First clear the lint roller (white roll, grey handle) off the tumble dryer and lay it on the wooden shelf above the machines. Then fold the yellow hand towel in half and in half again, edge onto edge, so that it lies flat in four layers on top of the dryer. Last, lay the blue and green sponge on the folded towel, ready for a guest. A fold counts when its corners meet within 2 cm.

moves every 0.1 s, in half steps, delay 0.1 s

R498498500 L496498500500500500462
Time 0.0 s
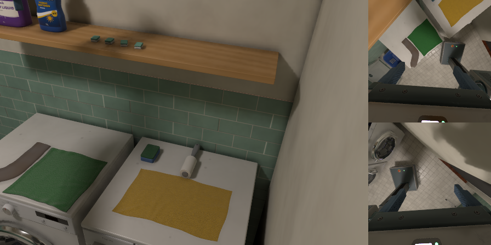C535 R506600246500600500547500412110e438570192 L382557480500600500546500411110e314536431

L492514503500500502500
L485536509503500506500
L479570518503500510500
L474596526505502514500
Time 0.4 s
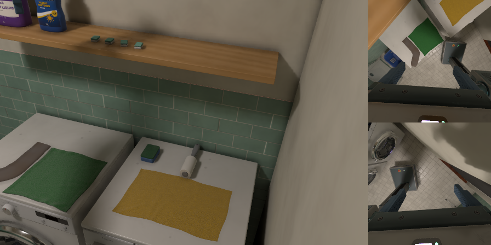C535 R506600246500600500547500412110e438569192 L381561481497600501546502411098e313537432

R494496501 L477616530507504515500
L483624534511506513500
L493626531513506511500
L500626528515508507500
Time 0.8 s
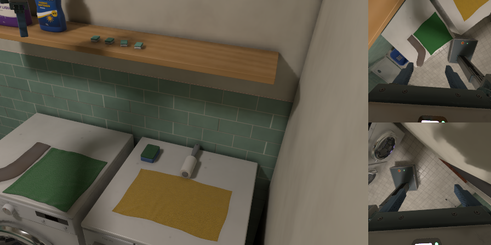C535 R506600247500600500547500412110e438570192 L378581487489599506544510411072e307548442

L510624525514510503500
L520624524516512499500
R498498498 L532622523518512494500
L542618522517512488500
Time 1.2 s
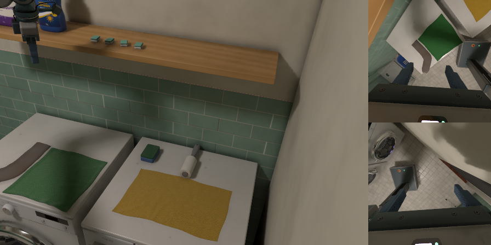C535 R506600246500600500547500412110e438570192 L380603491488598515538519410072e302565455

L554612519517512485500
L563608515516510479500
L575602512516508475500
L585598509513506469500
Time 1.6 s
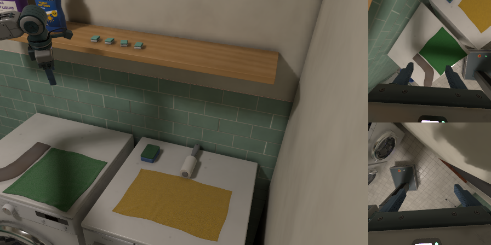C535 R506600247500600500547500412110e438570192 L390624495499597526535525409072e303588467

L593590508513504465500e540652545
L597582508511500463500e533622529
L597574508509496461500e540634523
L597566508507494459500e560656517
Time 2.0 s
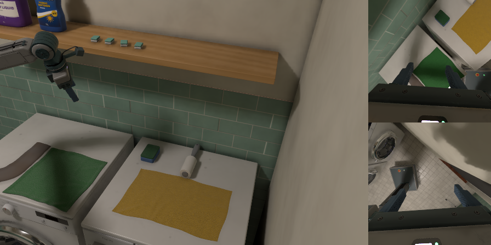C535 R506600247500600500547500412110e438570192 L406640497519592533538524411072e309614476

L601562507504490457500e575684510
L601556511502486458500e582670497
L600556513501482460500
L598554514499480460500
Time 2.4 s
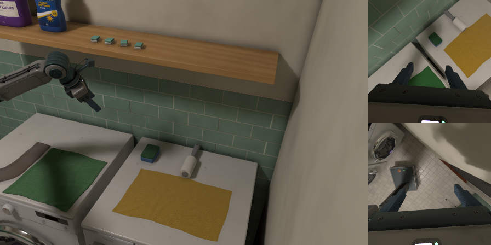C535 R506600247500600500547500412110e438570192 L424651499539584537549515414072e320642478

L596556516497476462500
L596558520495474464500
L592562522493470466500
L590566524491470469500
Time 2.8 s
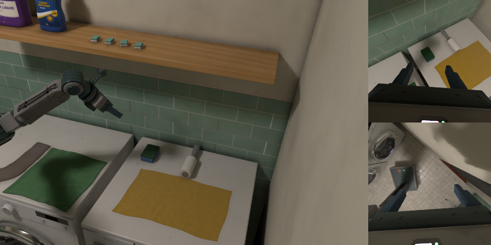C535 R506600246500600500547500412110e438570192 L441661503551575541562500422072e336667472

L586570525492468473500
L584576523490468477500
L582582519490466481500
L582586515491466485500
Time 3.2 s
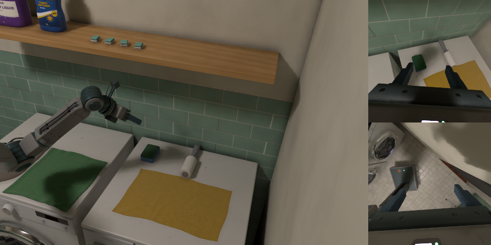C535 R506600247500600500547500412110e438570192 L457674507555569547575485436072e354686461

L581590511493468489500
L579590505494470495500
L578592499496472498500
L580594491498474500500
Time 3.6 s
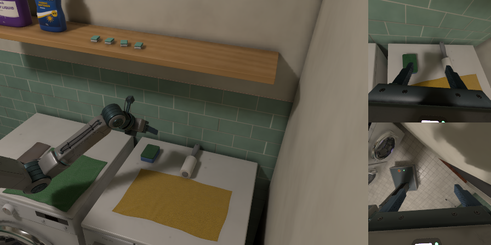C535 R506600246500600500547500412110e438570192 L470688509550568553583477450072e372697446

L583594485500476504500
L584590477501480506500
L586582471503482508500
L585576467507486511500
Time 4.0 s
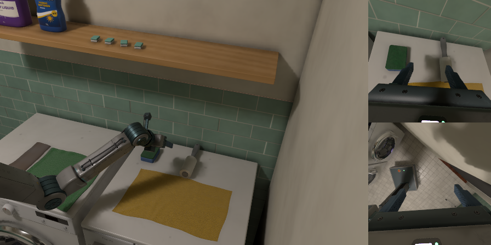C535 R506600246500600500547500412110e438570192 L485704507541570559590478463072e390701432

L585568463509490513500
L585558459513496513500
L577544459513498513500
L561530467511500511500
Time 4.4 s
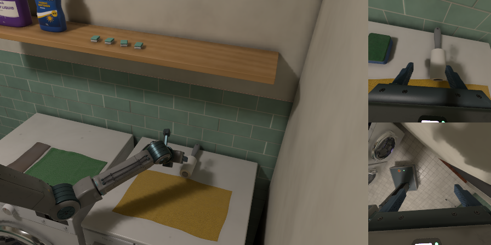C535 R506600246500600500547500412110e438570192 L503718499531569566594487468072e406698421

L538518479509502507500
L517508490
hold
hold
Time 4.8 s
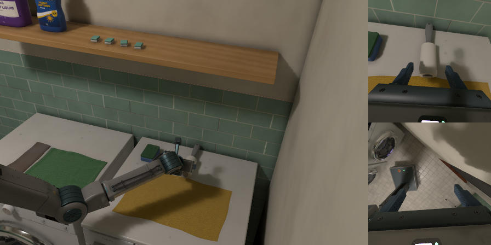C535 R506600246500600500547500412110e438570192 L510721495529567569594493467072e414694415

hold
hold
hold
hold
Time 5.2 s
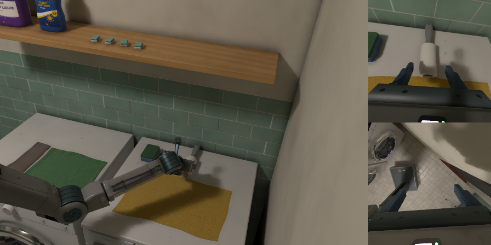C535 R506600246500600500547500412110e438570192 L510721495529567569594493467072e414694415

L494496503
hold
hold
hold
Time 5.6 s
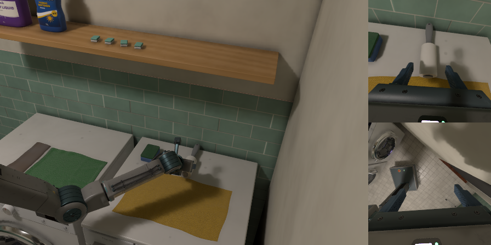C535 R506600246500600500547500412110e438570192 L510721495529567569594493467072e414695416

hold
L503510514
L509526529
L516542547498498500500
L521552554
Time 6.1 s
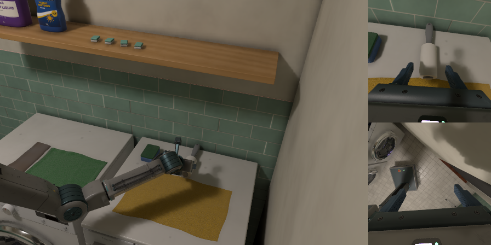C535 R506600246500600500547500412110e438570192 L511723497529567569594493467072e415693417

L521550556
L516546549
L513536539
L511528531
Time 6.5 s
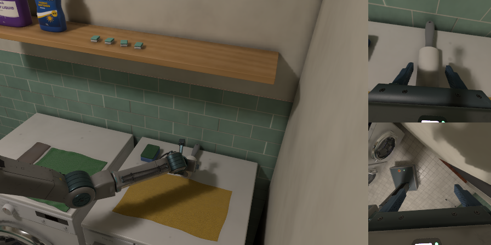C535 R506600246500600500547500412110e438570192 L514732507528567569595493468072e421684424

L506514520
hold
hold
L494498501
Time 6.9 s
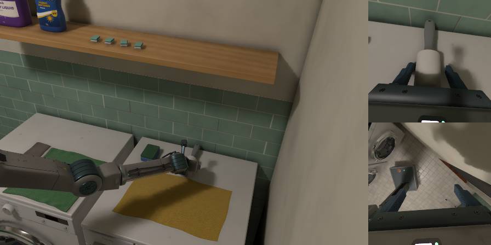C535 R506600246500600500547500412110e438570191 L516736511528567569594493468072e425677428

hold
L496498500500500500470
hold
hold
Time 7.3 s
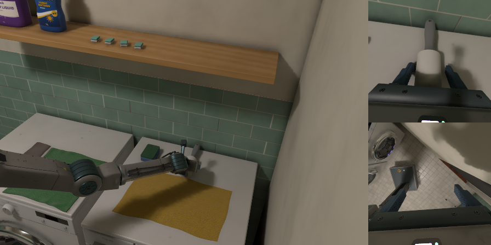C535 R506600246500600500547500412110e438570191 L516736511528567568594493468072e425677428

hold
hold
hold
hold
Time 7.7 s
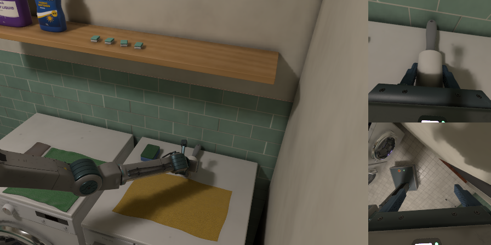C535 R506600246500600500547500412110e438570191 L516736511528567568594493468052e425676428

hold
L494494497
L488482481
L481464462
L472436436502502498500
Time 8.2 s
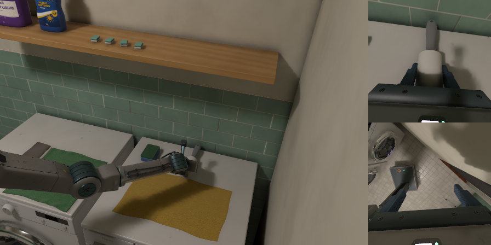C535 R506600246500600500547500412110e438570191 L516735509528567568594493468052e424678427

L467414423504506498500
L469392420508518497500
L476380430510528497500
L483372439512534495500
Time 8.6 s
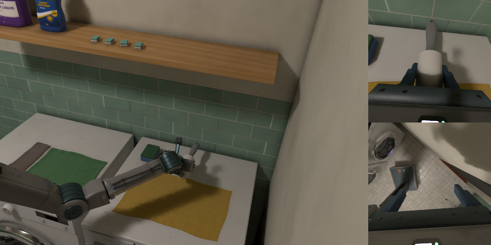C535 R506600246500600500547500412110e438570191 L511720496533565568592493462052e414694417

L487370445512536495500
L489368445514538495500
L487366445514538495500
L487366443514538495500
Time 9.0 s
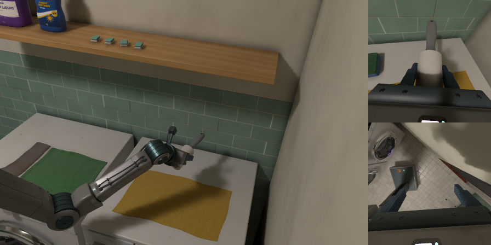C535 R506600246500600500547500412110e438570192 L509698486549560563581494442052e408700413

L487364443512538495500
L487366443512538495500
L487366443512538495500
L487366443511538493500
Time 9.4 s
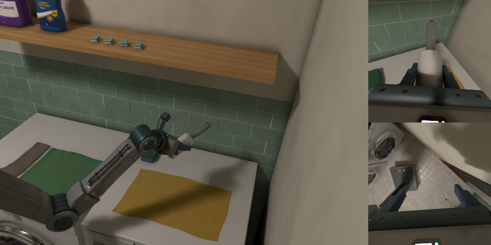C535 R506600246500600500547500412110e438570192 L507676476564554554566497425052e407701412

L487366441513540493500
L487366441514540495500
L485364441514540495500
L485364443512538495500
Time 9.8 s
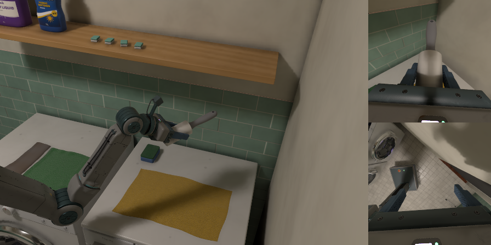C535 R506600246500600500547500412110e438570192 L505653465577548542547502412052e410697415

L485364447512538495500
L491362461510536497500
L494358478508532499500
L501360506505522508500
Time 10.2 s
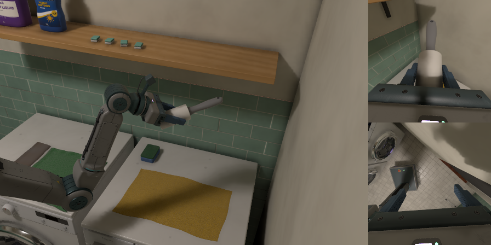C535 R506600246500600500547500412110e438570192 L503631456586544526526507404052e417688423

L507364530501514512500
L512370545499508516500
L513374555497506516500
L513376559497504516500
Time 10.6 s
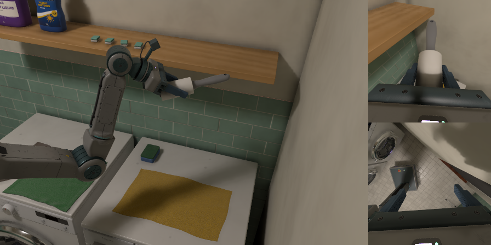C535 R506600246500600500547500412110e438570192 L505608461584551519517509402052e427667435

L511378563497504516500
L515392575499504516500
L520412591499502514500
L526448612499500510500
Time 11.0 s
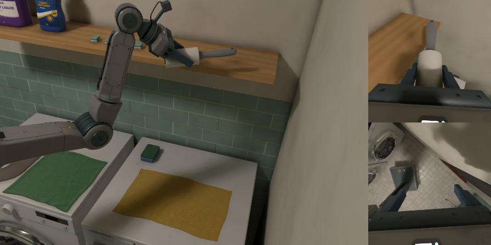C535 R506600246500600500547500412110e438570191 L508588473579560516513509401052e433640444

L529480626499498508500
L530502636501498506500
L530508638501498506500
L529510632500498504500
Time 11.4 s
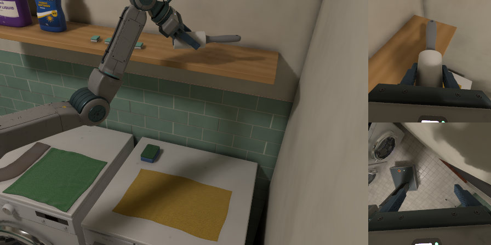C535 R506600246500600500547500412110e438570191 L513584491575564515512509401052e431623450

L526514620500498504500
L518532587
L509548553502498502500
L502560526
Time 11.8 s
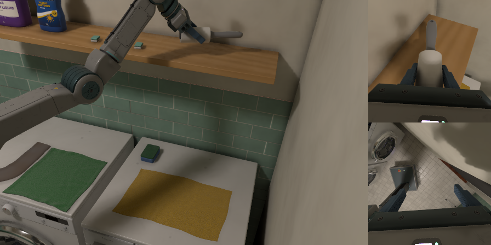C535 R506600246500600500547500412110e438570191 L518588513573567515512509401051e427606454

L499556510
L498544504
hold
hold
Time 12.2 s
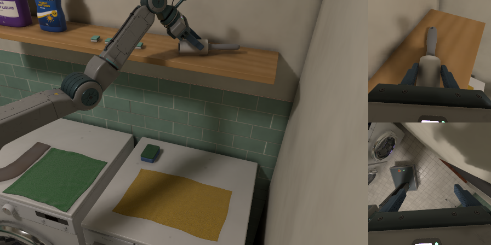C535 R505600245500600500547500412110e438570191 L518594514573566516512510401051e426612455

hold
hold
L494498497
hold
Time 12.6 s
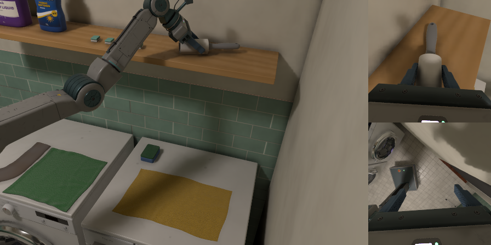C535 R506600247500600500547500412110e438570192 L519597516573567516513509401051e426613455

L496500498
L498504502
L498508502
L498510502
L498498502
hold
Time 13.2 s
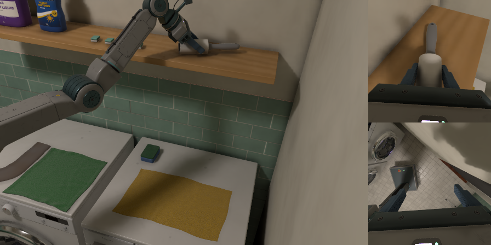C535 R506600246500600500547500412110e438570191 L519597515573567516512510401051e426614455

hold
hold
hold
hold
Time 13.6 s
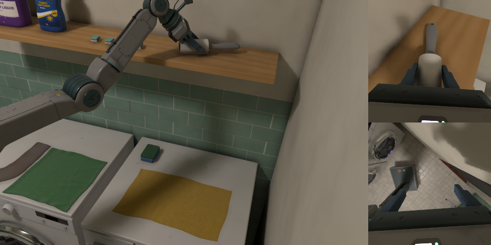C535 R506600246500600500547500412110e438570191 L519597515573567516512510401051e426613455

L496498498500500500521
hold
hold
L496498500
hold
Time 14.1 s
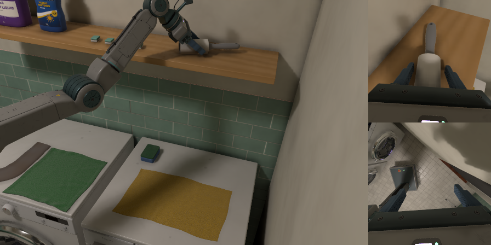C535 R506600246500600500547500412110e438570191 L519597515573567516512510401072e426614455

hold
hold
hold
L488488499
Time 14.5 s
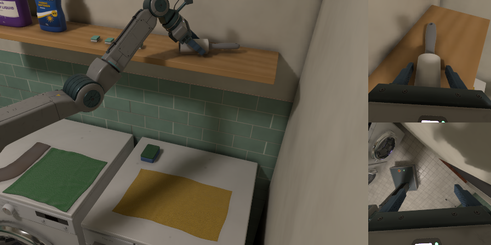C535 R506600246500600500547500412110e438570191 L519597515573567516512510401072e426613455

L476470496
L459442493502500496500
L445416489501500488500
L442406481500500480500
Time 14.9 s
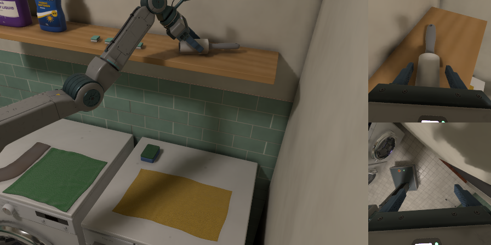C535 R506600246500600500547500412110e438570191 L516593515573566516512510401072e426613456

L455416466498496476500
L479446444492488481500
L509482417485476489500
L531514395478468496500
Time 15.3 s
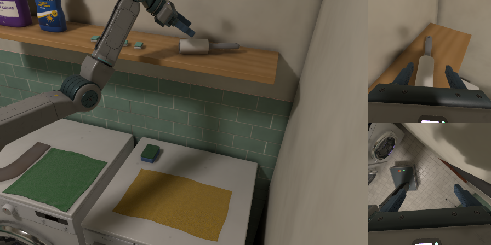C535 R506600246500600500547500412110e438570191 L509580511580558517515508401072e424616458

L542528382474464500500
L542532378472464502500
L538530380472464504500
L534534387472464502500
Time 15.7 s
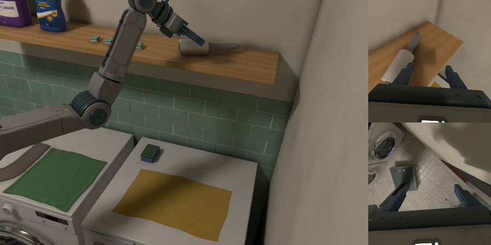C535 R506600247500600500547500412110e438570192 L514582493577558525534495406072e433626447

L531542395472464502500
L528558409472464504500
L526576428472466506500
L523594446471468509500
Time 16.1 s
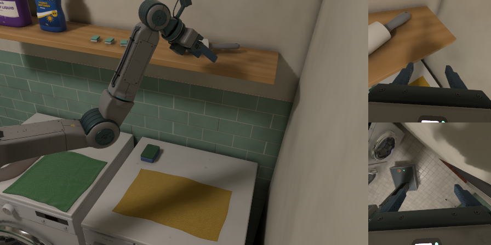C535 R506600246500600500547500412110e438570191 L521590471569565531556479420072e443632432

L519612464469468511500
L516622475469468511500
L512628481469468511500
L513630483469468509500
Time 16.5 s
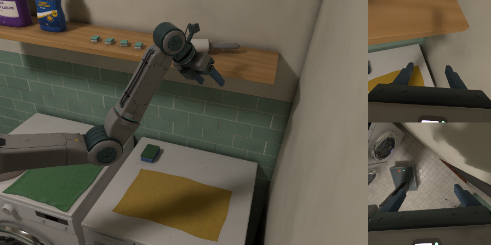C535 R506600246500600500547500412110e438570192 L526608463559574532572470437072e445640424

L513632483469468509500
L512632481469468509500
L512632481469470511500
L512630481469470511500
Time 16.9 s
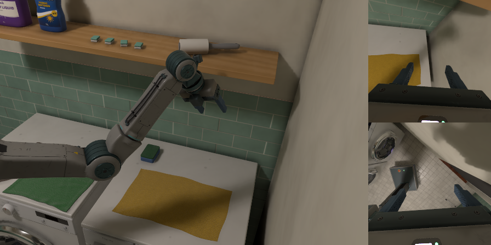C535 R506600246500600500547500412110e438570191 L529632460549583527584464459072e444651419

L512630481469468511500
L512630479469468509500
L512628479469468509500
L512626475469468509500
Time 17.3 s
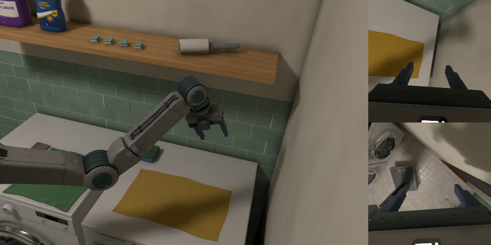C535 R506600246500600500547500412110e438570192 L532655456539590519592464483072e442657416

L510620471469470509500
L507616463469470509500
L503606460468470507500
L500598454466470505500
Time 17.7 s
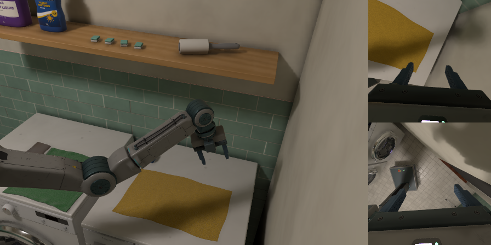C535 R506600246500600500547500412110e438570191 L534677451531595508595469507072e441662415

L496592448466470505500
L495590446464470505500
L495590444464470505500
L495590444464470505500
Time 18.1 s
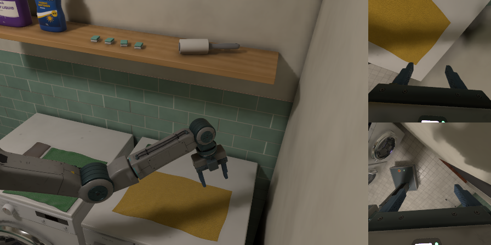C535 R506600246500600500547500412110e438570191 L535695443527596494592476530072e439667413

L495590442466472505500
L495590442466472505500
L495588442466472505500
L498582448468472503500
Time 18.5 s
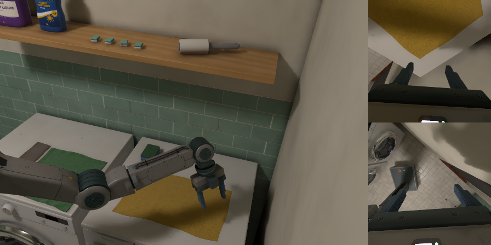C535 R506600246500600500547500412110e438570192 L535711433526594479586487550072e436672411

L496568456472476502500
L497546470480482502500
L497522484
hold
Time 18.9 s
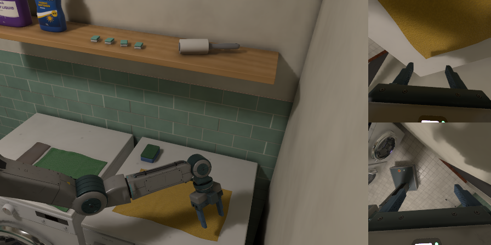C535 R506600246500600500547500412110e438570192 L535724424529590467577499564072e434676409

hold
hold
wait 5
L503512494500500500460
L509528485
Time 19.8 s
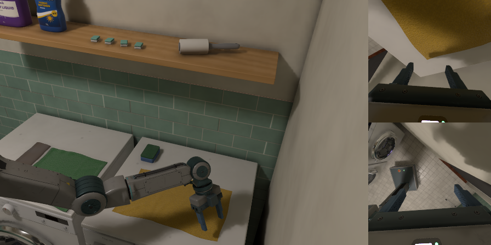C535 R506600246500600500547500412110e438570192 L535725424529590466576500565072e434676409

L512544479
L512550479
L509544485
L505534490
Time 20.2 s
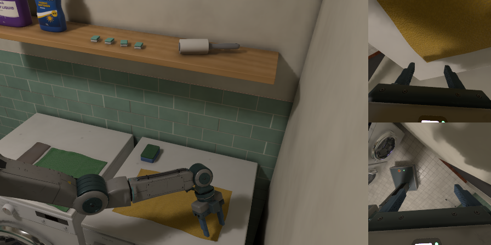C535 R506600246500600500547500412110e438570192 L537732421529590466576500565056e436674409

L500520496
hold
hold
hold
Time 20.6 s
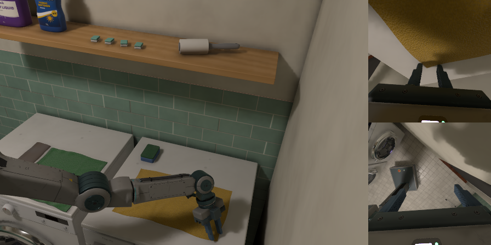C535 R506600246500600500547500412110e438570192 L538737419529590466576500565032e437671409

hold
L496498500
L496502500
L496504500
L496504500
L496504500
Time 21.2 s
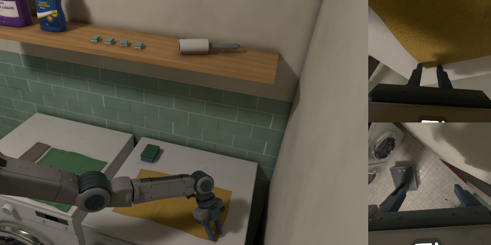C535 R506600246500600500547500412110e438570192 L538738419529590466576500565032e438671409

L496504500
L496508500
L496496500
hold
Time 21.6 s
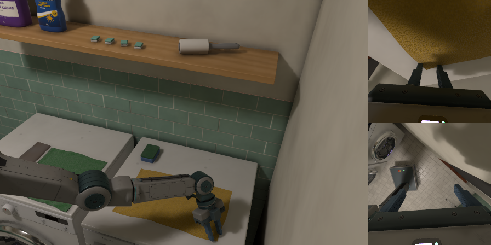C535 R506600246500600500547500412110e438570192 L538738419529589466576500565032e438670409

hold
hold
hold
hold
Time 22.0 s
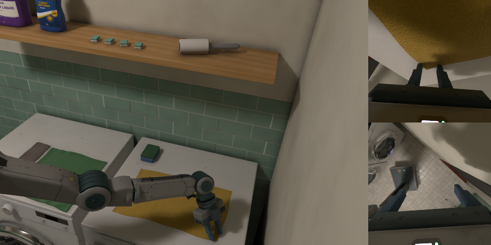C535 R506600246500600500547500412110e438570192 L538738420529590466576500565032e438670409

L496498500500500500468
L496500500
L496500500
hold
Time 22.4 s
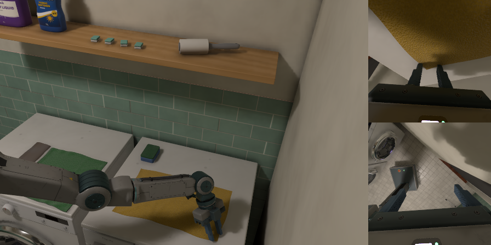C535 R506600246500600500547500412110e438570192 L538738419529590466576500565032e438670409

hold
hold
hold
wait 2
L483482508502508496500
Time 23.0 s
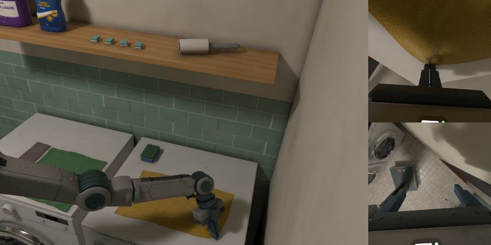C535 R506600246500600500547500412110e438570192 L538738419529590466576500565002e438670409

L469462515505516494500
L454440522509524489500
L444426525511528489500
L436424528511532487500
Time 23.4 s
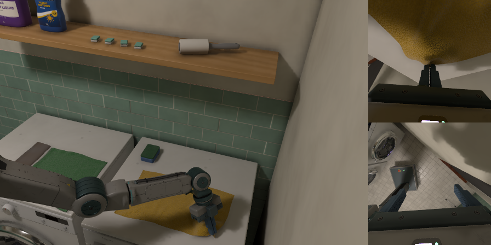C535 R506600246500600500547500412110e438570192 L534734422529590467581496559002e433678408

L434424530511532487500
L432428532511532485500
L433432534510534481500
L431436534510534479500
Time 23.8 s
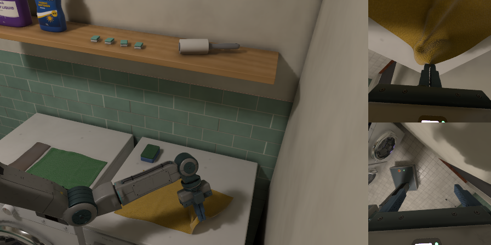C535 R506600246500600500547500412110e438570192 L523721426530590468589485543002e425688408

L427438536510534477500
L425438535510534477500
L425438535510534477500
L425440535510534477500
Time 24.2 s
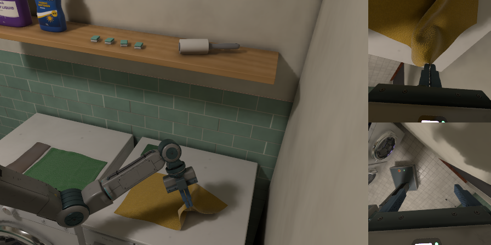C535 R506600246500600500547500412110e438570192 L511711432536587467593471523002e416694412

L425444535510534477500
L421458533510536477500
L416474529510538477500
L414500524508540481500
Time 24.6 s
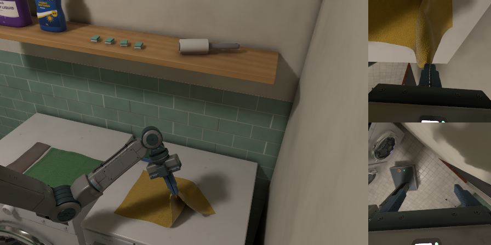C535 R506600246500600500547500412110e438570192 L500702437540585465591459504002e406698420

L413522516507540485500
L414542509507540487500
L418554507507540489500
L420560507507538489500
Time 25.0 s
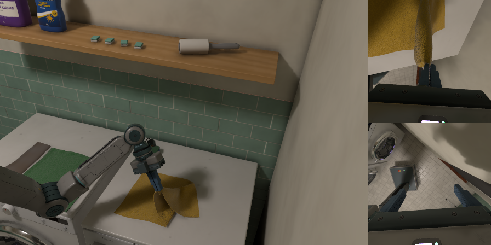C535 R506600246500600500547500412110e438570192 L486703441540582460584449481002e392703427

L420560507505538490500
L422560507505536490500
L424558507503536492500
L430554506503532494500
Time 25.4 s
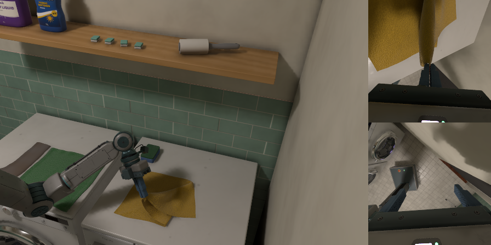C535 R506600246500600500547500412110e438570192 L470715442535581454572445458002e377707430

L436552506502530496500
L440550505502528496500
L442548505502528496500
L440548505502528496500
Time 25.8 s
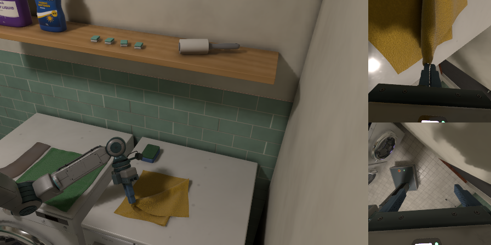C535 R506600246500600500547500412110e438570192 L459724443529581449561443445002e367708431

L442548507502528496500
L446546505500526498500
L454538506500522498500
L470524503500514498500
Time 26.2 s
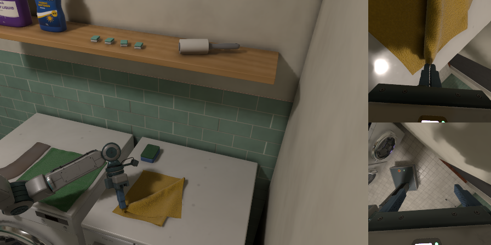C535 R506600246500600500547500412110e438570192 L449733444522581445549442435002e360709432

hold
hold
hold
hold
hold
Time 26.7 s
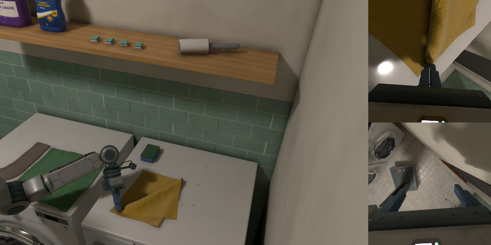C535 R506600246500600500547500412110e438570192 L446736444519581444545442432002e357709432

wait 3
L492498495
L485498491
L485498491
hold
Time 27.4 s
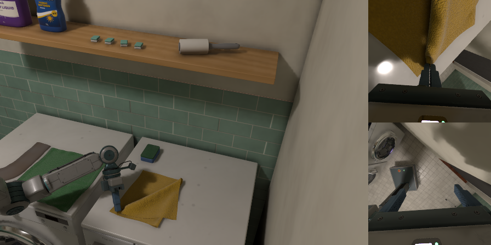C535 R506600246500600500547500412110e438570192 L445736443519581444545442432002e356709432

hold
hold
hold
L498498500500500500522
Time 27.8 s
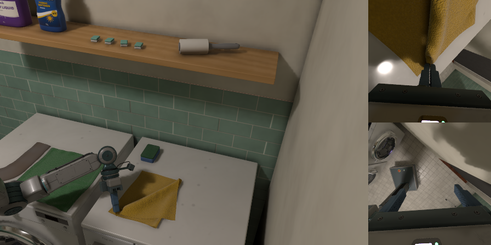C535 R506600246500600500547500412110e438570192 L444736443519581444545442432002e355709432

hold
hold
hold
hold
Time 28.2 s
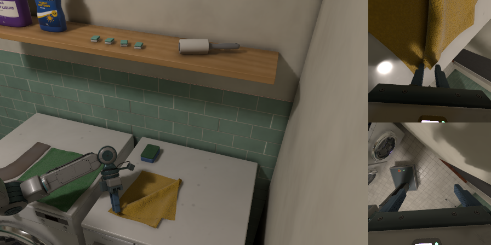C535 R506600246500600500547500412110e438570192 L444736443519581444545442432024e355709432

hold
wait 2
L497488506
L493466515
L506444526502500498500
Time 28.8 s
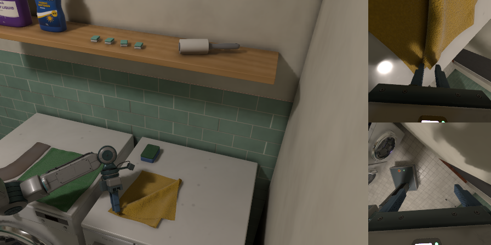C535 R506600246500600500547500412110e438570192 L444735443519581444545442432024e355709432

L531430535504502496500
L566440540507504491500
L600464540509504489500
L622488536511504487500
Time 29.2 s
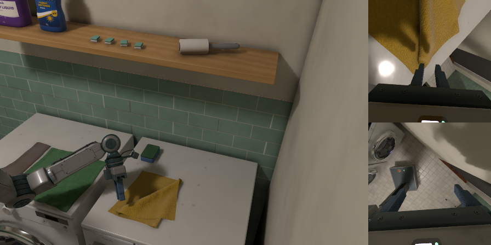C535 R505600246500600500547500412110e438570192 L451725449521581446542443430024e361706437

L631500533511504487500
L631504533513504487500
L631504535513504485500
L631502531513502485500
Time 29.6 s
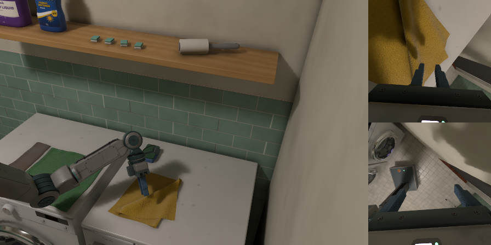C535 R506600246500600500547500412110e438570192 L474725455526583450536444425024e383702435

L631502525515502485500
L617502512515506487500
L590502496517512492500
L557502485518518500500
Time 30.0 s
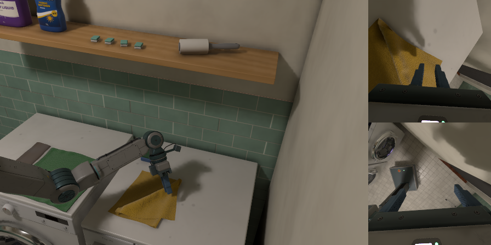C535 R506600246500600500547500412110e438570191 L496726459531584455529447420024e402693434

L529502483519526510500
L511502485521530516500
L503500488522534520500
L499502486522534520500
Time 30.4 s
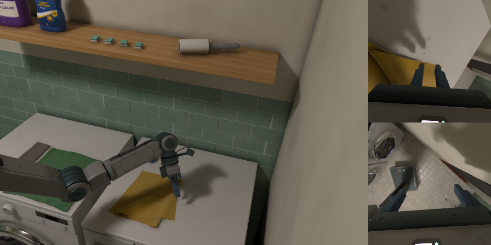C535 R506600246500600500547500412110e438570191 L502726457521589461520456412024e413687430

L499500486520534520500
L501500484520534520500
L499498484522534522500
L498498482522534522500
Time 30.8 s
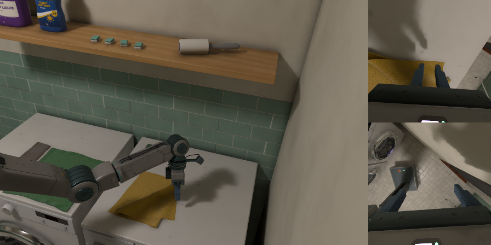C535 R506600246500600500547500412110e438570191 L502727454500596471504471404024e422682426

L494498482522534522500
L494498482520534520500
L494496480520534520500
L494496478520534520500
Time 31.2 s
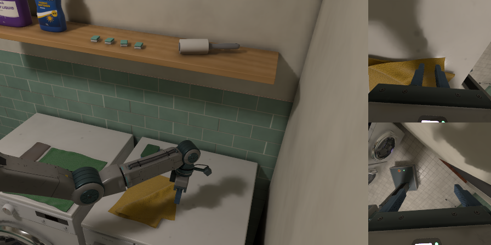C535 R506600246500600500547500412110e438570192 L502727451483597485487483402024e429677420

L494496478522534520500
L494496476522536522500
L494496476522536522500
L494496476522534522500
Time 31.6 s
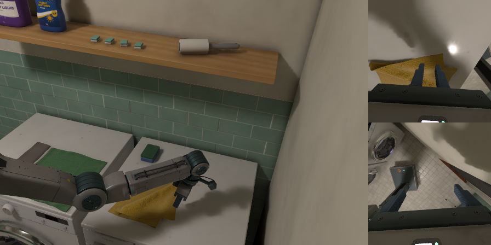C535 R506600246500600500547500412110e438570192 L501727447471596500470491405024e434675412

L496494478520534520500
L496494478520534520500
L496494478520534520500
L496494478522534520500
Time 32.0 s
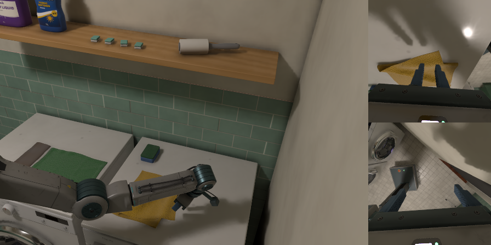C535 R506600246500600500547500412110e438570192 L501726443459589521450498414024e437675404

L496494478522534520500
L496494480520532520500
L496494482515528517500
L499494488511520511500
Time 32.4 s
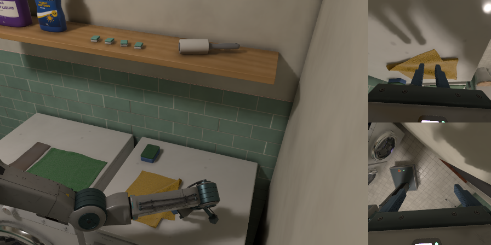C535 R506600246500600500547500412110e438570192 L501726439455580540434500425024e438676396

L497496494506510505500
hold
hold
hold
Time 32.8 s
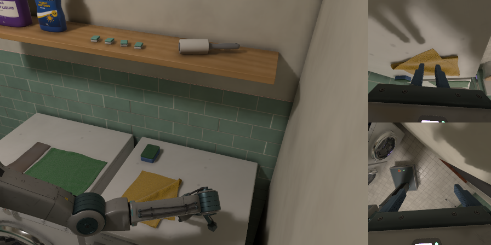C535 R506600246500600500547500412110e438570192 L501726438455576546429500430024e438676392

hold
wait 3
L494496503
hold
hold
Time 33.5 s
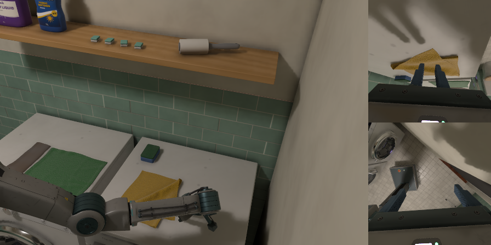C535 R506600246500600500547500412110e438570192 L501725438455576546429501430024e438676392

L496498500
hold
L496500502500500500508
L487514509
L477530518
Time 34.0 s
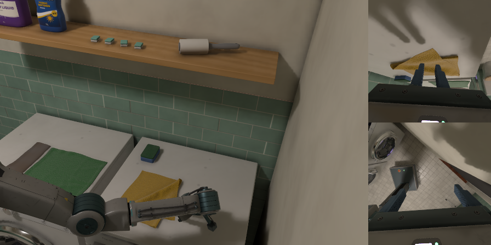C535 R506600246500600500547500412110e438570192 L501726438455576546429500430024e437677392

L470546525498500500500
L470550525
L476546520
L483536512
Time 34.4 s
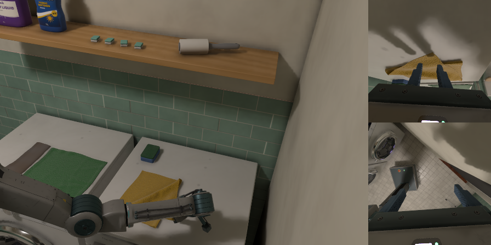C535 R506600246500600500547500412110e438570192 L497734442455577546429500430032e435680394

L492524505
L496514502
L498506502
L496504500
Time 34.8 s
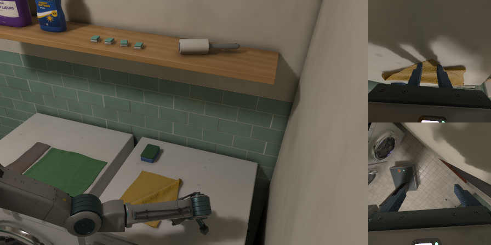C535 R506600246500600500547500412110e438570192 L496738443455576546429500430032e434681395

hold
hold
hold
L496504500500500500490
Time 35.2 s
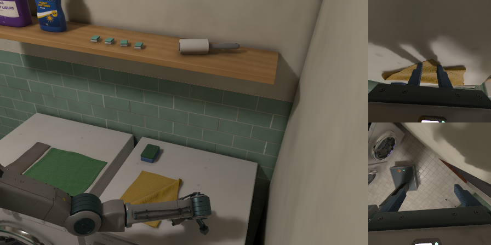C535 R506600246500600500547500412110e438570192 L496738443455576546429500430032e434681395

L496504500500500500490
L496504500498500500490
L496504500498500500490
L496502502498500500490
L496502502500500500490
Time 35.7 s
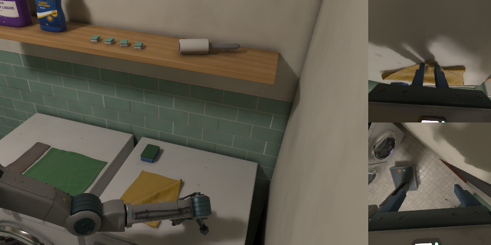C535 R506600246500600500547500412110e438570192 L496738443454576546429500430021e434680395

L496504502500500498494
L496504500500500498494
hold
L496504500498500500500
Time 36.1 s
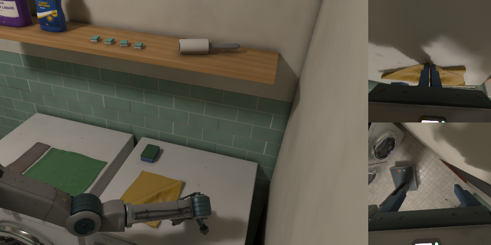C535 R506600246500600500547500412110e438570192 L496738443455576546429500430003e434681395

hold
hold
hold
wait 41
L494486505495504490500
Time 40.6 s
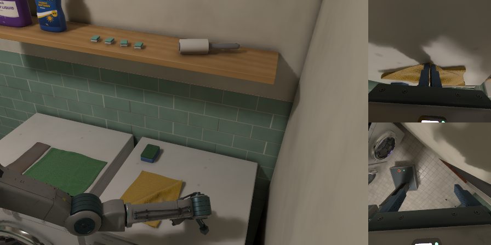C535 R506600246500600500547500412110e438570192 L496738443455576546429500430003e434681395

L491466511490506481500
L486444519485510469500
L480430528485512465500
L475428536485514465500
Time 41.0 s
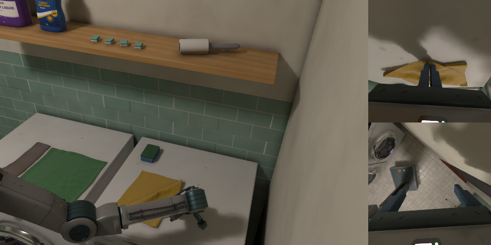C535 R506600246500600500547500412110e438570192 L495734444463582543427503432003e428688393

L474430542483514465500
L472438549479514468500
L472448553475514468500
L471456557473512468500
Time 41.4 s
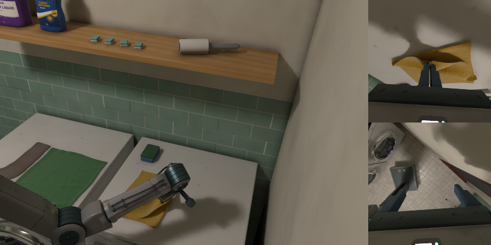C535 R506600246500600500547500412110e438570192 L491722451486592536423513437003e419696396

L469464557471512468500
L467470559471512470500
L465478559471514470500
L465486561470514473500
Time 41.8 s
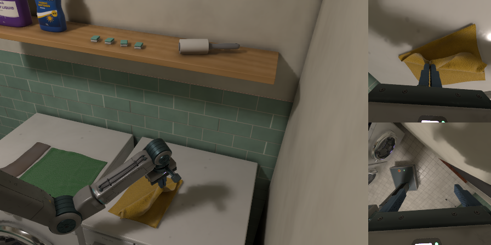C535 R506600246500600500547500412110e438570192 L486715461506598521421517441003e410699411

L465494563468514475500
L463502565464514481500
L464510567463514485500
L463518565461514487500
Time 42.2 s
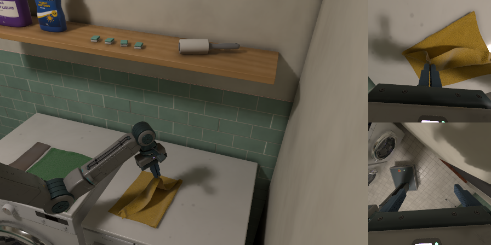C535 R506600246500600500547500412110e438570192 L480714471522598501419519444003e397699430

L463526563459514488500
L465534559459514488500
L467540557461514487500
L470548553463512487500
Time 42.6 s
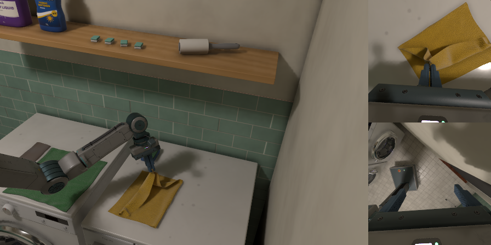C535 R506600246500600500547500412110e438570191 L474719482527593476415511448003e389693445

L474554546465512487500
L479556536467512487500
L484556525469512487500
L489552517471510488500
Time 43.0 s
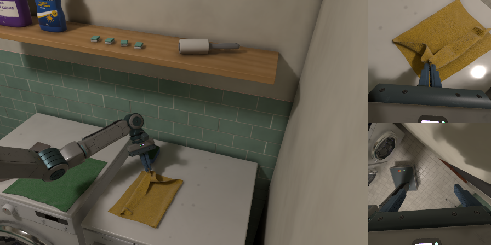C535 R506600247500600500547500412110e438570191 L470728491531583453412507453003e388685453

L493542511477506492500
L494526505486504495500
hold
hold
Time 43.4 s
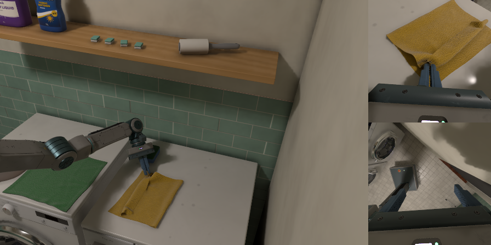C535 R506600247500600500547500412110e438570191 L469736493533572440410505456003e396676457

hold
hold
hold
hold
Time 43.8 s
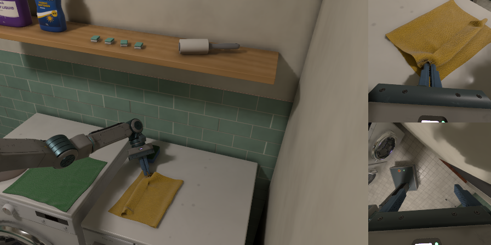C535 R506600246500600500547500412110e438570191 L469737493533572439410505456003e396675457

hold
L498498498
L498498498
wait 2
L492492505
L485488511
L479488518
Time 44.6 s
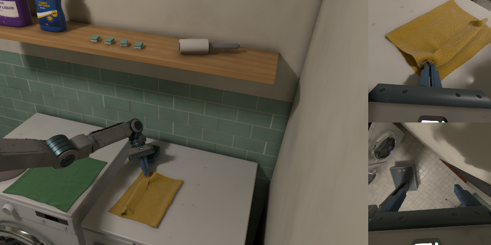C535 R506600246500600500547500412110e438570191 L468736494533572439410505456003e396675457

L477494518
L479500516
L481506514
hold
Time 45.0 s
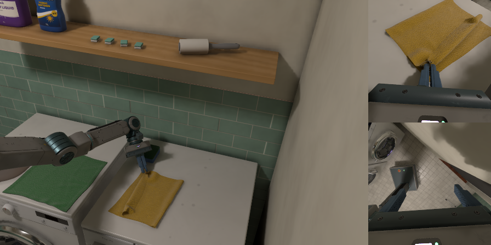C535 R506600246500600500547500412110e438570191 L465736497533572439410505456003e395674459

hold
hold
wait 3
L496498498500500500528
hold
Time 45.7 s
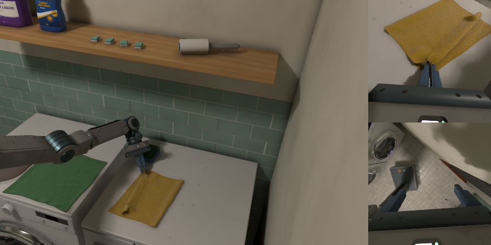C535 R506600246500600500547500412110e438570191 L464737498533572439410505456003e396672460

hold
L498496500
hold
hold
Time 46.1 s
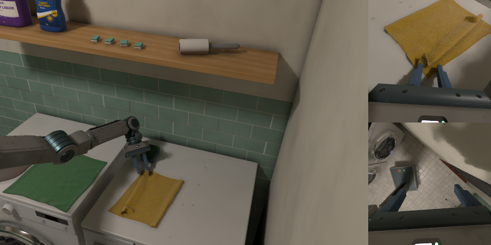C535 R506600246500600500547500412110e438570191 L464737498533572439410505456031e396672460

hold
hold
L494486503
L491464511
L485446515500496500500
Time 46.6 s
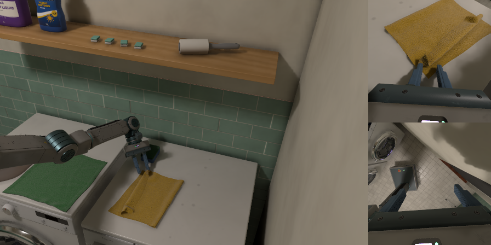C535 R506600246500600500547500412110e438570191 L464736498533572439410505456031e396672460

L481434510500492502500
L479444494501482506500
L480462474501470508500
L482482457501462512500
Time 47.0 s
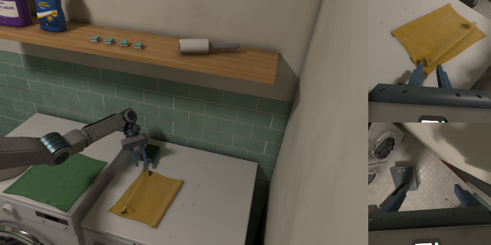C535 R506600247500600500547500412110e438570191 L462727500535573441412504452031e388677460

L483492445501458512500
L485496441501458512500
L485498441501456512500
L485498441501458512500
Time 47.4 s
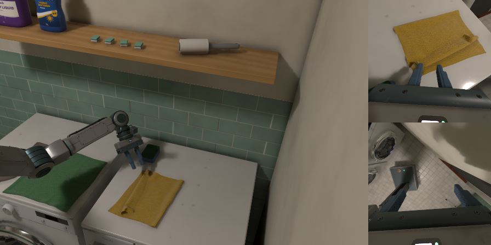C535 R506600246500600500547500412110e438570192 L459725492542577452426498433031e371689456

L485498443501458512500
L483498443503458512500
L483498443503458512500
L483498443501458512500
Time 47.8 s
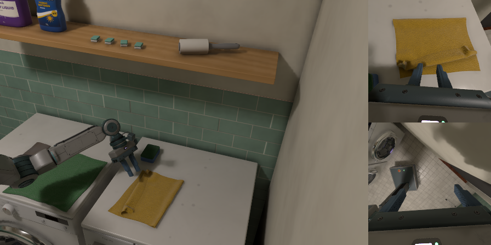C535 R506600246500600500547500412110e438570192 L457725482547581465446495416031e358696450

L483498443501458512500
L483498443501456514500
L483498441501456514500
L481498441501458514500
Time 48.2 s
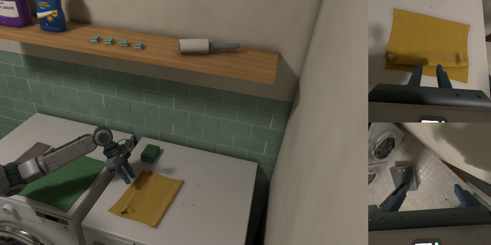C535 R506600246500600500547500412110e438570192 L454725472548585479470493405031e350701444

L481500443503458512500
L479498444503458512500
L479498444503458514500
L479498442501458514500
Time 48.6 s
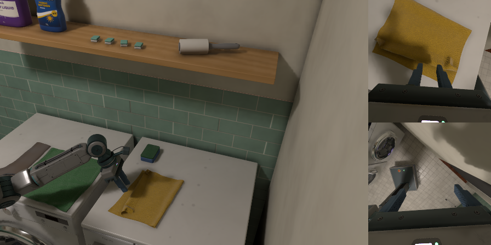C535 R506600246500600500547500412110e438570192 L452725463545589491493493400031e347707435

L481498441501458514500
L479498442503458514500
L479498444503458514500
L479498446503458512500
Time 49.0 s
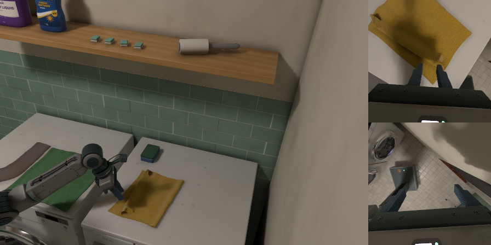C535 R506600246500600500547500412110e438570192 L448725452537593505523496403031e351714422

L480498452501462512500
L483498463501472510500
hold
hold
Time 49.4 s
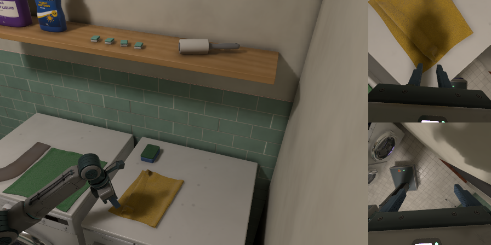C535 R506600246500600500547500412110e438570192 L445725443529595514545499411031e357718406

L498498500
hold
L498498500
L504498500504506502469
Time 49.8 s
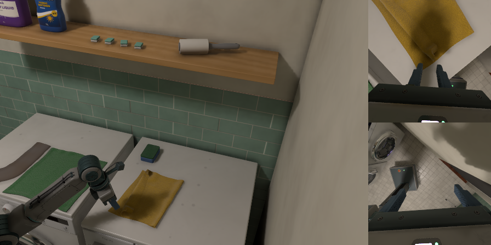C535 R506600246500600500547500412110e438570192 L444725442527595514547500412031e358719404

L514500499508516505500
L526500498513526509500
L532500497515534511500
L534502497517538513500
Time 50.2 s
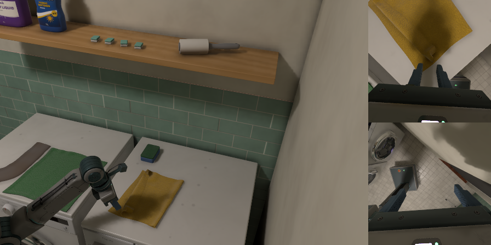C535 R506600246500600500547500412110e438570192 L447725442526595516540505408031e362719401

L536500497517540513500
L536502497519540514500
L536500499519538514500
L536500499519538514500
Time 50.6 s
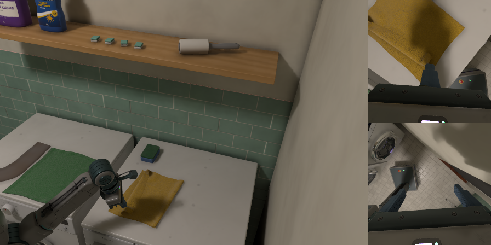C535 R506600246500600500547500412110e438570192 L453726441522595520516517403000e372719394

L536500499519538512500
L536502499517540513500
L532506497517540513500
L524514500515534511500
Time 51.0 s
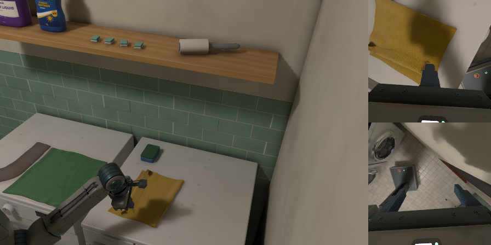C535 R506600246500600500547500412110e438570192 L460726441520595526492528404000e380717388

L516530499513524509500
L504542502508514505500
L488550503
L470540507
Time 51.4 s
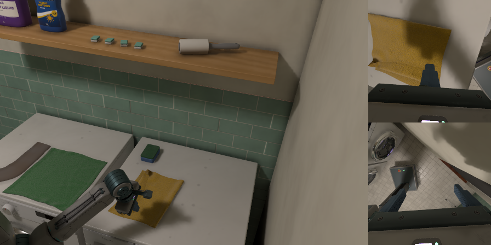C535 R506600246500600500547500412110e438570192 L464731441518594530474534410000e382717384

L455526510
L449508512
L445502513
L445500511
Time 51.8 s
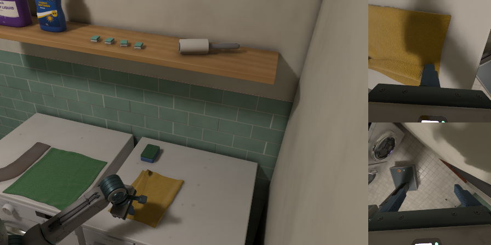C535 R506600246500600500547500412110e438570192 L458736442518593530473535410000e374719385

L445502511
L447500511
L449500512
L449500512
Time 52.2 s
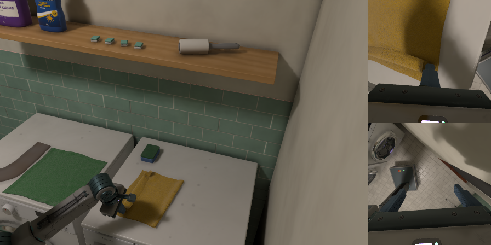C535 R506600246500600500547500412110e438570192 L449737444519593530473535410000e365720388

L451498512
L451484510
L455462508
L460446505
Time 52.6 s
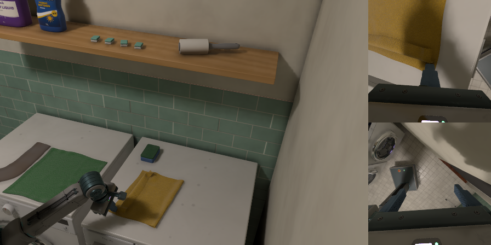C535 R506600246500600500547500412110e438570192 L440736446518593530473535410000e356720393

L468442505
L478454504
hold
L494490501
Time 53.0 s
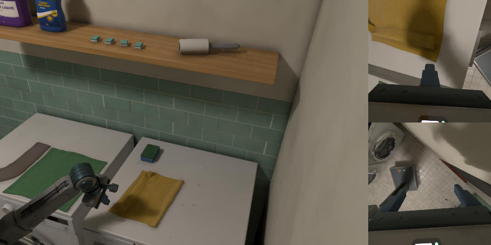C535 R506600246500600500547500412110e438570192 L435727447519593530473535410000e352720398

hold
hold
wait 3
L496500504
hold
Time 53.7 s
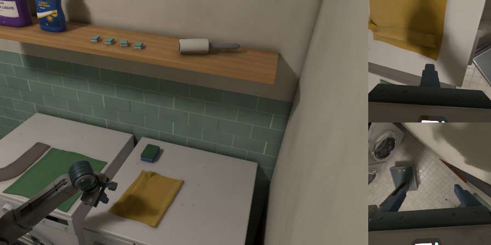C535 R506600246500600500547500412110e438570192 L434726447518593530473534410000e352720399

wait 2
L498498500
hold
L500498502500500500530
L513498515500502504500
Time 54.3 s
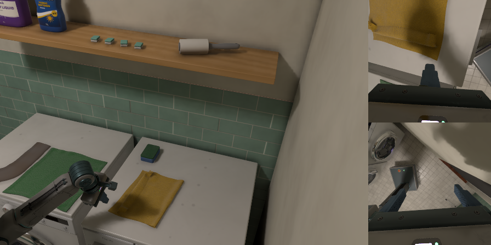C535 R506600246500600500547500412110e438570192 L434726447518594530473534410000e352720399

L529498534503502508500
L551498558503502512500
L569500574505502516500
L580498585506502520500
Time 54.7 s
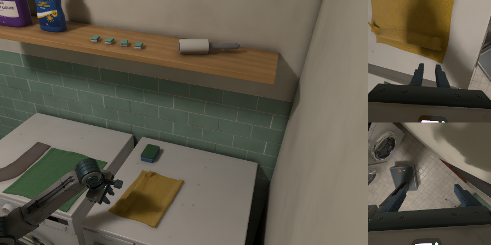C535 R506600246500600500547500412110e438570192 L439726452515594531471534411031e358719403

L584498587506502522500
L584496587506502522500
L584496587506502520500
L582494587506504520500
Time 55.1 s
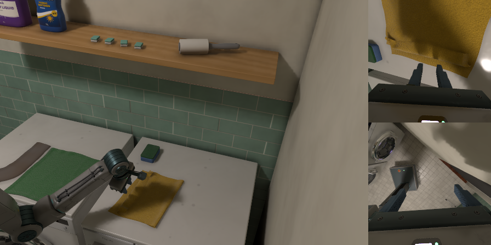C535 R506600246500600500547500412110e438570192 L453727467503594534466533412030e378714412

L580492585506504520500
L569490574502502520500
L555490561498498522500
L540490549490496527500
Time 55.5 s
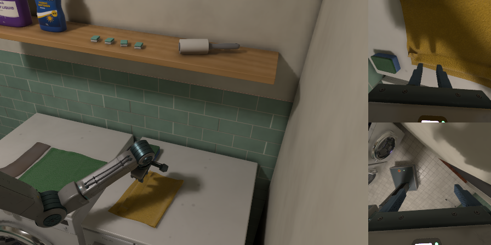C535 R506600246500600500547500412110e438570192 L466726480493593536461531413030e397704420

L532490539487494531500
L527488534483492534500
L525488532481490534500
L521486528483492532500
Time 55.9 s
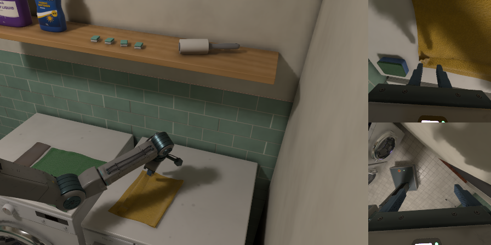C535 R506600246500600500547500412110e438570191 L474725489474592528459516410030e412690427

L516488525486494527500
L507490513491496517500
hold
hold
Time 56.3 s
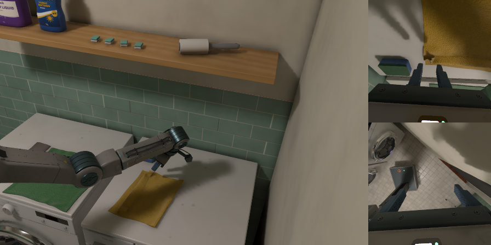C535 R506600246500600500547500412110e438570191 L478724494458589519461502408030e425672434

L496498500
hold
hold
L490520503
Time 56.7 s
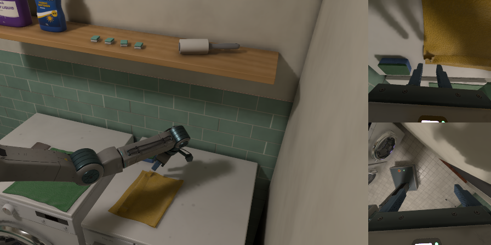C535 R506600246500600500547500412110e438570191 L478723494457588518462500407030e426671434

L484540501
L476552504
L474550504
L477542508
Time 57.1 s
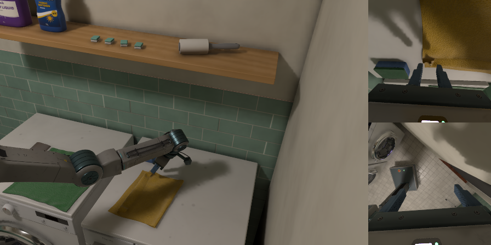C535 R506600246500600500547500412110e438570191 L476729494456588518462500408030e424672434

L478536506
L486522505
hold
hold
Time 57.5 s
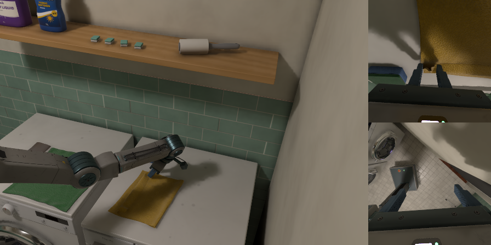C535 R506600246500600500547500412110e438570191 L473736495456588518462500407030e422675435

hold
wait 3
L496496498
hold
hold
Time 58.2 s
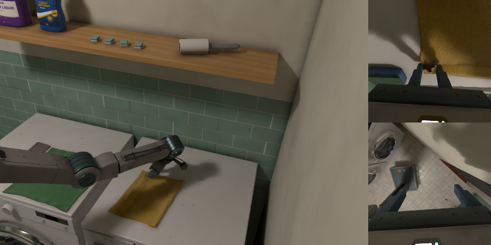C535 R506600246500600500547500412110e438570191 L473736495457588518462500407030e422675435

hold
L496498500500500500470
hold
hold
hold
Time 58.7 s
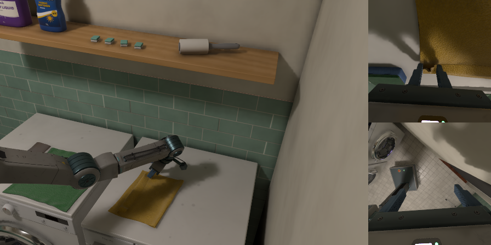C535 R506600246500600500547500412110e438570191 L472736495456588518462500407030e422675434

hold
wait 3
L496488500495500488500
L494480503490502477500
L490472505485502467500
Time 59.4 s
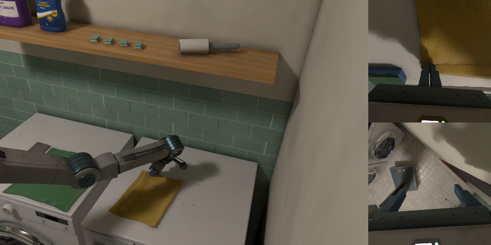C535 R506600246500600500547500412110e438570191 L473735495458589518462500408003e421676434

L487470507483504463500
L487470507483504463500
L487474509483506463500
L489478509481506464500
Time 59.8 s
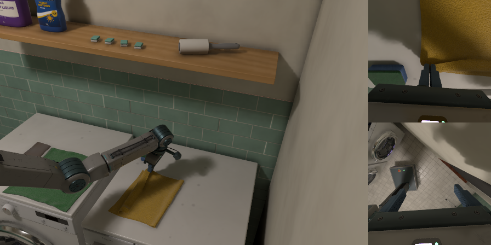C535 R506600246500600500547500412110e438570191 L471731496477597510460500408003e410685438

L487482509481508462500
L485484509481508462500
L483486512481508462500
L483486512479508464500
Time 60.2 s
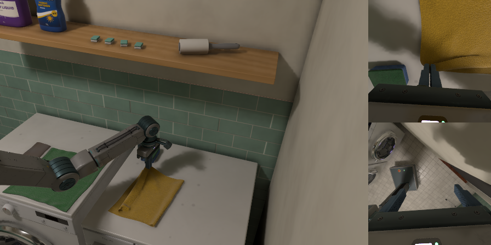C535 R506600246500600500547500412110e438570191 L469728497500600500456500410003e398689443

L483484512481508464500
L485484511483508467500
L487488509488506475500
L492492505493504485500
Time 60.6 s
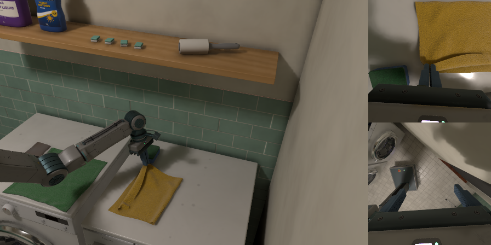C535 R506600246500600500547500412110e438570191 L467726499519598489452500412003e386690449

L496496500
L498498500498500498500
hold
hold
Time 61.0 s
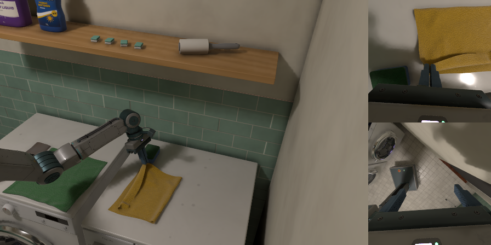C535 R506600246500600500547500412110e438570192 L466725500527595484450500413003e383689451

hold
L496508500500500498500
L494520499500500496500
L494530499497500494500
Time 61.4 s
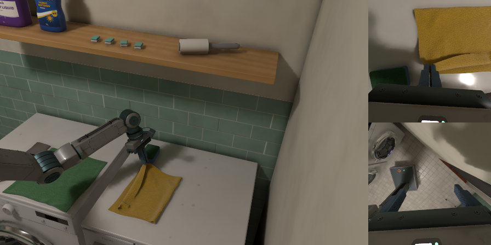C535 R506600246500600500547500412110e438570192 L466726500527595484450500413003e383689451

L496532498
L498532500
L498530498
L498518498
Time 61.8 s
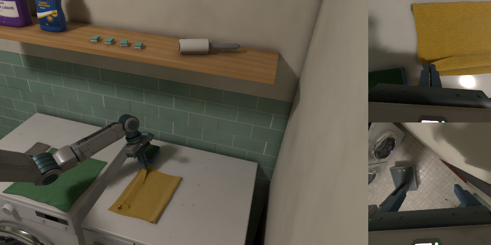C535 R506600246500600500547500412110e438570192 L466731500530594483450500413003e381691451

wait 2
L498498500
hold
L498498500500500500520
hold
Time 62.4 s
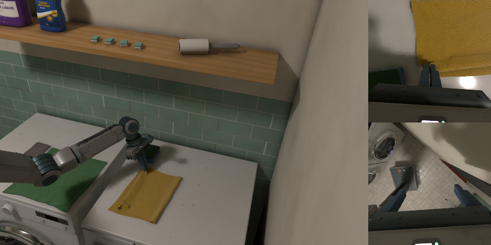C535 R506600246500600500547500412110e438570192 L466733500530594483450500413003e381691450

hold
hold
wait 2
L498494500
L496480502
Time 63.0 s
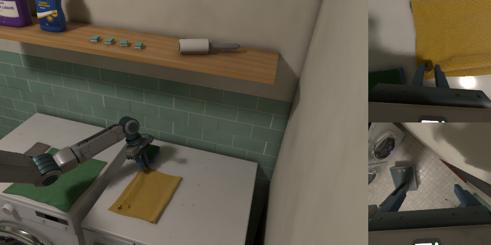C535 R506600246500600500547500412110e438570192 L466733500529594483450500413023e381691450

L494462503
L498454500505500506500
L506458495507500513500
L515474491514500525500
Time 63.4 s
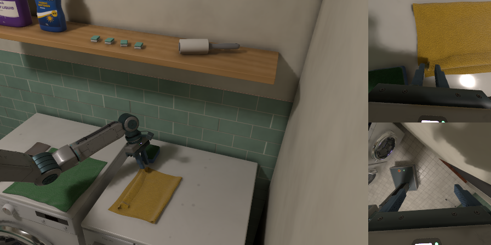C535 R506600246500600500547500412110e438570192 L465729500529594484450500413023e381691451

L521486488517498533500
L525496486521498536500
L525498486521496538500
L523500484522496540500
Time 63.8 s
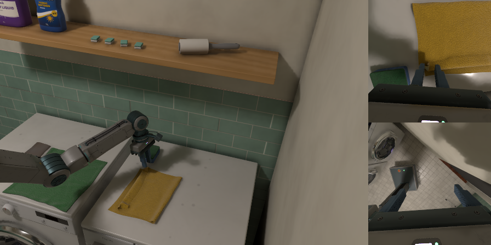C535 R506600246500600500547500412110e438570192 L469726498512599493451500413023e392689447

L523498484522496540500
L523498484522498540500
L525496486523498538500
L523496486521498534500
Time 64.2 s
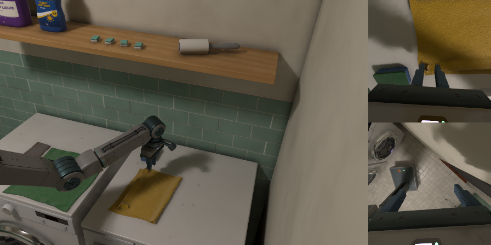C535 R506600246500600500547500412110e438570191 L473726496488599505453499412023e407685440

L519494488516498527500
L509496493510500517500
hold
hold
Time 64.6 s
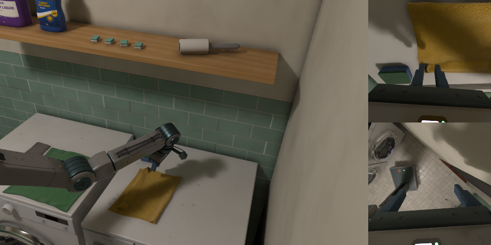C535 R506600246500600500547500412110e438570191 L477725494472595514454500411023e418680435

hold
hold
hold
hold
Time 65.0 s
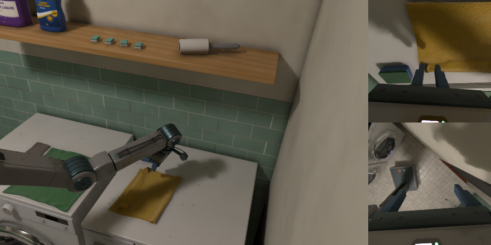C535 R506600246500600500547500412110e438570191 L477725494470594516454500411023e418679435

L498500500
L498500500
hold
hold
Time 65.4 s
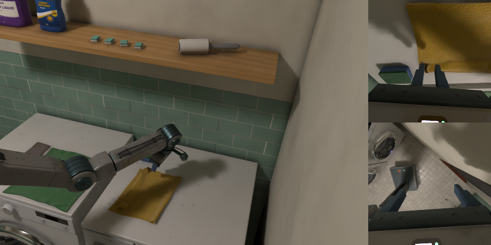C535 R506600246500600500547500412110e438570191 L477726494470594516454500411023e418679435

hold
hold
L495510506495494490478
L493522515492490481500
L488534523487484471500
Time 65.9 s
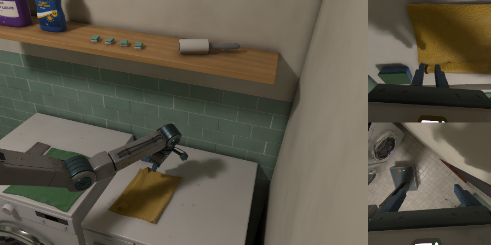C535 R506600246500600500547500412110e438570191 L477727494472595514455500411023e418679435

L490538523485484469500
L486540521487486471500
L487540515490490477500
L481532512495492484500
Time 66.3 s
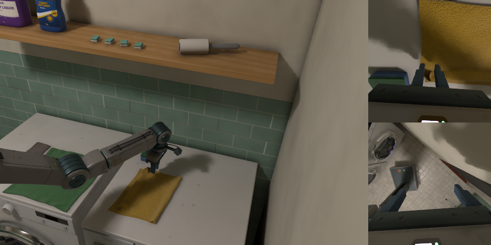C535 R506600246500600500547500412110e438570191 L475734498488599505463500407011e411682440

L475522510495492488500
L469510511497494490500
L467504513497494492500
L465500513497496492500
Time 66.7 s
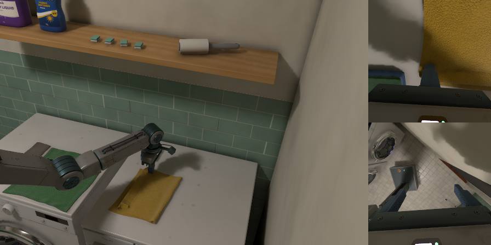C535 R506600246500600500547500412110e438570191 L472738499495600502467500406000e404686442

L465500513497496494500
L465498511497496494500
L467498511497496494500
L469498509499496494500
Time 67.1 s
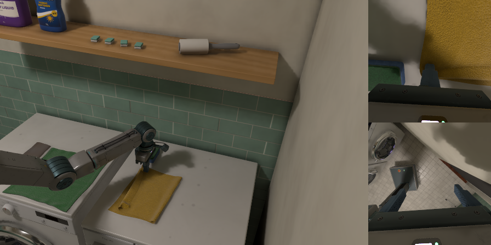C535 R506600246500600500547500412110e438570191 L466738502499600500470500405000e397689444

L469500509499498494500
L470498507497500494500
L472498506
L480498504
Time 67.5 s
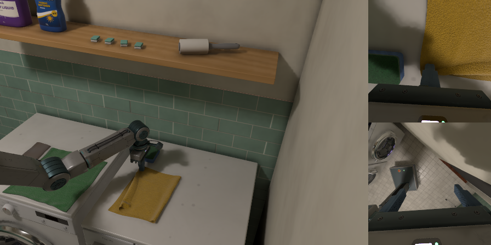C535 R506600246500600500547500412110e438570191 L461738503502600500471500404000e391691445

L488498501500500498500
hold
hold
hold
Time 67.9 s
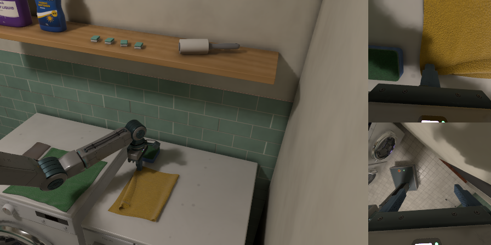C535 R506600246500600500547500412110e438570192 L459738504503600499471500404000e388692446

L495498488502500500500
L490498477504500500500
L487498465504500498500
L485498463506500497500
L485498461
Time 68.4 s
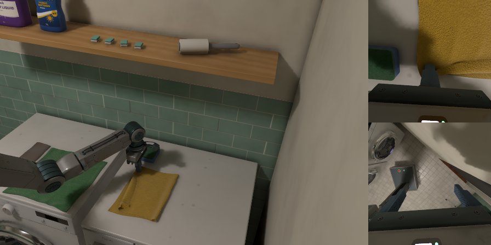C535 R506600246500600500547500412110e438570192 L458738500504600501471502404000e385695444

L485498461506500497500
L485498461
L485498463506500497500
L485498463506500497500
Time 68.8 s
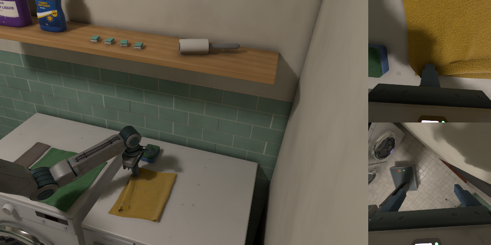C535 R506600246500600500547500412110e438570192 L456738494505600505471506404000e380700440

L485498463506500497500
L487496463506502495500
L485498463
L485496463506500495500
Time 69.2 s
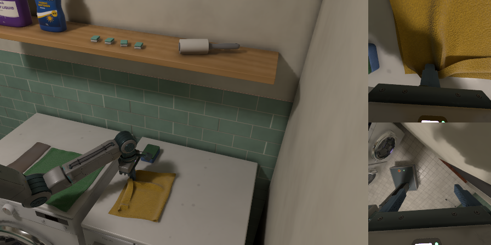C535 R506600246500600500547500412110e438570192 L453738487507599508471510405000e375704436

L485498463506500495500
L487498461506500495500
L487498463506500495500
L487498465
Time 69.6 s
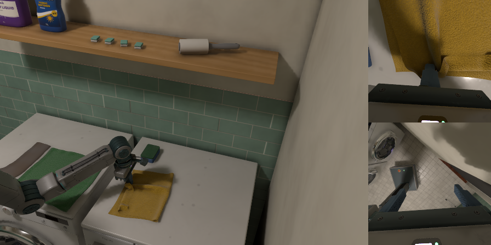C535 R506600246500600500547500412110e438570192 L451738481510599512471514405000e370708431

L487496469504500496500
L490496479
hold
hold
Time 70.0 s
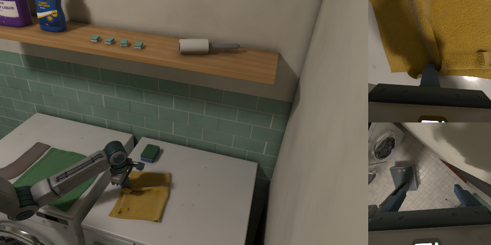C535 R506600246500600500547500412110e438570192 L449737475512598514471517406000e366710427

hold
hold
hold
hold
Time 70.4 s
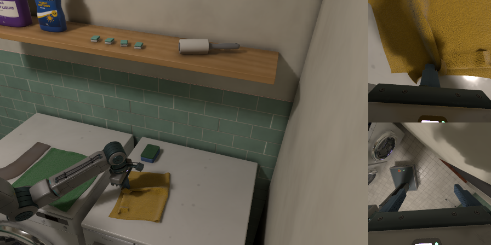C535 R506600246500600500547500412110e438570192 L449737475512598514471517406000e366710427

hold
hold
L493498511498500502500
L488498519494502503500
L482498528492502503500
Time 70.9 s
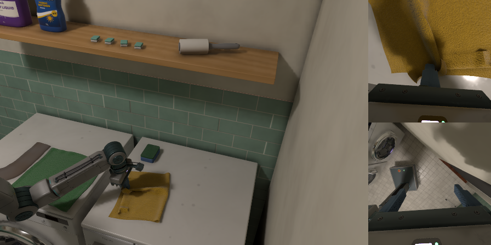C535 R506600246500600500547500412110e438570192 L449737475512598514471517406000e366710427

L481498532492500503500
L479498532
L477498532496500500500
L477498530496500500500
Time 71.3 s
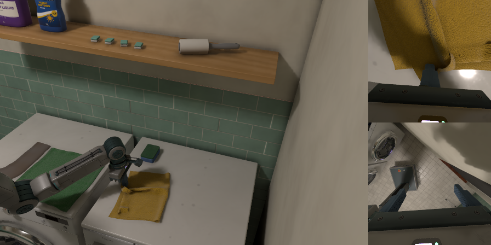C535 R506600246500600500547500412110e438570192 L446737480510599510471512405000e364707433

L475498532
L477494532500500500500
L479484530502500498500
L489464513508500495500
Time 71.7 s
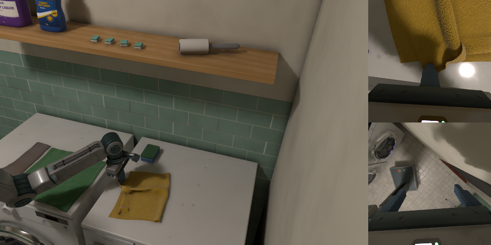C535 R506600246500600500547500412110e438570192 L443737485510599508470511405000e361705438

L501444494513500491500
L518432476519500490500
L529432469519502490500
L551444461518500496500
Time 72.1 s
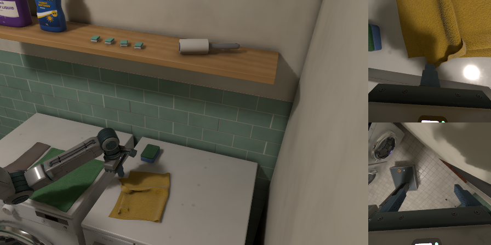C535 R506600247500600500547500412110e438570192 L442730486514598515471518406000e358704439

L568462456514498503500
L584478451513496507500
L586484452513496509500
L573488460511498509500
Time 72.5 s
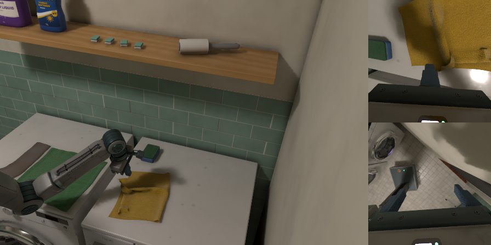C535 R506600246500600500547500412110e438570192 L453722479514596524472527408000e372708430

L553490467509498507500
L529494481
hold
hold
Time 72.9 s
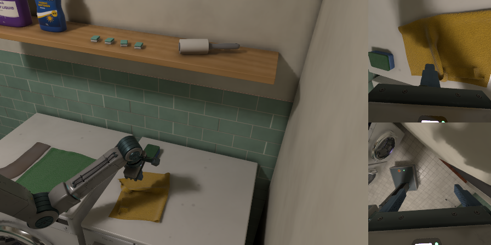C535 R506600246500600500547500412110e438570192 L464721472509595529472531409000e387708419

L498498502
hold
hold
hold
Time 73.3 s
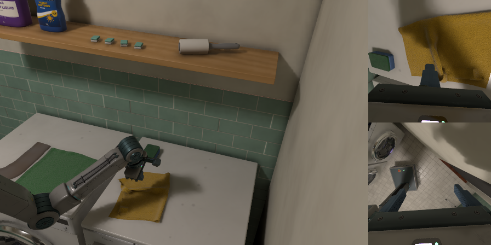C535 R506600246500600500547500412110e438570192 L465721472509595530472531409000e388708418

L479502514492504495526
L460508528481506492500
L436514544471510488500
L424518549463514485500
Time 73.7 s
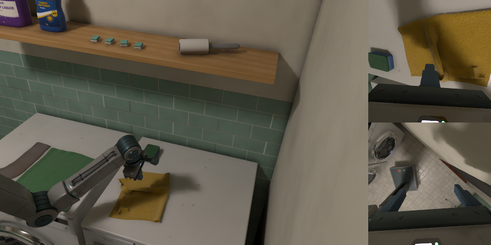C535 R506600246500600500547500412110e438570192 L463721474511596526471528409000e384708423

L418518551460516483500
L418514549458514484500
L429510542465512487500
L445506533471510488500
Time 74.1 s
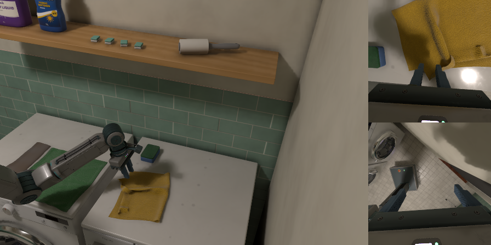C535 R506600247500600500547500412110e438570192 L450725483521598503464510407026e363702442

L468502519
hold
hold
L498498500
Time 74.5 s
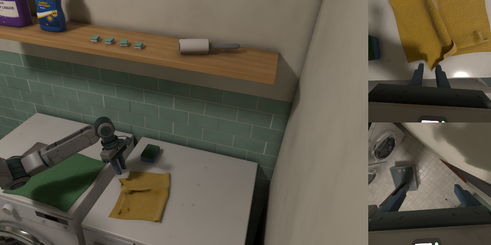C535 R506600247500600500547500412110e438570192 L443726487525596489461500408026e353697450

hold
L498500500500498500496
L502518502498494498500
L508536501498490496500
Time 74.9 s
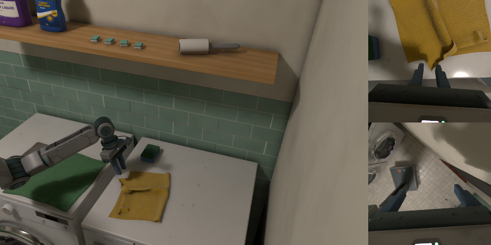C535 R506600246500600500547500412110e438570192 L442726487525596489461500408026e352697450

L510548499497488494500
L508546499
L504538496500494496500
L499530494
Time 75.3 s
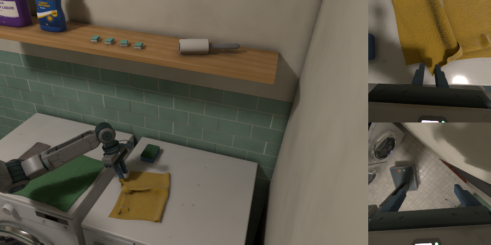C535 R506600246500600500547500412110e438570192 L444733487528595490466500406022e353699447

L497522490
L495514488
L495510490
L497508494
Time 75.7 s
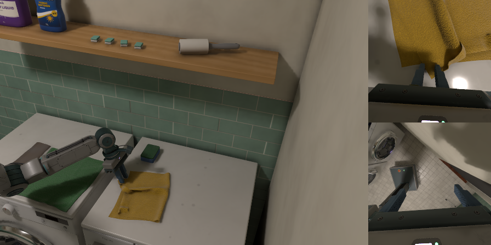C535 R506600246500600500547500412110e438570192 L444738486529595490467500405022e352701445

hold
hold
hold
hold
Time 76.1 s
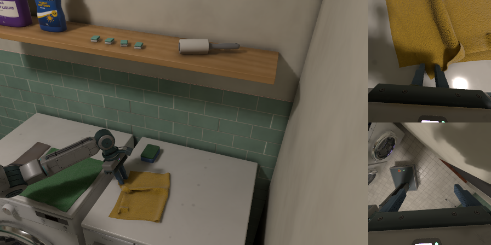C535 R506600246500600500547500412110e438570192 L444739485529595490467500405022e352701444

L498504500500500500490
L498504500500500500490
L498504500500500500490
hold
L498504500500500500490
L498504502500500500494
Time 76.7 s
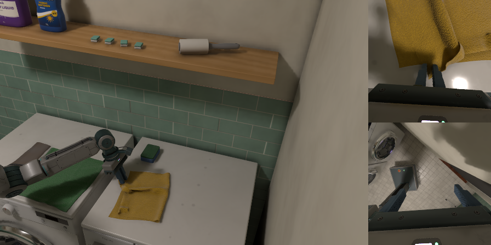C535 R506600246500600500547500412110e438570192 L444739485529595490467500405012e352701444

L498504502500500500494
L498504500500500500494
hold
L498504500500500500495
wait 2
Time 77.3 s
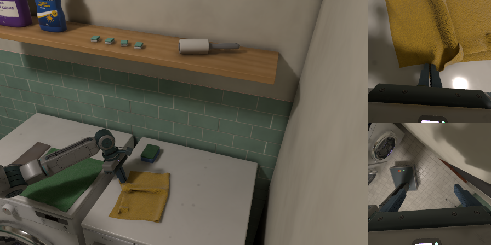C535 R506600246500600500547500412110e438570192 L444739485529595490467500405004e352701444

hold
hold
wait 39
L504488504500504500500
L511474509498508500500
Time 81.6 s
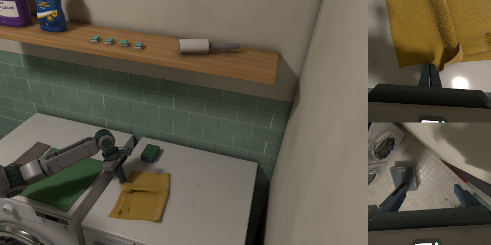C535 R506600246500600500547500412110e438570192 L444739485529595490467500406003e352701444

L521458514498512500500
L524450518500516502500
L528450520500518500500
L530454523500522500500
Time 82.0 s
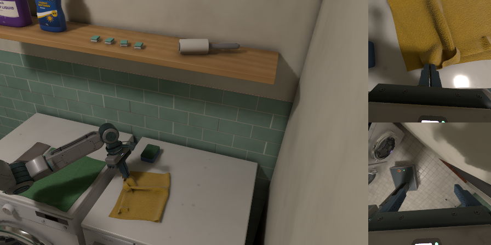C535 R506600247500600500547500412110e438570192 L448732487528595487460500408003e357699447

L530456527500524500500
L531458529500526500500
L531460529502526500500
L533462529500524500500
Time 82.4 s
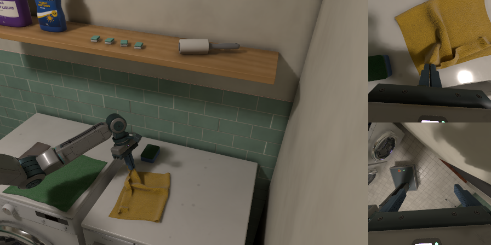C535 R506600246500600500547500412110e438570192 L453725492526595483447499415003e366695450

L528464526500522500500
L524468522500518500500
L513478515502512500500
hold
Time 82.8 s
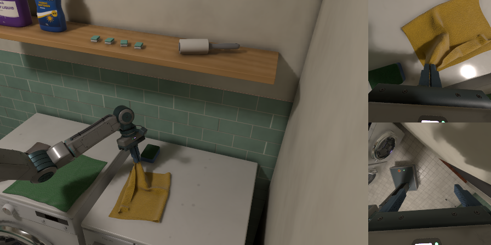C535 R506600246500600500547500412110e438570192 L459719497523595480437499422003e376690453

hold
hold
hold
L505484490
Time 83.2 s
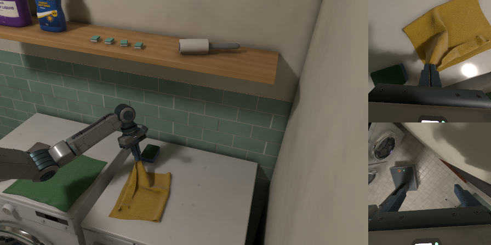C535 R506600246500600500547500412110e438570192 L459719497523595480436500423003e378689453

L514472479500498498500
L523458468
L527454464498496498500
L529452461
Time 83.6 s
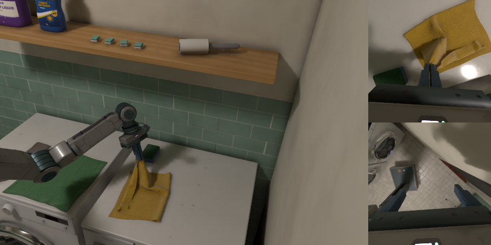C535 R506600247500600500547500412110e438570192 L462714494524595481437500423003e379690453

L529454459498496500500
L532458457500496500500
L534462455
L534464455500496500500
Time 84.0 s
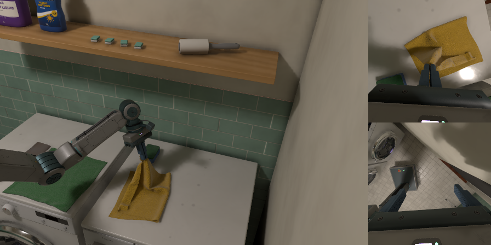C535 R506600246500600500547500412110e438570192 L468707487525595481439500421003e385690450

L534466455
L531470459
L525476468500498500500
L514484479
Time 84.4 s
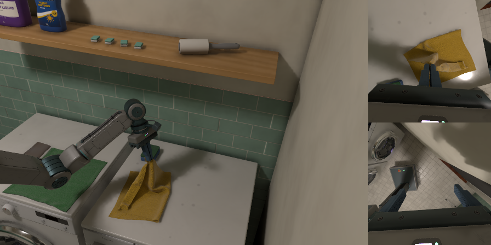C535 R506600246500600500547500412110e438570192 L474701479525595481440500420003e392690446

L505490492
hold
hold
hold
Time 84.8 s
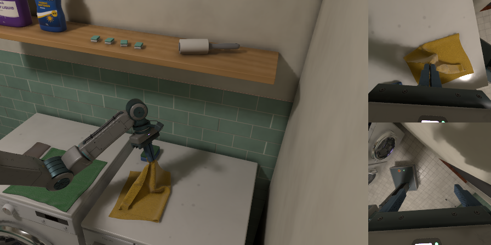C535 R506600246500600500547500412110e438570191 L476700477525595481441500419003e394690445

hold
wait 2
L511504491497498494500
L527508482495498490500
L542514470491498487500
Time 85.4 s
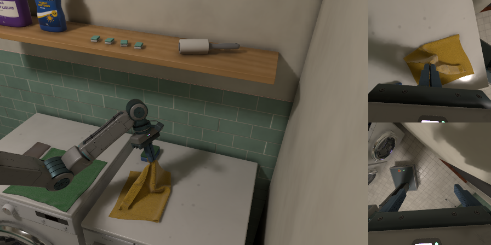C535 R506600246500600500547500412110e438570191 L476700477526595481441500419003e394690445

L547516468491498487500
L549520468491496487500
L547522466493496489500
L545524468493496491500
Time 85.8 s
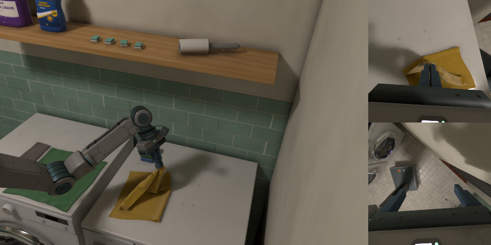C535 R506600246500600500547500412110e438570192 L485704471534591476443500418003e397692441

L543526468495498492500
L538526475495498492500
L530522477
L517514488498498496500
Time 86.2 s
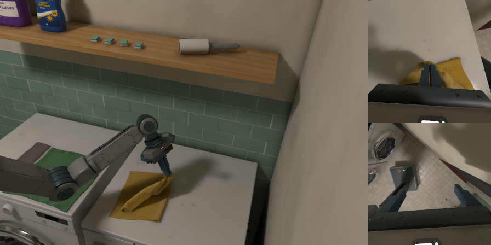C535 R506600246500600500547500412110e438570191 L493709466538589474444500417003e400693436

hold
hold
L496498500
hold
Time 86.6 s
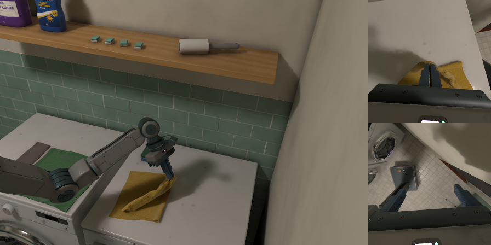C535 R506600246500600500547500412110e438570191 L495710465539588474444500417003e401694434

hold
L498498500
hold
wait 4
L483488512500502500500
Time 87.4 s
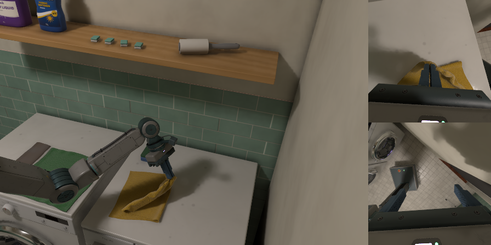C535 R506600246500600500547500412110e438570191 L495710465539588474444500417003e401694434

L468476525502502502500
L453468540502504502500
L446468547502504502500
L442472551502504504500
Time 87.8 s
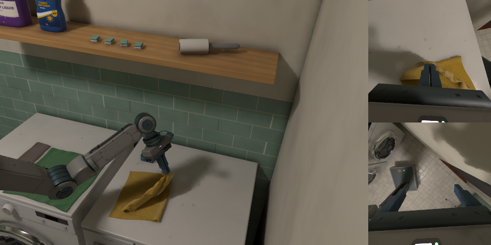C535 R506600246500600500547500412110e438570191 L490707469538589474443501418003e399693437

L440478551503504506500
L438488554505504508500
L438498552505504508500
L436512552505504508500
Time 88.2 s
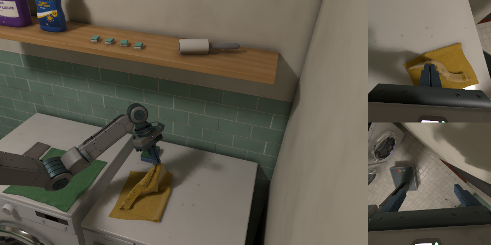C535 R506600246500600500547500412110e438570191 L480703478535591475441500419003e393691445

L438522550505504508500
L440530547505504506500
L442536545505504506500
L443542541505504506500
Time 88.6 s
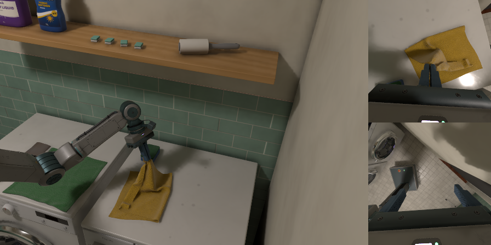C535 R506600246500600500547500412110e438570191 L469708486530593477439500421003e385690450

L447546539505504506500
L451550536505502506500
L455556536504502504500
L459560532504502504500
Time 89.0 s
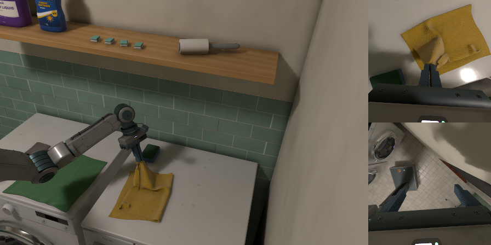C535 R506600246500600500547500412110e438570192 L462715492527594478438500422003e378690452

L462562529504502504500
L468556525
L474546520502502502500
L483528512
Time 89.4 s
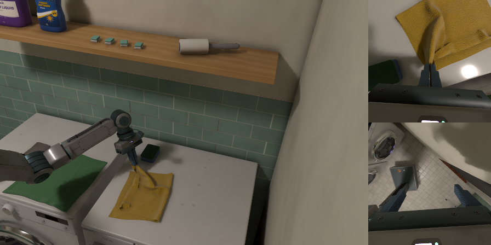C535 R506600246500600500547500412110e438570192 L455727498524595480437500422003e373691453

hold
L496500500
hold
hold
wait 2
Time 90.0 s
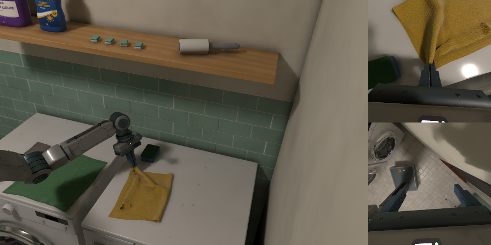C535 R506600246500600500547500412110e438570192 L453730499524595480437500423003e371692453

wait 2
L494506505
L491516509
L487526513
L487530513
L489530511
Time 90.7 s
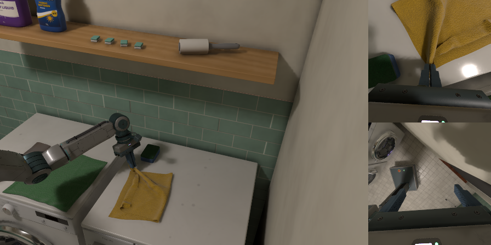C535 R506600246500600500547500412110e438570192 L452732501524595480437500423003e371692453

L491528507
L492518505
hold
hold
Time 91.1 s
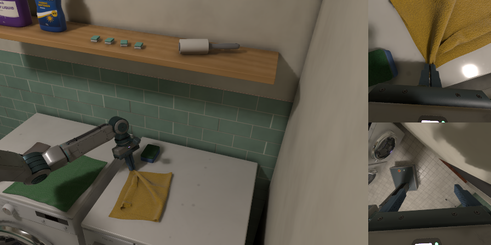C535 R506600246500600500547500412110e438570192 L451737502524595480437500423003e370692453

hold
L498498500500498500520
hold
hold
hold
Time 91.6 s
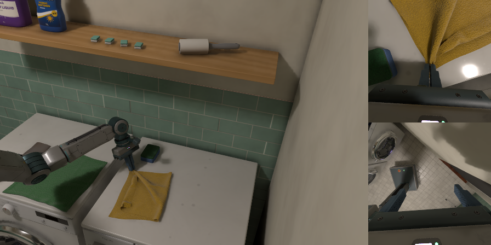C535 R506600246500600500547500412110e438570192 L451738502524595480437500422003e370692453

L498498498
hold
hold
hold
L498494500
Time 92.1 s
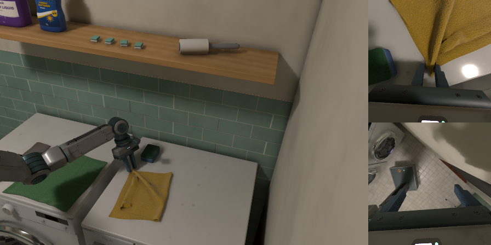C535 R506600246500600500547500412110e438570192 L450738502524595480437500422023e370692453

L496480502
L494462503
L492446501
L492442495
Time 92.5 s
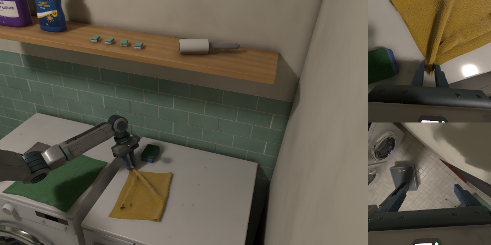C535 R506600246500600500547500412110e438570192 L450734503524595480437500422023e370692453

L494450482500488498500
L497464468500474496500
L500478456498462496500
L502484450498458496500
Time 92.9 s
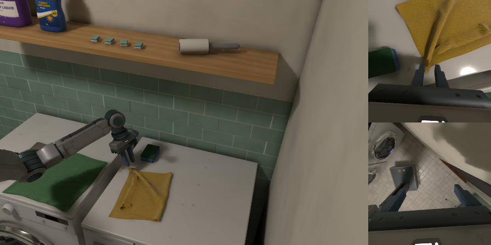C535 R506600247500600500547500412110e438570192 L450726499527595483445501417023e366692454

L503488446497456494500
L503490446497456494500
L503490446497458494500
L501492448498458496500
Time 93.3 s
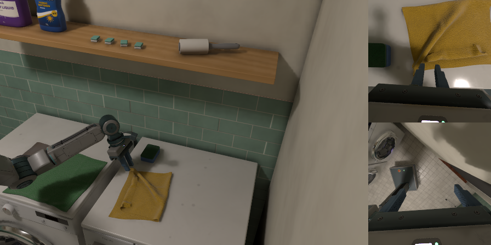C535 R506600246500600500547500412110e438570192 L450724490533594490469501405023e358696450

L501494446498458496500
L501494446498458496500
L501494440498458496500
L498496434500458498500
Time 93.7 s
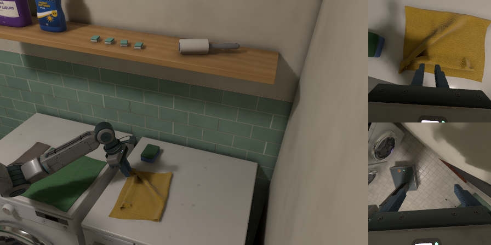C535 R506600246500600500547500412110e438570192 L451724480537593498494501400023e354701445

L498498428500458498500
L498500426500456500500
L498502426498456500500
L498502428498458500500
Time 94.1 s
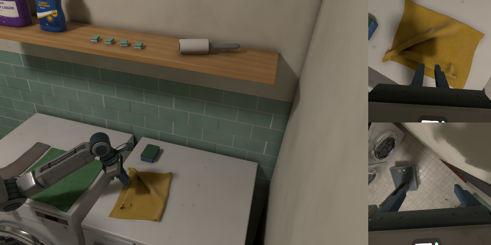C535 R506600246500600500547500412110e438570192 L451724468537593508520501402023e353707434

L496504428500458500500
L496504430500458500500
L496504436500462500500
L496502448500468500500
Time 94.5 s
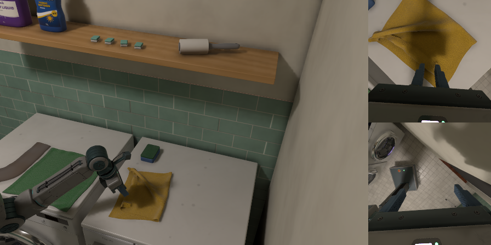C535 R506600246500600500547500412110e438570192 L451725456534593517545500411023e358715418

L497500468500480500500
hold
hold
hold
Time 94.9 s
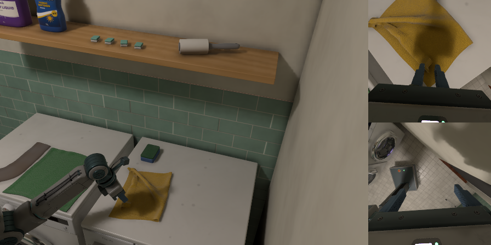C535 R506600246500600500547500412110e438570192 L451725450531593521555501416023e361718407

L496498500
L498498500500502500510
L500500498498510502500
L502504500499518506500
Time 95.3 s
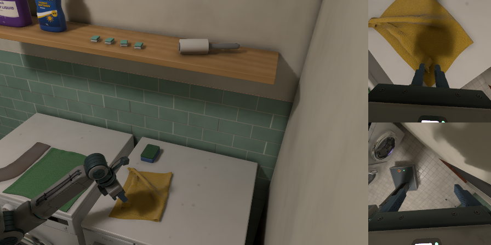C535 R506600246500600500547500412110e438570192 L451725450531593521554501416023e361718407

L502508502497530508500
L502512504495536512500
L504512504495540512500
L504512504495542512500
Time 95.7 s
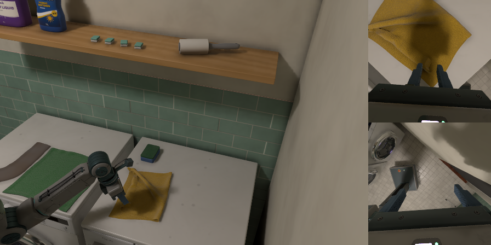C535 R506600246500600500547500412110e438570192 L452727450529595513539501408033e362717410

L504512502495542512500
L502512504493542515500
L502512504495542514500
L502514504495542512500
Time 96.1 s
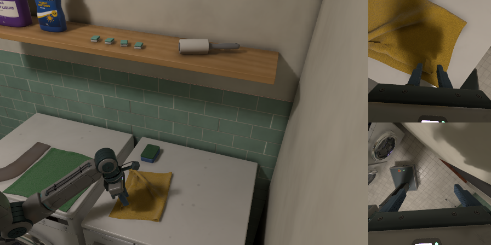C535 R506600246500600500547500412110e438570192 L453729450523597503514500401033e366715414

L502518502495536510500
L502522502495530508500
L502528502499518506500
L500532500
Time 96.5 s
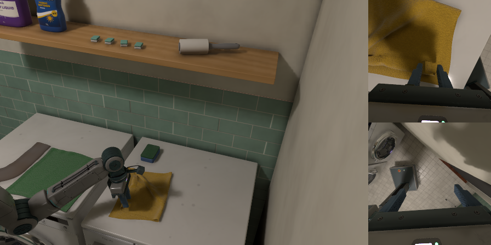C535 R506600246500600500547500412110e438570192 L454733451516599496493498400033e369714417

L498528500
L498520500
L498510500
hold
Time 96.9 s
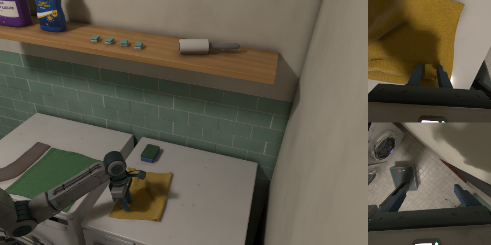C535 R506600246500600500547500412110e438570192 L454738451515599496491498400033e369715415

hold
hold
L498500500
hold
L498502502
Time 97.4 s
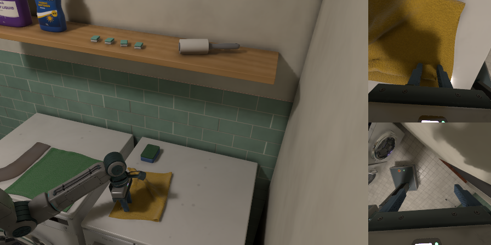C535 R506600246500600500547500412110e438570192 L454738451515599497491498400033e369715415

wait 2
L496498500
hold
L498498500498500500468
L498500500
hold
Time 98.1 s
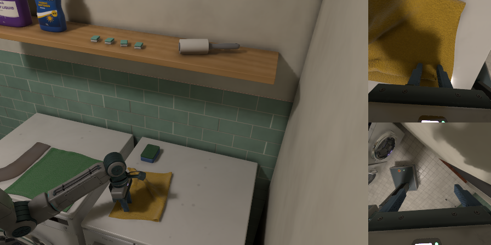C535 R506600246500600500547500412110e438570192 L454739451515599496491498400033e369715415

hold
hold
hold
hold
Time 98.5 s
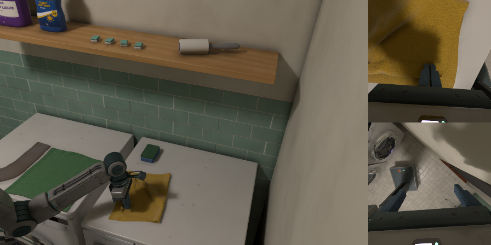C535 R506600246500600500547500412110e438570192 L454739451515599496491497400003e369715415

hold
hold
hold
hold
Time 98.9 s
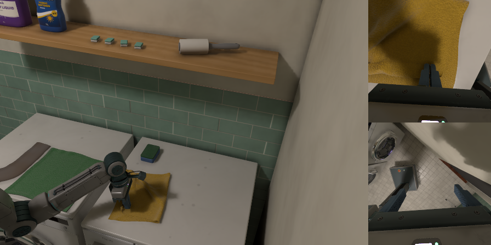C535 R506600246500600500547500412110e438570192 L454739451515599496491497400003e369715415

L492484499503500488500
L484468495504500476500
L473456492503498466500
L467454487499500460500
L461460485496500458500
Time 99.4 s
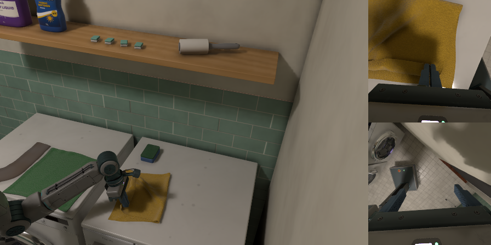C535 R506600246500600500547500412110e438570192 L452735450526597498491500400003e361715416

L458468482494500456500
L458480480494500454500
L460488477494500454500
L464496479494500458500
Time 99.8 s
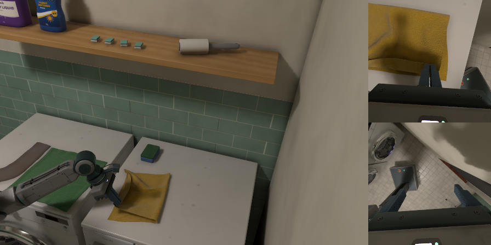C535 R506600246500600500547500412110e438570192 L445729447550587496491501400003e337712422

L468500483497500464500
L479502490498500476500
hold
hold
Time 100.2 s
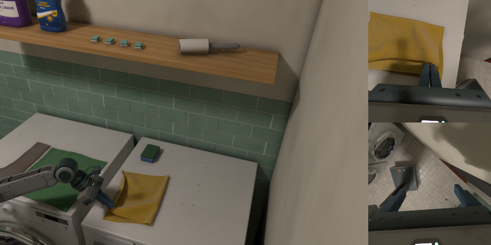C535 R506600246500600500547500412110e438570192 L440729444567574495491500400003e317705425

L498500500
hold
hold
L496496500498494500500
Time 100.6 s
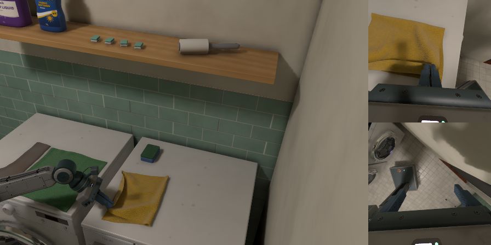C535 R506600246500600500547500412110e438569192 L440729444568573494491500400003e316704425

L496494502496486500500
L496492502492476499500
L494492505490468499500
L494492505488462497500
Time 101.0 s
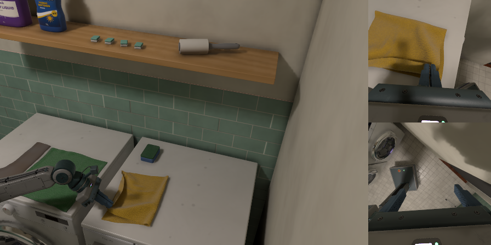C535 R506600246500600500547500412110e438570192 L440729444569573498498498400003e316705424

L492490505488458499500
L492490505488456499500
L491490507488456499500
L491490507488456497500
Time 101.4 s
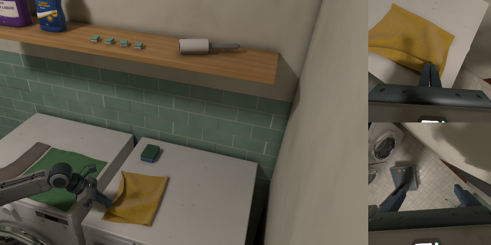C535 R506600246500600500547500412110e438570192 L439727445568572509522491403003e315707419

L491490507488456497500
L490492505488456497500
L490492503488456499500
L490494503488456497500
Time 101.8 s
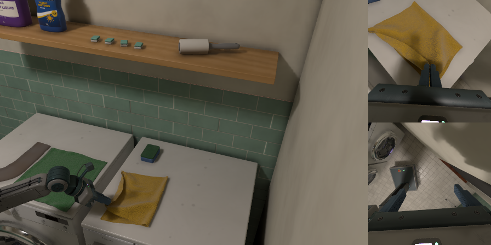C535 R506600246500600500547500412110e438569192 L438726446566572521547483413003e317710412

L490494503488458495500
L492496505487458493500
L492498505487458491500
L492498505489456489500
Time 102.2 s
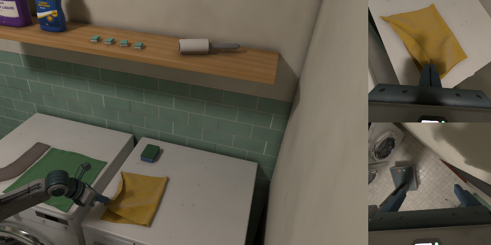C535 R506600246500600500547500412110e438569192 L436725446560573532567476430003e321713404

L492498503489456489500
L490496503489458491500
L492496503487458491500
L490498503487458491500
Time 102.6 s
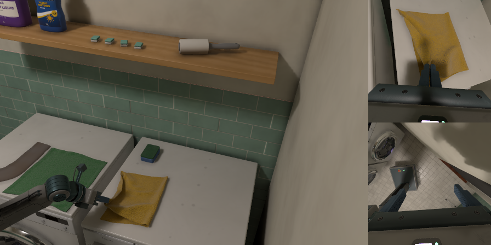C535 R506600246500600500547500412110e438569192 L435725447555572542581467451002e325716395

L490500503487458491500
L490500503487458491500
L490500501489458489500
L490500501489458487500
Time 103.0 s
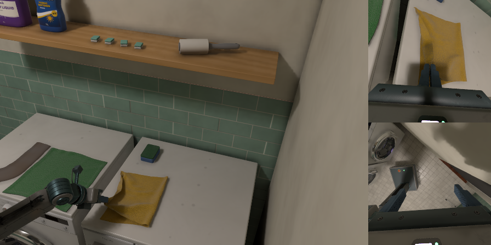C535 R506600246500600500547500412110e438569192 L434725447547573550588459476002e331718387

L488502499489458485500
L488504499488460483500
L488506499488460481500
L488508499488460481500
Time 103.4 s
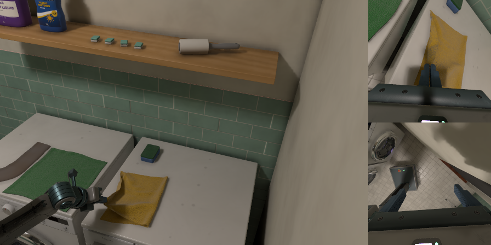C535 R506600246500600500547500412110e438569192 L433726447540573556587451501002e335719380

L488508499488460479500
L488508499488462479500
L488508499490462479500
L490508499488462479500
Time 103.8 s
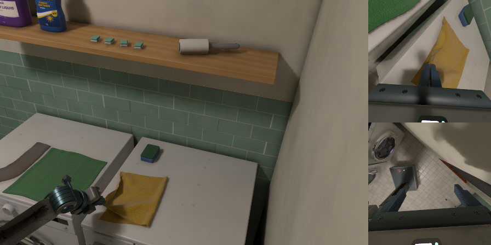C535 R506600246500600500547500412110e438569192 L431727447535572560577442525002e337719374

L490508499488462479500
L490510499490462479500
L490512497490462479500
L490514497492462477500
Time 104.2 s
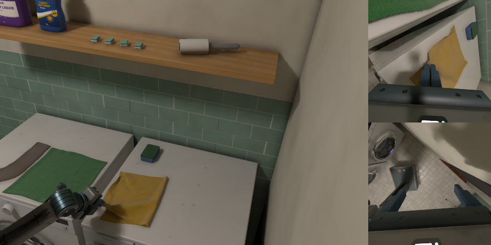C535 R506600246500600500547500412110e438569192 L430729446531572562563436543002e338719370

L490514497492462475500
L490514497492464475500
L492512497492466477500
L494510499494472482500
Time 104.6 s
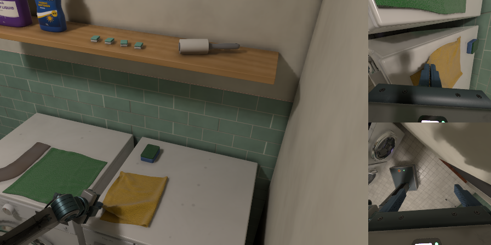C535 R506600246500600500547500412110e438569192 L428732446526571565539430560002e339718366

L496508498495480488500
L496504500497490494500
hold
hold
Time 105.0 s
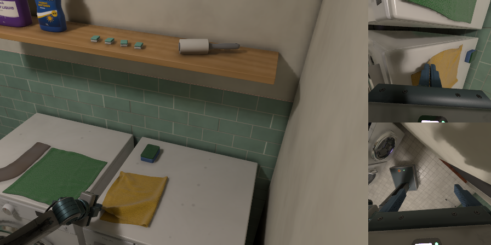C535 R506600246500600500547500412110e438569192 L428734445523571567524430567002e340718364

L498498500500500498500
hold
hold
L494500499490498503500
L492504497480496506500
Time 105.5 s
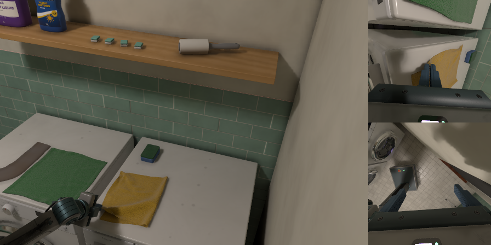C535 R506600246500600500547500412110e438569192 L428734445523571567524429567002e340718364

L488508497471494509500
L486512495467494511500
L488510495471496511500
L490506495477498508500
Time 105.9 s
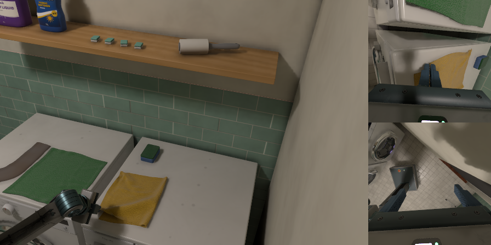C535 R506600246500600500547500412110e438569192 L426735444518582555525443578002e341720372

L494502497486498505500
hold
hold
hold
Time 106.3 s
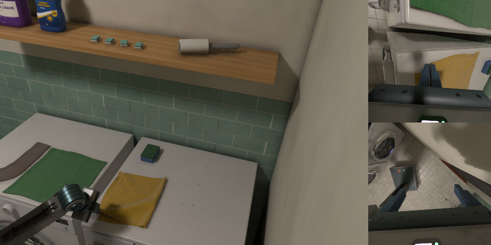C535 R506600246500600500547500412110e438570192 L425736444514587548526450583002e342720378

hold
hold
hold
hold
L496500502
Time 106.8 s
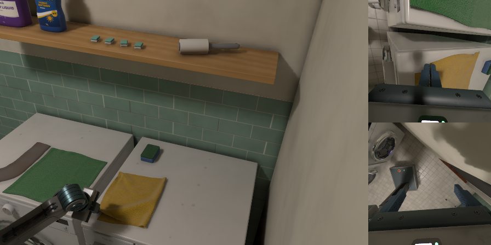C535 R506600246500600500547500412110e438569192 L425736444514587548525450583002e342720378

hold
hold
hold
L498500500500500498518
hold
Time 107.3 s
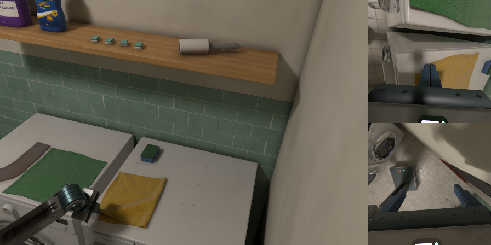C535 R506600246500600500547500412110e438569192 L425736444514587548525450583002e342720378

hold
hold
hold
hold
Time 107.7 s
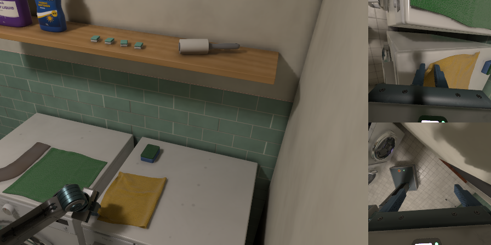C535 R506600246500600500547500412110e438569192 L425737444515586548525450583020e342720378

L498496500
L496480496
L495464490
L497450486
L503444488498500500500
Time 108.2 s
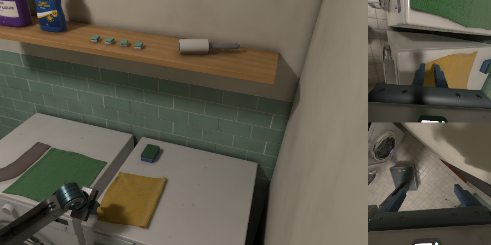C535 R506600246500600500547500412110e438569192 L425733443515586548525450583020e342720378

L528448500486500499500
L555456513474500498500
L581464527464498497500
L591472536460498497500
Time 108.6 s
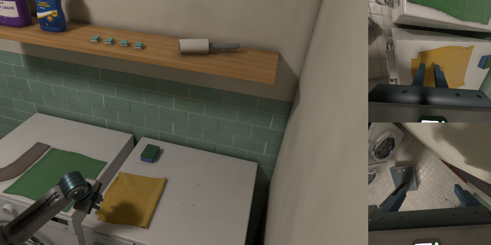C535 R506600246500600500547500412110e438569192 L431724443516590540525457587020e351721383

L598478544459498495500
L600482548463500495500
L603490551465498495500
L603496555467498495500
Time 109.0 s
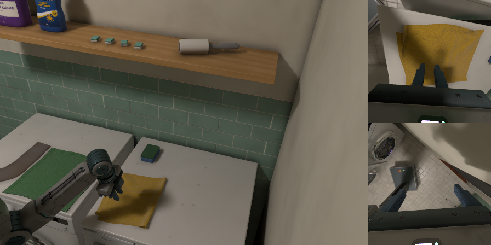C535 R506600247500600500547500412110e438570192 L448721450517597518523478595020e367717407

L603500557469498495500
L597502558471498494500
L580502547477498494500
L557502535484498495500
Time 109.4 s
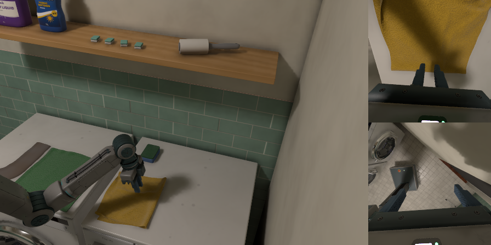C535 R506600246500600500547500412110e438570192 L466721460519598500521495598020e382709422

L530500520
L511498507
L500498502500500498500
hold
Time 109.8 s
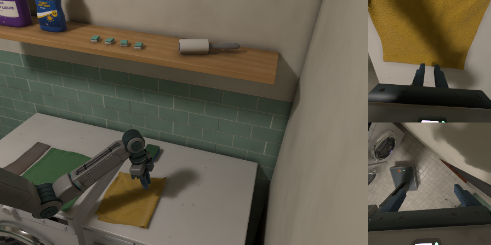C535 R506600246500600500547500412110e438570192 L472722464520598495521500598020e388705427

hold
L508516495500502502540
L515534489500502504540
L523550482500504504540
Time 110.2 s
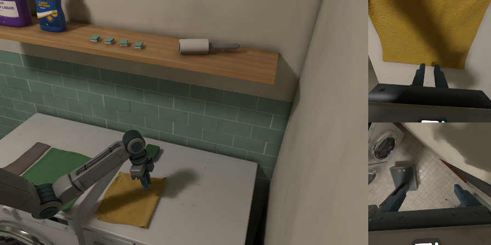C535 R506600246500600500547500412110e438570192 L473723463520598495521500598020e388705426

L525554482502504504540
L521550486502502504540
L513542493502500502540
L508536497500500500540
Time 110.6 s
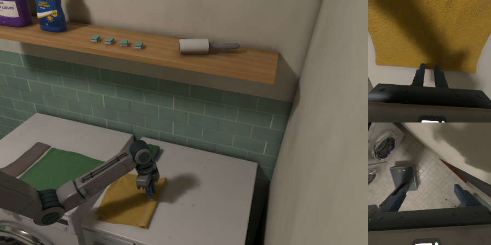C535 R506600246500600500547500412110e438570192 L477733460517598496523500597020e392706421

L506532497500500500540
L510522497500500500540
L514510497500500500540
L518502496500500500540
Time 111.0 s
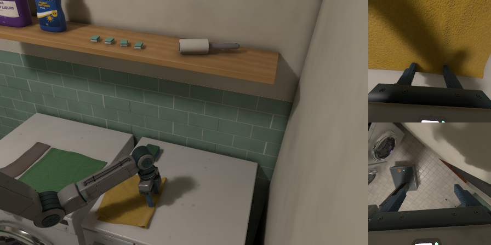C535 R506600246500600500547500412110e438570192 L479738460517598496523500597061e393706419

L520498494
L520498494
L520496496
hold
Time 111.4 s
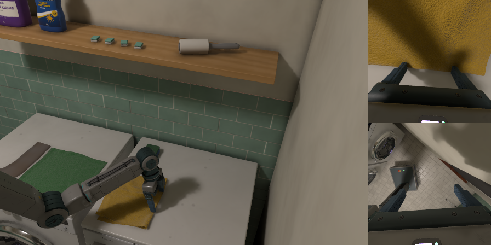C535 R506600246500600500547500412110e438570192 L483738459517599496523500597100e396705418

hold
L500498500
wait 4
L496496500
hold
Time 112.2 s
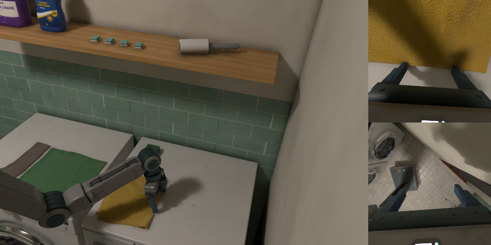C535 R506600246500600500547500412110e438570192 L484738459517599496523500597100e398704418

hold
hold
L498476500
L492458501500500498500
L462446507499500492500
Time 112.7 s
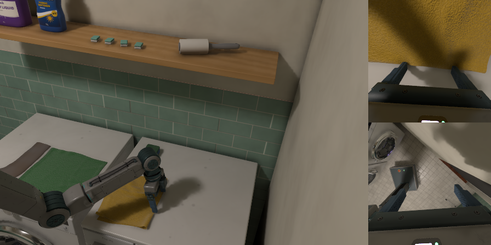C535 R506600246500600500547500412110e438570192 L484738459517599496523500597100e398704418

L425454515497502488500
L396464523497502484500
L382470526494502482500
L380480526494502482500
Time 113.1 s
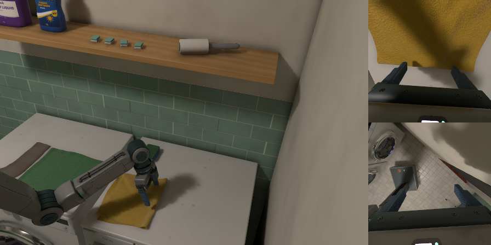C535 R506600246500600500547500412110e438570192 L475729460522597495523500597100e387707422

L382490526495502484500
L388500524495502484500
L393508521495502486500
L397514521495502486500
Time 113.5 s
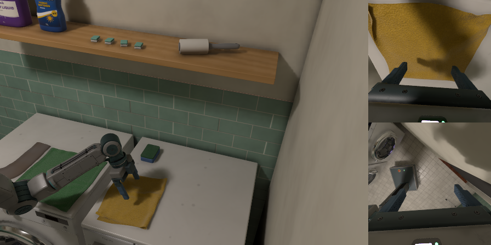C535 R506600246500600500547500412110e438570192 L457727464531595493524499597100e360708433

L399516521497502486500
L413516518497502488500
L433512514497502492500
L462506507
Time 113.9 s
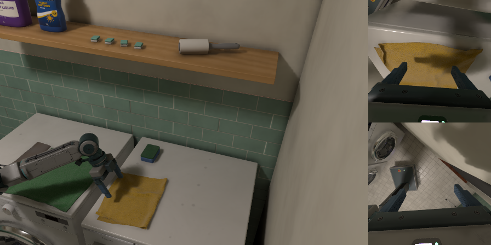C535 R506600246500600500547500412110e438570192 L437730468539591490525499597100e333699443

hold
hold
L498498500
hold
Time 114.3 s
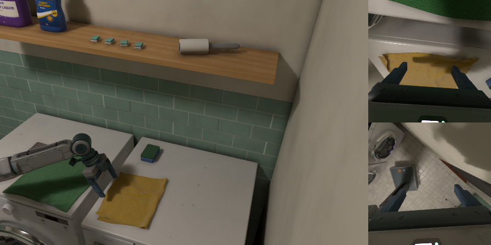C535 R506600246500600500547500412110e438570192 L433731469541591489526500597100e326696445

L496500500500500498480
L503514506500502498500
L509530511
L511534511500504500500
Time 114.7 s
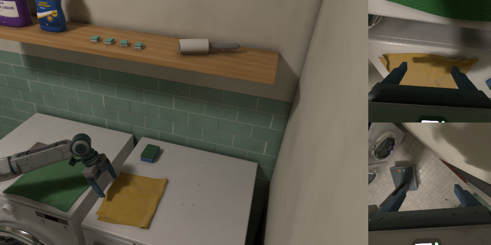C535 R506600246500600500547500412110e438570192 L433732470541590489526500596100e326695445

L509530507
L502522504
L498516502
hold
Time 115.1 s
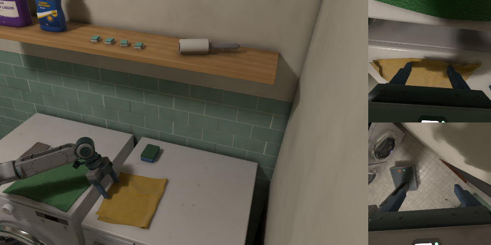C535 R506600247500600500547500412110e438570192 L435738471541591488528500596080e329699443

L498502498
hold
hold
hold
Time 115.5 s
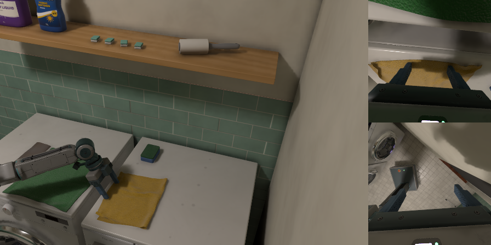C535 R506600246500600500547500412110e438570192 L434738471541590488528500596080e329699442

L504502500
L508504497
L514504495
L516504495
L518504496
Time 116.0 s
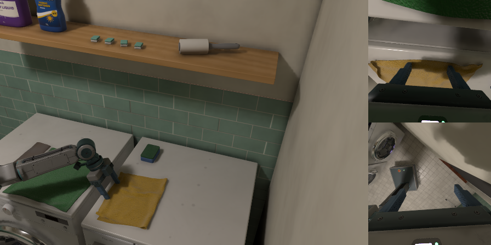C535 R506600246500600500547500412110e438570192 L436738471541590488528500596080e331700441

L516504497
L510504497
hold
hold
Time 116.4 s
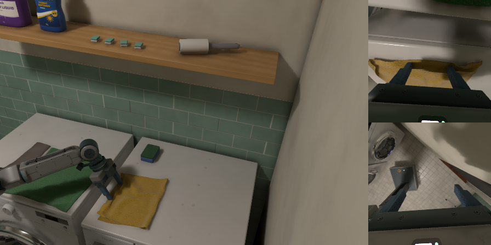C535 R506600246500600500547500412110e438570192 L438738470541590488528500596080e334702440

hold
hold
L500484500
L498466496
L492458475501500506500
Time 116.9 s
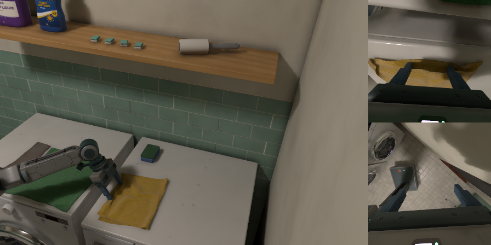C535 R506600246500600500547500412110e438570192 L438738470541591488528500596080e334702440

L481464445503500512500
L472478412506498518500
L467490394506498520500
L469498400504500518500
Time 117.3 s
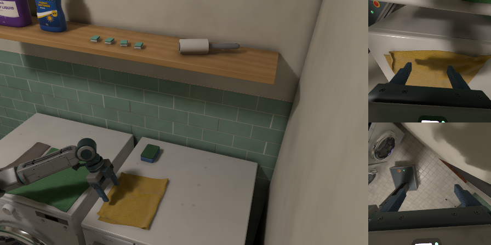C535 R506600247500600500547500412110e438570192 L436732460534593490527500596080e334703438

L475500424503500516500
L486500457
L492500483
hold
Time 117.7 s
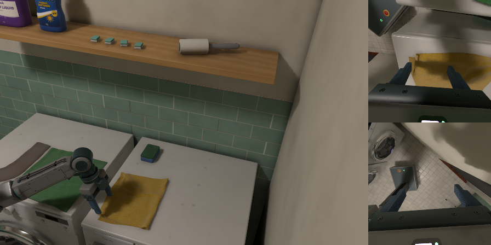C535 R506600246500600500547500412110e438570192 L432732448527596493527500596080e336710427

hold
hold
L498498500500500500460
L498498500500500500460
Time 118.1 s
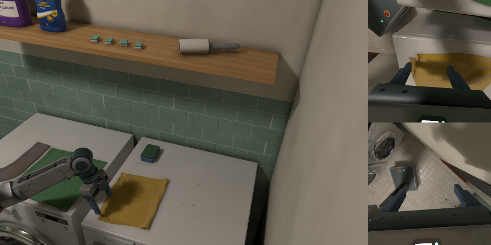C535 R506600246500600500547500412110e438570192 L432732448526596492527500596080e336710426

L498498500500500500460
hold
L498498500500500500460
L498498500500500500467
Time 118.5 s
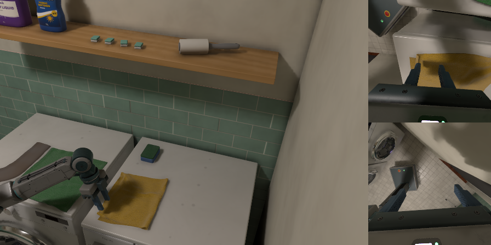C535 R506600246500600500547500412110e438570192 L432732447526596492527500596040e336710426

hold
hold
hold
hold
hold
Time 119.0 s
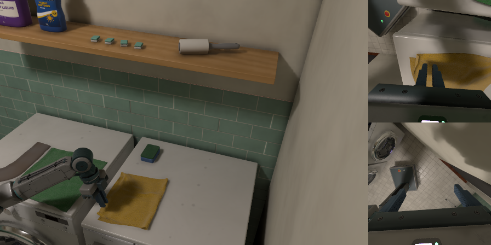C535 R506600246500600500547500412110e438570192 L432732447526596493527500596011e337710426

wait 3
L498500500
L496508498503500508500
L494516499503502516500
L494524495503502516500
L493528489
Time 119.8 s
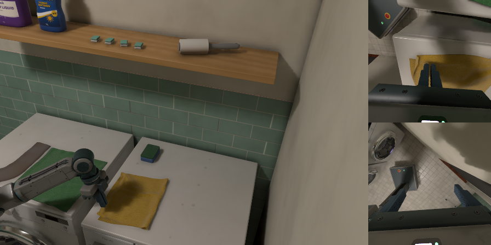C535 R506600246500600500547500412110e438570192 L432733447524597493527500596004e339711424

L490524481
L488516473
L485506467
L487502465
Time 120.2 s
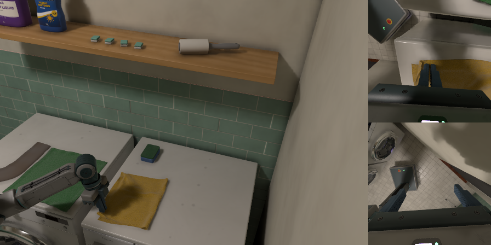C535 R506600246500600500547500412110e438570192 L431738444518598494528501596004e340714419

L487498465500500500497
L487498463
L487496465
L489488469500500498509
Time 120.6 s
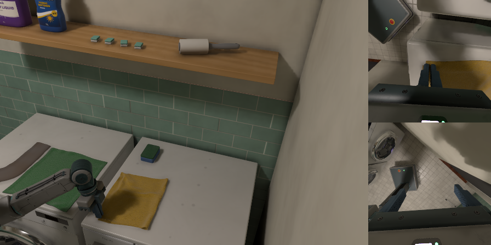C535 R506600246500600500547500412110e438570192 L429738438518598494528500596004e339716412

L495472484499500494500
L504454502497500490500
L511446515497500488500
L514450521495500488500
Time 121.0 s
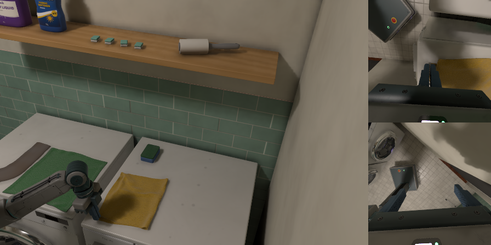C535 R506600246500600500547500412110e438570192 L428735434521598494528500596003e337716411

L507466515
L503482508497500494500
hold
L498498500
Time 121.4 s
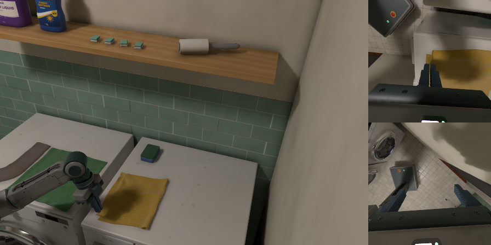C535 R506600247500600500547500412110e438570192 L430728437526596492528500596003e337713419

hold
L498500504500500500528
L502504518500500496500
L503512534497498492500
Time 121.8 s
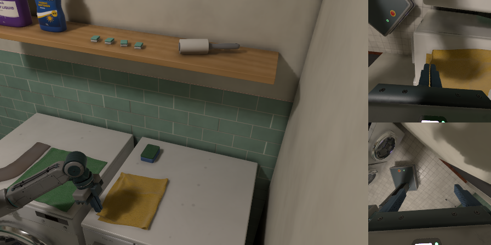C535 R506600246500600500547500412110e438570192 L430728437527596492528500596003e336713419

L504518548497498490500
L505520554497500488500
L506518552497500488500
L506514546497500490500
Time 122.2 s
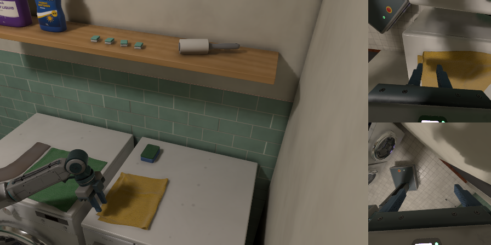C535 R506600246500600500547500412110e438570192 L431731444531595491528500596031e332709426

L504508528
L501502514500500496500
hold
hold
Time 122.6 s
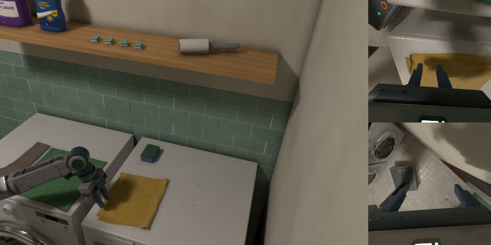C535 R506600247500600500547500412110e438570192 L432733450535593489528500596031e329706431

hold
L495512494502498504494
L495526490503496506500
L494530480
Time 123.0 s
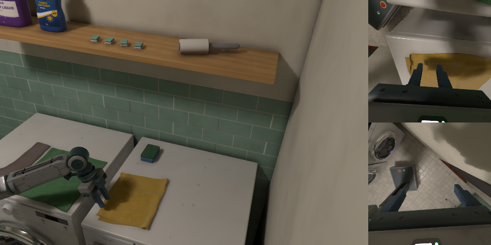C535 R506600246500600500547500412110e438570192 L432733450536593490528500596031e329706431

L492524477
L489512471
L487506469
L487500467
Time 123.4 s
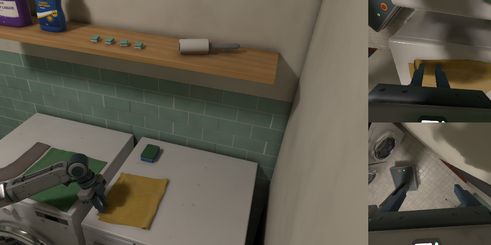C535 R506600246500600500547500412110e438570192 L431738446533594491526500597025e329709424

L487500467
L492500475
L495504484
hold
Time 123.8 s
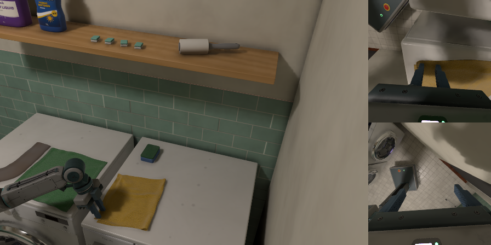C535 R506600246500600500547500412110e438570192 L430738441534594491526500597025e328711420

hold
hold
L496498500
L496494500498500502500
hold
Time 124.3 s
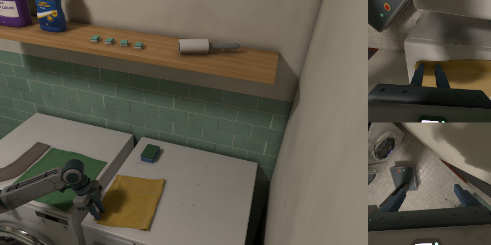C535 R506600246500600500547500412110e438570192 L429738440534594491526500597025e328711419

L498494500
hold
hold
L495492494
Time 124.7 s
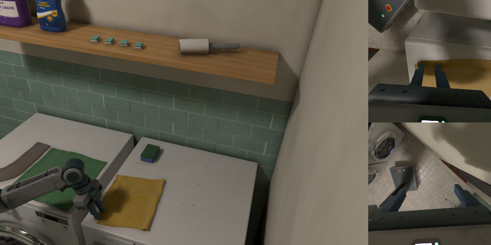C535 R506600246500600500547500412110e438570192 L429738440533594491526500597025e328711419

L495488490
L493490485
L492496483
L493504487
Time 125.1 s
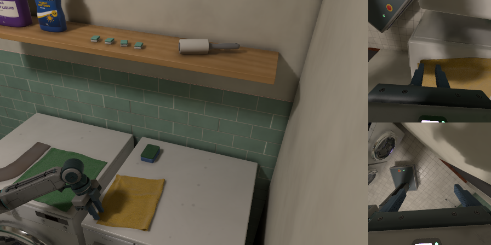C535 R506600246500600500547500412110e438570192 L429737438533594491526500597025e328711419

L495510492
L498512498
L498510500
hold
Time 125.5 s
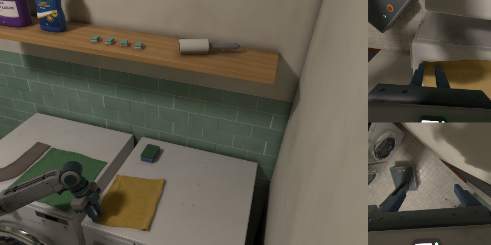C535 R506600246500600500547500412110e438570192 L428738436533594491526500597025e327712416

hold
hold
L498504502500500500490
L498504502500500500490
L498504502500500500490
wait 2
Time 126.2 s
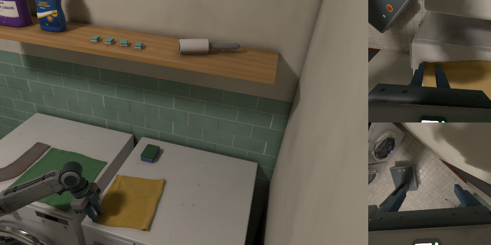C535 R506600246500600500547500412110e438570192 L428739436533594491526500597025e327712416

L498504500500500500493
L498504500500500500493
L498504500500500500495
hold
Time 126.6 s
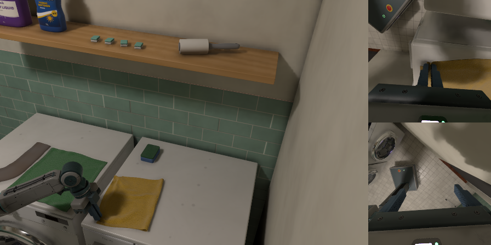C535 R506600246500600500547500412110e438570192 L428739437533594491526500597006e327712416

hold
hold
L504484504498500498500
L513464509497500494500
L523440516497500490500
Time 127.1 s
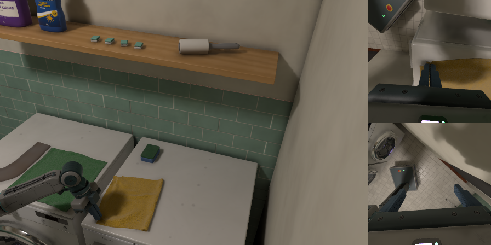C535 R506600246500600500547500412110e438570192 L429738437533594491526500597002e327712416

L530430521495500488500
L536426525495500488500
L541426529497500488500
L545430530497500490500
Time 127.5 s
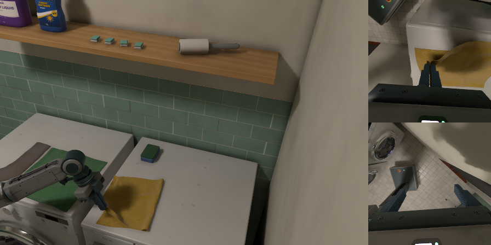C535 R506600246500600500547500412110e438570192 L435726440539591489526501597002e331710425

L549436534497500490500
L553442536497500492500
L557450537499500492500
L562460539
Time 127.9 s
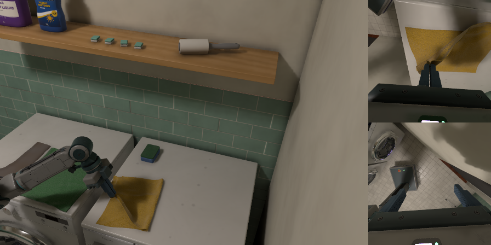C535 R506600246500600500547500412110e438570192 L444715446544589487526501597002e339707433

L566470540
L570480542
L570488542500500500500
L570498542
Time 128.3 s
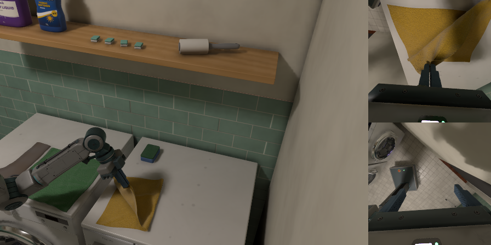C535 R506600246500600500547500412110e438570192 L455711454545588487526500597002e354707435

L568506540
L559510537
L549510528
L530506518
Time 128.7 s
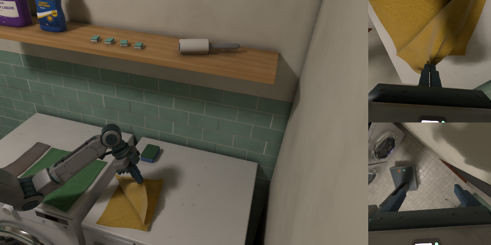C535 R506600246500600500547500412110e438570192 L467712461545588487526501596002e369706435

hold
hold
hold
hold
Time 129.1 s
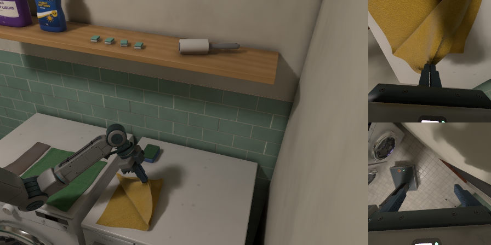C535 R506600246500600500547500412110e438570192 L470713462545588487526500597002e373705434

hold
hold
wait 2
L481492488
L464488475
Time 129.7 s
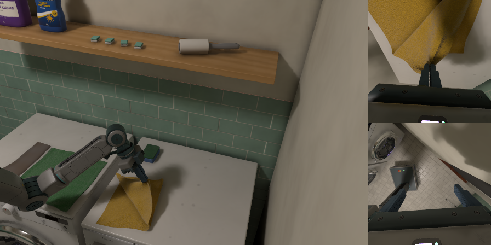C535 R506600246500600500547500412110e438570192 L470713462545588487526500597002e373705434

L447484462
L438486459
L434492456
L434500456
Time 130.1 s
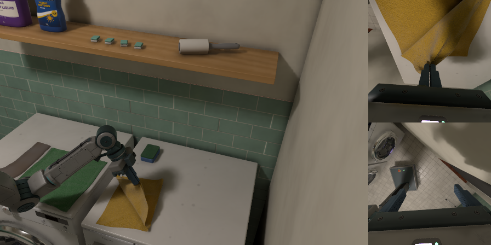C535 R506600246500600500547500412110e438570192 L463711457545588488526500597002e365707434

L434508458
L434516460
L434524462500500502500
L436532461500500504500
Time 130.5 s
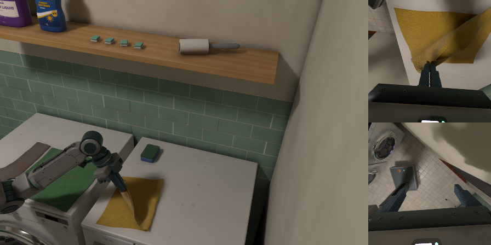C535 R506600246500600500547500412110e438570192 L450712448545588488526500597002e352708433

L441540465503500506500
L445548467503500510500
L449554470503500512500
L453560472503500512500
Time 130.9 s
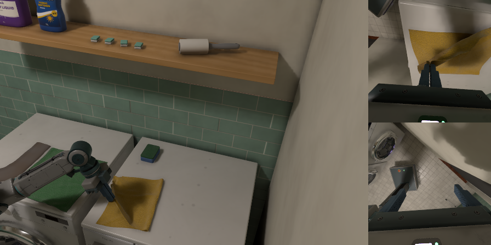C535 R506600246500600500547500412110e438570192 L440720442542590489526500597002e340710428

L458564474503502512500
L462566477503500512500
L470562482503500510500
L479554490
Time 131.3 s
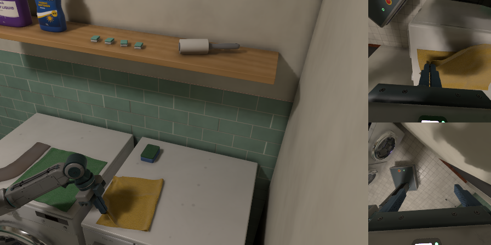C535 R506600246500600500547500412110e438570192 L434731437535593491526500597002e334712419

L488534495500500504500
L494516499500500502500
hold
hold
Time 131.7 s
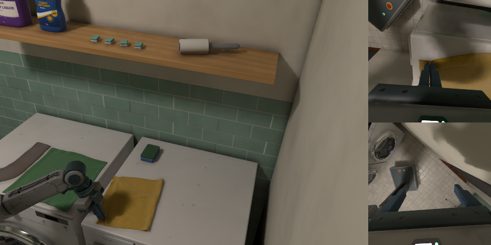C535 R506600246500600500547500412110e438570192 L432737436533594491526500597002e332714414

hold
L492498501
L486498501
L482500502
L482500502
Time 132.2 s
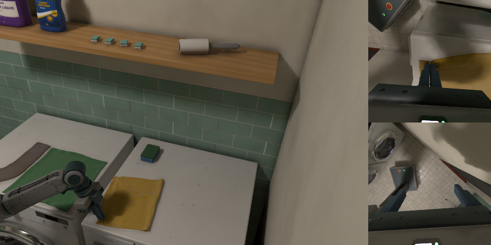C535 R506600246500600500547500412110e438570192 L431737436533594491526500597002e331714415

hold
hold
hold
hold
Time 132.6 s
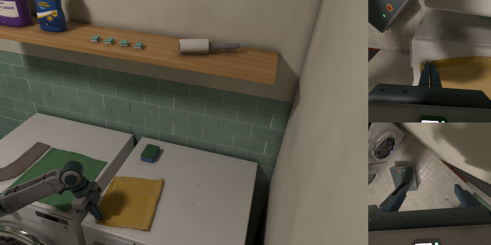C535 R506600246500600500547500412110e438570192 L429737436533594491526500597002e329713416

L498498502500500500522
hold
hold
hold
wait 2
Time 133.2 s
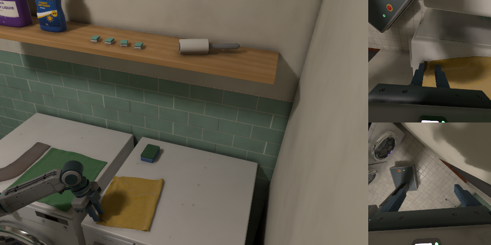C535 R506600246500600500547500412110e438570192 L429737437533594491526500597024e329712416

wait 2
L496492500
L494480501
L496466504
L503460510
L518456525
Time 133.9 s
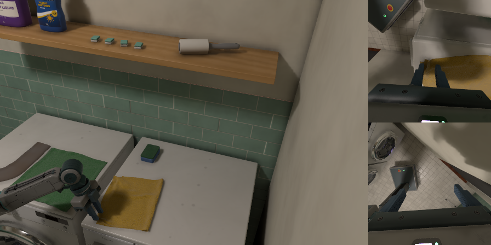C535 R506600246500600500547500412110e438570192 L429735437533594491526500597024e328712418

L536456543500498504500
L547458552
L544466546500496504500
L529476532500498504500
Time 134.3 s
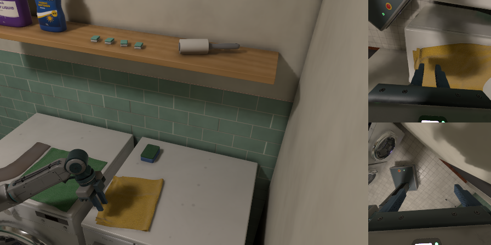C535 R506600246500600500547500412110e438570192 L434727443532595492525500597024e337711425

hold
hold
hold
L498498500
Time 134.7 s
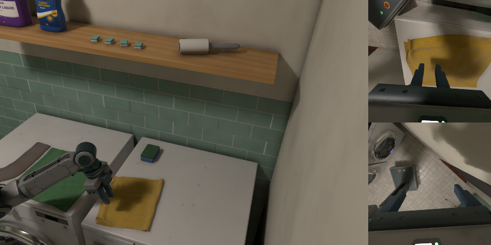C535 R506600246500600500547500412110e438570192 L438725447530595492524500597024e343711427

hold
L509498509
L524498522500498502500
L546498542502496504500
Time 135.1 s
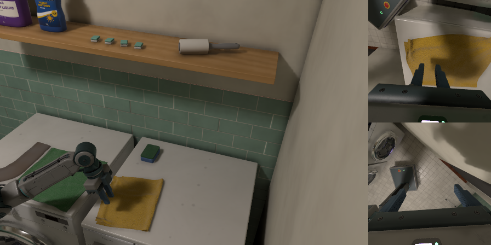C535 R506600246500600500547500412110e438570192 L438725447530595492525500597024e344711427

L569496560503496508500
L585496573503496510500
L593494578503496510500
L593498580503494510500
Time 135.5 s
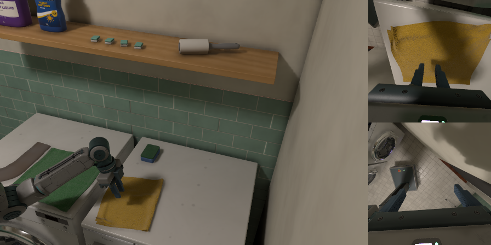C535 R506600246500600500547500412110e438570192 L449724456526596493522500597024e359710429

L589500581505494510500
L583506577505494510500
L577510576507494509500
L571514574507496509500
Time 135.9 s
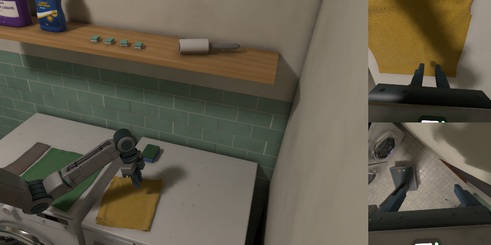C535 R506600246500600500547500412110e438570192 L465725470520598495519501598024e380705432

L568518572507496511500
L562520565507496509500
L551516554507496507500
L533510537505498506500
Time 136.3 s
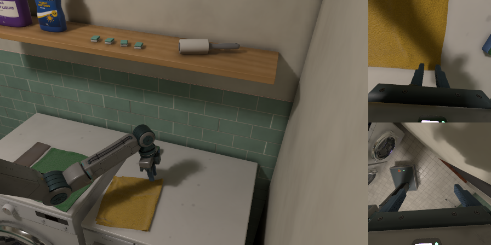C535 R506600246500600500547500412110e438570191 L477728482513599499517499599024e397696435

hold
L503500508
hold
hold
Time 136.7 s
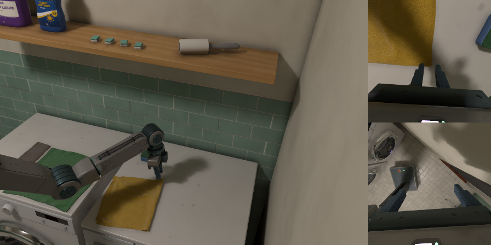C535 R506600246500600500547500412110e438570191 L482730487511599501516498599024e403691436

hold
L498518500
L498534500
L496542498500498500500
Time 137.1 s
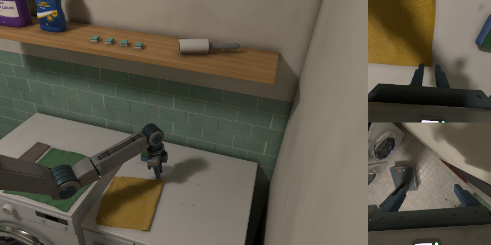C535 R506600246500600500547500412110e438570191 L482730487511599501516497599024e403691436

L496536498
L498526500
L498518500
L498508500
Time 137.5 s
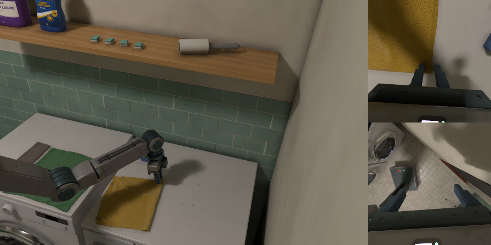C535 R506600246500600500547500412110e438570191 L482738487511599501515497599024e402693435

L498502500
L498500500
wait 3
L498500500500500500476
hold
hold
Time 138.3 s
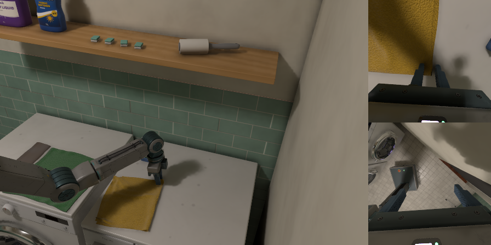C535 R506600246500600500547500412110e438570191 L482739487511599501515497599024e402693435

hold
hold
hold
hold
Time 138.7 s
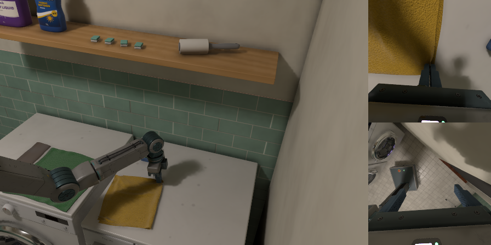C535 R506600246500600500547500412110e438570191 L482739487511599501515497599002e402693435

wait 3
L498486500
L498472500
L500460500
L502454498500502498500
L504452496
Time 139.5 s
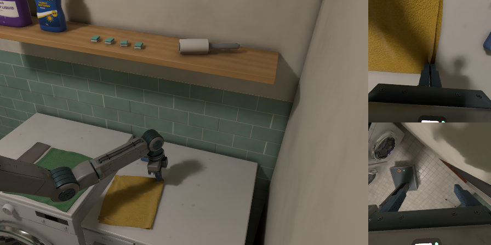C535 R506600246500600500547500412110e438570192 L482736487511599501515497599002e402693435

L503452494
L503458494
L504464496
L504476498
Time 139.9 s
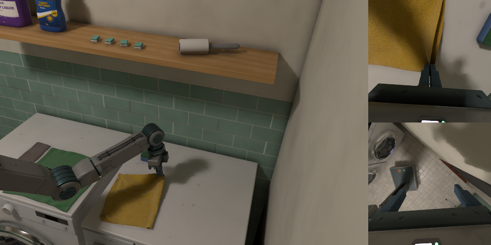C535 R506600246500600500547500412110e438570192 L483728486511599501516497599002e403691435

hold
hold
hold
hold
L503508506
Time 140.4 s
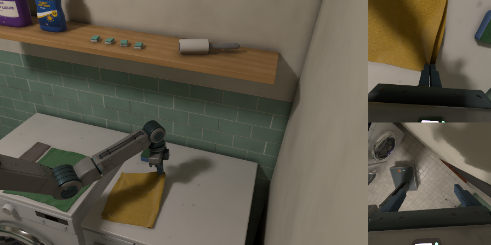C535 R506600246500600500547500412110e438570191 L484725485511599501516497599002e404691436

L509520511
L517528515500500502500
L521530516
L525528512
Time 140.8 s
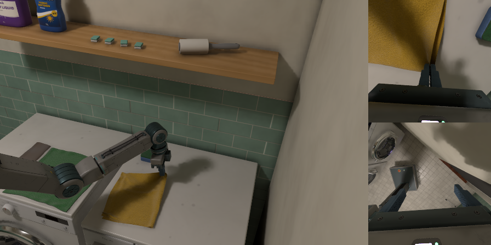C535 R506600246500600500547500412110e438570191 L486729487511599501516498599002e406689436

L529524510
L529520506
L526514504
L516508503
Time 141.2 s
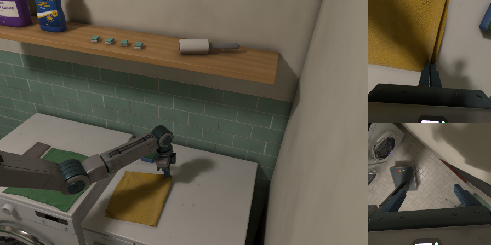C535 R506600246500600500547500412110e438570191 L491733489510599501516498599002e411685436

L508502501
hold
hold
hold
L498506502500498500519
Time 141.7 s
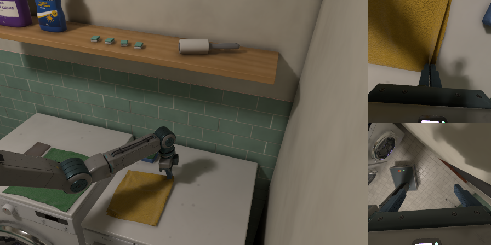C535 R506600246500600500547500412110e438570191 L493734489510599501516497599002e413683436

L500516502
L502518502
L500510502
L498498502500500498500
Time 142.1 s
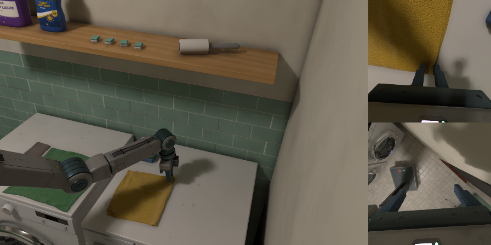C535 R506600246500600500547500412110e438570191 L494737489510599501515497599021e414682436

L494486503
L484468501
L470452503500502500500
L446458507498506498500
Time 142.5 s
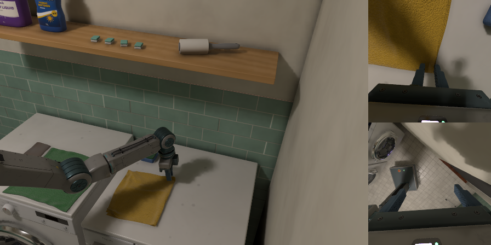C535 R506600246500600500547500412110e438570191 L493734489511599501515497599021e413683436

L423474513496508496500
L407490518496510496500
L403498520496510496500
L417500517496510498500
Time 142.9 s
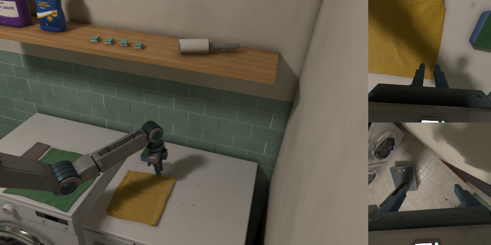C535 R506600246500600500547500412110e438570191 L480730491513599499520498598021e403689439

L437500511
L464500505498504500500
hold
hold
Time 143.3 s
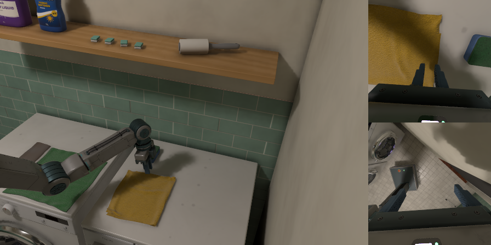C535 R506600246500600500547500412110e438570192 L470730493513599497524500597021e392693442

L498498500
hold
L496500500
L496512498500500502500
L494526499501498506500
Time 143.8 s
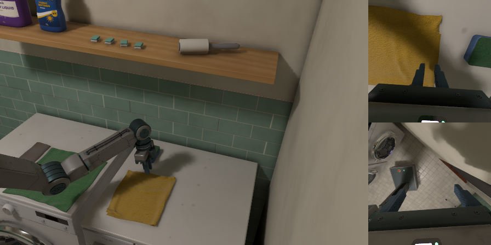C535 R506600246500600500547500412110e438570192 L470730493513599497524500597021e391693442

L496534496501498508500
L496534496
L496526498
L496520498500500502500
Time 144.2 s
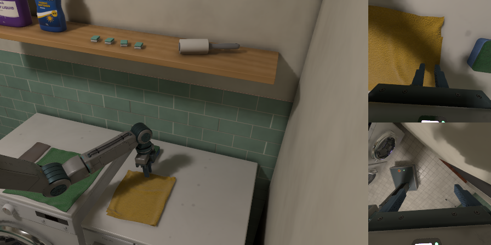C535 R506600246500600500547500412110e438570191 L470735493510600497523500597021e392694441

L498512500
L498510500
L498506500
hold
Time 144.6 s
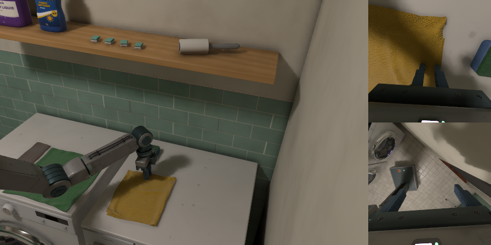C535 R506600246500600500547500412110e438570191 L469738493509600497523501597021e393694440

hold
L498502500500500500490
L498502500500500500490
L498502500500500500490
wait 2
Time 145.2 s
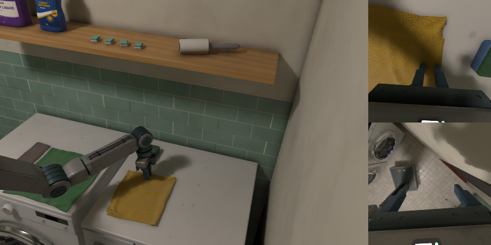C535 R506600246500600500547500412110e438570192 L469739493509600498523500597021e393694440

hold
hold
hold
L498502500500500500494
L498502500500500500494
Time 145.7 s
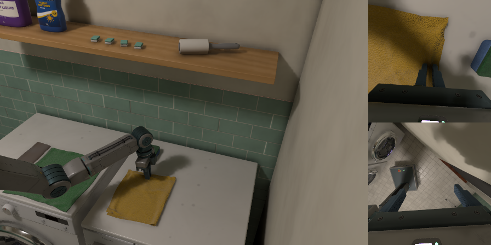C535 R506600246500600500547500412110e438570192 L469739493509600498523500597003e393694440

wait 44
L500492498
L502480496498498498500
L506470495
L508466495
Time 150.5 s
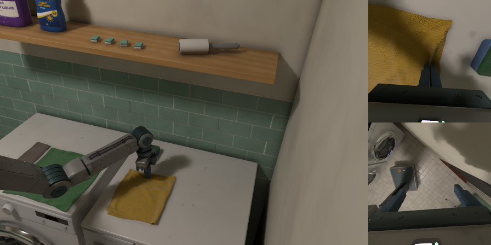C535 R506600246500600500547500412110e438570192 L470739493508600498523500597003e393694440

L510468495
L510472495
L506480497
hold
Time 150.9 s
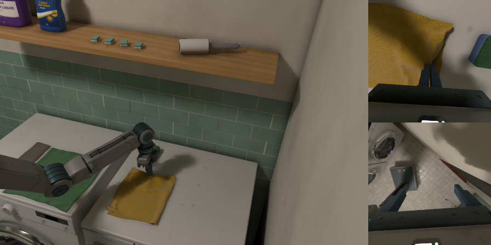C535 R506600246500600500547500412110e438570192 L472733492509600498522500598003e394693440

hold
hold
hold
L506504499500502502500
L516510499
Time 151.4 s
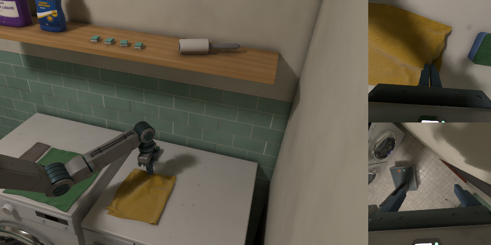C535 R506600246500600500547500412110e438570192 L472732491509600498522500598003e395693440

L522518498
L520522498
L516524501
L512520501
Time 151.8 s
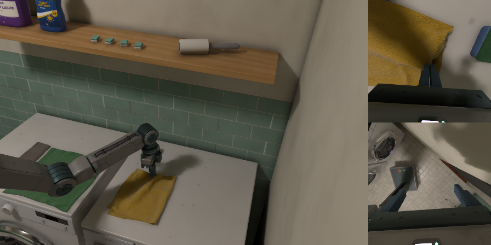C535 R506600246500600500547500412110e438570192 L475735491508600497523501597003e399692439

L506514501
hold
hold
hold
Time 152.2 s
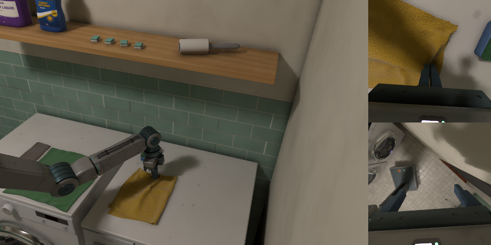C535 R506600246500600500547500412110e438570191 L477738491508600497523501597003e400691439

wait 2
L498498500500500500519
hold
L498500500
L498496500502500498500
L500478500
L504458496
L521450482
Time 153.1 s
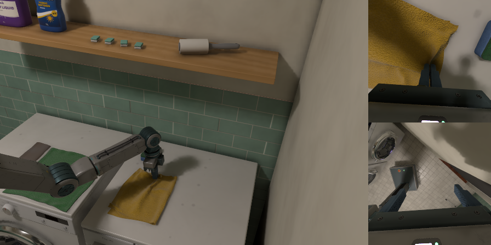C535 R506600246500600500547500412110e438570191 L478737491509600498523500597003e400691439

L537458467
L549474460
L547486462
L530494475
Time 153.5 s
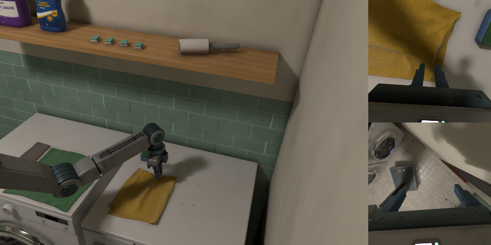C535 R506600246500600500547500412110e438570192 L483730487509600498523499597022e405690436

hold
hold
hold
hold
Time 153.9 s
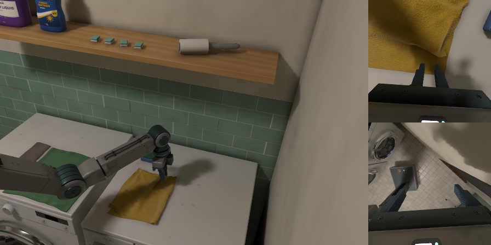C535 R506600246500600500547500412110e438570192 L487730484509600498523499597022e408689434

L506512499500504500500
L516528499498506500500
L518534496498508500500
L512532499
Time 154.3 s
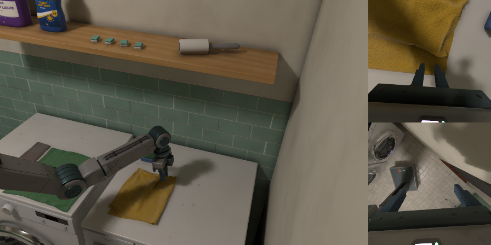C535 R506600246500600500547500412110e438570191 L488732484509600498525500597022e409688434

L504524500500504500500
L500520502
L498516502
L498516500
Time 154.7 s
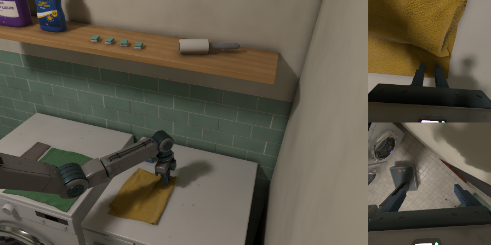C535 R506600246500600500547500412110e438570191 L490737483508600497527501596022e411687434

hold
L498504500
hold
hold
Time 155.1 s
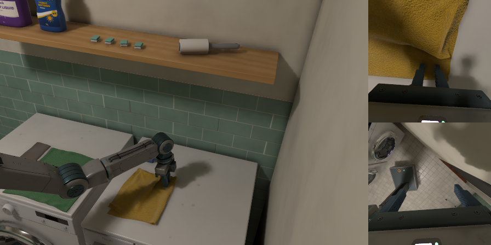C535 R506600246500600500547500412110e438570191 L490739483508600497527500596022e411687434

L498502500500500500490
L498502500500500500490
L498502500500500500490
hold
L498502500500500500494
L498502500500500500494
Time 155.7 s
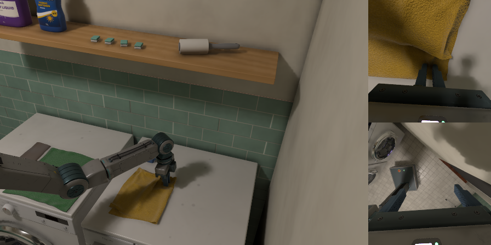C535 R506600246500600500547500412110e438570192 L490739484508600498527500596012e411687434

hold
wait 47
L500494498
L504486498
L510480495498500498500
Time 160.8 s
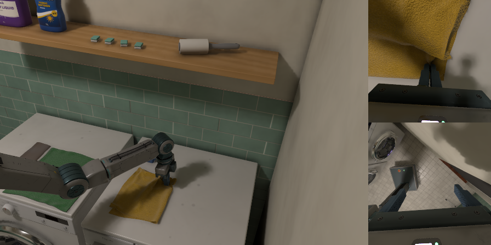C535 R506600246500600500547500412110e438570192 L491739483508600498527500596003e411687434

L514476495
L517482492
L519488490
L521498490
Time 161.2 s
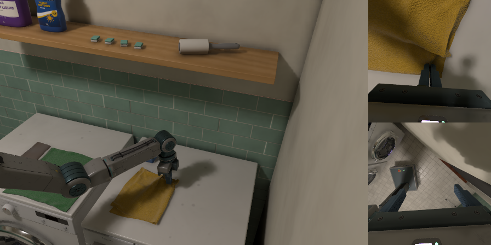C535 R506600246500600500547500412110e438570191 L493736482509600497527501596003e413685433

L519502490
L514502495
hold
hold
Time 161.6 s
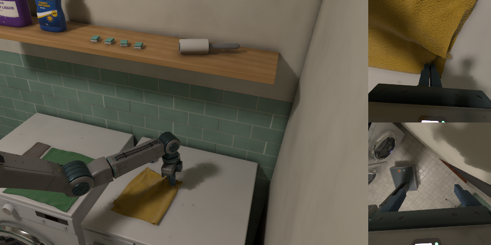C535 R506600246500600500547500412110e438570191 L497736481508600497527501596003e416683432

L496498500
hold
L496498500500500500519
L498500500
L498502500
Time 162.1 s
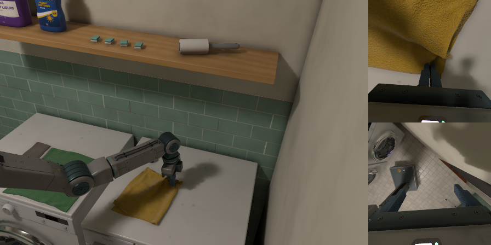C535 R506600246500600500547500412110e438570191 L497736481509600497527501596003e416683432

L498504500502502500500
L498498500
L498480500
L498460500
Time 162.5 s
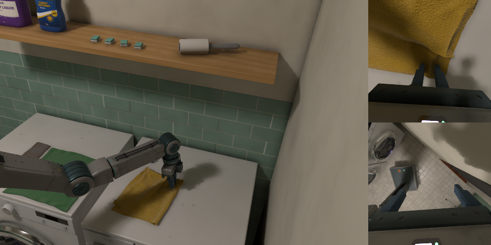C535 R506600246500600500547500412110e438570191 L497737481508600498528500596022e417683432

L498452500
L496456500
L496472500
hold
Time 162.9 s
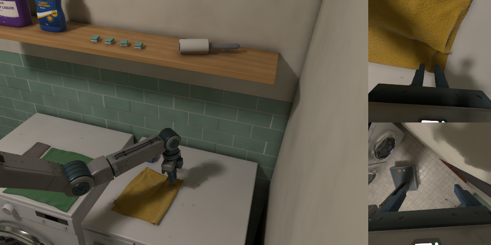C535 R506600246500600500547500412110e438570191 L497730481508600498528500596022e417683432

hold
hold
L496496502500506500540
L496496502500514500540
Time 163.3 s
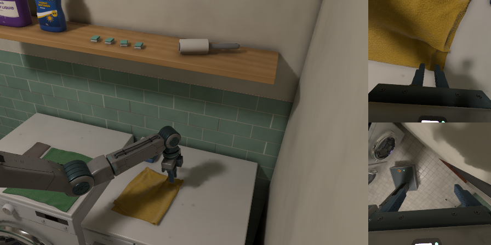C535 R506600246500600500547500412110e438570191 L497729481508600498528500596022e417682433

L496496502502522500540
L494496503502526500540
L494496503502532502530
L492496505502538502500
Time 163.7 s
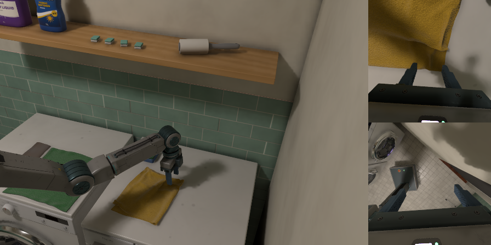C535 R506600246500600500547500412110e438570191 L497728481508600498541499591062e417682433

L492496505502544502500
L490498505502546500500
L492498505502546500500
L492496505502546500500
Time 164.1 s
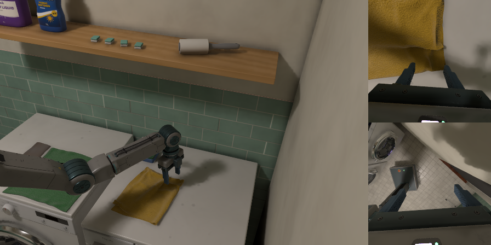C535 R506600246500600500547500412110e438570191 L496728482506600497563498578064e417681433

L492496505502546502500
L490496505502546502500
L490496505502546502500
L492496505502546502500
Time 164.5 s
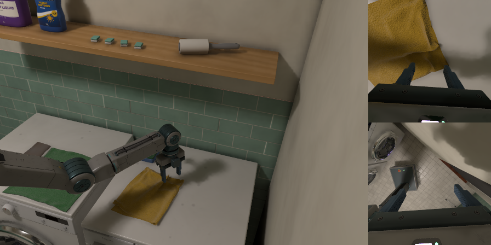C535 R506600246500600500547500412110e438570191 L495728482505600497582498557064e417681434

L493496507502546500500
L492496505502546500500
L493496507502546500500
L492496505502546502500
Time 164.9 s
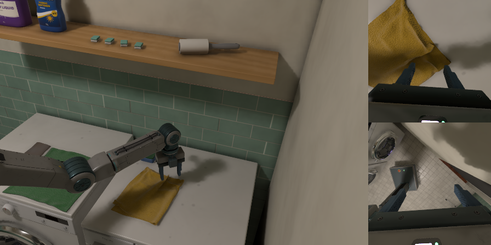C535 R506600246500600500547500412110e438570191 L494728483503600497595498532064e417680435

L492496505502546502500
L492496505502546502500
L492496505502546500500
L492496505502546500500
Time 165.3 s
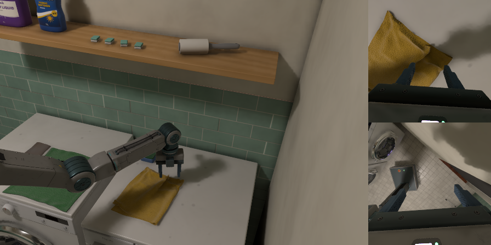C535 R506600246500600500547500412110e438570191 L493728484501600497600499508064e417680435

L492496505502544500500
L492496505502544502500
L492496505502536502500
L494496505502528500500
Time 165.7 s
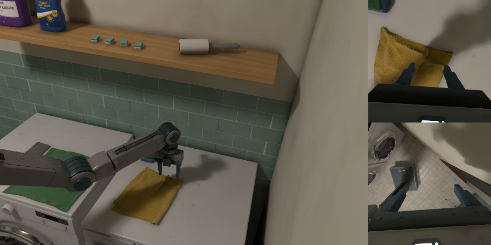C535 R506600246500600500547500412110e438570191 L492727485500600499597499477064e417680435

L496498502502520500500
L496498502502516500500
L496498502502516500500
L496496502500514500500
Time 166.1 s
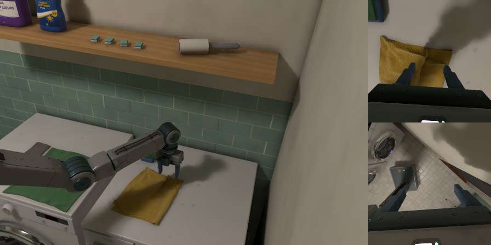C535 R506600246500600500547500412110e438570191 L492727485500600500594500466064e417680435

L496498500500510500500
L496498500
L496498500
hold
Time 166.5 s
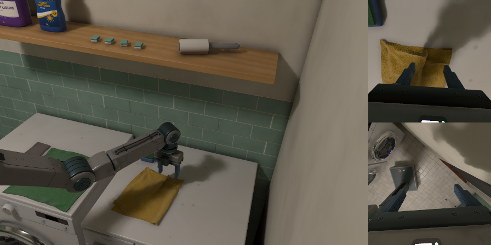C535 R506600246500600500547500412110e438570191 L492727486500600500591500459064e417680435

hold
L496518502
L496536504500500498500
L494548505
L496546504
L496536502500500498500
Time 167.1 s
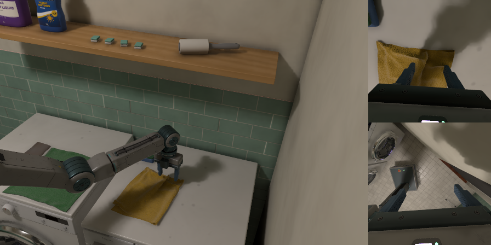C535 R506600246500600500547500412110e438570191 L492732486500600500591500459064e417681435

L498526500
L498518500
L496516500
L496510500
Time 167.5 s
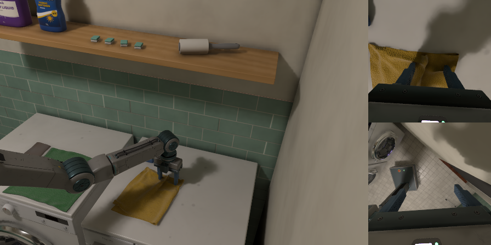C535 R506600246500600500547500412110e438570191 L492738486501600500591499459064e416681435

hold
hold
hold
L498502500498500500529
L498504500
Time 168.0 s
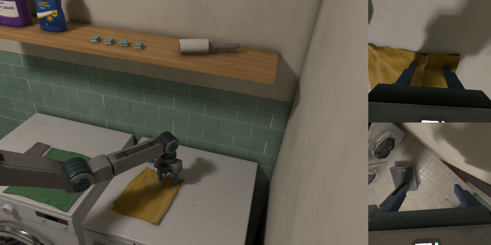C535 R506600246500600500547500412110e438570191 L491739486501600500591499459064e416681435

hold
hold
hold
hold
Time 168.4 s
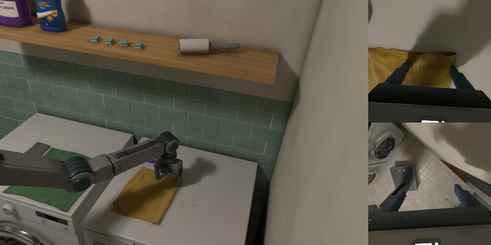C535 R506600246500600500547500412110e438570192 L492739486500600500591499459093e417680435

hold
hold
hold
L498498502500500500500
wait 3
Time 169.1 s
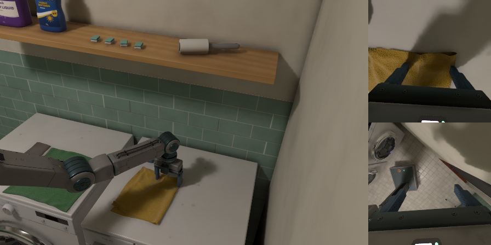C535 R506600246500600500547500412110e438570192 L492739486500600500591500459093e417680435

hold
L496502500500500498516
L496504500
hold
L496504500
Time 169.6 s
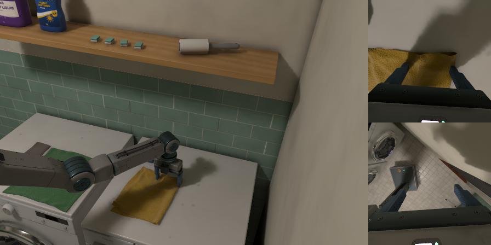C535 R506600246500600500547500412110e438570191 L492739486500600500591500460093e417680435

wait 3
L496504500
hold
hold
L496482500
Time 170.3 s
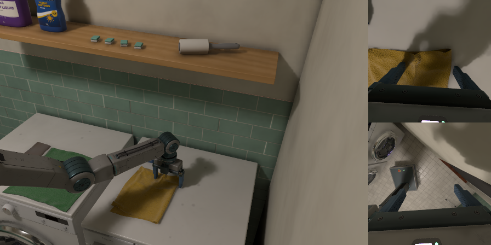C535 R506600246500600500547500412110e438570192 L492739486500600500591500459109e417680435

L494460499
L481444490502500498500
L460442473506500495500
L432460454510500495500
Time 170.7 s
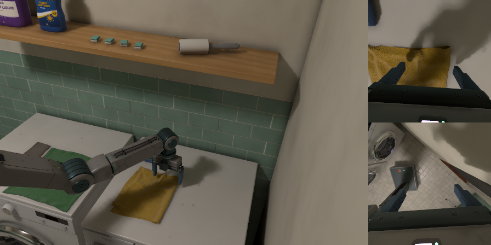C535 R506600247500600500547500412110e438570192 L491734486501600500591500459109e415682435

L410478439512498495500
L398494431514498495500
L395498429514498495500
L395500429514498495500
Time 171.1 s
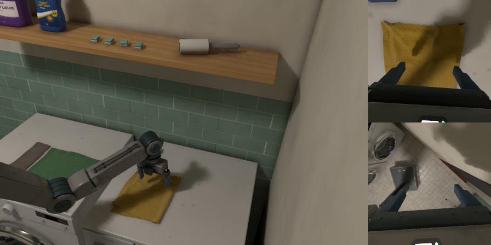C535 R506600246500600500547500412110e438570191 L476729475504600509592499460109e401698427

L395500429514498495500
L395500429514496495500
L400498430514498495500
L415498443510498495500
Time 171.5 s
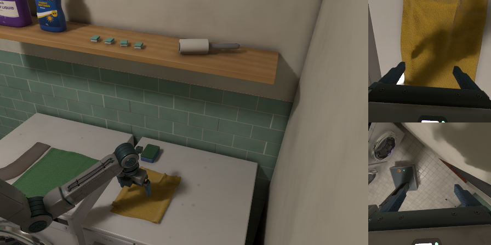C535 R506600246500600500547500412110e438570192 L458729463508598517592499461109e382711417

L434498458508498497500
L462498477504498498500
L483500489
hold
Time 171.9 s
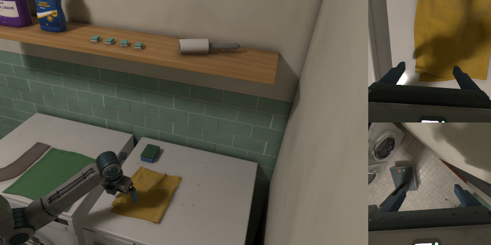C535 R506600246500600500547500412110e438570192 L448729455510597522593499462109e370716409

hold
hold
L496498500500500500460
L496498500500500500460
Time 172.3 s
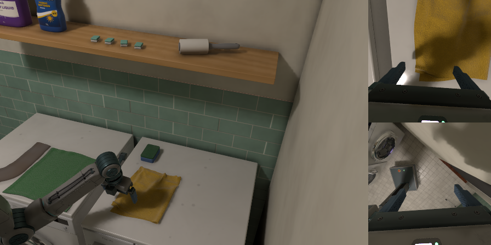C535 R506600246500600500547500412110e438570192 L448729455510597522593499462109e369717409

L496498502500500500460
L498498502
L498498502500500500460
L498498500500500500460
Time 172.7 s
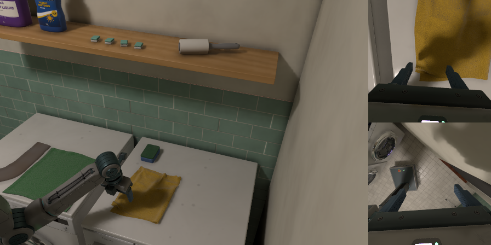C535 R506600246500600500547500412110e438570192 L448729455510597522593499462064e369716409

L498498500500500500465
hold
L498500500
L496514498492500503500
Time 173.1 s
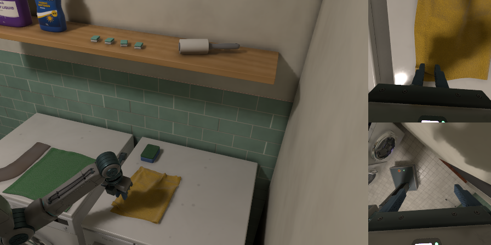C535 R506600246500600500547500412110e438570192 L448729455510597522593499462022e369716409

L492530497487500507500
L492536497485500507500
L494534497489500507500
L496526496492500503500
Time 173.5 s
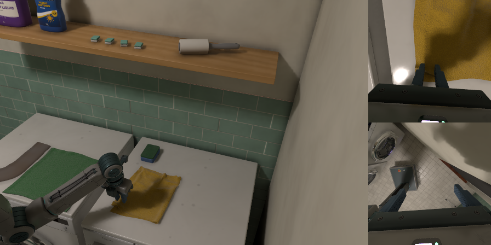C535 R506600246500600500547500412110e438570192 L447734455506599515593500462022e369716410

L496520498
L496518498
L496516500
L498512500
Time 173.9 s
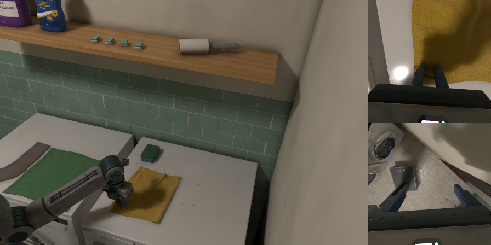C535 R506600246500600500547500412110e438570192 L447738454505599513593500462022e368716410

hold
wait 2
L498502502500500500490
L498504502500500500490
L498504502500500500490
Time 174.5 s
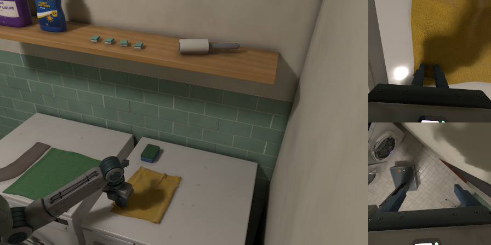C535 R506600246500600500547500412110e438570192 L447739454505599513593500462022e368716410

hold
L498504500500500500494
L498504500500500500494
hold
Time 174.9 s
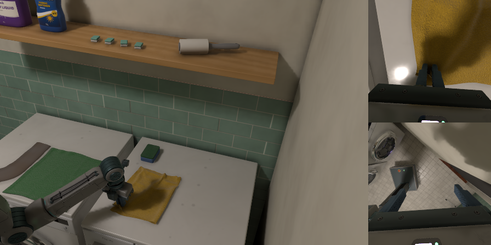C535 R506600246500600500547500412110e438570192 L447739454505599513593501462003e368716410

hold
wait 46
L500490498504500496500
L502476496509500493500
L503462492513500491500
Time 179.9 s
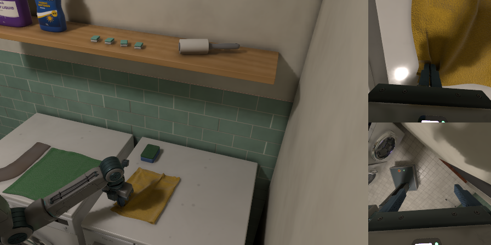C535 R506600246500600500547500412110e438570192 L447738454506599514593500462003e368716409

L503456490513500493500
L503458488513500493500
L505464488512500495500
L503476492
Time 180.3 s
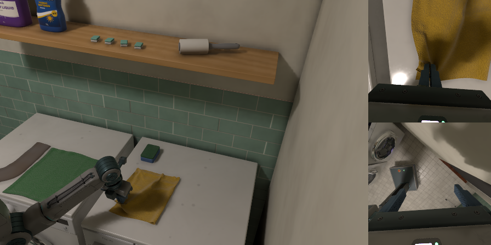C535 R506600246500600500547500412110e438570192 L448731452510597522593499462003e369717405

hold
hold
hold
L496498502
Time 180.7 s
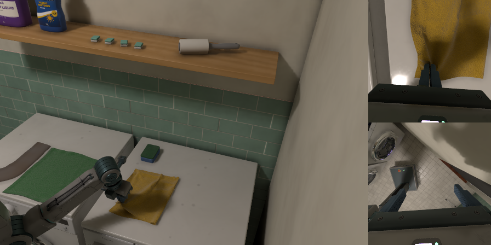C535 R506600246500600500547500412110e438570192 L448729451511596525593499462003e370718402

hold
L496500500
L494508495
L491520489
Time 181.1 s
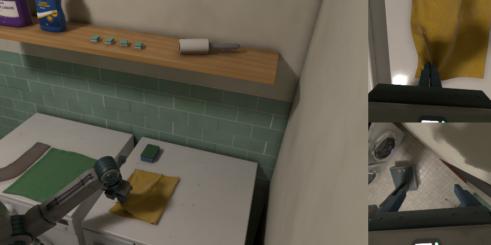C535 R506600246500600500547500412110e438570192 L448729452511596525593499462003e370718403

L489528485498500502500
L486532483494500503500
L485532485492500503500
L487532489490500503500
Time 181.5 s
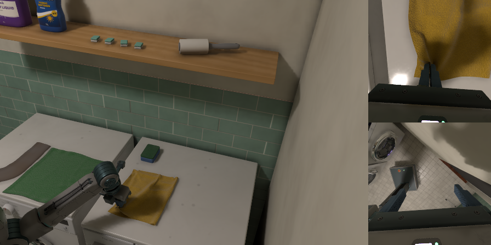C535 R506600246500600500547500412110e438570192 L447734449510597524593500462003e368719400

L490522495
hold
hold
hold
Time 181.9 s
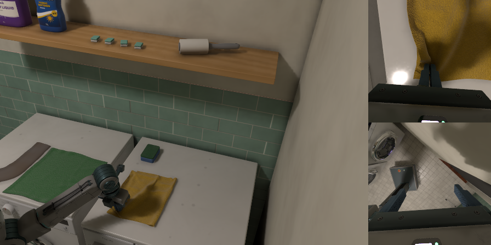C535 R506600246500600500547500412110e438570192 L445738448508598520593500462003e366719400

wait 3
L498504502494500505500
L498508502491500509500
L498506502491500509500
L498504500
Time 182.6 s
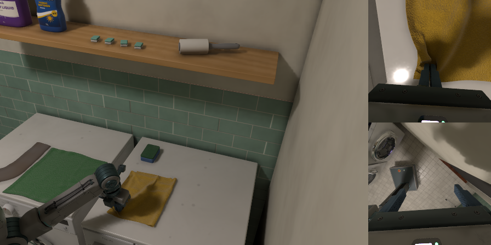C535 R506600246500600500547500412110e438570192 L445739448505598516593501462003e367719401

hold
hold
L498498502
hold
hold
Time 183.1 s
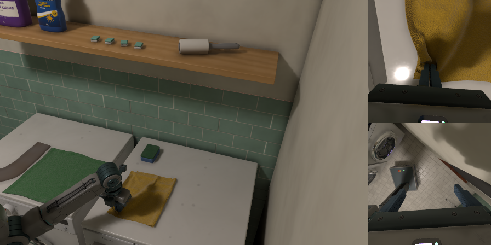C535 R506600246500600500547500412110e438570192 L445739448504599515593502462003e368718402

hold
hold
L498500498500500500540
L498502498500500500540
L498504500500500500540
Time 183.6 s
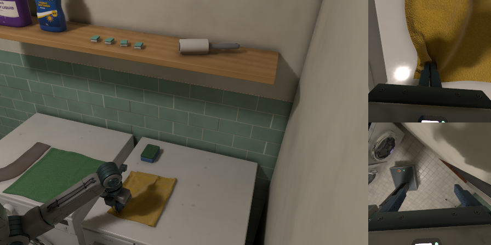C535 R506600246500600500547500412110e438570192 L445739448504599515593502462003e368718402

L496502500500500500540
L496502500500500500540
L498502500500500500532
hold
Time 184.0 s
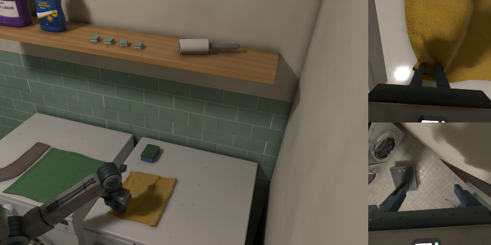C535 R506600246500600500547500412110e438570192 L445739448504599515593502462036e368718402

hold
hold
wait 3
L498484502504500498500
L499464506505500494500
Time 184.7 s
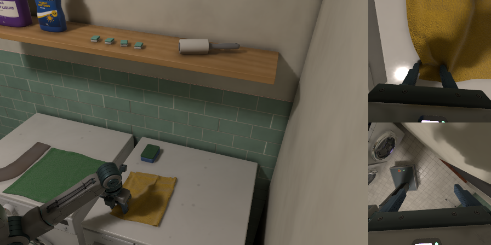C535 R506600246500600500547500412110e438570192 L445739448504599515593502462046e368718402

L506448522507500493500
L512444541507498493500
L519458563
L525472578502496498500
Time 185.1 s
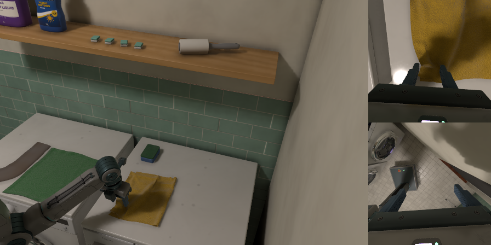C535 R506600246500600500547500412110e438570192 L447731452508598519593500463047e369717405

L522484574498496500500
L517490559498496500500
L509492533
hold
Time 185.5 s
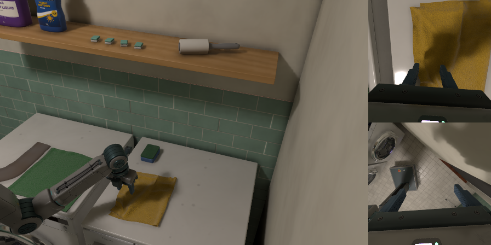C535 R506600247500600500547500412110e438570192 L451728463507598519594500465047e373713417

hold
L496498500
hold
hold
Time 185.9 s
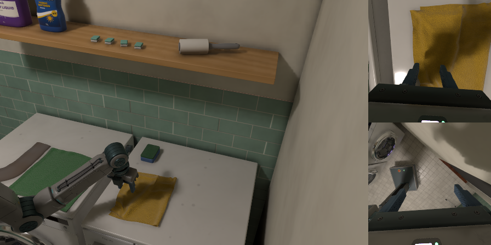C535 R506600246500600500547500412110e438570192 L451728464507598519594500465047e374713418

hold
hold
L498500500
hold
hold
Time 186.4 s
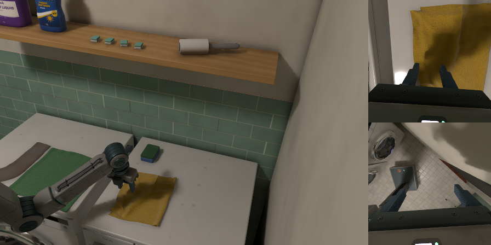C535 R506600246500600500547500412110e438570192 L451728465507598519594500465047e373713418

hold
L489510491496500500468
L480520478492498503500
L475528470490498505500
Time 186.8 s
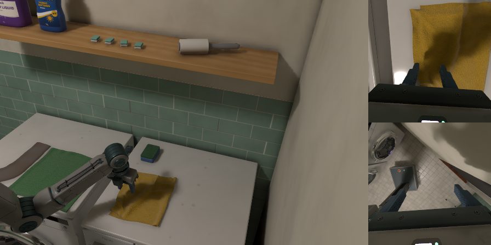C535 R506600246500600500547500412110e438570192 L451729464507598518594500465047e373713418

L477530468490500503500
L481528471
L484528475496500500500
L488522481
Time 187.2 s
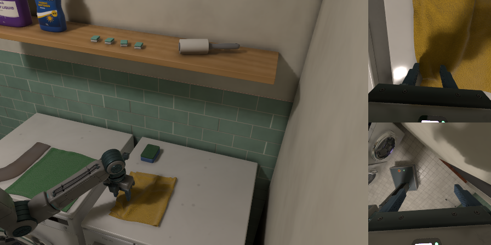C535 R506600246500600500547500412110e438570192 L447735458505599513594500465047e369715415

L493520485
L495516486
L495514490
L495508494
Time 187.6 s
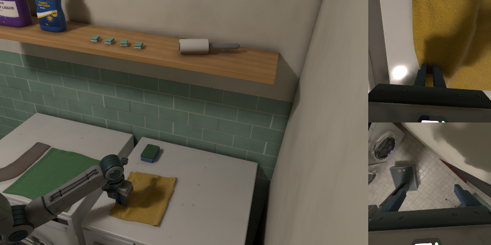C535 R506600246500600500547500412110e438570192 L446738455505599513594500466015e368716411

L496504498
hold
hold
L498484502502500500500
L498464504506500499500
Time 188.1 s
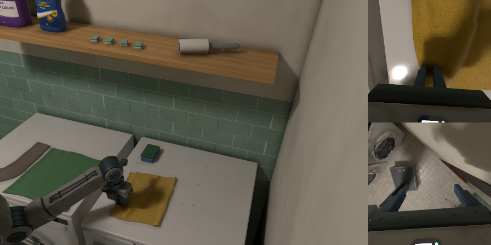C535 R506600246500600500547500412110e438570192 L446739455505599513594500466015e367716411

L508448519508500497500
L517446537506500497500
L532462564504500498500
L541480585
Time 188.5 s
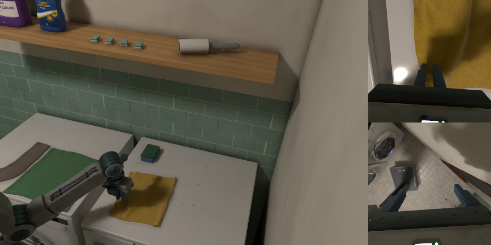C535 R506600246500600500547500412110e438570192 L447732458506598517594500466015e370715413

L549494598500498500500
L553498604
L553498602
L551496602
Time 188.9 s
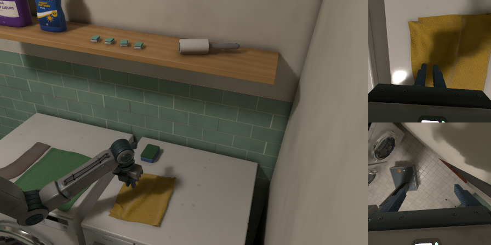C535 R506600246500600500547500412110e438570192 L456730473506598517594500466015e378709425

L551496598500500498500
L548496594
L541496579500498500500
L529496558
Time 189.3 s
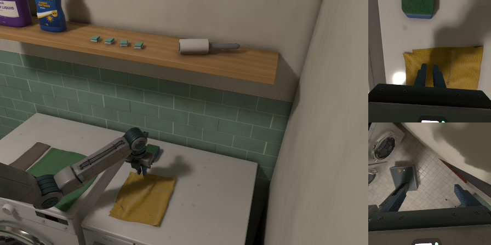C535 R506600246500600500547500412110e438570192 L465730491506598516594500467015e388700435

L515496533500500500500
hold
hold
hold
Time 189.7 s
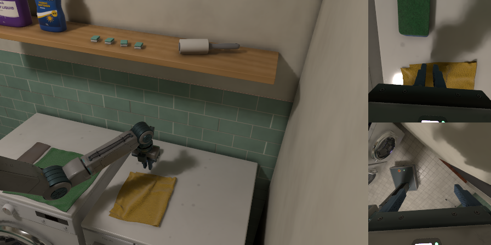C535 R506600246500600500547500412110e438570191 L469730498505599516594500467015e393695439

hold
hold
hold
hold
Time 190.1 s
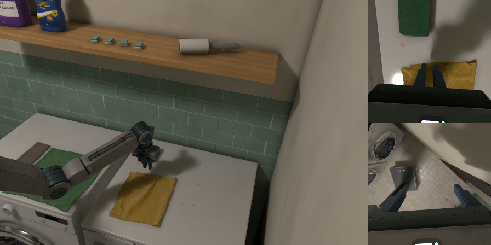C535 R506600246500600500547500412110e438570192 L469729498505599516594500467015e393695439

hold
L498498498
hold
hold
hold
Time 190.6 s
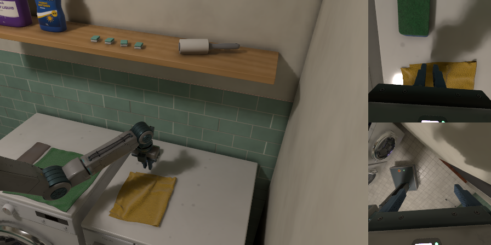C535 R506600246500600500547500412110e438570192 L469730498505599516594500467015e393695439

L498498500500500500540
L498498500500500500540
L498498500500500500540
L498498500500500500540
L498498500500500498540
L498498500500500498540
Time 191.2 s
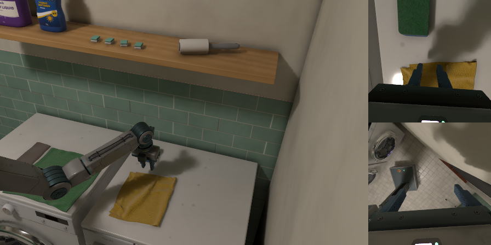C535 R506600246500600500547500412110e438570192 L469730498505599516594500467042e393695439

L498498502500500500533
hold
hold
hold
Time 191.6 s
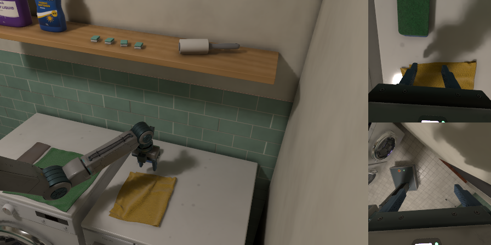C535 R506600246500600500547500412110e438570191 L469730498505599516594500467058e393695439

hold
hold
L498498498
L508502497498500500500
L520508494496500500500
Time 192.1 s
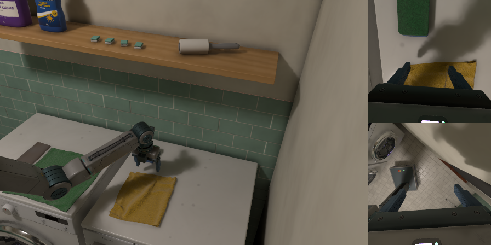C535 R506600246500600500547500412110e438570191 L469730498505599516594500467086e394695439

L530512493494502501500
L533514491492502501500
L533512491492502501500
L531512491492502501500
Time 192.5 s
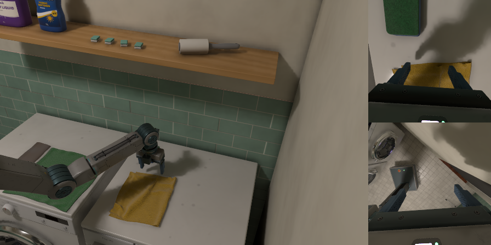C535 R506600246500600500547500412110e438570192 L475732497505599513594500466086e398693438

L531512491494502501500
L531512491494502501500
L531512491494502501500
L531512491494502501500
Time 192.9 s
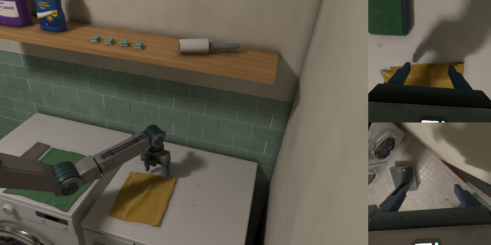C535 R506600246500600500547500412110e438570191 L480735495504600508594499465086e404689438

L532512493494502499500
L527510492494502501500
L518506496
L506502497498500500500
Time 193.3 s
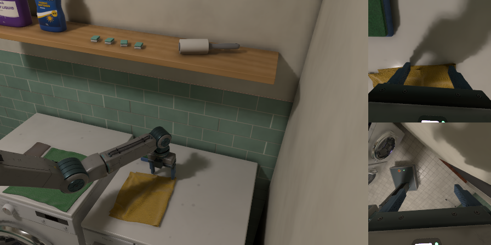C535 R506600246500600500547500412110e438570191 L486737494504600505593498464086e410684438

hold
hold
hold
hold
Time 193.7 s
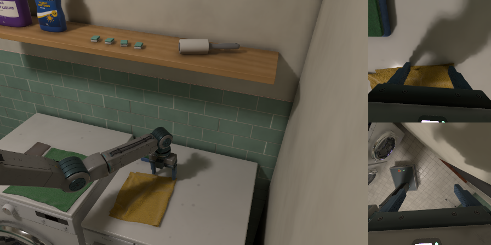C535 R506600246500600500547500412110e438570191 L487737494504600504593498464086e411683438

hold
L492502501
L488506501
L488512501
L492512501
hold
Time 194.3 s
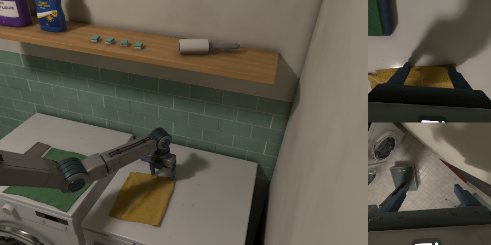C535 R506600246500600500547500412110e438570191 L485739494504600504593498464086e410684438

hold
hold
hold
hold
L496506500500502500500
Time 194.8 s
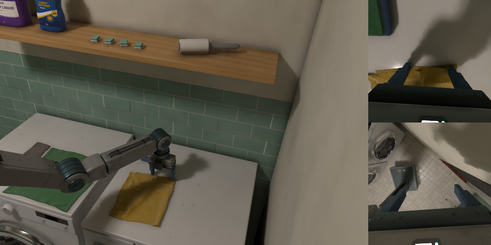C535 R506600246500600500547500412110e438570192 L485739494503600505593499464086e411684438

hold
hold
L498506502500500500500
hold
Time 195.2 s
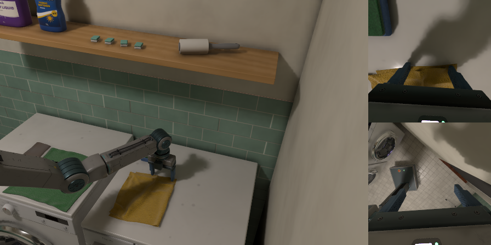C535 R506600246500600500547500412110e438570192 L485739494503600505593499464086e411684438

hold
hold
L498500502500500500500
hold
hold
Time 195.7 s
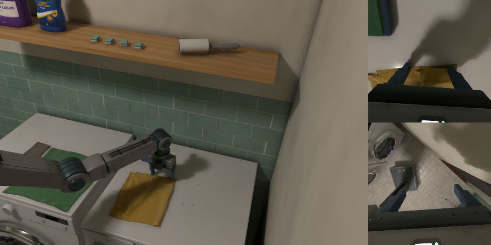C535 R506600246500600500547500412110e438570192 L485739494502600505593500464086e411684438

hold
hold
hold
L498498500
hold
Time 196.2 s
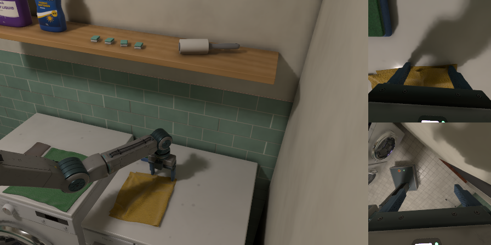C535 R506600246500600500547500412110e438570192 L485739494502600505593500464086e411684438

hold
hold
L498498500500500500521
hold
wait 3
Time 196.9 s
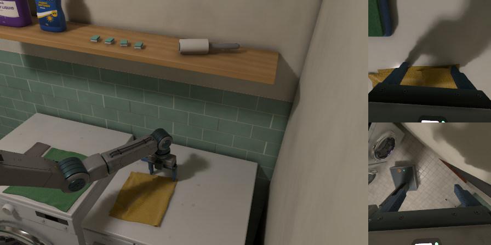C535 R506600246500600500547500412110e438570191 L485739494502600505593500464107e411684437

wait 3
L494494503498500498500
L492488503
hold
L496492502
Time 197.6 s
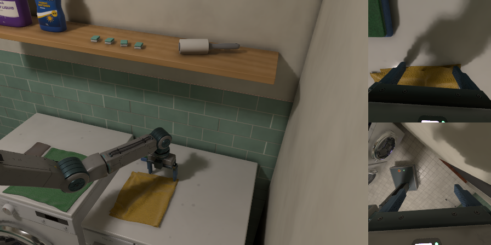C535 R506600246500600500547500412110e438570191 L485738494503600504593499464107e411684438

hold
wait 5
L496496500
hold
hold
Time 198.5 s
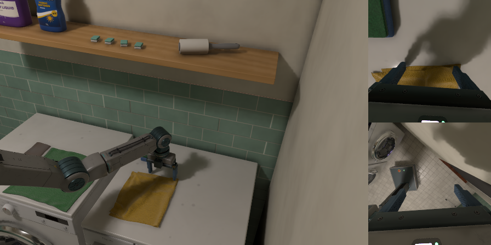C535 R506600246500600500547500412110e438570191 L485738495503600504593499464107e411684438

hold
L500498498500500498478
L506496497
L510496497500498500500
L510496497
L506502497
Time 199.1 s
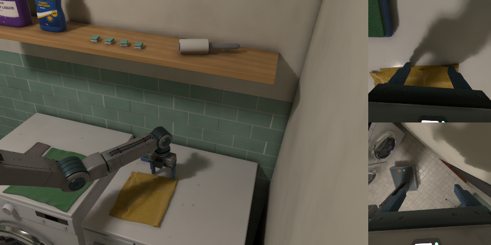C535 R506600246500600500547500412110e438570191 L486737494503600504593498464084e411683438

L502510498
L500514500
L498514500
hold
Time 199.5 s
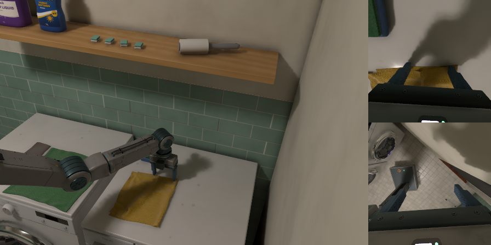C535 R506600246500600500547500412110e438570191 L487739494503600504594499465085e412682438

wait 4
L496506500500500500500
hold
hold
hold
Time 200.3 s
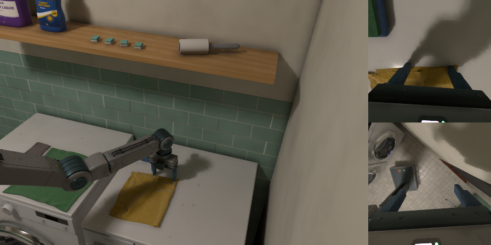C535 R506600246500600500547500412110e438570192 L487739494502600505594499465085e413682438

L498500502
hold
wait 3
L498498500
hold
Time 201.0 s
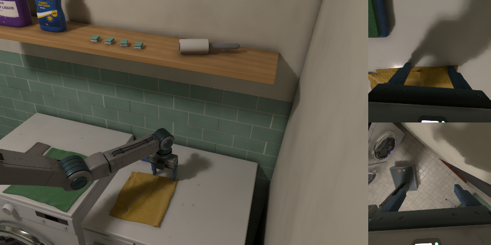C535 R506600246500600500547500412110e438570192 L487739494502600504594499465085e413682438

hold
hold
L496498500500500500523
L496502500
L496506498
L496508498
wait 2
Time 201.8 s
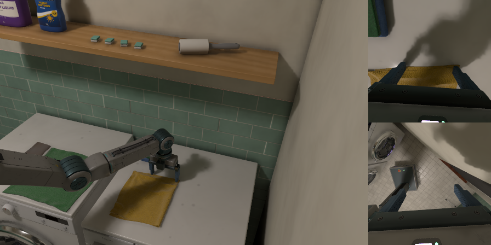C535 R506600246500600500547500412110e438570191 L487739494502600505594500465107e413682438

hold
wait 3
L496496500500502498500
L496488500
L496486500
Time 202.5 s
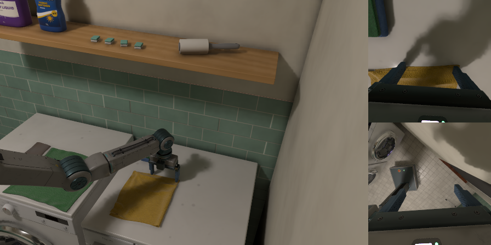C535 R506600246500600500547500412110e438570192 L487739494502600505594500465107e413682438

hold
hold
hold
hold
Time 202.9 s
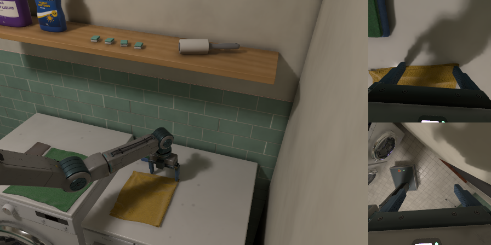C535 R506600246500600500547500412110e438570191 L487738494503600505593499464108e412683437

L498498500500500500472
hold
hold
hold
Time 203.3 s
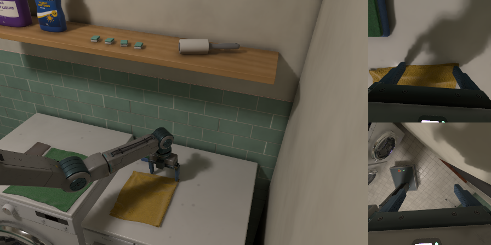C535 R506600246500600500547500412110e438570191 L487738494503600505593499464108e412683437

hold
hold
hold
L498498502
L500498504
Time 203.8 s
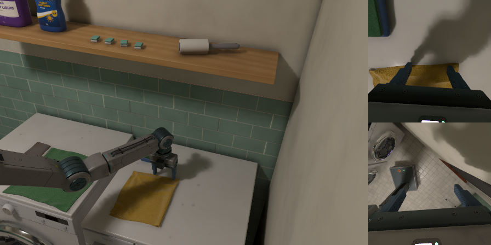C535 R506600246500600500547500412110e438570191 L487738494503600505593499464080e412683437

L503498506
L502498504500500502500
L500502502
L500506500
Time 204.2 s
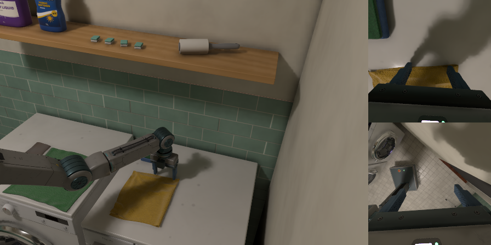C535 R506600246500600500547500412110e438570191 L488738494502600505593499464080e413682438

L498510500
L498512500
hold
L496506500
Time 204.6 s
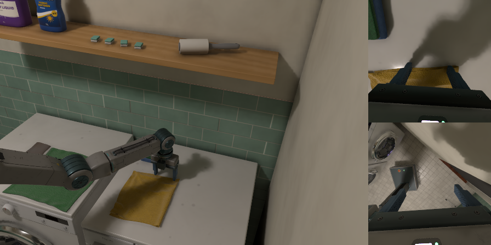C535 R506600246500600500547500412110e438570191 L488739494502600505593500464080e414681438

hold
hold
L496506500498500498500
hold
hold
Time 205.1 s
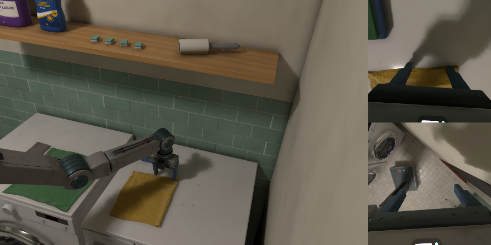C535 R506600246500600500547500412110e438570192 L488739494503600504593499464080e414681438

hold
L498500502
hold
hold
hold
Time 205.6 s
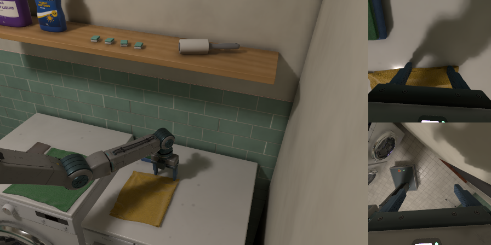C535 R506600246500600500547500412110e438570192 L488739495503600504593499464080e414680438

hold
L498498500
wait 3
L496504500500500500525
L496508498
L496508498
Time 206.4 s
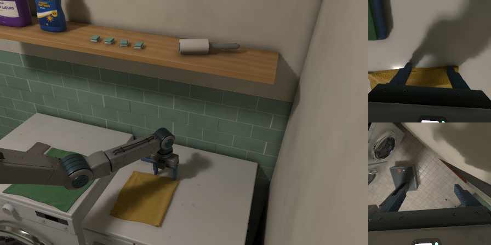C535 R506600246500600500547500412110e438570191 L488739495503600504593499464080e414680438

hold
hold
hold
hold
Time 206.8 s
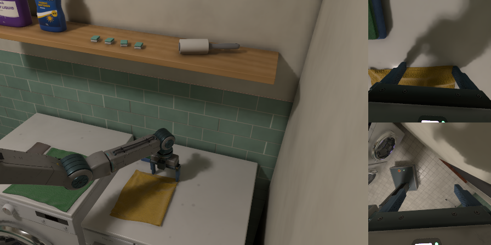C535 R506600246500600500547500412110e438570191 L488739494502600505593500464104e414680438

hold
hold
L492484501
L488464501500502498500
L484454503500512498500
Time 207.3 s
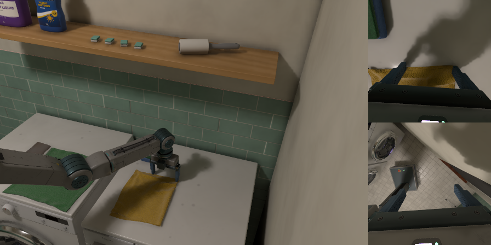C535 R506600246500600500547500412110e438570192 L488738494502600504593499464105e414681438

L482460504500524498500
L480472504500536498500
L480482502500542498500
L482488504500544498500
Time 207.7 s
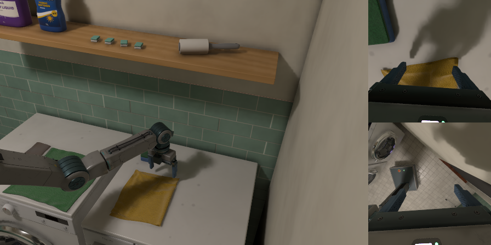C535 R506600246500600500547500412110e438570191 L485732495504600504587498450105e411683439

L482490504500544498500
L480492504500546498500
L476494504500546498500
L476494502500546498500
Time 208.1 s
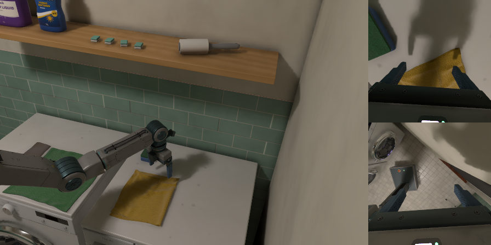C535 R506600246500600500547500412110e438570191 L483731495506600503572498431105e407685440

L478494502502544498500
L480494502502544498500
L482496502500544498500
L482494504500546498500
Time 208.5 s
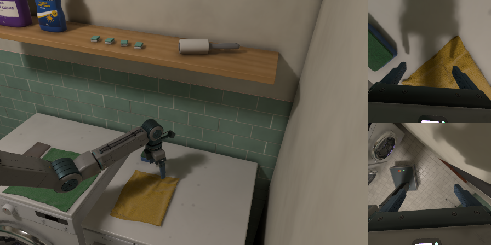C535 R506600246500600500547500412110e438570191 L479730496508600501548498412105e403687441

L480494504500546496500
L480494502500546496500
L478496502500544498500
L478494502500544498500
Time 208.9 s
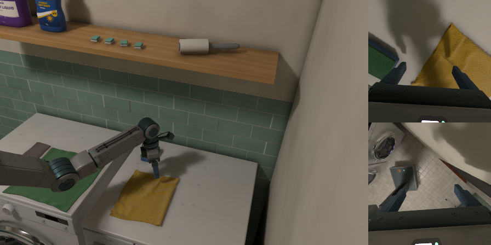C535 R506600246500600500547500412110e438570191 L476729496509600499525497403105e400689442

L476494502502544498500
L478494502500546498500
L476494502500546498500
L476494504500544498500
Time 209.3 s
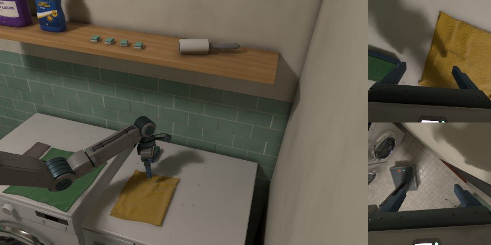C535 R506600246500600500547500412110e438570191 L472729496510599496494497400105e396690443

L474494502500544498500
L474494502502544498500
L474492502502546498500
L474492504500546498500
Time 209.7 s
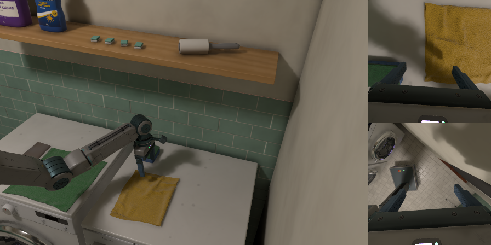C535 R506600246500600500547500412110e438570191 L469728497510599494471497404105e393690445

L472494504500546498500
L472494502500544498500
L472494502500544498500
L472492502500544496500
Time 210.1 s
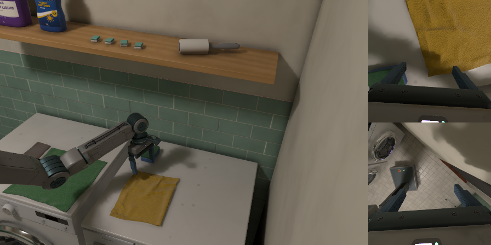C535 R506600246500600500547500412110e438570192 L464727497509599492443498418105e390691447

L470492505500546498500
L470492503500546498500
L472492502500544498500
L476494502500536498500
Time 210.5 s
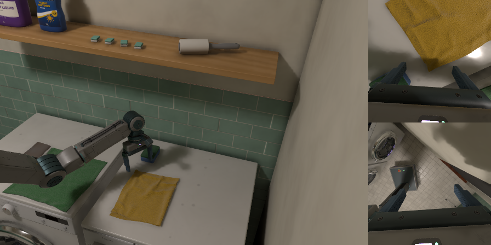C535 R506600246500600500547500412110e438570192 L459726498507599489422499437105e386691448

L482496504502526498500
L490496501500516498500
hold
L498498500500502500500
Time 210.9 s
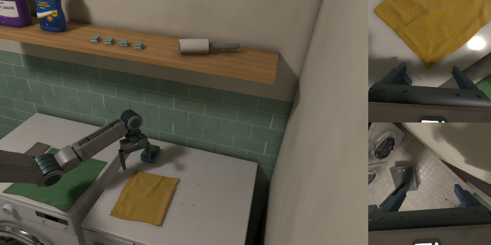C535 R506600246500600500547500412110e438570192 L457726498507599488413500450105e384691449

L498498500
hold
L498500498500500500464
L502518496
L503540494
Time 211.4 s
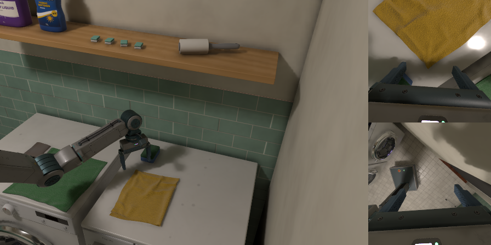C535 R506600246500600500547500412110e438570192 L457726498507599489413500450105e384691449

L505556492
L503558492502500500500
L502548496
L500534498
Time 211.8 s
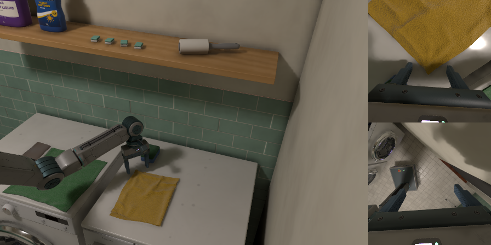C535 R506600246500600500547500412110e438570192 L458734497506599488413500450069e384693447

L500520498
L498514498
hold
hold
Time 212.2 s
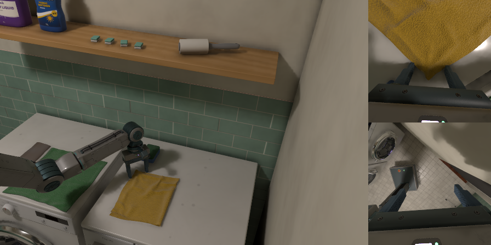C535 R506600246500600500547500412110e438570192 L458739496506599489413500451069e385694445

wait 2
L498502500500500500490
L498504500500500500490
L498504500500500500490
hold
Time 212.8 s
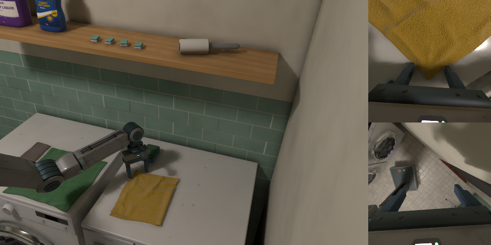C535 R506600246500600500547500412110e438570192 L458739496506599489413500451069e385694445

hold
L498504502500498500490
L500504502498500500490
L500504502498500500490
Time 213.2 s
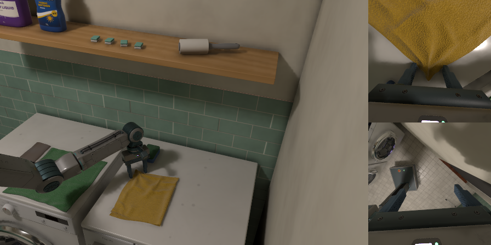C535 R506600246500600500547500412110e438570192 L458739496506599490413500450059e385694445

L498504502500500500490
hold
L498504500500500500490
L498504500500500500490
L498504500500500500490
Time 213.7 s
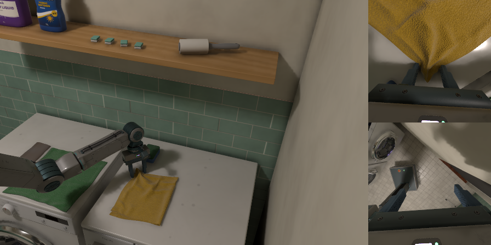C535 R506600246500600500547500412110e438570192 L458739496506599489413500450049e385694446

hold
hold
L498504502500500500490
L498504502500500500490
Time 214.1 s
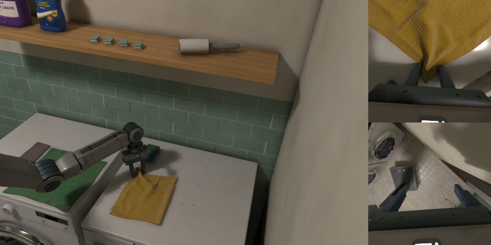C535 R506600246500600500547500412110e438570192 L458739496506599489413500450030e385694445

L498504502500500500490
L498504500500500500490
L498504500500500500490
L498504500500500500490
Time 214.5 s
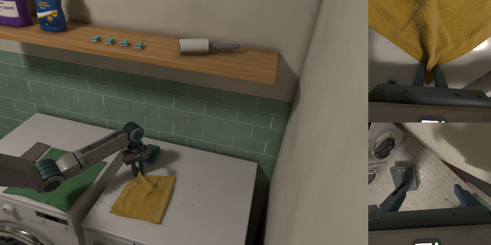C535 R506600246500600500547500412110e438570192 L458739496506599489413500451012e385694445

L496504500500500500495
L496504500500500500495
hold
hold
hold
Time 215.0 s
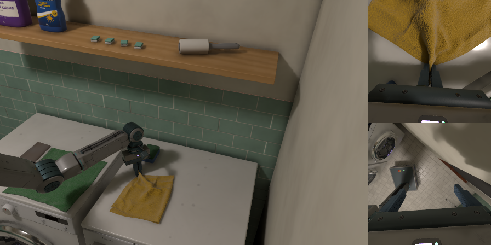C535 R506600246500600500547500412110e438570192 L458739496507599490413501451005e385694445

L496504500498498500490
hold
hold
hold
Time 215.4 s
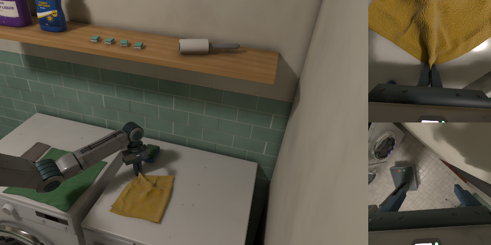C535 R506600246500600500547500412110e438570192 L458739496507599489413500450005e385694446

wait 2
L495486490504490498500
L492468477508480495500
L491446461511470493500
L488436453511464491500
L490438453511462489500
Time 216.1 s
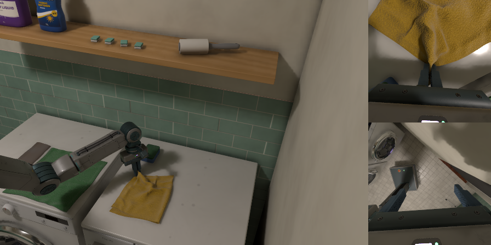C535 R506600247500600500547500412110e438570192 L458735493510599494419504442004e380697444

L490446455509460489500
L490452459509460489500
L491456461511458489500
L491460461511458487500
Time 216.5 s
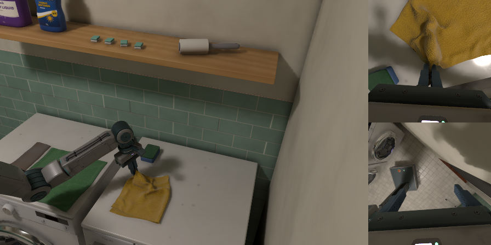C535 R506600246500600500547500412110e438570192 L456725485516599504435514425004e373701440

L488462459511458487500
L486466459511460487500
L484474459511460489500
L484486459511460491500
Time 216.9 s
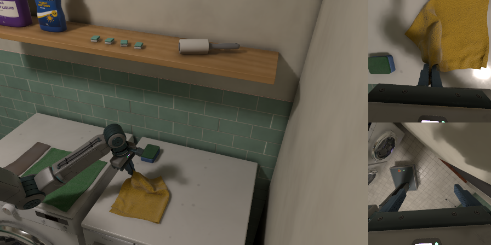C535 R506600246500600500547500412110e438570192 L455719478521596516457524413004e369706435

L483498461511458493500
L479508462512458497500
L477516462514458499500
L473526462514458499500
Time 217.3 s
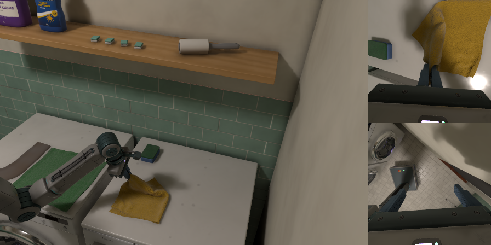C535 R506600246500600500547500412110e438570192 L452718471520594528481532407004e368711425

L473532464514458499500
L471534468512460499500
L475528472510466499500
L484518481506478499500
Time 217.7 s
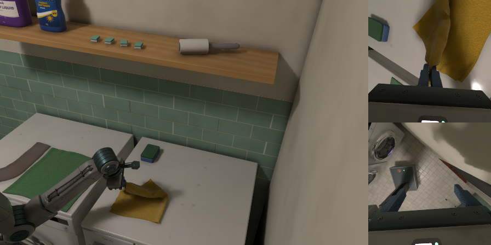C535 R506600246500600500547500412110e438570192 L448723465512591539505539408004e369716410

hold
L496502500
hold
hold
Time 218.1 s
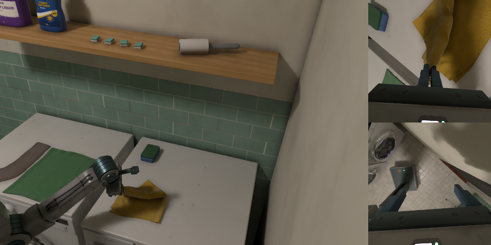C535 R506600246500600500547500412110e438570192 L446725462509590543514542410004e369718404

hold
L493506493502492498500
L486516483504484500500
L482524475508476499500
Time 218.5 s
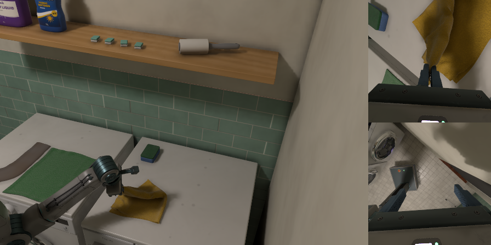C535 R506600246500600500547500412110e438570192 L446726462508590543514542410004e369718403

L480526474508472499500
L480528474508472499500
L480528474508472499500
L480526476508474501500
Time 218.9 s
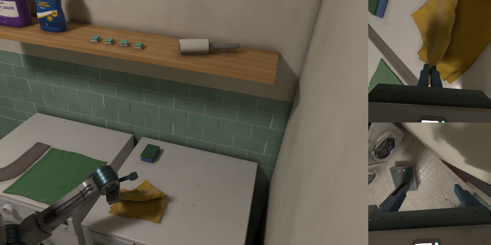C535 R506600246500600500547500412110e438570192 L443730458502588548528545415004e369719393

L482520479506478501500
L487512487504486500500
hold
L496502498
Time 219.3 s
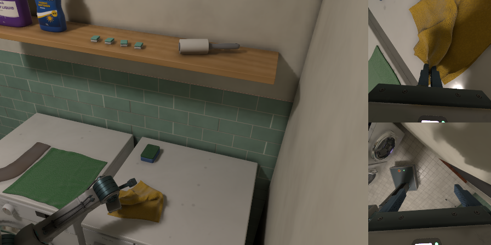C535 R506600246500600500547500412110e438570192 L440734454495586551539549422004e369720385

hold
hold
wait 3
L500498502
hold
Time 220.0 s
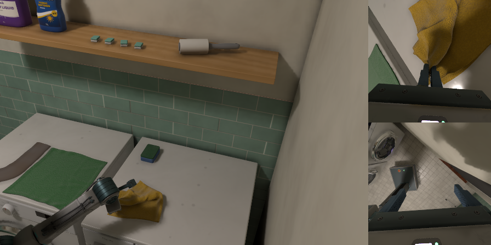C535 R506600246500600500547500412110e438570192 L440735453495586551539549422004e369720385

hold
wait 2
L498498500500500500518
hold
hold
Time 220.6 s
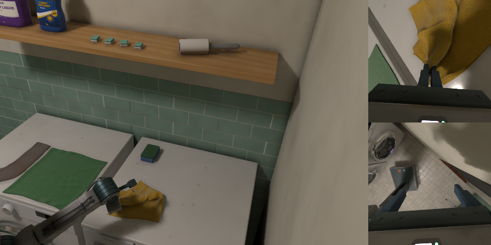C535 R506600246500600500547500412110e438570192 L440735454495586551539549422004e369720385

hold
hold
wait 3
L498486496
L497466490
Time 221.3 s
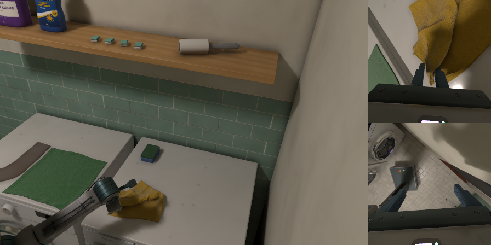C535 R506600246500600500547500412110e438570192 L440735453495586551539549422022e369720385

L505444490498502498500
L516430497496506498500
L529440514494512497500
L543464534490520495500
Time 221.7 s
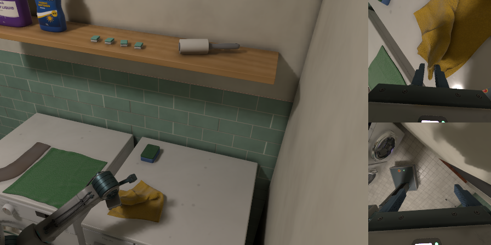C535 R506600246500600500547500412110e438570192 L442726452496587550538547421022e373719384

L544490540483528493500
L530500527478532496500
L515502511476534496500
L508498501476536496500
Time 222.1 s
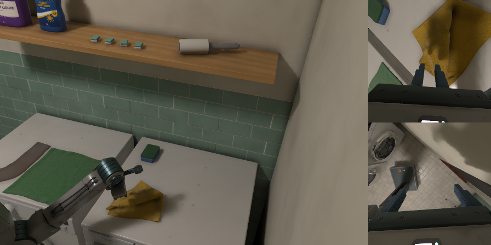C535 R506600247500600500547500412110e438569192 L449724457506591541525538411022e376717397

L508498497474536496500
L508498497474536496500
L508500497474536498500
L506500499474536498500
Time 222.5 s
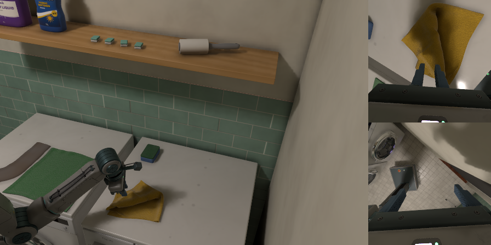C535 R506600246500600500547500412110e438570192 L451724457515596524506524403022e372716409

L506500499474536498500
L504498498474536496500
L502498498478530498500
L502498498482522498500
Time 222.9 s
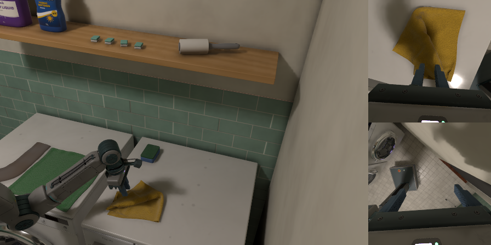C535 R506600246500600500547500412110e438570192 L452724457519598505484508402022e369713420

L502498498488516499500
L502498500490514499500
L500498500494510499500
hold
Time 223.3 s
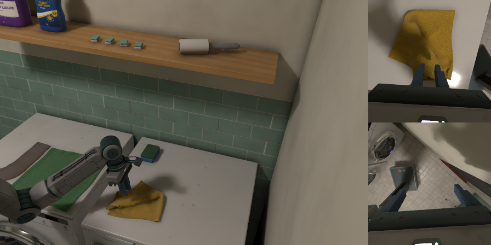C535 R506600246500600500547500412110e438570192 L453724456520598495474501403022e369711425

hold
hold
L505500516494488501514
L515500531490476501500
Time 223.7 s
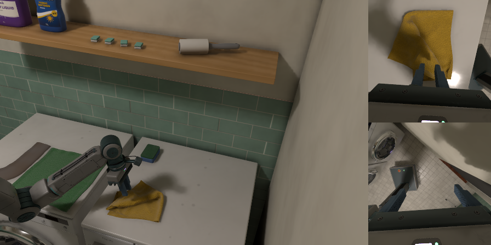C535 R506600246500600500547500412110e438570192 L453724456520598494473500404022e368710426

L522502546486464501500
L527502552486460499500
L525504554484458499500
L527500554484458499500
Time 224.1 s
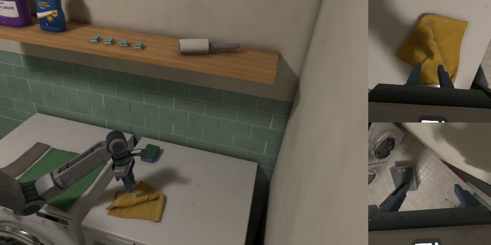C535 R506600246500600500547500412110e438570192 L457725464521597491493492401036e371708431

L525500552484458501500
L527500552486458501500
L527502554486458501500
L529502554486458499500
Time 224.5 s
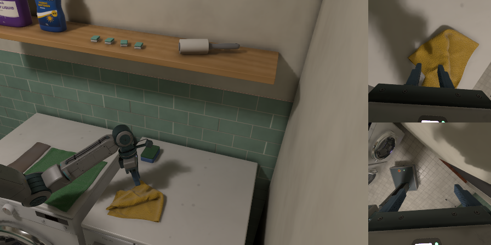C535 R506600246500600500547500412110e438570192 L461725472523597487515483403036e375703437

L529502558486458499500
L529502560486458499500
L523502556484458501500
L518502551486458501500
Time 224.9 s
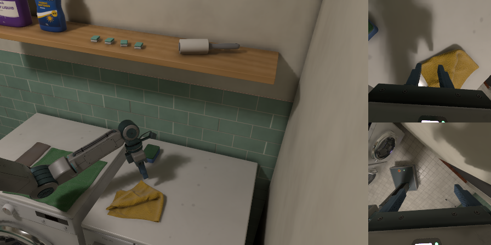C535 R506600246500600500547500412110e438570192 L468726483527595485542474413036e380698442

L510500541486458499500
L505500530486458499500
L498498518482462506500
L493500509481464512500
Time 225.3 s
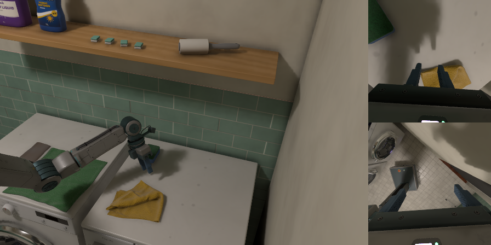C535 R506600246500600500547500412110e438570192 L470727490530594483563467429036e382694446

L492498503477468516500
L492498499475468518500
L492496499474470520500
L492498497474470520500
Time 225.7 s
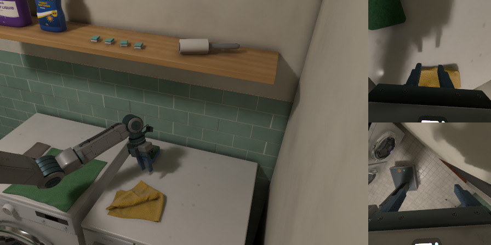C535 R506600246500600500547500412110e438570192 L469727491525594476578465449036e385692448

L492496497474470520500
L492498495476470520500
L492496495476472522500
L491496493474472522500
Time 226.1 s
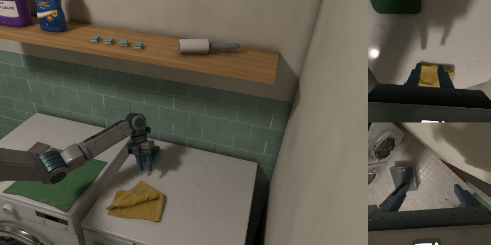C535 R506600246500600500547500412110e438570192 L468727490519592465590469469036e389688450

L492494495474470520500
L489496493474470520500
L490496495476470520500
L489496493474470520500
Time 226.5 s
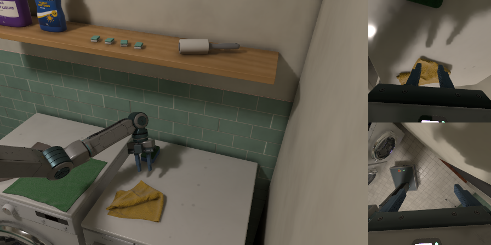C535 R506600246500600500547500412110e438570191 L466727489515587454597478491036e392684452

L491494493474470520500
L491494493474470520500
L491494493477474518500
L492494495481478516500
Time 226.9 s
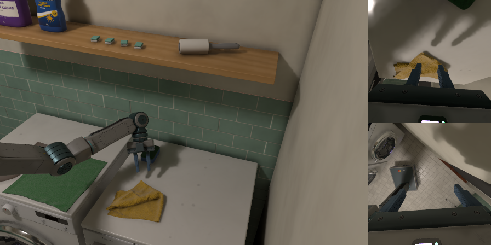C535 R506600246500600500547500412110e438570191 L465726488514582444599489509036e394681454

L494496495485484511500
L494496495489488509500
hold
L496496498498496502500
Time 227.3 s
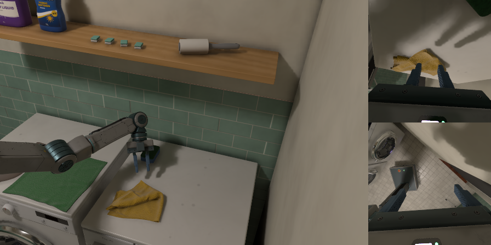C535 R506600246500600500547500412110e438570191 L464726487514577438598499521036e395679455

hold
L498498500
hold
L498500496
L496514482
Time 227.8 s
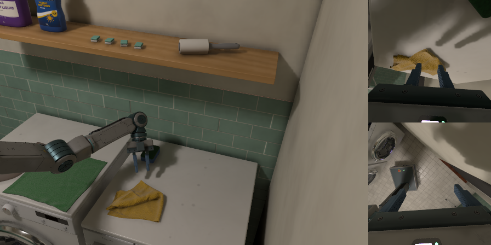C535 R506600246500600500547500412110e438570191 L464726487514576437597500523036e395679455

L495530466
L496546456
L496552458
L497546470
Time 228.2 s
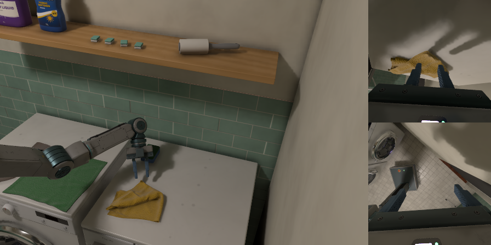C535 R506600246500600500547500412110e438570191 L464731482514576437597500522036e393684452

L498536482
L499522492
L498516498
hold
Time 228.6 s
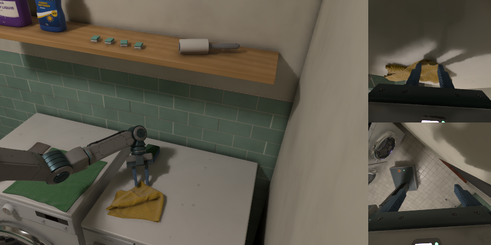C535 R506600246500600500547500412110e438570192 L464738478514576437597500522037e392687449

hold
hold
hold
hold
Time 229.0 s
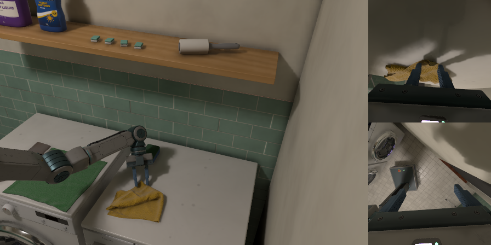C535 R506600246500600500547500412110e438570192 L464738479514576437597500522036e393686449

L498506498500500500490
L498504500500500500490
L498504500500500500490
L498504500502500498490
L498504500502500498490
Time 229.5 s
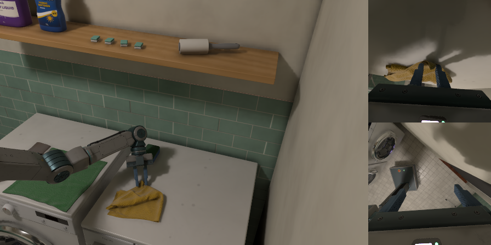C535 R506600246500600500547500412110e438570192 L464738478514576437597501522027e393686450

L498504500502500498491
L498504500500500500492
L498504500500500500495
hold
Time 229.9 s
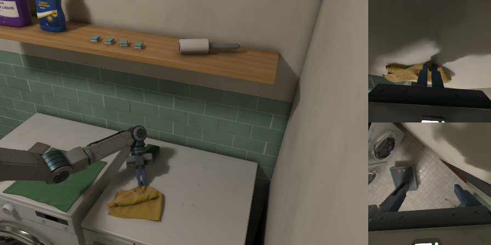C535 R506600246500600500547500412110e438570192 L464738478515577437597500522008e393687449

hold
hold
L498492496512496501500
L499478492524492500500
L501462486534486501500
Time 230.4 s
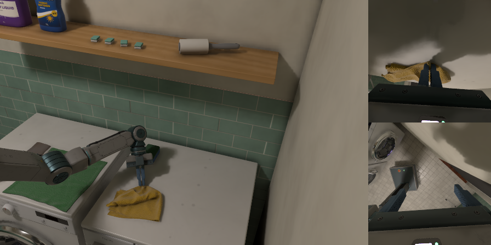C535 R506600246500600500547500412110e438570192 L464737478515579440597500523004e392687449

L504450480538484501500
L508448471540484503500
L511450465540484503500
L515458465538484503500
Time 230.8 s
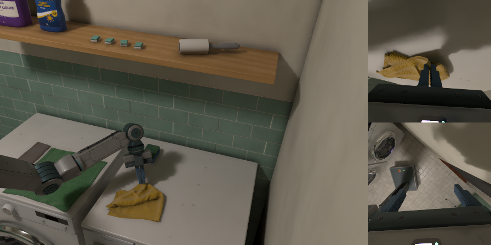C535 R506600246500600500547500412110e438570192 L465729475518591462595494531004e384695444

L517466466539484505500
L515474467539484505500
L515478467541484507500
L515482465541484507500
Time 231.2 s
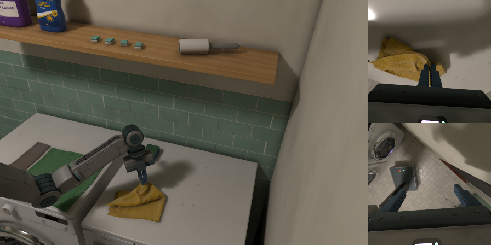C535 R506600246500600500547500412110e438570192 L469724469518597486592488539004e385701435

L517484464541482507500
L517488464539482509500
L519494464539482511500
L523498460534482517500
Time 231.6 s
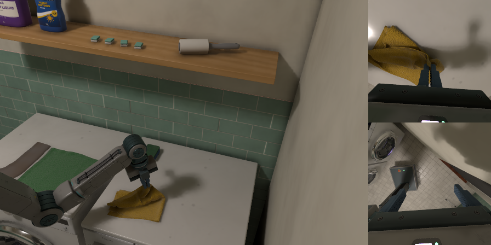C535 R506600246500600500547500412110e438570192 L472722462514598512588482545004e391707420

L524504454530480521500
L526510450525478528500
L526516450523478530500
L524522452523480532500
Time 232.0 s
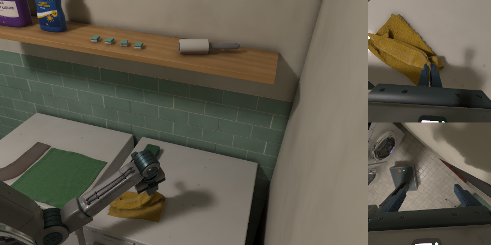C535 R506600246500600500547500412110e438570192 L476723454498596529584486552004e402707402

L522526458523482534500
L519530464525482534500
L516530471525484532500
L512530477525484532500
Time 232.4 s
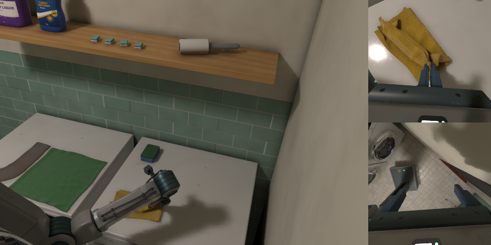C535 R506600246500600500547500412110e438570192 L481728447475588541579495561004e413702390

L509528483525486532500
L507528487525486534500
L503526492523488532500
L503524494521490528500
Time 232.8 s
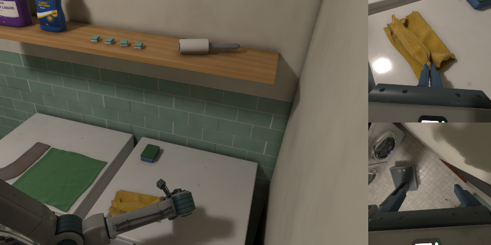C535 R506600246500600500547500412110e438570192 L483733444457576549575500566004e421696387

L502520496516492525500
L498512498509494515500
L496504498
hold
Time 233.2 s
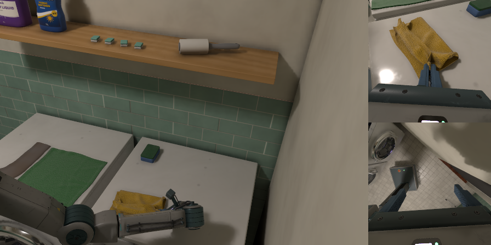C535 R506600246500600500547500412110e438570192 L484737443442561554570505571004e428688391

hold
hold
hold
L497490492496500498500
L494484482494498495500
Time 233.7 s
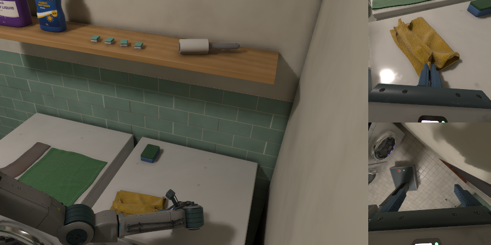C535 R506600246500600500547500412110e438570192 L483737443442561554570505571004e429688391

L492486473491496493500
L489492471491494493500
L492496479
hold
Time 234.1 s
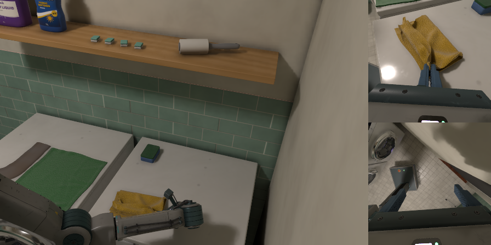C535 R506600246500600500547500412110e438570192 L483735439443566550569505572004e427690388

hold
hold
L498498502500500498500
hold
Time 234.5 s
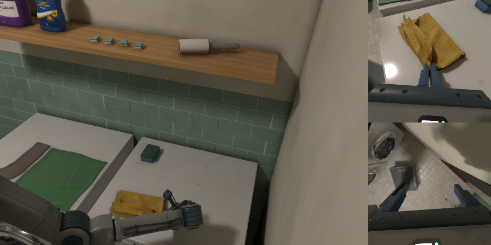C535 R506600246500600500547500412110e438570192 L482735438443567548569506573004e426690387

L496498500
hold
hold
hold
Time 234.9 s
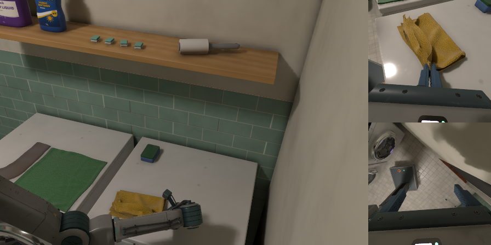C535 R506600246500600500547500412110e438570192 L482735438444567549569505572004e426691387

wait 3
L498498500504494496500
L498498500509488493500
L498498500515480487500
L498498502521476482500
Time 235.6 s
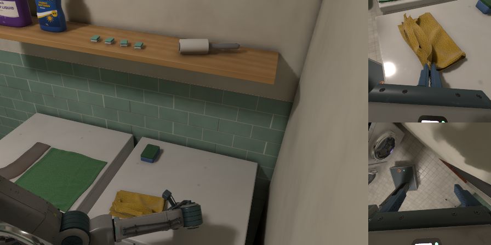C535 R506600246500600500547500412110e438570192 L482735438444567548567502574004e426691387

L498498502522472480500
L498498502524470478500
L498498500524470478500
L498498500524470478500
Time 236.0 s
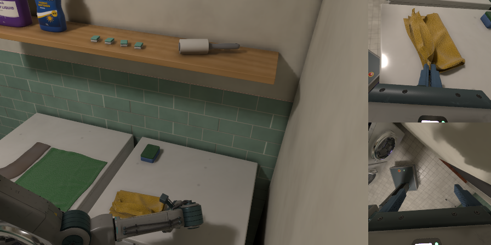C535 R506600246500600500547500412110e438570192 L483735438443567548553485583004e426690387

L498498500523474482500
L498498500519480484500
L498498500513484489500
L498500500509488491500
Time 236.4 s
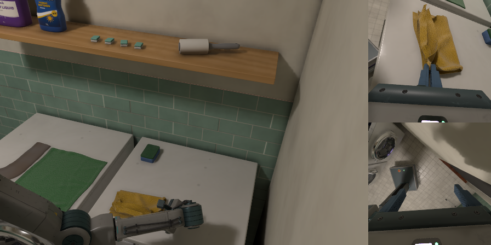C535 R506600246500600500547500412110e438570192 L483735438443567548537468587004e427690387

hold
hold
hold
hold
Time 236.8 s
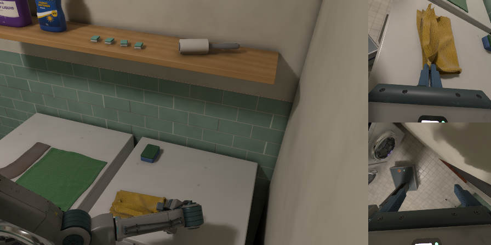C535 R506600246500600500547500412110e438570192 L483736438443567548531463588004e427690388

L496496500
L496496500500500500527
hold
hold
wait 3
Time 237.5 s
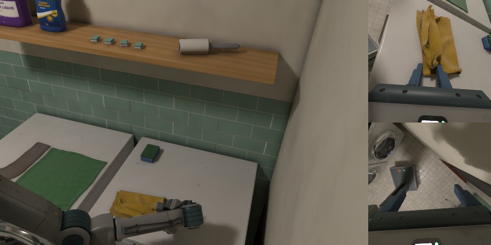C535 R506600246500600500547500412110e438570192 L483736438443567548531463588031e427690388

hold
hold
L500496500495500494500
L506494497489500487500
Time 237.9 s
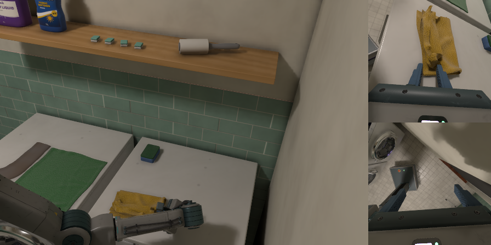C535 R506600246500600500547500412110e438570192 L483736438443567548531463588031e427690388

L512490495480500480500
L515486491475500472500
L515484491471502470500
L515484493472508472500
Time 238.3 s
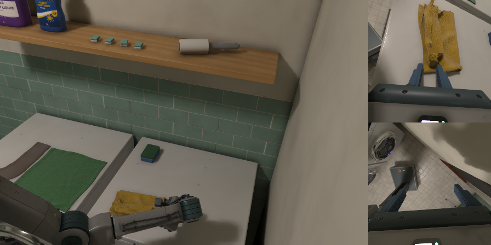C535 R506600246500600500547500412110e438570192 L485735437451577541528469591031e425692387

L514484495472516476500
L512482497474524480500
L510482497474528482500
L508482497475532484500
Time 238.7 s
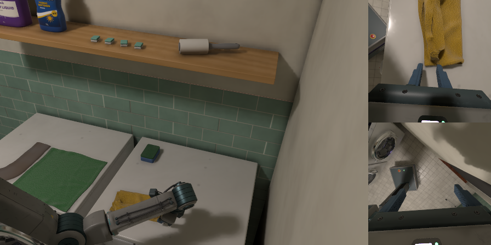C535 R506600246500600500547500412110e438570192 L488732436466589530531480593031e422695388

L506482499477532484500
L502482502479534486500
L498484504485536491500
L495484506490540497500
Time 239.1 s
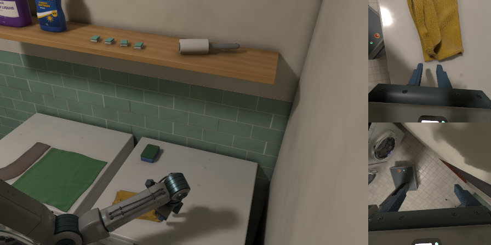C535 R506600246500600500547500412110e438570192 L489729435480595522547489588031e418697389

L491482509496542502500
L487482513498544504500
L485482513498544504500
L485484515498544504500
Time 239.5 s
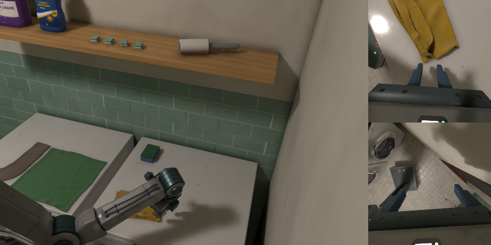C535 R506600246500600500547500412110e438570192 L488727436486597522567493573031e416699389

L485486515498542504500
L485488515498542504500
L487488513498544502500
L487490511498544502500
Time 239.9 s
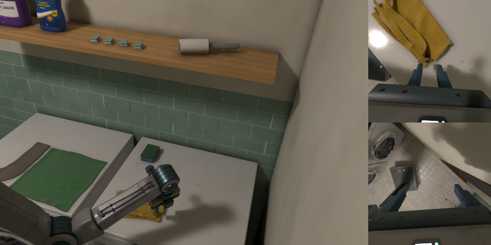C535 R506600246500600500547500412110e438570192 L487725439490596524583495556031e414701390

L483490514500544504500
L475490518500542504500
L462490527500542504500
L443494539500544502500
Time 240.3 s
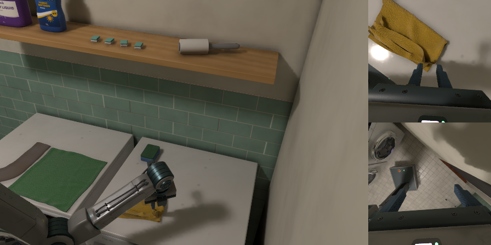C535 R506600246500600500547500412110e438570192 L484723441494596526595497532031e411703390

L428498546502544502500
L420502549502544502500
L426504545502540502500
L437504538502534502500
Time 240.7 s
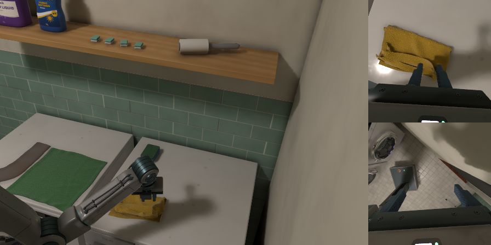C535 R506600246500600500547500412110e438570192 L473723448501596527600499503031e401709395

L456502526500524502500
L475500514
hold
hold
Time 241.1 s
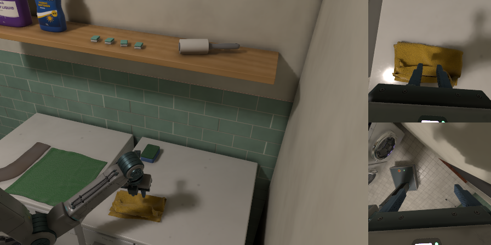C535 R506600246500600500547500412110e438570192 L465723453504596527599500486031e391712401

hold
hold
L498498502500500500540
L498498502500500500540
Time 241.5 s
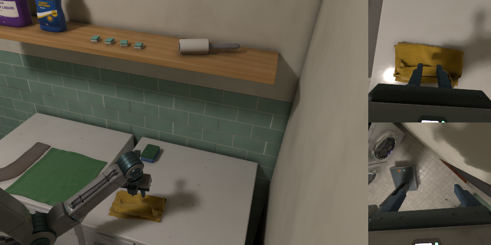C535 R506600246500600500547500412110e438570192 L464723453504596527599500486031e391712401

L498498502500500500540
L498498500500500500540
L498498500500500498540
L498498500500500498540
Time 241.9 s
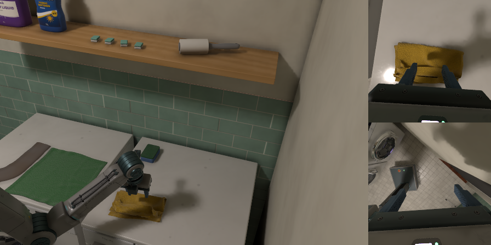C535 R506600246500600500547500412110e438570192 L464723454504596527599500486067e391712401

L496498500500500500530
hold
L498498500500500500500
hold
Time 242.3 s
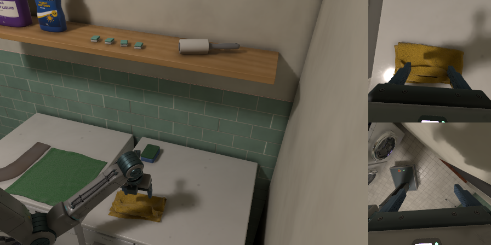C535 R506600246500600500547500412110e438570192 L464723454504596527599500486094e391712401

hold
hold
L495508506498500500500
L493524517496500500500
L490540525492500501500
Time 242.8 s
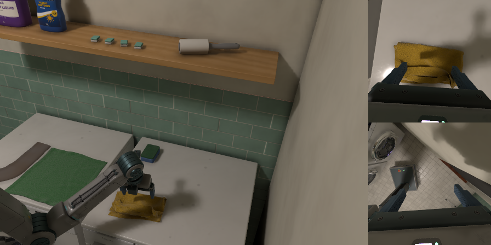C535 R506600246500600500547500412110e438570192 L464724454504596527599500486101e391712401

L490548527492498501500
L492550519
L495548508496500500500
L495538492
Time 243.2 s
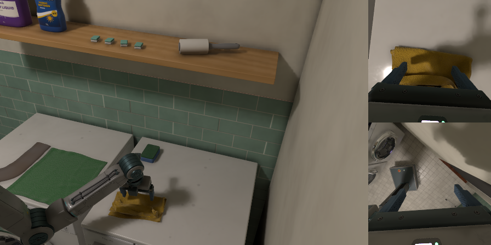C535 R506600247500600500547500412110e438570192 L463733458503597523599500487101e387712406

L494522478
L493508466
L493500460
L490496459
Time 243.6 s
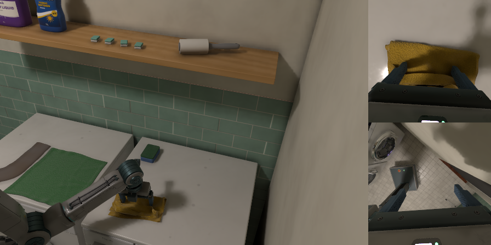C535 R506600246500600500547500412110e438570192 L463737454503597522599500486101e386714403

L490494459
L493492460
L493494462
L493496470
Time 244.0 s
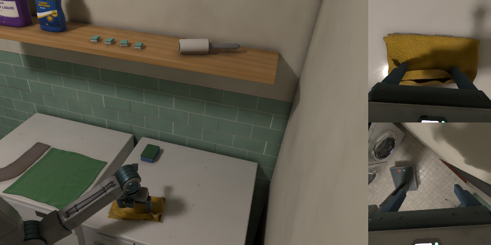C535 R506600246500600500547500412110e438570192 L462736447503597522599500486101e385715396

hold
hold
hold
hold
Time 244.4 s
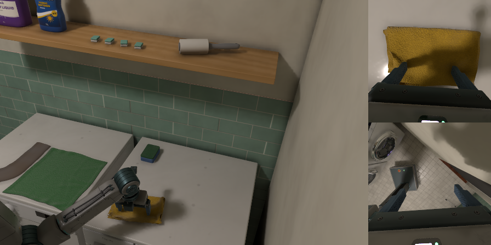C535 R506600246500600500547500412110e438570192 L461736444503597522599500486101e385716392

hold
hold
hold
L496496500
L496480500
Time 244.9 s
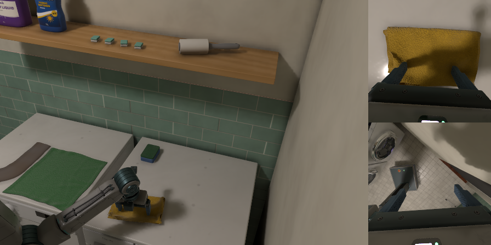C535 R506600246500600500547500412110e438570192 L461736444503597522599500486101e385715392

L496462504
L494442519502504500500
L489434533502510500500
L485438539502512500500
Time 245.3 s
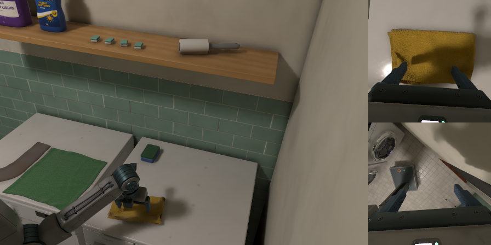C535 R506600246500600500547500412110e438570192 L461731445503597523599500485101e387715393

L487450537502510500500
L490468525
hold
hold
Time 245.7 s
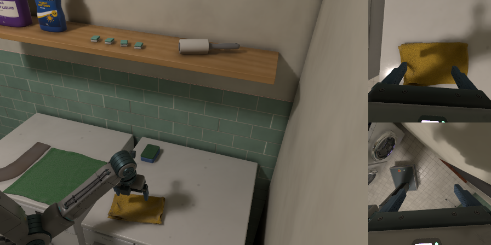C535 R506600246500600500547500412110e438570192 L459722451505597524598500479101e387714401

hold
hold
L494502505502512498490
L493506507502524496500
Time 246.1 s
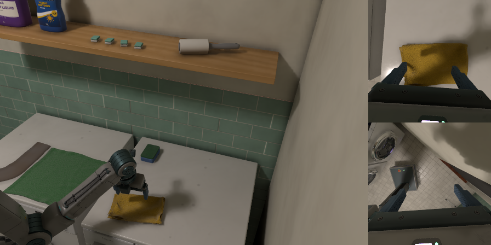C535 R506600246500600500547500412110e438570192 L459721451505597524598500479101e387714401

L489510511503536494500
L487510511505542492500
L485510511505544492500
L485510509505546492500
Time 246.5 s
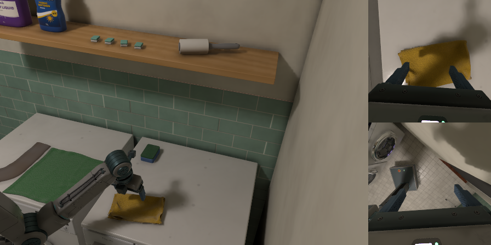C535 R506600246500600500547500412110e438570192 L458723452512596524593498462091e381715403

L485510509505546492500
L483510510505546492500
L483508510505544492500
L483508508505544492500
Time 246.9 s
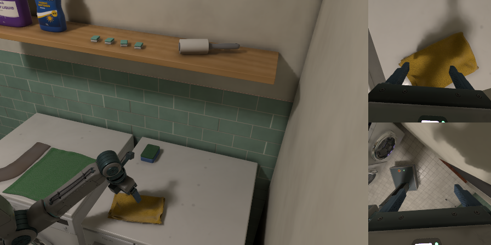C535 R506600246500600500547500412110e438570192 L456725454523595523578496438091e371717407

L485506507505546492500
L482506506505546492500
L482506506504546496500
L480506504504544500500
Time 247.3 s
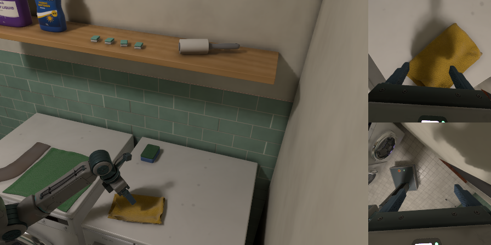C535 R506600246500600500547500412110e438570192 L453727455533593518558495419091e360716413

L478506504503544506500
L476506502501544512500
L476504502501544516500
L476504502501542516500
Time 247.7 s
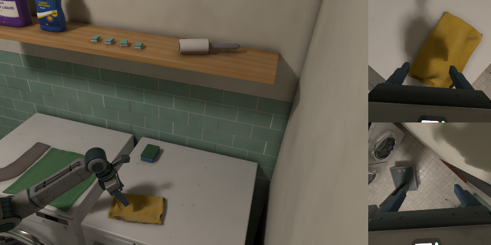C535 R506600246500600500547500412110e438570192 L450728456535593510534497406091e354714420

L476504502501542516500
L474502502501542516500
L474500502501544516500
L472500502501544516500
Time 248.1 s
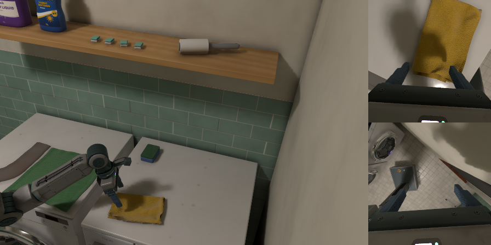C535 R506600246500600500547500412110e438570192 L446729456527596503509500400091e354713424

L472500502502544518500
L474500502502542518500
L478500502501534514500
L482500500501526510500
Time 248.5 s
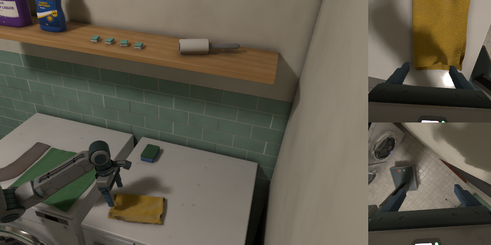C535 R506600246500600500547500412110e438570192 L441729456517599498482501402091e355712426

hold
hold
hold
hold
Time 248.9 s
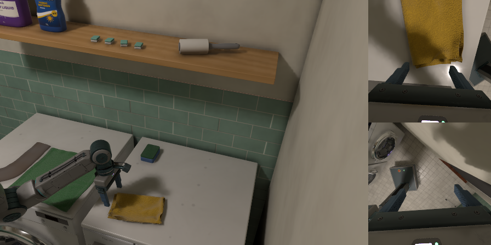C535 R506600246500600500547500412110e438570192 L439729456512599496471500404091e356711427

L498498502500500500464
hold
hold
hold
hold
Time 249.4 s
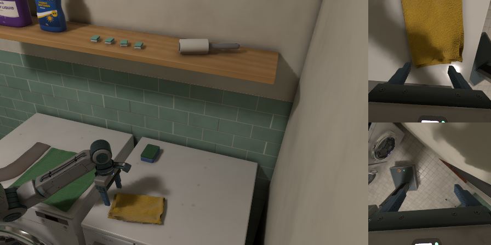C535 R506600246500600500547500412110e438570192 L439729456512599496471500404074e356711427

hold
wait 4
L498504500502498504500
L496518498511494509500
L498528498513492513500
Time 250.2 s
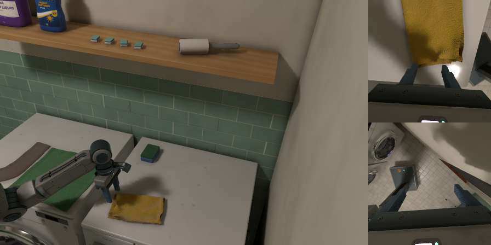C535 R506600246500600500547500412110e438570192 L439730456511599497471500404055e356711426

L498534496511494511500
L498532498507496509500
L496530500505498508500
L496524502
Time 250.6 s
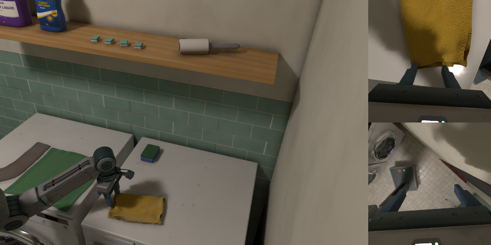C535 R506600246500600500547500412110e438570192 L439735456505600503474504403055e360714420

L498518502502500504500
L498510502
hold
L498504500
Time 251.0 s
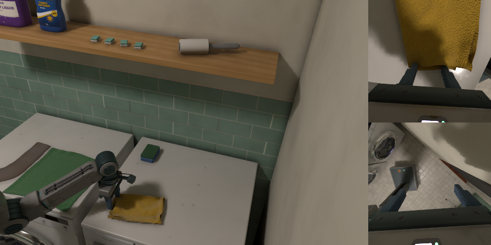C535 R506600246500600500547500412110e438570192 L439739456502600505475505403055e361715417

hold
hold
L498504504500500498515
L499504508
L501504510
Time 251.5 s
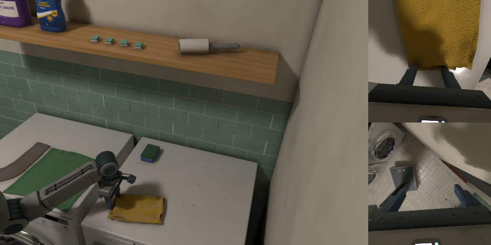C535 R506600246500600500547500412110e438570192 L439739456502600505475505403055e361715417

L501504510
L499504508
hold
hold
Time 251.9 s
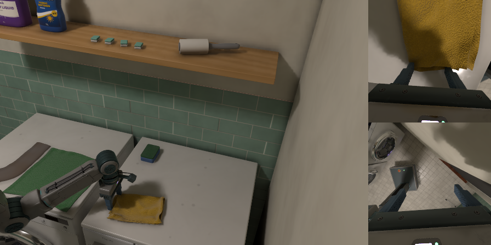C535 R506600246500600500547500412110e438570192 L440739457502600504474505403070e361714419

hold
L498504504502500500506
L499504506
hold
L499506508
hold
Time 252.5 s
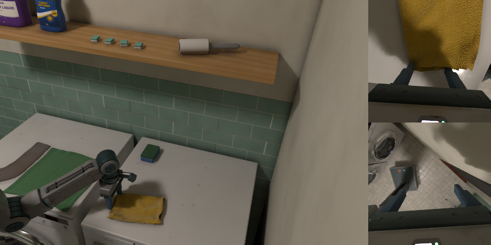C535 R506600246500600500547500412110e438570192 L440739458502600504474505403070e362714419

L496506504500500502500
L496508502496500502500
L496508502490498503500
hold
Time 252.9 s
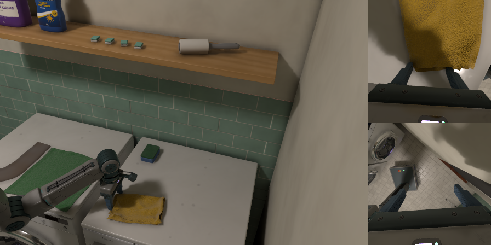C535 R506600246500600500547500412110e438570192 L440739458502600503474503403076e362714420

hold
L496506502
hold
L496506502498500502500
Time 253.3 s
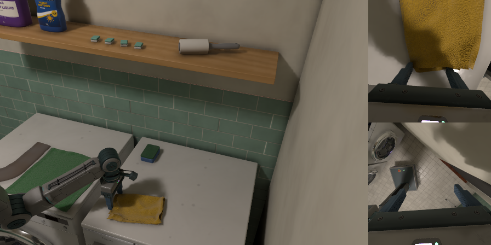C535 R506600246500600500547500412110e438570192 L440739458501600500475500403076e362713421

hold
hold
L496506498498500500515
L496506496
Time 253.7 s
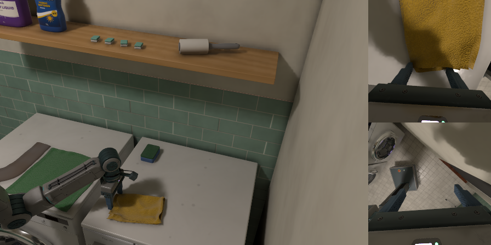C535 R506600246500600500547500412110e438570192 L440739458501600500475500403076e362713421

L495506492
L493506491
hold
hold
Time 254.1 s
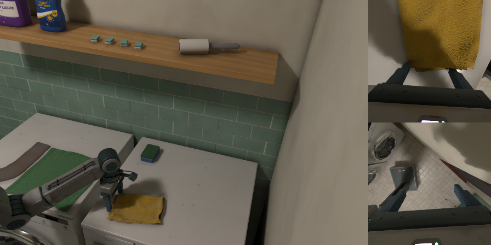C535 R506600246500600500547500412110e438570192 L440739457501600500475500403090e362714421

hold
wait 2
L498494498498500498500
L498482496495500494500
L494472495495494488500
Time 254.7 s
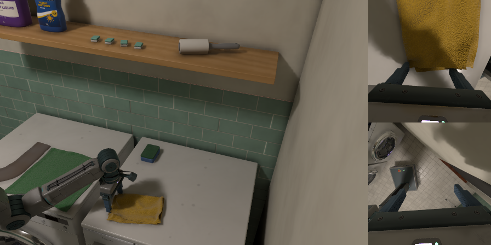C535 R506600246500600500547500412110e438570192 L440739457501600499475500403091e362714421

L489466491497486484500
L485468489497482484500
L487472487497484486500
L491482493497490490500
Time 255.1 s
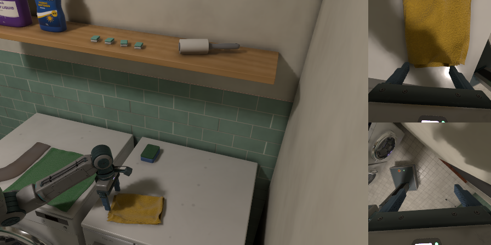C535 R506600246500600500547500412110e438570192 L438734455510599498482500402091e356713423

L496492496
hold
hold
hold
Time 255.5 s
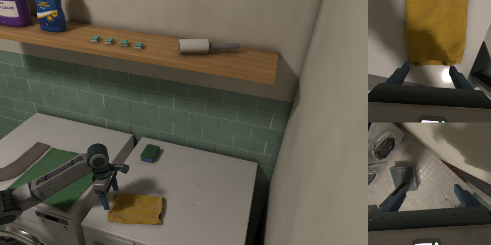C535 R506600246500600500547500412110e438570192 L438732454513599497485499401091e353712425

L496498500500500500460
hold
hold
hold
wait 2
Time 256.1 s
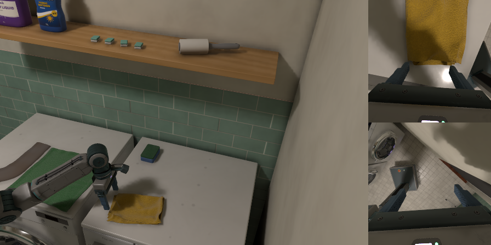C535 R506600246500600500547500412110e438570192 L437732454513599497485499401091e353712425

hold
hold
hold
hold
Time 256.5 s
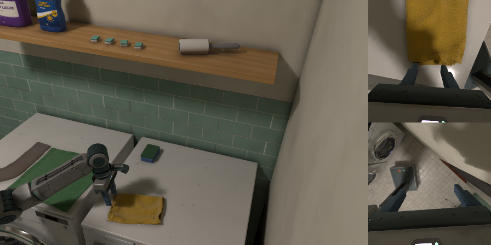C535 R506600246500600500547500412110e438570192 L438732455513599497485499401051e353712425

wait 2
L498500500500498502500
L496504500505496508500
L496510502509492515500
L496516502512492517500
L498522502509494515500
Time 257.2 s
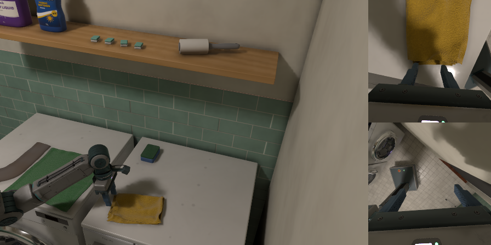C535 R506600246500600500547500412110e438570192 L437733455509600500487501401051e355713423

L496526502505498510500
L496524500503500508500
L496520500500500504500
L498514500
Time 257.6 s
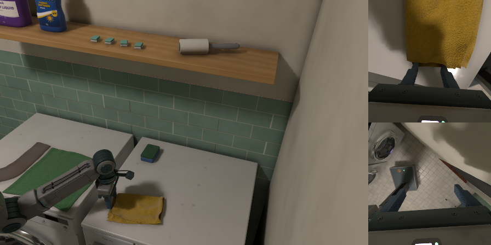C535 R506600246500600500547500412110e438570192 L437737455502600504490504401051e359715418

hold
hold
hold
hold
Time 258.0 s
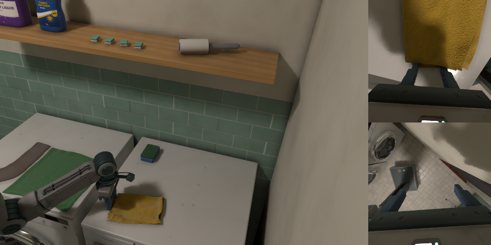C535 R506600246500600500547500412110e438570192 L437739455501600504490504401050e360715417

L499504506500500500516
L499504508
L499504512
L497504514
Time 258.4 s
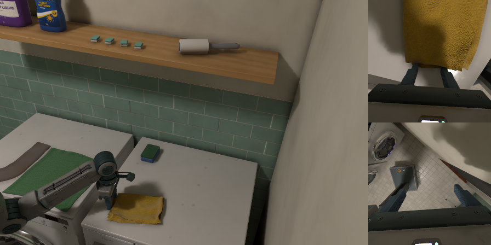C535 R506600246500600500547500412110e438570192 L437739455501600504490504401056e360715418

hold
hold
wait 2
L498504500502502500490
L498504496504506500490
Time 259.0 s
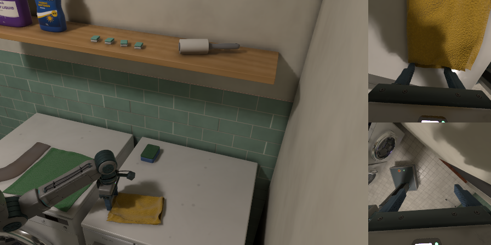C535 R506600246500600500547500412110e438570192 L437739457501600503490503401067e360714419

L497504492504506500490
L497504492504502500493
L497504494502500500500
hold
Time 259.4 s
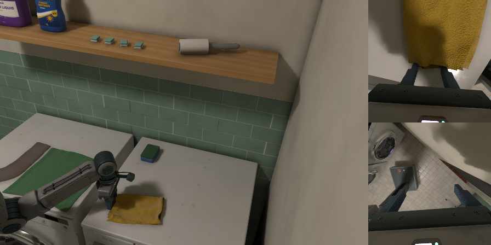C535 R506600246500600500547500412110e438570192 L437739456501600504487504401051e360715418

hold
hold
L498504504500500500515
L499504506
L499504510
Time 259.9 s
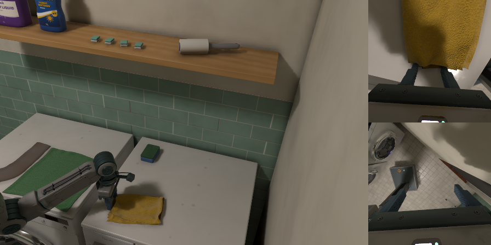C535 R506600246500600500547500412110e438570192 L438739455501600504487504401052e360715417

L499504512
hold
L497502508
L498492504502500498500
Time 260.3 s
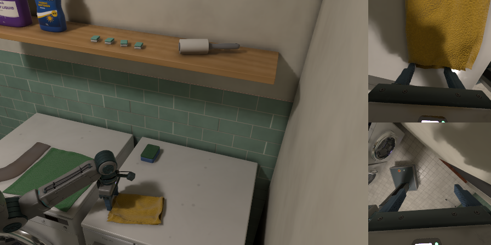C535 R506600246500600500547500412110e438570192 L438739456501600504487504401067e360714419

L498482502501500492500
L496472496495498484500
L491468493490498481500
L489474493491498485500
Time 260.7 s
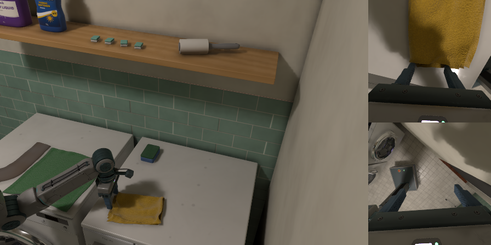C535 R506600246500600500547500412110e438570192 L438736456507600502488503401066e358714420

hold
hold
hold
hold
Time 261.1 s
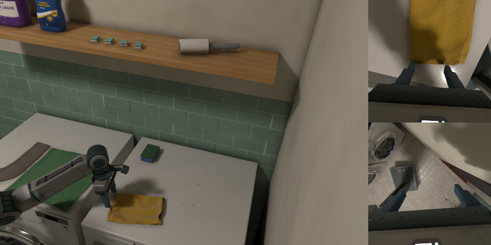C535 R506600246500600500547500412110e438570192 L437734456512599499489501401066e353713424

L505490488510500501464
L508482473522500500500
L512478459532502501500
L512478453536500501500
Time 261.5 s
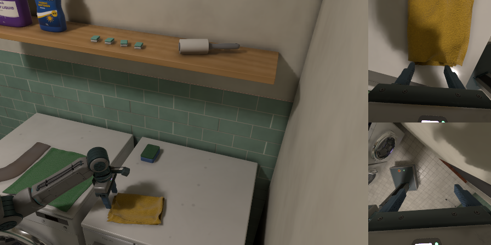C535 R506600247500600500547500412110e438570192 L438732453512599507489508401066e355714420

L510484451540500501500
L506490453540498501500
L504496455540498501500
L501500460540498501500
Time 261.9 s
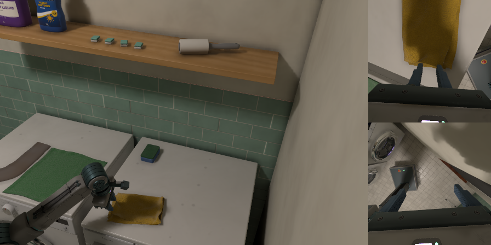C535 R506600246500600500547500412110e438570192 L440730445511595529489531406030e362720396

L499510466534498501500
L498520474526498502500
L499528488516500501500
L500530496
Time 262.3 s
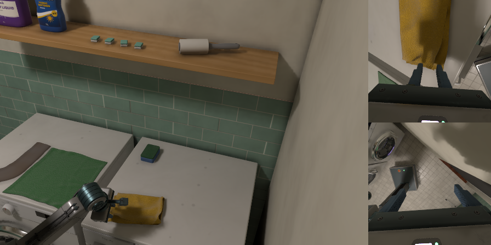C535 R506600246500600500547500412110e438569192 L441732439510588547489548413030e365719370

L498526502
L498518502
hold
L498502500
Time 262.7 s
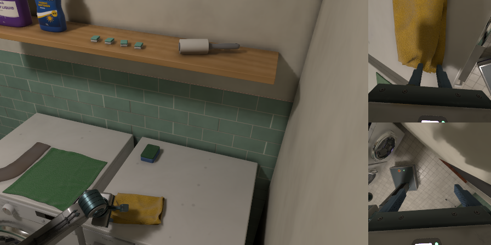C535 R506600246500600500547500412110e438569192 L441736439510587549489550414030e363719366

hold
hold
hold
L499502508
L499502516
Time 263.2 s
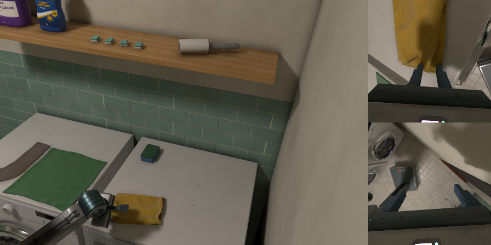C535 R506600246500600500547500412110e438569192 L441736439510587549489550414030e363719366

L500502522
L502502522
L500502518
hold
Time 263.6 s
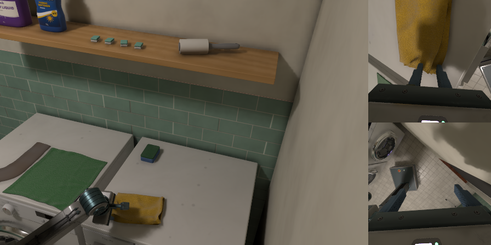C535 R506600246500600500547500412110e438569192 L441736441510587549489550414030e363720371

hold
hold
L496488500498500500505
L496476500496502500500
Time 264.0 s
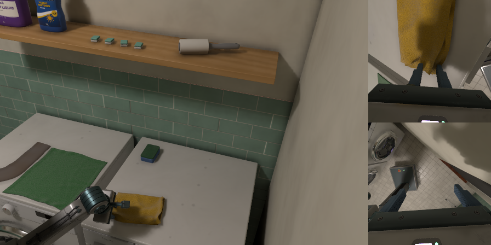C535 R506600246500600500547500412110e438569192 L441736442510587549489550414030e363720372

L493470509484508499500
L489472517472516498500
L486480523464520499500
L484488527460522501500
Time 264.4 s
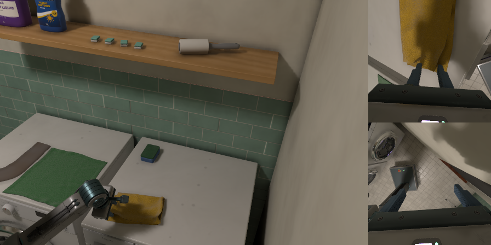C535 R506600246500600500547500412110e438569192 L441732443512590542486543411035e362720380

L482498528460524505500
L478506528461524509500
L480508524465520509500
L482508520469516509500
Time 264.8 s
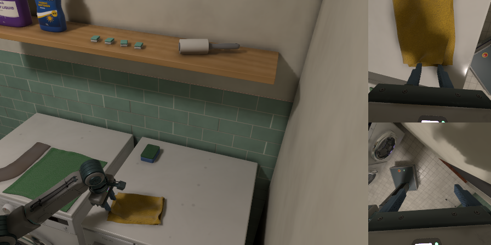C535 R506600247500600500547500412110e438570192 L438732448514597518472521406035e356718406

L489504513480510506500
hold
hold
hold
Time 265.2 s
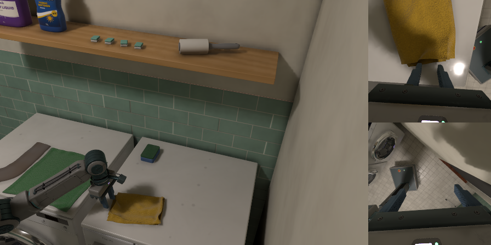C535 R506600246500600500547500412110e438570192 L436733451511599504465507407035e353715417

L496504500497514506504
L494510501493526513500
L496516500495526514500
L498518500499514512500
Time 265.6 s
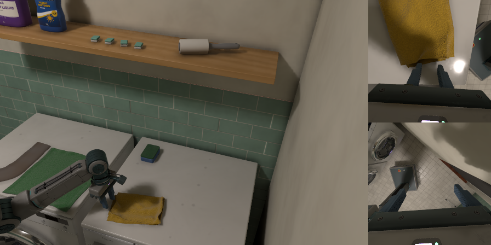C535 R506600246500600500547500412110e438570192 L436734450507600501458504409035e355715418

L502514498
L506506497502502504500
L510500495
L514498495
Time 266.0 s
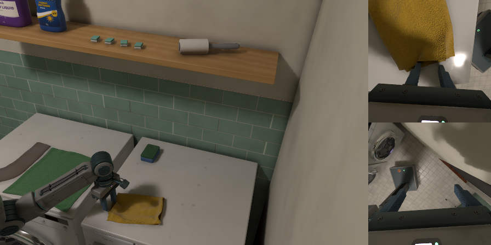C535 R506600246500600500547500412110e438570192 L436737450502600500452501412039e358716416

L512498497
hold
hold
hold
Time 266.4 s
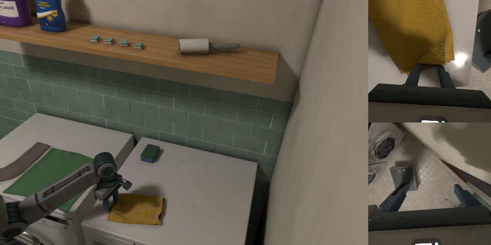C535 R506600246500600500547500412110e438570192 L439737450502600501452502412039e361716414

hold
hold
hold
L498506500500498500500
L498514498
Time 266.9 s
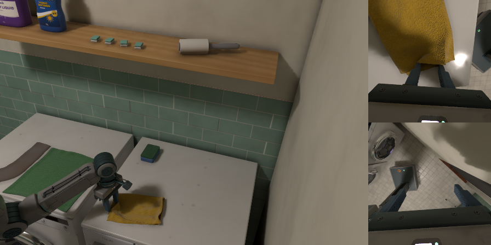C535 R506600246500600500547500412110e438570192 L438737450502600501452502412039e361716414

L498516498
L498514500
hold
hold
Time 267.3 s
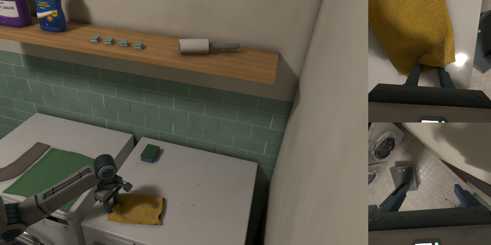C535 R506600246500600500547500412110e438570192 L439739449502600501453502412039e361716413

hold
hold
L496506500498504502500
L496506500498508502500
L496506502500508500500
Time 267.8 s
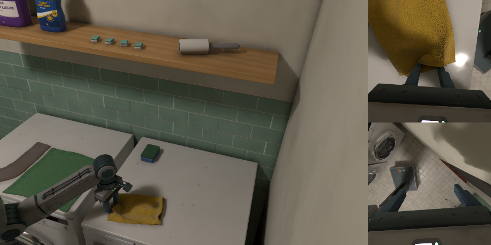C535 R506600246500600500547500412110e438570192 L439739449502600501452502412039e361716413

L496506502502504498500
hold
L496506500
hold
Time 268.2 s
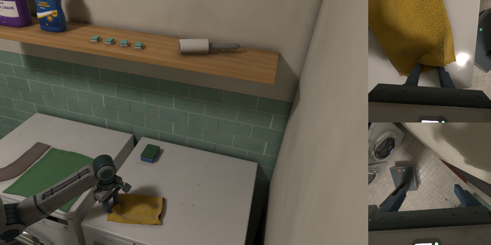C535 R506600246500600500547500412110e438570192 L438739449503600502450503414039e360716413

hold
hold
L496506500502502500500
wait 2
L496506502500500502500
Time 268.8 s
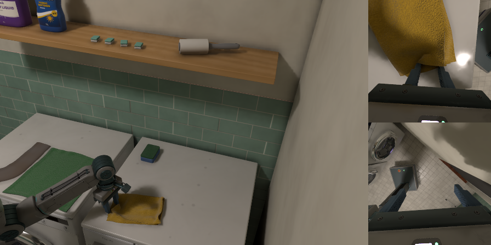C535 R506600246500600500547500412110e438570192 L438739449503600503449504414039e360716413

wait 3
L498506502500500500509
L498506504
L501506506
L501506508
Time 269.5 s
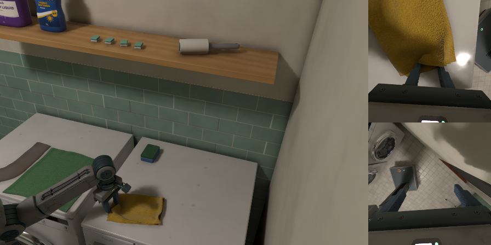C535 R506600246500600500547500412110e438570192 L438739450503600503449504414039e360716413

hold
hold
hold
L498502502510502495500
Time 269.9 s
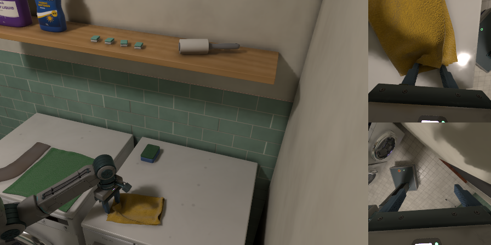C535 R506600246500600500547500412110e438570192 L439739450503600503449504414048e361716413

L498498502519504490500
L498496500525506486500
L498494500523506486500
L498496500517504490500
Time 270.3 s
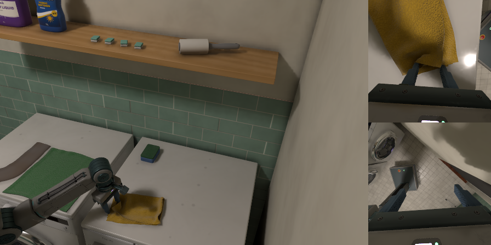C535 R506600246500600500547500412110e438570192 L439738450509599512448515416048e358717410

hold
L498500502504500498500
hold
hold
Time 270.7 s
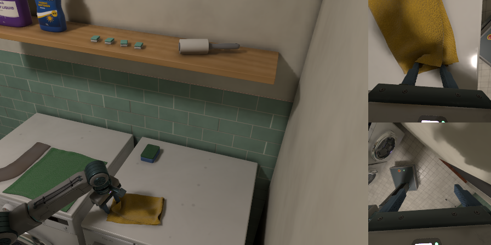C535 R506600246500600500547500412110e438570192 L439738450512598517447521418048e356718406

L496502498504506498490
L495502492508512495490
L493502489511516493490
L491502489511516493500
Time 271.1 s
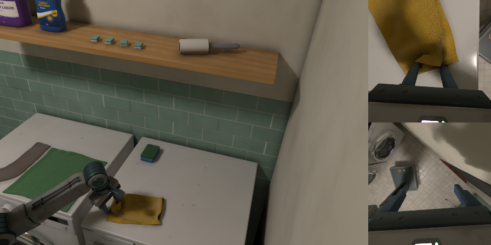C535 R506600246500600500547500412110e438570192 L439737449514597519444524420048e355719405

hold
L496502498504506498492
hold
hold
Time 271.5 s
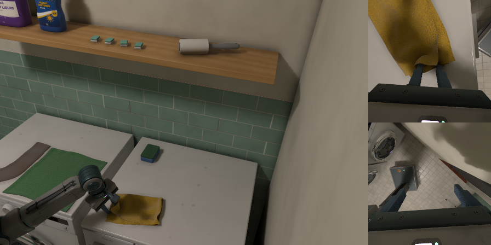C535 R506600246500600500547500412110e438570192 L438738448518596522440528425030e352719402

hold
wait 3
L498506502489500507500
L498508502477500516500
L500510504474500520500
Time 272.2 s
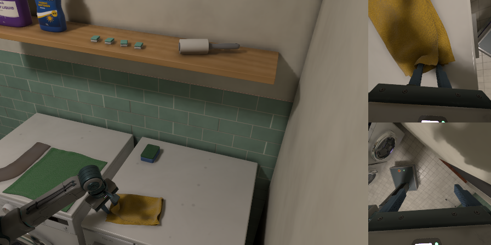C535 R506600246500600500547500412110e438570192 L438738448517596521440527425029e352719402

L500508502475500518500
L498508502479500516500
L498508502485500511500
hold
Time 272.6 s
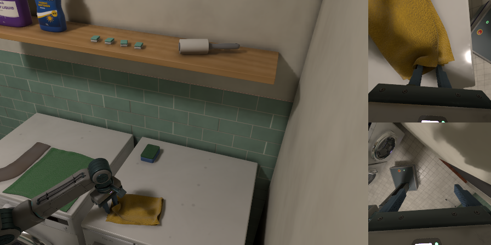C535 R506600246500600500547500412110e438570192 L438739448506600506438509422030e358717410

hold
hold
hold
L498506504500500500514
L501506506
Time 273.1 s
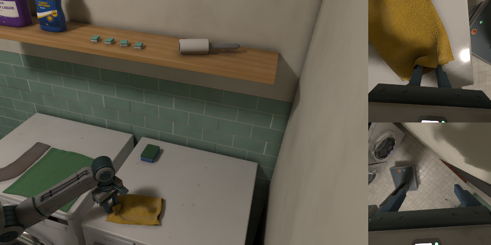C535 R506600246500600500547500412110e438570192 L438739448504600502438504422030e360717412

L503506510
L505506512
hold
hold
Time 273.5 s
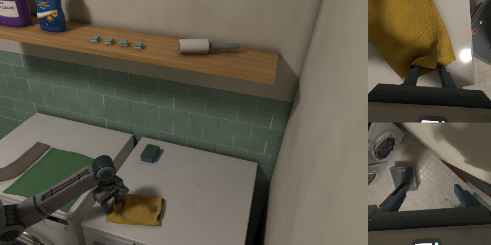C535 R506600246500600500547500412110e438570192 L439739449504600502438504422044e361716412

hold
hold
L501506506502498500513
L503506510500496500500
L503506512
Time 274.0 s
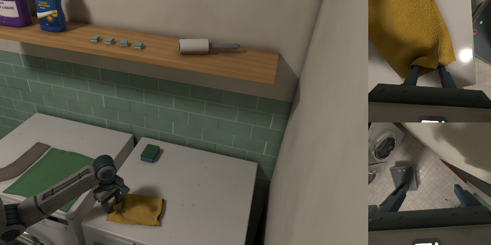C535 R506600246500600500547500412110e438569192 L439739449503600502438504421044e361716413

L503506512500496500500
hold
hold
L498506504502500500500
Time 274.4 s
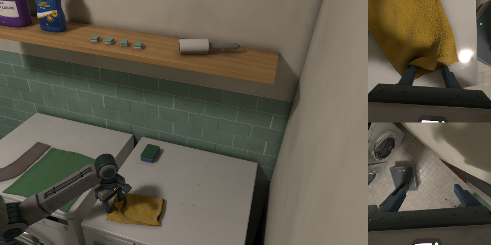C535 R506600246500600500547500412110e438570192 L440739451503600501440503420057e362716414

hold
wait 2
L498504502496500500500
L498502502492500503500
L498502504492500503500
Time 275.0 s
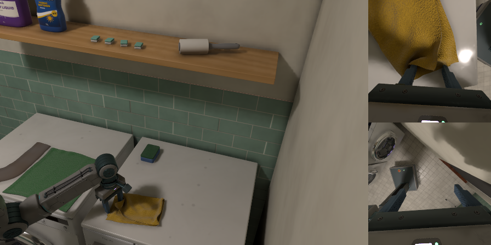C535 R506600246500600500547500412110e438570192 L440739451503600500440502420057e362716414

hold
L496504504498508500500
L494504505500516502500
hold
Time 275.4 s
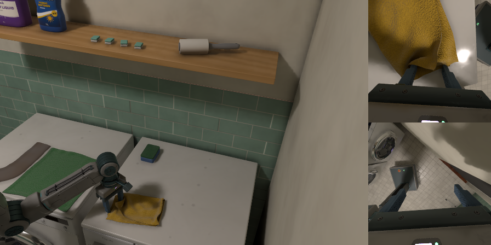C535 R506600246500600500547500412110e438570192 L440739451502600498439500421056e363715416

L496504502500508502500
L496506502504502498500
L496506502508502497500
L496506502508500497500
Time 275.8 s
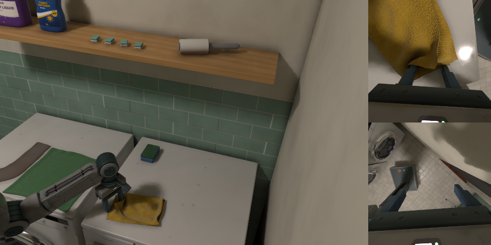C535 R506600246500600500547500412110e438570192 L440739451502600500434501425057e362715416

hold
hold
hold
L500506504498500500514
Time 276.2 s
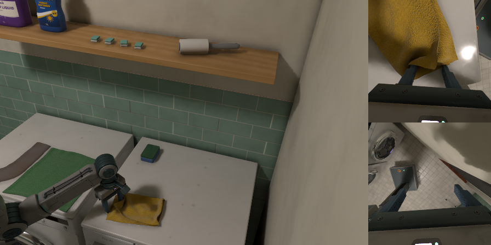C535 R506600246500600500547500412110e438570192 L440739451503600503434504425057e362716414

L503506506
L505506508
L505506510
hold
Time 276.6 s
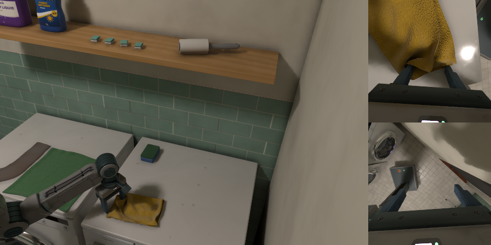C535 R506600246500600500547500412110e438570192 L441739452503600502434503425070e362716415

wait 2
L498502504
L498496504
L492488503
L488478501
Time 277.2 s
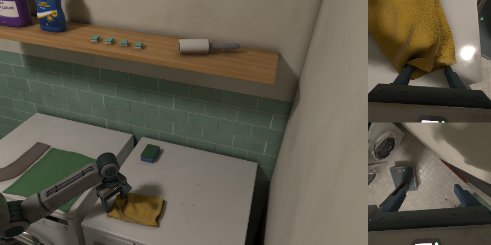C535 R506600246500600500547500412110e438570192 L441739452502600502434503425070e363715415

L488466499
L492464501
L498474502
L498488502
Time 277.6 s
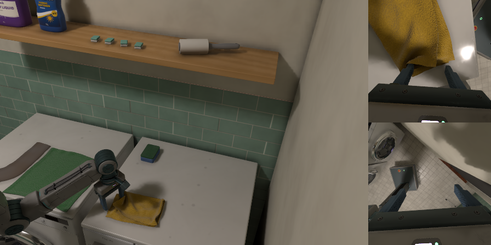C535 R506600246500600500547500412110e438570192 L440734452503600502434503425071e362715417

hold
hold
hold
L487496493497500492500
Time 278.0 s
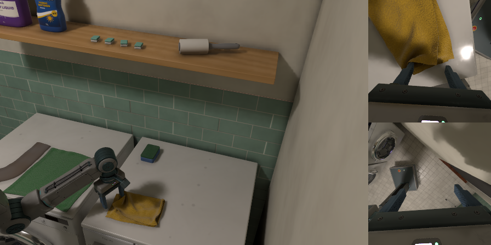C535 R506600246500600500547500412110e438570192 L440733453503600502434503425071e363715418

L479492488495502486500
L470488482492502483500
L470486480492502483500
L479490486493500489500
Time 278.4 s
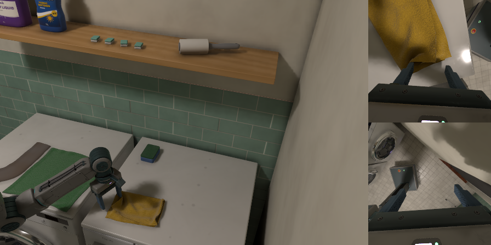C535 R506600246500600500547500412110e438570192 L437732451509600500434506425071e356714420

L489494491
hold
hold
hold
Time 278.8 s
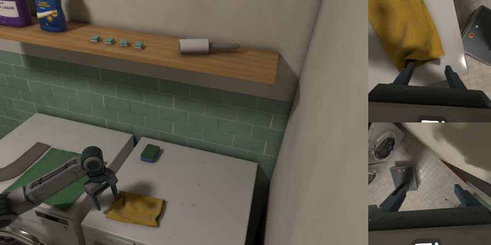C535 R506600246500600500547500412110e438570192 L435731449514599497434507425071e350714422

L523488508500504500504
L548478516502508500500
L572480520500512504500
L578492519501514510500
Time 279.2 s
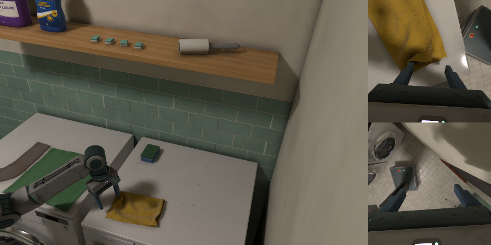C535 R506600246500600500547500412110e438570192 L438730450514599497433507426071e355714422

L572514516503512516500
L555526513508508517500
L531524507507504513500
hold
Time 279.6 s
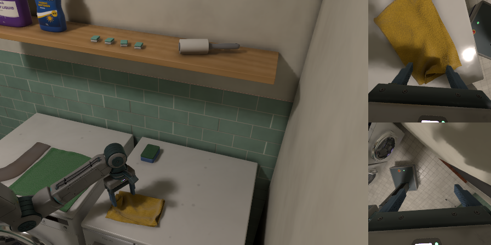C535 R506600246500600500547500412110e438570192 L451731453505600497427502431075e374713418

hold
hold
L496498502500500500500
L498498502500500500516
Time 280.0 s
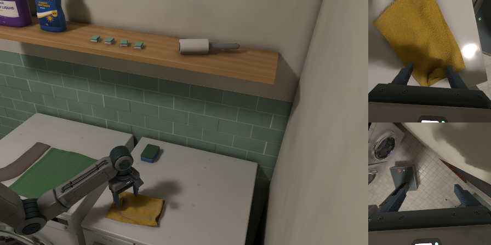C535 R506600246500600500547500412110e438570192 L453732453502600499427501432075e377713416

hold
hold
L498498500
hold
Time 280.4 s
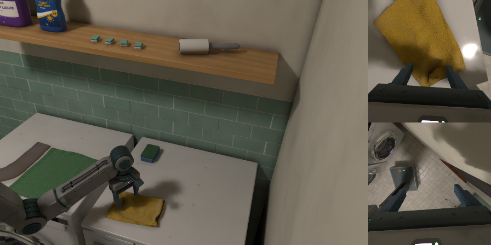C535 R506600246500600500547500412110e438570192 L453732453502600499427501432075e377713416

hold
hold
hold
hold
hold
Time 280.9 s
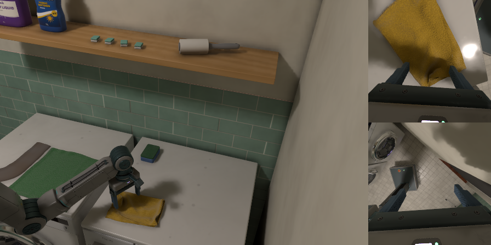C535 R506600246500600500547500412110e438570192 L453732453502600499427501432091e377713416

hold
L489498509498488496500
L481500516495478494500
L473506516498470496500
L472514506500470500500
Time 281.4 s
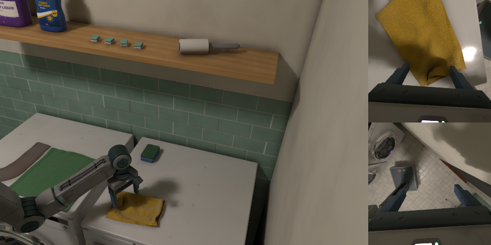C535 R506600246500600500547500412110e438570192 L451733455504600498432502426091e375713418

L476518496502476504500
L481520490503484506500
L487516487503492506500
L489512489501496506500
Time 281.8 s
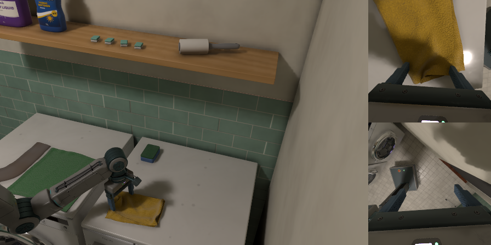C535 R506600246500600500547500412110e438570192 L448736454502600500443501418091e371714417

hold
hold
L496500500
hold
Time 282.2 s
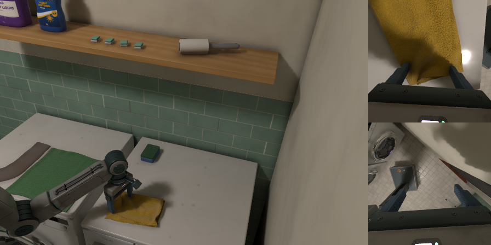C535 R506600246500600500547500412110e438570192 L447737453500600500444500417091e371714416

hold
hold
L494492505501490494490
L491488511503478488490
L485488517503466488490
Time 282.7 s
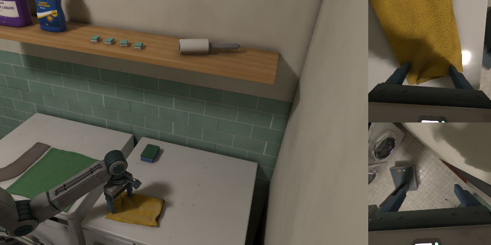C535 R506600246500600500547500412110e438570192 L446737453502600501446501416091e370714416

L483492517503464494500
L485500513500468500493
L489506507496476504500
L492510503494486505500
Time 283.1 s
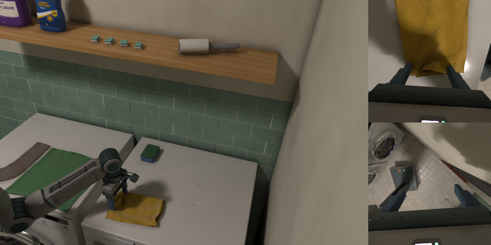C535 R506600246500600500547500412110e438570192 L444736456505600503465504407081e366714418

L496512502492494505504
L498510502
L498508500
L498504500498500500500
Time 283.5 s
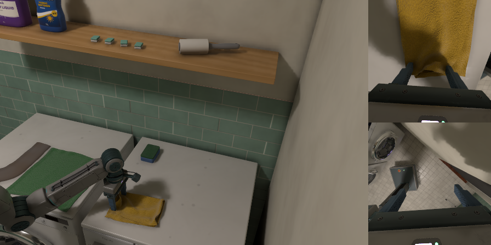C535 R506600246500600500547500412110e438570192 L444738456502600499469500405075e366714419

hold
hold
hold
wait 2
L496502500
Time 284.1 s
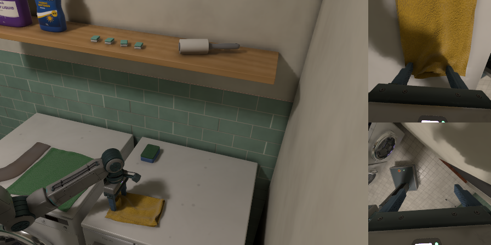C535 R506600246500600500547500412110e438570192 L444739456502600499469499405075e366714419

L496504500
hold
L498504500
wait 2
L496504496498500500515
L495506494496500500500
L493506491
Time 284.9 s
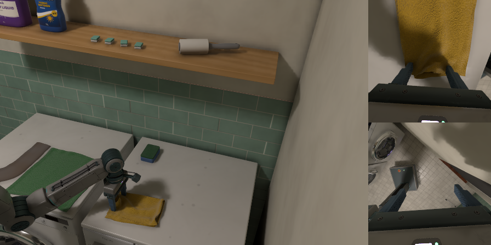C535 R506600246500600500547500412110e438570192 L444739456502600498469499405075e366714419

L493506491
hold
L496506496
hold
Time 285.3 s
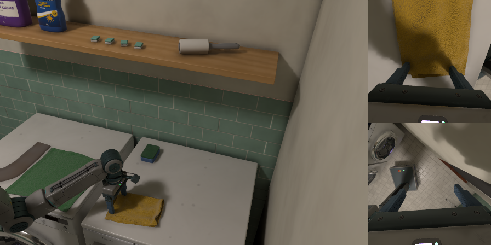C535 R506600246500600500547500412110e438570192 L443739455502600498469499405089e365714419

hold
hold
L496506496498500500509
L495506494
L495506492
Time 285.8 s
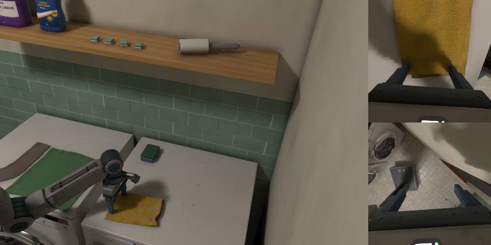C535 R506600246500600500547500412110e438570192 L443739455502600498469499405089e365714419

hold
L495506494
hold
hold
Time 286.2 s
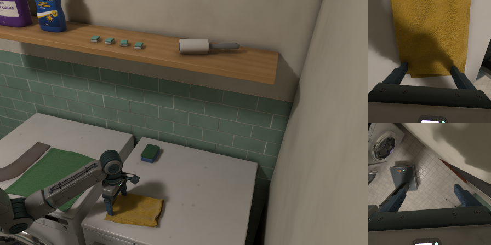C535 R506600246500600500547500412110e438570192 L443739454502600498469499405098e365714418

hold
L496498500
L494492501
L489482507504494496500
L481476514507488493500
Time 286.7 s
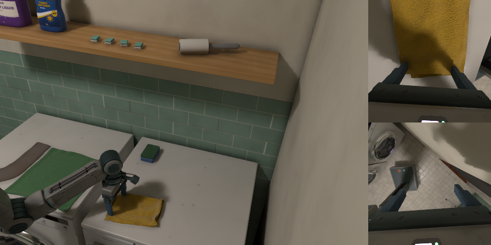C535 R506600246500600500547500412110e438570192 L443738453502600497469498405098e365714418

L468478523509480493500
L462484527508478495500
L468492523504482498500
L483494514
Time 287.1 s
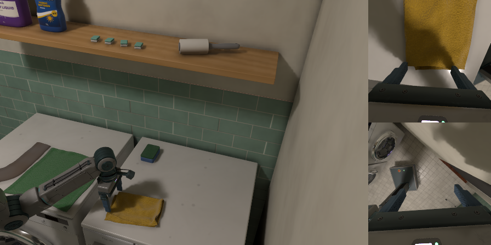C535 R506600246500600500547500412110e438570192 L439735456505600503478504402098e359714421

hold
hold
hold
L498498498502500502460
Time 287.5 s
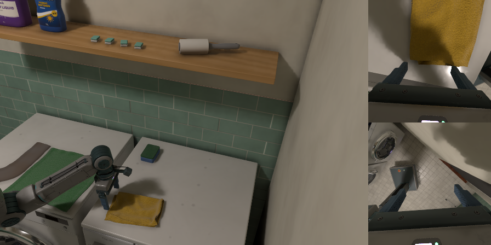C535 R506600246500600500547500412110e438570192 L437735458506600503482504402098e356713423

L495498494502500502460
L495500492502500504460
L495500492
L497502494502500504460
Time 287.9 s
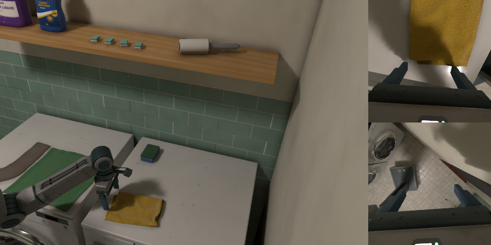C535 R506600246500600500547500412110e438570192 L437735457504600504482505402090e357714422

L498502496500500502460
L498502496500500502460
L496504498500500502460
L496508498500500502461
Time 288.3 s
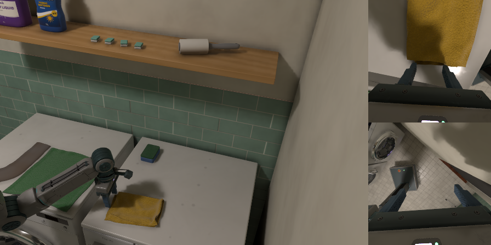C535 R506600246500600500547500412110e438570192 L437735456503600505482505402053e358714420

L496514500
L498516500
L498516500
L498512500
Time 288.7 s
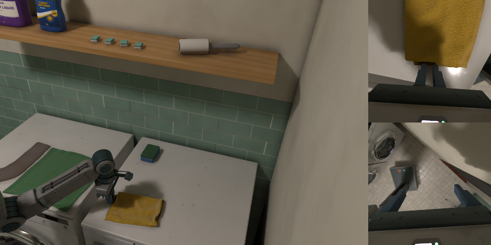C535 R506600246500600500547500412110e438570192 L436737456502600505482505402014e358715419

L498510500
hold
hold
hold
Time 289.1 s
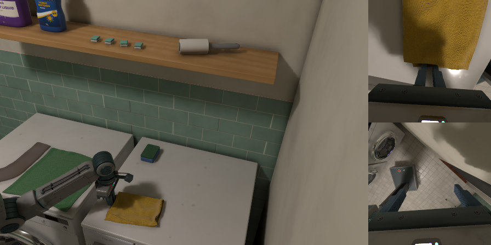C535 R506600246500600500547500412110e438570192 L436739456502600505482505402014e358715418

hold
L499504506500502500517
L499504510
L501504512498504500500
L501504514498506500500
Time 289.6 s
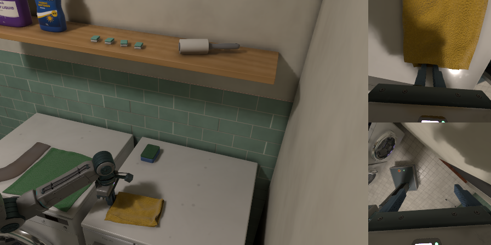C535 R506600246500600500547500412110e438570192 L436739457502600505481505402014e358715419

hold
hold
hold
hold
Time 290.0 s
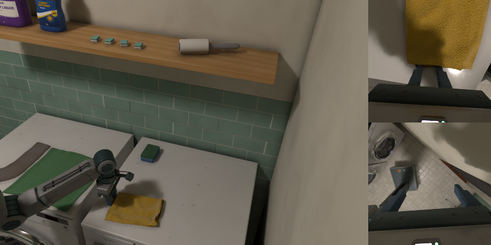C535 R506600246500600500547500412110e438570192 L437739458502600503479504402031e358714420

L499504506502500502512
L499504508500502502500
L499504510
L499504512500502500500
hold
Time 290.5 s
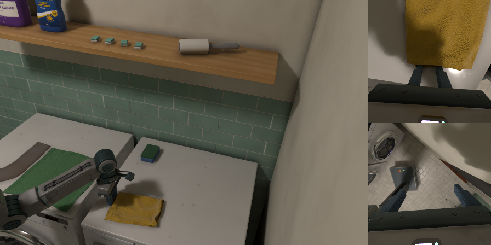C535 R506600246500600500547500412110e438570192 L437739458501600503478503403031e359714421

hold
hold
L498504504500500500507
L499504506
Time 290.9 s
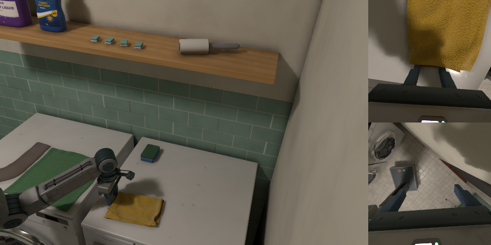C535 R506600246500600500547500412110e438570192 L437739459502600503478503403043e359713422

L499504508
hold
L499504506
hold
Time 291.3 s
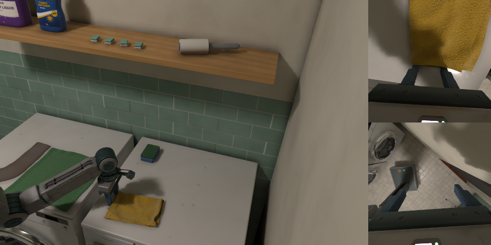C535 R506600246500600500547500412110e438570192 L437739460502600502478503403050e359713423

hold
L496496504
L496488502502502500500
L494478501506504495500
L493468491509510491500
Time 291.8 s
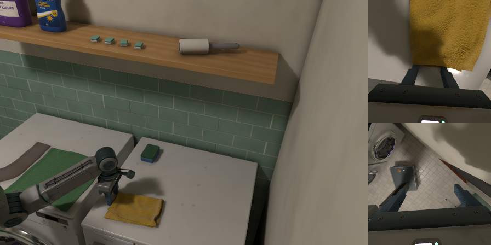C535 R506600246500600500547500412110e438570192 L437739460501600502477503403050e359713423

L493466462511520489500
L496470432509532487500
L499482416507538489500
L499492420505538494500
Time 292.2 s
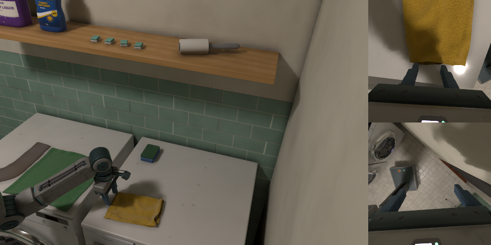C535 R506600247500600500547500412110e438570192 L437734457507600507470509405050e356715419

L501502438504530498500
L500508456500522500500
L500508476
hold
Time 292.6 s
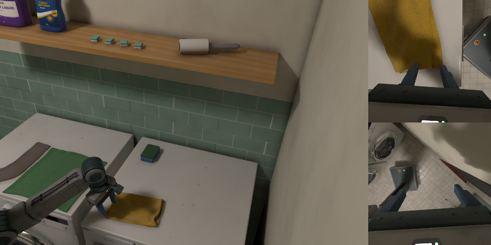C535 R506600246500600500547500412110e438570192 L437733443512599508450513414050e356718406

L498500498
hold
hold
L500502498500500502478
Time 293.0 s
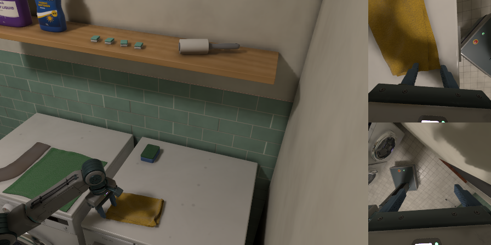C535 R506600246500600500547500412110e438570192 L437734442512599507448512415050e356719405

L500506496502498502500
L499510494502498504500
L497512492503498506500
L495514494
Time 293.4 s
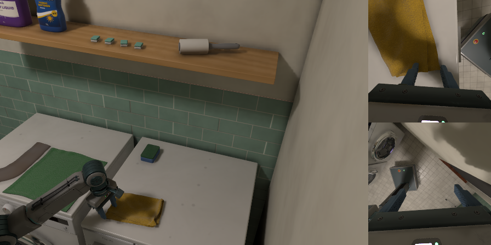C535 R506600246500600500547500412110e438570192 L438735441511599508449513415042e357719403

L498514498
L498512500
L498512502
L496510500
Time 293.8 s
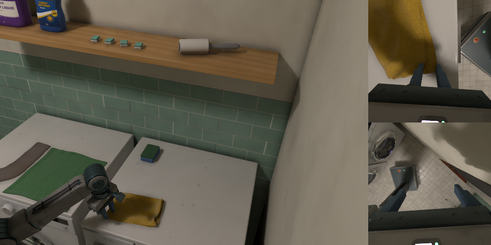C535 R506600246500600500547500412110e438570192 L438737440508599509449512415028e358719400

L498508500
L498506500
hold
hold
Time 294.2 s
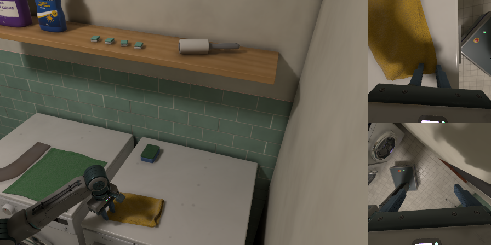C535 R506600246500600500547500412110e438570192 L438739440509599509449512415027e358719400

hold
L498504500502500498500
L498504500504500498500
hold
hold
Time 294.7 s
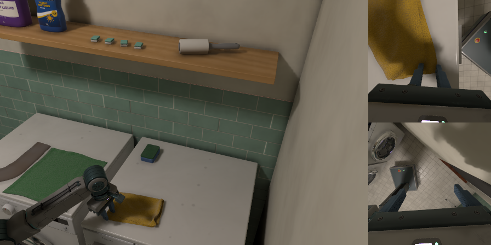C535 R506600246500600500547500412110e438570192 L438739440509599510449513415027e357720399

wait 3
L496504498500500498492
L494506497
L494504497504500498500
L494504497506500495500
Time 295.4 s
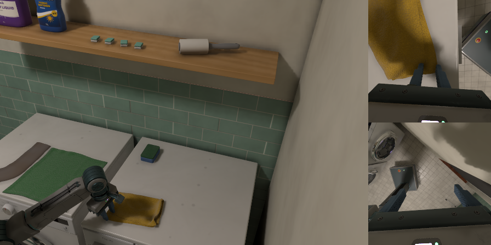C535 R506600246500600500547500412110e438570192 L438739440510599511449514415027e357720399

L496504498506500495500
L498504500504500498500
hold
hold
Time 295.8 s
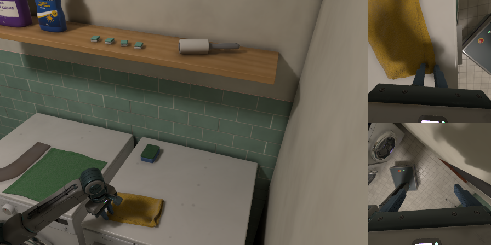C535 R506600246500600500547500412110e438570192 L437739439512598514449518416019e356720396

hold
L498496500
L498488504498498500500
L498482520492486499500
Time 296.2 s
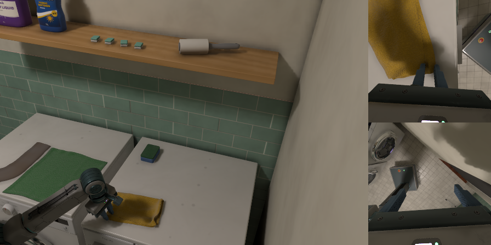C535 R506600246500600500547500412110e438569192 L437738439511598514449518416019e356720396

L499476538486474499500
L499478556484462501500
L500480566482456504500
L498488564485454507500
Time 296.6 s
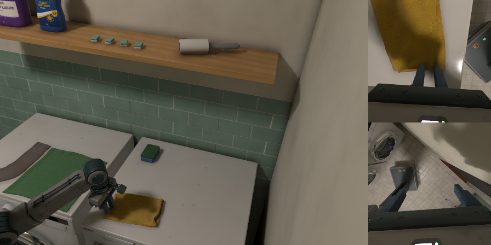C535 R506600246500600500547500412110e438570192 L437735446509599508463511408019e357718406

L497492554487456507500
L497496534489460507500
L498498518490468505500
L497500506494480503500
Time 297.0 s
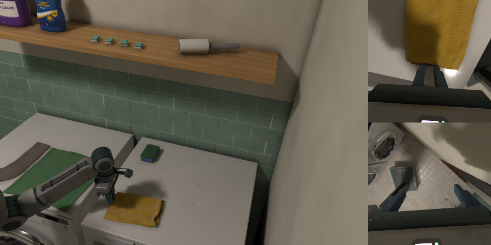C535 R506600246500600500547500412110e438570192 L437734455503600502488502401019e359714420

hold
hold
hold
L500498500500498498540
L502500500500496498540
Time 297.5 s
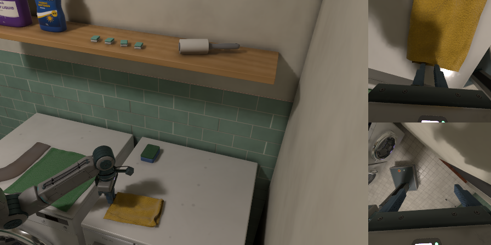C535 R506600246500600500547500412110e438570192 L437734455503600500495500400019e359714421

L502500498500494498540
L502502498498494500540
L500502498498494500539
L500504500
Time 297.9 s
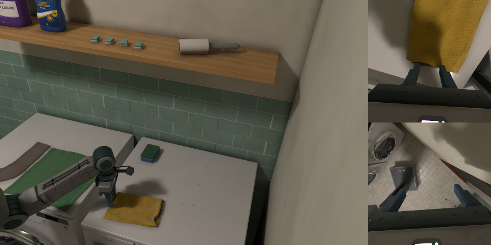C535 R506600246500600500547500412110e438570192 L438734455503600500497500400055e359714421

L498510500496496500500
L498516500
L498518500496500500500
L498516500
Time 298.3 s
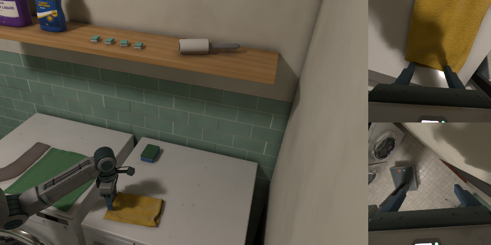C535 R506600246500600500547500412110e438570192 L438736455503600498500498400067e359714421

L498512500
L498510500
hold
hold
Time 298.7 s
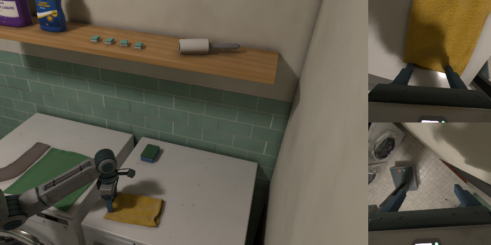C535 R506600246500600500547500412110e438570192 L438739455503600497500497400073e359714420

hold
hold
L498504498496500500513
L495504494494502501500
L495504492496504500500
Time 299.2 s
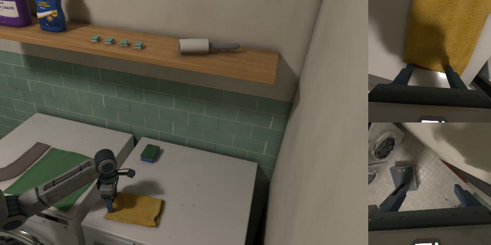C535 R506600246500600500547500412110e438570192 L438739454503600497500497400073e359714420

L495506490
L495506492498504500500
hold
hold
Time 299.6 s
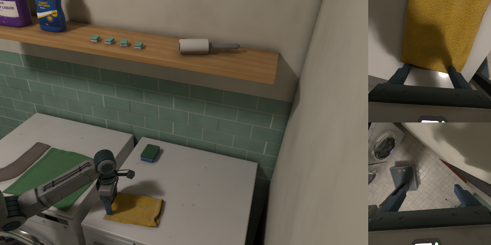C535 R506600246500600500547500412110e438570192 L438739453503600496497497400086e359714420

hold
hold
hold
L498506498500500502500
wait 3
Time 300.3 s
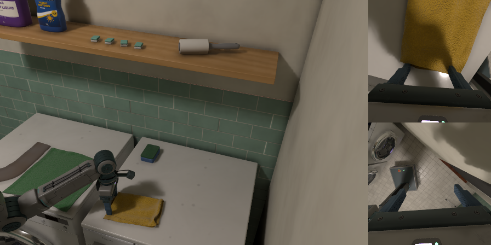C535 R506600246500600500547500412110e438570192 L438739453503600498497498400086e359714419

L496506496498502500511
L495506494
L495506490498504500500
L495506490
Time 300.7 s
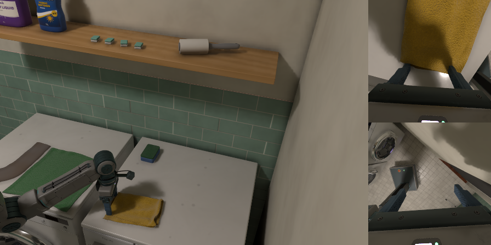C535 R506600246500600500547500412110e438570192 L438739453503600498496498400086e359714419

hold
L496506498498502500500
hold
hold
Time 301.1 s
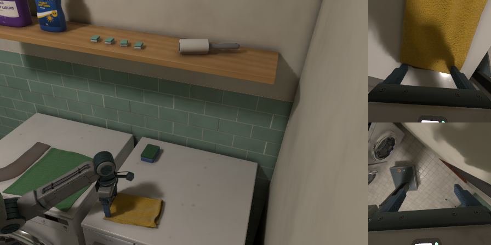C535 R506600246500600500547500412110e438570192 L438739452503600498495498400097e359715418

L496506498
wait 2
L496508496498502500513
L495508492
L493508491500504502500
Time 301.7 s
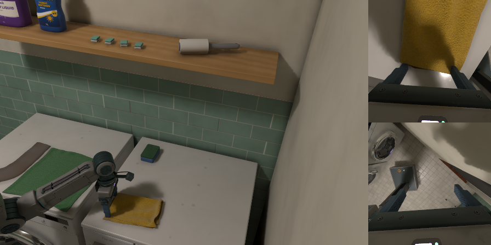C535 R506600246500600500547500412110e438570192 L437739452503600498494498400097e358715418

L493508491
hold
L496506496
hold
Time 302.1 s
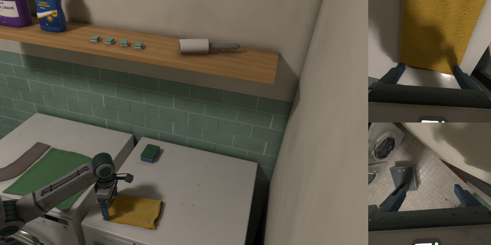C535 R506600246500600500547500412110e438570192 L437739451503600499493499400110e358715416

hold
hold
L496498498
L496490500498502500500
L491478509500508496500
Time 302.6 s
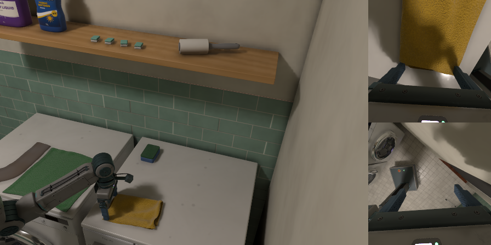C535 R506600246500600500547500412110e438570192 L437739450503600499493499400110e358716416

L486468519501516490500
L477464534505524484500
L472466543506528479500
L477478534505522484500
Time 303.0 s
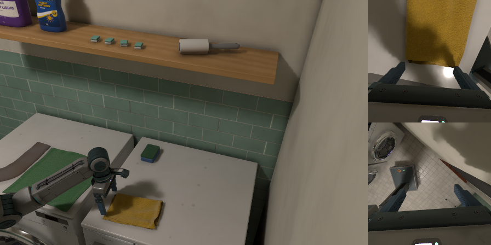C535 R506600246500600500547500412110e438570192 L435734454509600500483501402110e354714421

hold
L496496504
hold
hold
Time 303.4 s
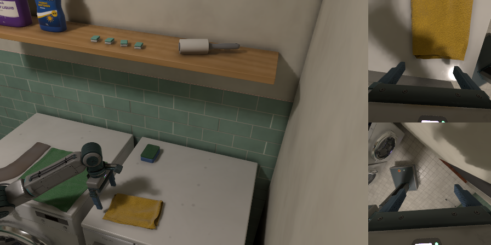C535 R506600246500600500547500412110e438570192 L433732457514599500475504403110e346710428

L504496520504488498479
L505492540506476497500
L509492555508468497500
L509494555506468499500
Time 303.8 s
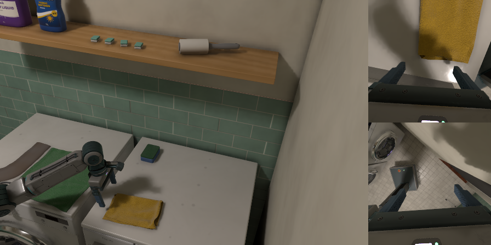C535 R506600246500600500547500412110e438570192 L434731461515599504484506402098e346710429

L507496540504476500500
hold
hold
hold
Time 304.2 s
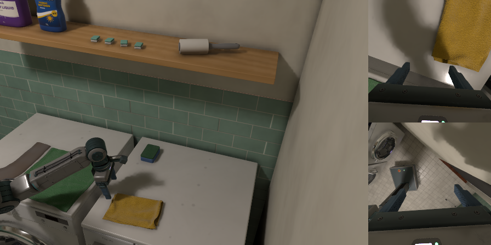C535 R506600247500600500547500412110e438570192 L435731468514599508497508400089e348708432

hold
hold
hold
hold
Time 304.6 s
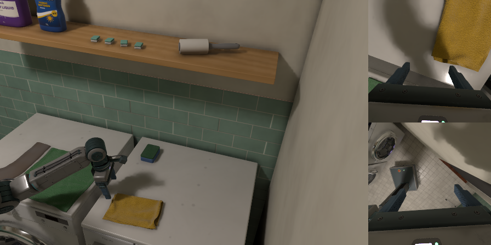C535 R506600246500600500547500412110e438570192 L435731467514599508497508400089e348708432

L506484520
L511472539
L521464558502490498500
L525470562502480496500
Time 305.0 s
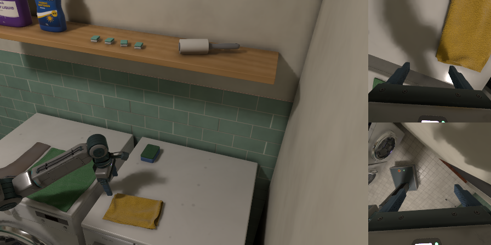C535 R506600246500600500547500412110e438570192 L436728471514599508497509400089e350707435

L532476564501468494500
L534482563501460494500
L535486561501456494500
L535488561501454492500
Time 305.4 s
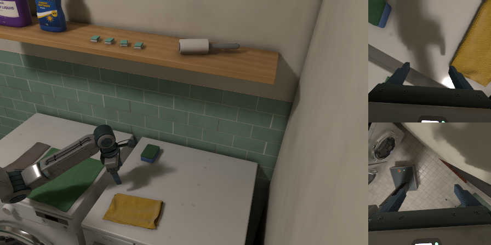C535 R506600246500600500547500412110e438570192 L442724483515598511516509402089e356704440

L533490559501456492500
L533490561501454492500
L533490559501456492500
L533490561501454492500
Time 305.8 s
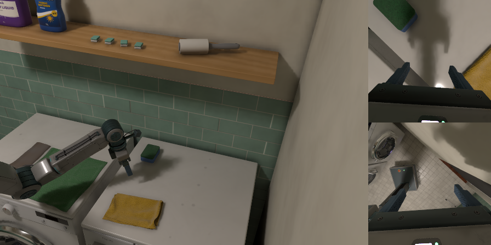C535 R506600246500600500547500412110e438570192 L448723493516597516543508410089e364701443

L533490561501456492500
L535488561501454494500
L535488561501456494500
L536488563501454492500
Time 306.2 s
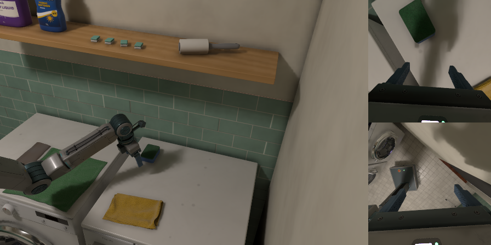C535 R506600246500600500547500412110e438570192 L455722504515597521566506425089e373698446

L536488565503456492500
L536488565503454492500
L536488563503456492500
L535490561501456492500
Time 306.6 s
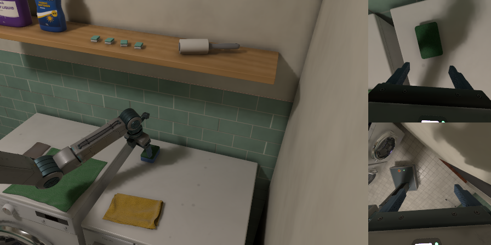C535 R506600246500600500547500412110e438570192 L460720514513596525582504443089e383692448

L531490556501460494500
L526490548501466494500
L515492529502478496500
hold
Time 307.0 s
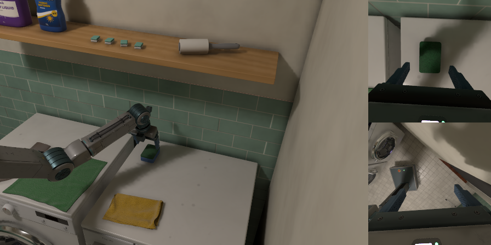C535 R506600246500600500547500412110e438570191 L467719525510595529595500467089e393685451

hold
hold
L498498500500500500500
hold
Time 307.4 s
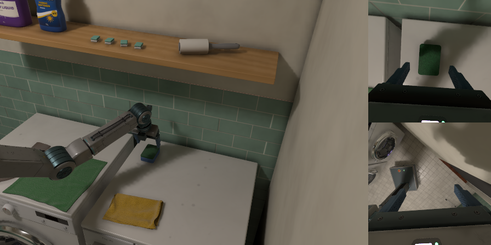C535 R506600246500600500547500412110e438570191 L467719526510595529595500470089e395683451

hold
L500516502
L500534502
L500556504500498500500
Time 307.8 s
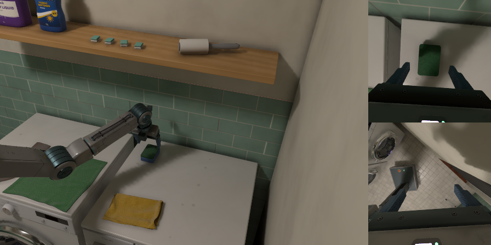C535 R506600246500600500547500412110e438570191 L468720526509595529595500470089e395683451

L503564508
L503564512
L503558514
L503548512
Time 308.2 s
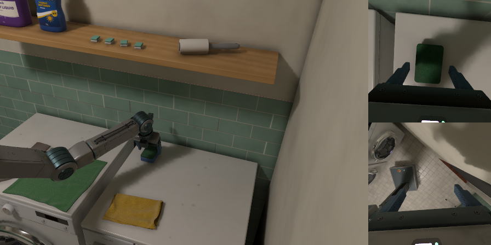C535 R506600246500600500547500412110e438570191 L468731528509595529596500471089e397683450

L501538510
L501522506
hold
hold
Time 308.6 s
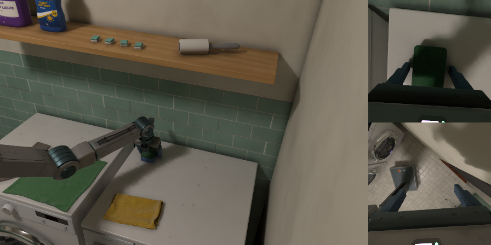C535 R506600246500600500547500412110e438570191 L469738529509595529596500471089e399682450

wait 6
L496496500500500500464
hold
hold
L498498498
hold
hold
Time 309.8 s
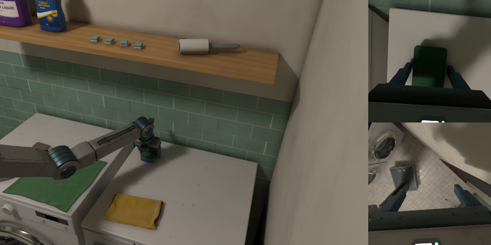C535 R506600246500600500547500412110e438570191 L469738529509595529596500471070e399682450

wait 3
L498498500
L498484500
L498460500
L494438480
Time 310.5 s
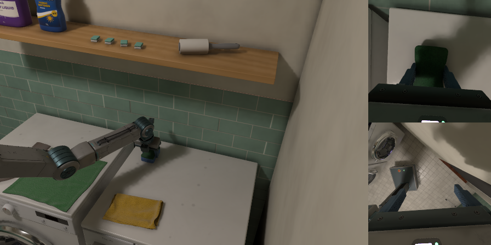C535 R506600246500600500547500412110e438570191 L469737529509595529596500471054e399682450

L489430447
L486442407502498502500
L484460381
L484478367500498504500
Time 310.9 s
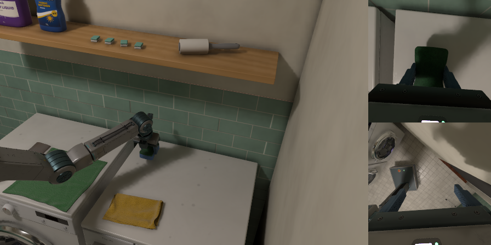C535 R506600247500600500547500412110e438570191 L468727522509595530596500471054e394687448

L482486363498498504500
L484492361498496504500
L484494361
L484498361
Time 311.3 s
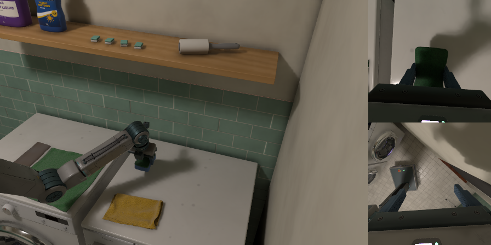C535 R506600246500600500547500412110e438570192 L466724498507595531596502472054e389699436

L484502361498496500500
L484506361498496498500
L486508361500496498500
L486510363500496498500
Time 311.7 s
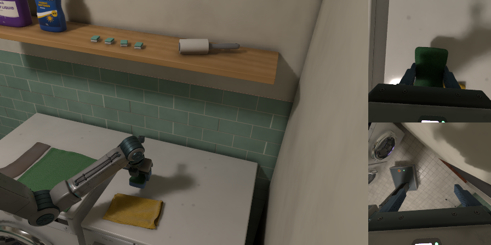C535 R506600246500600500547500412110e438570192 L463724474506595531597502474054e387709419

L488510365500496498500
L488508381
L490506407498498498500
L491504441
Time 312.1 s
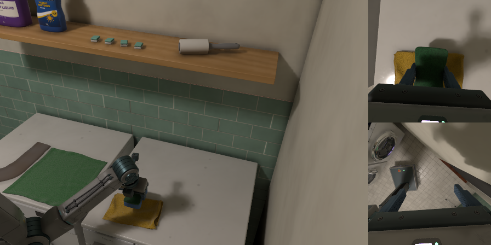C535 R506600246500600500547500412110e438570192 L462726451507595531597501476054e387715395

L493502470
L497500492500500500500
L498500500
hold
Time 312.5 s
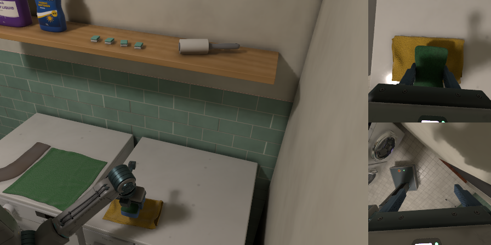C535 R506600246500600500547500412110e438569192 L461726443507595530597500477054e387715387

hold
L504500518
L512500541
L524502574
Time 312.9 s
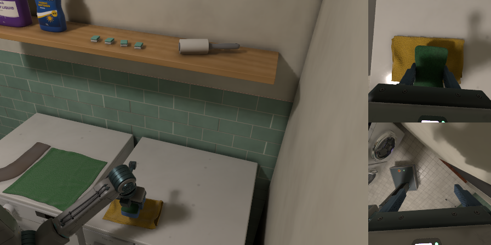C535 R506600246500600500547500412110e438570192 L461727443507595531597500476054e387715387

L533504598
L538506613
L538504615
L538502615
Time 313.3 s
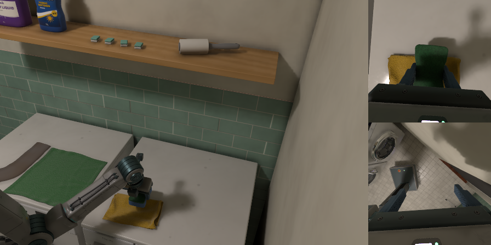C535 R506600246500600500547500412110e438570192 L467728458507595530597500477054e390712403

L535504607500498498500
L530510592
L522520570
L514528547
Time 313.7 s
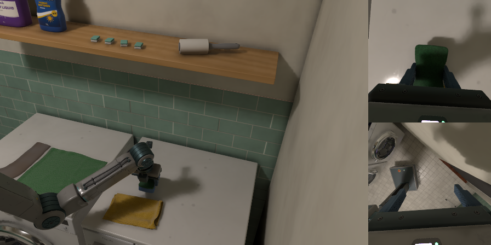C535 R506600246500600500547500412110e438570192 L473729477507595530597500477054e394705419

L509534529
L504534518
L501532512
L499520506
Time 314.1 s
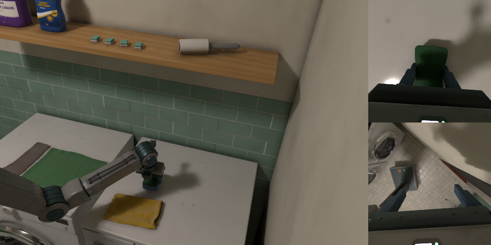C535 R506600246500600500547500412110e438570192 L476735484507595530597500478054e396703423

L498510502
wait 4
L498500502
hold
hold
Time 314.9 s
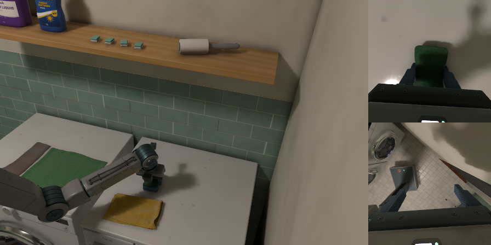C535 R506600246500600500547500412110e438570192 L476738485507595530597500477054e395703423

hold
L498500502500500500526
hold
hold
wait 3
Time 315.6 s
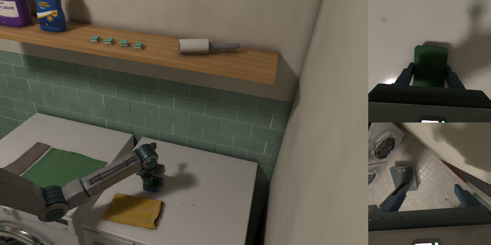C535 R506600246500600500547500412110e438570192 L476738485507595530597500477067e395703423

hold
hold
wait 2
L498484498
L498460496
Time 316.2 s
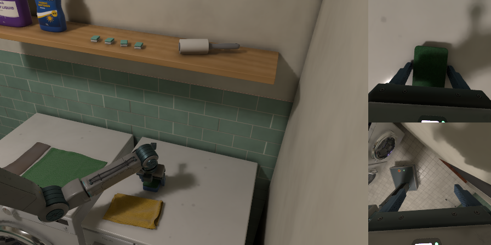C535 R506600246500600500547500412110e438570192 L476738485507595530597500477080e395703423

L497436490498498500500
L498424482498494500500
L502432476496486498500
L504452472494474497500
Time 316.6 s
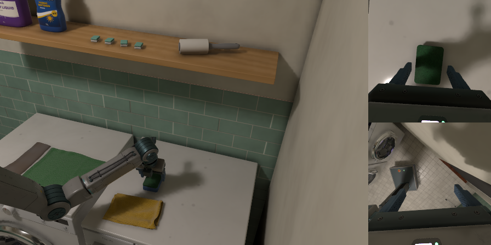C535 R506600246500600500547500412110e438570192 L476728483507595530598500479080e397702423

L506474471492462495500
L509486469490456495500
L511492467490456495500
L511492467490456495500
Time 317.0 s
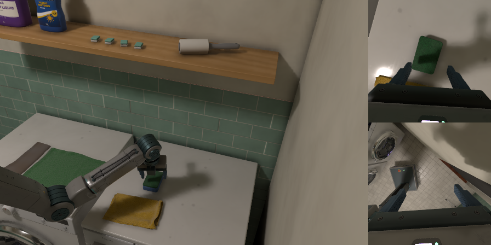C535 R506600246500600500547500412110e438570192 L478723477503596526600496501080e401701421

L511492465490456495500
L511490465489456493500
L509492465490456495500
L509494465490456495500
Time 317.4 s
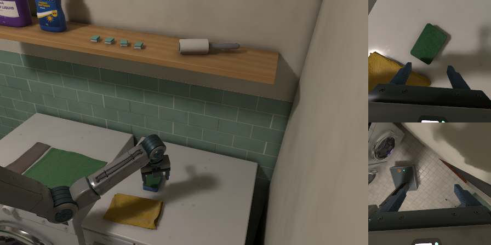C535 R506600246500600500547500412110e438570192 L480722471500598521596494528080e405700419

L509498465490456495500
L509498465489456493500
L507500465489456493500
L509500463492456495500
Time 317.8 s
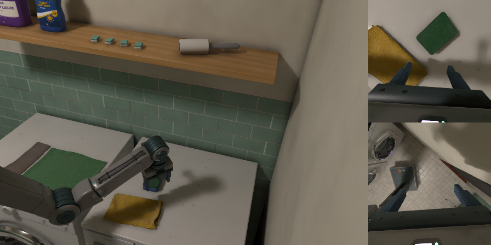C535 R506600246500600500547500412110e438570192 L482722465499599514584493553080e408699417

L509502463494456497500
L509504461494454497500
L507506461494454497500
L507508459494454497500
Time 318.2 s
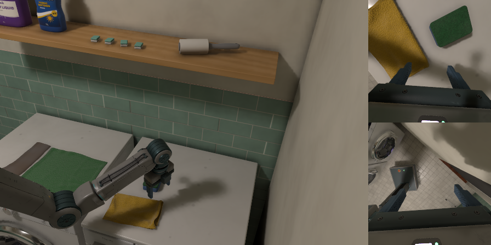C535 R506600246500600500547500412110e438570192 L484723458498599510566494574080e409699414

L506510457494456497500
L505510459494456497500
L504512457494456497500
L505512459494456497500
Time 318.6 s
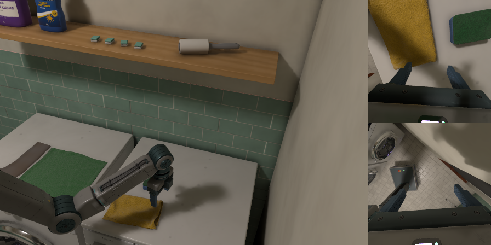C535 R506600246500600500547500412110e438570192 L486725451498600506544496590080e410700409

L505514459494454497500
L505514461494454497500
L505512463494458497500
L503510468496464496500
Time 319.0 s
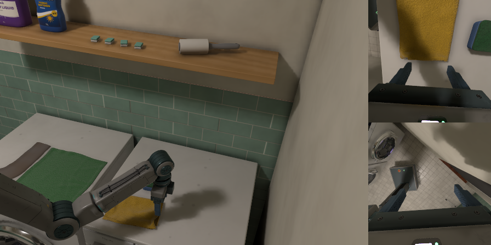C535 R506600246500600500547500412110e438570192 L487728444499600502517499599080e410701405

L502506476496474498500
L499504486498484498500
hold
hold
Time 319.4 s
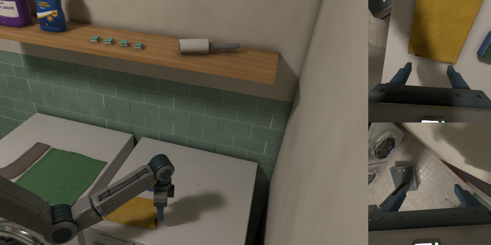C535 R506600246500600500547500412110e438570192 L488729440500600500502500600080e410702402

hold
hold
hold
L498496502
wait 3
L492502503502498500480
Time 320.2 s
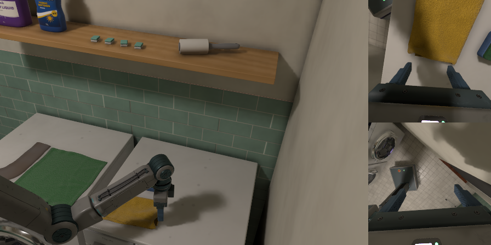C535 R506600246500600500547500412110e438570192 L488729440500600500502500600080e410702402

L491508507504494500500
L489516507506490501500
L491522509506488501500
L492528505
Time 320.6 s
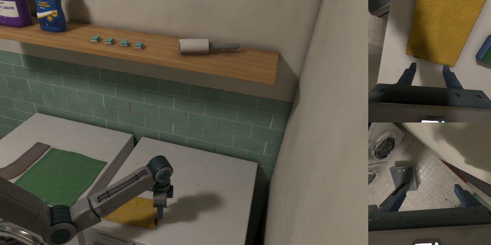C535 R506600246500600500547500412110e438570192 L486731441500600502498498600060e409703402

L494532505
L492530503
L492524503
L494518503
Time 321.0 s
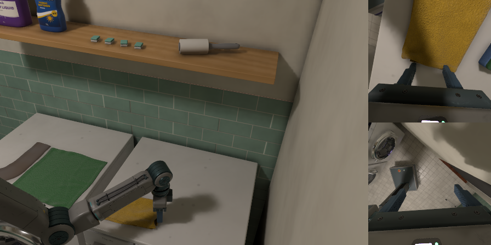C535 R506600246500600500547500412110e438570192 L486737442499600503495497600060e408704401

L496512500
L498508500
L498508500
hold
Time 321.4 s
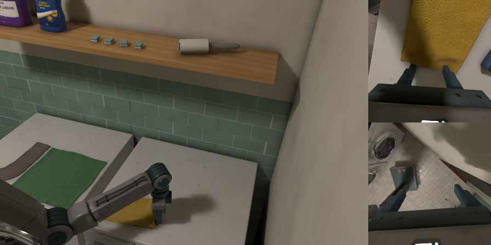C535 R506600246500600500547500412110e438570192 L485739442499600504495496600060e407704401

hold
hold
L498504504502502498513
L499504508504504500500
L499504510
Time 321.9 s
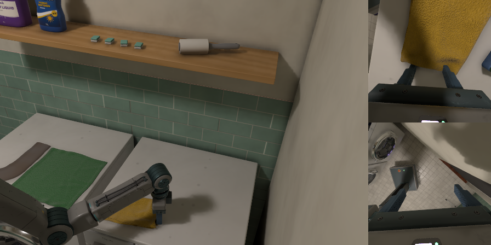C535 R506600246500600500547500412110e438570192 L485739442499600503496497600060e407704401

L499504512502504500500
hold
hold
hold
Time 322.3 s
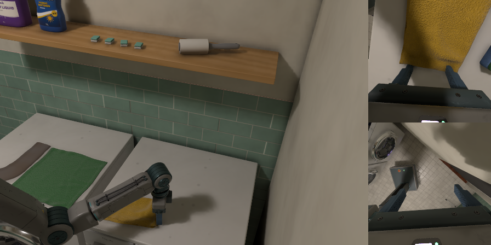C535 R506600246500600500547500412110e438570192 L486739443500600504498496600073e407704402

hold
L499504506500502500507
hold
L499506508500504500500
L499504508
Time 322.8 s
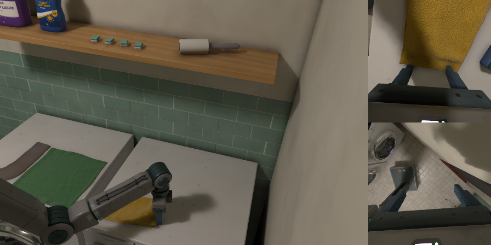C535 R506600246500600500547500412110e438570192 L486739443500600503499497600073e407704402

hold
hold
hold
L496496504
L498488504502502500500
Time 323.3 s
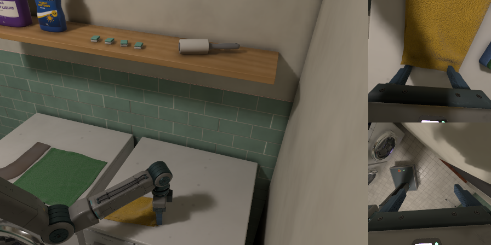C535 R506600246500600500547500412110e438570192 L486739444500600503500497600080e407704403

L503474508500510500500
L507460511500520500500
L508446525500532500500
L505440538504540500500
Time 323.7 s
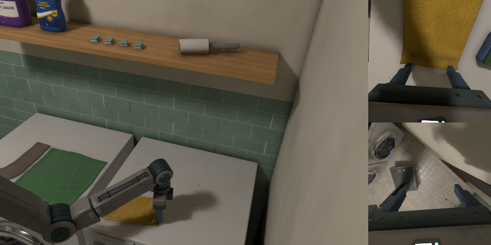C535 R506600246500600500547500412110e438570192 L487736445500600503505497600080e408703404

L500444552504544498500
L497456554504542498500
L496472543504530498500
L496486520502516500500
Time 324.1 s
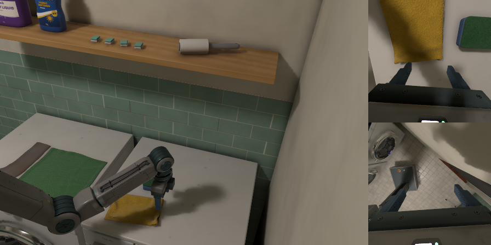C535 R506600246500600500547500412110e438570192 L488727451501600505527495596080e410699410

hold
hold
hold
L496502472498486500460
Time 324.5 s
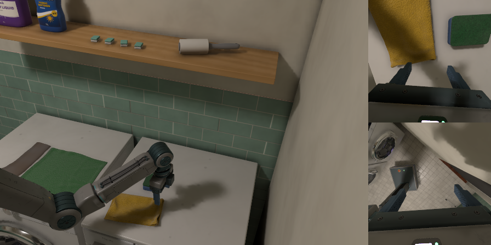C535 R506600246500600500547500412110e438570192 L487725455502600506536494593080e410699412

L491508447494472501460
L488518427492464501460
L488524427494468501460
L489530443494478501475
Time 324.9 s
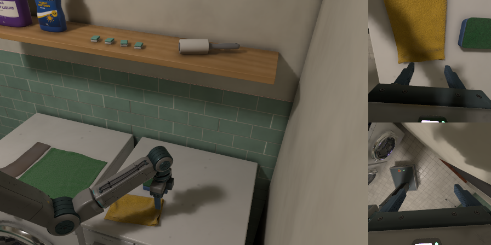C535 R506600246500600500547500412110e438570192 L487727448501600503524497597057e410701407

L493534460494486501500
L494538482
L495538494
L498534500
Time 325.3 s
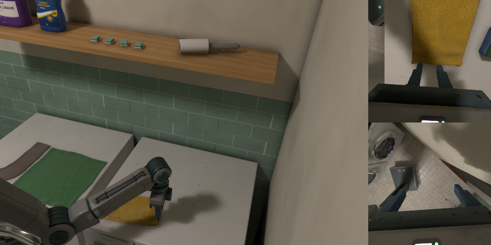C535 R506600246500600500547500412110e438570192 L485732439500600500514500599032e408704401

L498526500
L498520500
L498512500
L498508500
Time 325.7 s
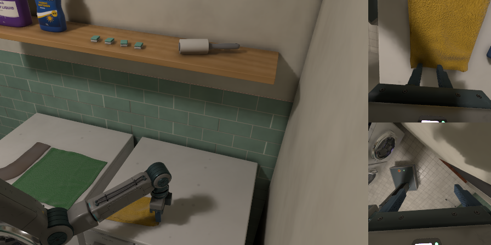C535 R506600246500600500547500412110e438570192 L485738439500600500514500599032e406704400

hold
hold
hold
hold
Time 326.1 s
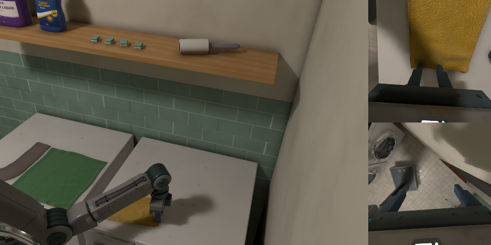C535 R506600246500600500547500412110e438570192 L485739439500600500514500599032e406705400

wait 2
L496490500
L496476502
L499460510502504500500
L500448520504510500500
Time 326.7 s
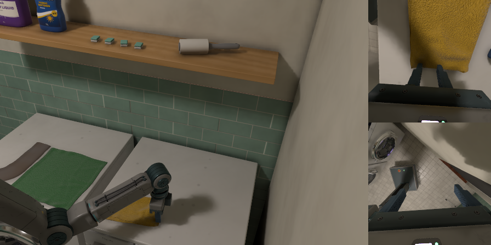C535 R506600246500600500547500412110e438570192 L485738439500600500514500599032e406705400

L501442536506520499500
L500444548506528499500
L501454560506534497500
L501464562504536498500
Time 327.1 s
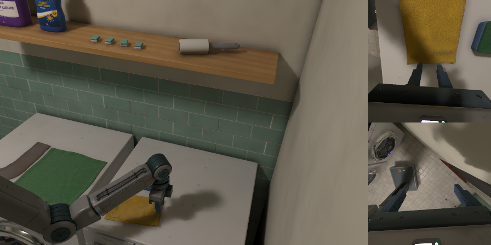C535 R506600246500600500547500412110e438570192 L486729444500600503523497597032e409702404

L500478544502526498500
L498488522502514500500
hold
hold
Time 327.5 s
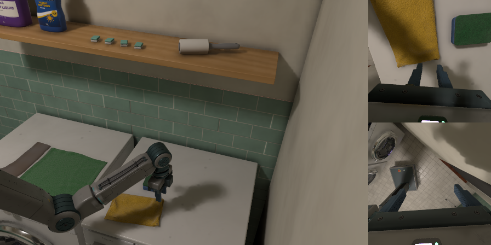C535 R506600247500600500547500412110e438570192 L486724453502600504539495592032e409700411

hold
hold
hold
L498500502
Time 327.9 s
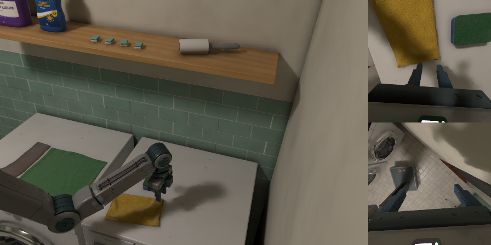C535 R506600246500600500547500412110e438570192 L486724452502600505540495592032e409700410

L498500502
hold
hold
L493496509500512502540
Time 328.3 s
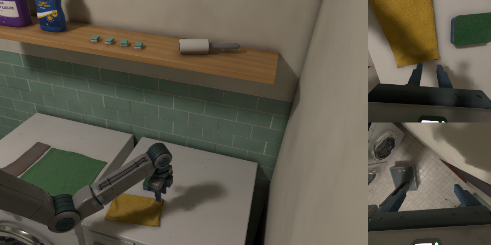C535 R506600246500600500547500412110e438570192 L486725453502600505539495592032e409700411

L490494519502524504540
L484492527505534506540
L485492531507540507540
L483492532507542507531
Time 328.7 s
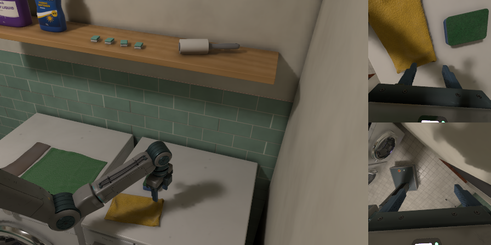C535 R506600246500600500547500412110e438570192 L485724456500600506552495585068e409699412

L485492531507544507500
L485492531505544508500
L485492533505544508500
L483492534505544510500
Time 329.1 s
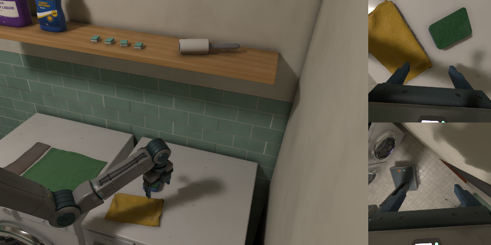C535 R506600246500600500547500412110e438570192 L482723461497599510573495568088e409699415

L483494534507542509500
L485494533509542507500
L485496533508542505500
L485496533508544503500
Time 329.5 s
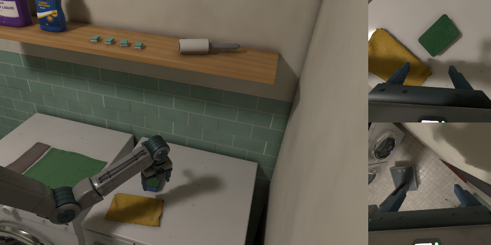C535 R506600246500600500547500412110e438570192 L480722467495599515588497547088e408698417

L485496533508544503500
L487496533510544503500
L487496533510544503500
L487498531510542503500
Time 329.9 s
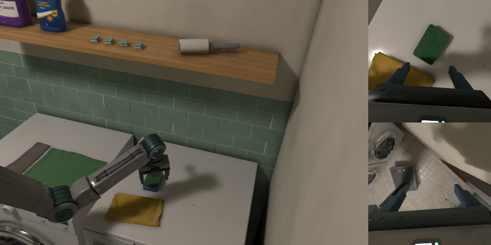C535 R506600246500600500547500412110e438570192 L478722472498598521597497524088e405699419

L487498533510542501500
L487498531510542501500
L487498531510542501500
L488500527508538503500
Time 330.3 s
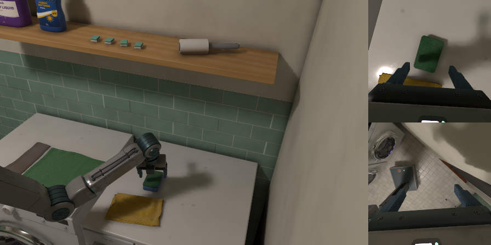C535 R506600246500600500547500412110e438570192 L476722478503596527600498495088e401701421

L490500523506530501500
L495498514504518502500
L497498508502508500500
hold
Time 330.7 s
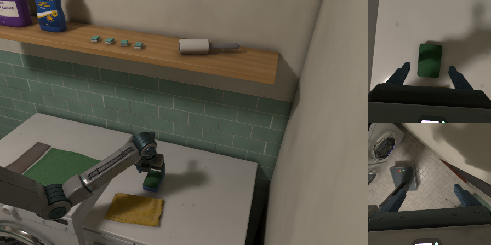C535 R506600246500600500547500412110e438570192 L475722482507595530598500478088e398702423

hold
L496498500
L496502500
L498520502
L500542504
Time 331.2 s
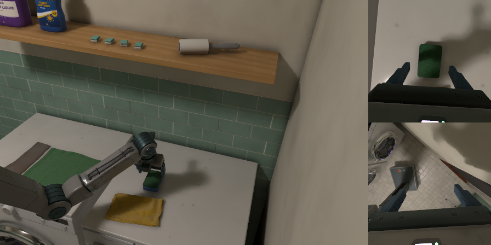C535 R506600246500600500547500412110e438570192 L475722482507595530598500478088e397702424

L503560508
L501566512
L501560514
L499550514
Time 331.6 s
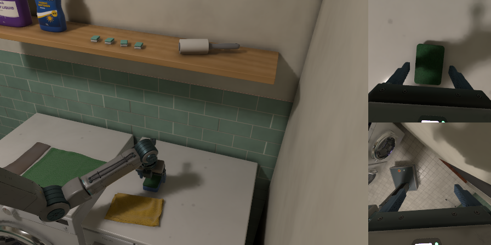C535 R506600246500600500547500412110e438570192 L476733483507595530598500478088e396703423

L499530510
hold
hold
hold
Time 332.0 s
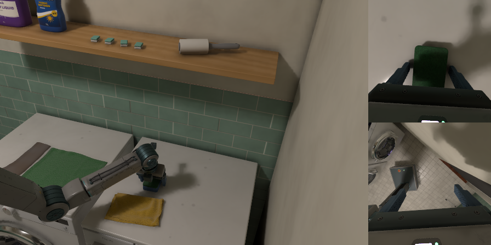C535 R506600246500600500547500412110e438570192 L476738485507595530598500478088e396703423

hold
hold
L498496500
L500496500
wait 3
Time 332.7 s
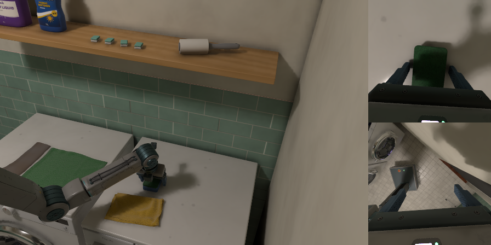C535 R506600246500600500547500412110e438570192 L476738485507595530598500478088e396703423

L496498500500500500464
hold
hold
hold
hold
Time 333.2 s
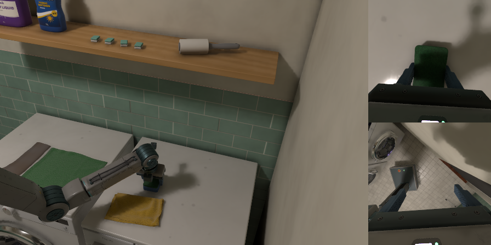C535 R506600246500600500547500412110e438570192 L476738485507595530598500478055e396703423

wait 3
L498494502
L496472500
L494450501500502500500
L486442495502512500500
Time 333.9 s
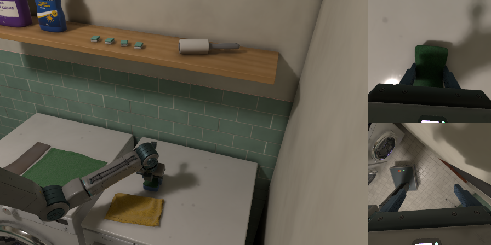C535 R506600246500600500547500412110e438570192 L476736485507595530598500478054e396703423

L477452490500524500500
L467470485500536500500
L462480483500542500500
L460490481500546500500
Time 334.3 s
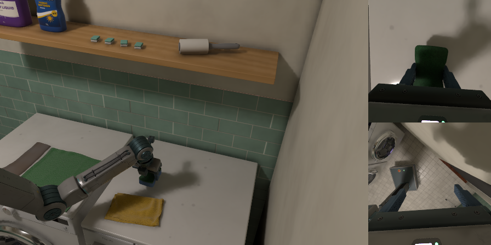C535 R506600246500600500547500412110e438570192 L473728483510595529594500467054e392704424

L458492482500546500500
L460494479500546500500
L460496479500546500500
L462496477500546500500
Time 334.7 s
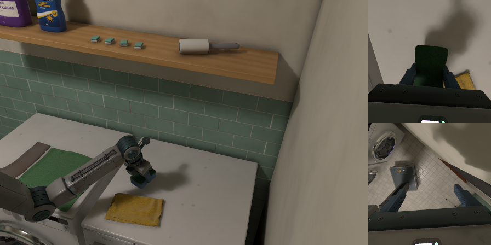C535 R506600246500600500547500412110e438570192 L466727480518595526581500442054e382707425

L460498477500546500500
L460498475498546500500
L460500473498546500500
L459500471500546500500
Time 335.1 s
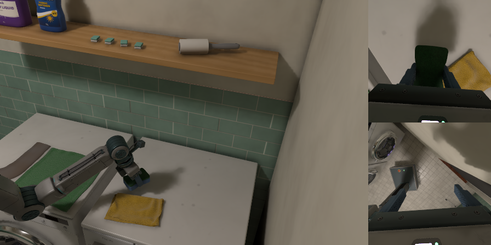C535 R506600246500600500547500412110e438570192 L460727475524595520562500421054e372709427

L457502468500546500500
L455502466500546500500
L455504464498546500500
L455506464500546500500
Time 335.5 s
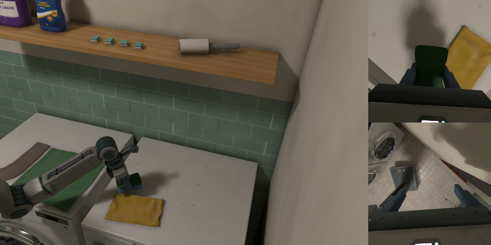C535 R506600246500600500547500412110e438570192 L452727469529595511534501406054e361710429

L455506462500548500500
L457506462500548500500
L459506461498546500500
L463506465498540500500
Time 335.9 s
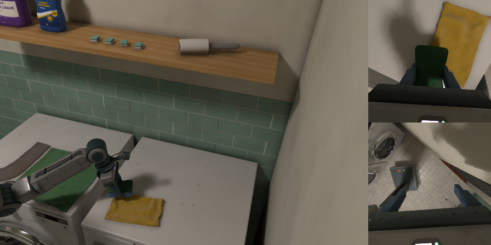C535 R506600246500600500547500412110e438570192 L445729462531595503506501400054e350710430

L467504471498534500500
L478502482500522500500
L489502491500512500500
hold
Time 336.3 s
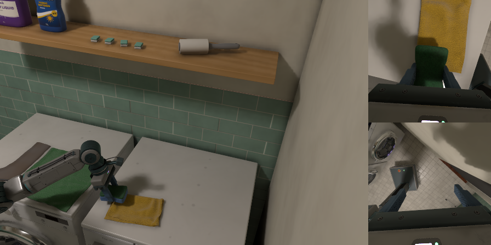C535 R506600246500600500547500412110e438570192 L440730458531595496487500401054e343709431

L498498500
hold
L500496500
L517498492
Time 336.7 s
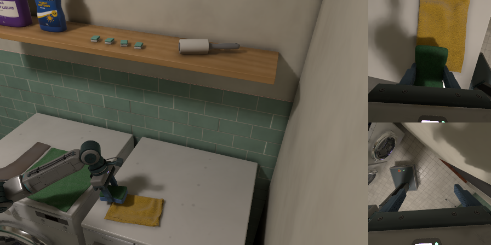C535 R506600246500600500547500412110e438570192 L440730457530595496486500401054e343708431

L541498482
L570498470
L591498460
L591500460
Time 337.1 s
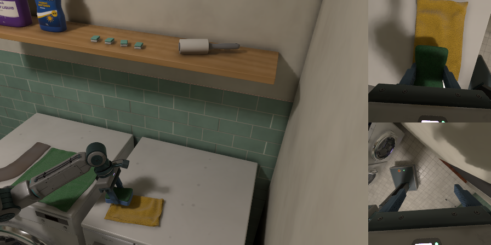C535 R506600246500600500547500412110e438570192 L448730454531595496486500401054e351711427

L579506465
L552514477500498500500
L531520485
L514526495
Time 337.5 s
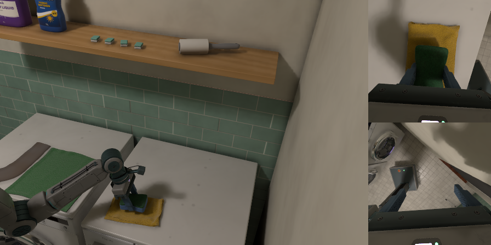C535 R506600246500600500547500412110e438570192 L461732449530595496487500401054e369715416

L508524497
L502518500
L500508500
hold
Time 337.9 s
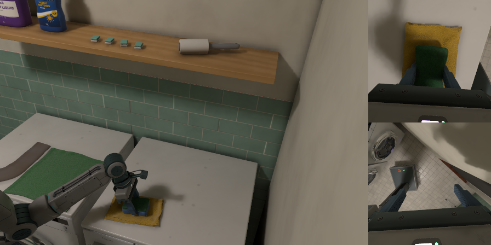C535 R506600246500600500547500412110e438570192 L463736448530595496487500401054e370715413

hold
hold
hold
hold
L498498500500500500522
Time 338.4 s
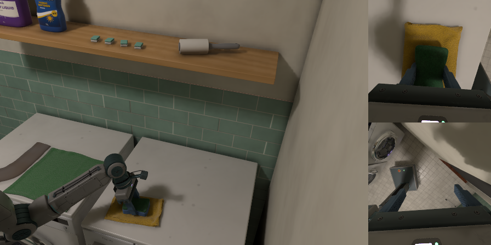C535 R506600246500600500547500412110e438570192 L463736448530595496487500401054e370715412

hold
hold
hold
hold
hold
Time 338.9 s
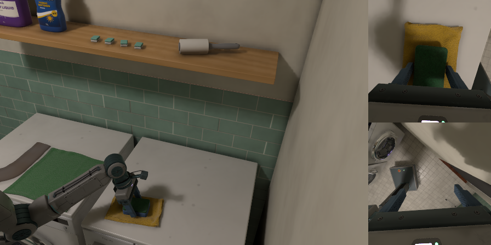C535 R506600246500600500547500412110e438570192 L463736448530595496487500401074e370715412

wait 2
L496486502
L490468503
L484446503
L478432506
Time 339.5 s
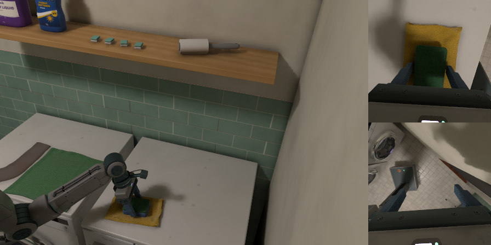C535 R506600246500600500547500412110e438570192 L463734448530595496487500401076e370715413

L465432517
L447446537502498502500
L427464559504494502500
L412480574506492503500
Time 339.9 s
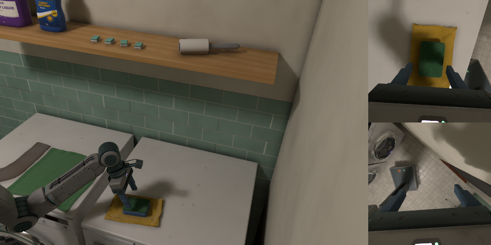C535 R506600246500600500547500412110e438570192 L457723451530595497488501401076e367713420

L414488572506492503500
L429494558506494503500
L455496538
L477498518
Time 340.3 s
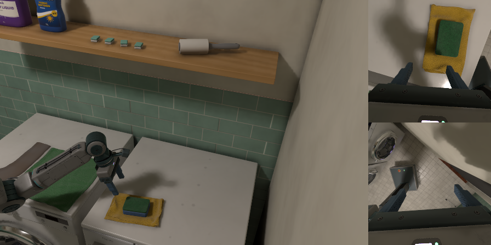C535 R506600247500600500547500412110e438570192 L443721462528596502492504400076e351707435

hold
L498498500
hold
hold
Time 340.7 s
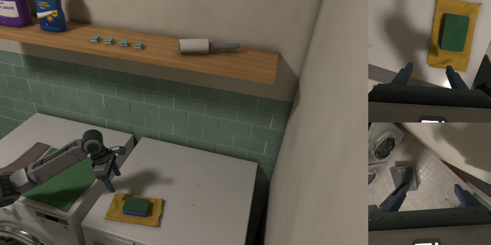C535 R506600246500600500547500412110e438570192 L441720465528596503492505400076e347705437

L491482507499498494500
L483462514501494490500
L472436525502490482500
L463418531502488476500
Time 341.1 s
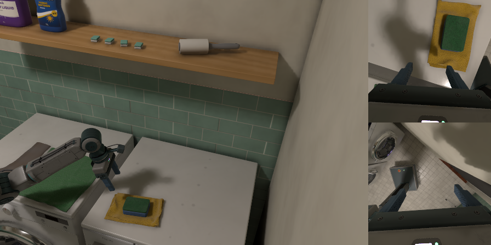C535 R506600246500600500547500412110e438570192 L440719465529596503493505400076e344704440

L459406536502488472500
L459406534500490474500
L468422525500492478500
L477444518501494484500
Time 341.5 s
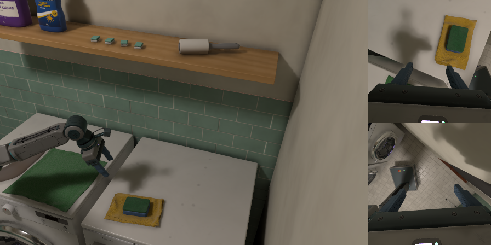C535 R506600246500600500547500412110e438570192 L434703471544590508502507400076e325685456

L489468509
hold
hold
hold
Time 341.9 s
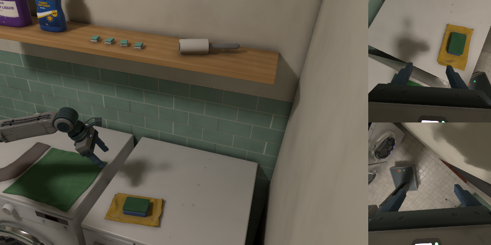C535 R506600246500600500547500412110e438570192 L431696474550586509505507400076e316669464

hold
hold
hold
hold
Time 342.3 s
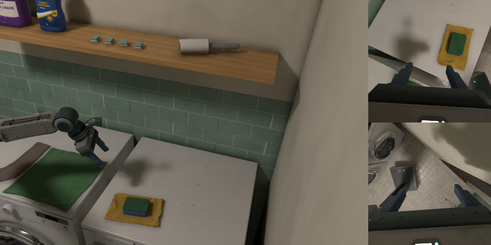C535 R506600247500600500547500412110e438570192 L431696474550586509505507400076e316669464

hold
hold
hold
hold
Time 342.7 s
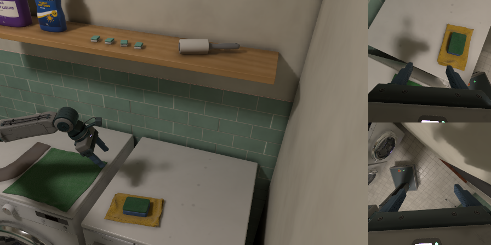C535 R506600246500600500547500412110e438570192 L431696474549586509505507400076e316669464

hold
hold
hold
hold
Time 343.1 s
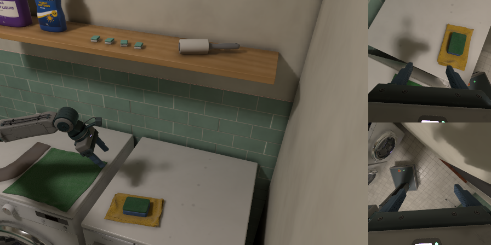C535 R506600247500600500547500412110e438570192 L431696474550586509505507400076e316669464

done
